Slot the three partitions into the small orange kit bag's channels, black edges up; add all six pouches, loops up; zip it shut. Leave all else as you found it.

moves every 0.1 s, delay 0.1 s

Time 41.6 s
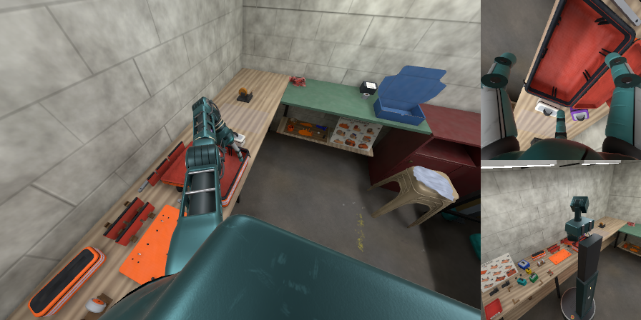C551 R480645375500600500408500538148t500416653i573542653m427542653e475586317 E433551

hold
E507500
E526500
E555499
E587499
E617498
E640498
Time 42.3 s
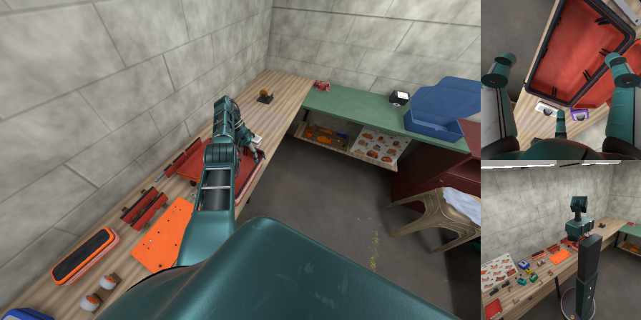C551 R515645376500600500419500559148t500416653i573542653m427542653e496586320 E446551

E656497
E664497
E663498
E653498
E634498
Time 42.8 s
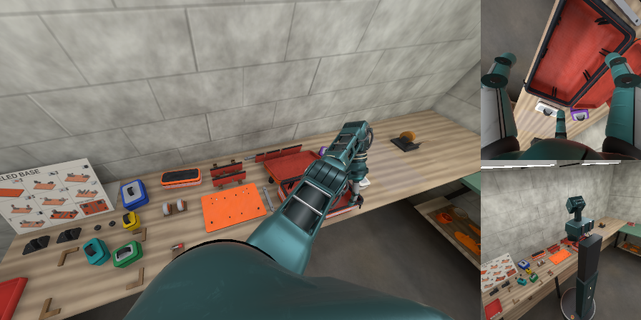C550 R609646328500600500480500598148t500416653i573542653m427542653e557587299 E489550

E608498
E577499
hold
hold
hold
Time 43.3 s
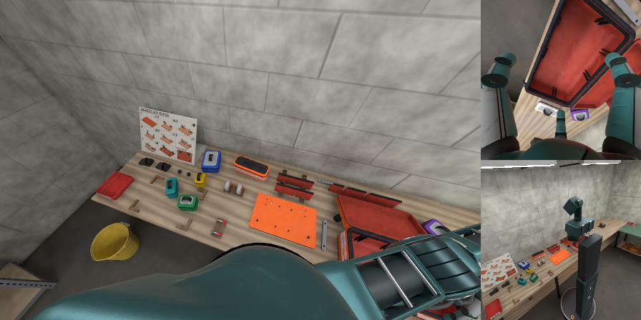C550 R644646254500600500536500593148t500416653i573542653m427542653e586587258 E521550

hold
hold
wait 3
R501500501500500499500
R502500503500501498500
R504501505500502496500
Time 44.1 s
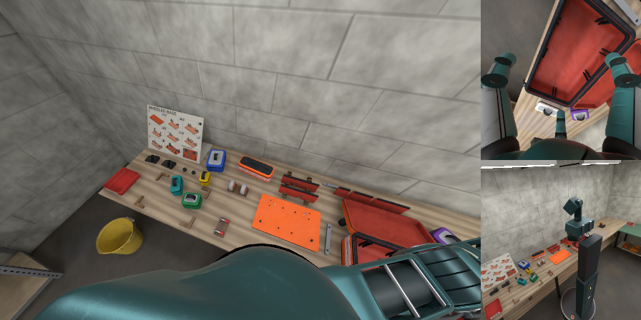C550 R645646252500600500537500593148t500416653i573542653m427542653e586587257 E522550

R507501507499504494500
R510501510499505492500
R512499512500506491500
R514500514500507489500
R516499517500508487500
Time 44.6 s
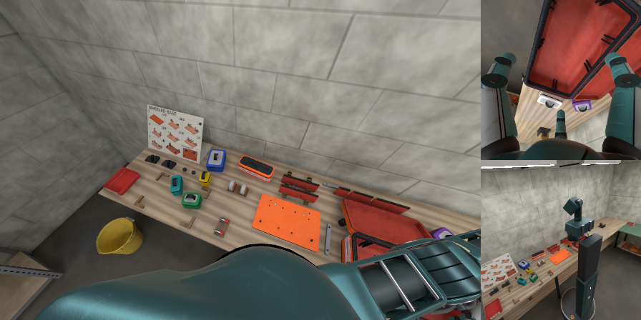C550 R649646256512599499543496590148t500416653i573542653m427542653e585587259 E522550

R517498519501509485500
R518497521502510484500
R519496524502512483500
R519493525503513481500
R518492527504514480500
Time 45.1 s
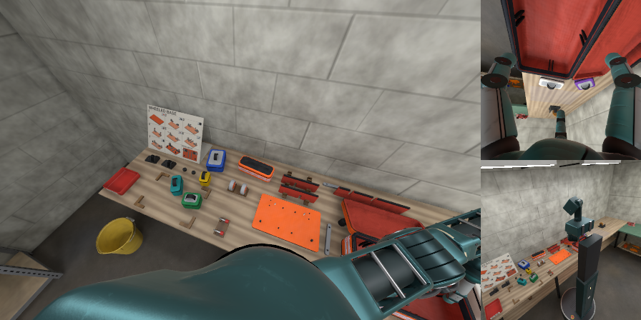C550 R660644268541591495557479579148t500416653i573542653m427542653e583589266 E522550

R516492528506516480500
R515489529507517480500
R513488529509518480500
R510487530510519479500
R506487531512520479500
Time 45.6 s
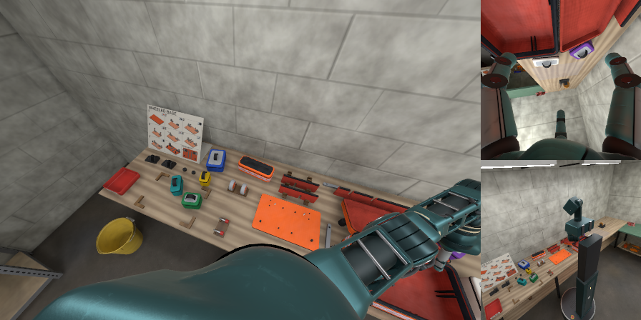C550 R669638283568572489564448556148t500416653i573542653m427542653e579591274 E522550

R502487531513521480500
R499487530515522482500
R495488530517523483500
R491490530519523483500
R486493530520523485500
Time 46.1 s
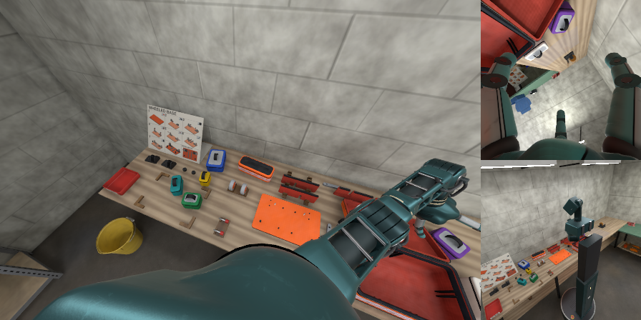C550 R669632297581553476557420518148t500416653i573542653m427542653e575593282 E522550

R482495530521523487500
R479497530522524489500
R476501530523524491500
R473503531523524493500
R470506531523523495500
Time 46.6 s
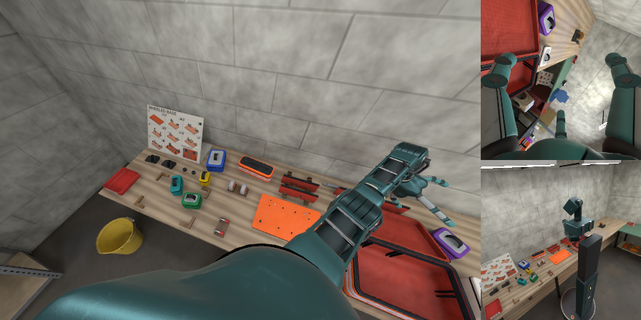C550 R658630314577548458531414459148t500416653i573542653m427542653e567596292 E522550

R468508532524522497500
R466510533524522498500
R465510534524521500500
R465511535523520502500
R464511534522519504500
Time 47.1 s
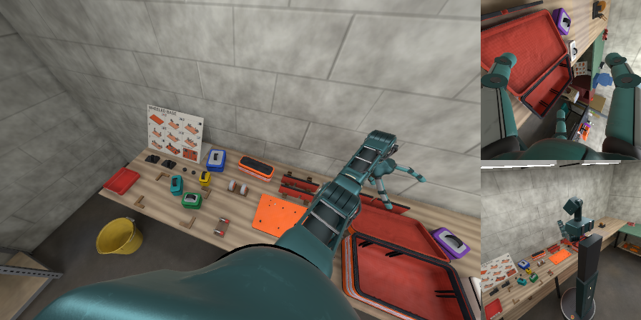C550 R640635331561565454504440420148t500416653i573542653m427542653e559599298 E522550

R464510534521518505500
R465509534520516505500
R465509533519515506500
R467508531518514507500
R469506530517513507500
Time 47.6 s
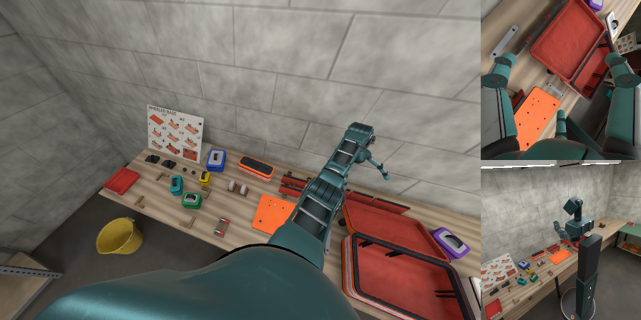C550 R620640349541585466480472406148t500416653i573542653m427542653e553601302 E522550

R471505528515511507500
R473504525513510507500
R476503522511508507500
R479501519510507506500
R483501516508506505500
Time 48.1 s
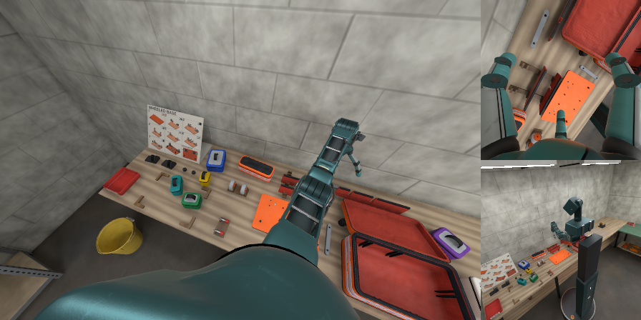C550 R606643363524595482465491407148t500416653i573542653m427542653e548603305 E522550

R487501512506505504500
R490500509504503503500
R494500506503502502500
hold
hold
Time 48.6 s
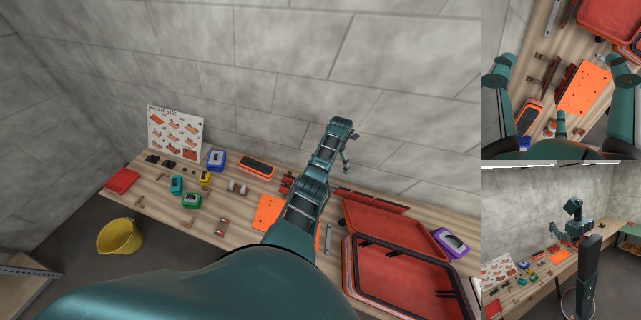C550 R600643369518598489459497409148t500416653i573542653m427542653e547603305 E522550

hold
hold
R497504506t500501500i499500500m501500500
R495507511t500507500i494497500m506497500
R496505509t500512500i490494500m510494500
R498502504t500511500i490494500m510494500
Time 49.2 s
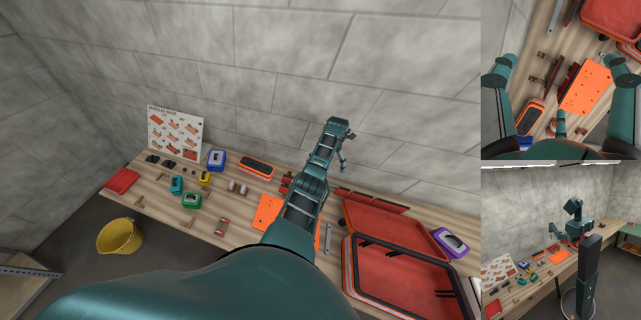C550 R599645371518598489459497409138t500423653i567539653m433539653e546601307 E522550

Rt500508500i491495500m509495500
Rt500506500i491495500m509495500
Rt500505500i491495500m509495500
Rt500505500i491495500m509495500 B500500497
Rt500507500i491495500m509495500 B500500491
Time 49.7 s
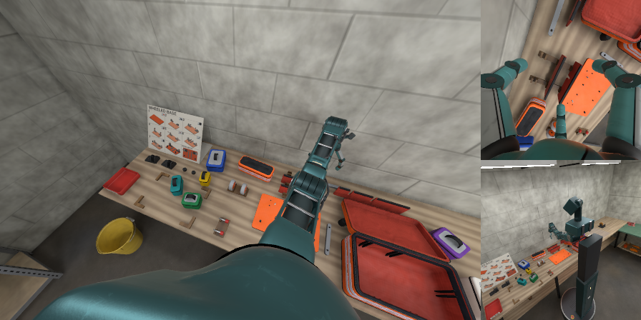C550 R599645372518598489459497409109t500434653i553531653m447531653e546601307 E522550

Rt500508500i490494500m510494500 B500500483
Rt500508500i490494500m510494500 B500500475
R502500499t500508500i490494500m510494500 B500500468
Rt500508500i490494500m510494500 B500500461
Rt500508500i489494500m511494500 B500500454
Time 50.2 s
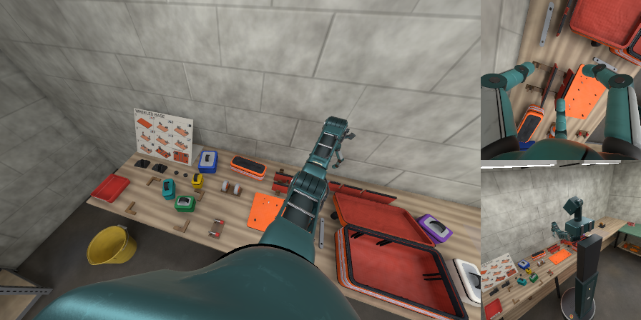C550 R599645372518598489459497409078t500447653i538522653m461522653e546601307 E522550

R500500499t500509500i489494500m511494500 B500500448
Rt500512500i494497500m506497500 B500500443
R501500499t500512500i495497500m505497500 B500500437
Rt500513500i497498500m503498500 B500500432
Rt500504499i494497498m506497498 B500500428
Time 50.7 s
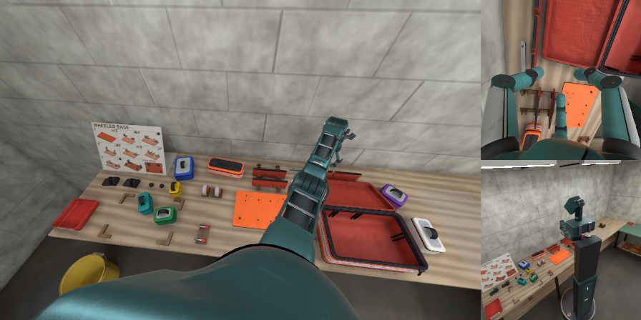C550 R599645371518598489459497409053t500461653i528516653m471516653e544601308 E522550

Rt500513496i482489493m518489493 B500500424
Rt500504500i499500500m501500500 B500500420
R500499499t500510498i492495497m508495497 B500500417
Rt500498502i509505503m491505503 B500500415
B500500414
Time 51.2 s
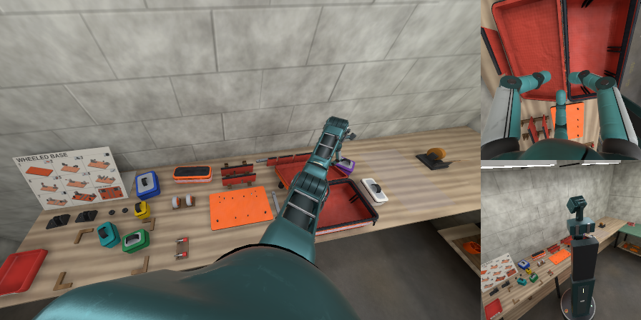C550 R599645371518598489459497409030t500474651i519511650m481511650e547601307 E522550

B500500413
R500500500 B500500412
Rt500499500 B500500412
B500500414
B500500416
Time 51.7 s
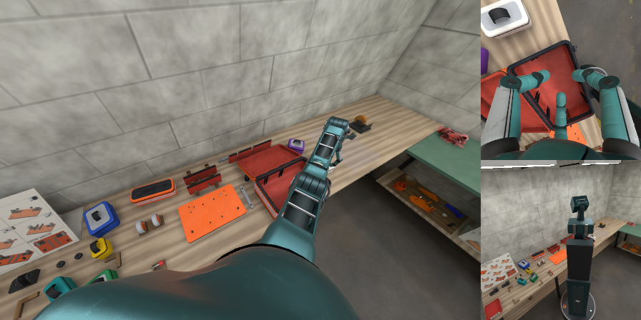C550 R599645371518598489459497409044t500470653i526515652m474515652e547601307 E522550

B500500418
B500500420
B500500424
B500500428
B500500433
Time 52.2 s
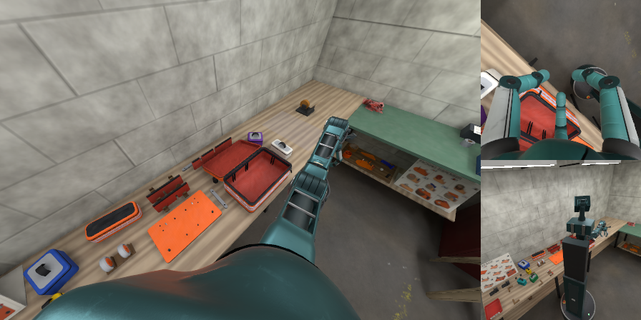C550 R599645371518598489459497409044t500470653i526515652m474515652e547601307 E522550

R499500500 B500500438
B500500444
B500500450
R499500501 B500500456
B500500463
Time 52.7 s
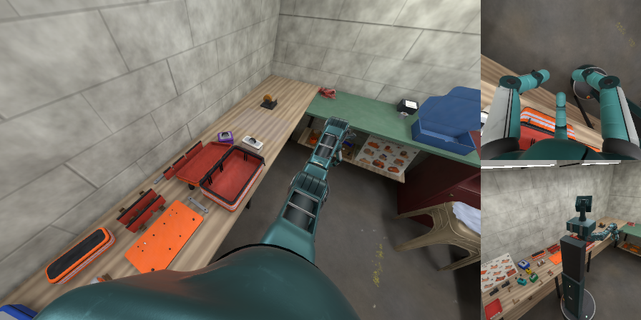C550 R599645371518598489459497409044t500470653i526515652m474515652e545601308 E522550

R499499501 B500500470
B500500478
B500500485
R498500501 B500500492
hold
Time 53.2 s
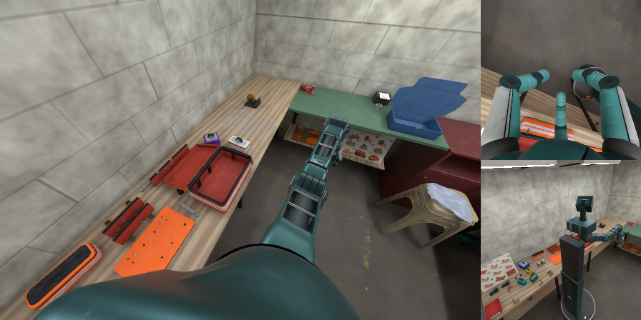C550 R599645372518598489459497409044t500470653i526515652m474515652e546601307 E522550

hold
hold
hold
hold
B503500499
B512500498
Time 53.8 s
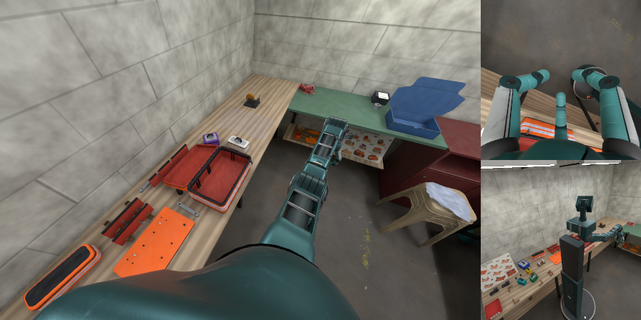C550 R599645372518598489459497409044t500470653i526515652m474515652e546601307 E522550

B524500496
B536500495
B547500493
B555500492
B562499491
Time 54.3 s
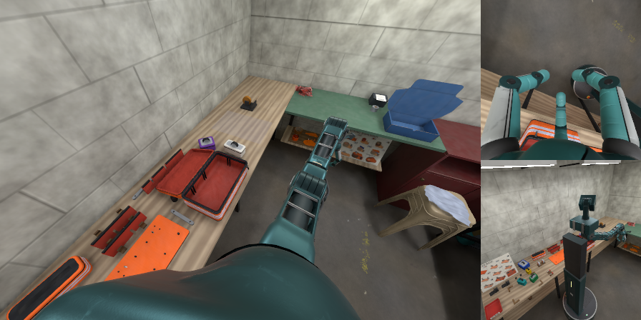C550 R599645372518598490459498409044t500470653i526515652m474515652e547601308 E522550

B566499490
B568499491
B567500492
B564499491
B559499491
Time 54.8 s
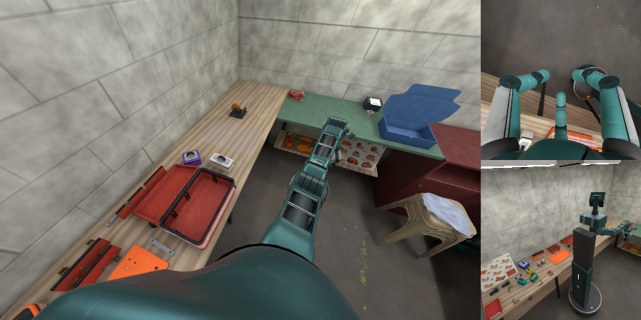C550 R599645372518598489459497409044t500470653i526515652m474515652e548601310 E522550

B552500492
B542500496
B532500495
B520500497
hold
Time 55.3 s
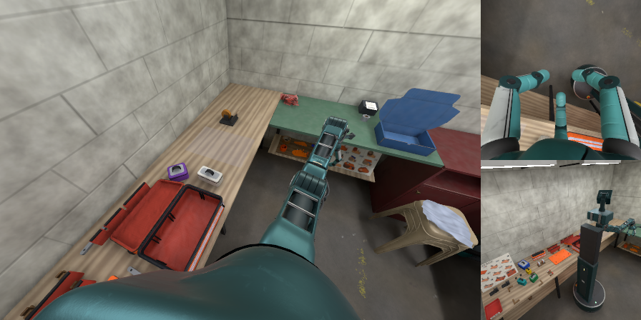C550 R598646371518598489459497409044t500470653i526515652m474515652e546601306 E522550

B501500504
B499500510
B499500518
B500500525
R499501503 B500500532
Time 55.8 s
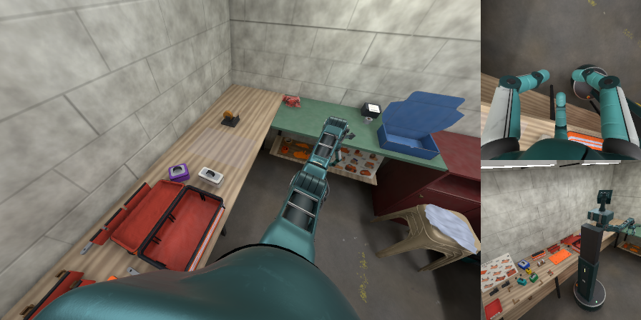C550 R599645372518598489459498409044t500470653i526515652m474515652e546601308 E522550

B500500538
B500500544
R499499499 B500500550
B500500556
R499500501 B500500561
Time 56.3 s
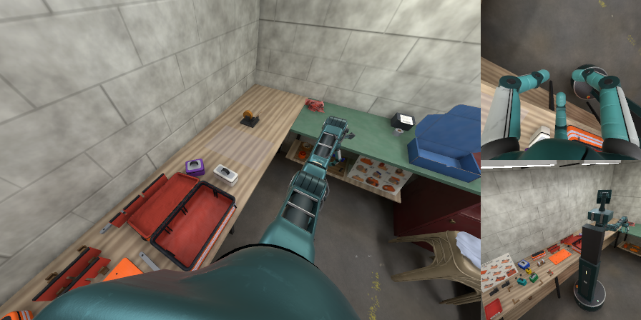C550 R598645372518598489459497409044t500470653i526515652m474515652e544601309 E522550

B500500566
B500500571
B500500574
R499499499 B500500578
B500500581
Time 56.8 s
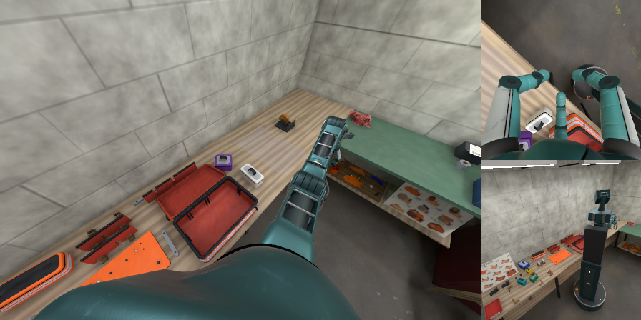C550 R598645372518598489459497409044t500470653i526515652m474515652e543601309 E522550

R499500500 B500500584
B500500585
B500500587
B500500588
B500500588
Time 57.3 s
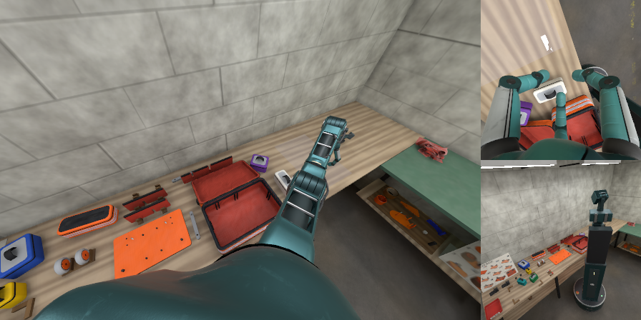C550 R598645372518598489459497409044t500470653i526515652m474515652e543601309 E522550

B500500588
B500500587
B500500585
B500500583
B500500581
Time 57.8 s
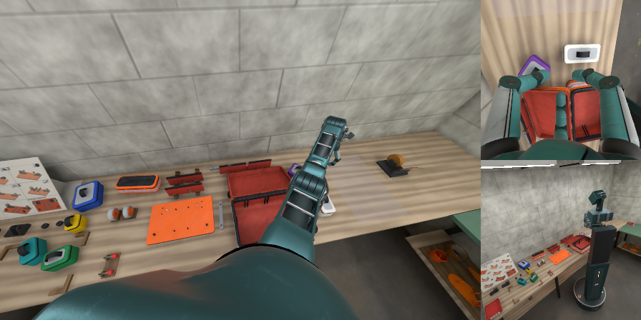C550 R598645372518598489459497409044t500470653i526515652m474515652e543601309 E522550

B500500577
B500500573
B500500569
B500500565
R501500499 B500500560
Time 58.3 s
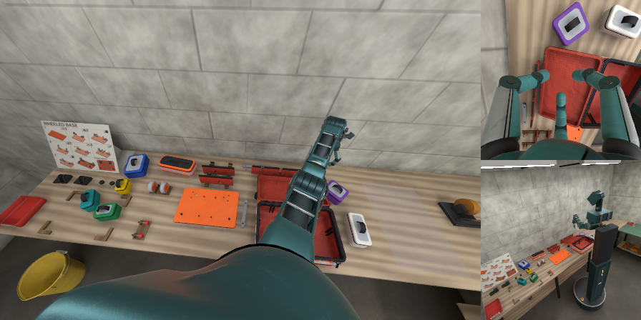C550 R598645372518598489459497409044t500470653i526515652m474515652e544601308 E522550

B500500554
B500500548
B500500542
B500500536
R501500499 B500500529
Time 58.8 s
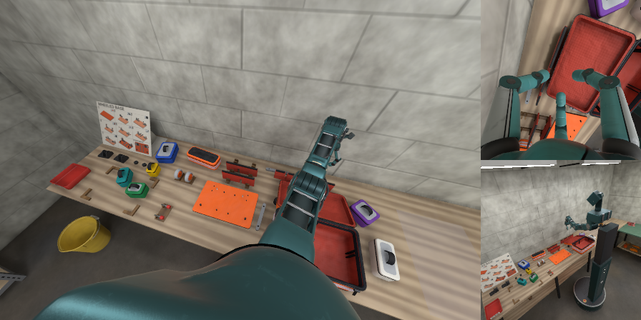C550 R598645372518598489459497409044t500470653i526515652m474515652e545601308 E522550

B500500522
B500500515
R501500499 B500500508
hold
hold
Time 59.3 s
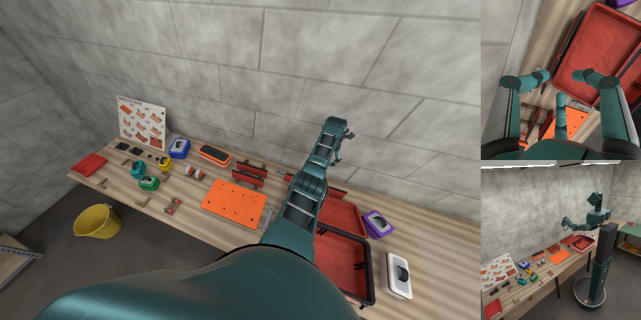C550 R599645372518598489459497409044t500470653i526515652m474515652e546601307 E522550

hold
R500502500
R500507500e500507500
R500514500e500514500
R500520500e500520500
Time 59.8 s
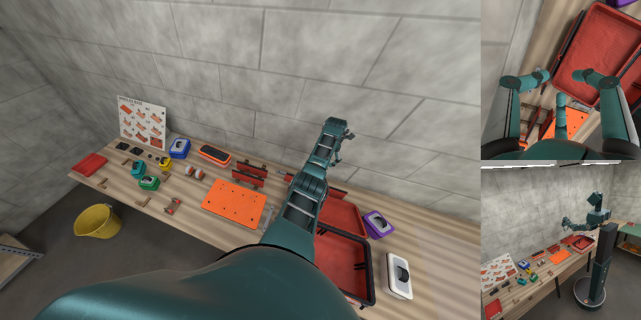C550 R599646372518598489459497409044t500470653i526515652m474515652e546602307 E522550

R500525500e499522500
R500526500e499522500
R500523500e500521500
R500520500e500521500
R499520500e500521500
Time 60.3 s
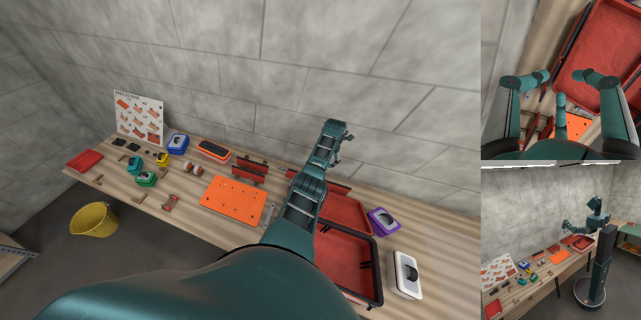C550 R599647372518598489459497409044t500470653i526515652m474515652e546603307 E522550

R499520500e499521500
R499520500e500520500
R500519500e500519500
R500519500e500519500
R500519500e500519500
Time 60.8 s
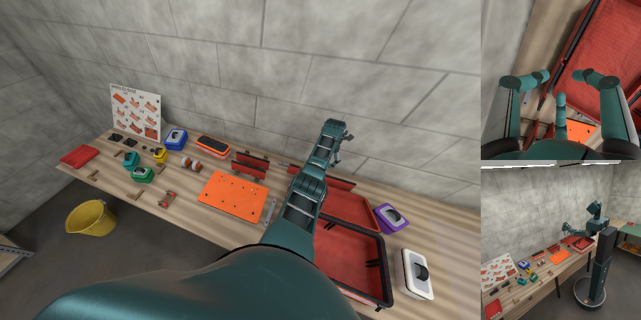C550 R598647372518598489459497409044t500470653i526515652m474515652e546603307 E522550

R500518500e500519500
R500515500e500518501
R500508500e500514501
hold
hold
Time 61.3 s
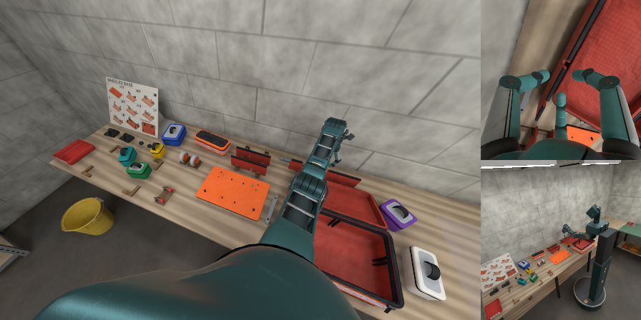C550 R598645372518598489459497409044t500470653i526515652m474515652e546601307 E522550

hold
hold
R499502500
R497506501500499500500t500495500i505503500m495503500
R495512503
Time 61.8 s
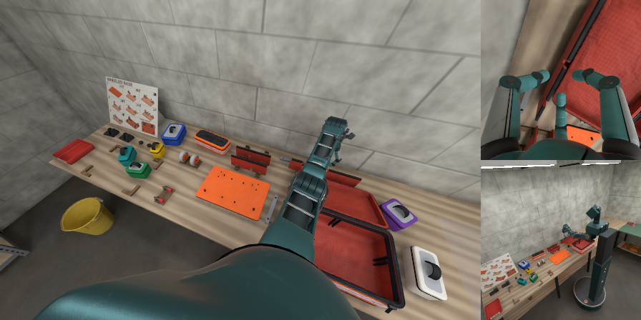C550 R598646372518598489459497409044t500469653i526515652m474515652e546602307 E522550

R494520503500499500500
R494526502500499500500
R496527500
R497524499
R499517499
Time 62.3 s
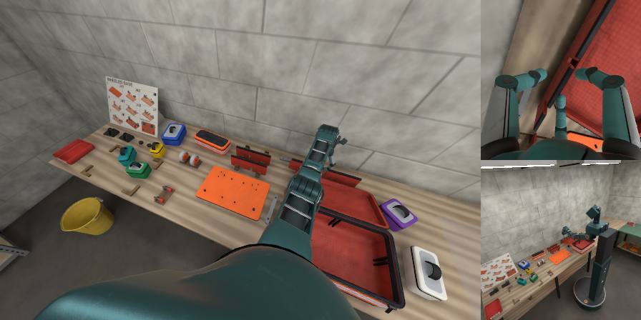C550 R596656373518598489461497408055t500465653i531518652m469518652e544604306 E522550

R500511500
hold
R500501500
hold
hold
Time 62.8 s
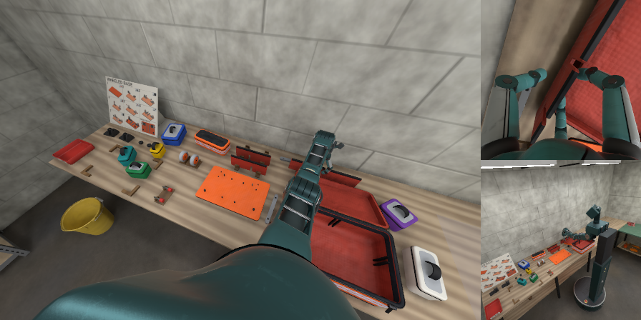C550 R595661372518598490461497408055t500465653i531518652m469518652e544606306 E522550

Rt500515502i498499500m502499500
Rt500518500
Rt500520498m502499500
Rt500523493
Rt500521493
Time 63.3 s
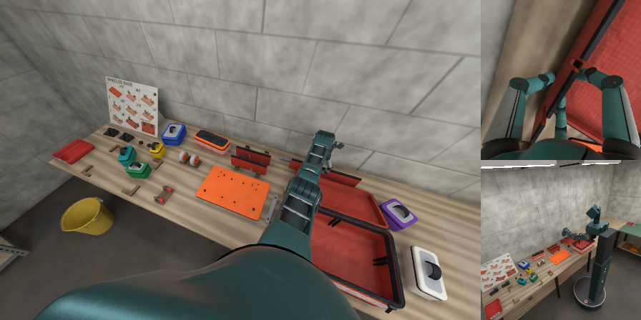C550 R595661372518598490461497408041t500482653i529517652m471517652e544606306 E522550

hold
Rt500512494
Rt500515492i498499500m502499500
Rt500517490i497498500m503498500
Rt500519489i495497500m504498500
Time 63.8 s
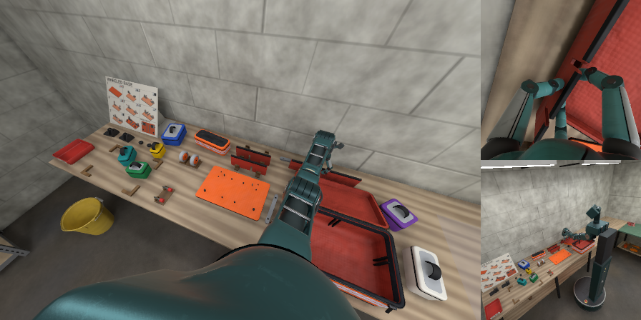C550 R595661372518598490461497408031t500499649i530517653m470517653e544606306 E522550

Rt500519487i493496499m506497499
Rt500520486i492495498m507496498
hold
R500497500
R500492500
R500484501
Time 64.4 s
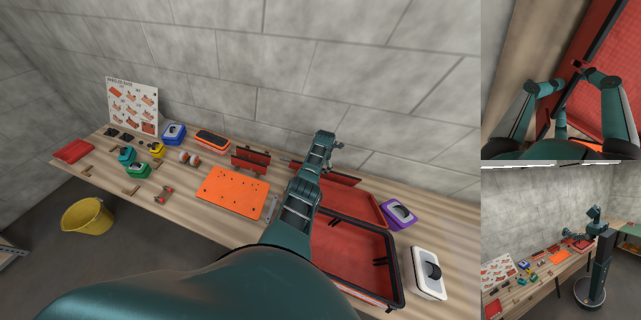C550 R595660372518598490461497408030t500499650i530517654m470517653e544606306 E522550

R499475501
R499464501
R498457500500499500500
R493454501499498500500
R484454502499496500500
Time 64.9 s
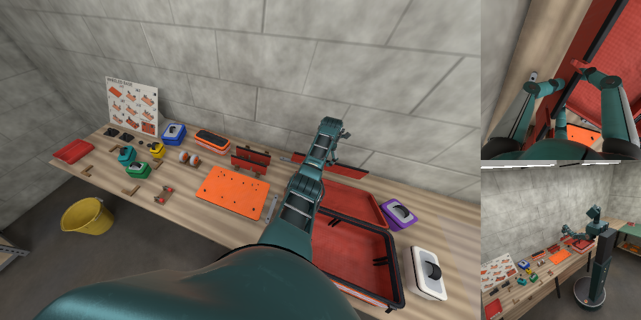C550 R594641373518598490462498408030t500499650i530517654m470517653e544602308 E522550

R471459501499491501500
R460468500499487501500
R448479500499483501500
R438488501498480501500
R434496500498479501500
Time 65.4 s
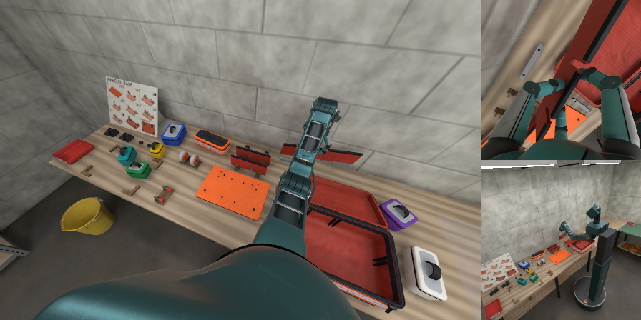C550 R572626373520598494486497401030t500499649i530517654m470517653e535606310 E522550

R433502500498479501500
R433505499498478501500
R432503499498478501500
R432502499498479500500
R432502501498479500500
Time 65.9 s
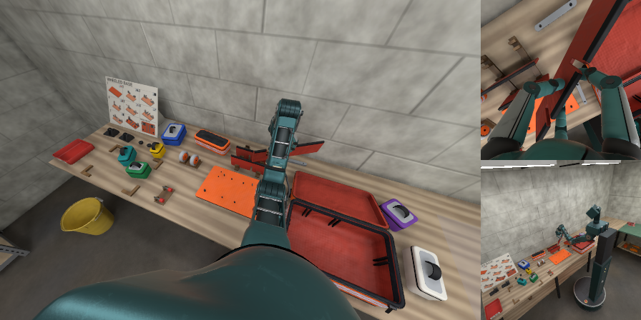C550 R537626373521598499524494403030t500499649i530517654m470517653e519615309 E522550

R432501501498478500500
R433499501498479500500
R433499501498479499500
R433499501498479499500
R434499501498479499500
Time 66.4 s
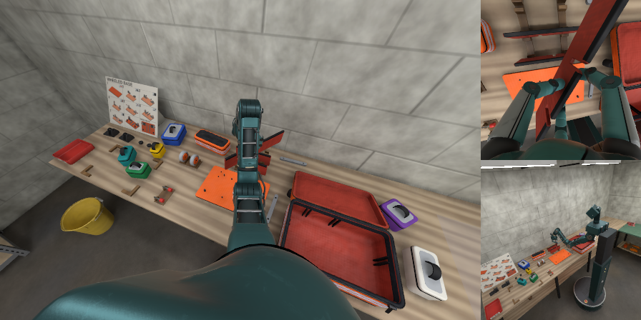C550 R502626373522597505559490420030t500499649i530517654m470517653e501616310 E522550

R435499501498479499500
R435498500498479498500
R435498498498479498500
R439500497499480498500
R446501498499483499500
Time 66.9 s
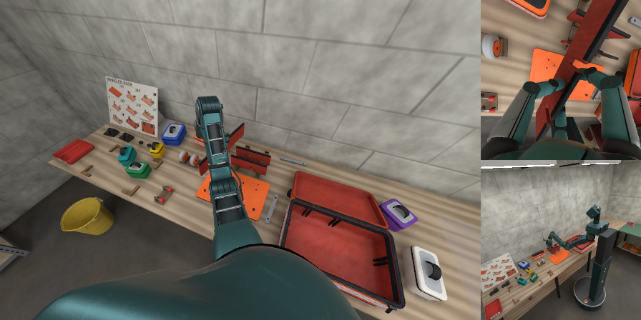C550 R468626373524597510584485448030t500499649i530517654m470517653e484611310 E522550

R460502499499487499500
R475501500499492499500
R489501500500496500500
R497500499
R500500499
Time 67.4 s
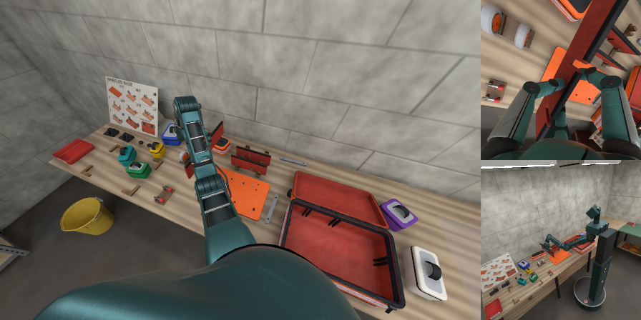C550 R456627372524596512590483460030t500499649i530517654m470517653e477608310 E522550

hold
R501500500
B500500497
B500500491
B500500483
B500500476
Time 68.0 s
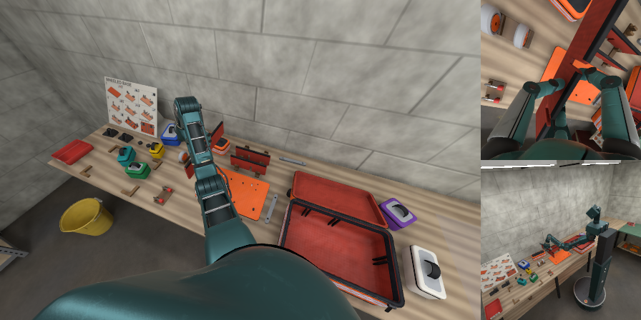C550 R456627372523596512590483460030t500499649i530517654m470517653e479609310 E522550

R501499500 B500500469
B500500462
R501499500 B500500455
R501500500 B500500450
B500500444
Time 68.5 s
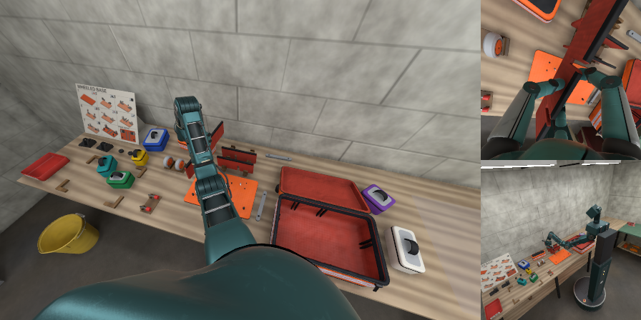C550 R456627373523596512590483460030t500499649i530517654m470517653e480609310 E522550

R501500500 B500500439
B500500434
R501499500500501500500 B500500429
B500500425
B500500421
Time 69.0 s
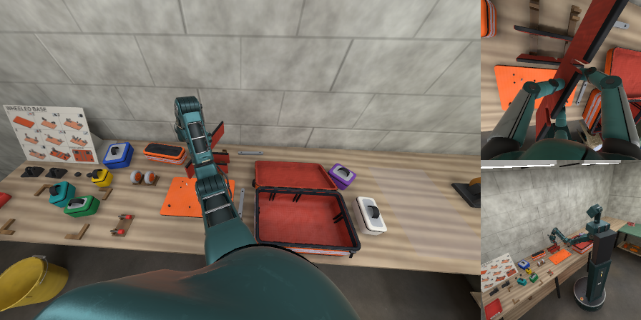C550 R456627373524596512590483459030t500499649i530517654m470517653e480608311 E522550

B500500419
B500500417
B500500414
R501500500 B500500413
B500500412
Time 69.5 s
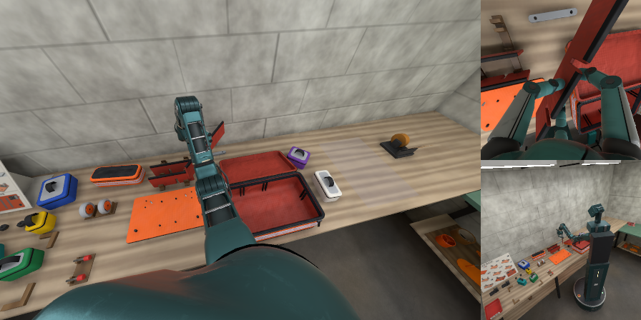C550 R456627373523597512590483459030t500499649i530517654m470517653e481608311 E522550

B500500412
B500500412
B500500413
B500500415
B500500417
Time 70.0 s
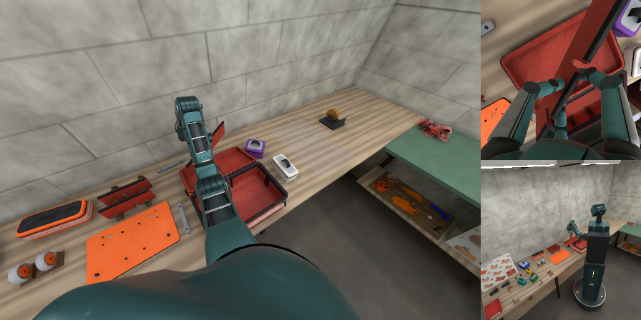C550 R457627373523597512590483459030t500499649i530517654m470517653e481609311 E522550

B500500420
B500500423
R499499499 B500500427
B500500431
B500500437
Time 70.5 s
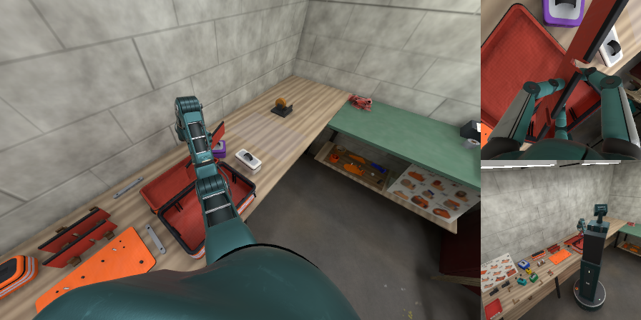C550 R456627373523597512590483459030t500499649i530517654m470517653e478609310 E522550

B500500442
B500500447
B500500453
B500500459
R499500500 B500500466
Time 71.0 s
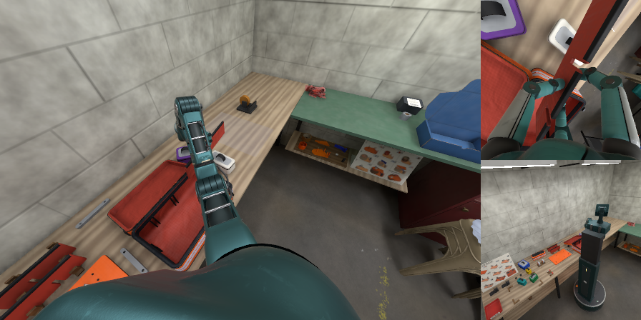C550 R456627373523597512590483459030t500499649i530517654m470517653e479609310 E522550

B500500473
B500500480
R499499499 B500500487
R499499499500499500500 B500500494
hold
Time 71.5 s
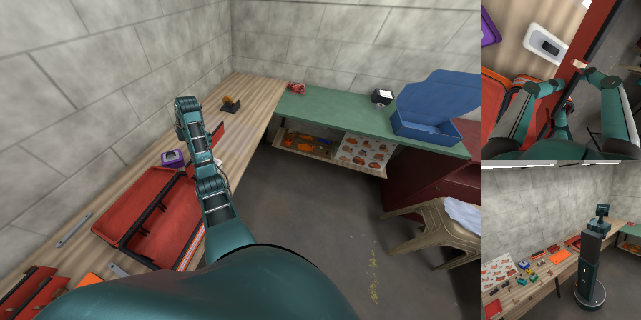C550 R456627373523597512590483459030t500499649i530517654m470517653e478608310 E522550

hold
B498500500
B491500500
B480500500
B468500500
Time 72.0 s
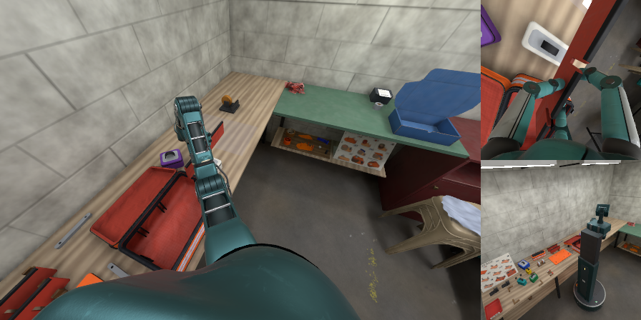C550 R456627372523597511590483460030t500499649i530517654m470517653e477608307 E522550

B457500499
B447500499
B440500499
B435500499
B433500498
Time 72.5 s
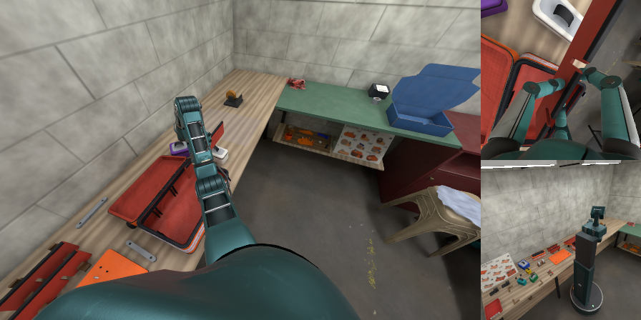C550 R456627372523597512590483460030t500499649i530517654m470517653e478608310 E522550

B432500498
B434500498
B438500499
B445500499
B453500499
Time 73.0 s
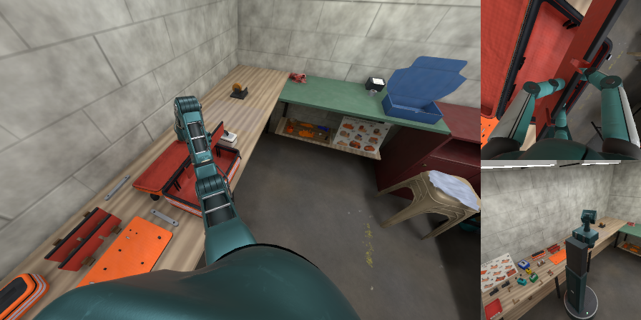C550 R456627373523596512590483460030t500499649i530517654m470517653e477609308 E522550

B463500499
B474500500
B487500500
hold
hold
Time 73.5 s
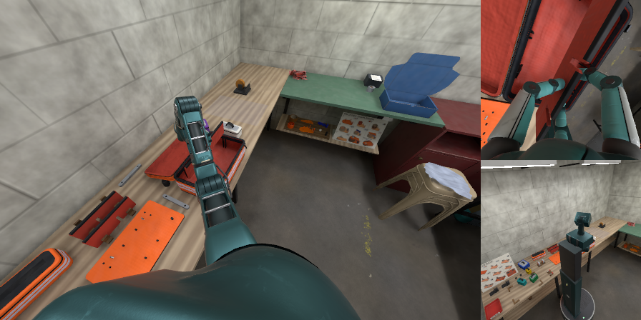C550 R456627373523596512590483460030t500499649i530517654m470517653e478609311 E522550

hold
hold
hold
R498502500
R498506503501500499500
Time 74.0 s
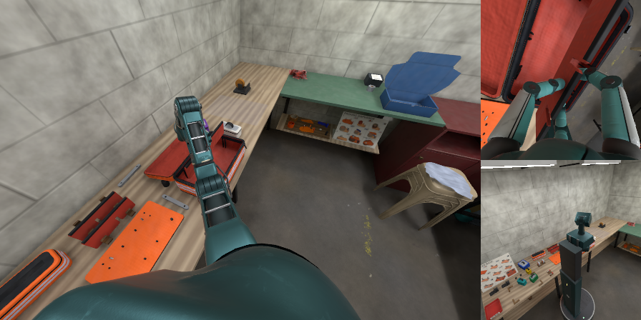C550 R456627373523597512590483460030t500499649i530517654m470517653e478609310 E522550

R498508504501500498500
R497506504
R498503502
hold
hold
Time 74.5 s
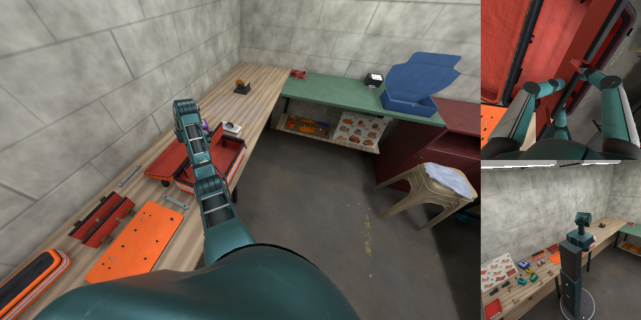C550 R455630374525596513590482460030t500499649i530517654m470517653e477609309 E522550

hold
hold
hold
R501500499497499500500
R502500499495499501500
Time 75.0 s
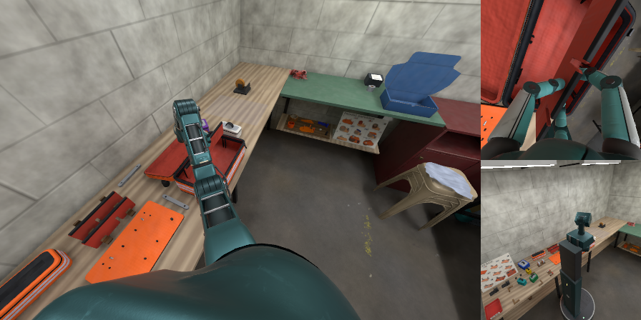C550 R455630374525596513590482460030t500499649i530517654m470517653e477609309 E522550

R502503500
R501508500
R501510500
R501508500
R502506500
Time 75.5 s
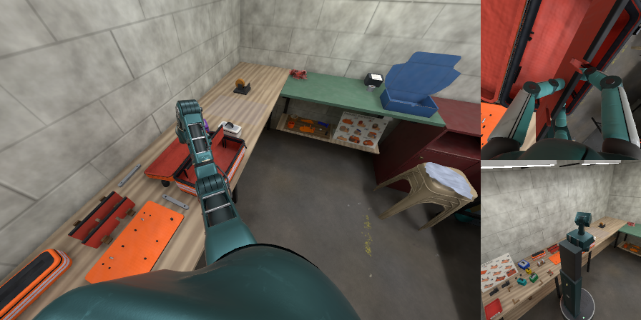C550 R455633374524597509590481462030t500499649i530517654m470517653e478609310 E522550

R502506501
R501506501
R500507500
R499507499
R498508499501500500500
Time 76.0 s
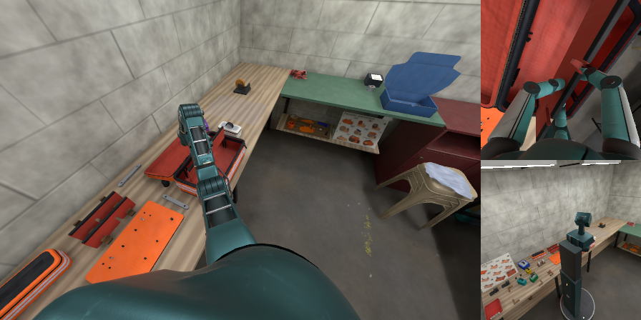C550 R456636374524597509590481462030t500499649i530517654m470517653e479611309 E522550

R498509499502500499500
R499510498502500499500
R499510498502500499500
R499508499503500499500
R500506499
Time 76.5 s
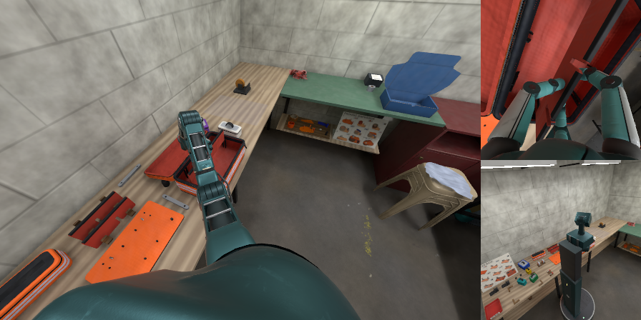C550 R455641374525596512590481461030t500499649i530517654m470517653e478615306 E522550

hold
hold
hold
R500502500
R500506500
R501513500
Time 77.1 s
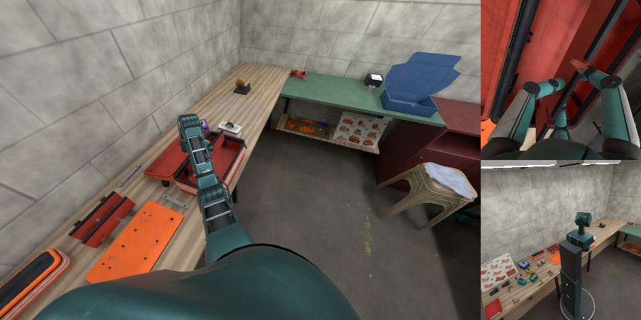C550 R455643373526596513590481460030t500499649i530517654m470517653e479616305 E522550

R501519500
R501524500
R500524500
R500522499
R501517499
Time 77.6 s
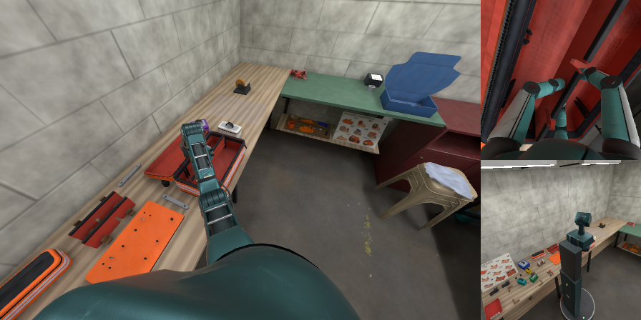C550 R455654373526596513590481460030t500499649i530517654m470517653e480620302 E522550

R501511500
R501506500
R501503500
hold
hold
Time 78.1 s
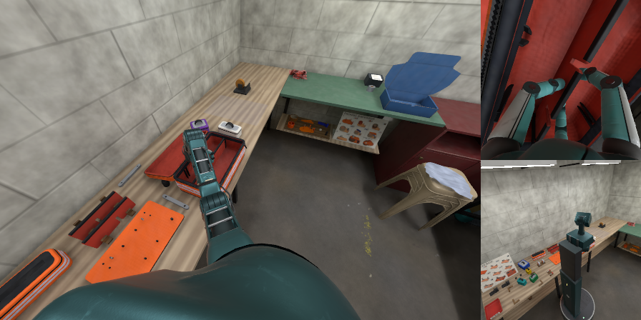C550 R455658374526596513590481460030t500499649i530517654m470517653e480621301 E522550

R501501500t500502498i499499499m501500499
R501500499t500500501i499500500m501500500
R501499499t500499500i501500500m499500500
R501497500t500500499i502501500m498501500
R501492501t500499499i502501500m497501500
R501484501t500499499i503502500m497502500
R501472502t500486500i507504499m494504499
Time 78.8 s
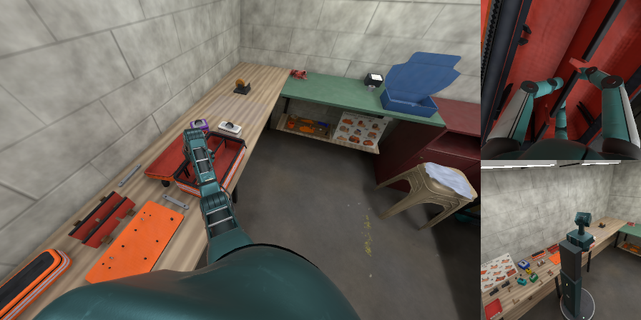C550 R456656374526596513590481461036t500495650i532519654m468519653e480620302 E522550

R503464502500498499500t500476501i505503499m495503499
R513462507501492497500t500476502i502501499m498501500
R526468512501484494500t500487502i498499500m502499500
R540479519502475490500t500497501i496498500m504498500
R550489525503467487500i495497500m504498500
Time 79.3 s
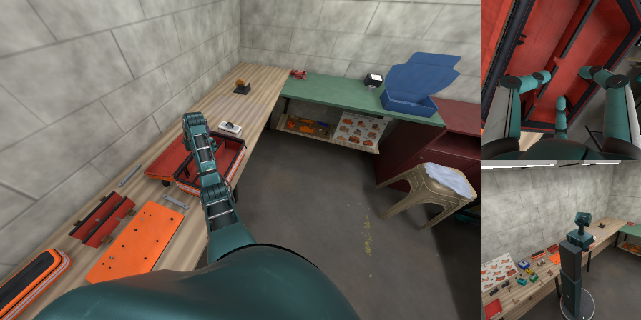C550 R463639378529594519594476475058t500470652i536521653m464521653e483613309 E522550

R554496529504463486500i495497500m504498500
R553497531506462486500i495497500m504497500
R552496532508462485500i496498500m504497500
R554494532510463484500i496498500m505497500
R554492529510465482500i496498500m504497500
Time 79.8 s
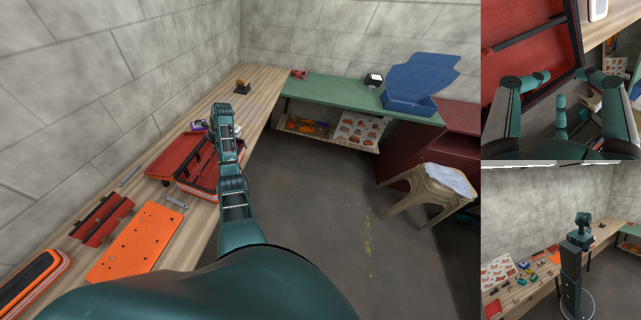C550 R488636392530584546585455527049t500471652i530517653m470517653e494611313 E522550

R554490525510466478500
R554491520507466474500m502499500
R554493514502467471500
R554496506497468469500
R553500497493469469500
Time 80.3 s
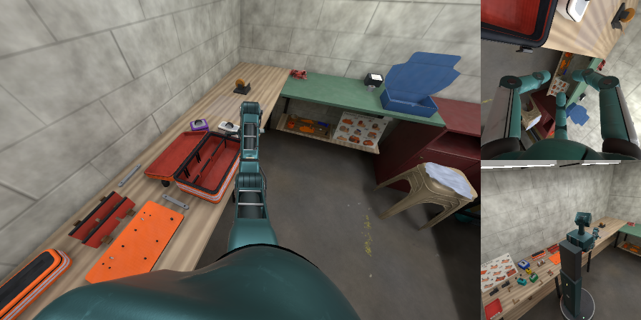C550 R519631406521564574524423560042t500471652i526515653m474515653e509609315 E522550

R551504487487469470500
R549507479482469472500
R548511473478469477500
R548514469475469482500
R548513467474468486500
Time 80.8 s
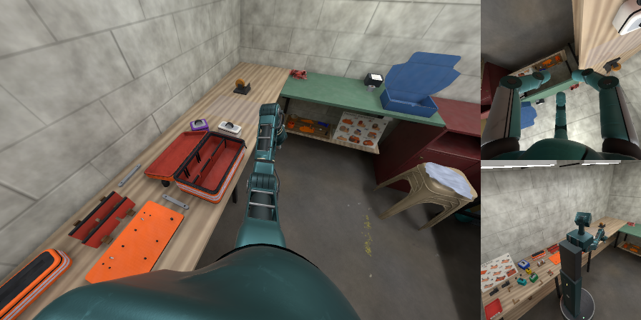C550 R546635396513576564452449571042t500471652i526515653m474515653e520609313 E522550

R549510467475467489500
R552507469478465490500
R555506470479463491500
R554505468480462492500
R551504467481462492500
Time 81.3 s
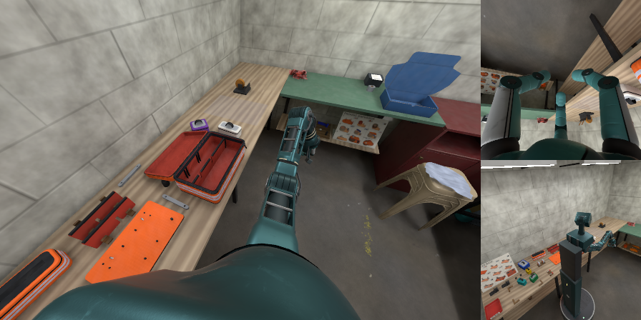C550 R570640381500594534411484544042t500471652i526515653m474515653e532606311 E522550

R546504467483466493500
R540505470485471494500
R530505477489479495500
R519505486493486497500
R509504493
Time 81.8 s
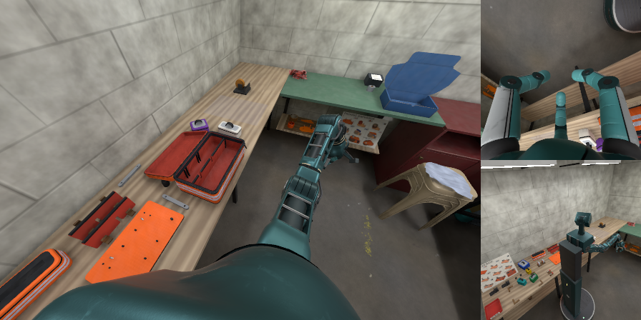C550 R594643364500600504401500489042t500471652i526515653m474515653e544606306 E522550

R503501498499498499500
hold
hold
hold
B500500503
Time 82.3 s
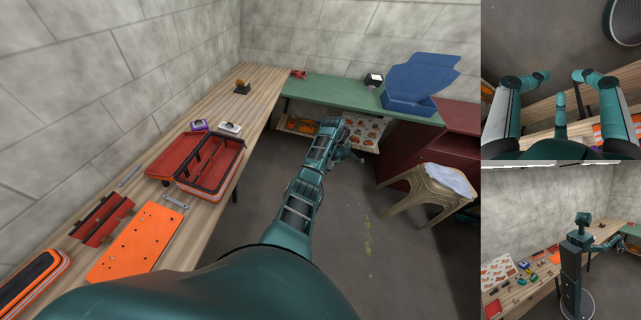C550 R595643363501600502401501485042t500471652i526515653m474515653e544606305 E522550

B500500509
B500500517
B500500525
R499500501 B500500531
B500500537
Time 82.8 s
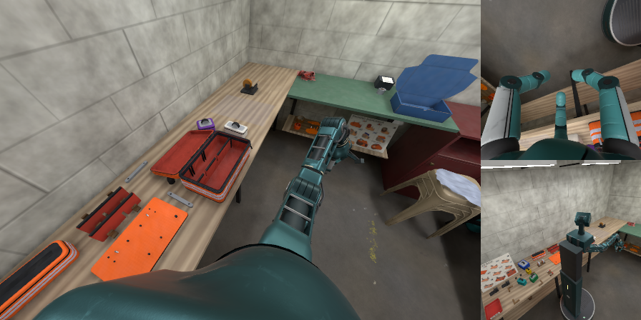C550 R595644363501600502401501485042t500471652i526515653m474515653e544606305 E522550

B500500543
R499499500 B500500550
B500500556
B500500561
B500500566
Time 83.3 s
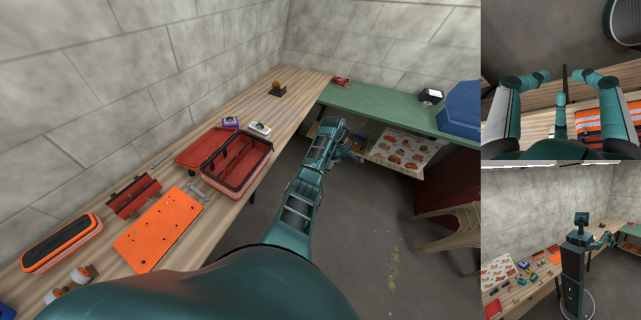C550 R595643363501600502401501485042t500471652i526515653m474515653e546606305 E522550

R499500500 B500500570
B500500574
B500500578
R500500501 B500500581
B500500583
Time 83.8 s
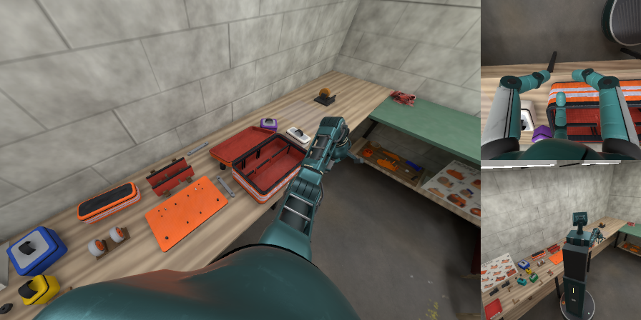C550 R595644363501600502401501485042t500471652i526515653m474515653e544606306 E522550

B500500585
B500500587
B500500588
B500500588
R499500500 B500500588
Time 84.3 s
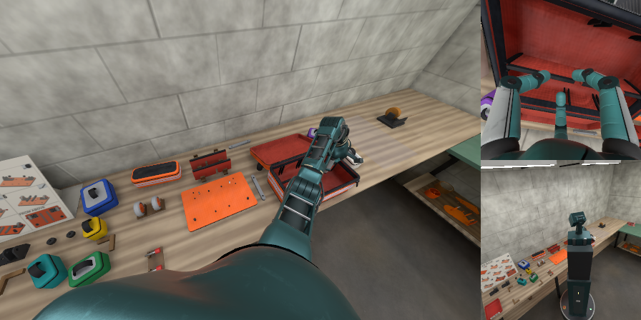C550 R595643363501600502401501485042t500471652i526515653m474515653e544606306 E522550

B500500587
B500500585
B500500584
B500500581
B500500578
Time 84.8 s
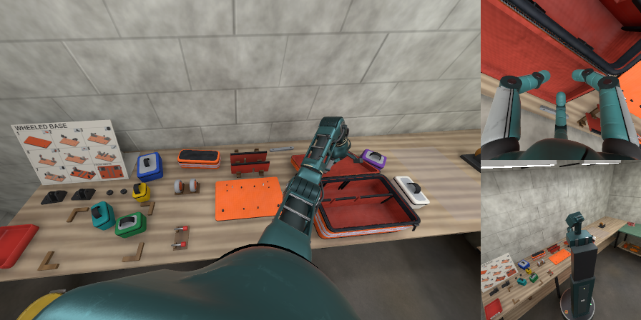C550 R595644363501600502401501485042t500471652i526515653m474515653e546606304 E522550

R501500499 B500500574
B500500570
B500500565
B500500560
B500500555
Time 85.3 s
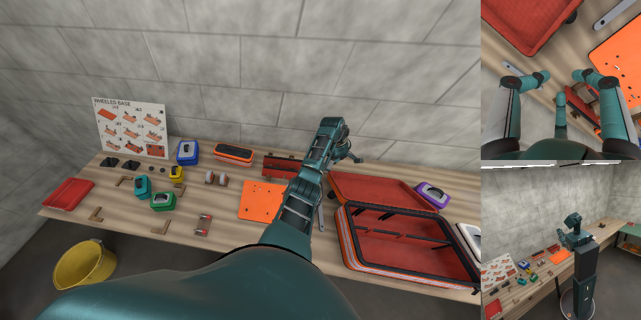C550 R595644363501600502401501485042t500471652i526515653m474515653e544606306 E522550

B500500548
B500500543
R501499499 B500500536
B500500530
R501500499 B500500523
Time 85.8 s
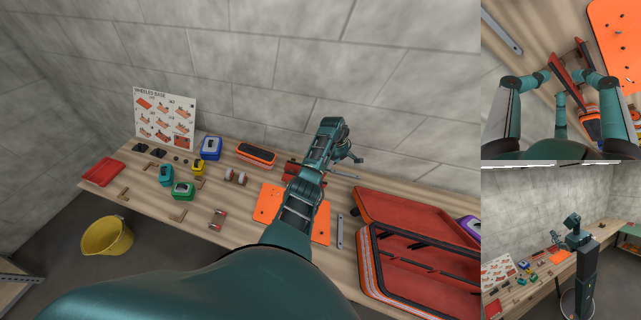C550 R595643363501600502401501485042t500471652i526515653m474515653e544606306 E522550

B500500516
R501500499 B500500509
hold
hold
hold
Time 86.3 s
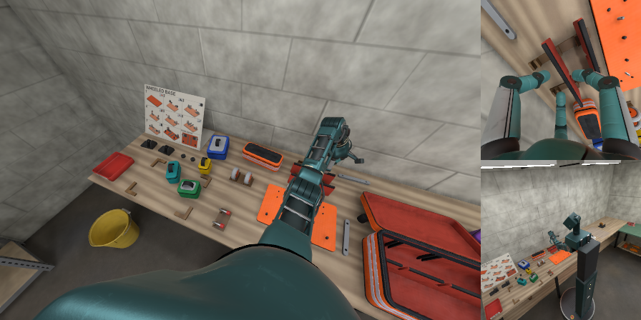C550 R595643363501600502401501485042t500471652i526515653m474515653e544606305 E522550

R501500499
R503500498500501500500
R504500497
R504500497
hold
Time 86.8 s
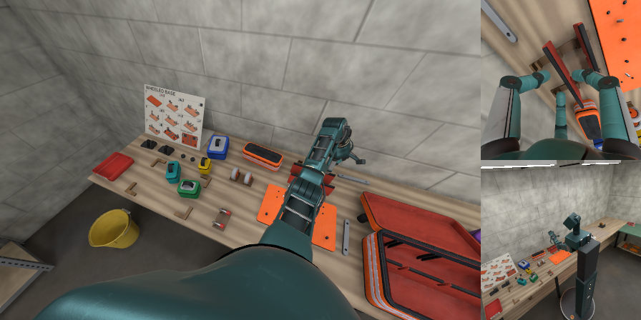C550 R597643362501600502401501486042t500471652i526515653m474515653e545606305 E522550

hold
hold
hold
R499500500
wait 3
R500506500t500494500i504503500m495503500
R500513500t500493500i505503500
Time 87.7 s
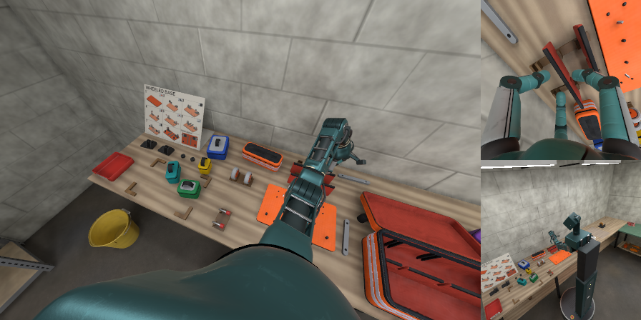C550 R597644362501600502401501486042t500471652i526515653m474515653e545606305 E522550

R500521500500501499500
R501525501501501499500
R500525501
R500520500
R499514500
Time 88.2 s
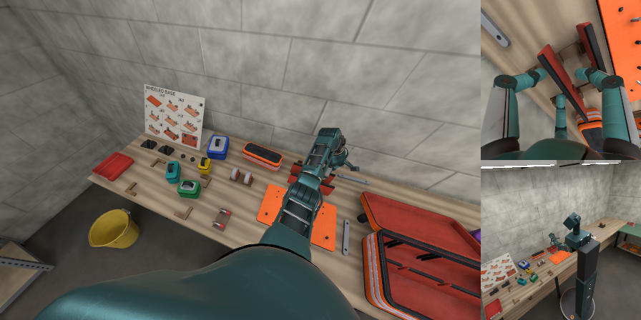C550 R597656362501600503401502487054t500464652i531518653m470518653e544610303 E522550

R500509500
hold
R500501499
hold
hold
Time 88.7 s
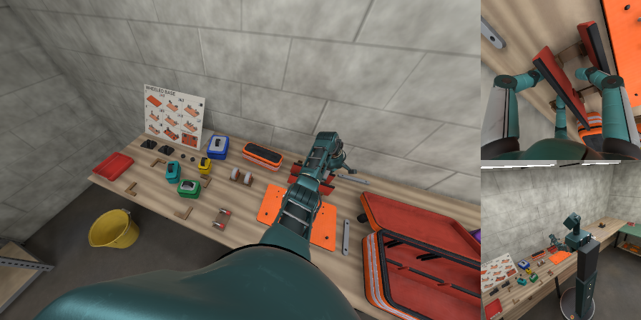C550 R597658362502600503401502487054t500464652i531518653m470518653e543611303 E522550

Rt500508500i491495500m507496500
Ri490494501
Rt500507500i487493499
Ri486492497
Ri485491495
Ri486492495
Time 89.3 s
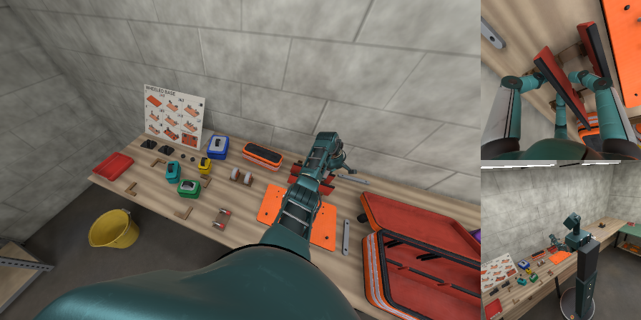C550 R597658362502600503401502487032t500473652i515509652m476514653e543611303 E522550

Ri486492494
Ri490494496
Ri487492493
Ri486492492
Rt500502500i485491490m501499499
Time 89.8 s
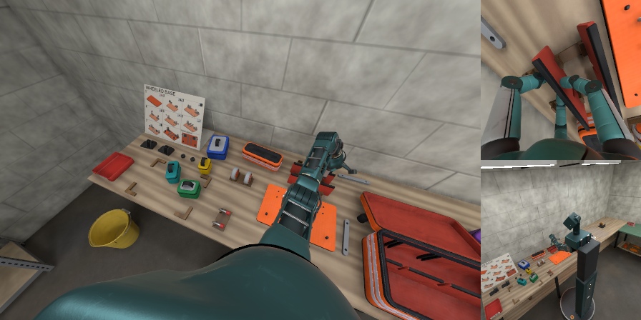C550 R597658362502600503401502487025t500472653i505503649m476514653e543611303 E522550

Ri483490487m502499498
R500499500t500504500m503498498
R500497501t500505499m504498498
R501493501
R501484500
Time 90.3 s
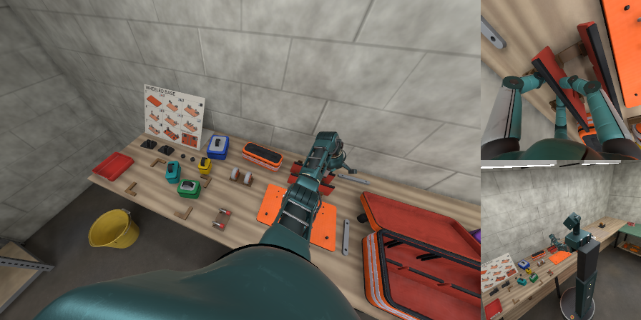C550 R597657362502600503401502487024t500472653i504503649m475514652e543610303 E522550

R501474499
R500464499
R500457498500501500500
R503453492500504500500
R508455483499507500500
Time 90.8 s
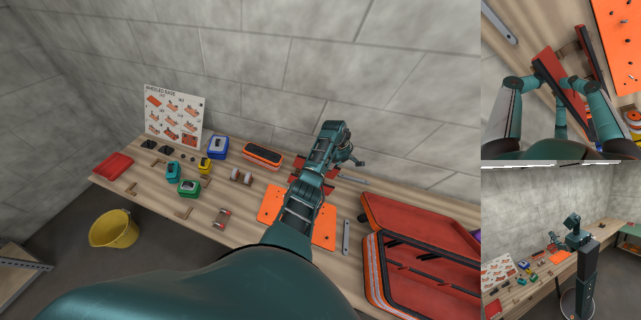C550 R597641361502600503401502488024t500472653i504502649m475514652e545605305 E522550

R516464470499512501500
R522475457499516501500
R526487447499520501500
R527496442499522500500
R527499440499523500500
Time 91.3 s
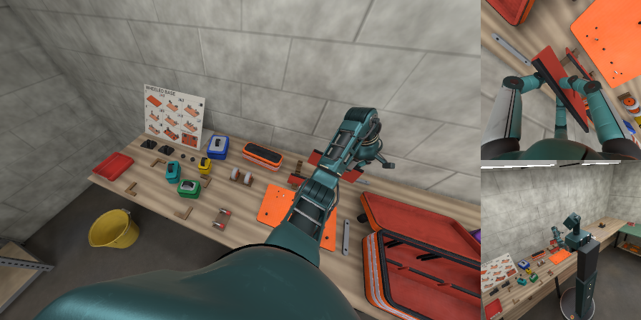C550 R607626341502600502401502515024t500472653i504502649m475514652e554605299 E522550

R526499438499523500500
R526498438500524500500
R526499439500524500500
R528499440499523500500
R530500441499522499500
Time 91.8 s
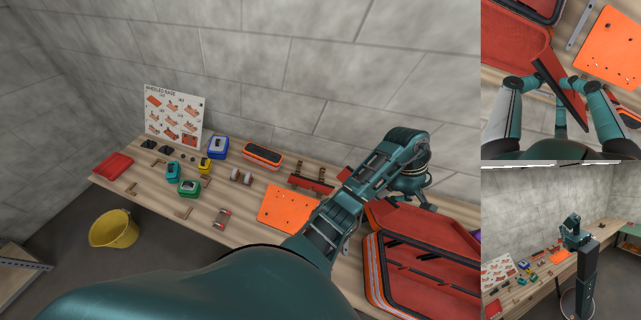C550 R620626312503600502414502551024t500472653i504502649m475514652e562608288 E522550

R531499441499522499500
R531498441499522499500
R531498441500523499500
R529498440500523499500
R528500439500523499500
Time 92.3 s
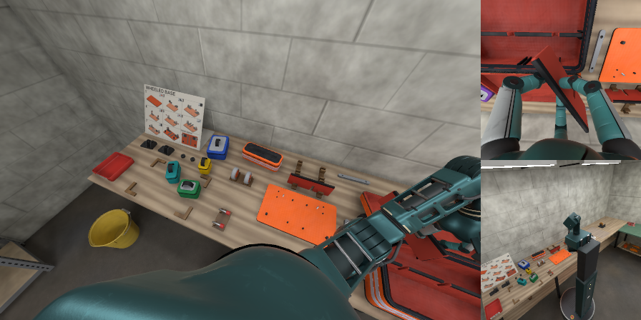C550 R638625278504600500446503584024t500472653i504502649m475514652e576603270 E522550

R527501440500523499500
R524501443500522499500
R520499449500520499500
R514499463500514499500
R508499477500509499500
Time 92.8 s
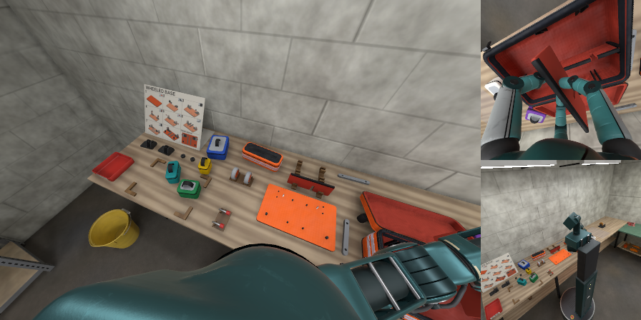C550 R650626251504600498479503598024t500472653i504502649m475514652e583594258 E522550

R503500490
hold
R500500501499500500500
hold
hold
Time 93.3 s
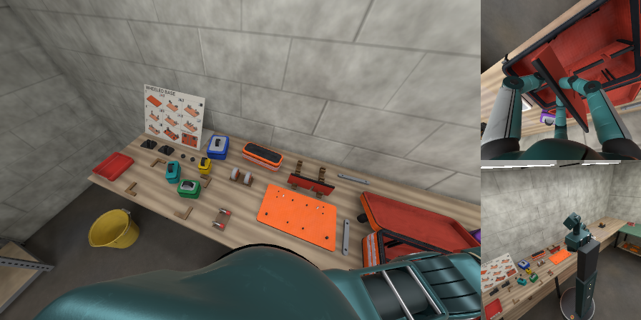C550 R652626245505600497487503599024t500472653i504502649m475514652e585590254 E522550

R500499500
hold
hold
R498503500499500498500
R496506499499500497500
R494508499498499497500
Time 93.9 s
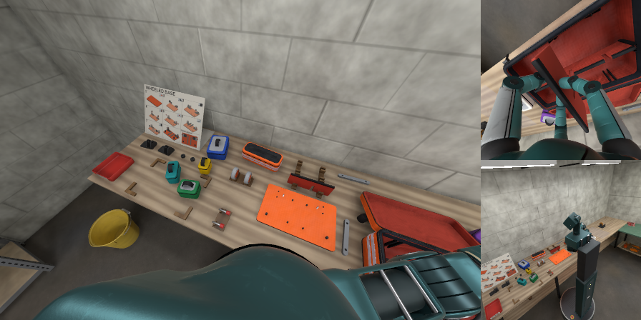C550 R652626245507600496487504599024t500472653i504502649m475514652e585591254 E522550

R494506499498499497500
R496504500498500498500
hold
hold
R500500499
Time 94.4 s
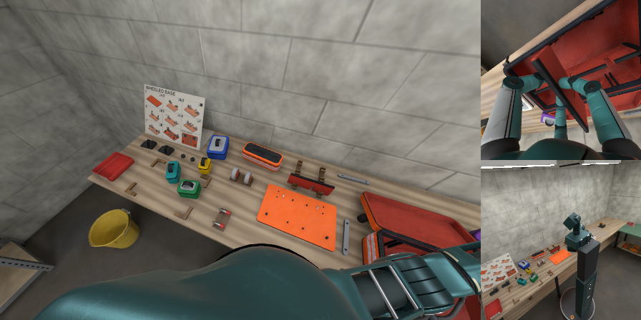C550 R650629244510599494487507599024t500472653i504502649m475514652e582599255 E522550

hold
hold
hold
R500500502496500501500
R501501504492500502500
R501504504494500502500
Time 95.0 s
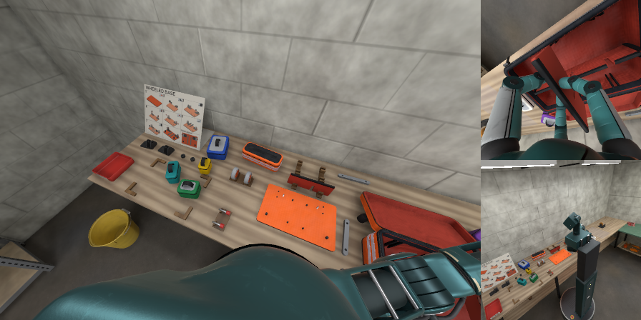C550 R650629244509599490487511598024t500472653i504502649m475514652e582597257 E522550

R501507503
R500507500
R500507500
R500507500
R500507501
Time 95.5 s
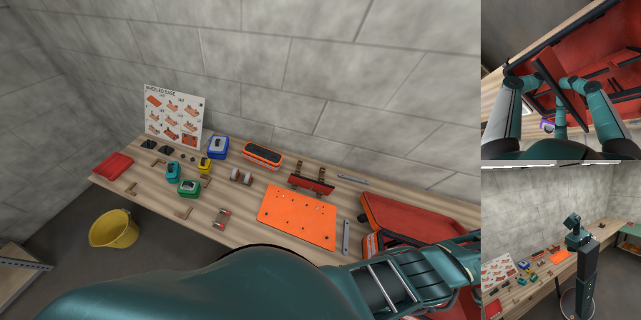C550 R650632245508599487487514598024t500472653i504502649m475514652e582598258 E522550

R499507501
R499507500
R500507499501500499500
R500508498502500499500
R500510497503500499500
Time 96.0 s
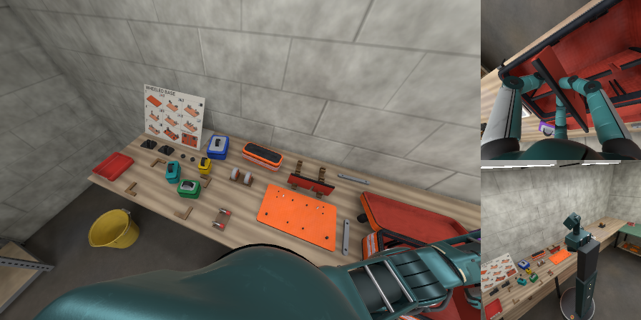C550 R650636245508599487487514598024t500472653i504502649m475514652e581600257 E522550

R499511497504500498500
R498511497504500498500
R498510498503500498500
R499506499502500499500
hold
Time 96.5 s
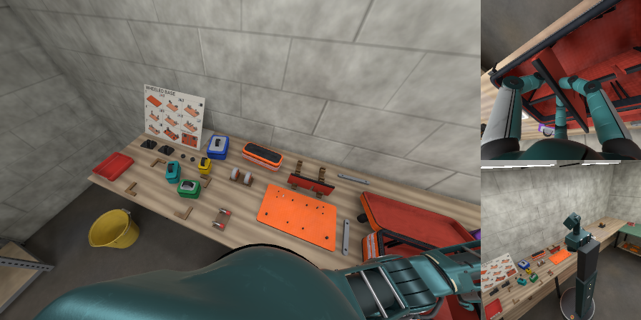C550 R650641244511599493487508599024t500472653i504502649m475514652e579605255 E522550

hold
hold
R500503499
R500507499
R499514500
R498520500
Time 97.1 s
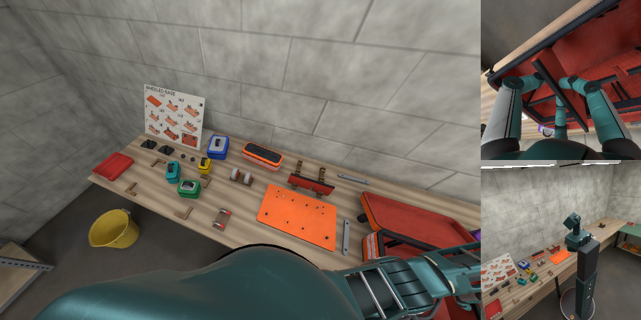C550 R650644244511599494487508599024t500473653i504502649m475514652e578606254 E522550

R498525500
R499527499
R499524499
R499518499t500500499i492495494m502499501
R499510500t500501498i488493491m504498501
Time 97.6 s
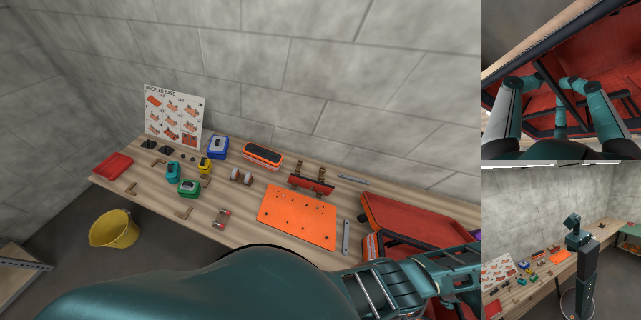C550 R650656244511599494487508599024t500472653i504502649m475514652e576609254 E522550

R499506500t500501497i484491487m505497501
Rt500502497i483490486m506496499
Rt500503498m507496498
Rt500505499m507496497
hold
Rt500501501i496498498m501500499
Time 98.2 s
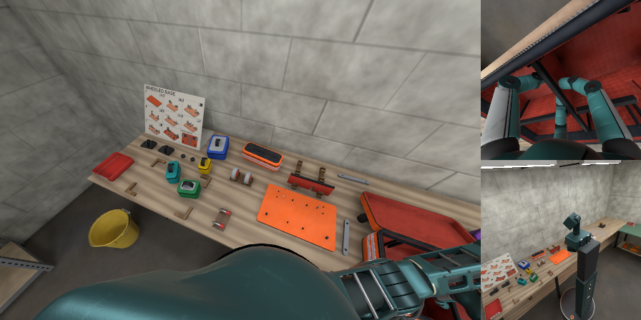C550 R650657244512599494487507599025t500472652i504502648m475514653e576609254 E522550

R499502500t500500499i499499499m501500500
R499501500t500499499i500500499m500500501
R499500500t500498499i500500499m499500500
R498498500t500497500i501500500m498501500
R498495500t500497500i501501500m498501500
R499493500m498501500
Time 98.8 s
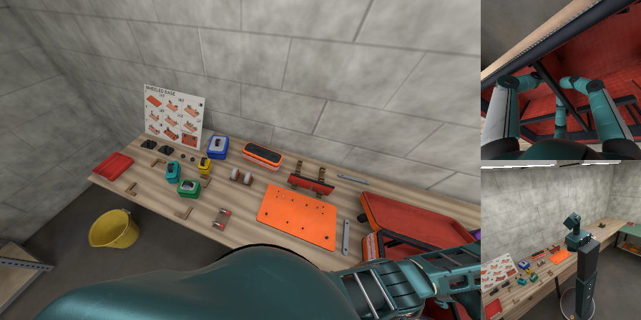C550 R650657244511599494487508599030t500469651i506504648m473515653e576609254 E522550

R499488501
R499485501t500499500
R500487501
R500491501
Rt500501500
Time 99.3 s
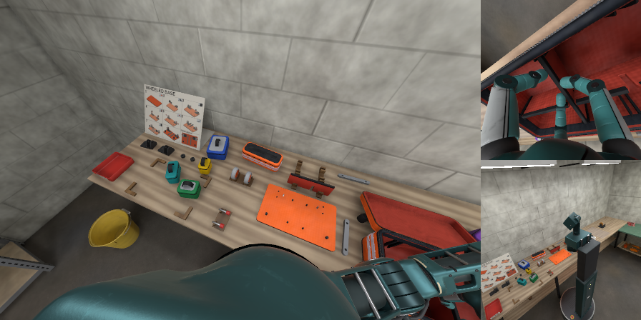C550 R650651244511599494487508599033t500467651i507504648m472516654e577608254 E522550

R500499500t500502500m501499500
Rt500503500
Rt500504500
Rt500504500
R500496500t500504500e500497500
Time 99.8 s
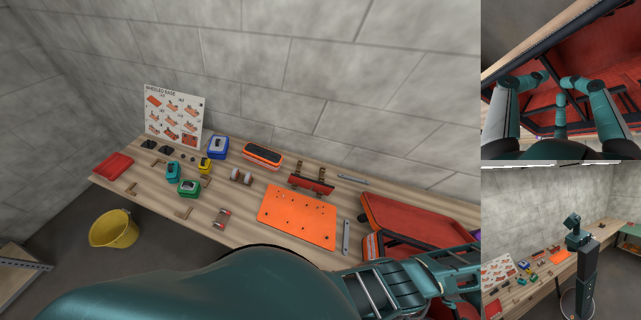C550 R650651244511599494487508599030t500471651i507504648m472516654e577608254 E522550

R499491500e500491500
R500485500i502501501e500484500
R499480500t500499501i510506503m501499500e500480500
R500474500t500498501i516509504m502499499e501477500
R500473500t500498501i515509503e501477500
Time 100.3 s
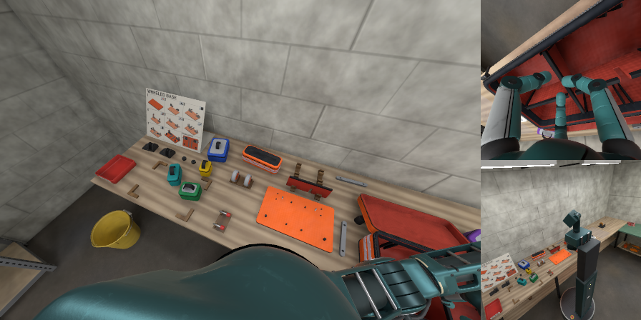C550 R650650244511599494487508599034t500472652i515508651m473515653e577607254 E522550

R500476500e501478500
R500478500i505503501e500479500
R500479500t500499500e500479500
R500478500e500479500
R499480500e500479500
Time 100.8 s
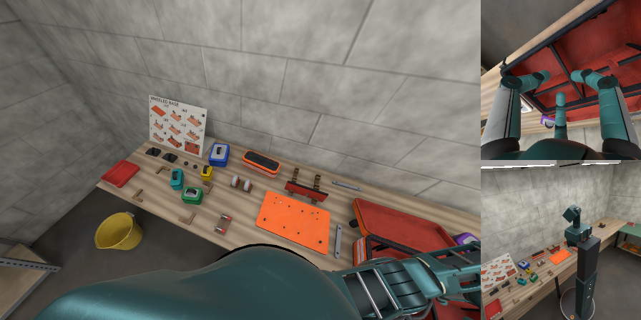C550 R650649244511599494487508599042t500471652i525514652m474515653e578607254 E522550

R500478500e500478500
R500478500e500478500
R500478500e500478500
R499479500e500478500
R500478500e500478500
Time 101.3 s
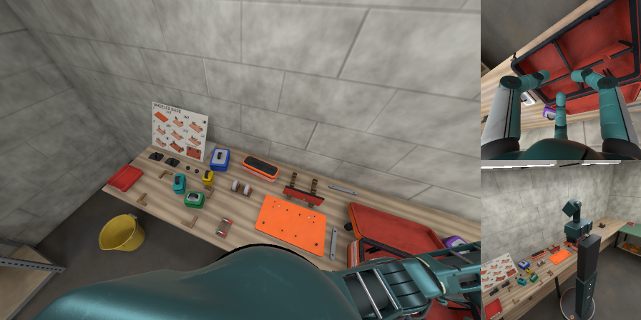C550 R650649244511599494487508599042t500471652i525514652m474515653e578607254 E522550

R500479500e500479500
R500479500e500479500
R500482500e500479500
R500487500e499482500
hold
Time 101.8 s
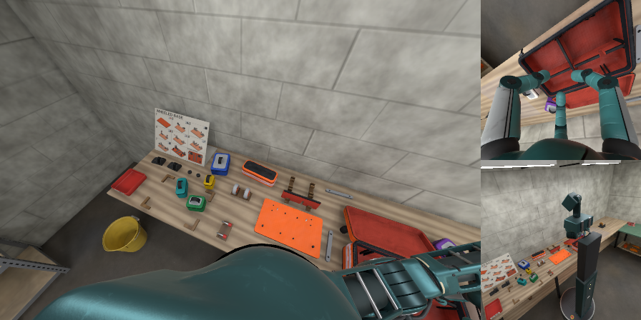C550 R650651244511599494487508599042t500471652i525514652m474515653e577607254 E522550

R499499500
hold
hold
hold
R497501507500497500500
R493504517500494501500
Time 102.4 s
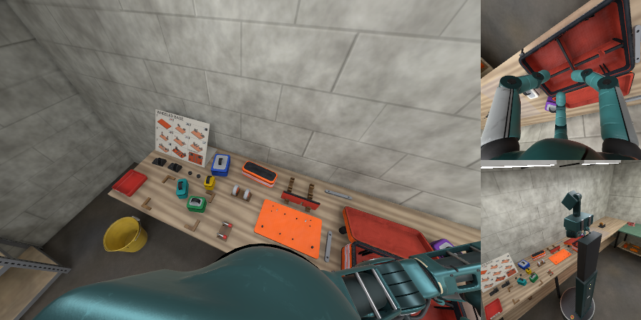C550 R650651244511599494487508599042t500471652i525514652m474515653e577608255 E522550

R487508532499489502500
R482511544499485502500
R477514552499481502500
R473514554499480502500
R471515555500479502500
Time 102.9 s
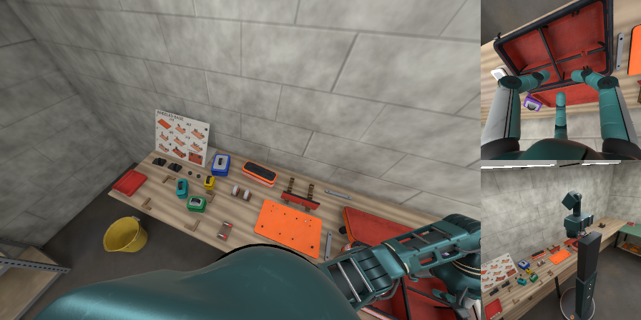C550 R641656264509599495462508592042t500471652i525514652m474515653e567618264 E522550

R470515555500479503500
R468516554500479503500
R466515553500479502500
R465515553500479502500
R464515553500479502500
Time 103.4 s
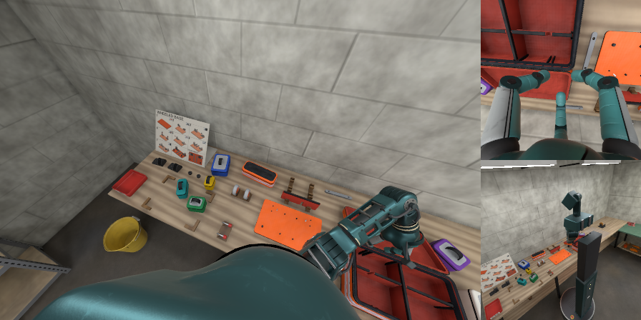C550 R624664293507600497430507571042t500471652i525514652m474515653e553627274 E522550

R463516552500479502500
R462516552501479502500
R463516552501479502500
R462516550501480502500
R461514549501479502500
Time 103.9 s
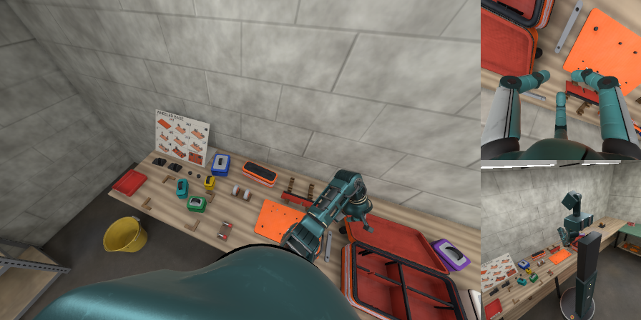C550 R604673320504600499408504539042t500471652i525514652m474515653e540631282 E522550

R460511548501479501500
R457511547501479501500
R455512545501479501500
R459511539501481501500
R465511532501484501500
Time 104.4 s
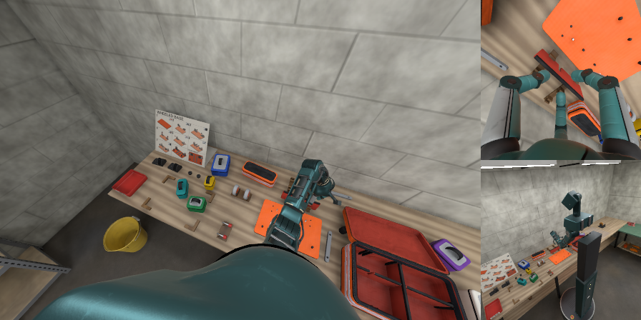C550 R582679345502600501400502502042t500471652i525514652m474515653e530632288 E522550

R475511523501488501500
R484512514501492501500
R492508506
hold
hold
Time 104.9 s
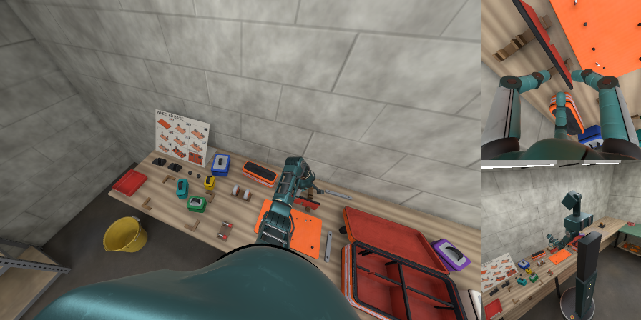C550 R572684353501600502401501487042t500471652i525514652m474515653e526632290 E522550

hold
hold
R500506500t500494500i505503500m496503500
R499513500i506504500m495503500
R499522500t500495500
R500528501
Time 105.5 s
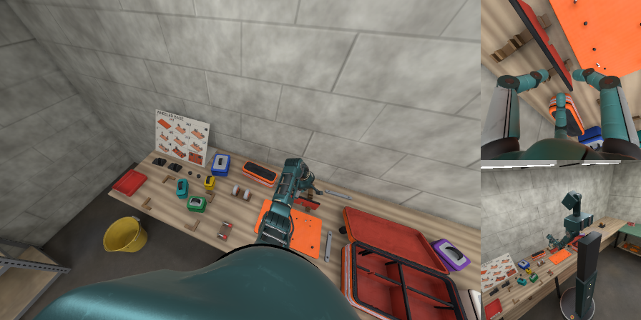C550 R572687353501600502401501487049t500466652i528516653m472516653e526632290 E522550

R500528501501500500500
R500524500
R500516499
R499508499
R499502500
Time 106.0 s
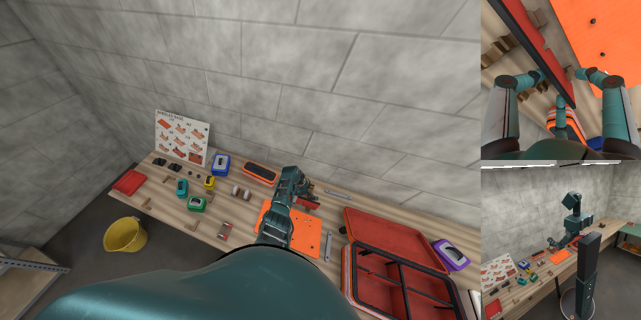C550 R572700353501600502401501487054t500465652i531518653m469518653e527631290 E522550

hold
hold
Rt500508500i491495500m507496500
Ri490494502
Ri488493499
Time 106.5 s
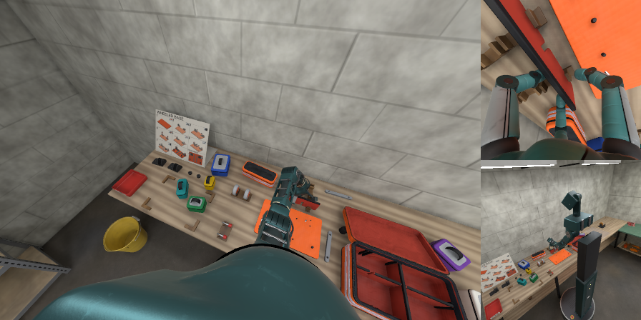C550 R572700353501600503401501487047t500469652i527516653m472516653e527631290 E522550

Ri486492497
Ri485491495
Ri486492495
Ri486492495
hold
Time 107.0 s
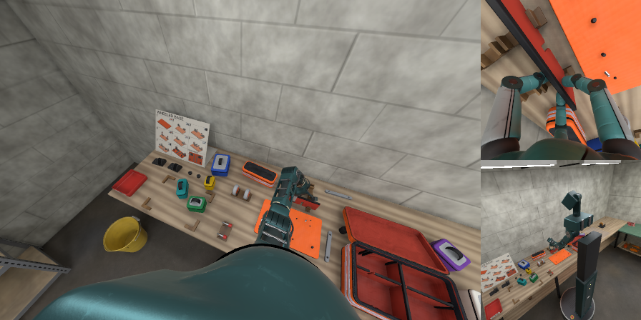C550 R572700353501600503401501487026t500472652i507504649m476514653e527631290 E522550

Ri487492493
Rt500501500i485491491m501499499
Rt500502500i484491489
Rt500503499i483490486m503498498
Rt500504499m504498498
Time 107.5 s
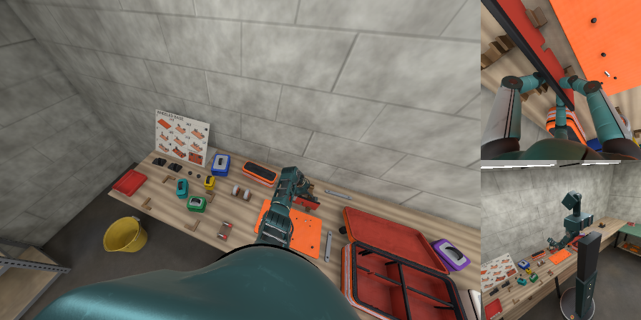C550 R572700353501600503401501487025t500472653i504502649m475514653e527631290 E522550

R500497500t500505498m505497498
R500493500
R501484500
R501475501
R501464501
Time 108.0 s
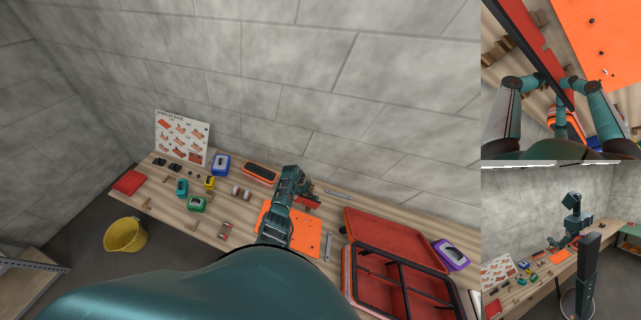C550 R572696353501600503401501487024t500472653i504502649m475514652e526632290 E522550

R499458502499502500500
R497455505499507501500
R494455510499513501500
R490463517499521501500
R486472522499528502500
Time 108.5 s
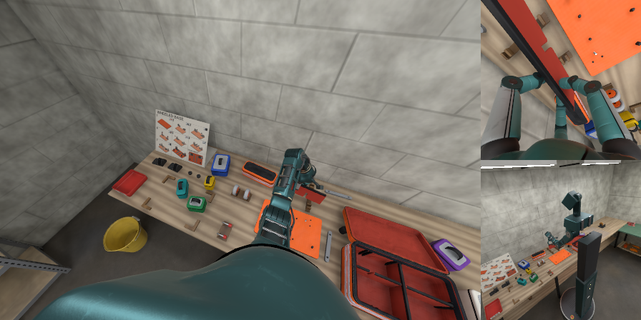C550 R569672358500600502400500505024t500472653i504502648m475514652e527626297 E522550

R481483523499533502500
R475491522500535501500
R469494521502534500500
R465494521505533500500
R462494525511531500500
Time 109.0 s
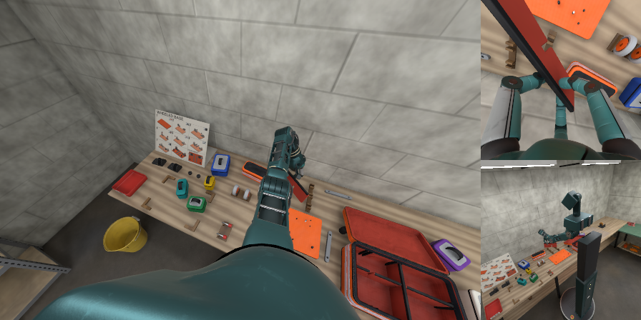C550 R555667369501600506421497561024t500472653i504502648m475514652e524608313 E522550

R461494531516528500500
R459494537520527503500
R458494540521527505500
R459494536520528509500
R460496529517529512500
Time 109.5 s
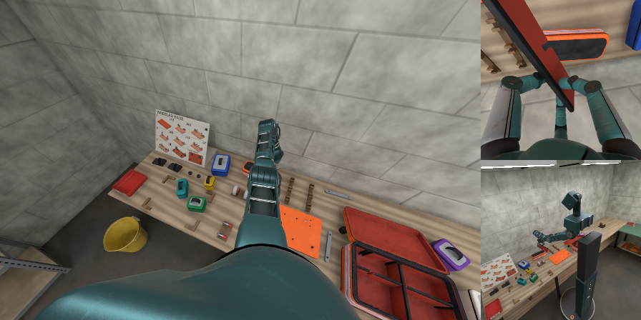C550 R536664386505594534456472585024t500472653i504502648m475514652e517605316 E522550

R460498519513530514500
R458499512508530516500
R456501505503530518500
R454503500499530518500
R454505493494530517500
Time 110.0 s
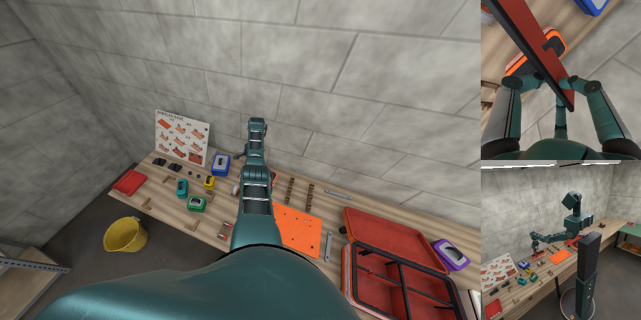C550 R511664394503589545521456587024t500472653i504502648m475514652e509604318 E522550

R454506486490530516500
R454506479486529515500
R454506473484529513500
R455506468483529511500
R455506463483529509500
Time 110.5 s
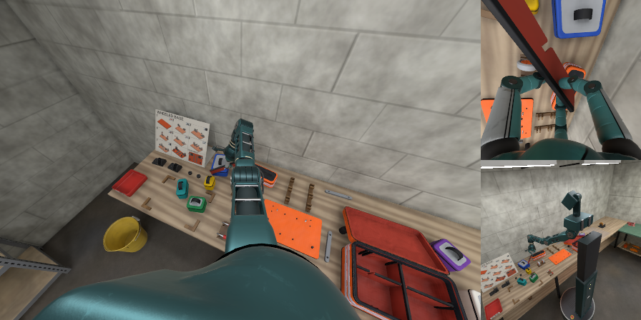C550 R489667383500597523568483571024t500472653i504502648m475514652e504605317 E522550

R457503458484529506500
R461500453485528503500
R469499454488527501500
R476501459490525500500
R484501471494520500500
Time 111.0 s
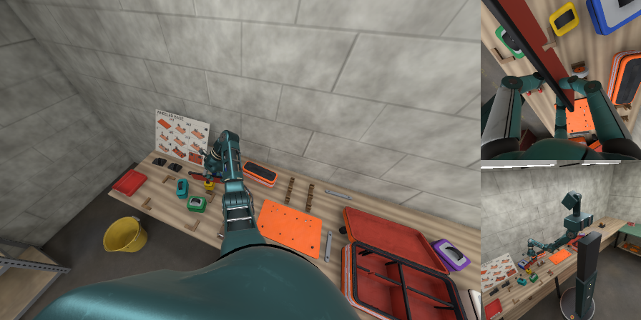C550 R468668358498600498596502526024t500472653i504502648m475514652e496625301 E522550

R490501484497513500500
R495500494498507500500
hold
hold
R500500500
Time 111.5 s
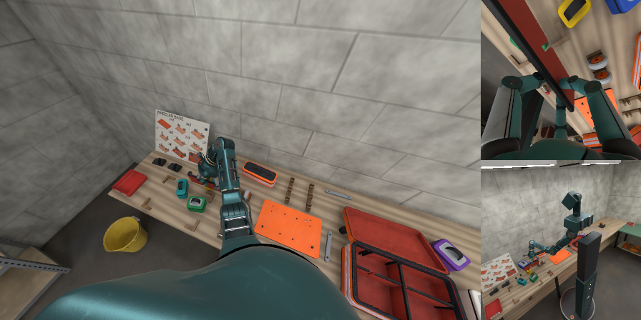C550 R465668354498600494599503514024t500472653i504502648m475514652e495629297 E522550

R501500500
B500500497
B500500491
B500500483
B500500476
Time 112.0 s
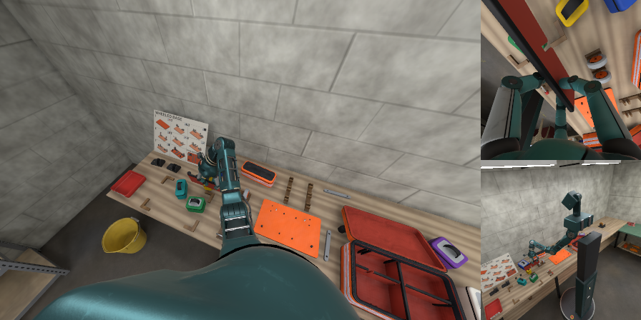C550 R465668354498600494599503514024t500472653i504502648m475514652e495629297 E522550

B500500469
R501499500 B500500463
B500500456
R501500500 B500500450
R501500500 B500500445
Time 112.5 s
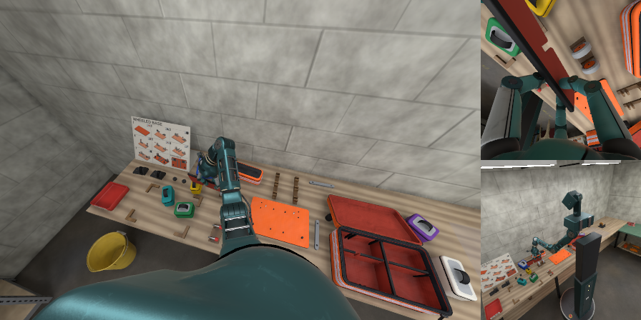C550 R465668354498600494599503514024t500472653i504502648m475514652e495629297 E522550

B500500439
B500500434
B500500430
B500500426
R501500500 B500500422
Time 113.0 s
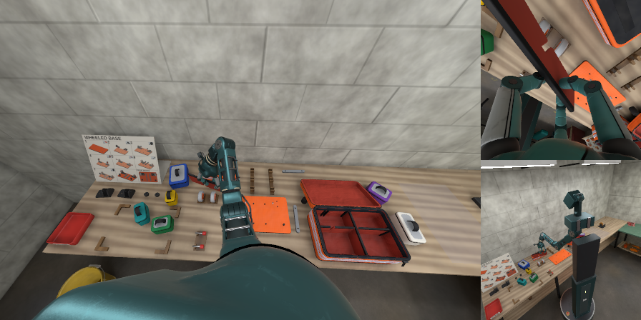C550 R466668354498600494599503514024t500472653i504502648m475514652e493629297 E522550

B500500419
B500500417
B500500414
B500500413
B500500412
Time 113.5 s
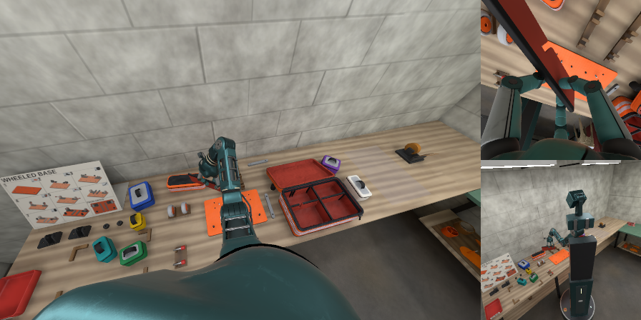C550 R466668354498600494599503514024t500472653i504502648m475514652e495629297 E522550

B500500411
B500500411
B500500413
B500500415
B500500416
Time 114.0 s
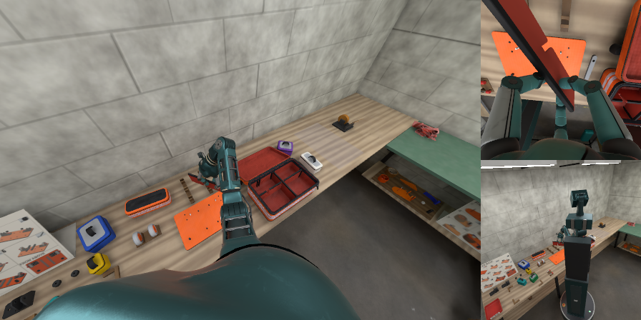C550 R466668354498600494599503514024t500472653i504502648m475514652e495629297 E522550

B500500418
R500499499501500500500 B500500422
B500500426
B500500430
B500500434
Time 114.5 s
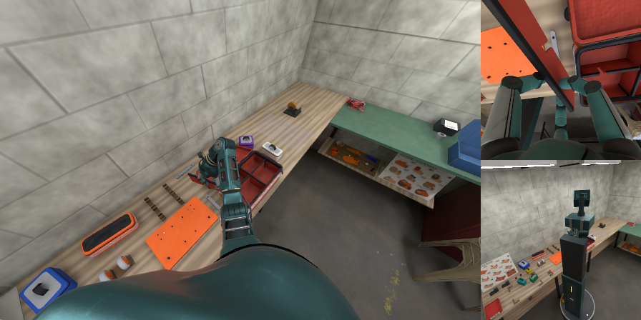C550 R466668354498600495599503514024t500472653i504502648m475514652e495629297 E522550

B500500439
B500500445
R499500500 B500500451
B500500457
B500500463
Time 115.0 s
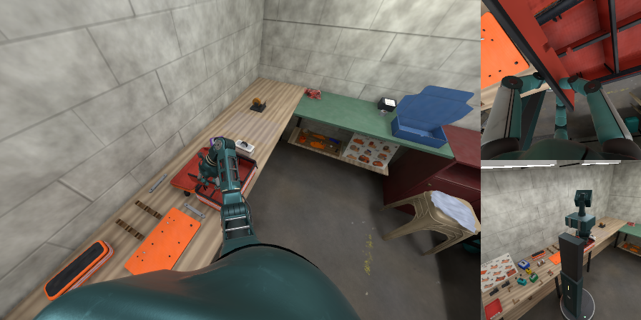C550 R465668354498600495599503514024t500472653i504502648m475514652e494629297 E522550

B500500470
B500500476
B500500483
R499500500 B500500490
hold
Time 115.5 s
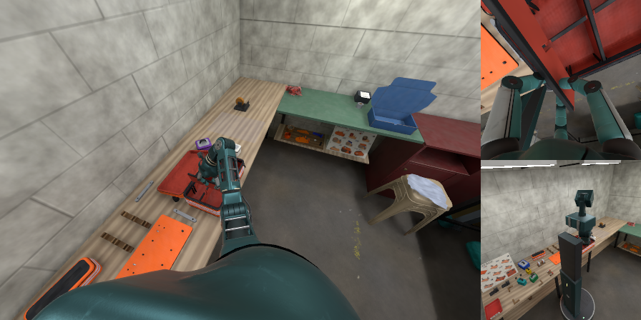C550 R465668354498600495599503514024t500472653i504502648m475514652e495629297 E522550

hold
hold
R499503499498499501500
R498506498495499503500
R498508498494499503500
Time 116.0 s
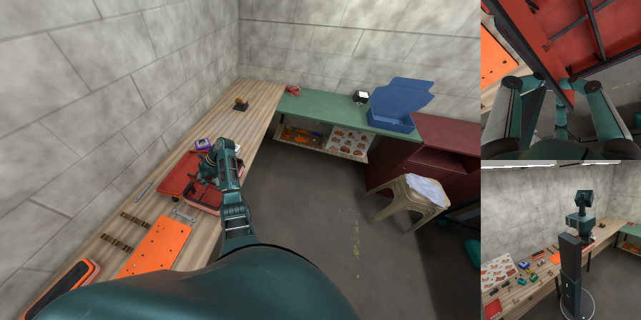C550 R465669354496600492599505515024t500472653i504502648m475514652e495628298 E522550

R498508498495499503500
R499505499497499502500
R499501499
hold
R500500499
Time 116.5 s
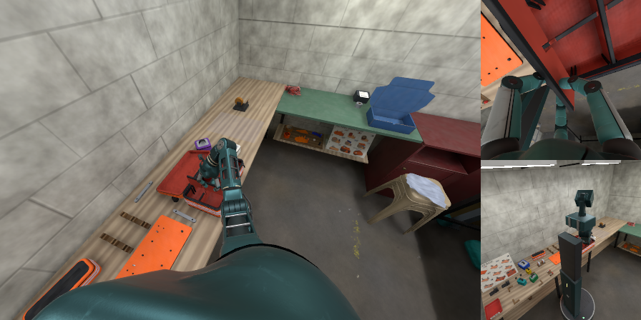C550 R464671353494599487598508516024t500472653i504502648m475514652e495627299 E522550

R501500500
hold
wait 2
R498499502498500496500
R497499504497501493500
R497502503497500495500
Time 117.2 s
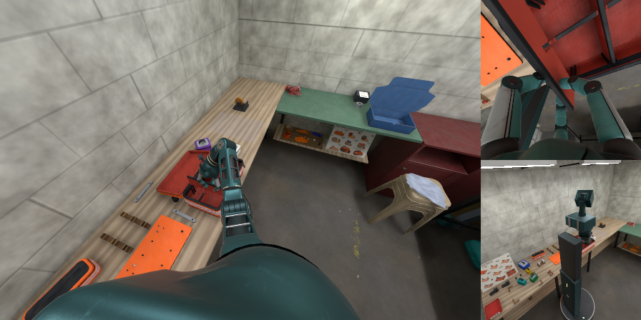C550 R464671353497599485599505515024t500472653i504502648m475514652e494625301 E522550

R499507501499500498500
R500509500
R500509500
R499507500
R498506500
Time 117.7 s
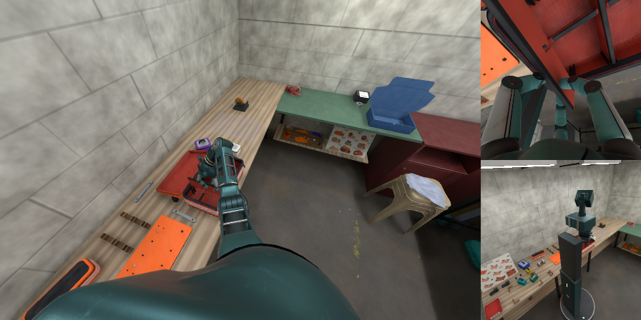C550 R463675354501599483599502515024t500472653i504502648m475514652e493624302 E522550

R498506501
R499506501
R501507500501500501500
R502508500501500503500
R502510500501500504500
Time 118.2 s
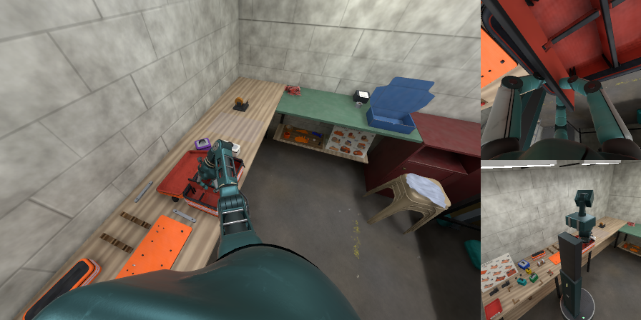C550 R463678354500599484599503515024t500472652i504502648m475514652e493625301 E522550

R502511500502500504500
R502512499502500503500
R502511499501500503500
R501507500
hold
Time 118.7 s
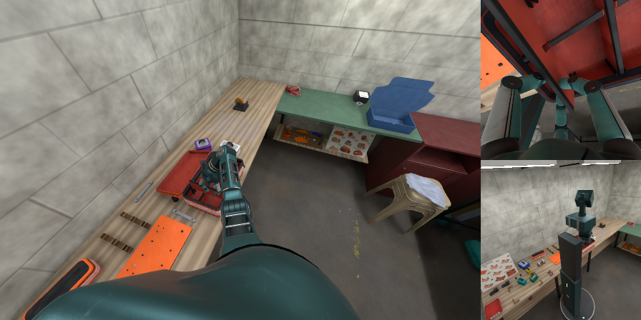C550 R464684354493599486598509515024t500472652i504502648m475514652e496627299 E522550

hold
hold
R500502500
R500505500
R500513500
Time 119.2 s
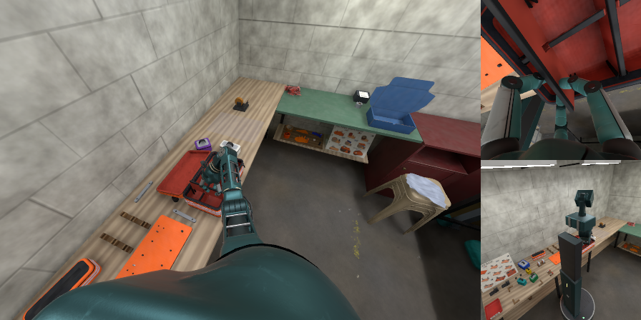C550 R464685354493599486598509515024t500472652i504502648m475514652e496627299 E522550

R501520501
R501524501
R501524500
R501521500
R500517500
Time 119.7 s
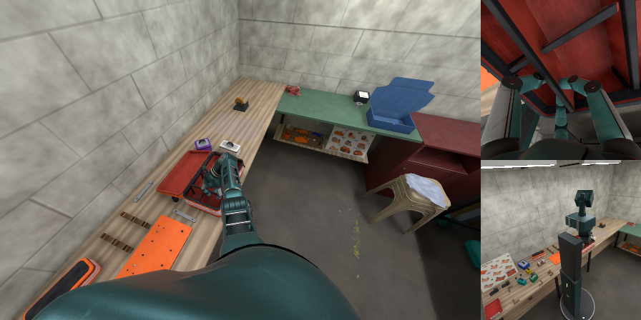C550 R465695354494599486598509515024t500472652i504502648m475514652e496626301 E522550

R499511501
R499507501
hold
hold
Rt500501500i496498498m501499500
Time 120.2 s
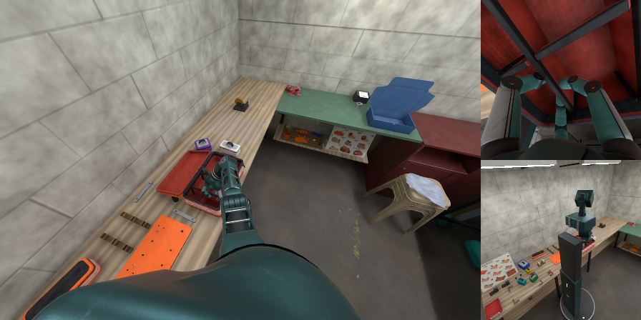C550 R464699354493599486598509516025t500472652i504502648m475514652e495624303 E522550

R499501501t500501500i499499499m501500500
R500499501t500499500i500500499m499500500
R500498502i500500499m499501500
R499493502t500498500i501500500m498501500
R498485502t500497500i501501500m497502500
R497472501t500496500i502501500m497502500
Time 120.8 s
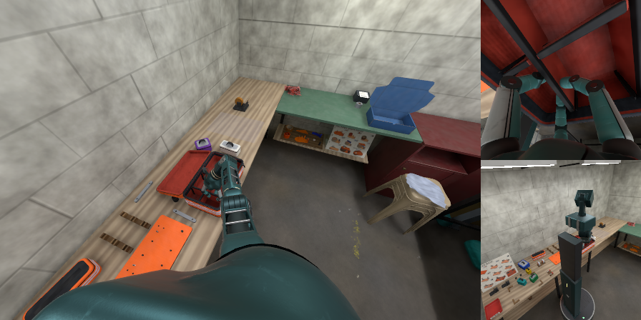C550 R464696354494599486598509515030t500469653i506504648m473516653e495625301 E522550

R495463498500499501500
R488462489501496501500t500498499
R478468479501493500500t500501500i506504502m501500500
R468480466501490500500t500503500i513508503m502499500
R461492456501487501500t500504500i515509503m503498499
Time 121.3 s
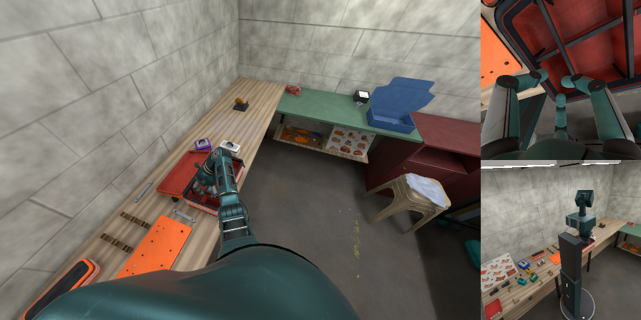C550 R455680346494599488597509524037t500468652i513507650m471517653e491631294 E522550

R459499451502484501500i512507502m503498500
R460500450502484501500
R462500447502484501500i503502501
R463500445502484501500
R464500444502484501500
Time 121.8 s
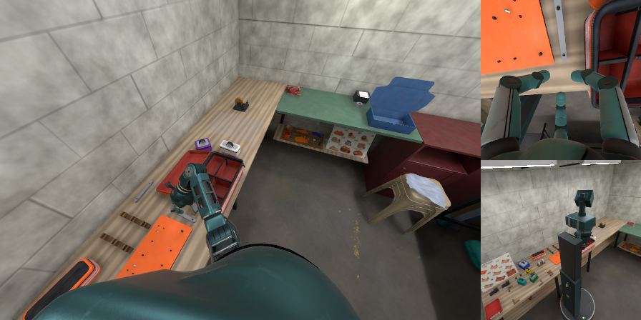C550 R435680319495600491585508551042t500471652i525514652m474515653e484639278 E522550

R464501445502484501500
R466502445501484501500
R468503445501484500500
R471501443501484500500
R474499441502484501500
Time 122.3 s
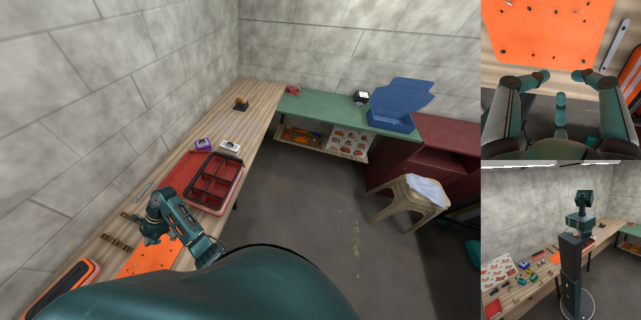C550 R419681293497600494569506572042t500471652i525514652m474515653e480642267 E522550

R477498440502484501500
R479499438502484500500
R480498438501483500500
R482499438501483500500
R484500438501483500500
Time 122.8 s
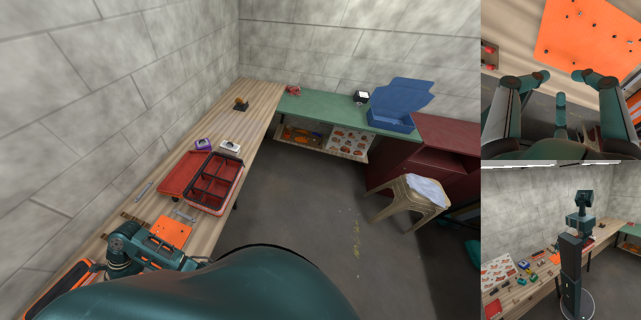C550 R407680258499600498542502591042t500471652i525514652m474515653e474643253 E522550

R486502439501483500500
R490505444501484500500
R493507451501486500500
R496508465500490500500
R498507479500494500500
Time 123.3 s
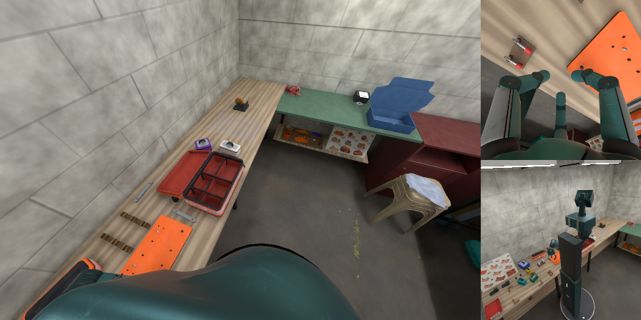C550 R402683231500600501516499599042t500471652i525514652m474515653e469642244 E522550

R500504491
hold
hold
R500500500
R500500499
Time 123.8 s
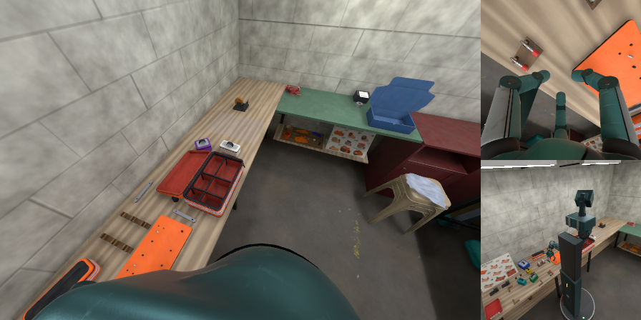C550 R402684228500600501515500599042t500471652i525514652m474515653e469642243 E522550

B494500499
B483500499
B470500499
B459500500
B449500500
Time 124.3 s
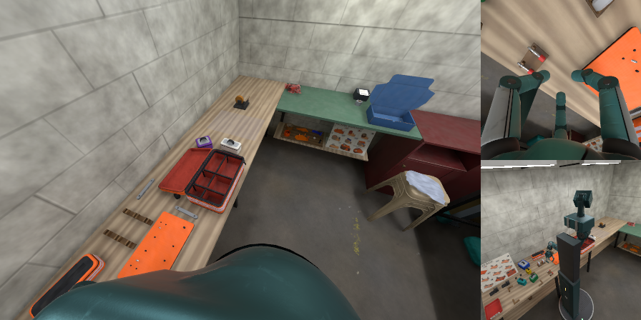C550 R402683227499600500515500599042t500471652i525514652m474515653e468642241 E522550

B442500499
B436500499
B433500499
B432500499
B435500499
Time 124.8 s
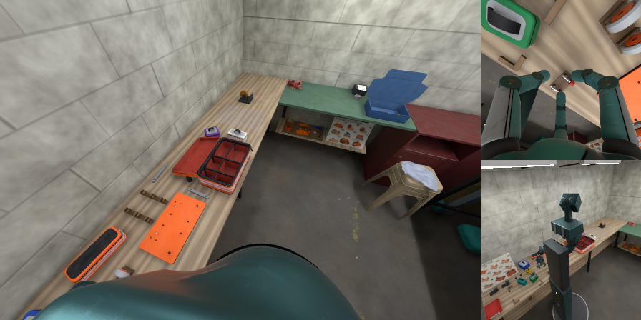C550 R402684228500600500515500599042t500471652i525514652m474515653e469642243 E522550

B439500499
B445500499
B453500500
B463500500
B475500500
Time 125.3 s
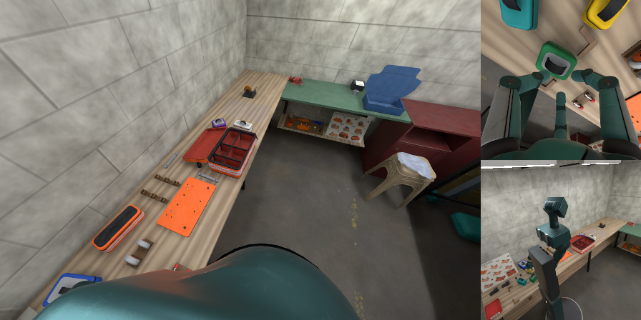C550 R402684228500600501515499599042t500471652i525514652m474515653e469642244 E522550

B488500500
hold
hold
hold
hold
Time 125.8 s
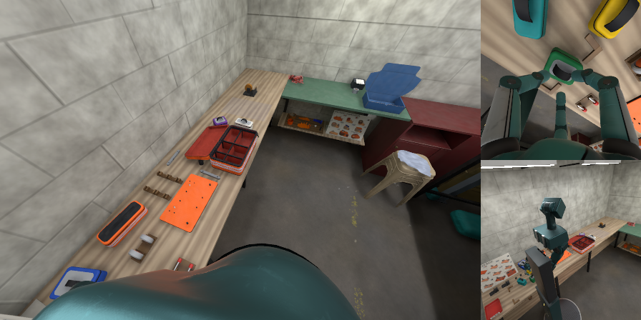C550 R402683228500600500515500599042t500471652i525514652m474515653e468642242 E522550

hold
hold
hold
hold
hold
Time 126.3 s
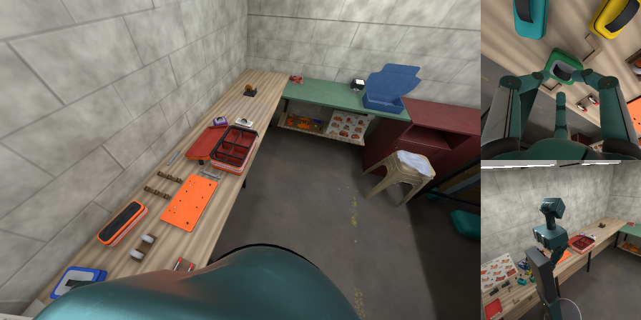C550 R402684228500600501515500599042t500471652i525514652m474515653e469642243 E522550

E512501
E539502
E572504
E600505
E612506
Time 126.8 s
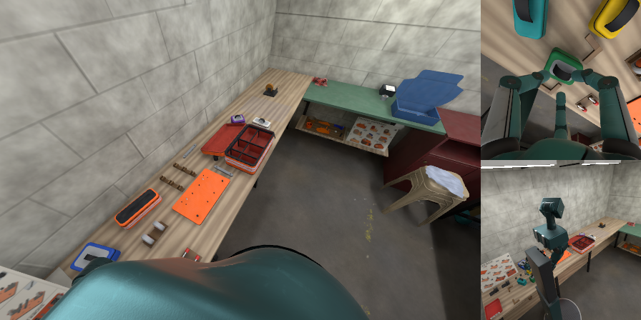C550 R404683251500600501537500593042t500471652i525514652m474515653e473642250 E535551

E605506
E578504
hold
hold
hold
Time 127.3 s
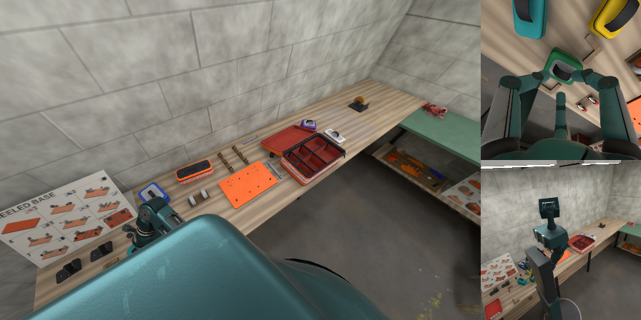C552 R419683286500600501570500572042t500471652i525514652m474515653e482641259 E558552

hold
hold
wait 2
R502505498500499500500t500499500i501501500m499500500
R505511497500497500500
R506519497500496500500
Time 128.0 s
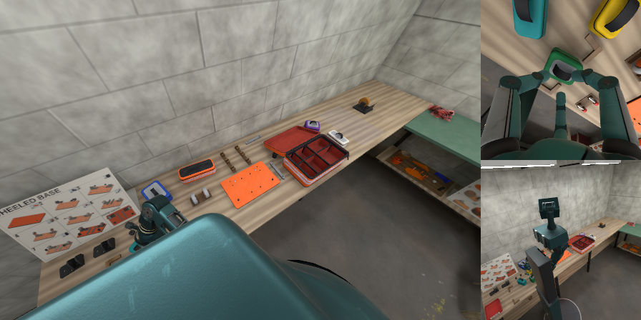C552 R420684286500600501569500572043t500470652i525515652m474515653e483642259 E558552

R505524498499497500500
R503526499
R502523499
R501516500
R500509501
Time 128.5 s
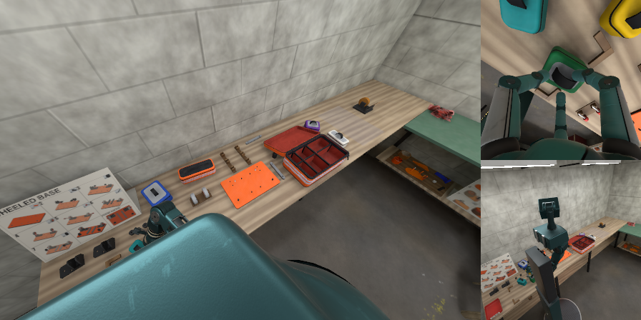C552 R422696285500600500567500575044t500470652i526515652m474515653e485643258 E558552

hold
hold
hold
Rt500505500i496497500m505497500
hold
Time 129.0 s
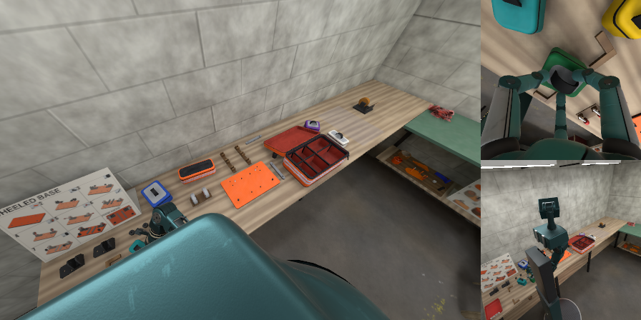C552 R422697286500600500567500575042t500471652i525515652m474515653e485642258 E558552

Rm505497500
Rt500505500i496497500m505497500
Ri496497500m505497500
Rt500505500i496497500m505497500
Rt500505500i495497500m505497499
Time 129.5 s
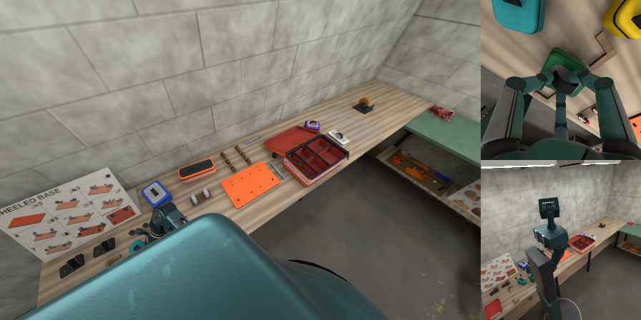C552 R422697286500600500567500574027t500478652i519511653m482511653e485642258 E558552

Rt500505500i496497500m505497500
Rt500499500i495497500m505497500
Ri495497500m504497500
Ri495497500m505497500
Ri495497500m505497500
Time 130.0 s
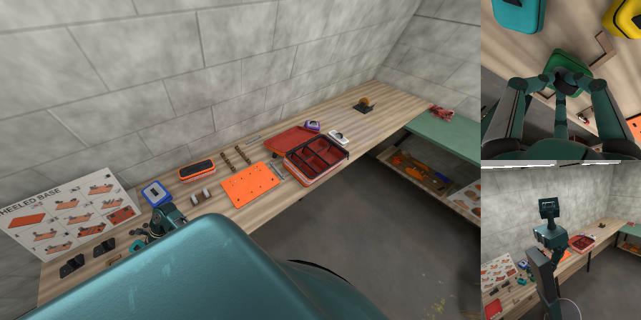C552 R422697286500600500567500574016t500479652i513508653m488507653e485642258 E558552

Rt500501500i498499499m502499499
Rt500510496i488493492m511493492
Rt500520490i476486481m524486481
Rt500529482i466480468m534480468
Rt500524484i469482470m531482469
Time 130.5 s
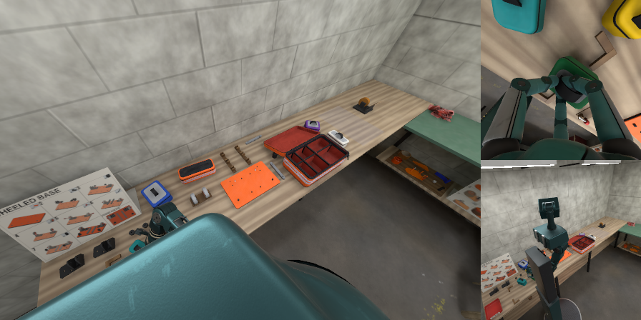C552 R422697286500600500567500574000t500488649i506503649m495503649e485642258 E558552

hold
Ri469482471m531482470
hold
hold
R500497500
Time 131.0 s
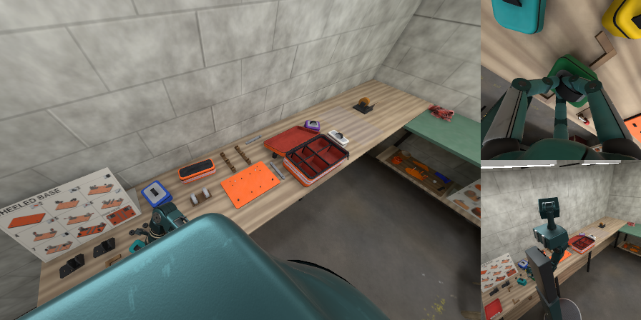C552 R422697286500600500567500574000t500489648i505503649m495503649e485642258 E558552

R500493500
R499484500
R499475500
R499465501
R498458502499501501500
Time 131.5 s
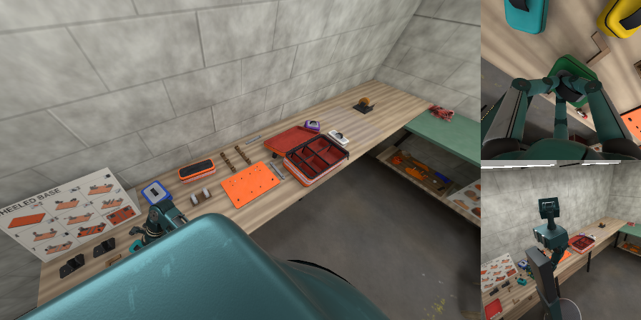C552 R421690286500600500567500574000t500489648i505503649m495503649e485642258 E558552

R492453508497505504500
R486453514495509507500
R481460520492513509500
R479470524489514511500
R483482521490512509500
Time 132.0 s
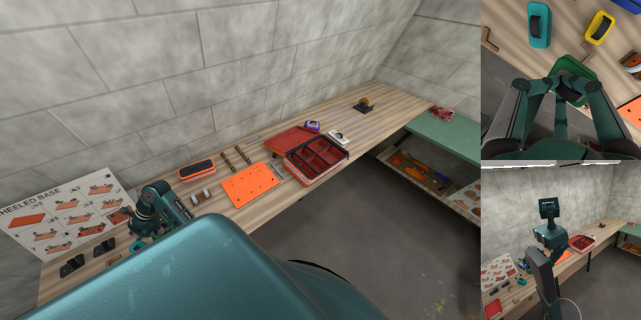C552 R413666293486598490577518561000t500489648i505503649m495503649e479637268 E558552

R488491514494509506500
R494497506497505503500
hold
hold
hold
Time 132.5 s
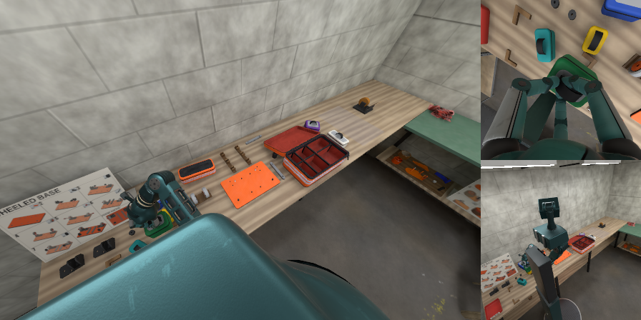C552 R410663297479597485581526553000t500489648i505503649m495503649e479636271 E558552

hold
B503500500
B507500500
B513500500
B519500501
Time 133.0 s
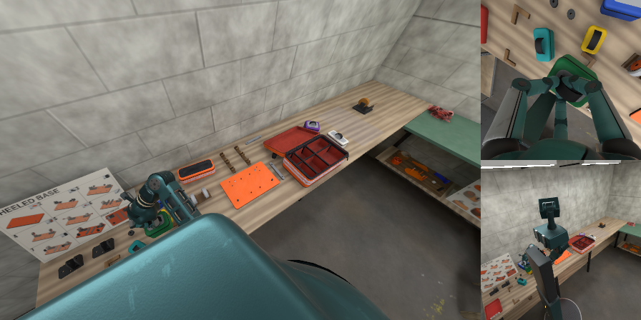C552 R410664297479597485581525553000t500489648i505503649m495503649e480636271 E558552

R502499501500500501500 B525500501
B530500501
B535500501
B539500501
B544500501
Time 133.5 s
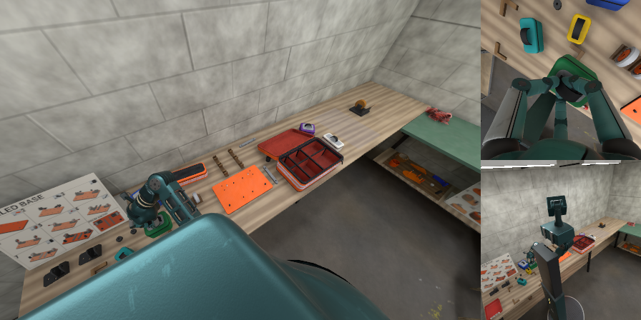C552 R410663297479597485581526553000t500489648i505503649m495503649e479636270 E558552

B549500501
B553500501
B557500501
B561500502
B564500502
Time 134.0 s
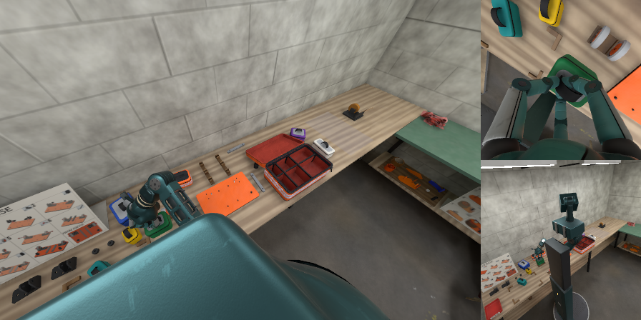C552 R410664297479597485581526553000t500489648i505503649m495503649e479636270 E558552

B567500502
B570500502
B572500502
B574500502
B575500502
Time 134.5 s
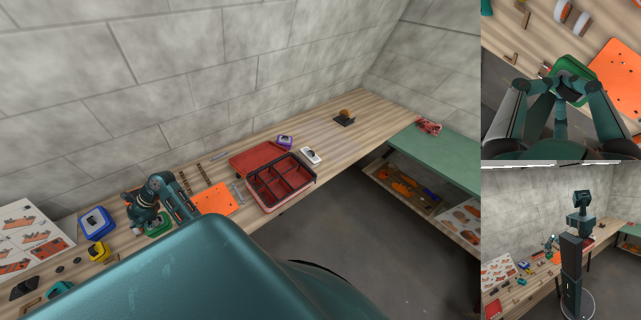C552 R410663297479597485581526553000t500489648i505503649m495503649e476636268 E558552

B577500502
B577500502
B577500502
B577500502
B577500502
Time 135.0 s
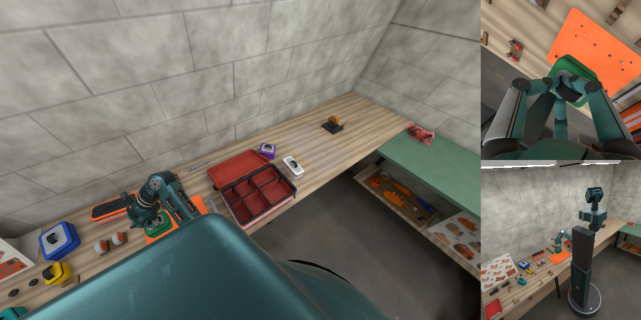C552 R410663297479597485581526553000t500489648i505503649m495503649e479636270 E558552

B576500502
B574500502
B572500502
B570500502
B568500501
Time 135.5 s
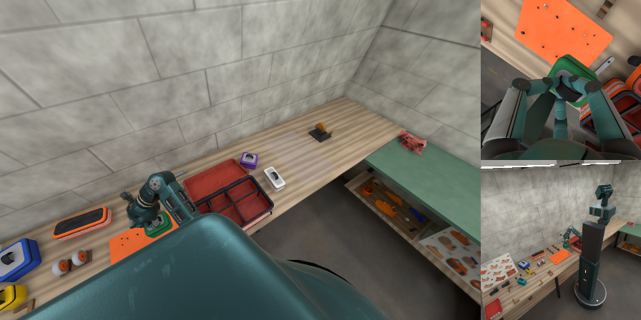C552 R410663297479597485581526553000t500489648i505503649m495503649e479636270 E558552

B565500501
B561500501
B558500502
B554500502
B550500501
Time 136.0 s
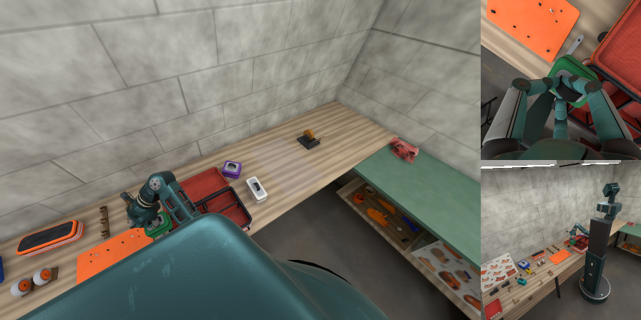C552 R410663297478596485581526553000t500489648i505503649m495503649e479636270 E558552

B545500501
B540500501
B535500501
B531500501
B525500501
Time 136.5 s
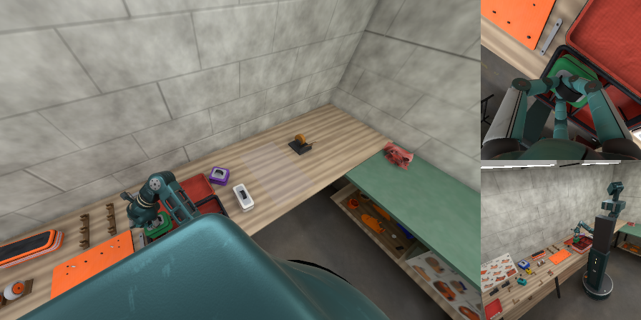C552 R410663297478596485581526553000t500489648i505503649m495503649e479636270 E558552

B520500500
B514500500
B509500500
hold
hold
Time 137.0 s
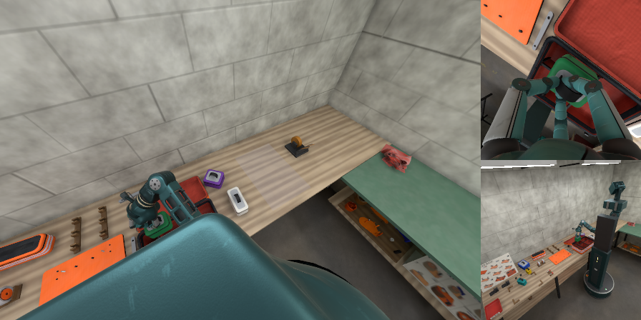C552 R410663297478596485581526553000t500489648i505503649m495503649e479636270 E558552

hold
R502502500
R507505501
R511508502499501501500
R513509502
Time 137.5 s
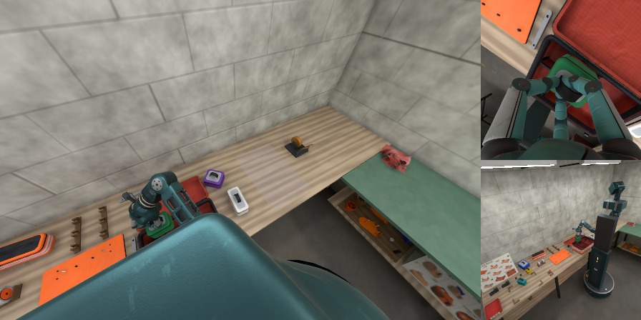C552 R412665297478596485581527553000t500489648i505503649m495503649e481637270 E558552

R511509501499501501500
R507507500
R503504500500501500500
R500501500
hold
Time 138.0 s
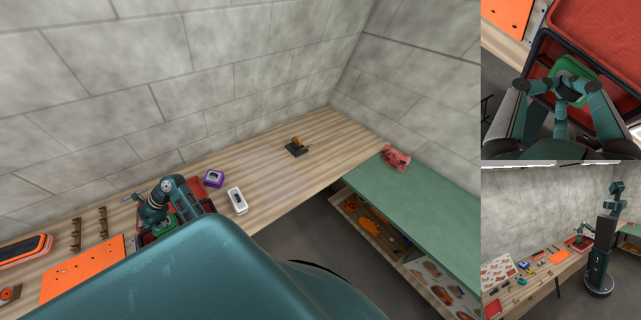C552 R415668298477596485581528551000t500489648i505503649m495503649e484639268 E558552

hold
hold
R500503500
R500506501499500500500
R501511501
R500514501
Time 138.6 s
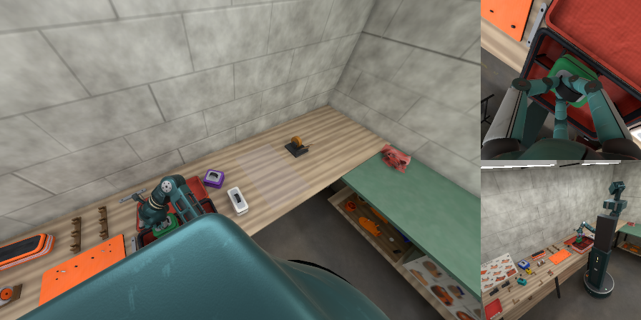C552 R415671298477596484581528551000t500489648i505503649m495503649e484639268 E558552

R500517500
R500518500
R501521500
R501525500
R501529499
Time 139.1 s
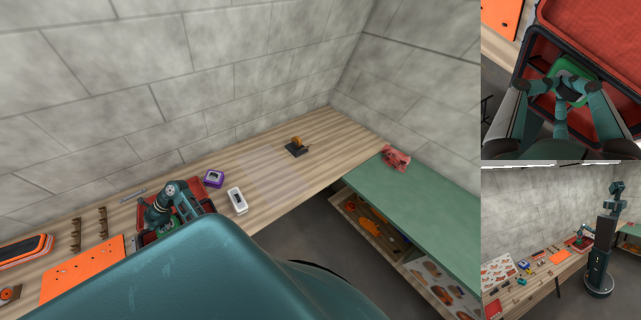C552 R415680298477596484581528551000t500489648i505503649m495503649e485639267 E558552

R500530499
R500527499
R500522499
R500515500
R500508500
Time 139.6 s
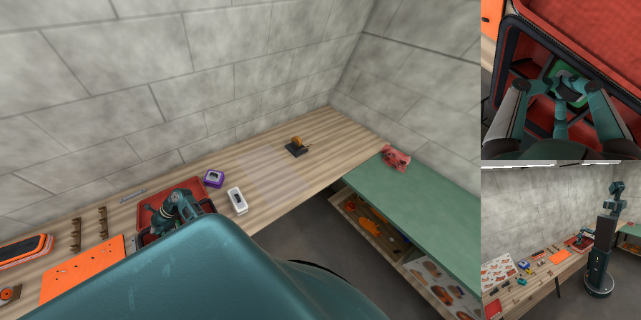C552 R415695298477596483581528551000t500489648i505503649m495503649e486640266 E558552

R500503501
hold
hold
R500499502t500517490i475486479m525486479
R501496503t500506497i491495494m509495494
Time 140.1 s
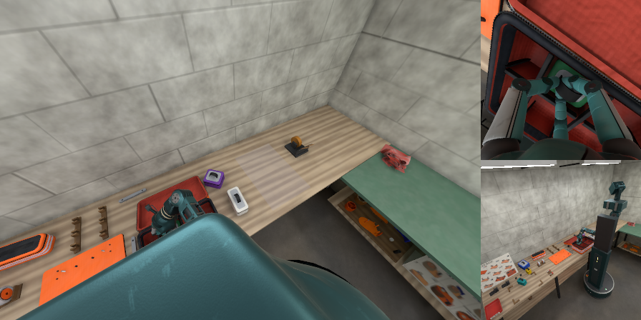C552 R415695298477596484581528551000t500489648i505503649m495503649e486640266 E558552

R501493503t500499500i501500500m499500500
R502491503t500499500
R502491502t500499500i501501500m499501500
R503490501t500499500i501501500m498501500
R501488500t500494500i506504500m494504500
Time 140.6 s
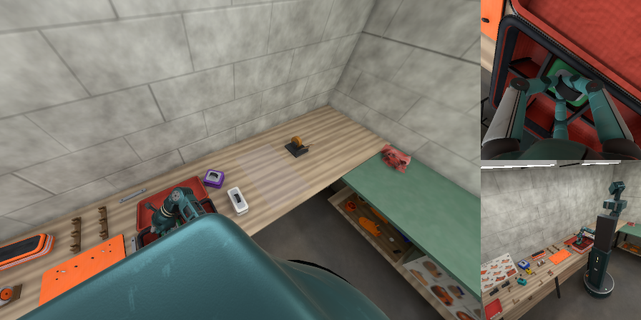C552 R416691299477596484581528551005t500486649i508505650m493504650e486640266 E558552

R500488499t500483502i517510501m485509501
R500486500t500480503i521512502m481511502
R503484501500502499500t500488502i520512501m486508502
R513480505499508498500t500498501i509505501
R526479509498515495500t500503501i500500501m498501501
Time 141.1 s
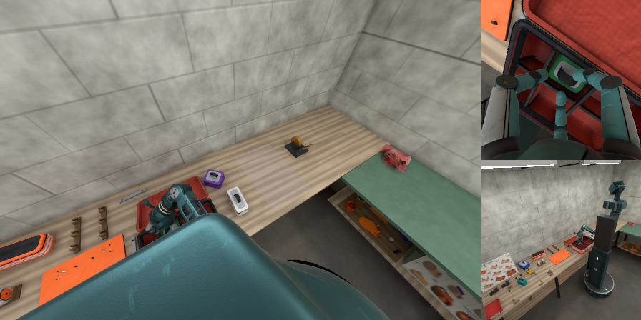C552 R419683300477596485584527547048t500467652i530518651m475515652e488641266 E558552

R541484516497523493500i496498501
R552490521497530491500
R558497525497535490500
R559500527497537490500
R558500529498538491500
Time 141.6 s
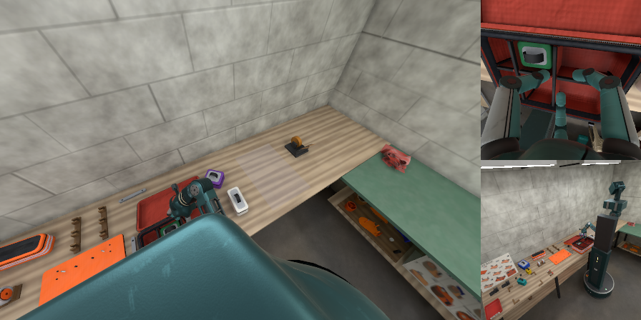C552 R445678311485598489599515495044t500470653i527515652m474515652e499645260 E558552

R557500532499537491500
R556500537500536491500
R555500541501535492500
R553502542501534493500
R551504540501532493500
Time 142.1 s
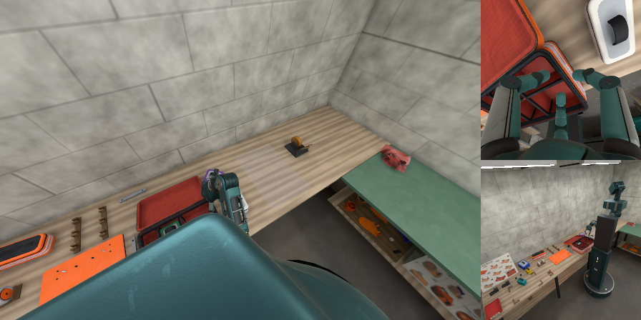C552 R474678331493600495576502435044t500470653i527515652m474515652e505645262 E558552

R549507536502528494500
R544509531503524495500
R533510522502517496500
R521509514502511497500
R510505507
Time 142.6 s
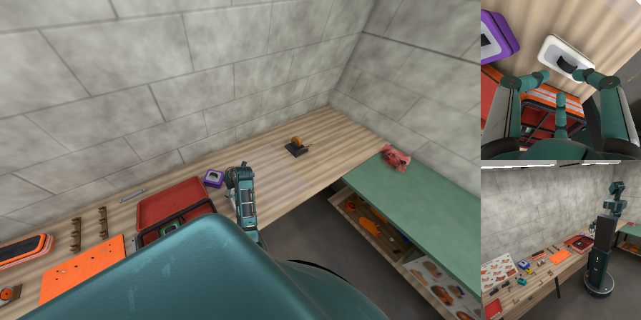C552 R493682344499600499547500412044t500470653i527515652m474515652e508644266 E558552

hold
R500500500500500499500
hold
hold
R499506499
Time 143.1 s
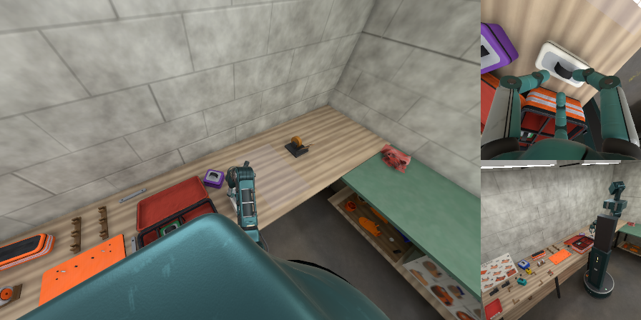C552 R494683345500600500545500411044t500470653i527515652m474515652e508644266 E558552

R499512498
R500521497
R500526497501500500500
R501526498
R501522499
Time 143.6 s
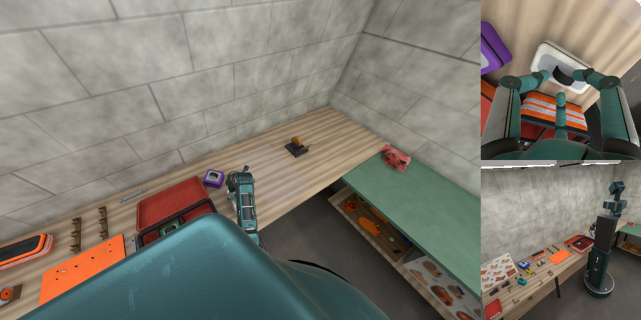C552 R494693344500600500546500411044t500470653i527515652m474515652e508645263 E558552

R501515500
R500510500
hold
hold
R500500500
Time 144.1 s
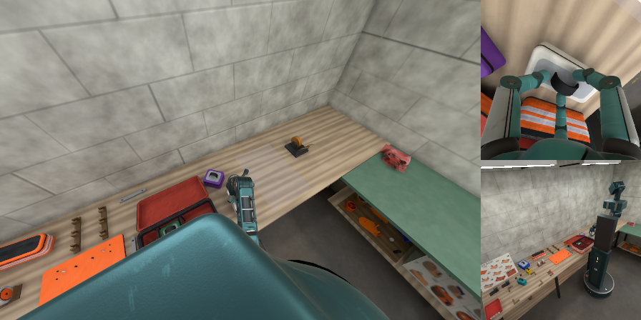C552 R494698344500600500546500411044t500470653i527515652m474515652e508645263 E558552

hold
Rt500503500i498499500m502499500
Rt500506500i496498500m504497500
Ri496498500
Rt500506500i496498500m504497500
Rt500506500i496498500m504497500
Rt500506500i496498500m504497500
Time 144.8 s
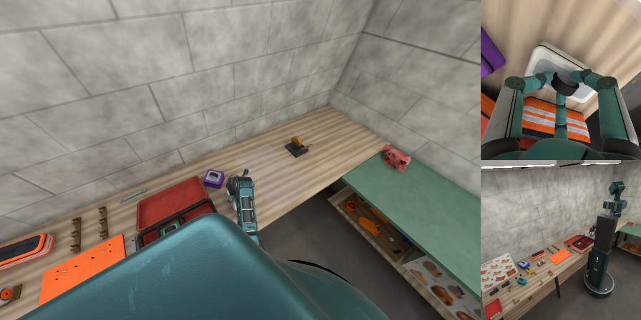C552 R494698344500600500546500411032t500477653i522513652m479512653e508645262 E558552

Rt500501500i496498500m504497500
Ri496497500m505497500
Ri496497500m505497500
Ri496497500m505497500
Ri495497500m505497500
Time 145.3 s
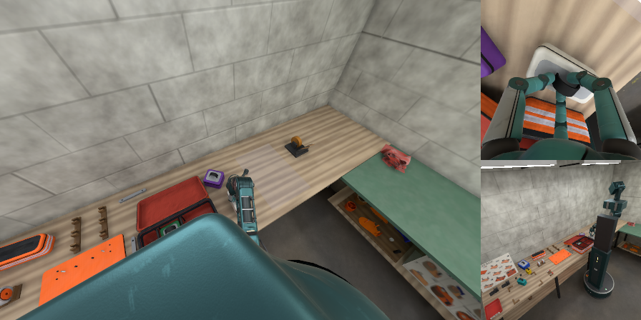C552 R494698344500600500546500411021t500479653i516510653m485509653e508645262 E558552

Ri495497500m505497500
Ri495497500m505497500
Ri495497500m505497500
Ri495497500m505497500
Ri495497499m501499499
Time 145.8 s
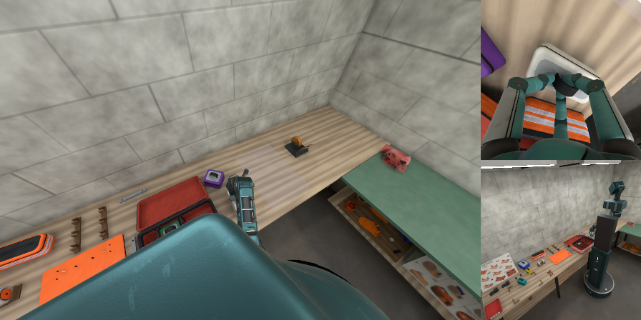C552 R494698344500600500546500411012t500479653i510506653m491505653e508645262 E558552

Rt500509497i490494494m511494493
Rt500521489i476486481m525486480
Rt500530481i466480467m535480466
Rt500528481i466480465m535480464
Rt500526483i467481467m534480466
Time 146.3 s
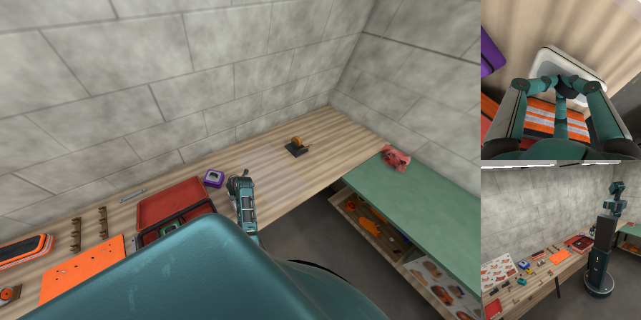C552 R494698344500600501546501411000t500487649i505503650m495503650e508645262 E558552

Rt500524484
hold
hold
R500497499
R500492499
R500484499
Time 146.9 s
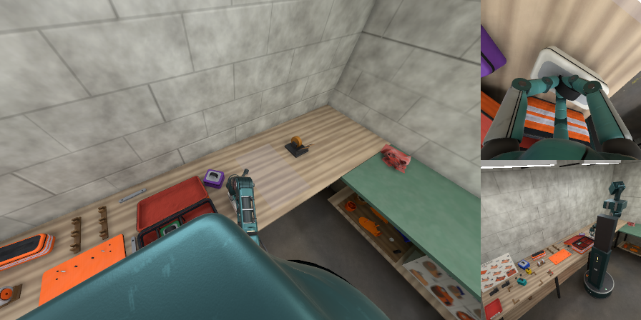C552 R494697344500600500546500411000t500488649i505503650m496503650e508645262 E558552

R499476500
R498466501
R495458501500498500500
R491455497499493501500
R485457491498487502500
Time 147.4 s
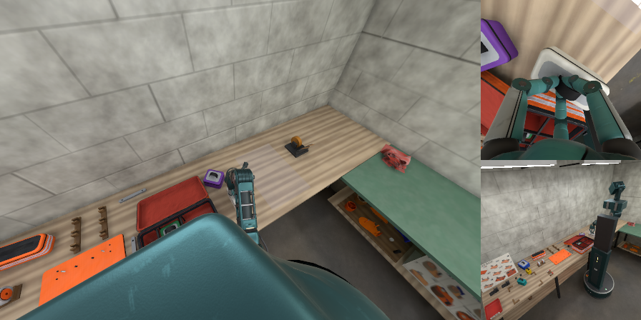C552 R492679343499600500549501413000t500488649i505503650m496502650e508644266 E558552

R476460488498479503500
R469465485498471504500
R465474482498467505500
R465485479498466506500
R464493479499465507500
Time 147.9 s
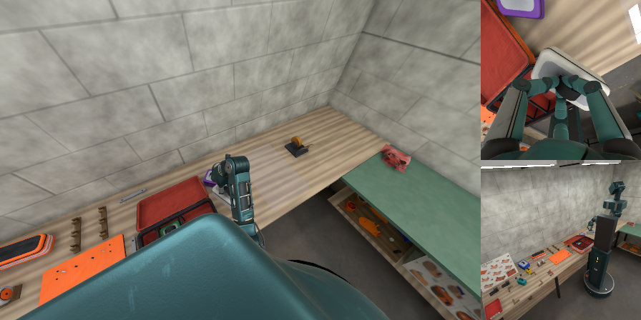C552 R477663334493600496585504447000t500488649i505503650m496502650e505641272 E558552

R464498481500465507500
R463500481500465507500
R463501480501466508500
R463501479501466509500
R464501479502467509500
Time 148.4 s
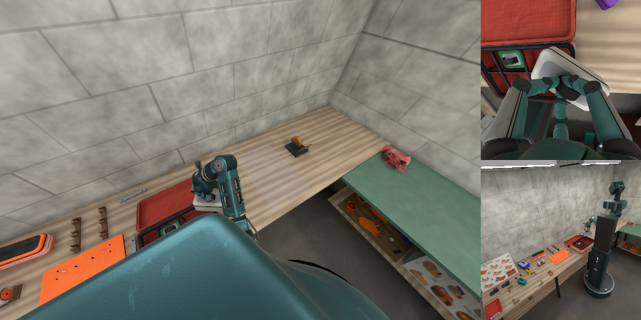C552 R457663324485598491599516506000t500488649i505503650m496502650e500640274 E558552

R467501481503469508500
R472501483503473507500
R479501487501480506500
R486501491501487504500
R493500495501493502500
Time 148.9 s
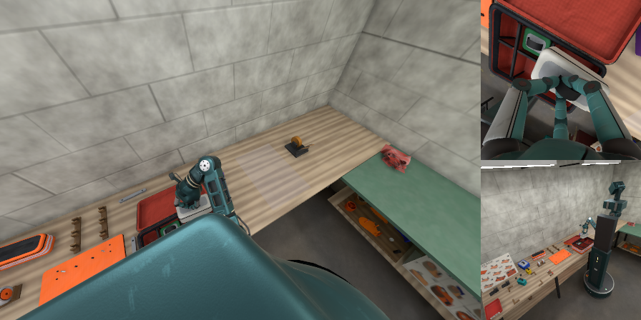C552 R444664316478597487584525547000t500488649i505503650m496502650e495638276 E558552

R499500498500498501500
hold
hold
R500499500
hold
hold
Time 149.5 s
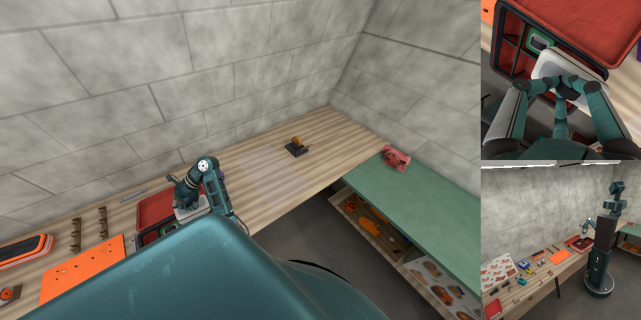C552 R444663315478597487583526549000t500488649i505503650m496502650e495638275 E558552

R500502499500500499500
R501505498501499498500
R501508498502499497500
R501508499503499497500
R500507500503500497500
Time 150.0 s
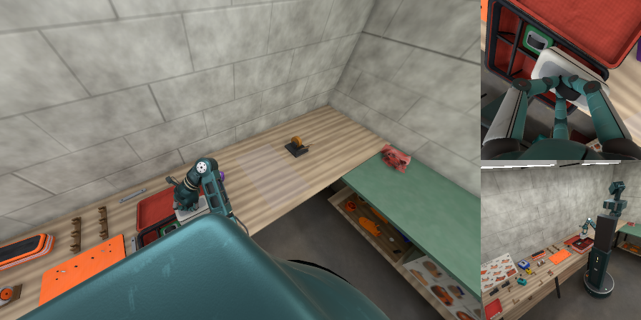C552 R444666315481598489584522550000t500488649i505503650m496502650e494639274 E558552

R500505500502500497500
R500503500
R500501500
hold
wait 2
R500502500
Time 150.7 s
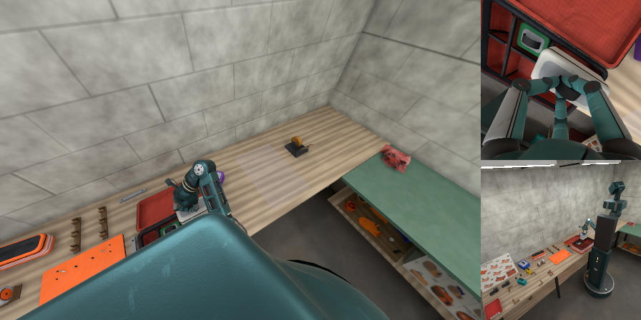C552 R444668315484598490584519551000t500488649i505503650m496502650e494639274 E558552

R500506501
R500511501
R499514500
R500516499
R500517499
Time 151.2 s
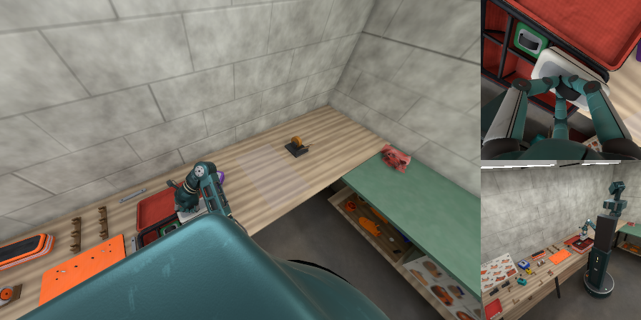C552 R444673315484598490584519551000t500488649i505503650m496502650e494640272 E558552

R500521500501500501500
R500526500
R500530500
R499531501
R500528501
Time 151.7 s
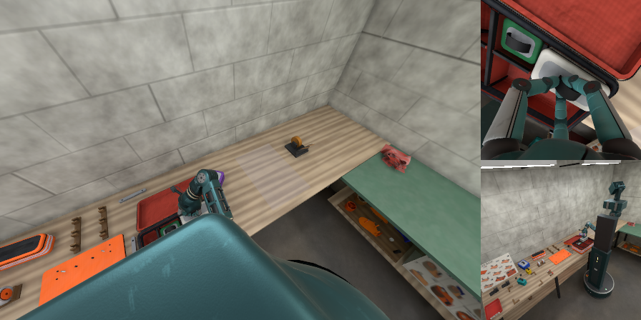C552 R444685315483598491584519551000t500488649i505503650m496502650e496641270 E558552

R501523500
R501516500
R501509500
R501503500
hold
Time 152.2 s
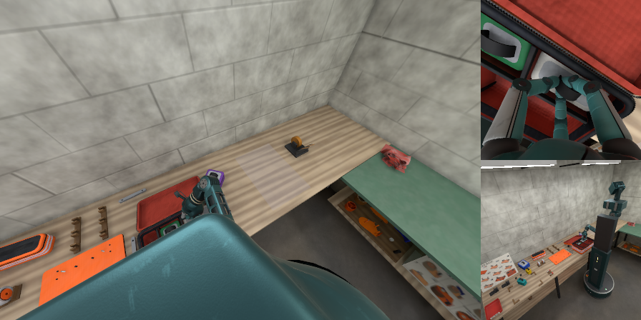C552 R444695315483598491584519551000t500488649i505503650m496502650e496641269 E558552

R500500500
hold
Rt500518489i474485477m527484476
R501497500t500506497i490494494m510494494
R501495501t500499500i500500501m500500501
R502493501t500499500i501500500m499500500
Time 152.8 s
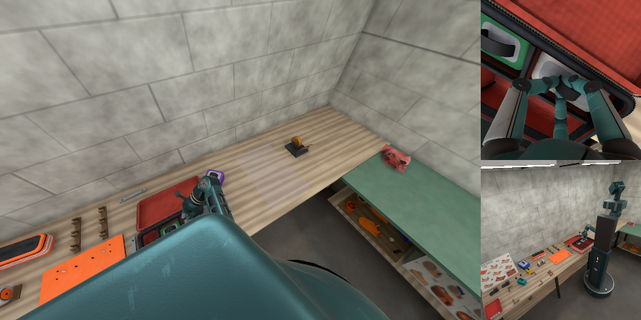C552 R444695315483598491584519551001t500487650i506503651m495503651e496641269 E558552

R502491501t500499499i501501499m499501499
R502490501t500498499i502501499m498501499
R501490500t500494500i506504500m493504500
R501488500t500485502i514508501m482511501
R500487499t500483503i518510502m476514501
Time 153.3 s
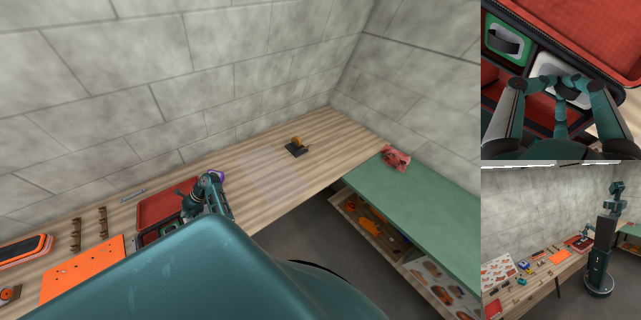C552 R445690316483598491584519551017t500479650i513507650m487507651e496641270 E558552

R499486501t500489502i514508502m478513500
R496485503499502499500t500496501m490506501
R488482508499507498500t500501500m500500501
R478480514499512496500m505497501
R466483518499521494500t500501500
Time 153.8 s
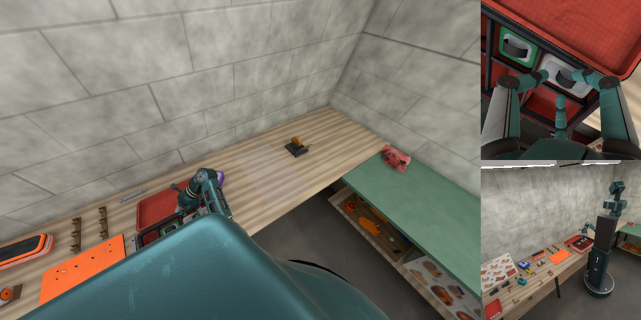C552 R440681319485599492589517543047t500469652i526515652m471517652e493639273 E558552

R458488517499530492500
R459496506500536491500
R467502492501539491500
R484507476503538493500
R500509467504534495500
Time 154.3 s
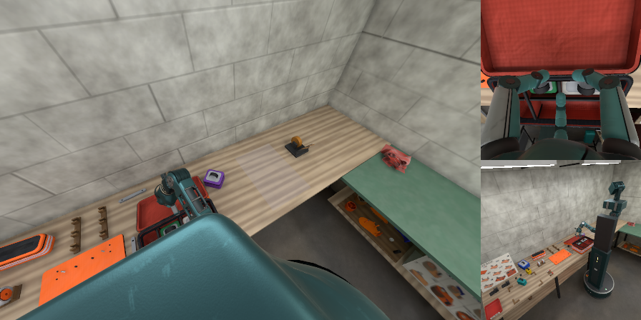C552 R424679321496600496599503489045t500469652i526515652m473515652e484637272 E558552

R509508470503524497500
R510505480502515499500
R506503490501507500500
R502502497
hold
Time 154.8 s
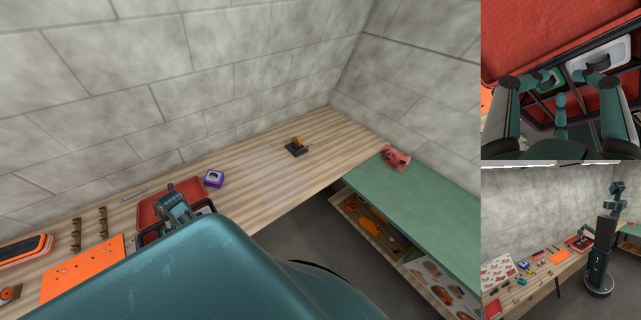C552 R426682310499600500591501458044t500469652i526515652m473515652e489643258 E558552

hold
R501500500
B498500501
B494500501
B489500500
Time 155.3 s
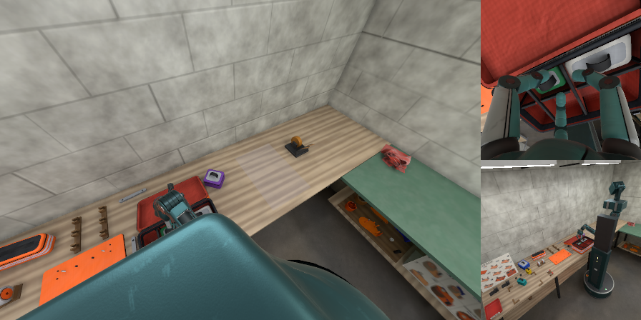C552 R426682310499600500591501458044t500469652i526515652m473515652e489643259 E558552

B484500500
B479500500
B475500500
B470500500
B466500500
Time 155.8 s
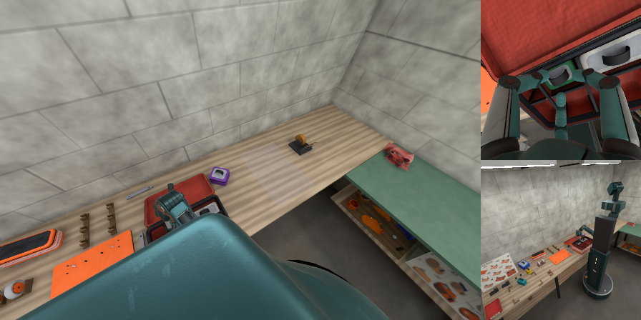C552 R427682310499600500591501458044t500469652i526515652m473515652e490643259 E558552

B461500500
B457500500
B453500500
B450500500
B446500500
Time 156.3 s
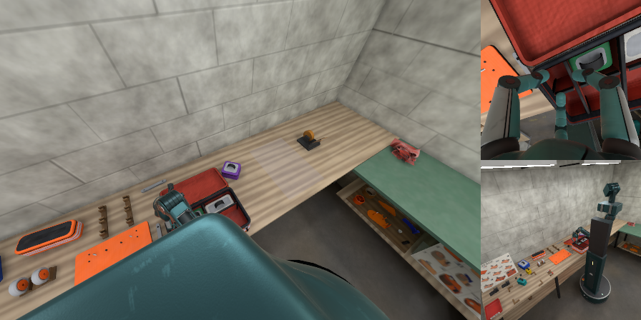C552 R427682310499600500591501458044t500469652i526515652m473515652e489643258 E558552

B443500500
B440500500
B437500500
B434500500
B431500500
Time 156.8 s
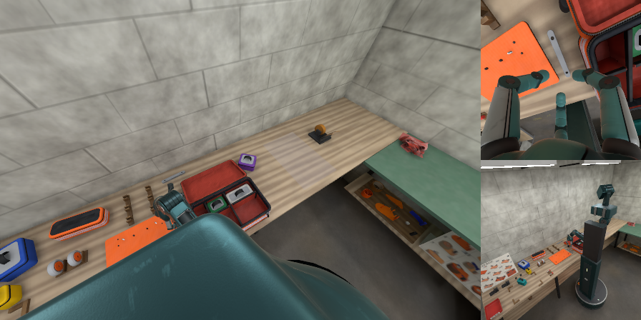C552 R427682310499600500591501458044t500469652i526515652m473515652e488643258 E558552

B429500500
B427500500
B425500500
B424500500
B423500500
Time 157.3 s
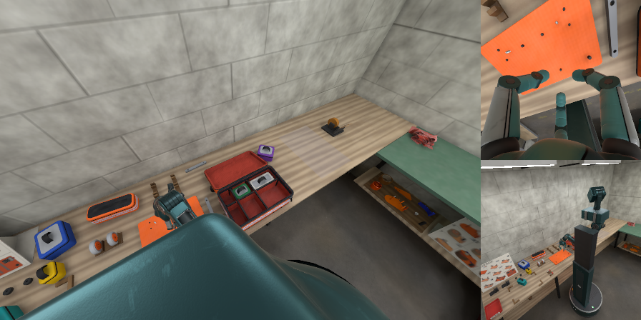C552 R427682310499600500591501458044t500469652i526515652m473515652e489643259 E558552

B423500500
B422500500
B422500500
B422500500
B422500500
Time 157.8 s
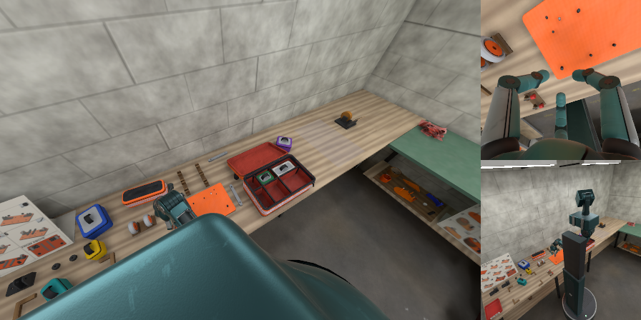C552 R427682310499600500591501458044t500469652i526515652m473515652e489643259 E558552

B423500499
B424500499
B425500500
B426500500
B428500500
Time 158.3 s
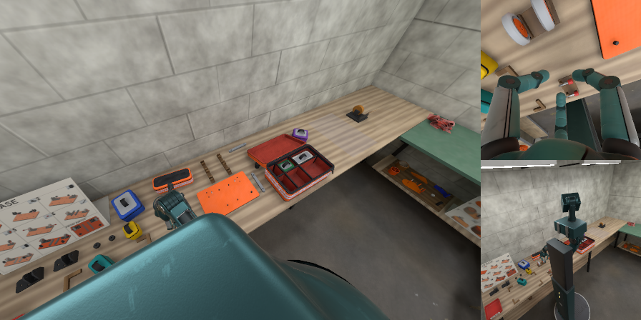C552 R427682310499600500591501458044t500469652i526515652m473515652e489643259 E558552

B431500500
B434500500
B436500500
B438500500
B442500500
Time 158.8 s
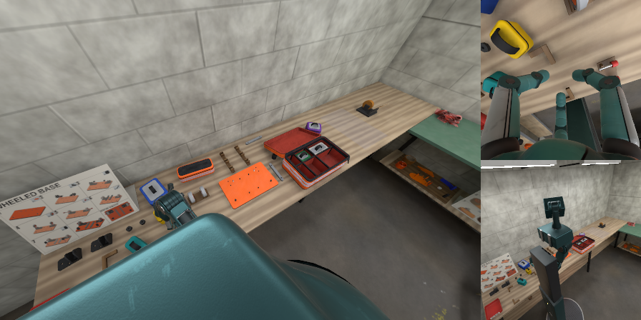C552 R427682310499600500591501458044t500469652i526515652m473515652e492643260 E558552

B445500500
B449500500
B452500500
B456500500
B460500500
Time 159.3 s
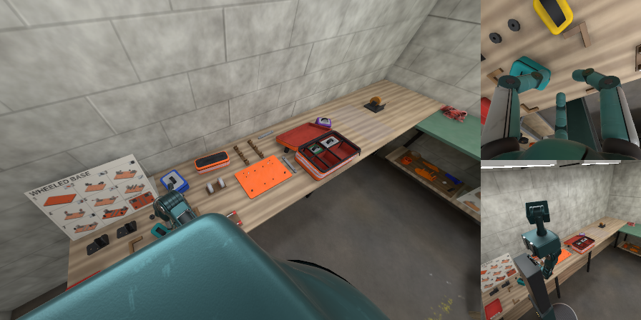C552 R427682310499600500591501458044t500469652i526515652m473515652e489643259 E558552

B465500500
B469500500
B473500500
B478500500
B483500500
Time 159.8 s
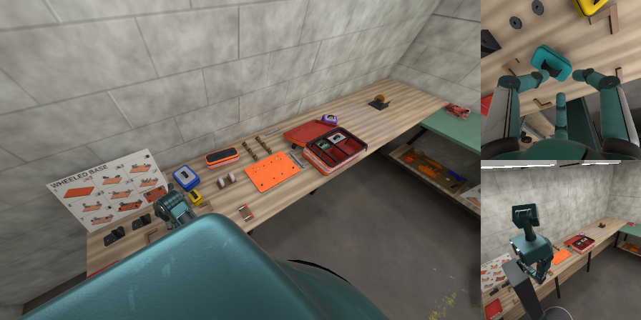C552 R427682310499600500591501458044t500469652i526515652m473515652e489643259 E558552

B487500500
B492500500
hold
hold
hold
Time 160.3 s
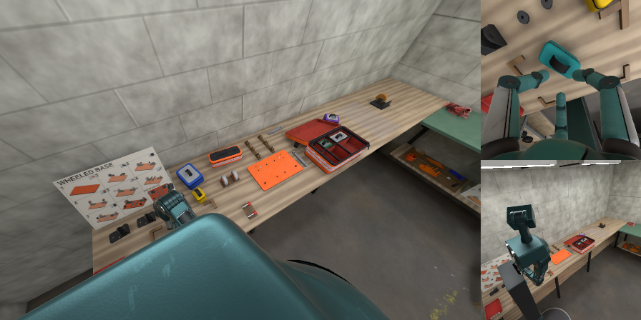C552 R427682310499600500591501458044t500469652i526515652m473515652e489643259 E558552

R498502502500502500500
R494504504500504500500
R491505504500504499500
R491505504500504499500
hold
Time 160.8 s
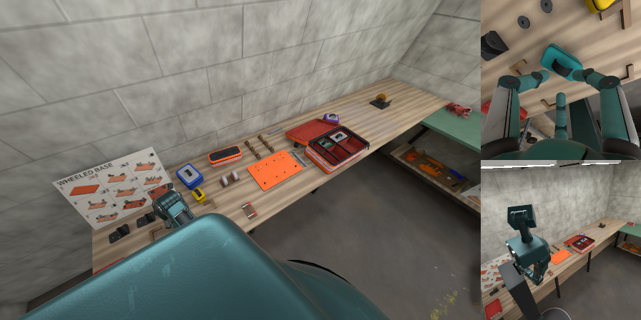C552 R424684312500600500588500453044t500469652i526515652m473515652e487642260 E558552

R499501501
hold
hold
R500500500
hold
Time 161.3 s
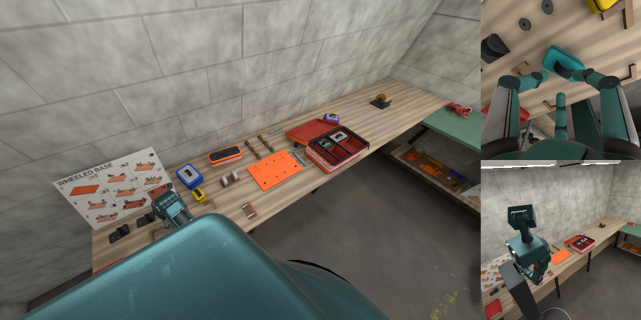C552 R423684312500600500588500453044t500469652i526515652m473515652e486642260 E558552

hold
R501505501
R501511501
R501519500
R500524499
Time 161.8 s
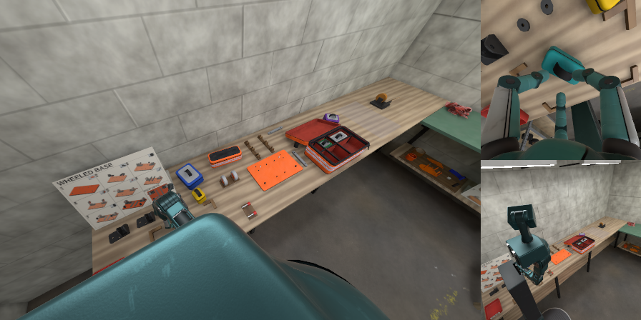C552 R423689312500600500588500453044t500469652i526515652m473515652e487643260 E558552

R500524499
R499520500
R500514500
R500508500500500501500
hold
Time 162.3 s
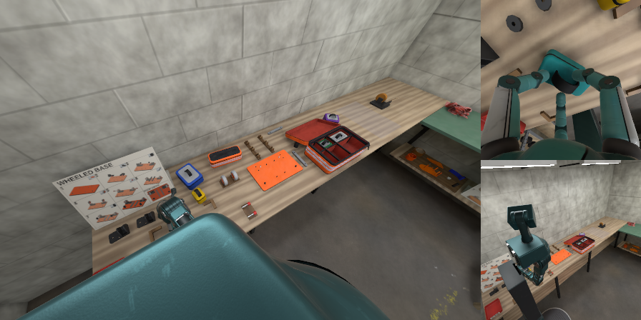C552 R423698312500600500588500453044t500469652i526515652m473515652e487643259 E558552

hold
hold
Rt500504500i496498500m504498500
hold
Rt500504500i496498500
R500500500t500504500i496498500m504498500
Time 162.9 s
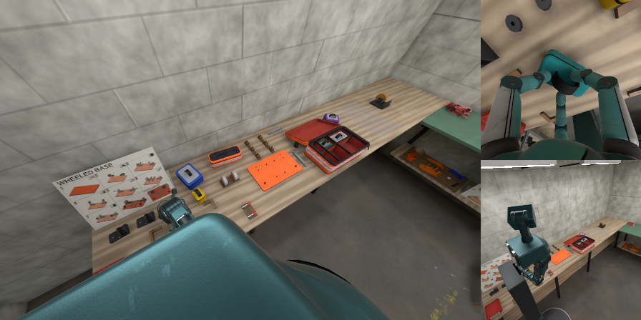C552 R423698312499600500588501453037t500473652i523513652m477513652e488643259 E558552

Rt500504500i496498500m504498500
Rt500504500i496498500
Rt500504500i496498500m504498500
Rt500504500i496498500m504498500
Rt500504500i496498500m504498500
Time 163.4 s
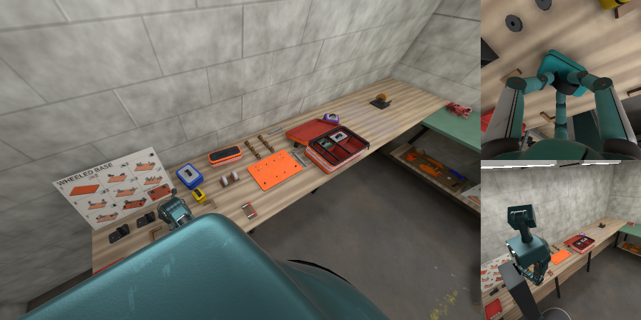C552 R423698312499600500588501453025t500479652i518510652m482511652e488643259 E558552

Rt500504500i496498500m504498500
Rt500504500i496497500m504498500
Rt500504500i496497500m504498500
Rt500504500i495497500m504498500
Rt500502500i495497500m504498500
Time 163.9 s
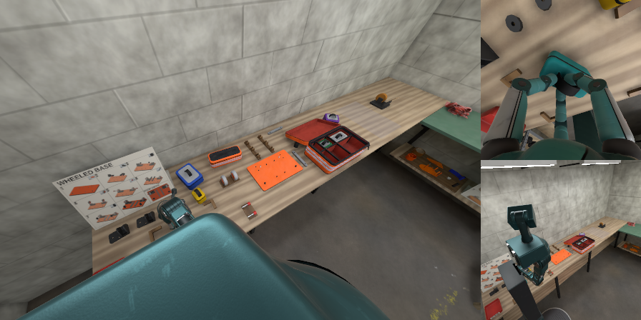C552 R423698312499600500588501453014t500484652i513507653m487508652e488643259 E558552

Rt500499500i499500499m504498500
Ri500500499m504497500
Rm505497500
Rt500501500i498499499m501499499
Rt500513494i483490490m515491490
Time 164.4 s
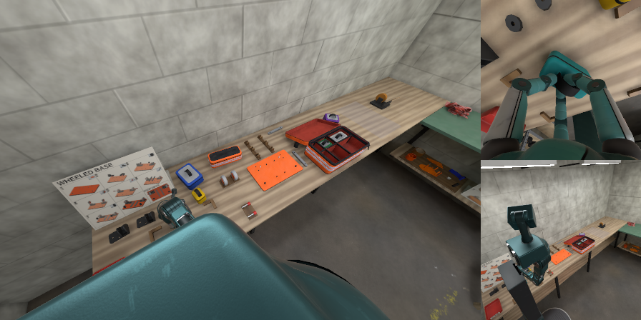C552 R423698312499600500588501453011t500484652i512507653m491505653e488643259 E558552

Rt500525485i470482476m528484476
Rt500531478i464479465m535480465
Rt500528481i468481469m532482468
hold
hold
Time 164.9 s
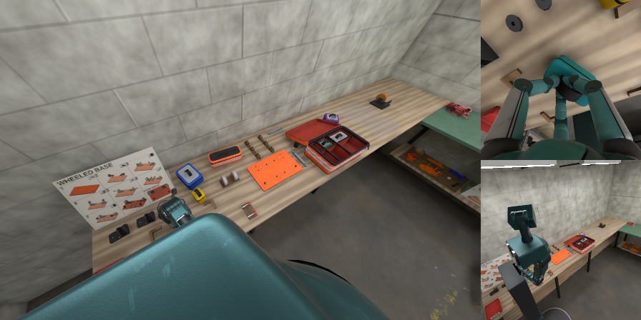C552 R423698312499600500588501453000t500489650i506503649m495503649e488643259 E558552

R500498500
R500493500
R500484500
R500474500
R502463501
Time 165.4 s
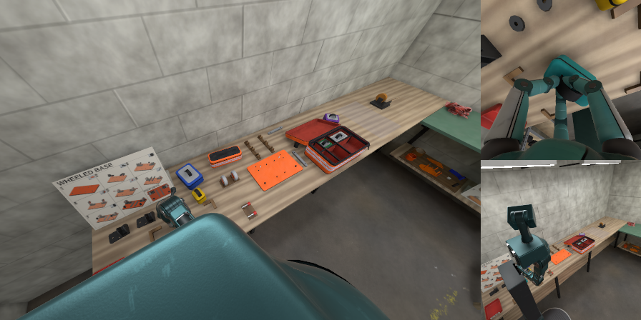C552 R423692312499600500588501453000t500489650i506503649m495503649e487643259 E558552

R506456503500501500500
R513452506500502500500
R522453508500503500500
R535460512501504500500
R546470517502505500500
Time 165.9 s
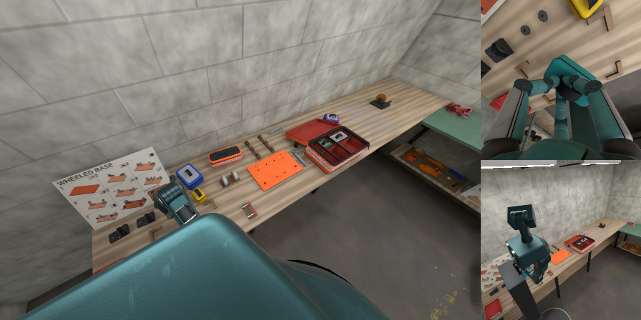C552 R433669316498600502586502449000t500489650i505503649m495503649e488642262 E558552

R555482521502505501500
R559490523502506501500
R560497523502507501500
R559499523502507501500
R561498523502507501500
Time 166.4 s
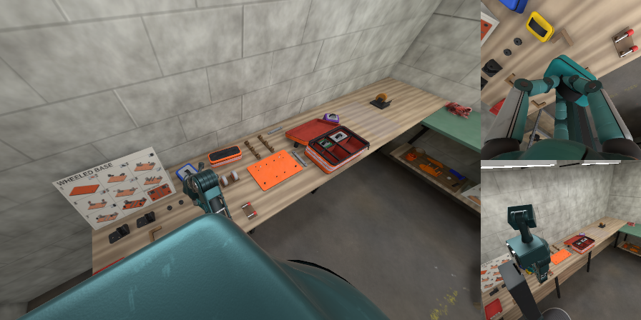C552 R462663328496600506580507440000t500489650i505503649m495503649e500644263 E558552

R562495523502506501500
R563491522502506501500
R563488522503507501500
R563485522503507502500
R563485521502506502500
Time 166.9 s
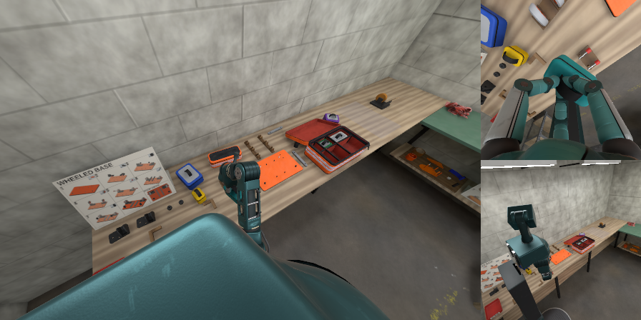C552 R495658340493599511572513431000t500489650i505503649m495503649e511643268 E558552

R562486521502506502500
R561488521502507501500
R561488522502507501500
R561488523502506502500
R561486523502506502500
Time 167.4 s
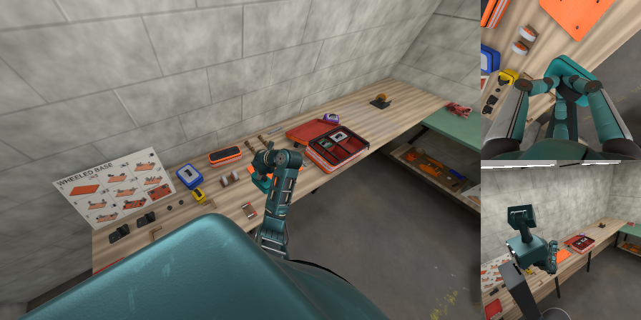C552 R527652352490598515563518424000t500489650i505503649m495503649e526637279 E558552

R560485522502507502500
R560485520503507502500
R561485518503506502500
R558486517502506502500
R551487516502506502500
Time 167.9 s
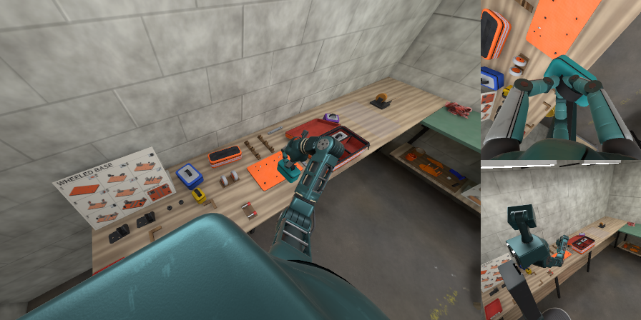C552 R559644362487597520553524418000t500489650i505503649m495503649e544624288 E558552

R537491512502504501500
R522494508501503500500
R509497504
hold
hold
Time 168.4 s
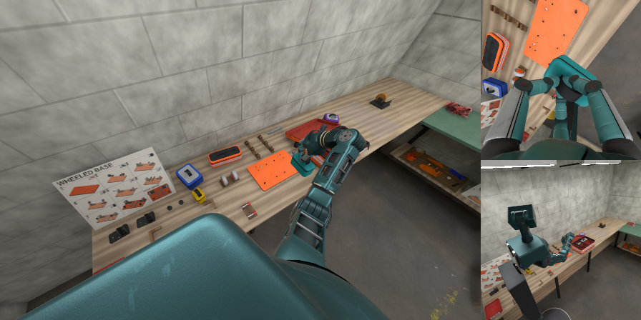C552 R570641366487597522549525416000t500489650i505503649m495503649e550618291 E558552

hold
hold
hold
B502500500
B510500500
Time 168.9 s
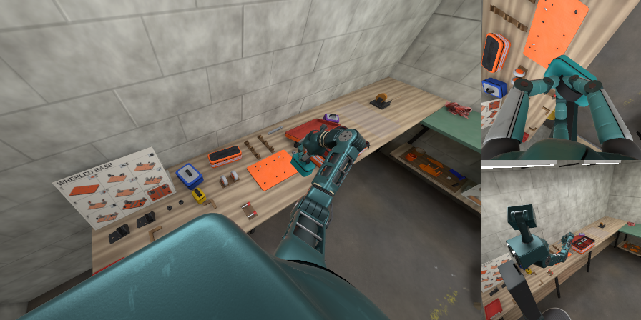C552 R570641366487597522549525416000t500489650i505503649m495503649e550618291 E558552

B521500501
B532500501
B543500502
B552500502
B559500502
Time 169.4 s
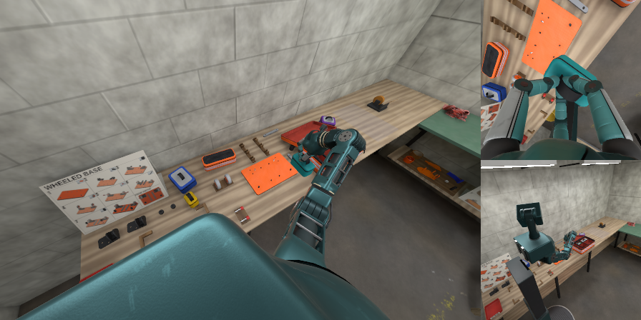C552 R570641366488597522549525416000t500489650i505503649m495503649e550618291 E558552

B564500503
B567500503
B569500503
B569500503
B566500503
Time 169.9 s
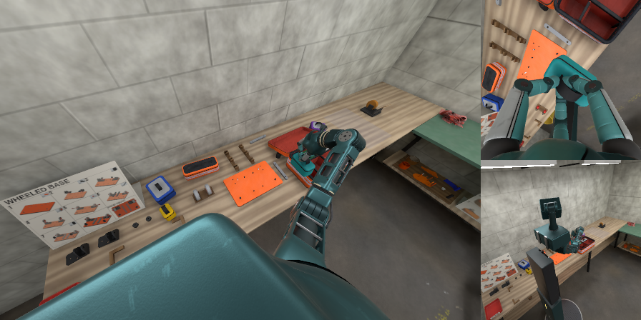C552 R570641366487597522549525416000t500489650i505503649m495503649e550618291 E558552

B561500503
B555500502
B548500502
B538500502
B527500501
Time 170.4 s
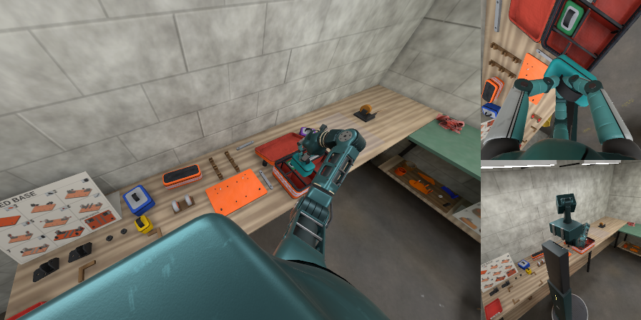C552 R569642366487597522549525416000t500489650i505503649m495503649e549618290 E558552

B516500500
hold
hold
hold
hold
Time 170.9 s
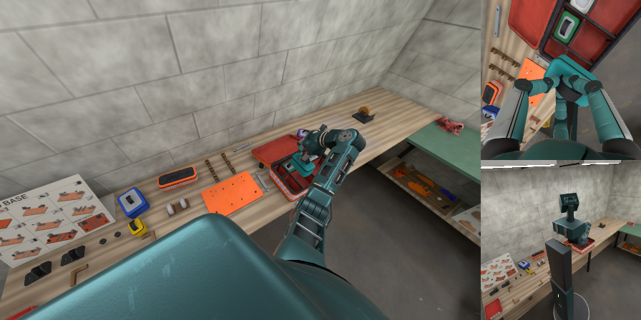C552 R570641366487597522549525416000t500489650i505503649m495503649e550618291 E558552

hold
hold
R501502501
R499506500e500506500
R498513499e500515500
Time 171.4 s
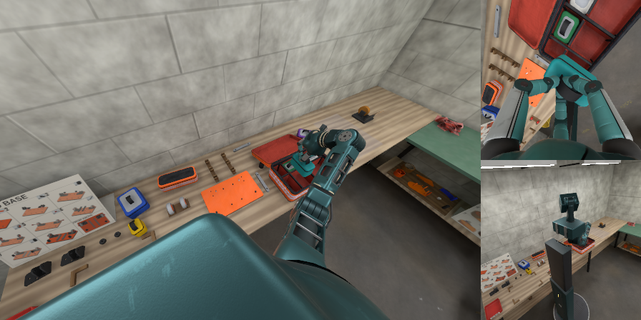C552 R569642366487597522549525416000t500489650i505503649m495503649e550618290 E558552

R499521499e500522500
R501526500e500524499
R501527500e499524499
R501524500e500523499
R500522500e500522500
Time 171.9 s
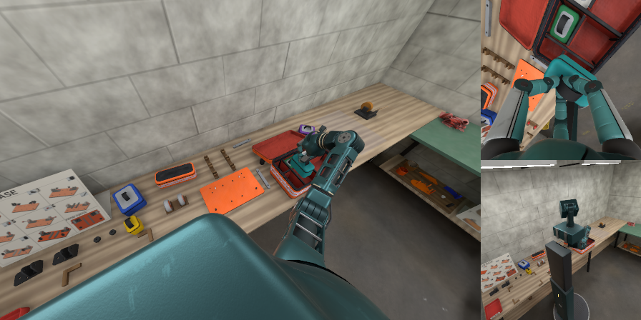C552 R569643366487597522549525416000t500489650i505503649m495503649e549618290 E558552

R500521500e500521500
R499519499e500520500
R500513500e501518501
R500506500e501510502
hold
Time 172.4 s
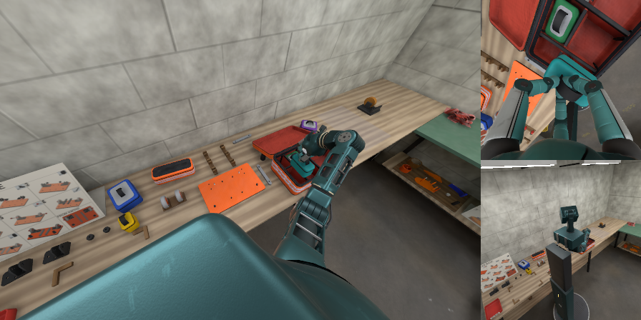C552 R570641366487597522549525416000t500489650i505503649m495503649e550618291 E558552

hold
hold
hold
R500503500
R499507499500500501500
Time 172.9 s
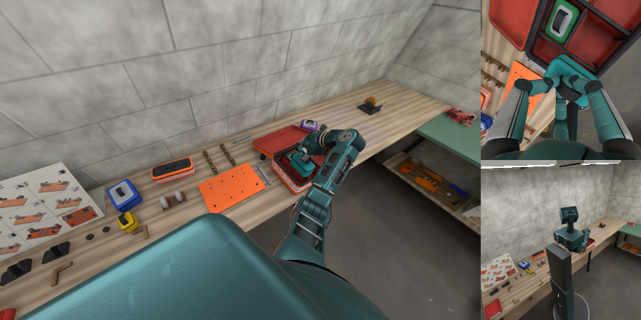C552 R570642366487597522549525416000t500489650i505503649m495503649e550618291 E558552

R499511498500499502500
R499514497501499502500
R499516497
R499516498500500501500
R499515500
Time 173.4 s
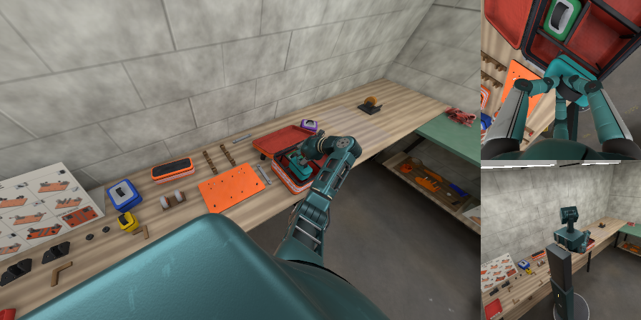C552 R569648365485596522549527417000t500489650i505503649m495503649e549620289 E558552

R500515501
R500517501
R500518501
R500523500
R500526500
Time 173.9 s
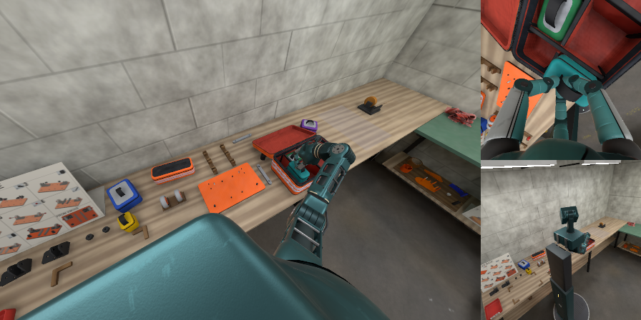C552 R569659366484596522549527417000t500489650i505503649m495503649e548623287 E558552

R500528501
R500526502
R500520501
R500512500
hold
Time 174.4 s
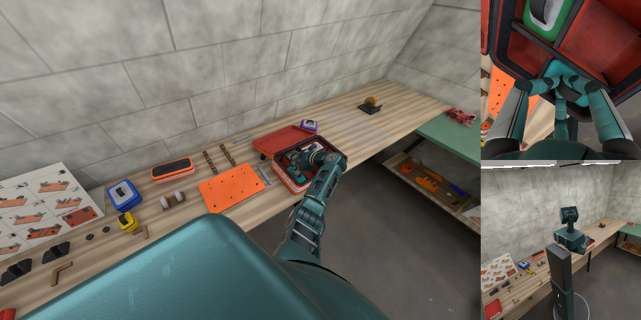C552 R569670366484596522549527417000t500489650i505503649m495503649e547624286 E558552

R500502500
hold
hold
R501497499t500521487i475486479m525485478
R501495499t500507496i491495494m510494494
R501493498t500499500i501500500m499500500
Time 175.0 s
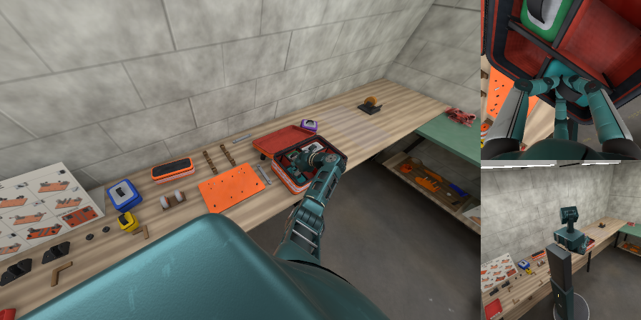C552 R569670366484596522549527417000t500489650i506503649m495503649e547624286 E558552

R501492498t500499500
R500492498t500499500i501501500m498501500
R500491499t500499500i502501500m498501500
R500490499t500494500i507504501m493504501
R500488500t500485501i513508502m484509502
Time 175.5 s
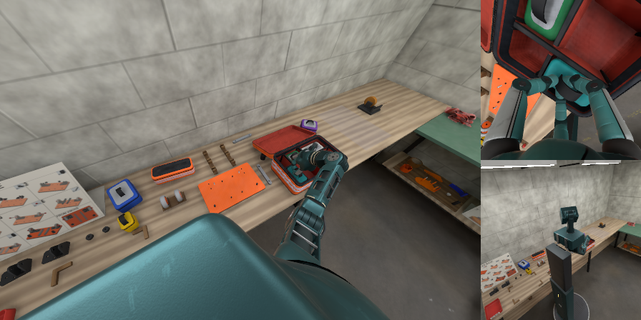C552 R569666365484596522549527417005t500485651i508505650m493504650e547624286 E558552

R498487499t500482501i519511502m478512502
R493485499500499500500t500489501i514508502m479512501
R482484498499498499500t500497500
R469484497499497498500t500501501i502501501m498501501
R452489496498497498500m504498500
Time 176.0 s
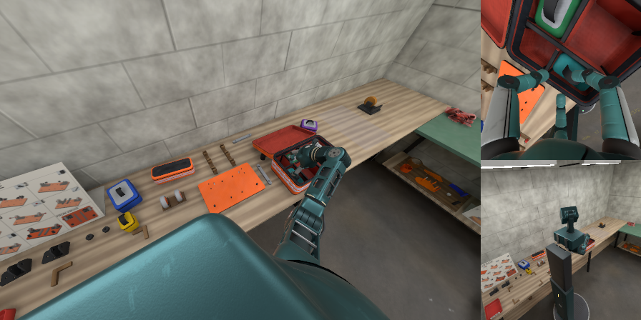C552 R564658365485597522550526418048t500469652i526515652m468518652e543626286 E558552

R440496495497496498500m505497500
R434499494497495497500m503498500
R433500492497495497500
R434500492497495497500
R436500492497495498500
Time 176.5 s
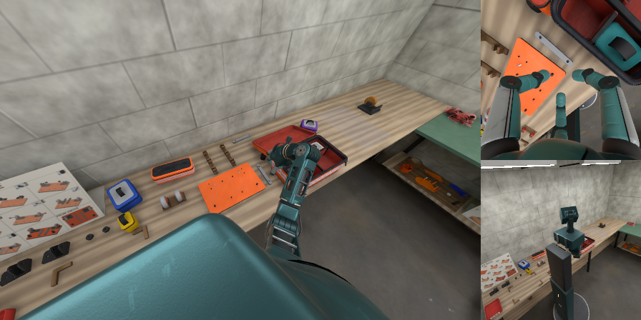C552 R532656361489598516558520421044t500470653i526515653m473515652e526634283 E558552

R436501493497495498500
R436502494497495498500
R433502495497495497500
R432501496497495497500
R432501494497495498500
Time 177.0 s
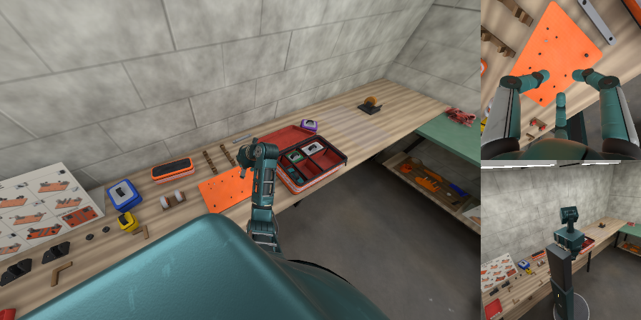C552 R498657357493599510566512426044t500470653i526515653m473515652e510636282 E558552

R433501493498495498500
R435501492498495498500
R436500492497495498500
R436501492497495498500
R435502492497495498500
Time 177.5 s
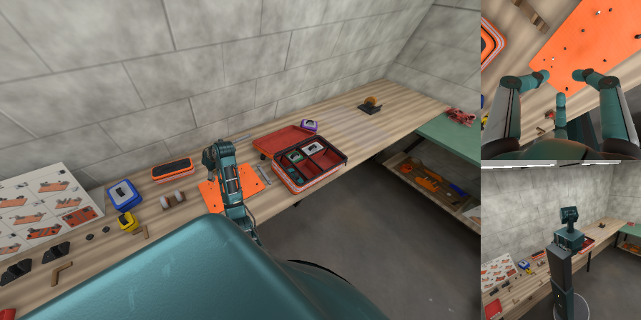C552 R464658353497600505572505431044t500470653i526515653m473515652e494633284 E558552

R441505492497495499500
R449507493498496499500
R465508494499497499500
R478506495
R491504497
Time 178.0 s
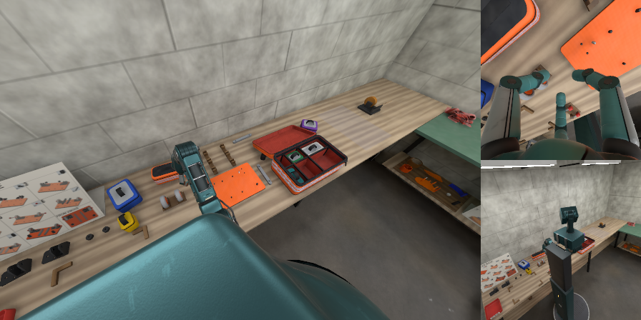C552 R439660349501600500577500436044t500470653i526515653m473515652e483629285 E558552

hold
hold
hold
R500500500 B498500500
B490500499
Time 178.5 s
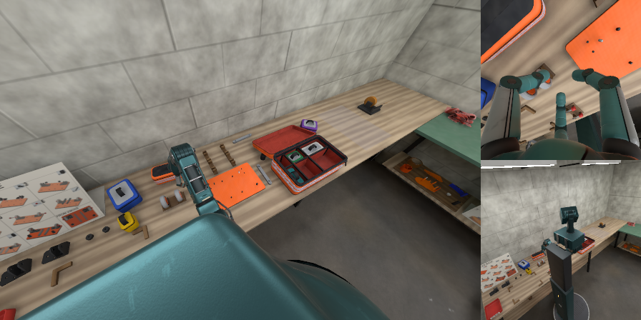C552 R436661349500600501577500437044t500470653i526515653m473515652e482629285 E558552

B479500498
B468500497
B459500495
B450500494
B443500493
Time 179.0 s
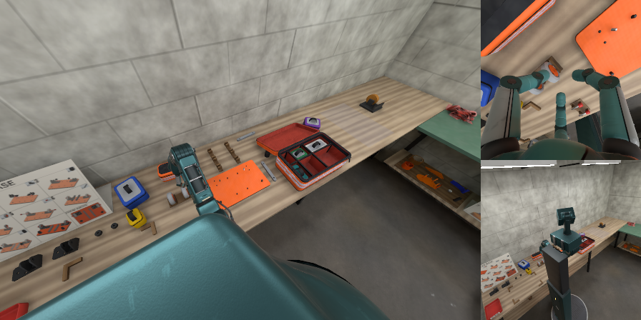C552 R436661349500600501577500437044t500470653i526515653m473515652e479629283 E558552

B437501493
B433501492
B430501493
B430500494
B432500493
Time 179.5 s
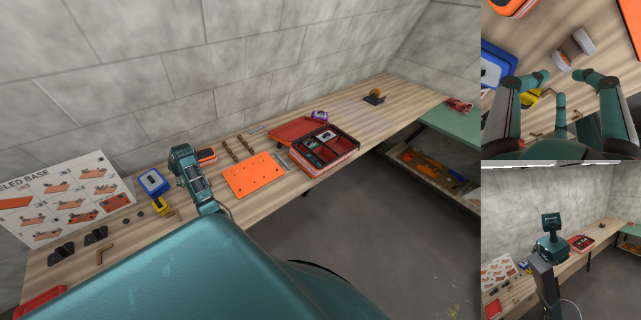C552 R436661349500600501577500437044t500470653i526515653m473515652e479629283 E558552

B435501493
B440501492
B447500495
B456500497
B465500496
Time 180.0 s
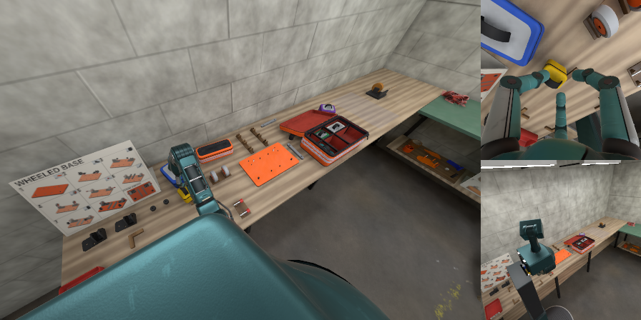C552 R437661349500600501577500436044t500470653i526515653m473515652e481629284 E558552

B475500497
B485500499
hold
hold
hold
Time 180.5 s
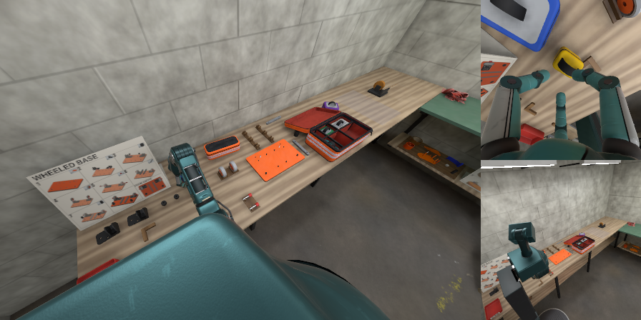C552 R437661349500600501577500436044t500470653i526515653m473515652e483629285 E558552

hold
hold
hold
R503500500500502500500
R506500501500504500500
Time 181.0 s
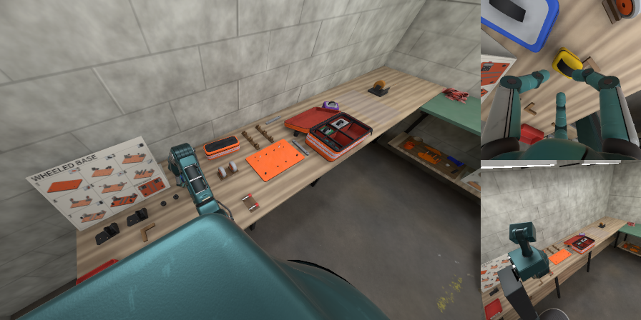C552 R437661349500600501577500436044t500470653i526515653m473515652e482629285 E558552

R508500501500506500500
R507501501500505500500
R503500500500503500500
hold
hold
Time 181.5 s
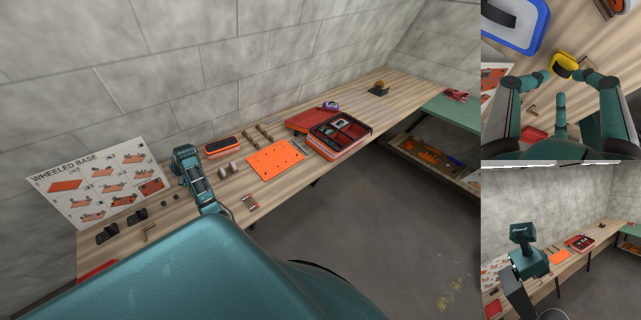C552 R439662349500600501572500431044t500470653i526515653m473515652e483630284 E558552

hold
hold
R500506500
R500513500499500500500
R500521500
R501525500
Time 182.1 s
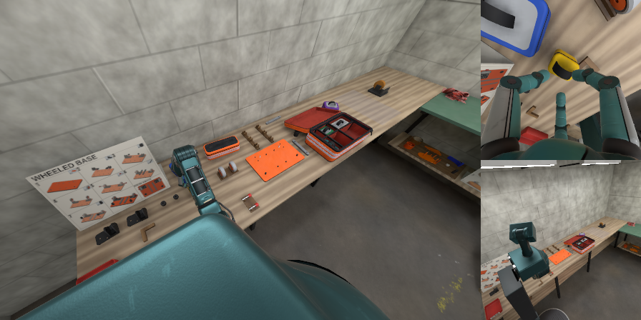C552 R439665349500600500572500431044t500470653i526515653m473515652e483630283 E558552

R500525498
R500521498
R499514499
R500508500
hold
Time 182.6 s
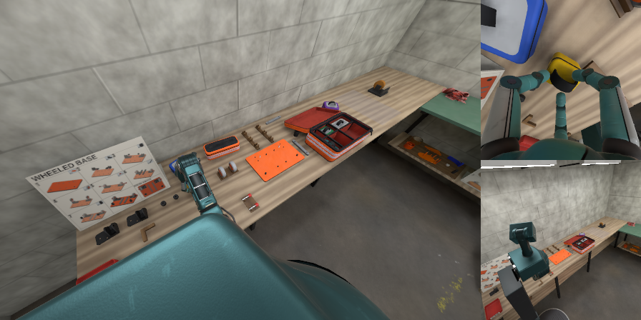C552 R439675349500600500572500431044t500470653i526515653m473515652e484632281 E558552

R500501500
hold
hold
Rt500504500i497498500m502499500
Rt500506500i495497500m504498500
Rt500506500m504498500
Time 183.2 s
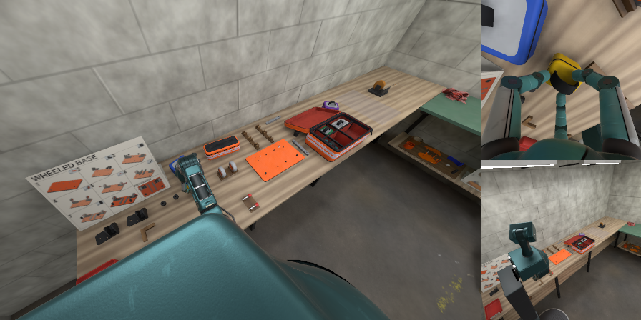C552 R439676349500600500572500431039t500473653i524514653m475514652e485632281 E558552

Rt500506500i495497500m504498500
Rt500506500i495497500m504498500
Rt500506500i495497500m504498500
Rt500500499i495497500m504498500
Ri495497500m504498500
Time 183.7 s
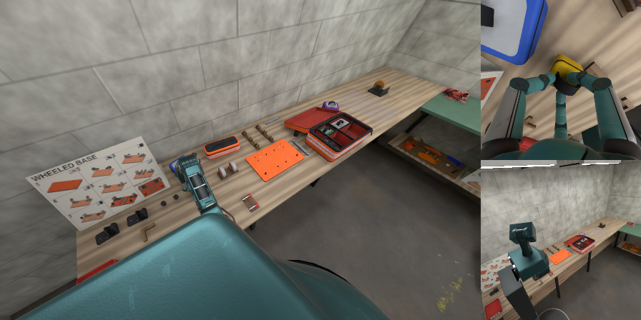C552 R439676349500600500572500431025t500481653i517510653m480512652e485632281 E558552

Ri495497500m504498500
Ri495497500m504498500
Ri495497499m504498500
Rt500499500i495497499m504497500
Ri495497500m504497500
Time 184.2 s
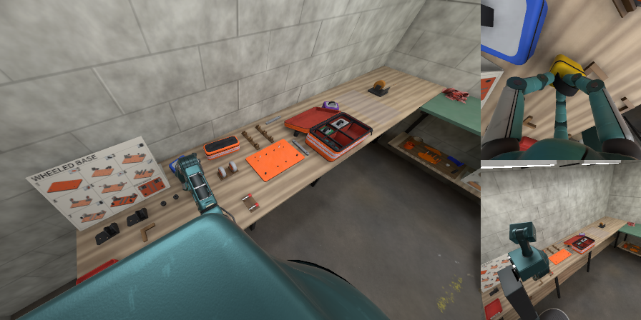C552 R439676349500600500572500431016t500478652i510506652m486508653e485632281 E558552

Rm505497500
Ri496497500m505497500
Rm505497500
Rt500502499i495497497m505497497
Rt500513495i483490488m517490489
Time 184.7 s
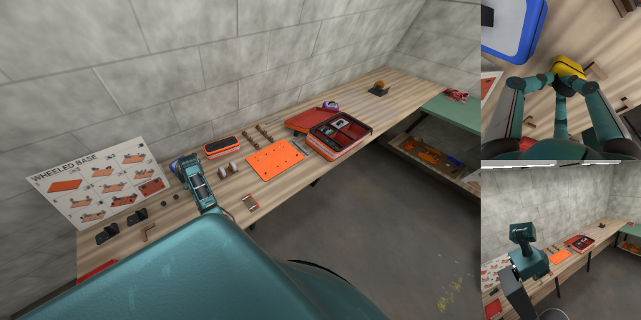C552 R439676349500600500572500431010t500478652i506504653m491505653e485632281 E558552

Rt500524488i471483474m529483475
Rt500529482i464479462m535480464
Rt500525484i465480464m534480466
Rt500524484
Rt500523485m534480467
hold
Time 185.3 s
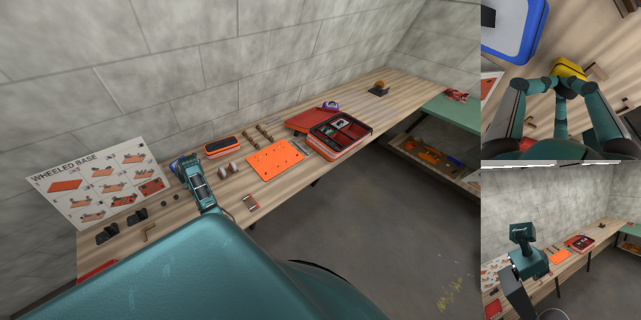C552 R439676349500600500572501431000t500486649i503502650m494504650e485632281 E558552

hold
R501497499
R501492499
R500484500
R500476500
R500466502
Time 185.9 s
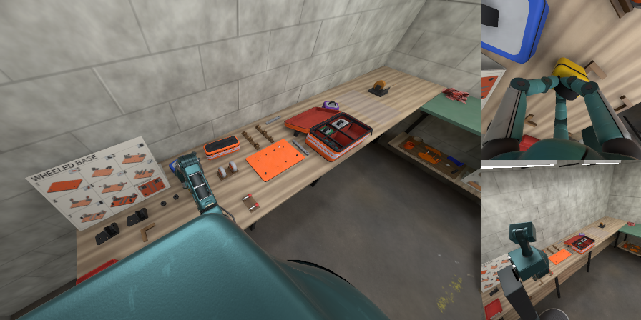C552 R439672349500600500572500431000t500487648i503502650m494504650e484631282 E558552

R502458503
R509454506500500500500
R518454508501501501500t500522486
R531459511501502501500
R543467513502503501500
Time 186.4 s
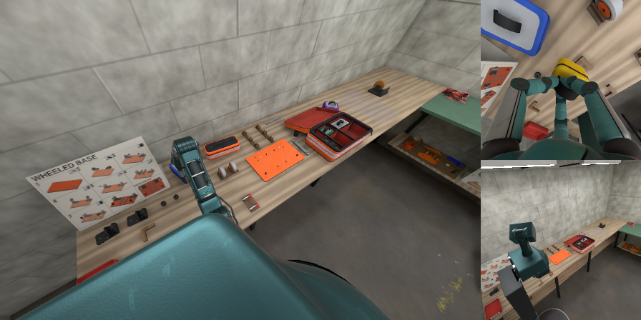C552 R444650352499600501571502430000t500487648i503502650m494504650e485626289 E558552

R552478518503504502500
R557489521503504502500
R561496520503504502500
R562499518503504502500
R562500517503504502500
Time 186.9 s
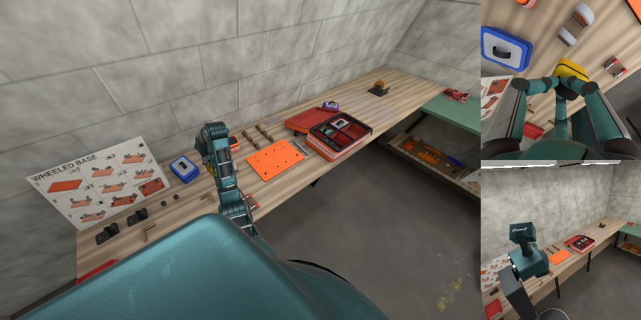C552 R472642362495600507566508426000t500488648i503502650m494504650e500627294 E558552

R562500519503504502500
R561500520503505502500
R560500521504505502500
R560500521504504502500
R561500521504504502500
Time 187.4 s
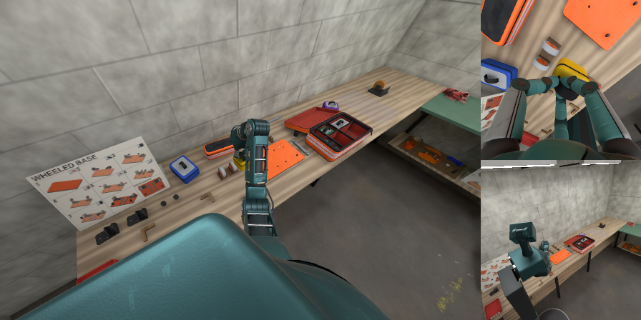C552 R504642372492599513560516421000t500488648i503502650m494504650e517625297 E558552

R561500520503504502500
R560502520503504503500
R555501519504504503500
R549499516504504502500
R536497511503503501500
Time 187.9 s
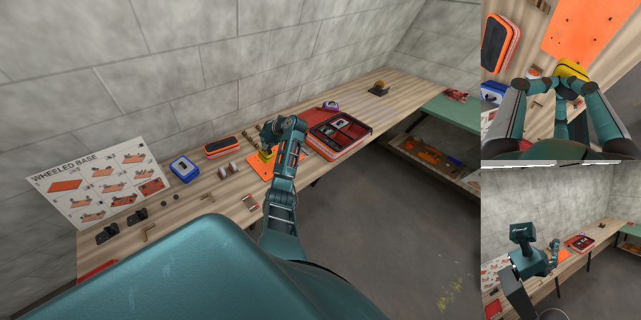C552 R534642383488597520553523418000t500488648i503502650m494504650e533617301 E558552

R524497506502502501500
R511498502
hold
hold
hold
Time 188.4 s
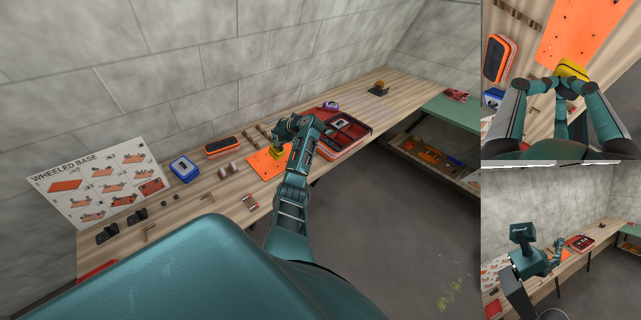C552 R543641386487597522551526418000t500488648i503502650m494504650e537614301 E558552

hold
B502500500
B509500501
B519500502
B530500503
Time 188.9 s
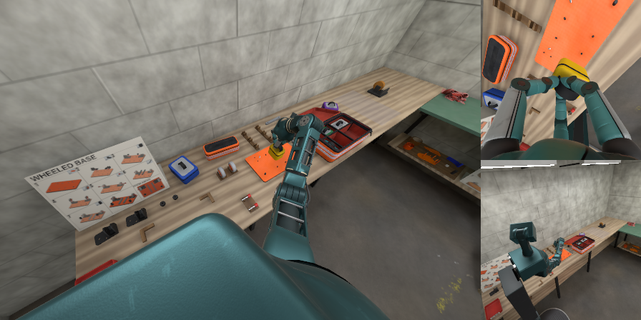C551 R544641386488597522551526418000t500488648i503502650m494504650e538614302 E558552

B539500503
B548500504
B555500505
B561500506
B566501507
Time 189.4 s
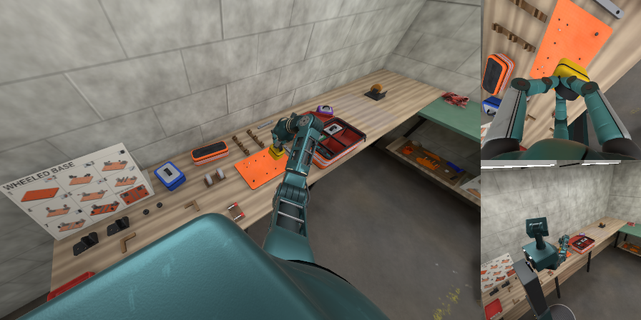C552 R543641386487597522551525418000t500488648i503502650m494504650e534614300 E558552

B570501507
B571500505
B571500504
B569500506
B567501507
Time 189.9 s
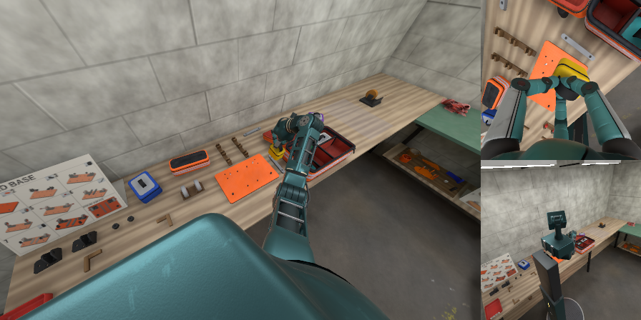C552 R543642386487597522551525418000t500488648i503502650m494504650e536614301 E558552

B562500506
B556500504
B548500503
B540500504
B530500503
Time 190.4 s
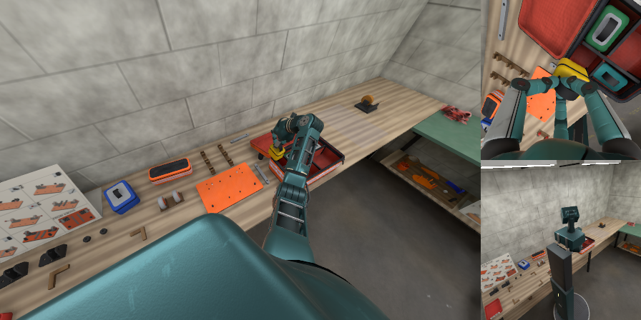C552 R543642385487597522551525418000t500488648i503502650m494504650e534614300 E558552

B521500502
B510500501
hold
hold
hold
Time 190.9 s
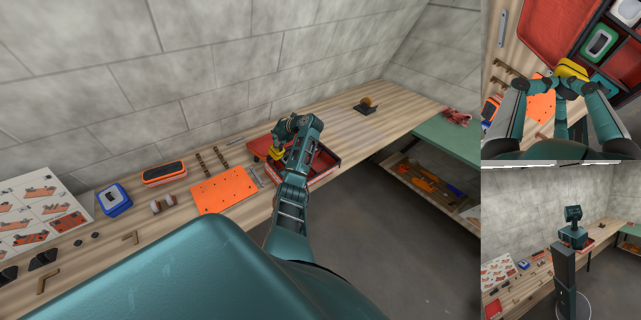C552 R543641386487597522551525418000t500488648i503502650m494504650e537614301 E558552

hold
hold
hold
hold
hold
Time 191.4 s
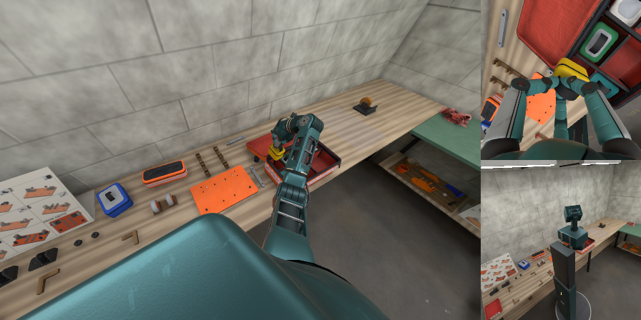C552 R543642386487597522551525418000t500488648i503502650m494504650e536614301 E558552

R501502498499501500500
R504505498497502499500
R507508497494503499500
R508509497493503499500
R507508496494503499500
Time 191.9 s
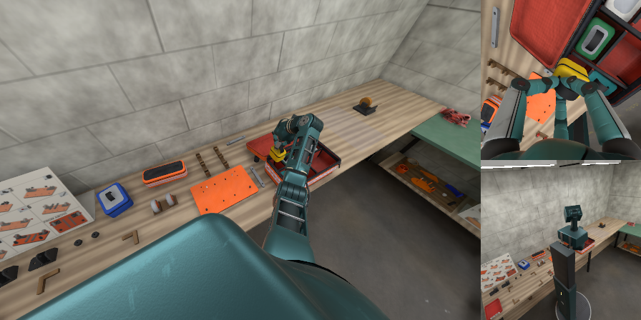C552 R545644384489598516548519414000t500488648i503502650m494504650e537613302 E558552

R505506496496503498500
hold
R500501499499500500500
R500500500
hold
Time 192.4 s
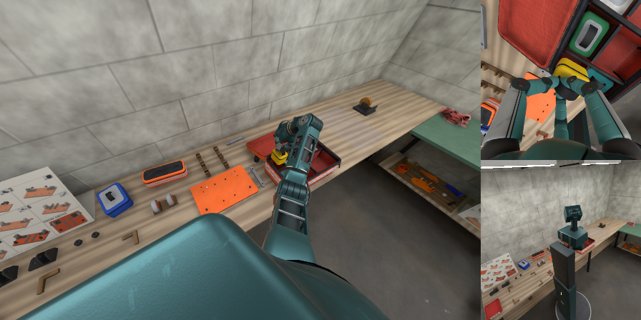C552 R547646383490599512546515413000t500488648i503502650m494504650e537612303 E558552

hold
hold
R500503501499501499500
R501506502
R500511502
R500515502499500500500
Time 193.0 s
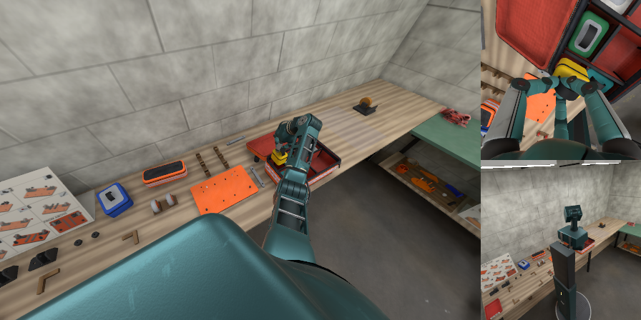C552 R547648384491599511546514412000t500488648i503502650m494504650e537612303 E558552

R499518501
R500519500
R500524499
R500528500
R500531499
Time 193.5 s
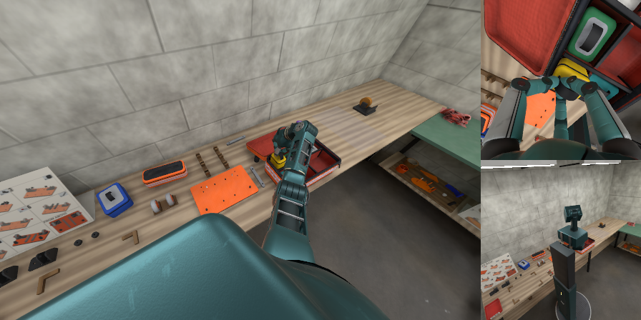C552 R547659384491599510546513412000t500488648i503502650m494504650e536613302 E558552

R501531499
R501523500
R500513500
R500505500
hold
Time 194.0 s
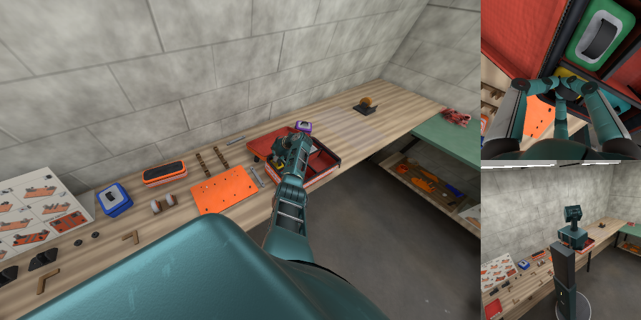C552 R547670384491599510546513412000t500488648i503502650m494504650e536614302 E558552

hold
hold
R500499501t500511494i480488485m519489486
R501497501t500499500i499500500m501500500
R501494500i501500500m499500500
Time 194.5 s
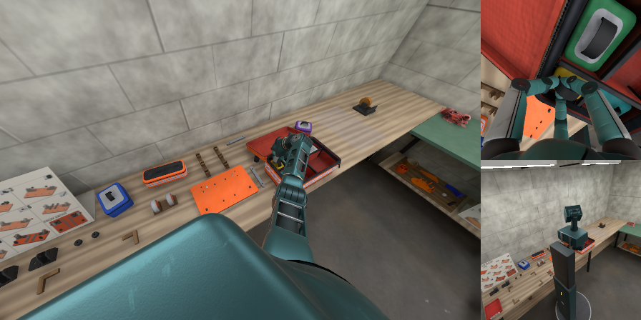C552 R547671384491599510546513412000t500488648i503502651m493504650e536615301 E558552

R500492499t500499500i501501500m499501500
R500491499t500499499i501501499m499501499
R500491499t500498500i502501500m498501500
R501490500t500488502i513508501m488507501
R501489500t500481503i525514501m480511502
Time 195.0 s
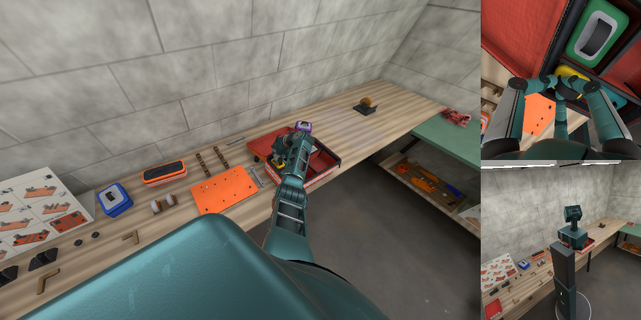C552 R548666384491599510546513412010t500482649i508504651m489506651e536615301 E558552

R501488500500501500500t500485503
R502488500499503500500i513507501m491505501
R510487498497509499500t500500501i503502501
R520486496496515499500t500502500i499499501
R532492493494523498500
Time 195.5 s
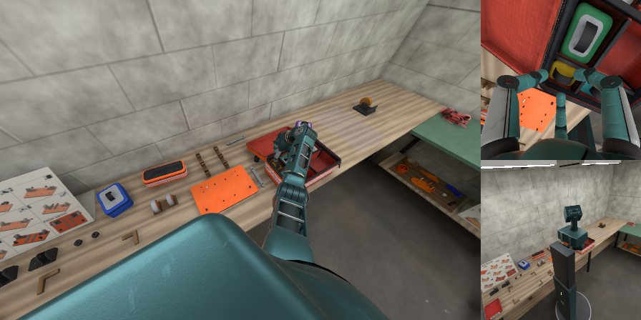C552 R552659383493599508535510407046t500468652i528516653m473515652e537614301 E558552

R539497492493529498500
R540501492494531497500
R536503493496529497500
R527504495497522497500
R518504497499514497500
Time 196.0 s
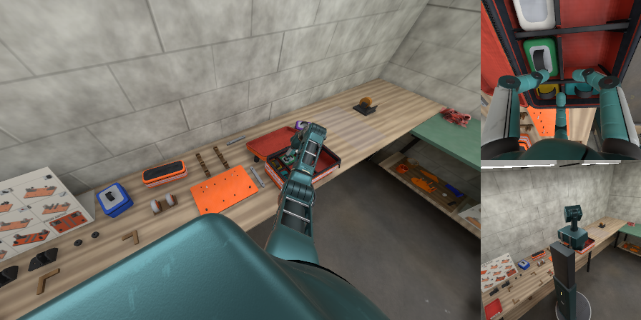C552 R571660379499600500486500401045t500469652i527515653m473515652e541611302 E558552

R509503498500506498500
hold
hold
hold
B497500500
B489500499
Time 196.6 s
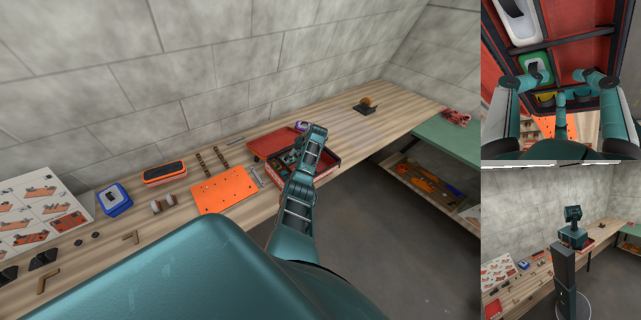C552 R573660379500600500481500402045t500469652i527515653m473515652e541611302 E558552

B478500497
B466500495
B455500493
B446500492
B439501491
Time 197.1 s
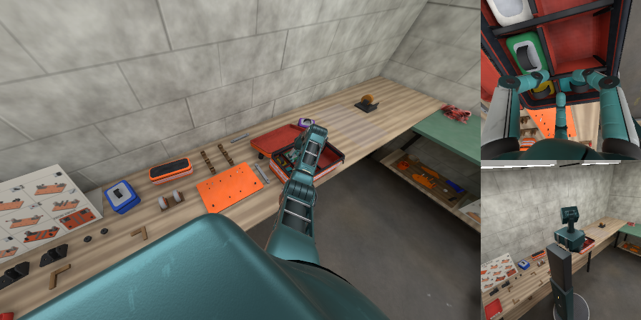C552 R573661378500600500481500402045t500469652i527515653m473515652e538611300 E558552

B435501490
B432501491
B432501492
B434501491
B438501492
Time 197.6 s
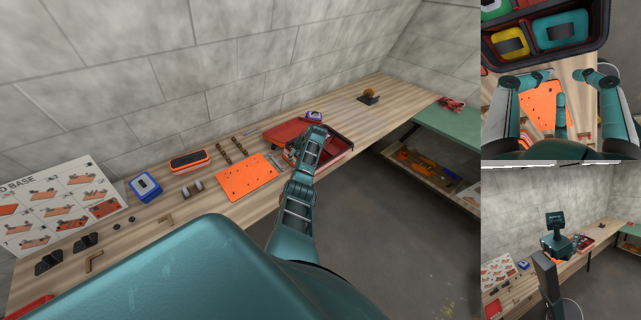C552 R573660379500600500481500402045t500469652i527515653m473515652e539611300 E558552

B444500494
B453500495
B464500495
B475500495
B487500498
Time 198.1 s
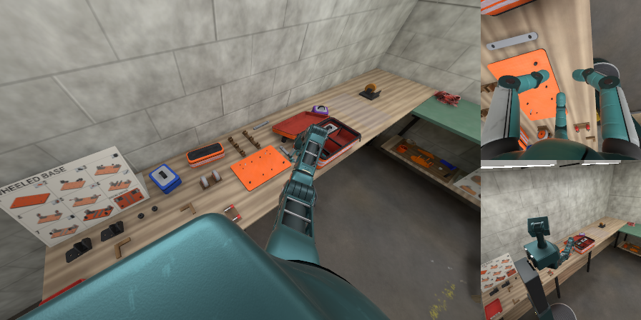C552 R573660379501600501481501402045t500469652i527515653m473515652e542611302 E558552

B496500502
B501500509
B501500519
B500500528
R497499500 B500500537
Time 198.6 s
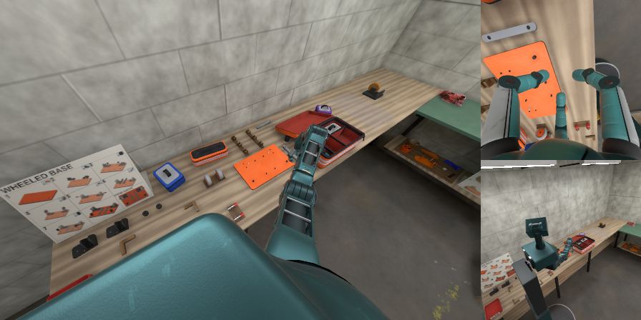C552 R573661378500600500481500402045t500469652i527515653m473515652e539611302 E558552

B500500546
R498500501 B500500554
B500500560
R500500501 B500500566
B500500572
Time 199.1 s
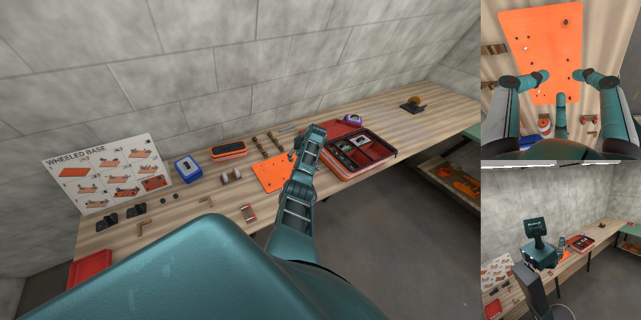C552 R572661379500600500481500402045t500469652i527515653m473515652e539611303 E558552

B500500577
B500500580
R499500500 B500500583
B500500585
B500500586
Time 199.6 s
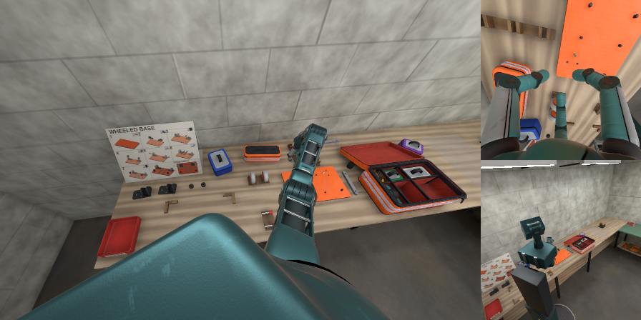C552 R572660379500600500481500402045t500469652i527515653m473515652e538611303 E558552

B500500585
B500500582
B500500580
B500500576
B500500572
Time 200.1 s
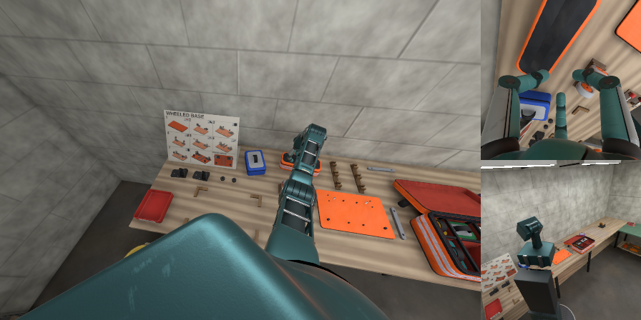C552 R572660379501600500481500402045t500469652i527515653m473515652e541611302 E558552

B500500566
B500500560
R501500499 B500500552
B500500544
B500500535
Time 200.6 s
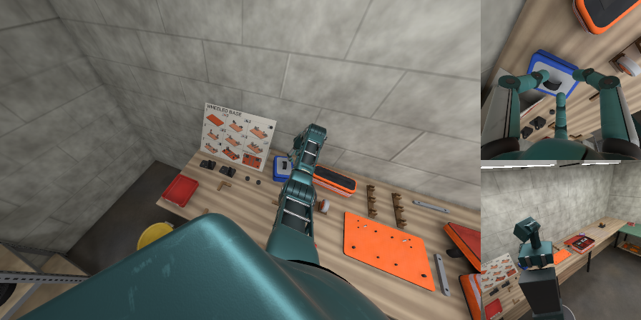C552 R572661379501600500481500402045t500469652i527515653m473515652e540611302 E558552

R501499499 B500500527
B500500517
R502500499 B500500508
hold
hold
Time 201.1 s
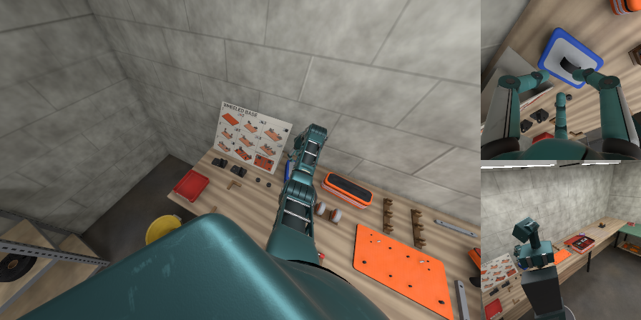C552 R573660379501600500481500402045t500469652i527515653m473515652e541611302 E558552

hold
hold
hold
R503501497500501500500
R506502494500502500500
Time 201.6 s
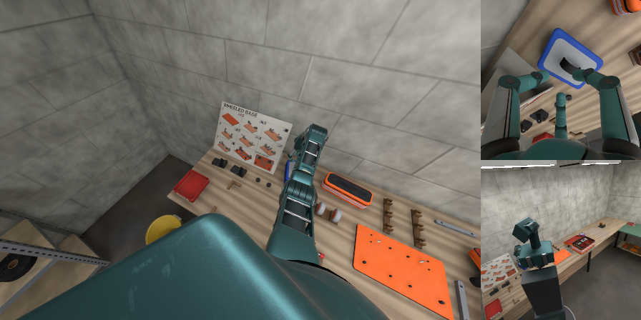C552 R573660378501600500480501402045t500469652i526515653m473515652e541611301 E558552

R508502492500503500500
R507501493500503500500
R505501496
hold
hold
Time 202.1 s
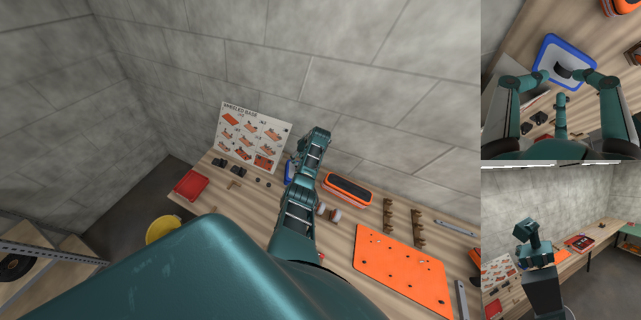C552 R576661376500600500477501403045t500469652i526515653m473515652e542613300 E558552

hold
hold
R500505499
R499512499
R498521498499500501500
R498526498
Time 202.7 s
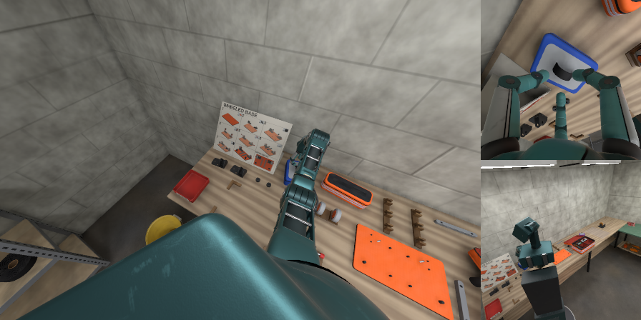C552 R576666375500600500477500403045t500469652i526515653m473515652e542613300 E558552

R499524498
R500519498
R500513499
R500509500
hold
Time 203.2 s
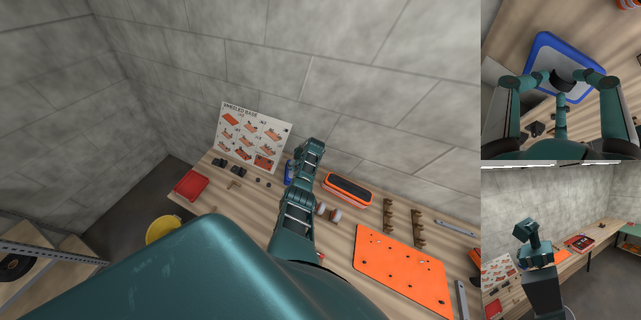C552 R575675375500600499477499403045t500469652i526515653m473515652e542614299 E558552

hold
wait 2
Rt500502500i497498500m502499500
R500500500t500504500i495497500m504498500
Rm504497500
Rt500504501i495497500m504497500
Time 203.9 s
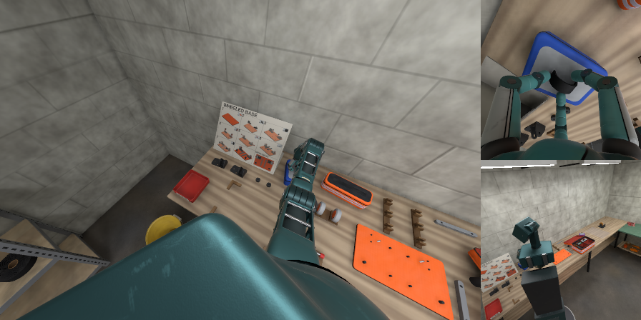C552 R575676375500600500477499403038t500473652i523513653m476514652e542614299 E558552

Rt500504501i495497500m504497500
Rt500505500i495497500m504497500
Rt500506500i495497500m504497500
Rt500501500i495497500m504497500
Ri495497500m504497500
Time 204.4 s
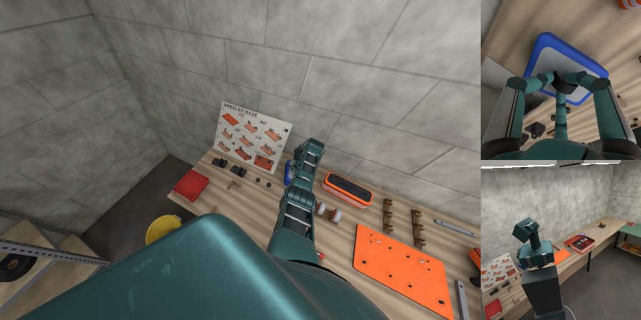C552 R575676375500600500477500403024t500478653i516509653m482510653e542614299 E558552

Ri495497500m505497500
Ri495497500m505497500
Ri494497500m505497500
Ri499500499m505497499
Rm505497500
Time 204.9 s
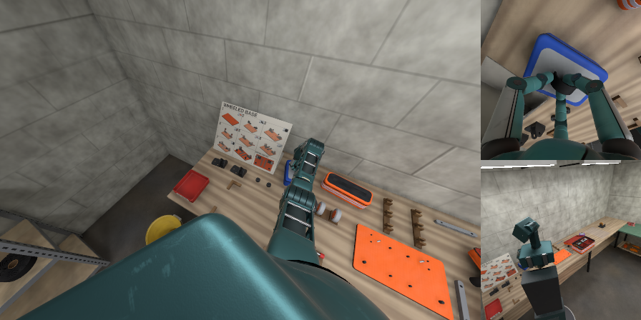C552 R575676375500600500477499403016t500477653i511506654m488507653e542614299 E558552

Rt500511496i486492492m512493493
Rt500520491i475486484m522488485
Rt500526486i469482475m528484476
Rt500519489
Rt500518489i472484476m526485478
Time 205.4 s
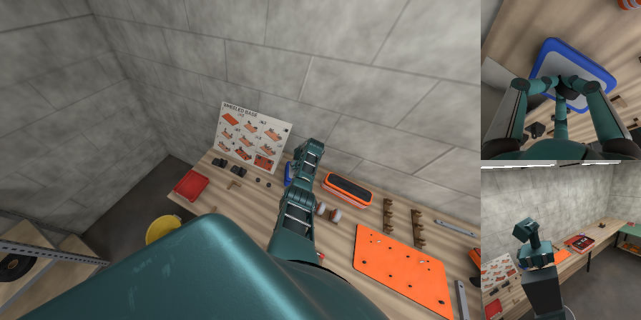C552 R575676375500600500477500403000t500487649i505503650m494503649e542614299 E558552

Rt500518489
Rt500519489i471484475m526485477
Rt500519488i471483474m527484476
R500497500t500520488i470483473m528484475
R499493500t500520487m528484474
R500484501t500521487i469482472m529483474
R500476501i469482471m530483473
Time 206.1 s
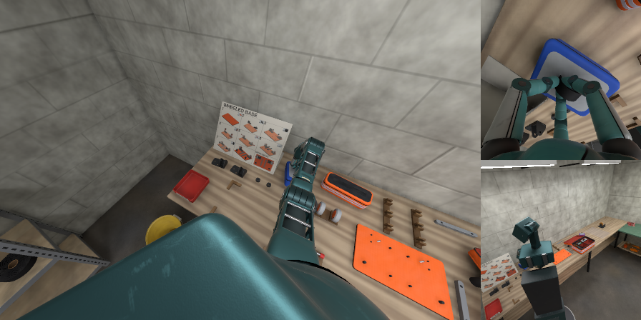C552 R575673375500600500477500403000t500488649i504503650m495503649e542614299 E558552

R501466500t500521486i468482470m530483472
R500462495t500523484i467481467m532482469
R496461485
R489464474
R480471461500499500500
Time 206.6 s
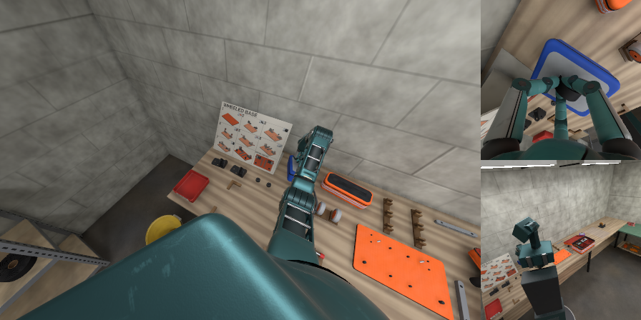C552 R573654369500600500477500403000t500489649i504503650m495503649e541618296 E558552

R472477452499498501500
R465481453499495501500
R459482462498491502500
R451486474498484502500
R444490484498479503500
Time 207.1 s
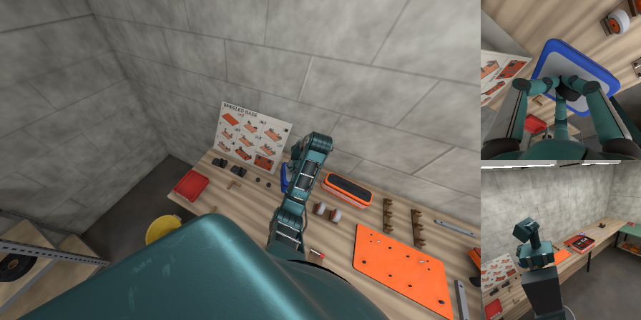C552 R555644349499600501490501400000t500489648i504503650m495503649e533630287 E558552

R439495488497476503500
R438498487498475504500
R437499486499474504500
R437499486500475504500
R437497487501475504500
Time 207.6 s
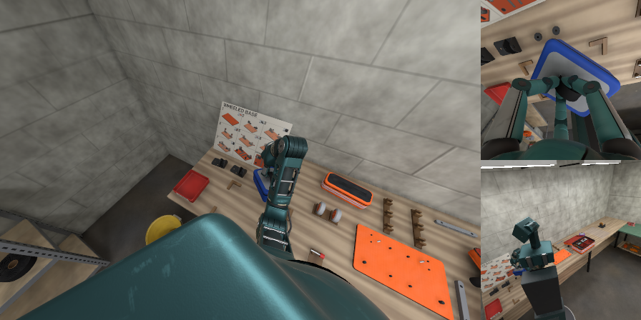C552 R523642342495600498533500406000t500489648i504503650m495503649e522634284 E558552

R436497487502475505500
R436498486503476506500
R436500483503476506500
R437499480503476506500
R438499476502476506500
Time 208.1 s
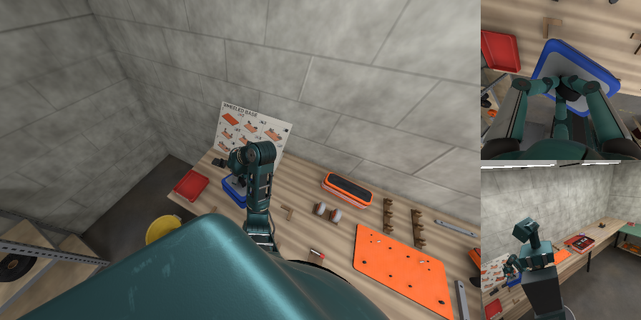C552 R490641333488599500570509429000t500489648i504503650m495503649e510637280 E558552

R441500472501476505500
R444500469501476505500
R447500464501475505500
R450499460501474504500
R452500458500474503500
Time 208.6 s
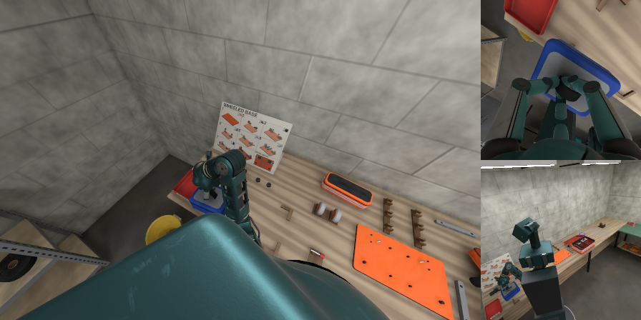C552 R462641316482598496593516465000t500489648i504503650m495503649e500640274 E558552

R453500457500473503500
R453500454501472503500
R453500452501471503500
R453501451502471504500
R454502451502471505500
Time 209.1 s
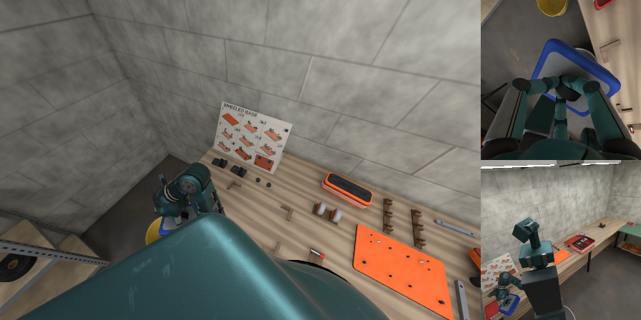C552 R438641292482598490597520515000t500489648i504503650m495503649e489640268 E558552

R458502454502473506500
R464500460502476506500
R473500471502482505500
R482500482501488503500
R492500492500494502500
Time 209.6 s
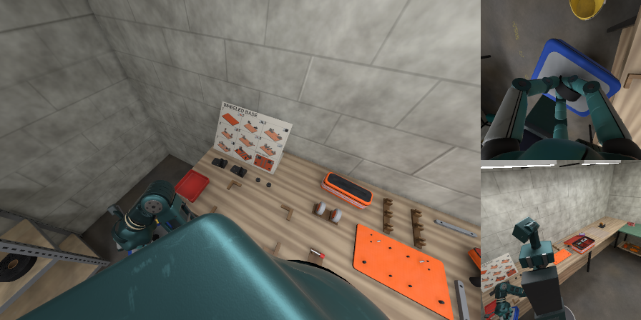C552 R422641274479597486583525550000t500489648i504503650m495503649e482640263 E558552

hold
hold
hold
hold
B500500496
B500500487
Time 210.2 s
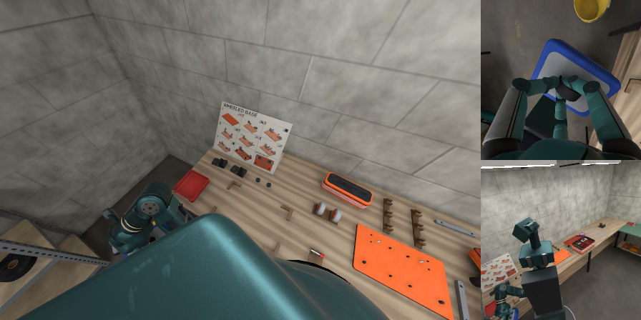C552 R421641273478597486582526551000t500489648i504503650m495503649e481640262 E558552

B500500476
B500500467
B500500458
B500500449
B500500442
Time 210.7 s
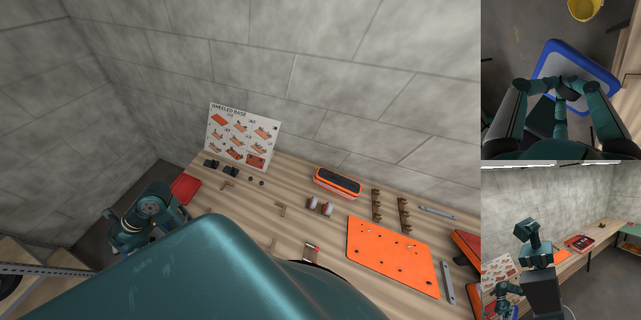C552 R421641273478597486582526551000t500489648i504503650m495503649e482640263 E558552

R500499500500501500500 B500500435
B500500429
B500500424
R501500500 B500500421
B500500418
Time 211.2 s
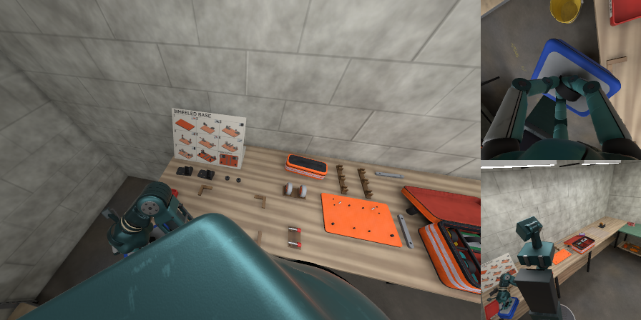C552 R421641273478597486582526550000t500489648i504503650m495503649e483640263 E558552

B500500416
B500500415
B500500416
B500500417
B500500420
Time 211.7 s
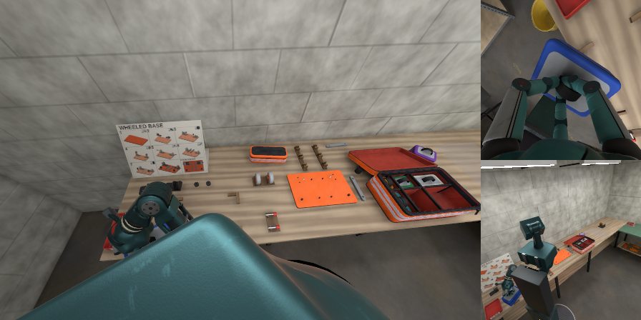C552 R421641273478597486582526550000t500489648i504503650m495503649e483640263 E558552

B500500424
B500500430
B500500436
B500500443
B500500451
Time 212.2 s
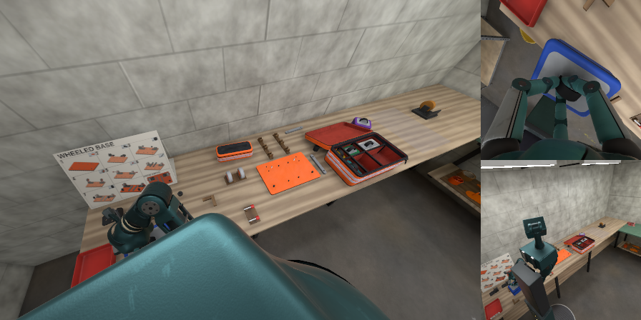C552 R421641273478597486582526550000t500489648i504503650m495503649e482640262 E558552

B500500460
B500500469
B500500478
R499499499 B500500487
hold
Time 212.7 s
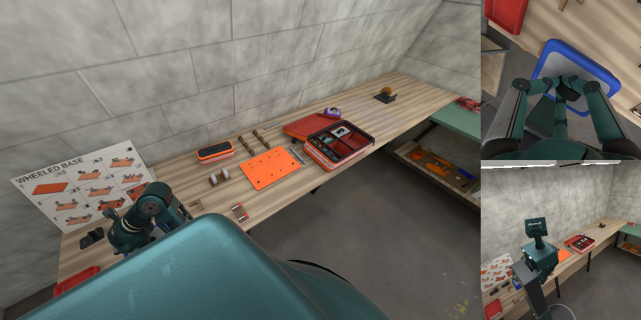C552 R421641273478597486582526550000t500489648i504503650m495503649e482640262 E558552

hold
R500500500500499500500
hold
hold
hold
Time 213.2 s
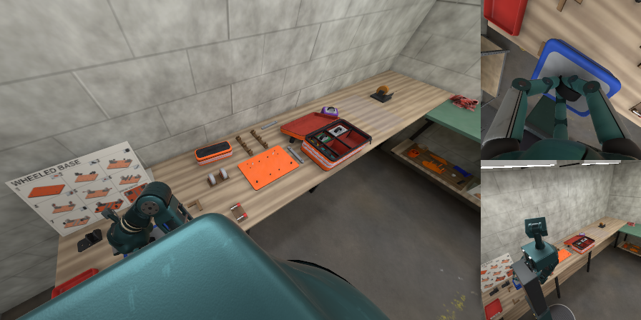C552 R421641273478597486582526551000t500489648i504503650m495503649e481640262 E558552

B502500500
B505500500
B510500500
B515500500
B519500499
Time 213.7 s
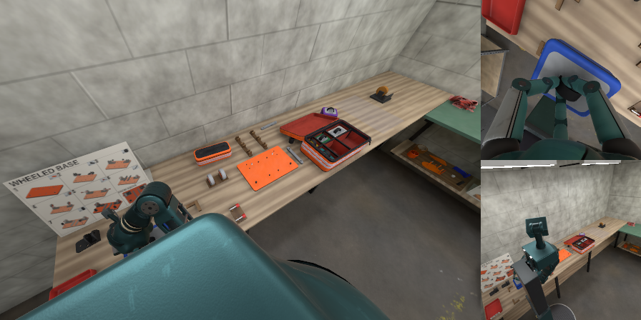C552 R421641273478597486582526551000t500489648i504503650m495503649e481640262 E558552

B523500499
B527500500
B532500500
B536500500
B540500500
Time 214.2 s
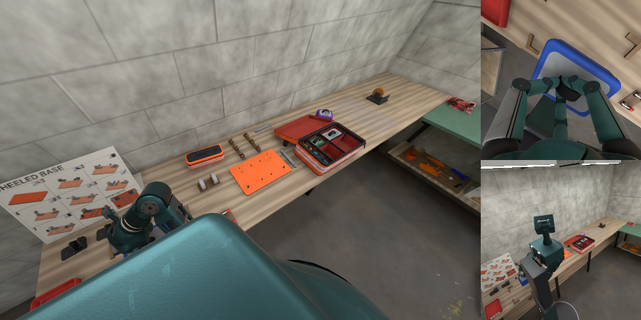C552 R421641273478597486582526551000t500489648i504503650m495503649e480640262 E558552

Rt500522485 B544500500
B547500500
B551500500
B554500500
B557500499
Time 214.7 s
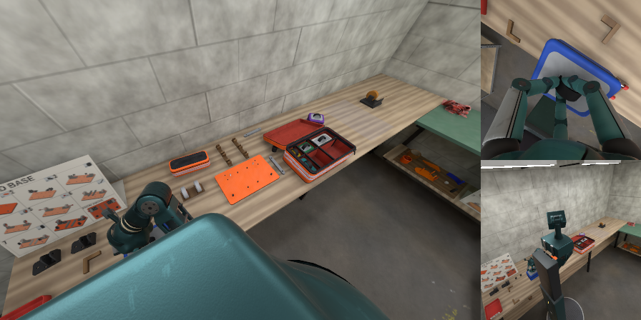C552 R421641273478597486582526551000t500489648i504503650m495503649e482640263 E558552

B560500499
B563500499
B566500500
B568500500
B570500500
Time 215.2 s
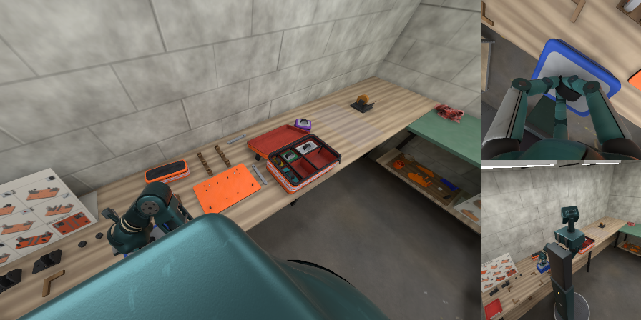C552 R421641273478597486582526551000t500489648i504503650m495503649e479640261 E558552

B571500500
B573500500
B575500500
B577500499
B578500499
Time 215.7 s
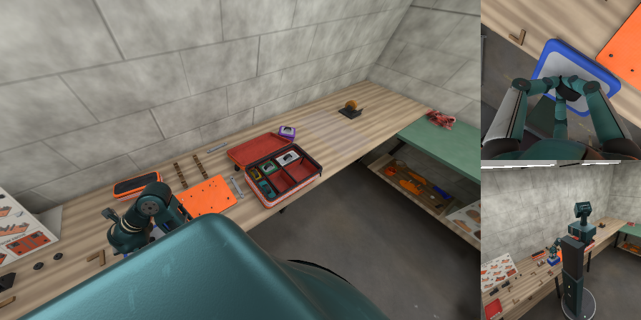C552 R421641273478597486582526551000t500489648i504503650m495503649e478640260 E558552

B579500499
B578500500
B578500500
B579500500
B579500500
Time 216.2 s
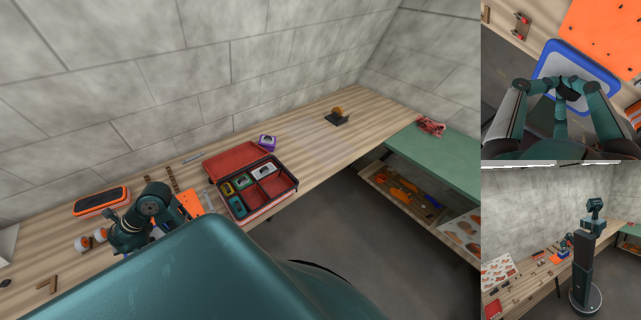C552 R421641273478597486582526551000t500489648i504503650m495503649e482640262 E558552

B578500500
B577500499
B576500499
B575500500
B573500500
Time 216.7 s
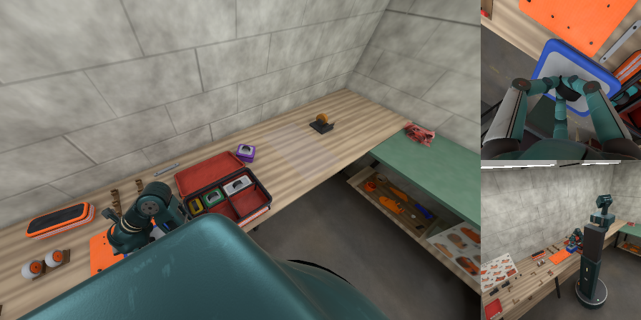C552 R421641273478597486582526551000t500489648i504503650m495503649e478640260 E558552

B571500500
B569500499
B567500500
B565500500
B562500500
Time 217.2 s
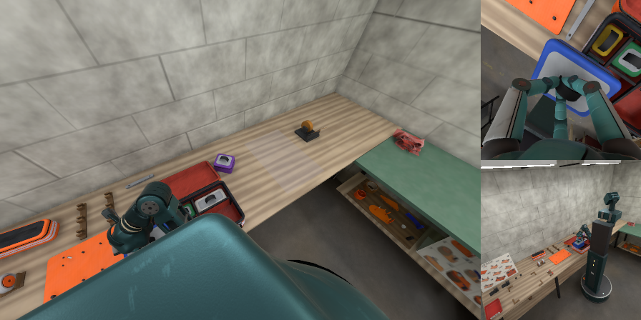C552 R421641273478597486582526551000t500489648i504503650m495503649e481640262 E558552

B559500499
B556500499
B552500500
B549500500
B546500500
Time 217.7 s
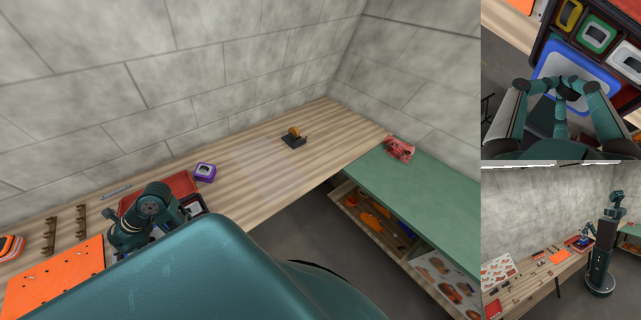C552 R421641273478596485582526551000t500489648i504503650m495503649e481640262 E558552

B542500500
B538500500
B534500500
B530500500
B526500500
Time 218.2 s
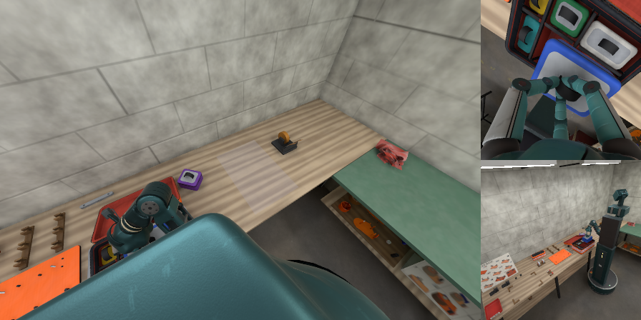C552 R421641273478596485582526551000t500489648i504503650m495503649e481640262 E558552

B521500500
B517500500
B513500500
B508500500
B504500500
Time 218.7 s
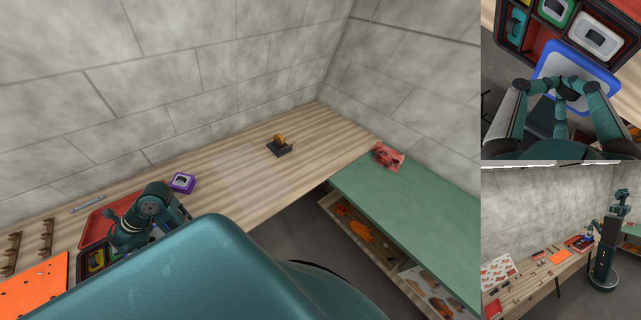C552 R421641273478596485582526551000t500489648i504503650m495503649e481640262 E558552

hold
hold
hold
hold
hold
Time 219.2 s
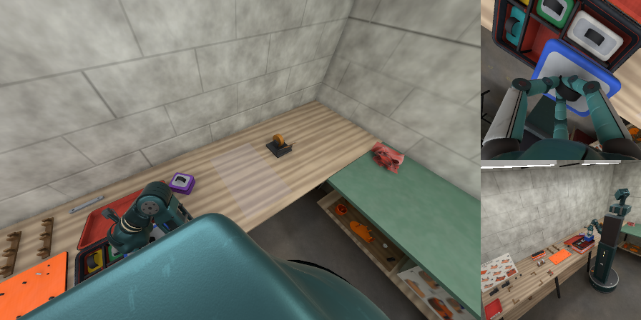C552 R421641273478597486582526551000t500489648i504503650m495503649e481640262 E558552

R500502500
R500504499500500499500
R499508498500501499500
R499510497500501499500
R500510497500501499500
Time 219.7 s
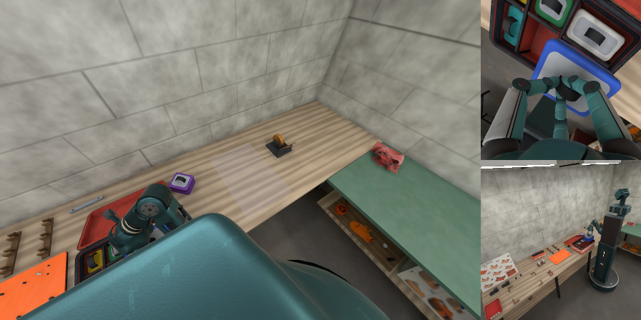C552 R421644272479597486583525550000t500489648i504503650m495503649e483641261 E558552

R500507498
R500503499
hold
R500500500500500499500
hold
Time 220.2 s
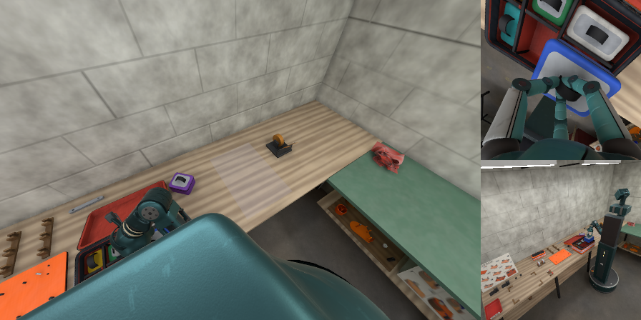C552 R421646272480597486583524550000t500489648i504503650m495503649e483641260 E558552

hold
R501502501
R502506501501500500500
R502511501
R502515501
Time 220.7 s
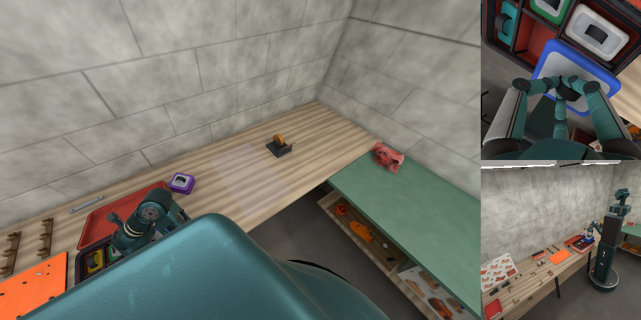C552 R421649272481597486583524550000t500489648i504503650m495503649e485642258 E558552

R501517502
R500519501
R500523500
R500526499
R502531501
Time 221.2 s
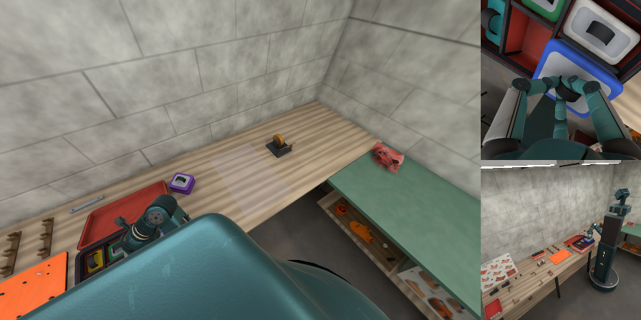C551 R421659272480597486583524550000t500488649i504502649m495503649e490645255 E558552

R502534504t500524484
R503531506
R505535505i467481468m531482470
R498501503500500500500i468481469m531482471
R498501504m531482472
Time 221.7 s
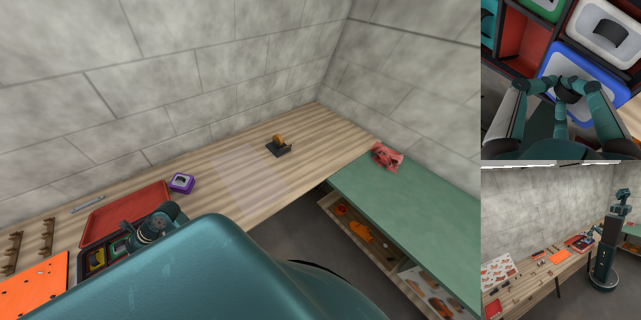C551 R419664273479597489583524551000t500486650i504502649m495503648e490646255 E558552

hold
R499502503
hold
hold
R499499502
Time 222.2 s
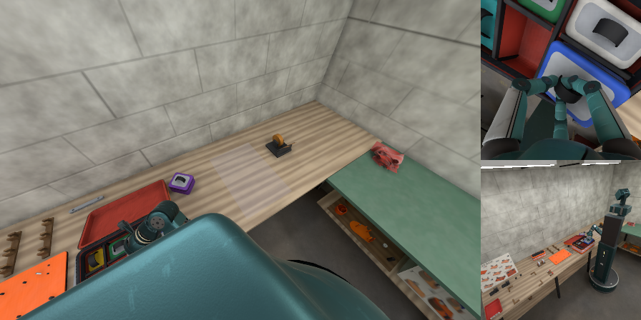C552 R419664273479597489583524551000t500486650i504502649m495503648e491645253 E558552

R499496502
R499491502
R498484502
R499477501m531482470
R501474500i466481467
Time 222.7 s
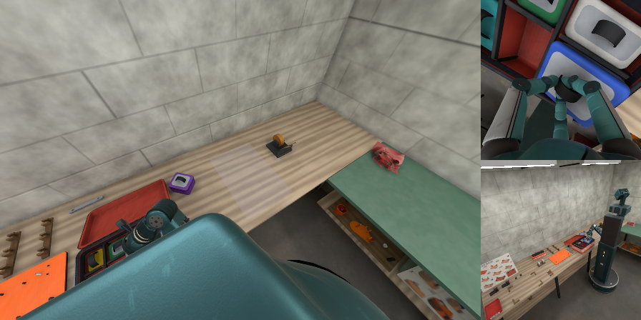C552 R419659272479597488583524551000t500487650i504503650m495503649e489644254 E558552

R502474499
R501474498
R501472499
R500474500t500526482
R501480501
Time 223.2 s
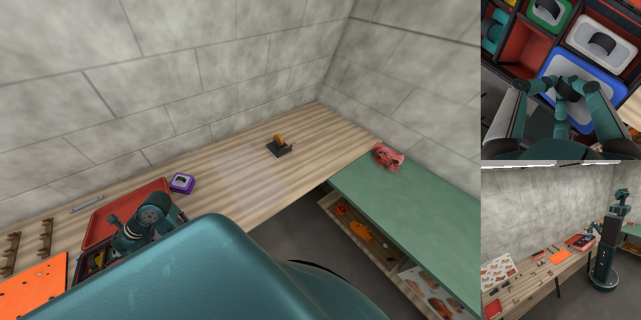C552 R420648272479597488583524551000t500486650i505503650m495503649e484642259 E558552

R501487500
R502491500
R501494499500500503500m532482470
hold
hold
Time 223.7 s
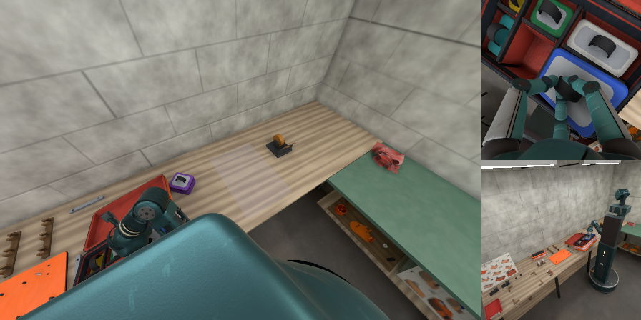C552 R419645272479597488583524551000t500487650i505503650m495503649e483641260 E558552

R501495500500500503500m532482469
hold
Ri465480466
hold
hold
Ri465480465
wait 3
R502497499
R502499499
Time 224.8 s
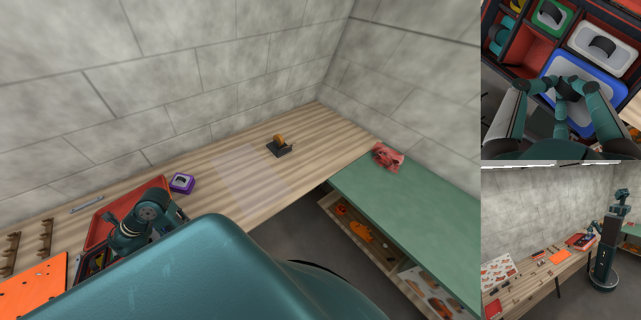C552 R420645272478597488582525551000t500487650i505503650m495503649e483641260 E558552

R502502499
R502505499
R502507498
R501509497t500525483
R500510498
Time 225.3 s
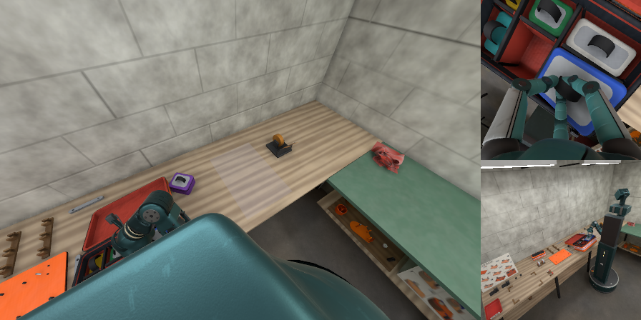C552 R420649272477597488582526551000t500487650i505503650m495503649e486643257 E558552

R500510499500500501500t500525483
R501510498
R501510498
R501509497
R500507498
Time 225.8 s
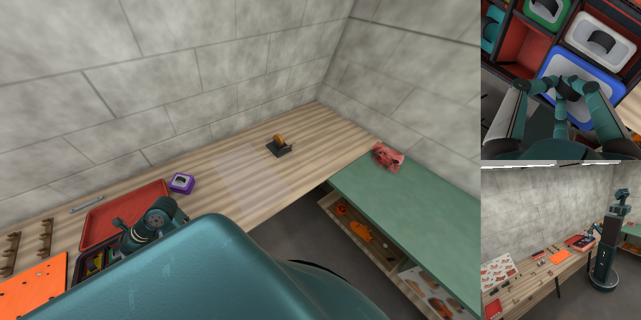C552 R420655271476596487582527550000t500487650i505503650m495503649e489644255 E558552

R500507499
R499507500
R499508501
R500508501
R500506501
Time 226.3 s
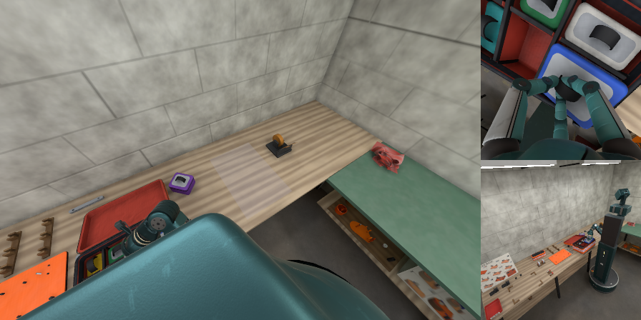C552 R420659271476596488582527551000t500488650i504503650m495503649e491645253 E558552

R500502501
R500500500
hold
hold
hold
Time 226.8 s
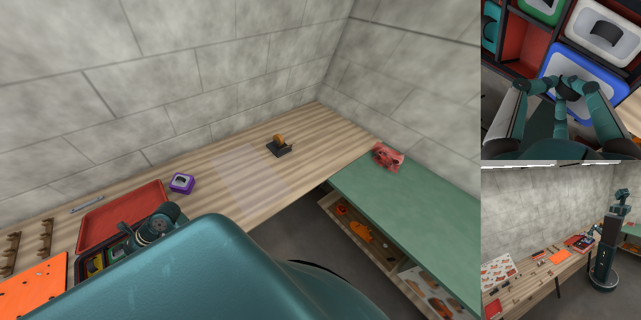C552 R421661270476596488582526551000t500488650i504502650m495503649e492646252 E558552

hold
R500500501
R500502501
R500503501
R500503500
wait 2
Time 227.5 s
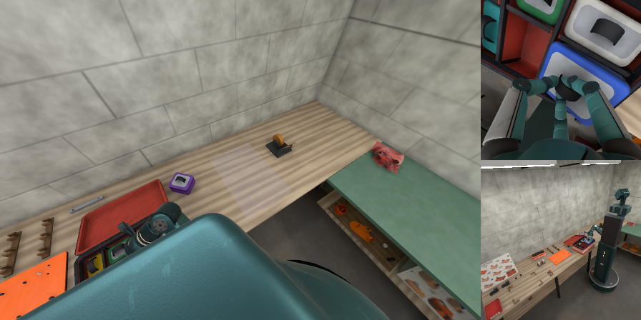C552 R421663270476596488582526551000t500488650i504502650m495503649e493646251 E558552

hold
R499502501500500498500t500513493i480489486m518489487
Rt500499500i499500500m501500500
Ri501500500m499500500
R499502501499501500500t500498500i501501500m499501500
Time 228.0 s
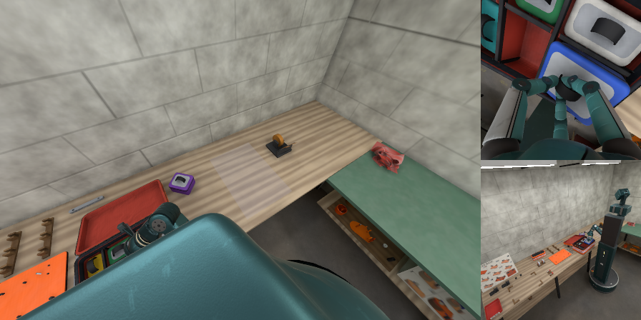C552 R420663271478597488582525551002t500486650i505503652m493504651e492646252 E558552

Rt500498500i501501499m499500499
Rt500498500i502501499m499501499
Rt500489501i512507501m490506501
Rt500483502i521512502m484509502
Rt500486502i524514502m483510503
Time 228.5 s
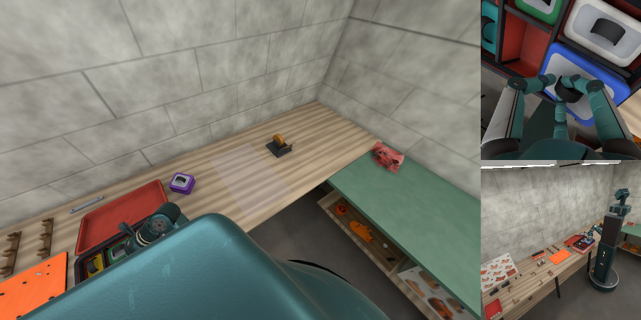C552 R420663270477597488582526550020t500475651i512507649m486508650e492646252 E558552

Rt500494501i524514502m483510502
Rt500500501i521512502m485508502
Rt500501500i519511503m487507502
Ri517510504m489506503
R502504502i516509505
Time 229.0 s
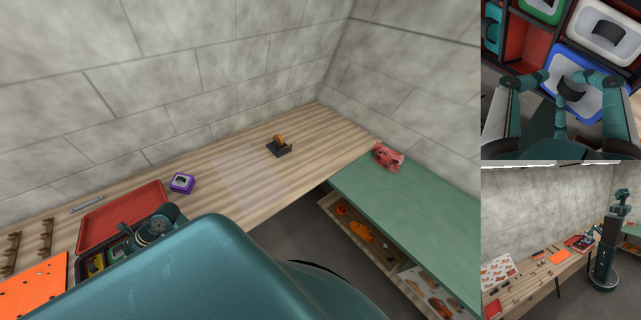C552 R420662270477597488582526551044t500470652i526515648m473515651e492646252 E558552

R502503502i515509506
R503502503m492504503
R503500503i514508506
R503497503m496502502
R503494503i512507505m499501501
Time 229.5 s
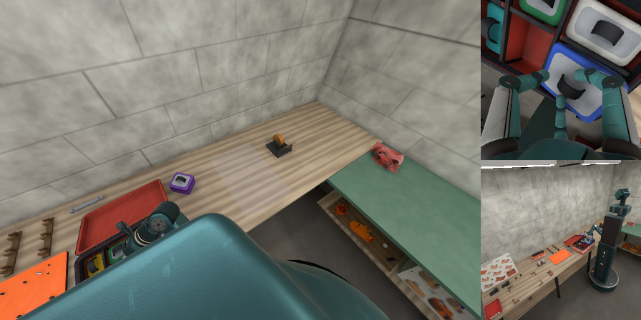C552 R420660271477597488582526551052t500470652i529517652m467519654e492646253 E558552

R503491502m506497499
R503487502i506503502m507496498
R504482503i498499499m506496498
R510483508i489494497
R521489516i488493497
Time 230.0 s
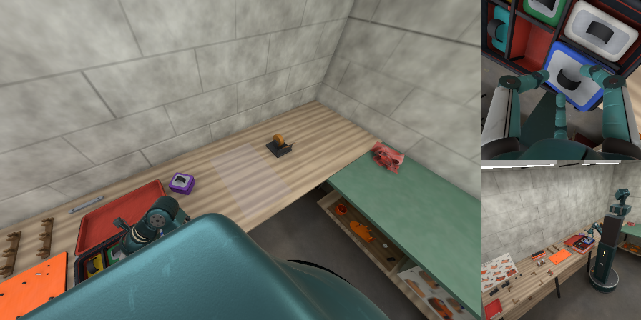C552 R422653272477597488582526550054t500470652i537522655m472516652e489645255 E558552

R529495521
R531499523
R524501518i498499499
R512501509
hold
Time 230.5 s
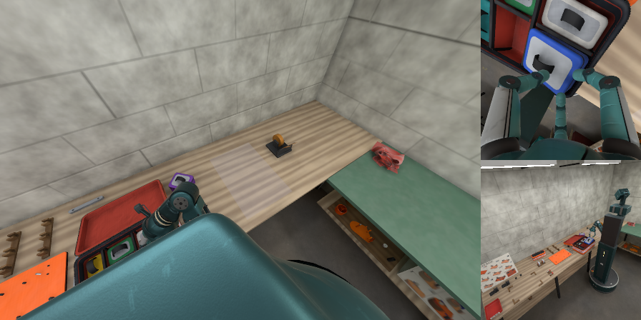C552 R435652281477597488582526550045t500470652i527515652m473516652e493644259 E558552

hold
hold
R501500500
hold
hold
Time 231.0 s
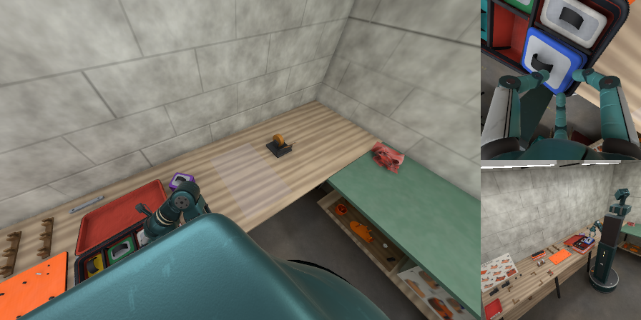C552 R435652281478597488583525550045t500470652i526515652m473516652e493645259 E558552

hold
hold
hold
R499501501
hold
hold
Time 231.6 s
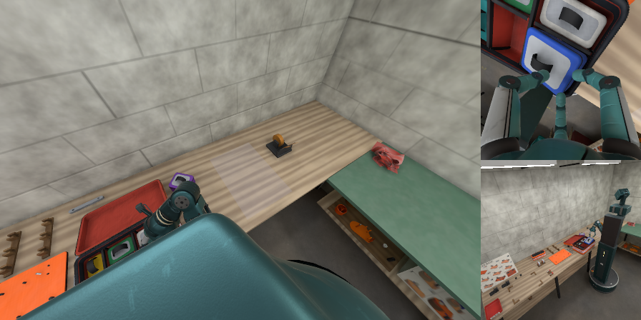C552 R435652282478597488583525550045t500470652i526515652m473516652e493644259 E558552

hold
Rt500504500i496498500m504498500
hold
Rt500504500i496498500m504498500
Rt500504500i496498500m504498500
Rt500504500i496498500m504498500
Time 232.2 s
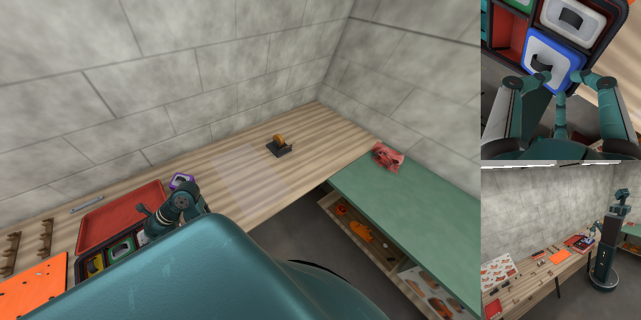C552 R435652282478597488583525550035t500475652i522513652m477513652e493644259 E558552

Rt500504500i496498500m504498500
Rt500504500i496498500m504498500
Rt500504500i496498500m504498500
Rt500504500i496498500m504498500
Rt500504500i496498500m504498500
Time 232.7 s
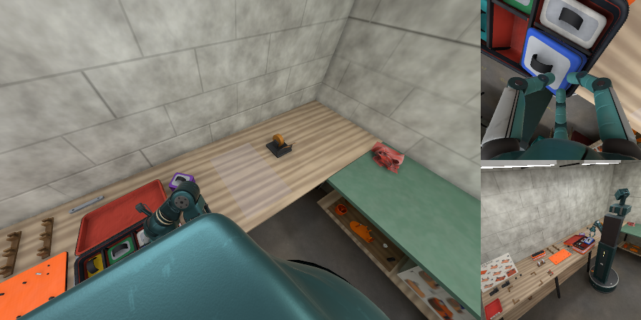C552 R435652282478597488583525550022t500481652i517510652m483510652e493644259 E558552

Rt500504500i496498500m504498500
Rt500504500i496498500m504498500
Rt500504500i496497500m504498500
Rt500504500i496497500m504498500
Rt500504500i495497500m504498500
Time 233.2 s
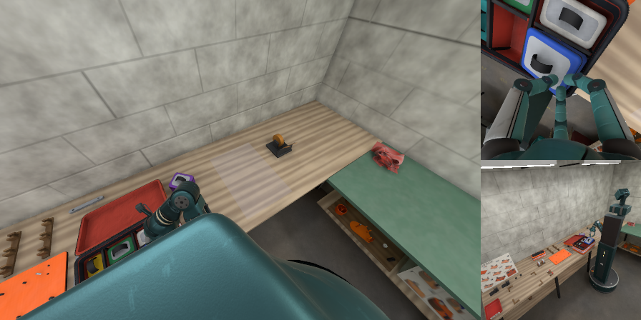C552 R435652282478597488583525550009t500487652i511506653m488507652e493644259 E558552

Rt500504500i495497500m504497500
Rt500504500i495497500m504497500
Rt500504501i496497500m505497500
R499500499t500505500
R497502498t500505498i493496496m506496497
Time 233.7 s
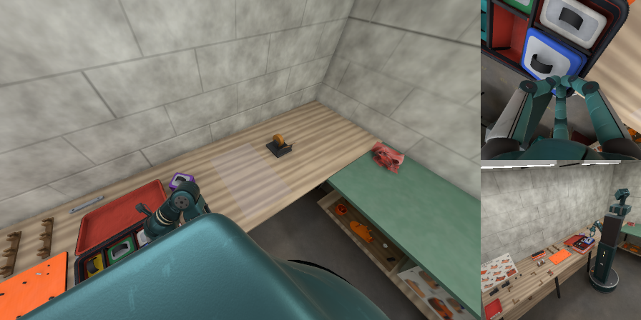C552 R435652282478597488583525550000t500492654i507504654m492504654e493644259 E558552

R496504497t500516491i479488486m520488486
R498505497t500526482i467481471m533481472
R500507499t500533475i461477459m539478460
R500511500
R500512501
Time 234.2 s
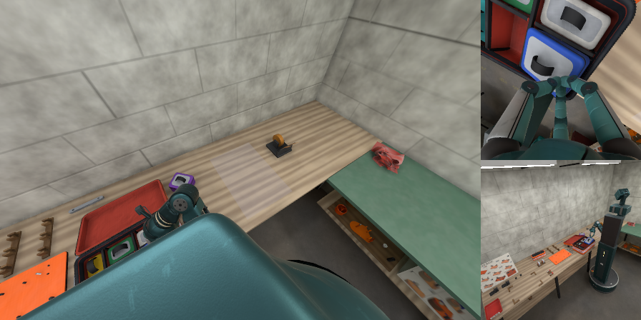C552 R434656281478597488583525550000t500494652i505503653m495503652e495645257 E558552

R500510500t500531476
R500508500
R500509500
R500511500
R500514500i462478461
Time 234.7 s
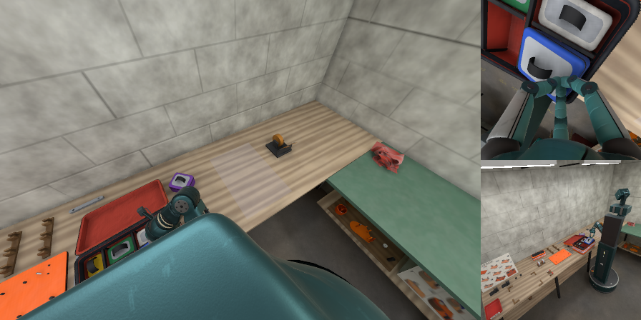C552 R433658281476596488582526551000t500494652i505503652m495503652e495646256 E558552

R500516500
R501517500m537478462
R501518500
hold
hold
hold
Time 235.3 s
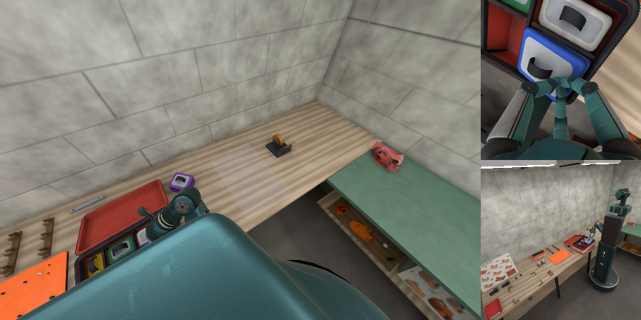C551 R433658282475596489582527551000t500494652i505503652m495503652e495646256 E558552

R500514500
R500509500
R501504500
R502498499
R506497494
R510497488i462478460
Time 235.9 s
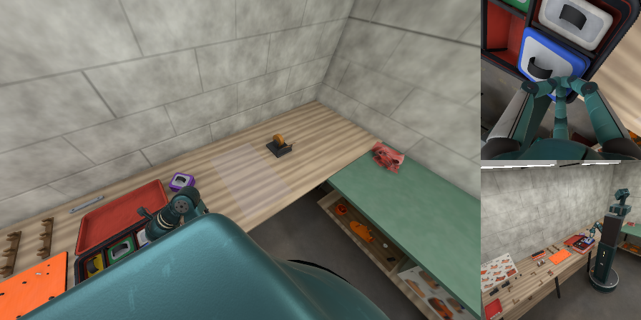C552 R434657280478597488583525550000t500494652i505503653m495503652e496646255 E558552

R513499484
R513500483
R510501486
R507501489
R503500494
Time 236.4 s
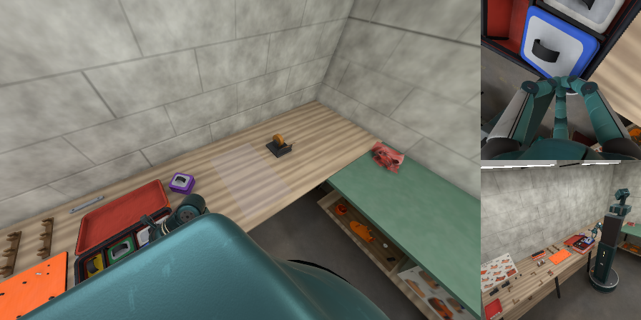C552 R440657273477597488583525550000t500494652i505503653m495503652e500648250 E558552

R501500498
hold
hold
R500502500
R499503500
R500505500
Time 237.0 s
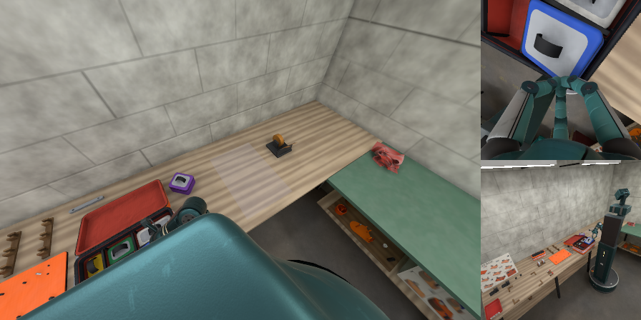C552 R440657272478597488583525550000t500494652i505503653m495503652e501648249 E558552

R500506500
R500506500
R500506499
R500509500
R499511500
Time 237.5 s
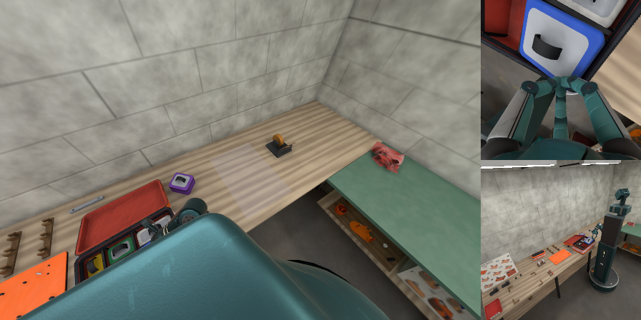C552 R440659272477597488582526550000t500494652i505503652m495503652e501648248 E558552

R499512500i462478461
R499513500
hold
hold
hold
R499505501
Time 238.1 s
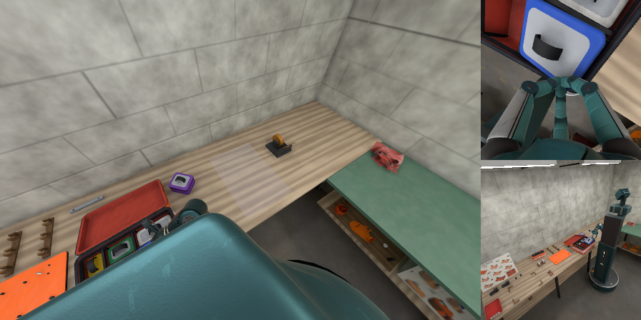C552 R440659272476596488582526551000t500494652i505503652m495503652e501648248 E558552

R499499501
R499499501
hold
hold
hold
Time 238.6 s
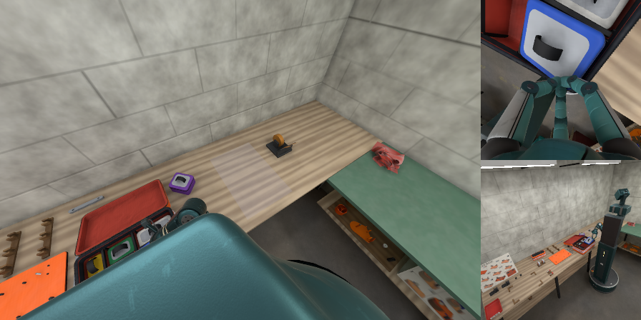C552 R440658272478597488583525550000t500494652i505503653m495503652e501648248 E558552

R499496500501499500500t500527480i466480466m534481467
R497491500501499499500t500508491i485491485m514492486
R491486500502498499500t500484499i511506498m489506498
R485484499503497499500t500478501i521512500m479512501
R480485498503497499500t500478503
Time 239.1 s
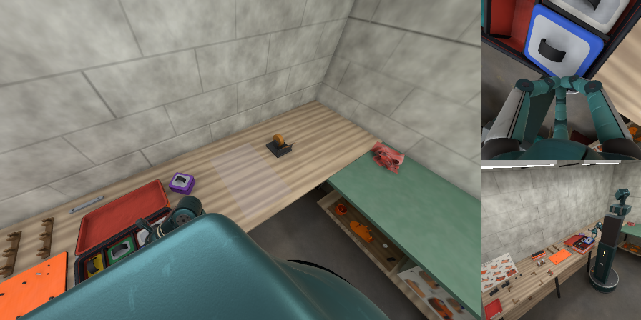C552 R437653272479597490581523553014t500482651i512507650m488507650e496647252 E558552

R477488497503497499500
R474491497503497499500
R474493498502498499500t500499500m498501500
R477496499502498500500
R483497499502498500500
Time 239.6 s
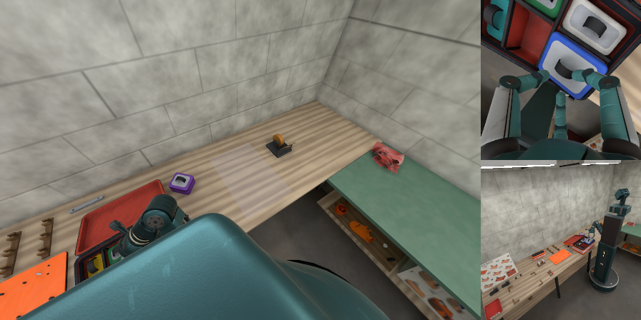C552 R424649271482598494579519558044t500470653i526515652m474515653e486643257 E558552

R491498499
hold
hold
hold
hold
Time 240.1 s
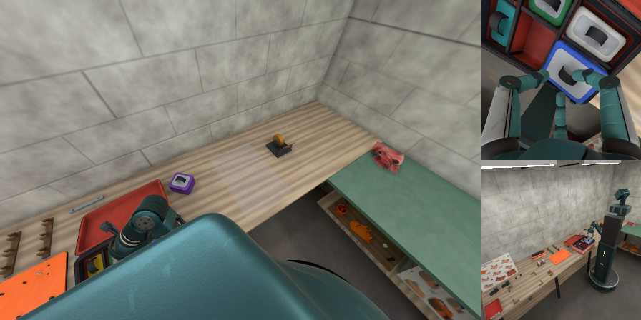C552 R422648270482598495579518559044t500470653i526515652m474515653e484642257 E558552

hold
R500505500
R500511500499501500500
R501519499499501499500
R502524498499501499500
R501523498
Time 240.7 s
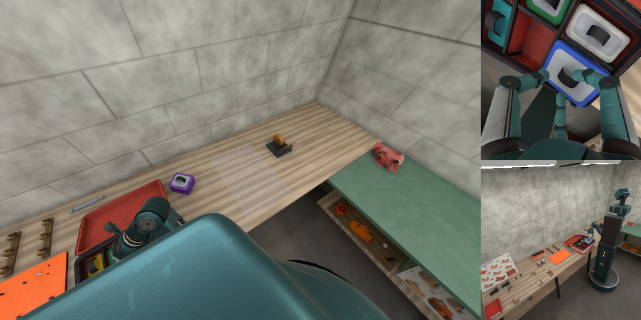C552 R422653270482598494579518558044t500470653i526515652m474515653e486643255 E558552

R500519499
R500513500
R500507501
hold
hold
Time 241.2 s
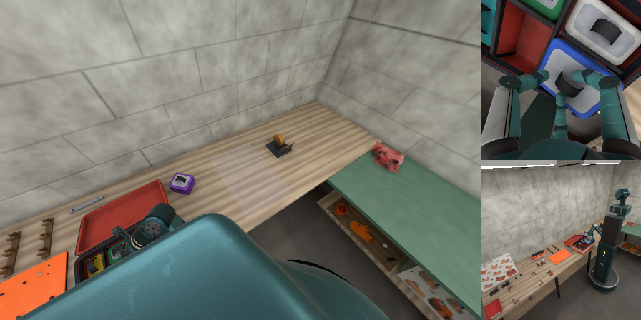C552 R422661270482598494579518558043t500470653i525515652m474515652e490645252 E558552

Rt500505500i497498501m504498500
hold
R501503500t500505500m504498500
Rt500505500i497498501m504498500
Rt500505500i497498501m504498500
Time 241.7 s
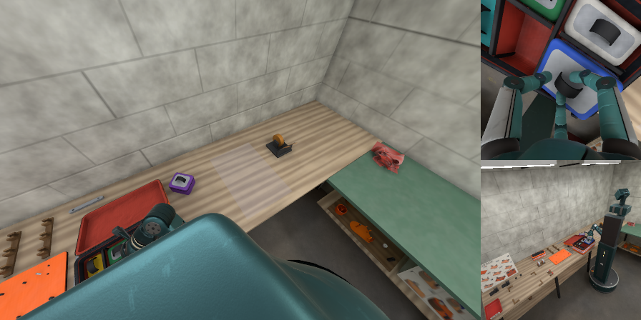C552 R422661270482598494579518558032t500476653i521512652m478512652e490645252 E558552

Rt500505500i497498501
Rt500505500i497498500m504498500
Rt500505500i496498500m504498500
Rt500505500m504498500
R500501500t500505500i497498501m504498501
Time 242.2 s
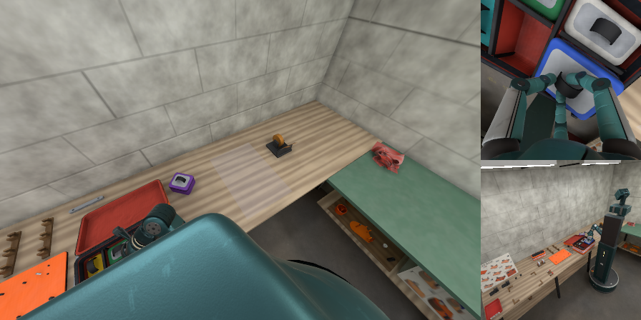C552 R422661270482598494579518558018t500484653i515509652m484509652e491645252 E558552

Rt500501500i497498501m504498501
Rt500499499i497498500m504498500
Ri496498500m505497500
Ri496497500m505497500
Ri496498500m505497500
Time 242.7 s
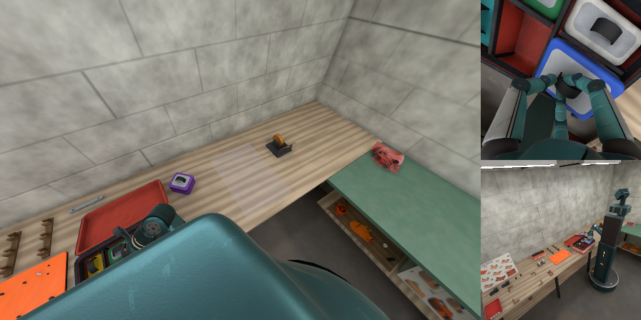C552 R422662270482598494580518558010t500483652i510506652m490506653e490645252 E558552

Ri496498500m505497499
Rt500499500i496497500m505497499
R500499500i495497500
R501498500t500510496i486492491m514492491
R501495500t500523487i473484476m527484476
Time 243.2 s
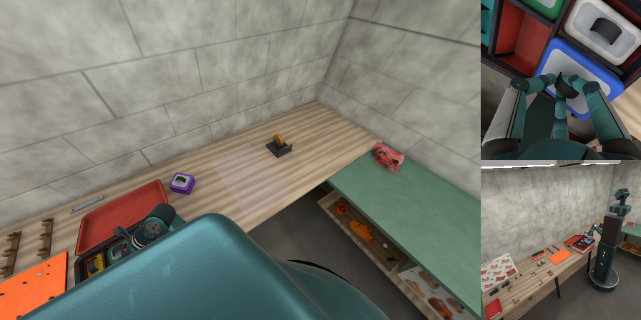C552 R422661270482598494580518558004t500484652i507504654m494503653e490645252 E558552

R501492501t500531480i464479461m537479461
R501491502t500528481i465480463
R502493501t500523486i469482471m532482470
R502495501t500521488i470483474m530483473
Rt500524485i468481469m533481468
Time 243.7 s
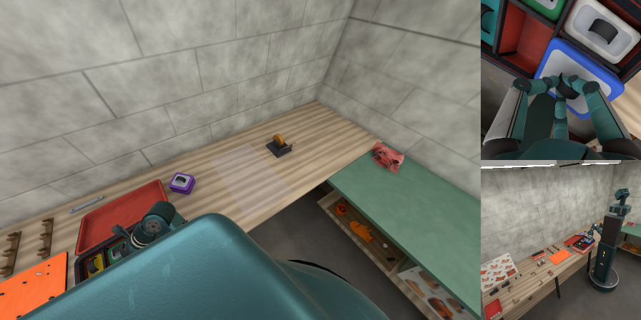C552 R423658270482598493579519558000t500488650i505503651m495503652e490645253 E558552

Rt500527482i465480464m536479463
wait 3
R501498501499500500500
R501497502498500501500
R501495503497500502500
R501493504496500502500
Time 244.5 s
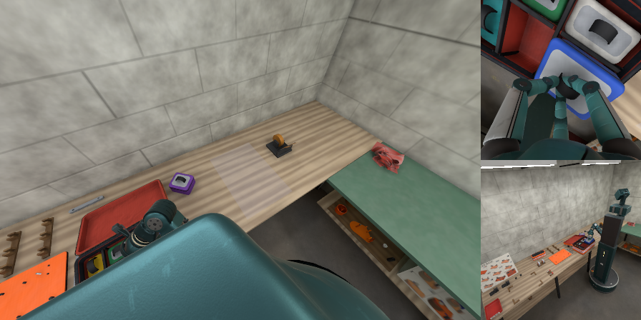C552 R423657271480598490579522557000t500488650i505503651m495503651e490645254 E558552

R502492504495500503500
R502492504494500503500
R502492504494500503500
R502492504495500503500
R502492503495500503500
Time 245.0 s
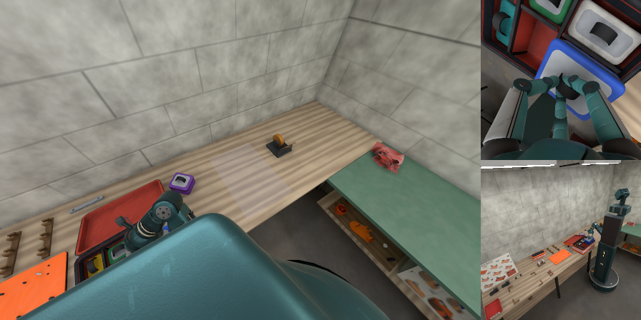C552 R423654272475595481577531555000t500489650i505503651m496503651e490644257 E558552

R502493502495500503500
R502494502496500503500
R502496501497500502500
R501498501
hold
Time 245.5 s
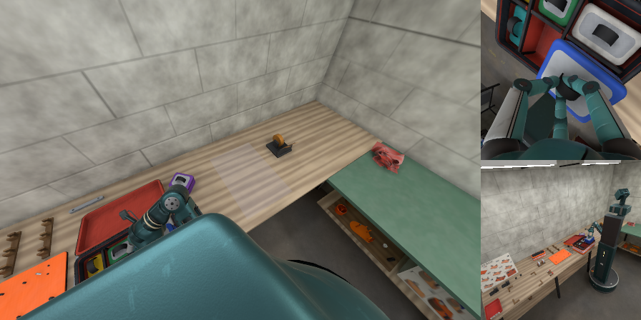C552 R424650273470591473575540552000t500489650i505503651m495503651e491644259 E558552

hold
hold
hold
R501500500499499501500
R501499500498499502500
R501499500497499503500
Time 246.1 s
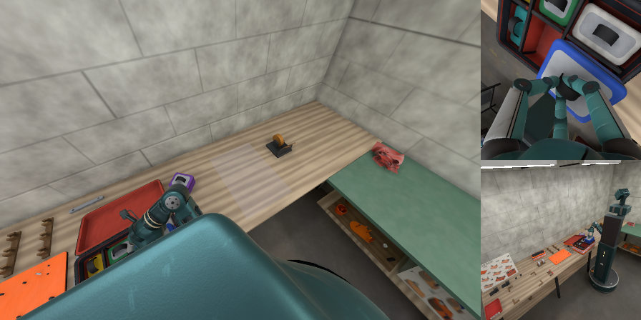C552 R424651273469591472574541552000t500489650i505503651m495503651e491644259 E558552

R501499500497499504500
R500499500497499504500
R500499500498499503500
R500500500499500502500
hold
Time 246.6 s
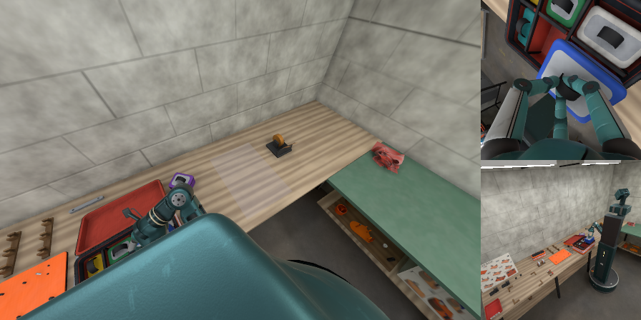C552 R424650273465588467571548552000t500489650i505503651m495503651e493644259 E558552

hold
hold
hold
R500502500500499500500
R501504499
R501507499500499501500
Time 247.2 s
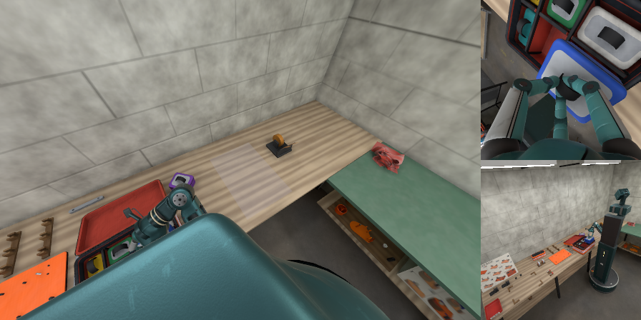C552 R424651273464587467570549552000t500489650i505503651m495503651e493645258 E558552

R501509500
R501511500
R501511500
R500509500
R500506500
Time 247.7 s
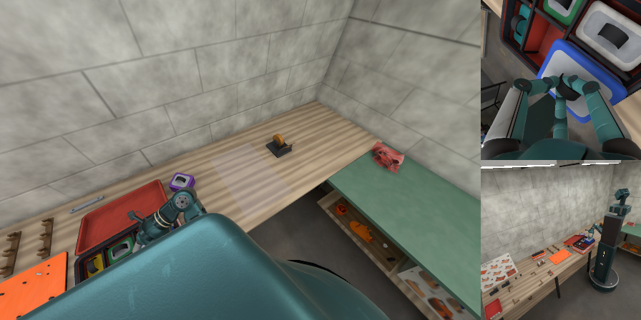C552 R424656273464587467570549552000t500489650i505503651m495503651e495645256 E558552

hold
hold
R500500500
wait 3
R500503500
R499508499
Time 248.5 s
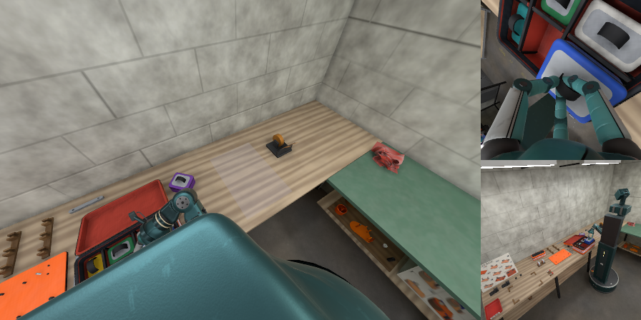C552 R424657273464587467570549552000t500489650i505503651m495503651e495646256 E558552

R500515499
R500520500
R501522501
R501521501
R500517501
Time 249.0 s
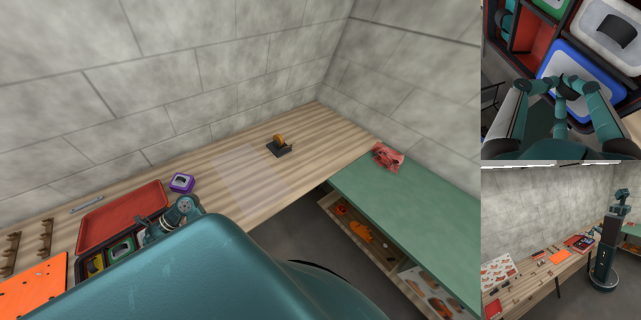C552 R424668273464587466570549552000t500489650i505503651m495503651e498647253 E558552

R499513500
R500510500
R501507500
hold
hold
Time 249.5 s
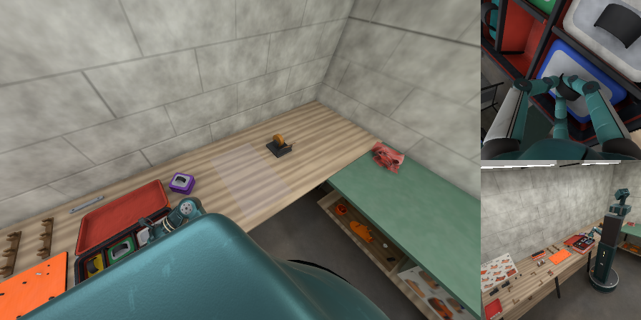C552 R424672273464587467570549552000t500489650i505503651m495503651e498647252 E558552

hold
R500497500t500514493i480488485m521488485
R501495500t500500501i499500500m501500500
R502493501t500499500i501500500m499500500
R502492501t500499499i501500499m499501499
R501491501t500499499i501500499m499501499
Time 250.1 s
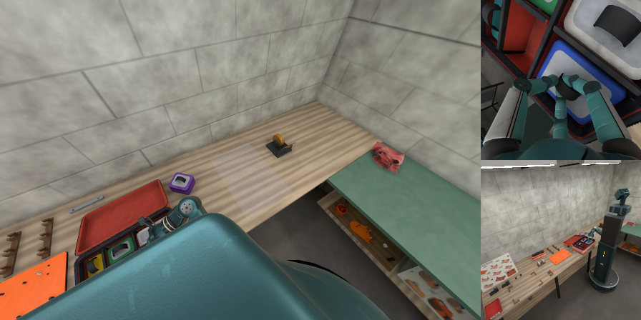C552 R424670273464587467570549552004t500486651i508504652m493504652e498647253 E558552

R501490501t500498499i501501499m499501499
R501489501t500490501i510506500m490506500
R500489500t500480501i518510500m481511500
R500488500t500482502i519511501m477513500
R500486501500501498500t500491501i511507501m481511499
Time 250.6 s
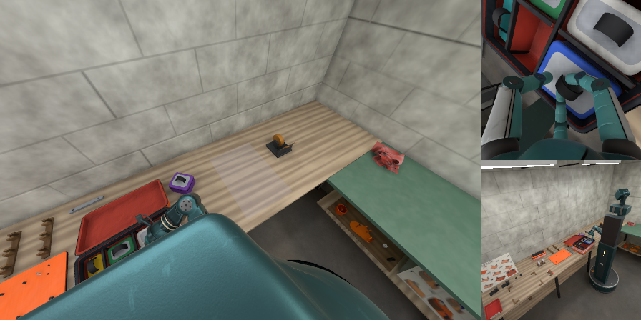C552 R425664273464587467570549552039t500468651i522513652m477513652e497646254 E558552

R501482511501505495500t500500501m494504500
R501479524501510491500t500504501m502499501
R502482539502517487500t500503500
R501489550502521485500
R500496558503522485500m502499500
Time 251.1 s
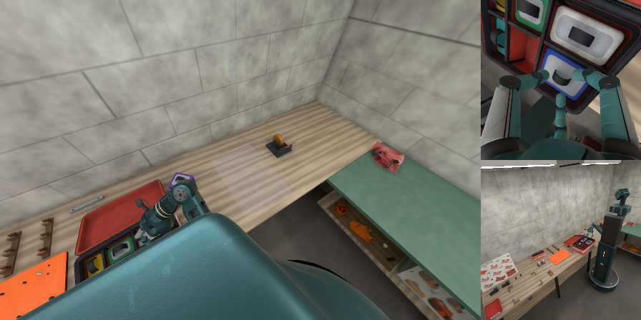C552 R425656289473593476587534535045t500470652i527515653m473516653e491642264 E558552

R498500563504521486500
R496501563504519488500
R494500562505517490500
R493499560505516491500
R492499560505515492500
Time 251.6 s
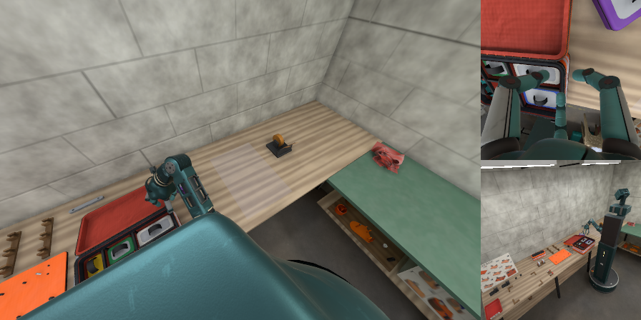C552 R423656321488599488599513505045t500470652i527515653m473515653e481631280 E558552

R491500561505514493500
R491503561506513494500
R492505557506512494500
R494507549506510495500
R497508535505507497500
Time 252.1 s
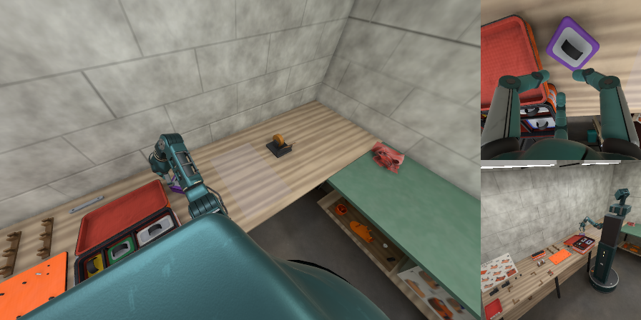C552 R419658351498600497598501483045t500470652i527515653m473515653e473614295 E558552

R500509521503504498500
R501506510502502499500
hold
hold
hold
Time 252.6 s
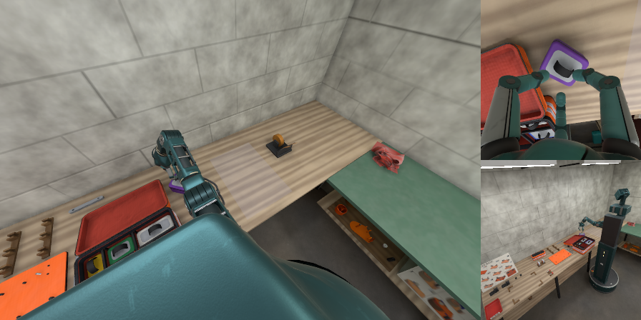C552 R419660357500600500598500479045t500470652i527515653m473515653e472610298 E558552

hold
R500506500
R500514500
R499523499500501501500
R498527499
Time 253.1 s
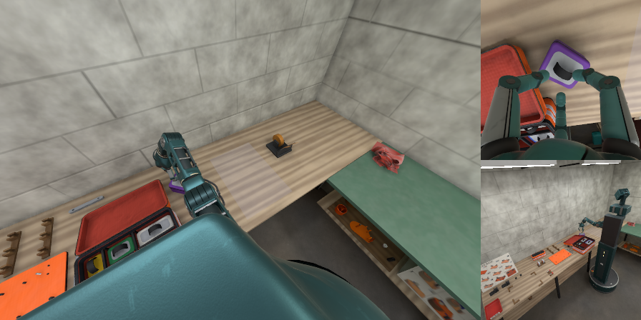C552 R419664357500600500598500479045t500470652i527515653m473515653e472610298 E558552

R499527498
R500523499
R500517500
R500509501
R500503500
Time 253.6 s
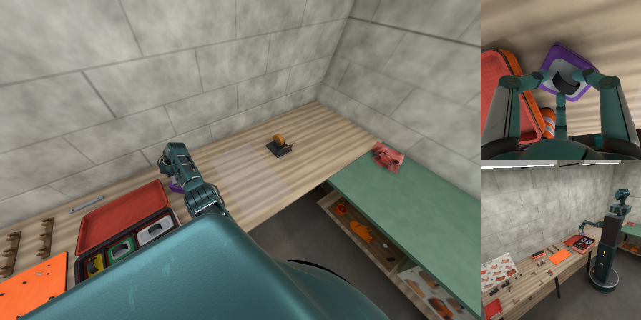C552 R419676357500600500598500478045t500470652i527515653m473515653e472610298 E558552

R500501500
hold
hold
Rt500502500i497498500m503498500
Rt500504500i495497500m505497500
Rt500504500
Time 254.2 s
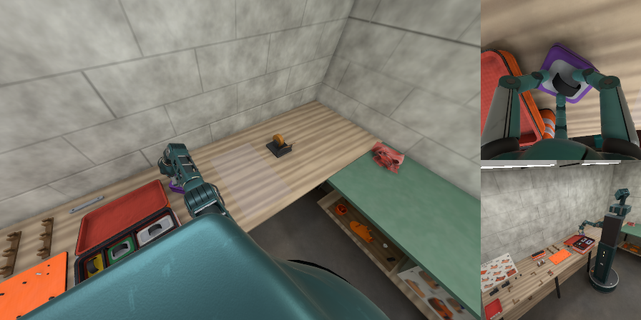C552 R419676357499600500598501478042t500471652i525515653m475515653e472611298 E558552

Rt500504500i495497500m505497500
Rt500504500i495497500m505497500
Rt500504501i495497500m505497500
Rt500504501i495497500m505497500
Rt500505500i495497500m505497500
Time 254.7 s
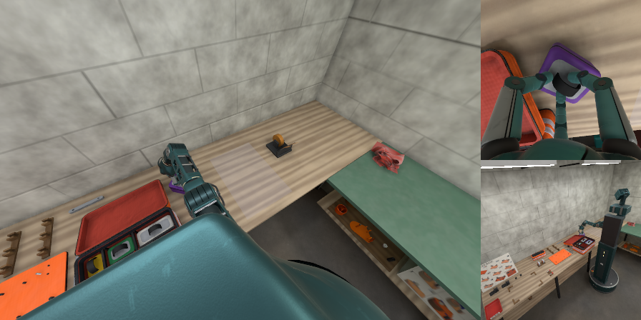C552 R419676357499600500598501478026t500477653i518510653m482510653e472611298 E558552

Rt500506500i495497500m505497500
Rt500506500i495497500m505497500
Rt500501500i495497500m505497500
Ri495497499m505497499
Ri495497499m505497499
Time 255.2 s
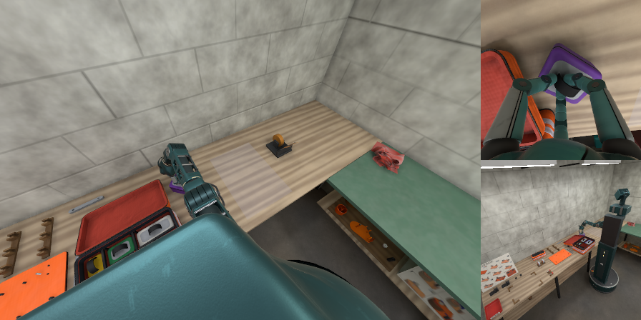C552 R419676357499600500598501478012t500483653i512507653m488507653e472611298 E558552

Ri495497500m505497500
Rt500507497i493496496m507496496
Rt500519490i478487483m522488483
Rt500529481i467481468m533481468
Rt500530480i466480465m534480465
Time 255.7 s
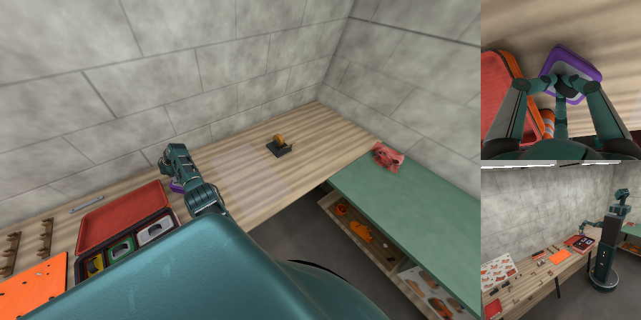C552 R419676357499600500598501478003t500485652i506504651m494503651e472611298 E558552

Ri467481467m533481467
hold
R500497500
R500493500
R500484500
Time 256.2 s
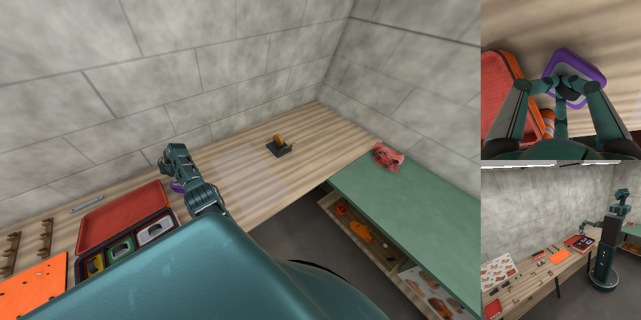C552 R419675357499600500598501478000t500489650i505503650m495503650e472611297 E558552

R500476500
R500465502
R502458502
R508453500500502500500
R517453497501503500500
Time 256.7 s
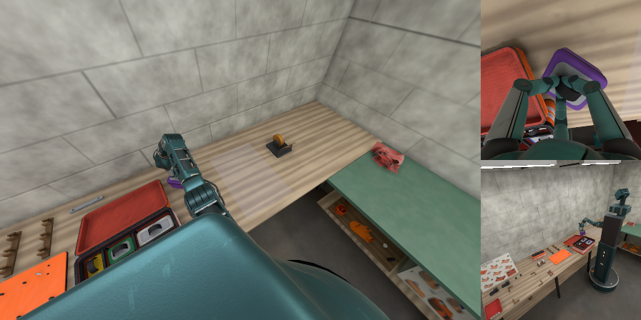C552 R419659357499600501597501478000t500489650i505503650m495503650e473611298 E558552

R531459497501506501500
R544469498501508501500
R556479498502509502500
R562487496502510502500
R566494494502511502500
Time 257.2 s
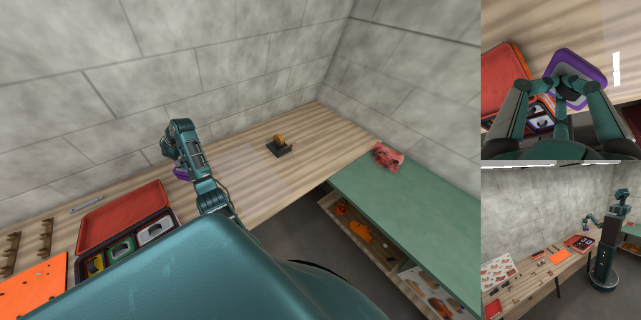C552 R437643357497600504594505467000t500489650i505503650m495503650e481618297 E558552

R566498494502511502500
R565500494502510502500
R564501495501511502500
R564501496501511502500
R565501496502511503500
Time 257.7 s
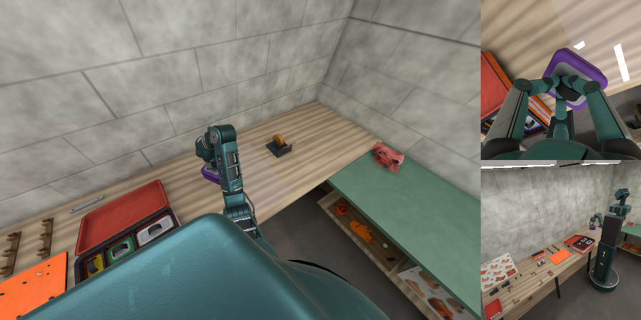C552 R470641354493599510586511450000t500489650i505503650m495503650e499629291 E558552

R564500495502510503500
R562500494502510503500
R562499494502511503500
R562499495501511503500
R562499497501511503500
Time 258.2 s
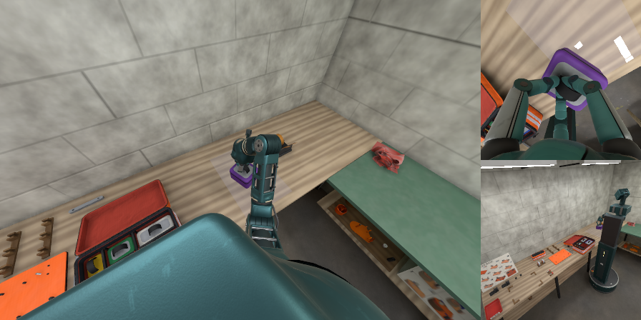C552 R507641352489598516572519434000t500489650i505503650m495503650e520634284 E558552

R562501498501510503500
R559501496502510503500
R552500495502509503500
R539499495501506502500
R525499497500504501500
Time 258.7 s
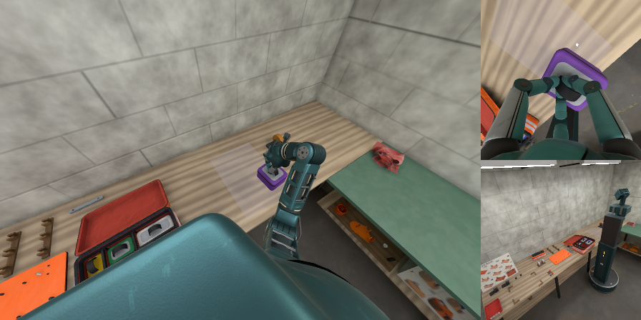C552 R536641350485597521558525423000t500489650i505503650m495503650e533634281 E558552

R511500499
R503500500
hold
hold
B498500500
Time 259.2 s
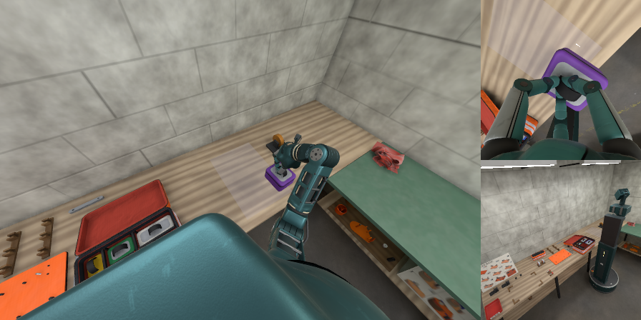C552 R541641350485597521556526421000t500489650i505503650m495503650e535633280 E558552

B494500500
B487500500
B480500500
B473500500
B466500500
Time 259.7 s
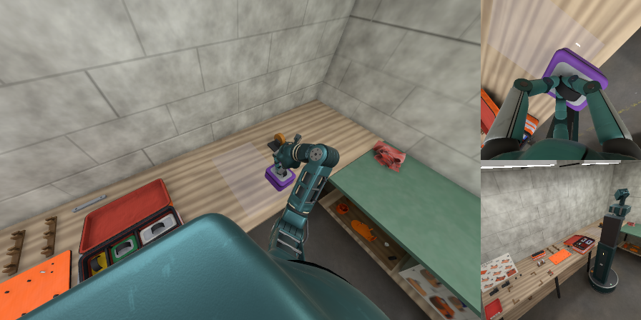C552 R541641349485597521556525421000t500489650i505503650m495503650e533633279 E558552

B459500500
B454500500
B449500500
B444500500
B439500499
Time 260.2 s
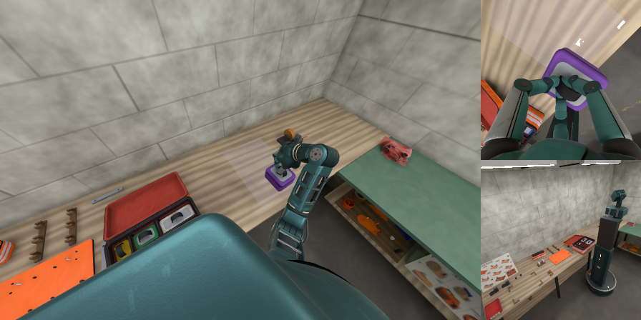C552 R541641349485597521556526421000t500489650i505503650m495503650e532633278 E558552

B435500499
B431500499
B428500500
B427500500
B426500500
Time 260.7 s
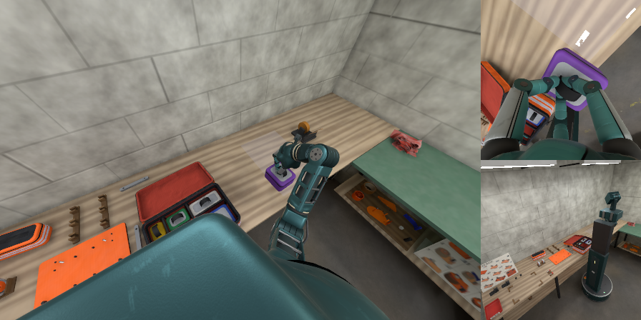C552 R541641350485597521556526421000t500489650i505503650m495503650e532633278 E558552

B425500499
B424500499
B425500499
B427500499
B429500500
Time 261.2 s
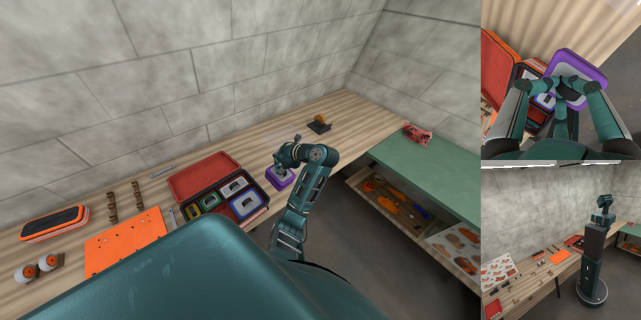C552 R541641350486597521556525421000t500489650i505503650m495503650e535633280 E558552

B431500500
B434500500
B438500499
B443500499
B448500499
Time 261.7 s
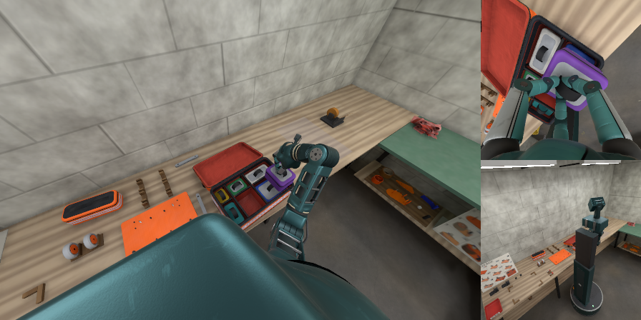C552 R541641350486597521556525421000t500489650i505503650m495503650e533633279 E558552

B453500500
B459500500
B465500500
B471500500
B478500500
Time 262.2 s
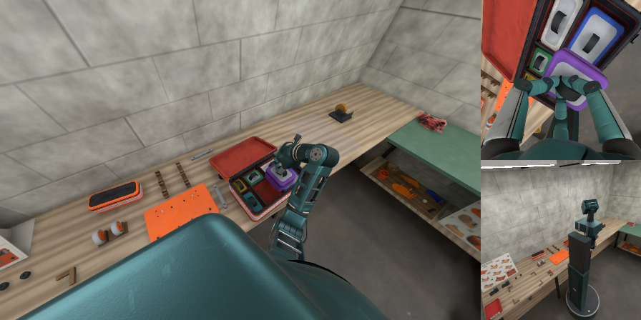C552 R541641350486597521556525421000t500489650i505503650m495503650e534633280 E558552

B485500500
B493500500
hold
hold
R499503500
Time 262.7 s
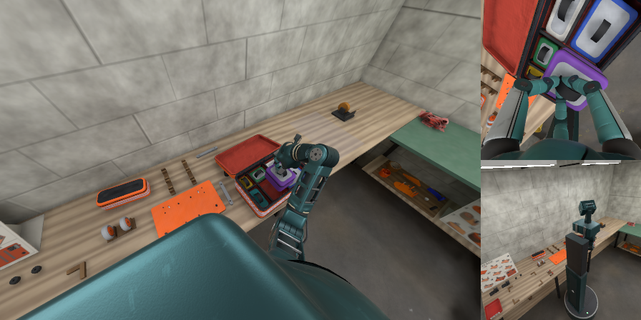C552 R541641350486597521556525421000t500489650i505503650m495503650e535633281 E558552

R495506497
R492510495499500500500
R491512494
R492511496499500500500
R494508497
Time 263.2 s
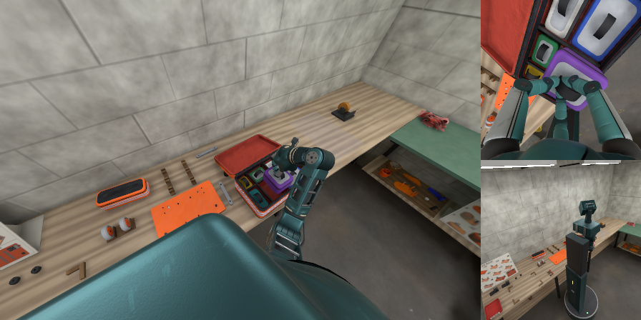C552 R538645348486597520556525421000t500489650i505503650m495503650e532636277 E558552

R497504499
hold
hold
hold
hold
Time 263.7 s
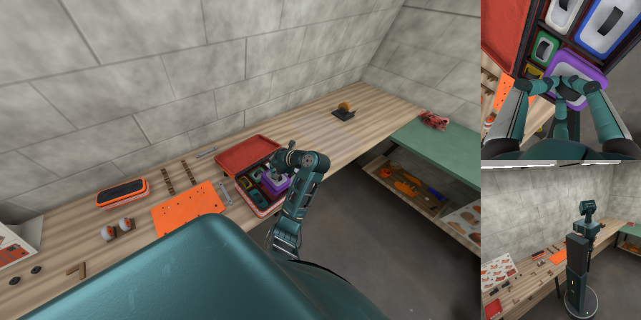C552 R537647347486597520556524421000t500489650i505503650m495503650e531637276 E558552

R500502499499500499500
R500505499
R499509500
R499512500
R500514500
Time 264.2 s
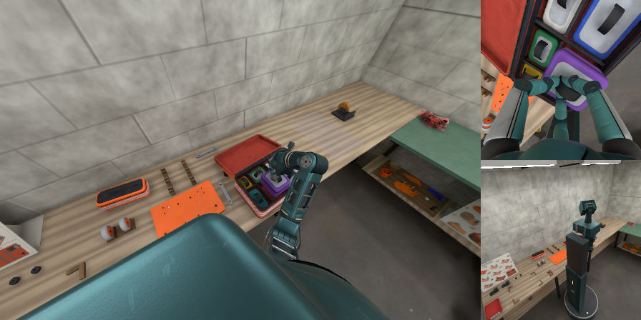C552 R537651347486597519557523421000t500489650i505503650m495503650e530638275 E558552

R501514500
R501513500
R500512500
R499510499
R499507499
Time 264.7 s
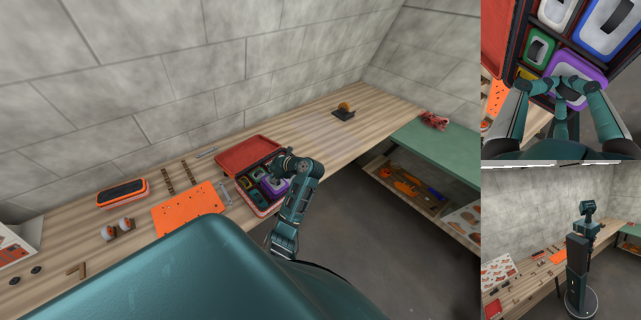C552 R537657347486597519557523421000t500489650i505503650m495503650e529640272 E558552

hold
R500501500
hold
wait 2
R500503500
R500508499
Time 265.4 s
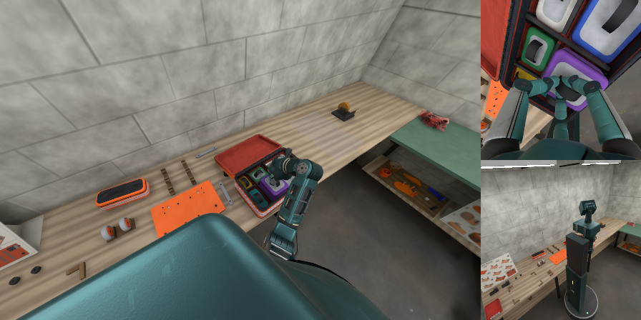C552 R536659347486597519556523421000t500489650i505503650m495503650e528640271 E558552

R500515499
R500520500
R500523501
R500522501
R500518500
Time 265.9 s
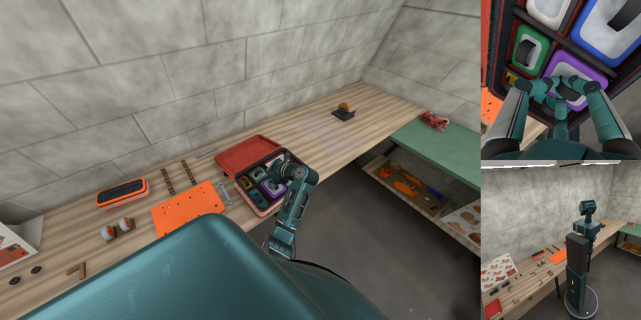C552 R536669347486597519556523421000t500489650i505503650m495503650e526642268 E558552

R500513499
R500508500
R500505500
R500503500
hold
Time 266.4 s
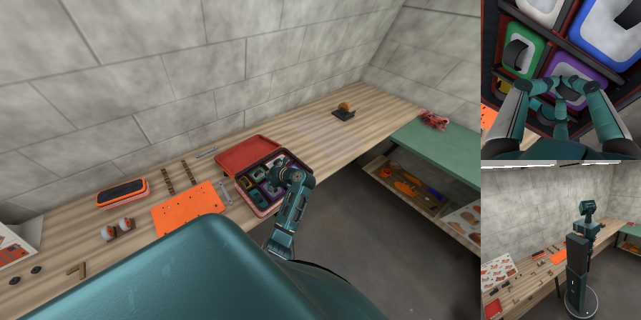C552 R536674347486597519557523421000t500489650i505503650m495503650e526642267 E558552

hold
hold
R500497500t500514492i481489486m519489486
R500495499t500499500i499500500m501500500
R501493499i501500500m499500500
R501492498t500499500i501501500m499501500
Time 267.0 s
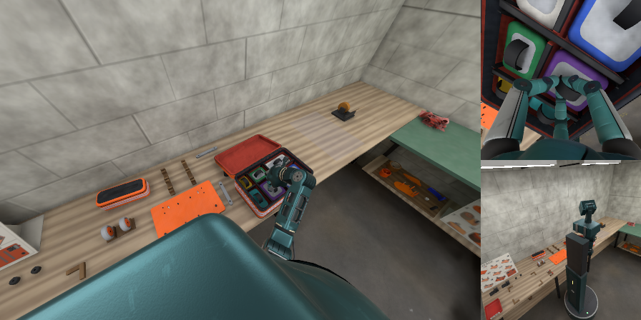C552 R537672347486597519556523421002t500487651i506503650m494503651e526642267 E558552

R501490498t500499499i501501499m499501499
R501489499t500498499i502501500m498501500
R501488500t500490500i511506501m489507501
R500487500t500483502i517510502m482511502
R500486501500499500500t500485502i519511502m480511502
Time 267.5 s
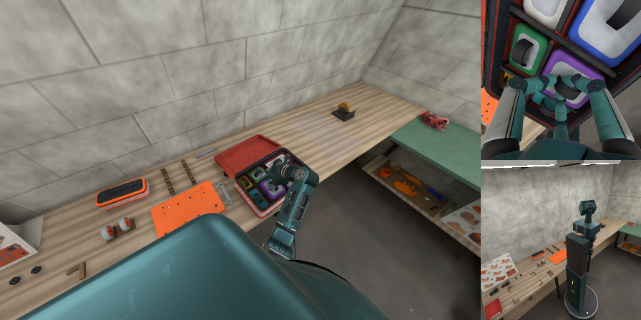C552 R537666346486597519557523421022t500477651i515509651m485509651e527642268 E558552

R498485502500497499500t500492501i512507501m483510501
R494481507501491498500t500499501m493504501
R489478513502483497500i501501500m500500501
R483478521503472494500m503498500
R480481527505463492500
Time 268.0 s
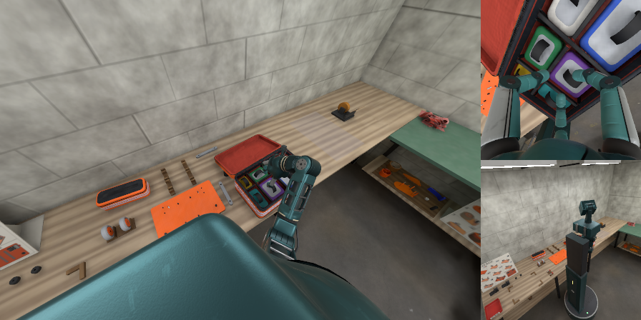C552 R534657350487597519571522433046t500470653i527515652m472516653e529639274 E558552

R478486532507458492500
R478491534508457491500
R477494539511458490500
R476495544515459489500
R478496547517461487500
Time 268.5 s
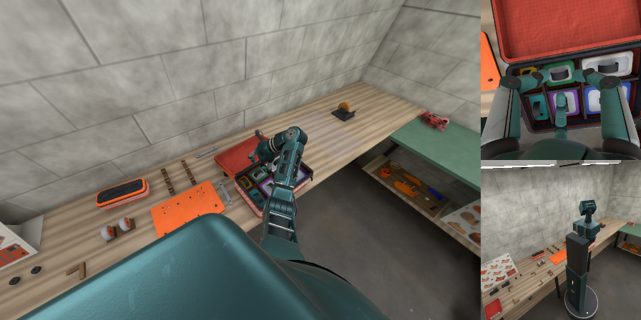C552 R521652371488596526599509510045t500470653i527515652m473515652e528621298 E558552

R481496547518462485500
R484498541518462483500
R487499534517461481500
R488499526516461479500
R488498519516462478500
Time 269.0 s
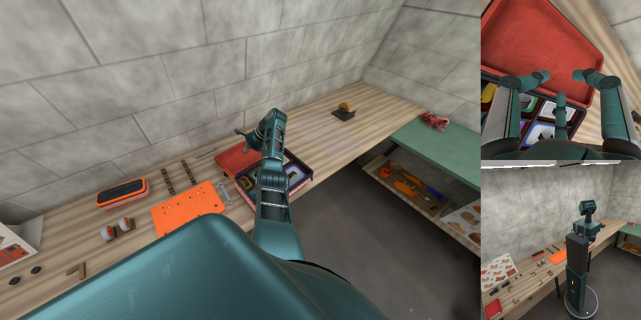C552 R512651391491587548566469569045t500470653i527515652m473515652e521605311 E558552

R488498513514462478500
R488498510512462478500
R488499506509461477500
R488501501505461477500
R488501496501461478500
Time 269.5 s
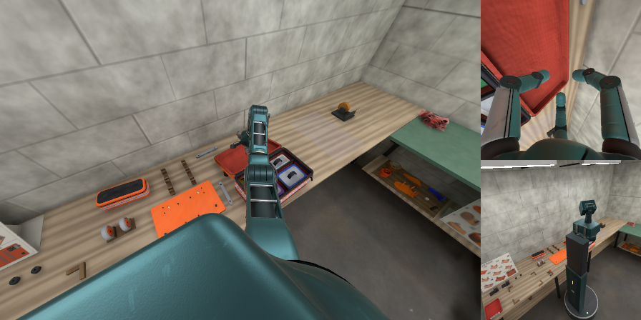C552 R506650396487581557491442581045t500470653i526515652m473515652e512604313 E558552

R488500492498460478500
R486502486495459479500
R482503481492460480500
R479506478490460481500
R476508478489460483500
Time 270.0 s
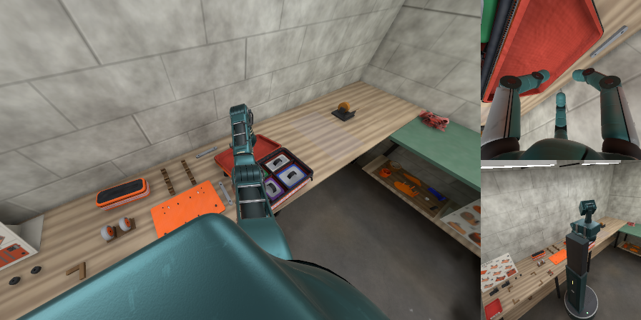C552 R498652388483592536422465551045t500470653i526515652m473515652e502605312 E558552

R473512483491459485500
R469516490495458487500
R467520495501457489500
R466522498504457491500
R467521498506459492500
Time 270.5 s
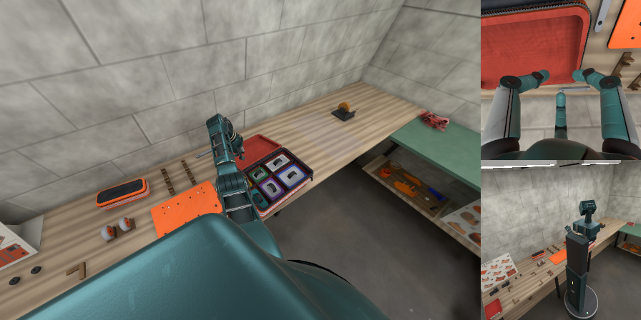C552 R482661382485597518402489481045t500470653i526515652m473515652e491612305 E558552

R469517497506463492500
R476512497505473494500
R484507498503483497500
R492504499502492499500
R498502499501497500500
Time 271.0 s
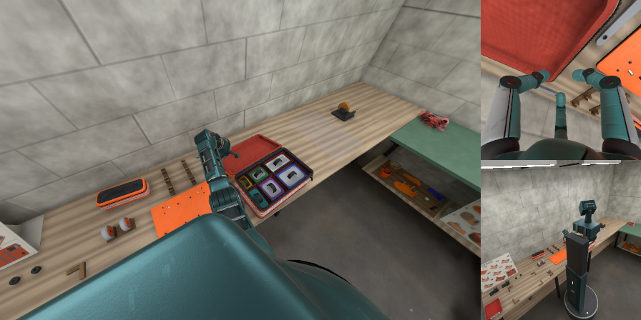C552 R471667381486597519419500441045t500470653i526515652m473515652e488619299 E558552

hold
hold
hold
R498506503t500505500i497498501m504498500
R495514505
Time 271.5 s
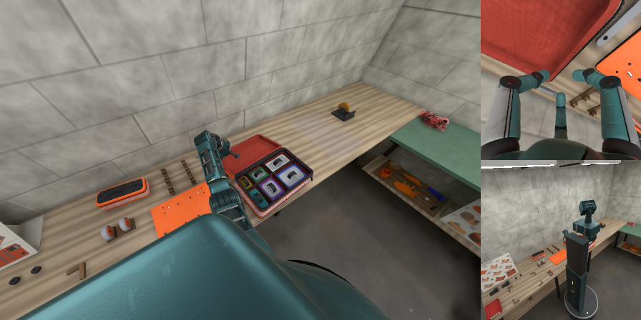C552 R471667382486597519419500441043t500471653i526515652m474515652e488619299 E558552

R493522507i496498500m504498500
R494526507501501501500t500504499i495497499m504498499
R496525504t500500499i498499500m501499500
R499520502t500499500
R500513501
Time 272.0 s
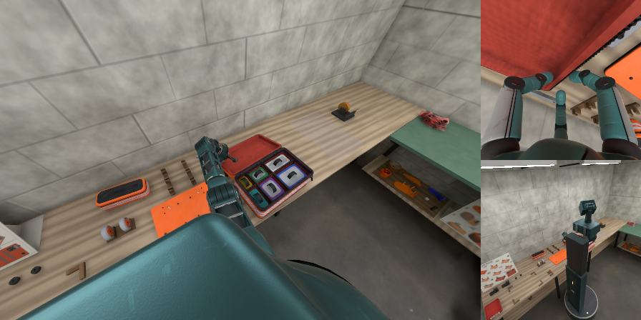C552 R468679384486597520419500442034t500475652i522513653m478513652e486615301 E558552

R500507500
hold
R500501500
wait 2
Rt500503500i497498500m502499500
Rt500505500i495497500m504498500
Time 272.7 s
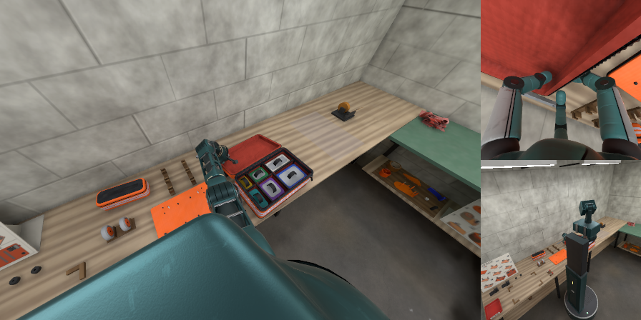C552 R468681384485597520419500442034t500475652i521512653m478513652e486614302 E558552

Rt500505500
Rt500505500i495497500m504498500
Rt500505500i495497500m504498500
Rt500505500i495497500m504498500
Rt500503500i495497499m504498500
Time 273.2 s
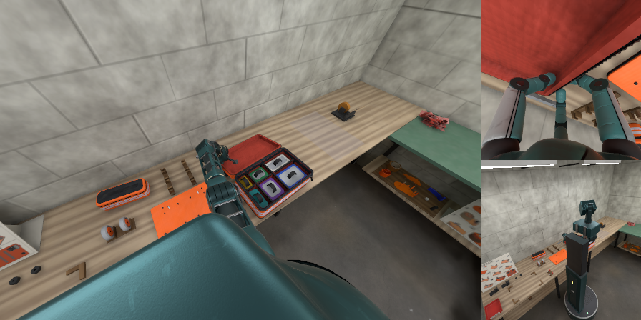C552 R468681384486597520419500442020t500481653i515509653m483510652e486614302 E558552

Rt500500499i495497499m504498500
Ri495497500m504498500
Rt500499500m504498500
Ri496497500m504497500
Ri495497499m504497500
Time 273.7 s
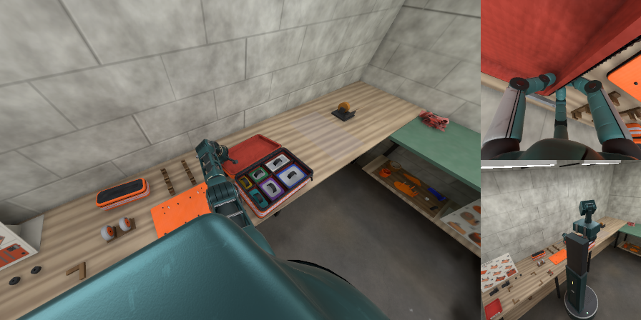C552 R468681384486597520419500442011t500481653i508505653m489506653e486614302 E558552

Ri499499499m505497500
Rm505497500
Rt500501499i498499499m503498499
R500500500t500509497i488493494m509495494
R499495501t500516493i480488487m517490487
R498488502501500501500t500518491i478487484m520489484
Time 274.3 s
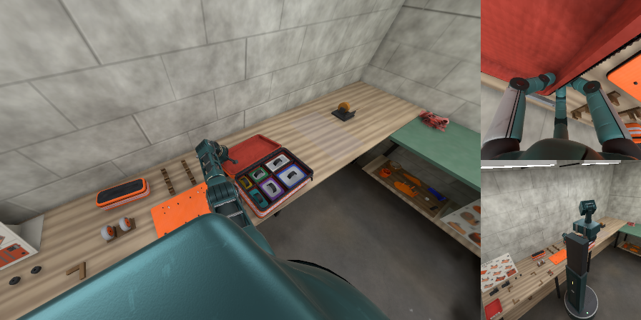C552 R468681384486597520419500442005t500482653i506504653m493504652e486614302 E558552

R497475504503500502500t500515493i481489487m517490488
R498465504504500502500t500513493i483490488m515491489
R500458501505500503500t500514493i482489487m516491488
R502455497506500504500
R505454492506500505500t500516492i479488485m518489487
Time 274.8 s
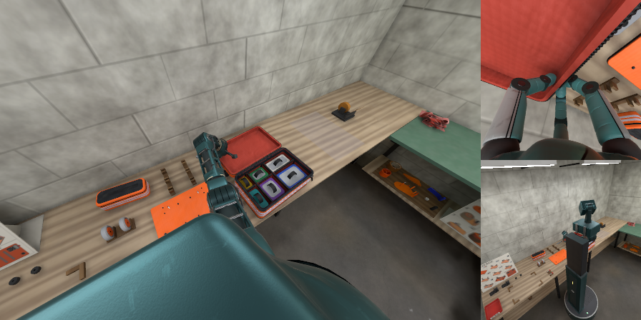C552 R467666386481595526419500442004t500483652i506503652m494503651e488619298 E558552

R508455488507500505500t500514493i481489487m517490489
R512458483508500506500t500513494i483490488m515491490
R515461480509500506500
R518464475509500506500t500514493i482490487m516491489
R521467471509500507500t500516492i480488485m518489487
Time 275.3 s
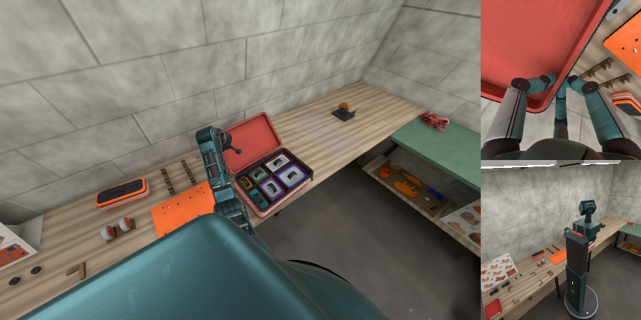C552 R472644379472587540419501442004t500483652i505503652m494503651e493628290 E558552

R523473468509500508500t500518490i478487482m520488484
R524479467510500508500t500519489i477487481m521488483
R525485465510500507500t500519490
R526489463510500507500m521488484
R527496462510500508500i477487482
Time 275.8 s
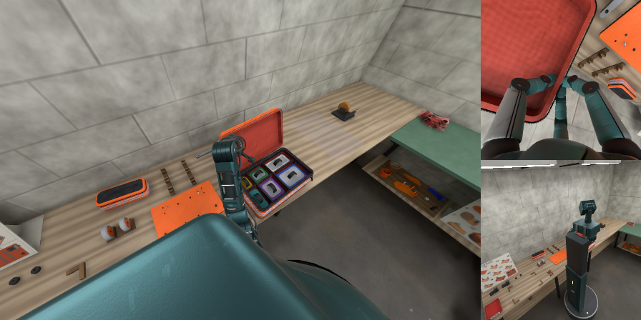C552 R482631365461574554419500442003t500483652i505503652m495503651e501637280 E558552

R528503461511500509500
R527510461511500509500
R525515463511500508500
R522520466511499508500
R519522471510499508500
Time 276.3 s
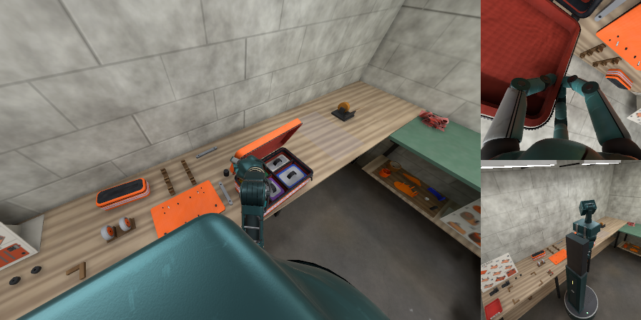C552 R497632344451552570419501442003t500483652i505503652m495503651e510649243 E558552

R513520479507500506500
R507515488504500504500
R502509495
R499505499500500501500
hold
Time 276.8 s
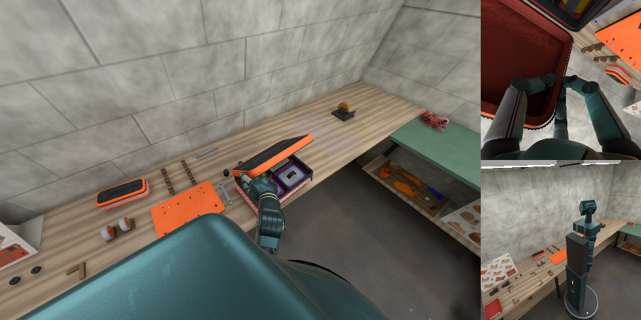C552 R503638336447540574419501441003t500483652i505503652m495503651e508648227 E558552

hold
R497504501t500514493i482490487m516491489
R498505500t500505498i494496496m506497497
R498506499t500499500i501500500m499500500
R498506499t500499500
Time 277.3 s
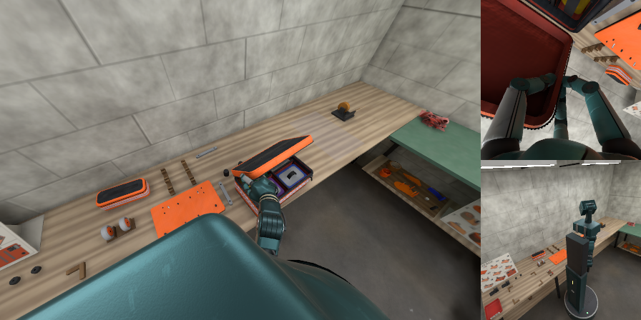C552 R504638335447540575419501442006t500481652i506503652m494504651e508648226 E558552

R498506498499500500500t500499500i501501500m499501500
R498507497499501500500t500499499i502501499m499501499
R497509495498506500500t500496499i506503499m494503499
R495511494497510500500t500490499i515508500m487508500
R494514492496515499500t500483499i518511500m482510501
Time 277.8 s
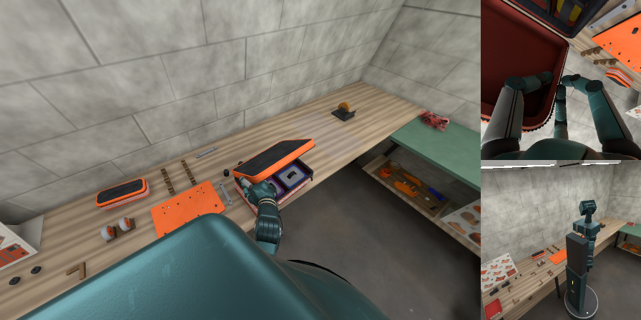C552 R503642333453543577414499448020t500473652i512507652m488507651e508647221 E558552

R494516491497518498500t500478499i520511501m481511502
R496517491498520498500t500477498i517510500m483510501
R497519493498520499500t500482498
R498520496497520499500t500489499i506503500
R499520498497520499500t500497500
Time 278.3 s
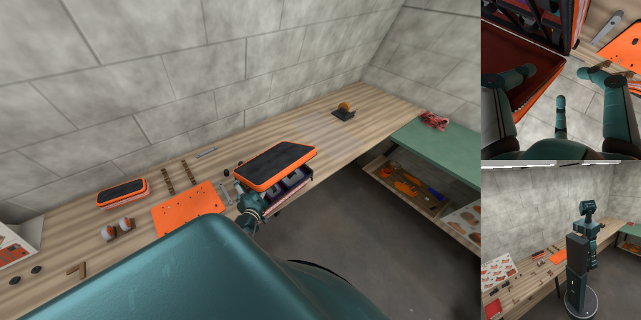C552 R502652329483548586402499480074t500444650i535520652m466520652e518646218 E558552

R499521498498519500500t500503501
R499522498499516500500t500506501
R500521497499511499500t500507502
R500518496499507499500t500506501
R498515493499504500500t500506501
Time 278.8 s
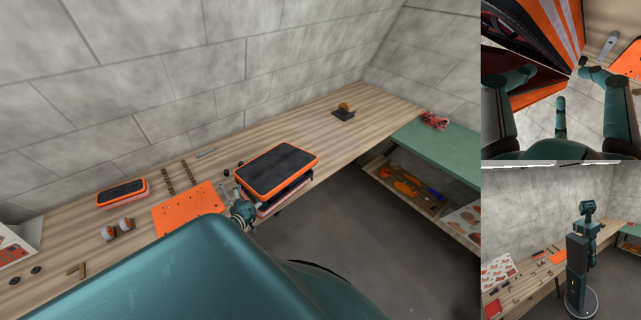C552 R503661327504549587400500505072t500449652i535520652m465520652e519648225 E558552

R496512491
R494509488t500504501
R493506486
R492505486499500500500
R492507486
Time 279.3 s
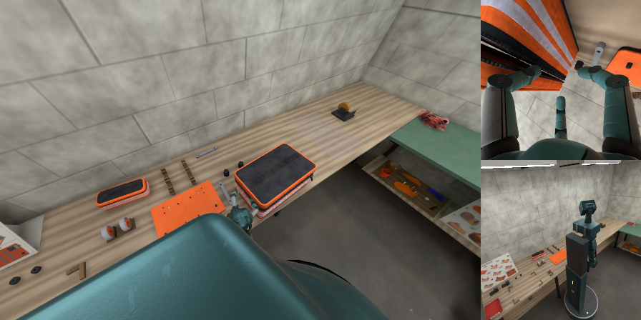C552 R500667321506549587400500507068t500455653i535520652m465520652e523647224 E558552

R494504490
R497502494t500501499
Rt500503499
hold
Rt500502500
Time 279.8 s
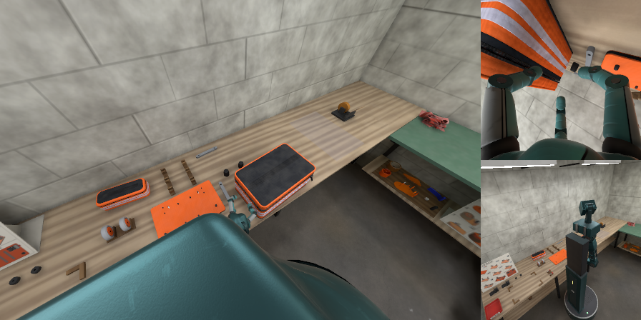C552 R498668318506550586400500507065t500459652i535520652m465520652e524647224 E558552

hold
R500501500t500502500i498499500m502499500
R504502497497500500500t500507500i493496500m507496500
R510504492492501499500t500502500i499499500m501499500
R520507482486501499500t500509498i488493497m512493497
R527510474481501500500t500502500i498499500m502499500
R532510467476501501500t500504501i497498501m503498501
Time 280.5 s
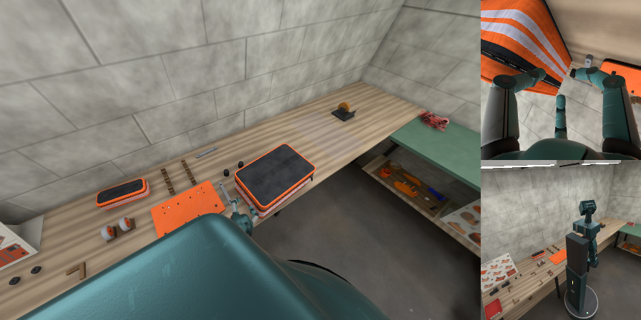C552 R504670312507562578400502508049t500466651i528516651m472516651e526646219 E558552

R534508465474502503500t500502501i500500501m500500501
R533505466474504507500t500506499i492496498m508496498
R531502472477507511500t500519493i476486489m524486489
R531501486483512514500t500505499i494497499m505497499
R534501500489516516500t500495502i507504503m493504503
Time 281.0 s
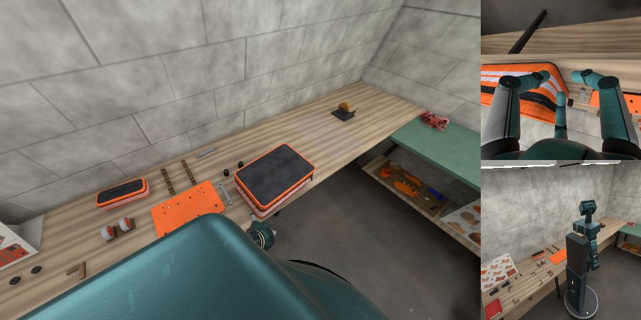C552 R521674296501589545401493516020t500479649i514508647m486508647e514646214 E558552

R538501514494518515500
R542501524499520512500
R544502529502519509500
R543502529503518508500
R542501527503516507500
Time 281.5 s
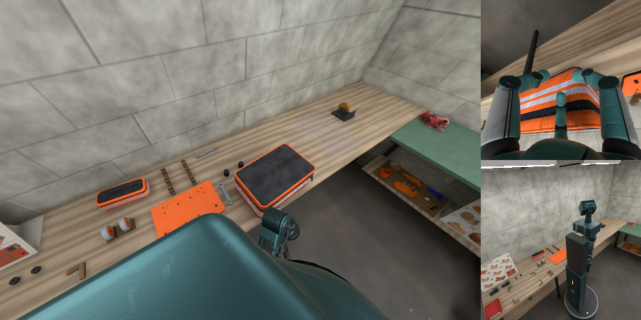C552 R541675305492591541416472546044t500469653i526515652m474515652e511649237 E558552

R543500526503515507500
R544500526504513507500
R544499527504512508500
R546499527505511509500
R547499527506510511500
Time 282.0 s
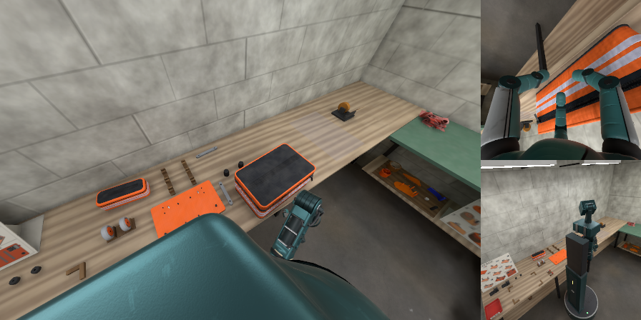C552 R563675320490587549434457562044t500469653i526515653m474515652e525646256 E558552

R547501526507508513500
R545502526509506515500
R541502529513504518500
R534499531518503521500
R527494528521503522500
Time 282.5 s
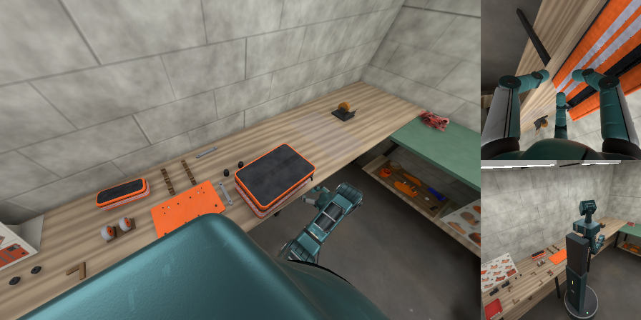C552 R586675336473571565458431558044t500469653i526515653m474515652e547635267 E558552

R520490522522503521500
R513489514518502515500
R507490508513502509500
R502494504507501504500
hold
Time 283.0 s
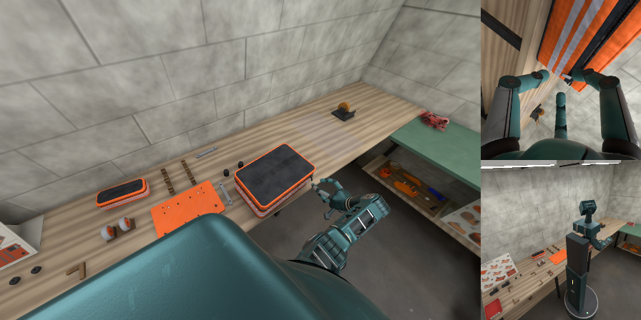C552 R594670345460538583483408534044t500469653i526515653m474515652e558628268 E558552

R500500501500500500500
hold
hold
hold
R497502504t500505500i496497500m504498500
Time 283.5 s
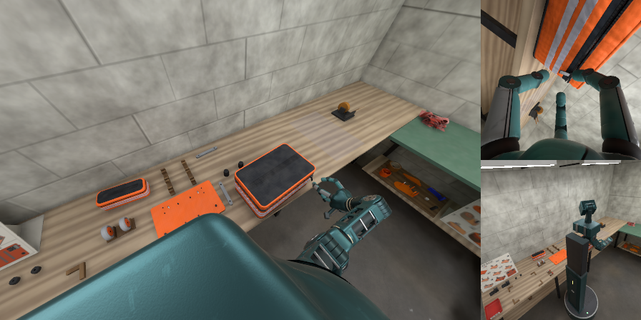C552 R594670345460537583484407534044t500469653i526515653m474515652e558628268 E558552

R495504508
R494506513t500505500i495497500m504497500
R494507515t500501500i499499500m501499500
R493506514t500509497i489494496m511494496
R493505511t500502500i498499500m502499500
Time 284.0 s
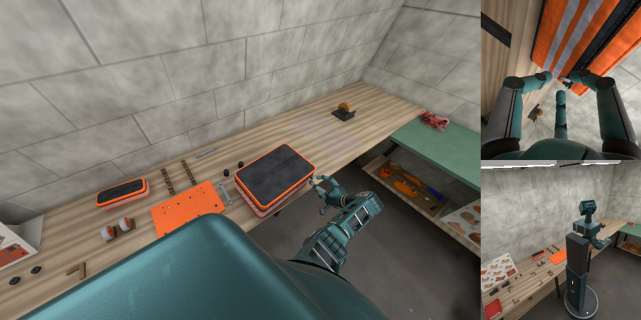C552 R591672351459537583484407534031t500476652i520512652m479512652e558626271 E558552

R495503508t500507498i492495497m508495497
R496502505t500498502i503502502m497502502
Rt500498501
hold
Ri505503501
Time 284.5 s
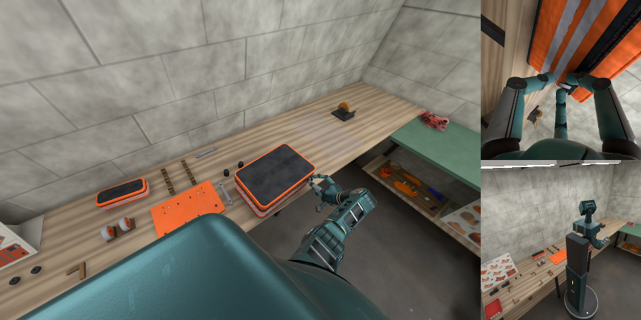C552 R589673354460538583484407534026t500477653i517510651m481511652e557626272 E558552

Ri505503502
Rt500503500i500500501m503498500
Rt500505500i498499501m505497500
Rt500505500i498499501
Rt500505500i497498501m505497500
Rt500505500i497498501m504498500
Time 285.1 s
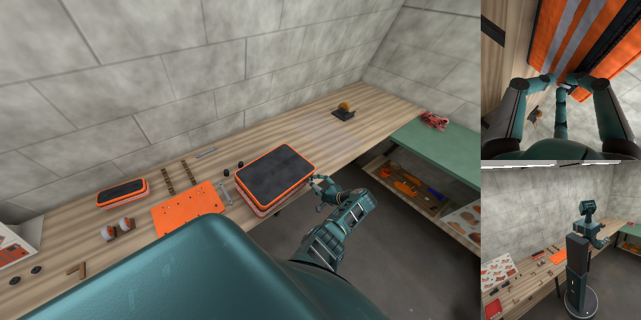C552 R589673354459537583484407534018t500483653i515508652m485509653e557626272 E558552

Rt500503499i497498499m504498498
Rt500512494i486492492m515491491
Rt500519490i477487485m524486484
Rt500516492i479488486m522488486
Rt500511494i483490489m518489488
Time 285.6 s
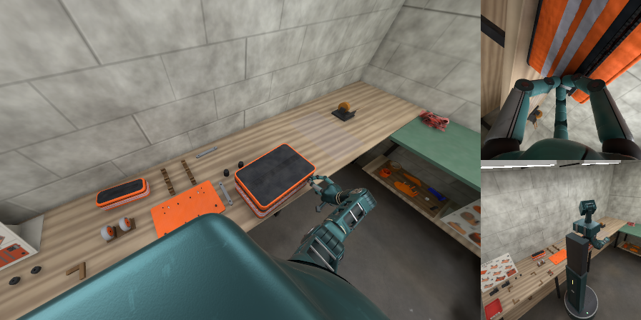C552 R589674353459538583484407534000t500493649i507504649m494503649e557626272 E558552

Rt500506497i490494495m511494494
Rt500503499i494497498m507496497
Rt500501500i497498499m504498498
Rt500498501i500500501m501500500
R499497498t500498501i501501501m500500499
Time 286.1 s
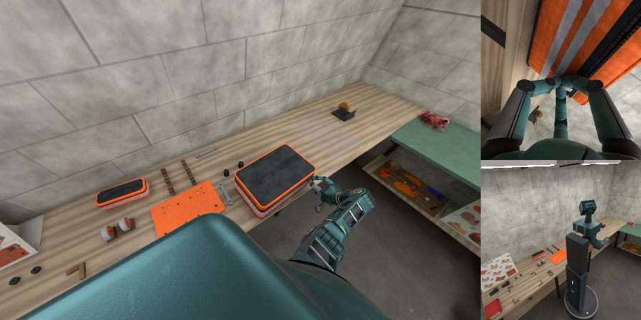C552 R589674353460538583483407534000t500492650i507504650m493504651e557626272 E558552

R496497496t500497501i502501501m499500500
R489498491
R481498486t500496502i505503503m496502502
R471499480i506504503m496503502
R466499477t500498501i507504503m495503502
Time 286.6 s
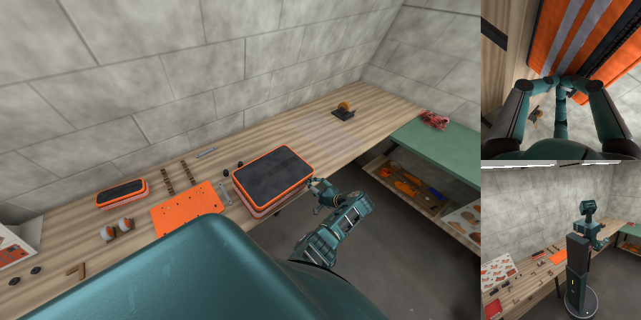C552 R582673348461538584483407534009t500487652i509505651m488507653e549634266 E558552

R462500475i506503503
R461501474
R461500473m503498499
R461500472m504498499
R461500471m506497498
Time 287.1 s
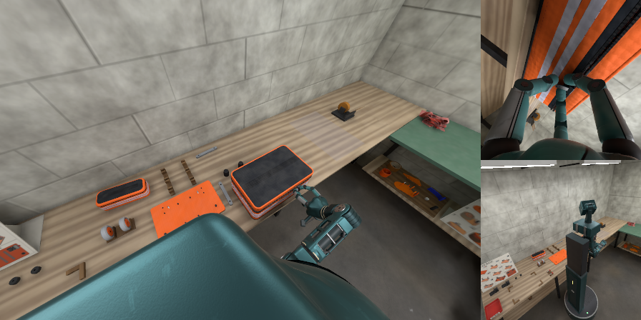C552 R567673337460538584483407534015t500486653i513507653m483510654e536643256 E558552

R461500472
R461501473i500500499m507496497
R462501475i498499499m508496497
R463502474i497498499m508495496
R463502473i498499499m508495496
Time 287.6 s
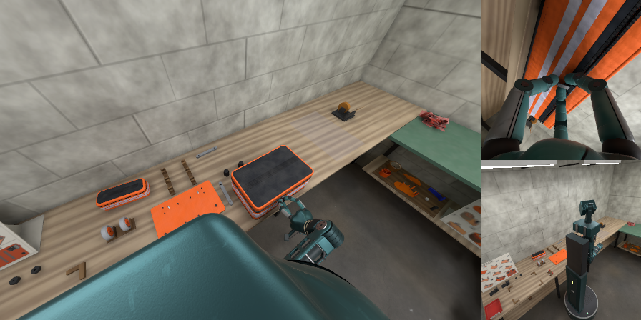C552 R545673322460538584483407534014t500486653i513508653m486508654e514649240 E558552

R466501476m508496496
R472499482m507496496
R480499488
R487500491
R492500494
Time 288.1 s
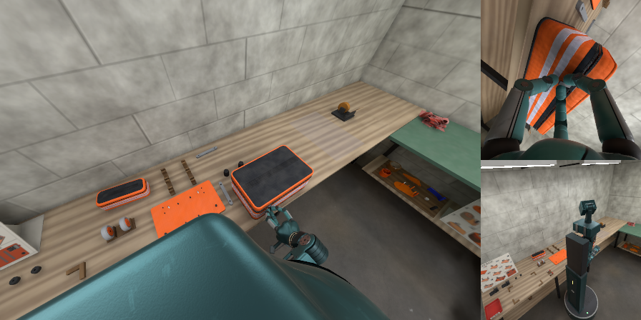C552 R533673313460538583483407534010t500486653i512507652m489506652e502648231 E558552

R495500496
hold
Rm504498498
Rm503498499
hold
Rt500497500i502501500m500500499
Rt500491500i507504500m493504500
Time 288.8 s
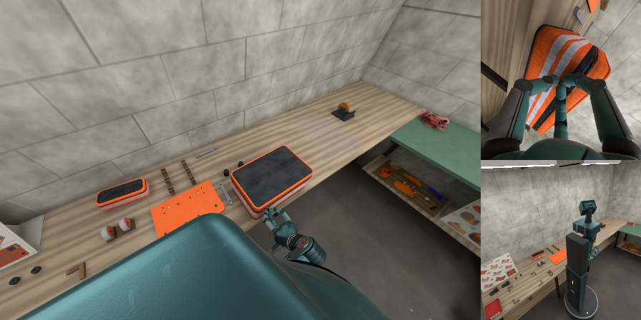C552 R531673312460537583484407534010t500486653i512507652m490506651e500648230 E558552

Rt500486500i512507500m486508500
Rt500483500i515509500m480512500
Rt500487500i513507500m484509501
Rm491505501
hold
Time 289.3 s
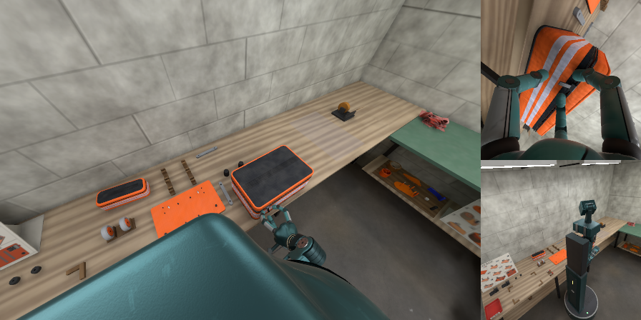C552 R531673312459538583484407534051t500466653i529517652m470517652e501648230 E558552

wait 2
R501500500
R502499500
R504498497
R506496494
R509493489
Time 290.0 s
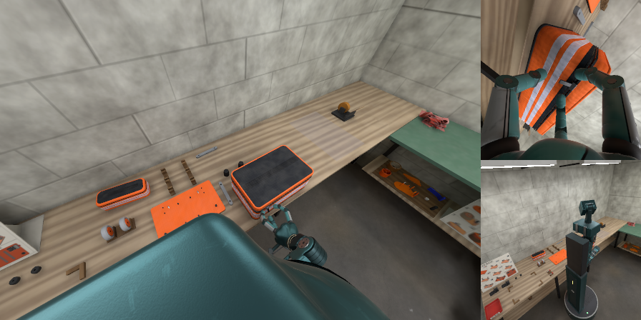C552 R532673311460538583484407534053t500465653i530517652m470518652e501648230 E558552

R511491487
R510493488
R507495492
R504497496
hold
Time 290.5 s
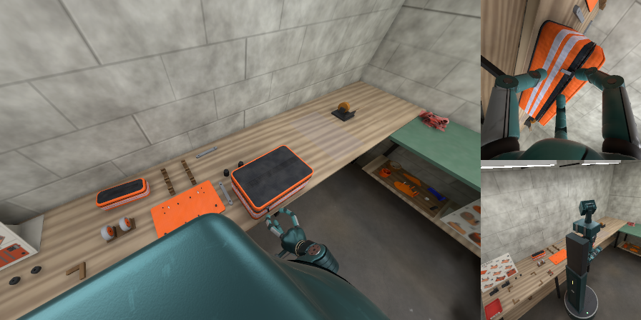C552 R537669306460537583484407534053t500465653i530517652m470518652e502648233 E558552

hold
hold
R497502503t500506500i496497500m504498500
R494504506t500511500i491495500m509495500
R491506510t500511500i490494500m510494500
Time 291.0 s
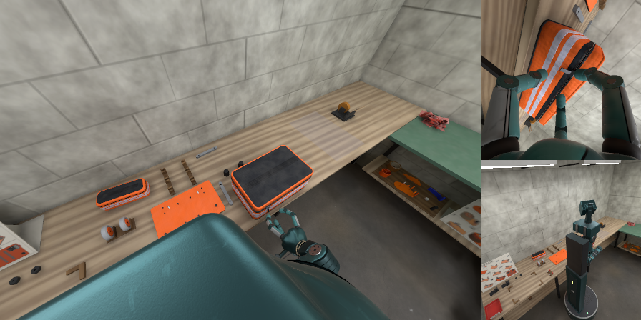C552 R536670307460538583484407534045t500471653i527516652m473516652e501648232 E558552

R490507512t500504498i494497498m506497498
R491506512t500515493i481489491m518489491
R492505510t500501500i498499500m502499500
R495503508t500508497i490494496m510494496
R497502506t500494504i507504505m493504505
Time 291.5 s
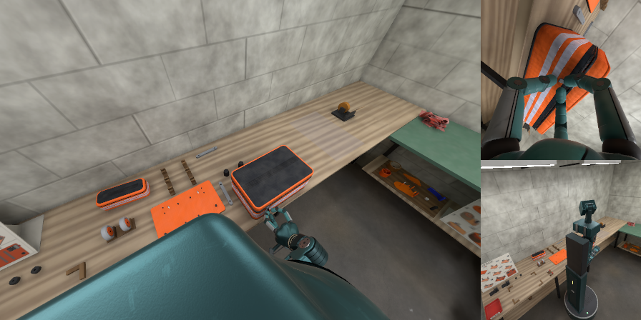C552 R532673312459538583484407534018t500482650i514508649m485508649e501648230 E558552

Rm495503503
Ri508505504
Ri504502501
hold
Rt500503500i498499500m502499500
Rt500505500i496498500m504498500
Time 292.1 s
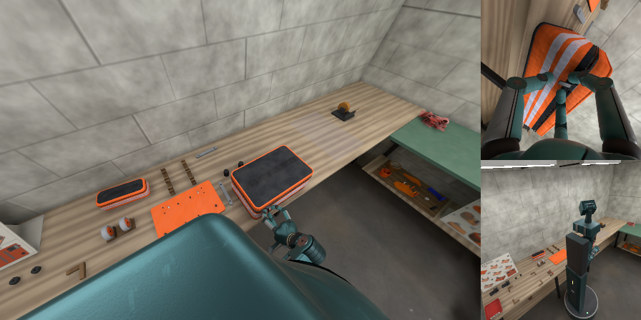C552 R531673313460538583484407534028t500478653i520511652m481511652e502648230 E558552

Rt500505500
Rt500505500i496497500m504498500
Rt500504500i496497500m504498500
Rt500501500i498499500m502499500
Rt500508496i490494495m509495495
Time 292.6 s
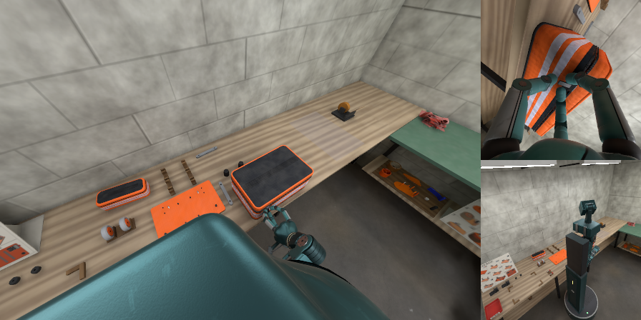C552 R531673313460538583484407534015t500485653i514508653m486508652e502648230 E558552

Rt500515492i481489488m518490489
Rt500518490i477487484m521488485
Rt500512494i483490490m514492492
Rt500508496i486492492m511494494
Rt500509495i484491490
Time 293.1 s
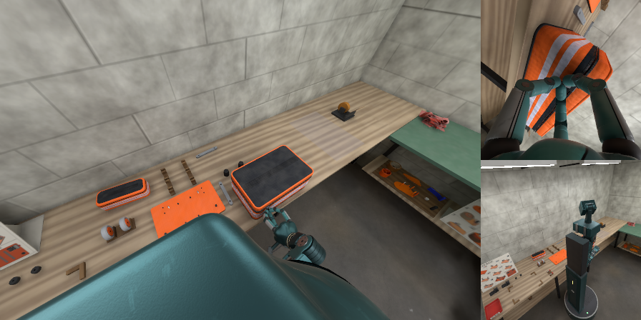C552 R531673313460538583484407534003t500491650i511506651m493504648e501648230 E558552

Rt500505497i490494494m509495495
Rt500501500i496498498m504498498
R499500503t500497502i500500501m501500500
R498500502t500498501
R496501500
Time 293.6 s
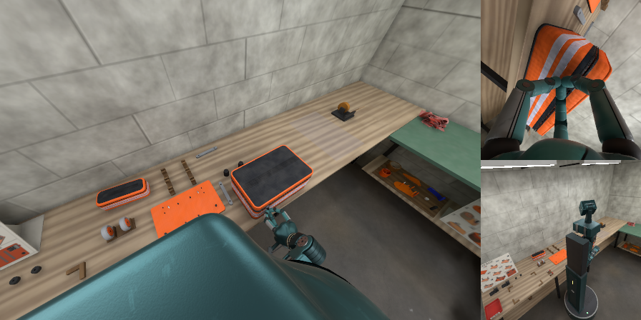C552 R531673313460538583483407534003t500491650i508505650m492505650e501648230 E558552

R493501499
R491501497t500501500i499499499
R489501496
R489500496
R489500496
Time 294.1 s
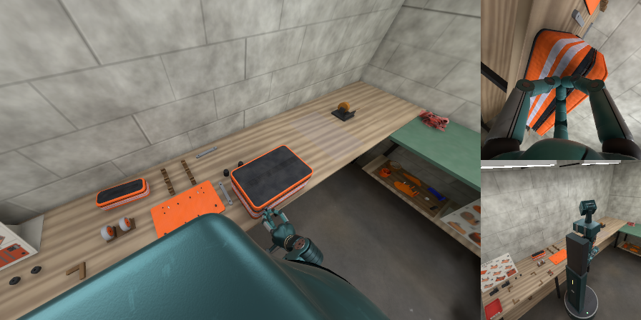C552 R528673311460538584484407534003t500491650i508505649m491505650e498648228 E558552

R491500498m502499499
R493500499
hold
R496500500
hold
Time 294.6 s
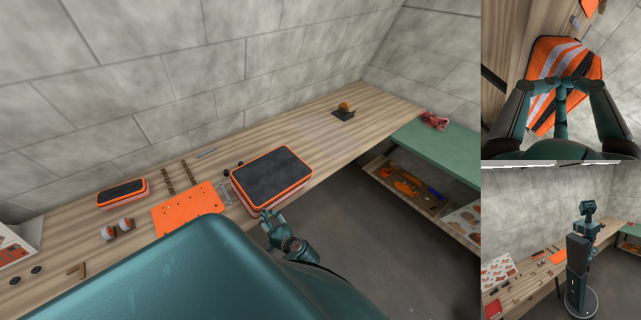C552 R526673310460538584484407534003t500491651i508505649m491505650e496647226 E558552

hold
hold
R497499500
hold
R496500499
R495500499
R496500499
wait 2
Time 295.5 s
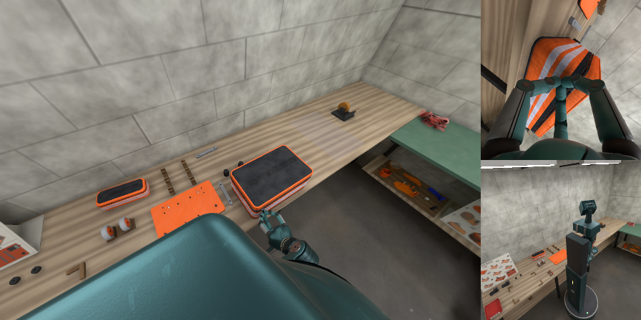C552 R526673309460538584483407534003t500491651i508505649m490506650e496647225 E558552

R497500501t500498500i501501500m500500499
R498500502t500488501i510506502m492505501
Rt500478502i519511503m483510502
R500499502t500478502i520512503m481511503
R503498498
R507496493
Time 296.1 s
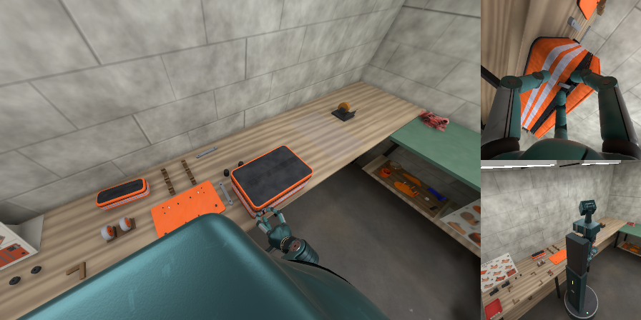C552 R526673310460538583483407534044t500469653i526515652m474515652e497647225 E558552

R510493487m497502500
R512491485
R510493487
R506495492
R503497496
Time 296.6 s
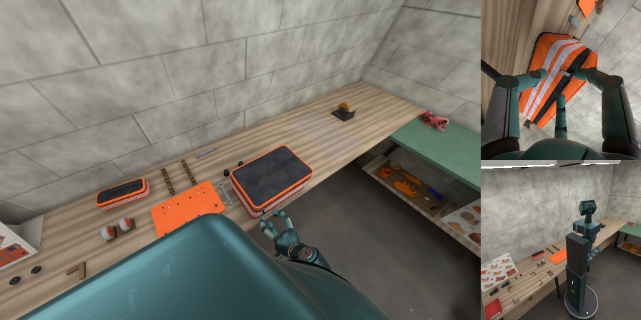C552 R531669303460537583484407534053t500466653i530517653m470517653e496647229 E558552

hold
hold
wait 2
R506499501500502500500t500495500i504502500m496502500
R513498501501504499500t500489500i509505500m491505500
R524496501502507497500t500485500i513508500m487508500
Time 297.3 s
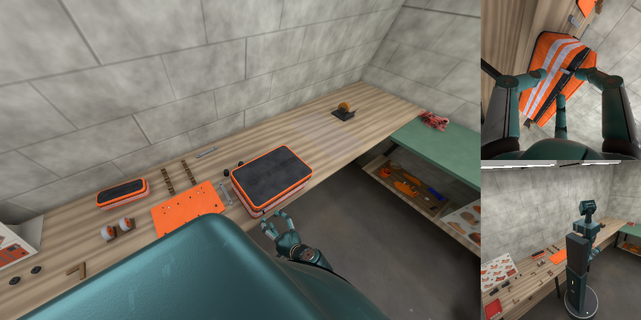C552 R533669303461537584484407534057t500463653i532518653m468518653e497648230 E558552

R533494500503509495500t500483500i515509500m485509500
R540493497503512494500t500487500i513507500m488507500
R543492494503513494500
R543492491503513494500
R544491489503513494500
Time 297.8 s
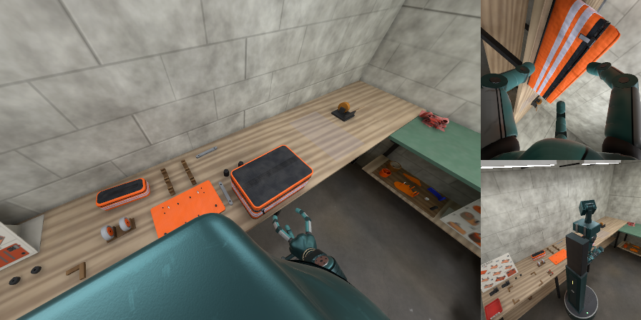C552 R552665302481535592482407532097t500443653i549528653m451528653e501648234 E558552

R543491487502513494500
R542490486502512493500
R538490485502511494500
R533490484501511495500
R524492487501508496500
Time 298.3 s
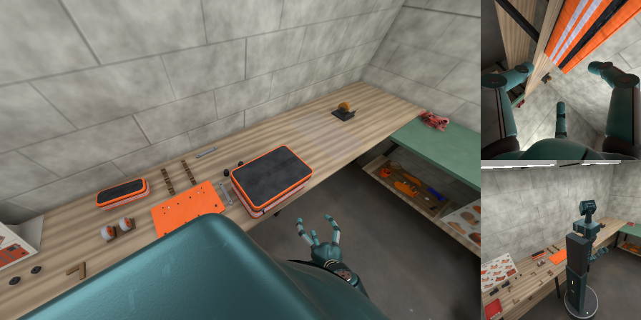C552 R573661296502532595479408532098t500443653i550529653m451528653e506649237 E558552

R515495492500505497500
R507498497
R502499499500501499500
hold
hold
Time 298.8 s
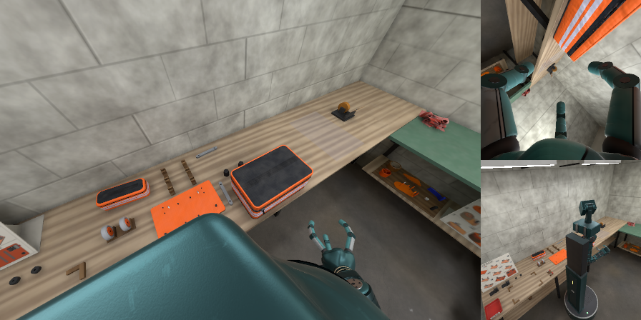C552 R580658292512532594477409533098t500443653i550529653m451528653e509649237 E558552

hold
hold
hold
hold
hold
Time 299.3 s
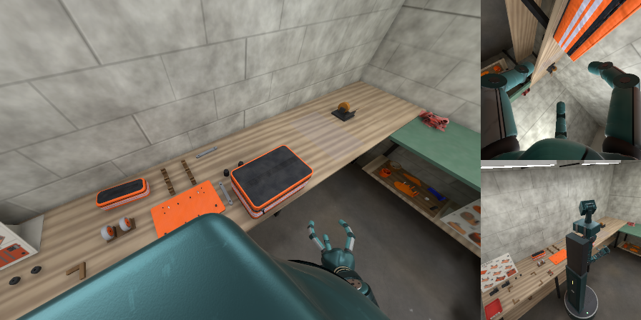C552 R580658292512531594477409533098t500443653i550529653m451528653e509649237 E558552

hold
hold
hold
hold
hold
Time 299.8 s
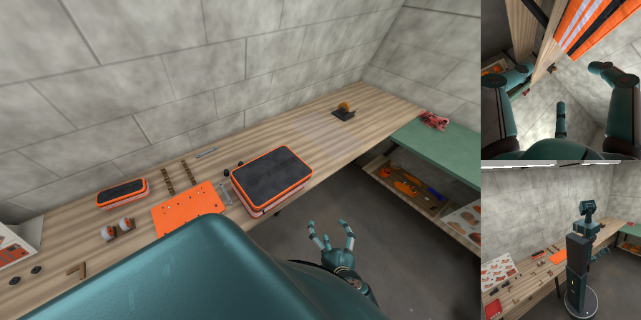C552 R580658292512531594477409533098t500443653i550529653m451528653e509649237 E558552

done
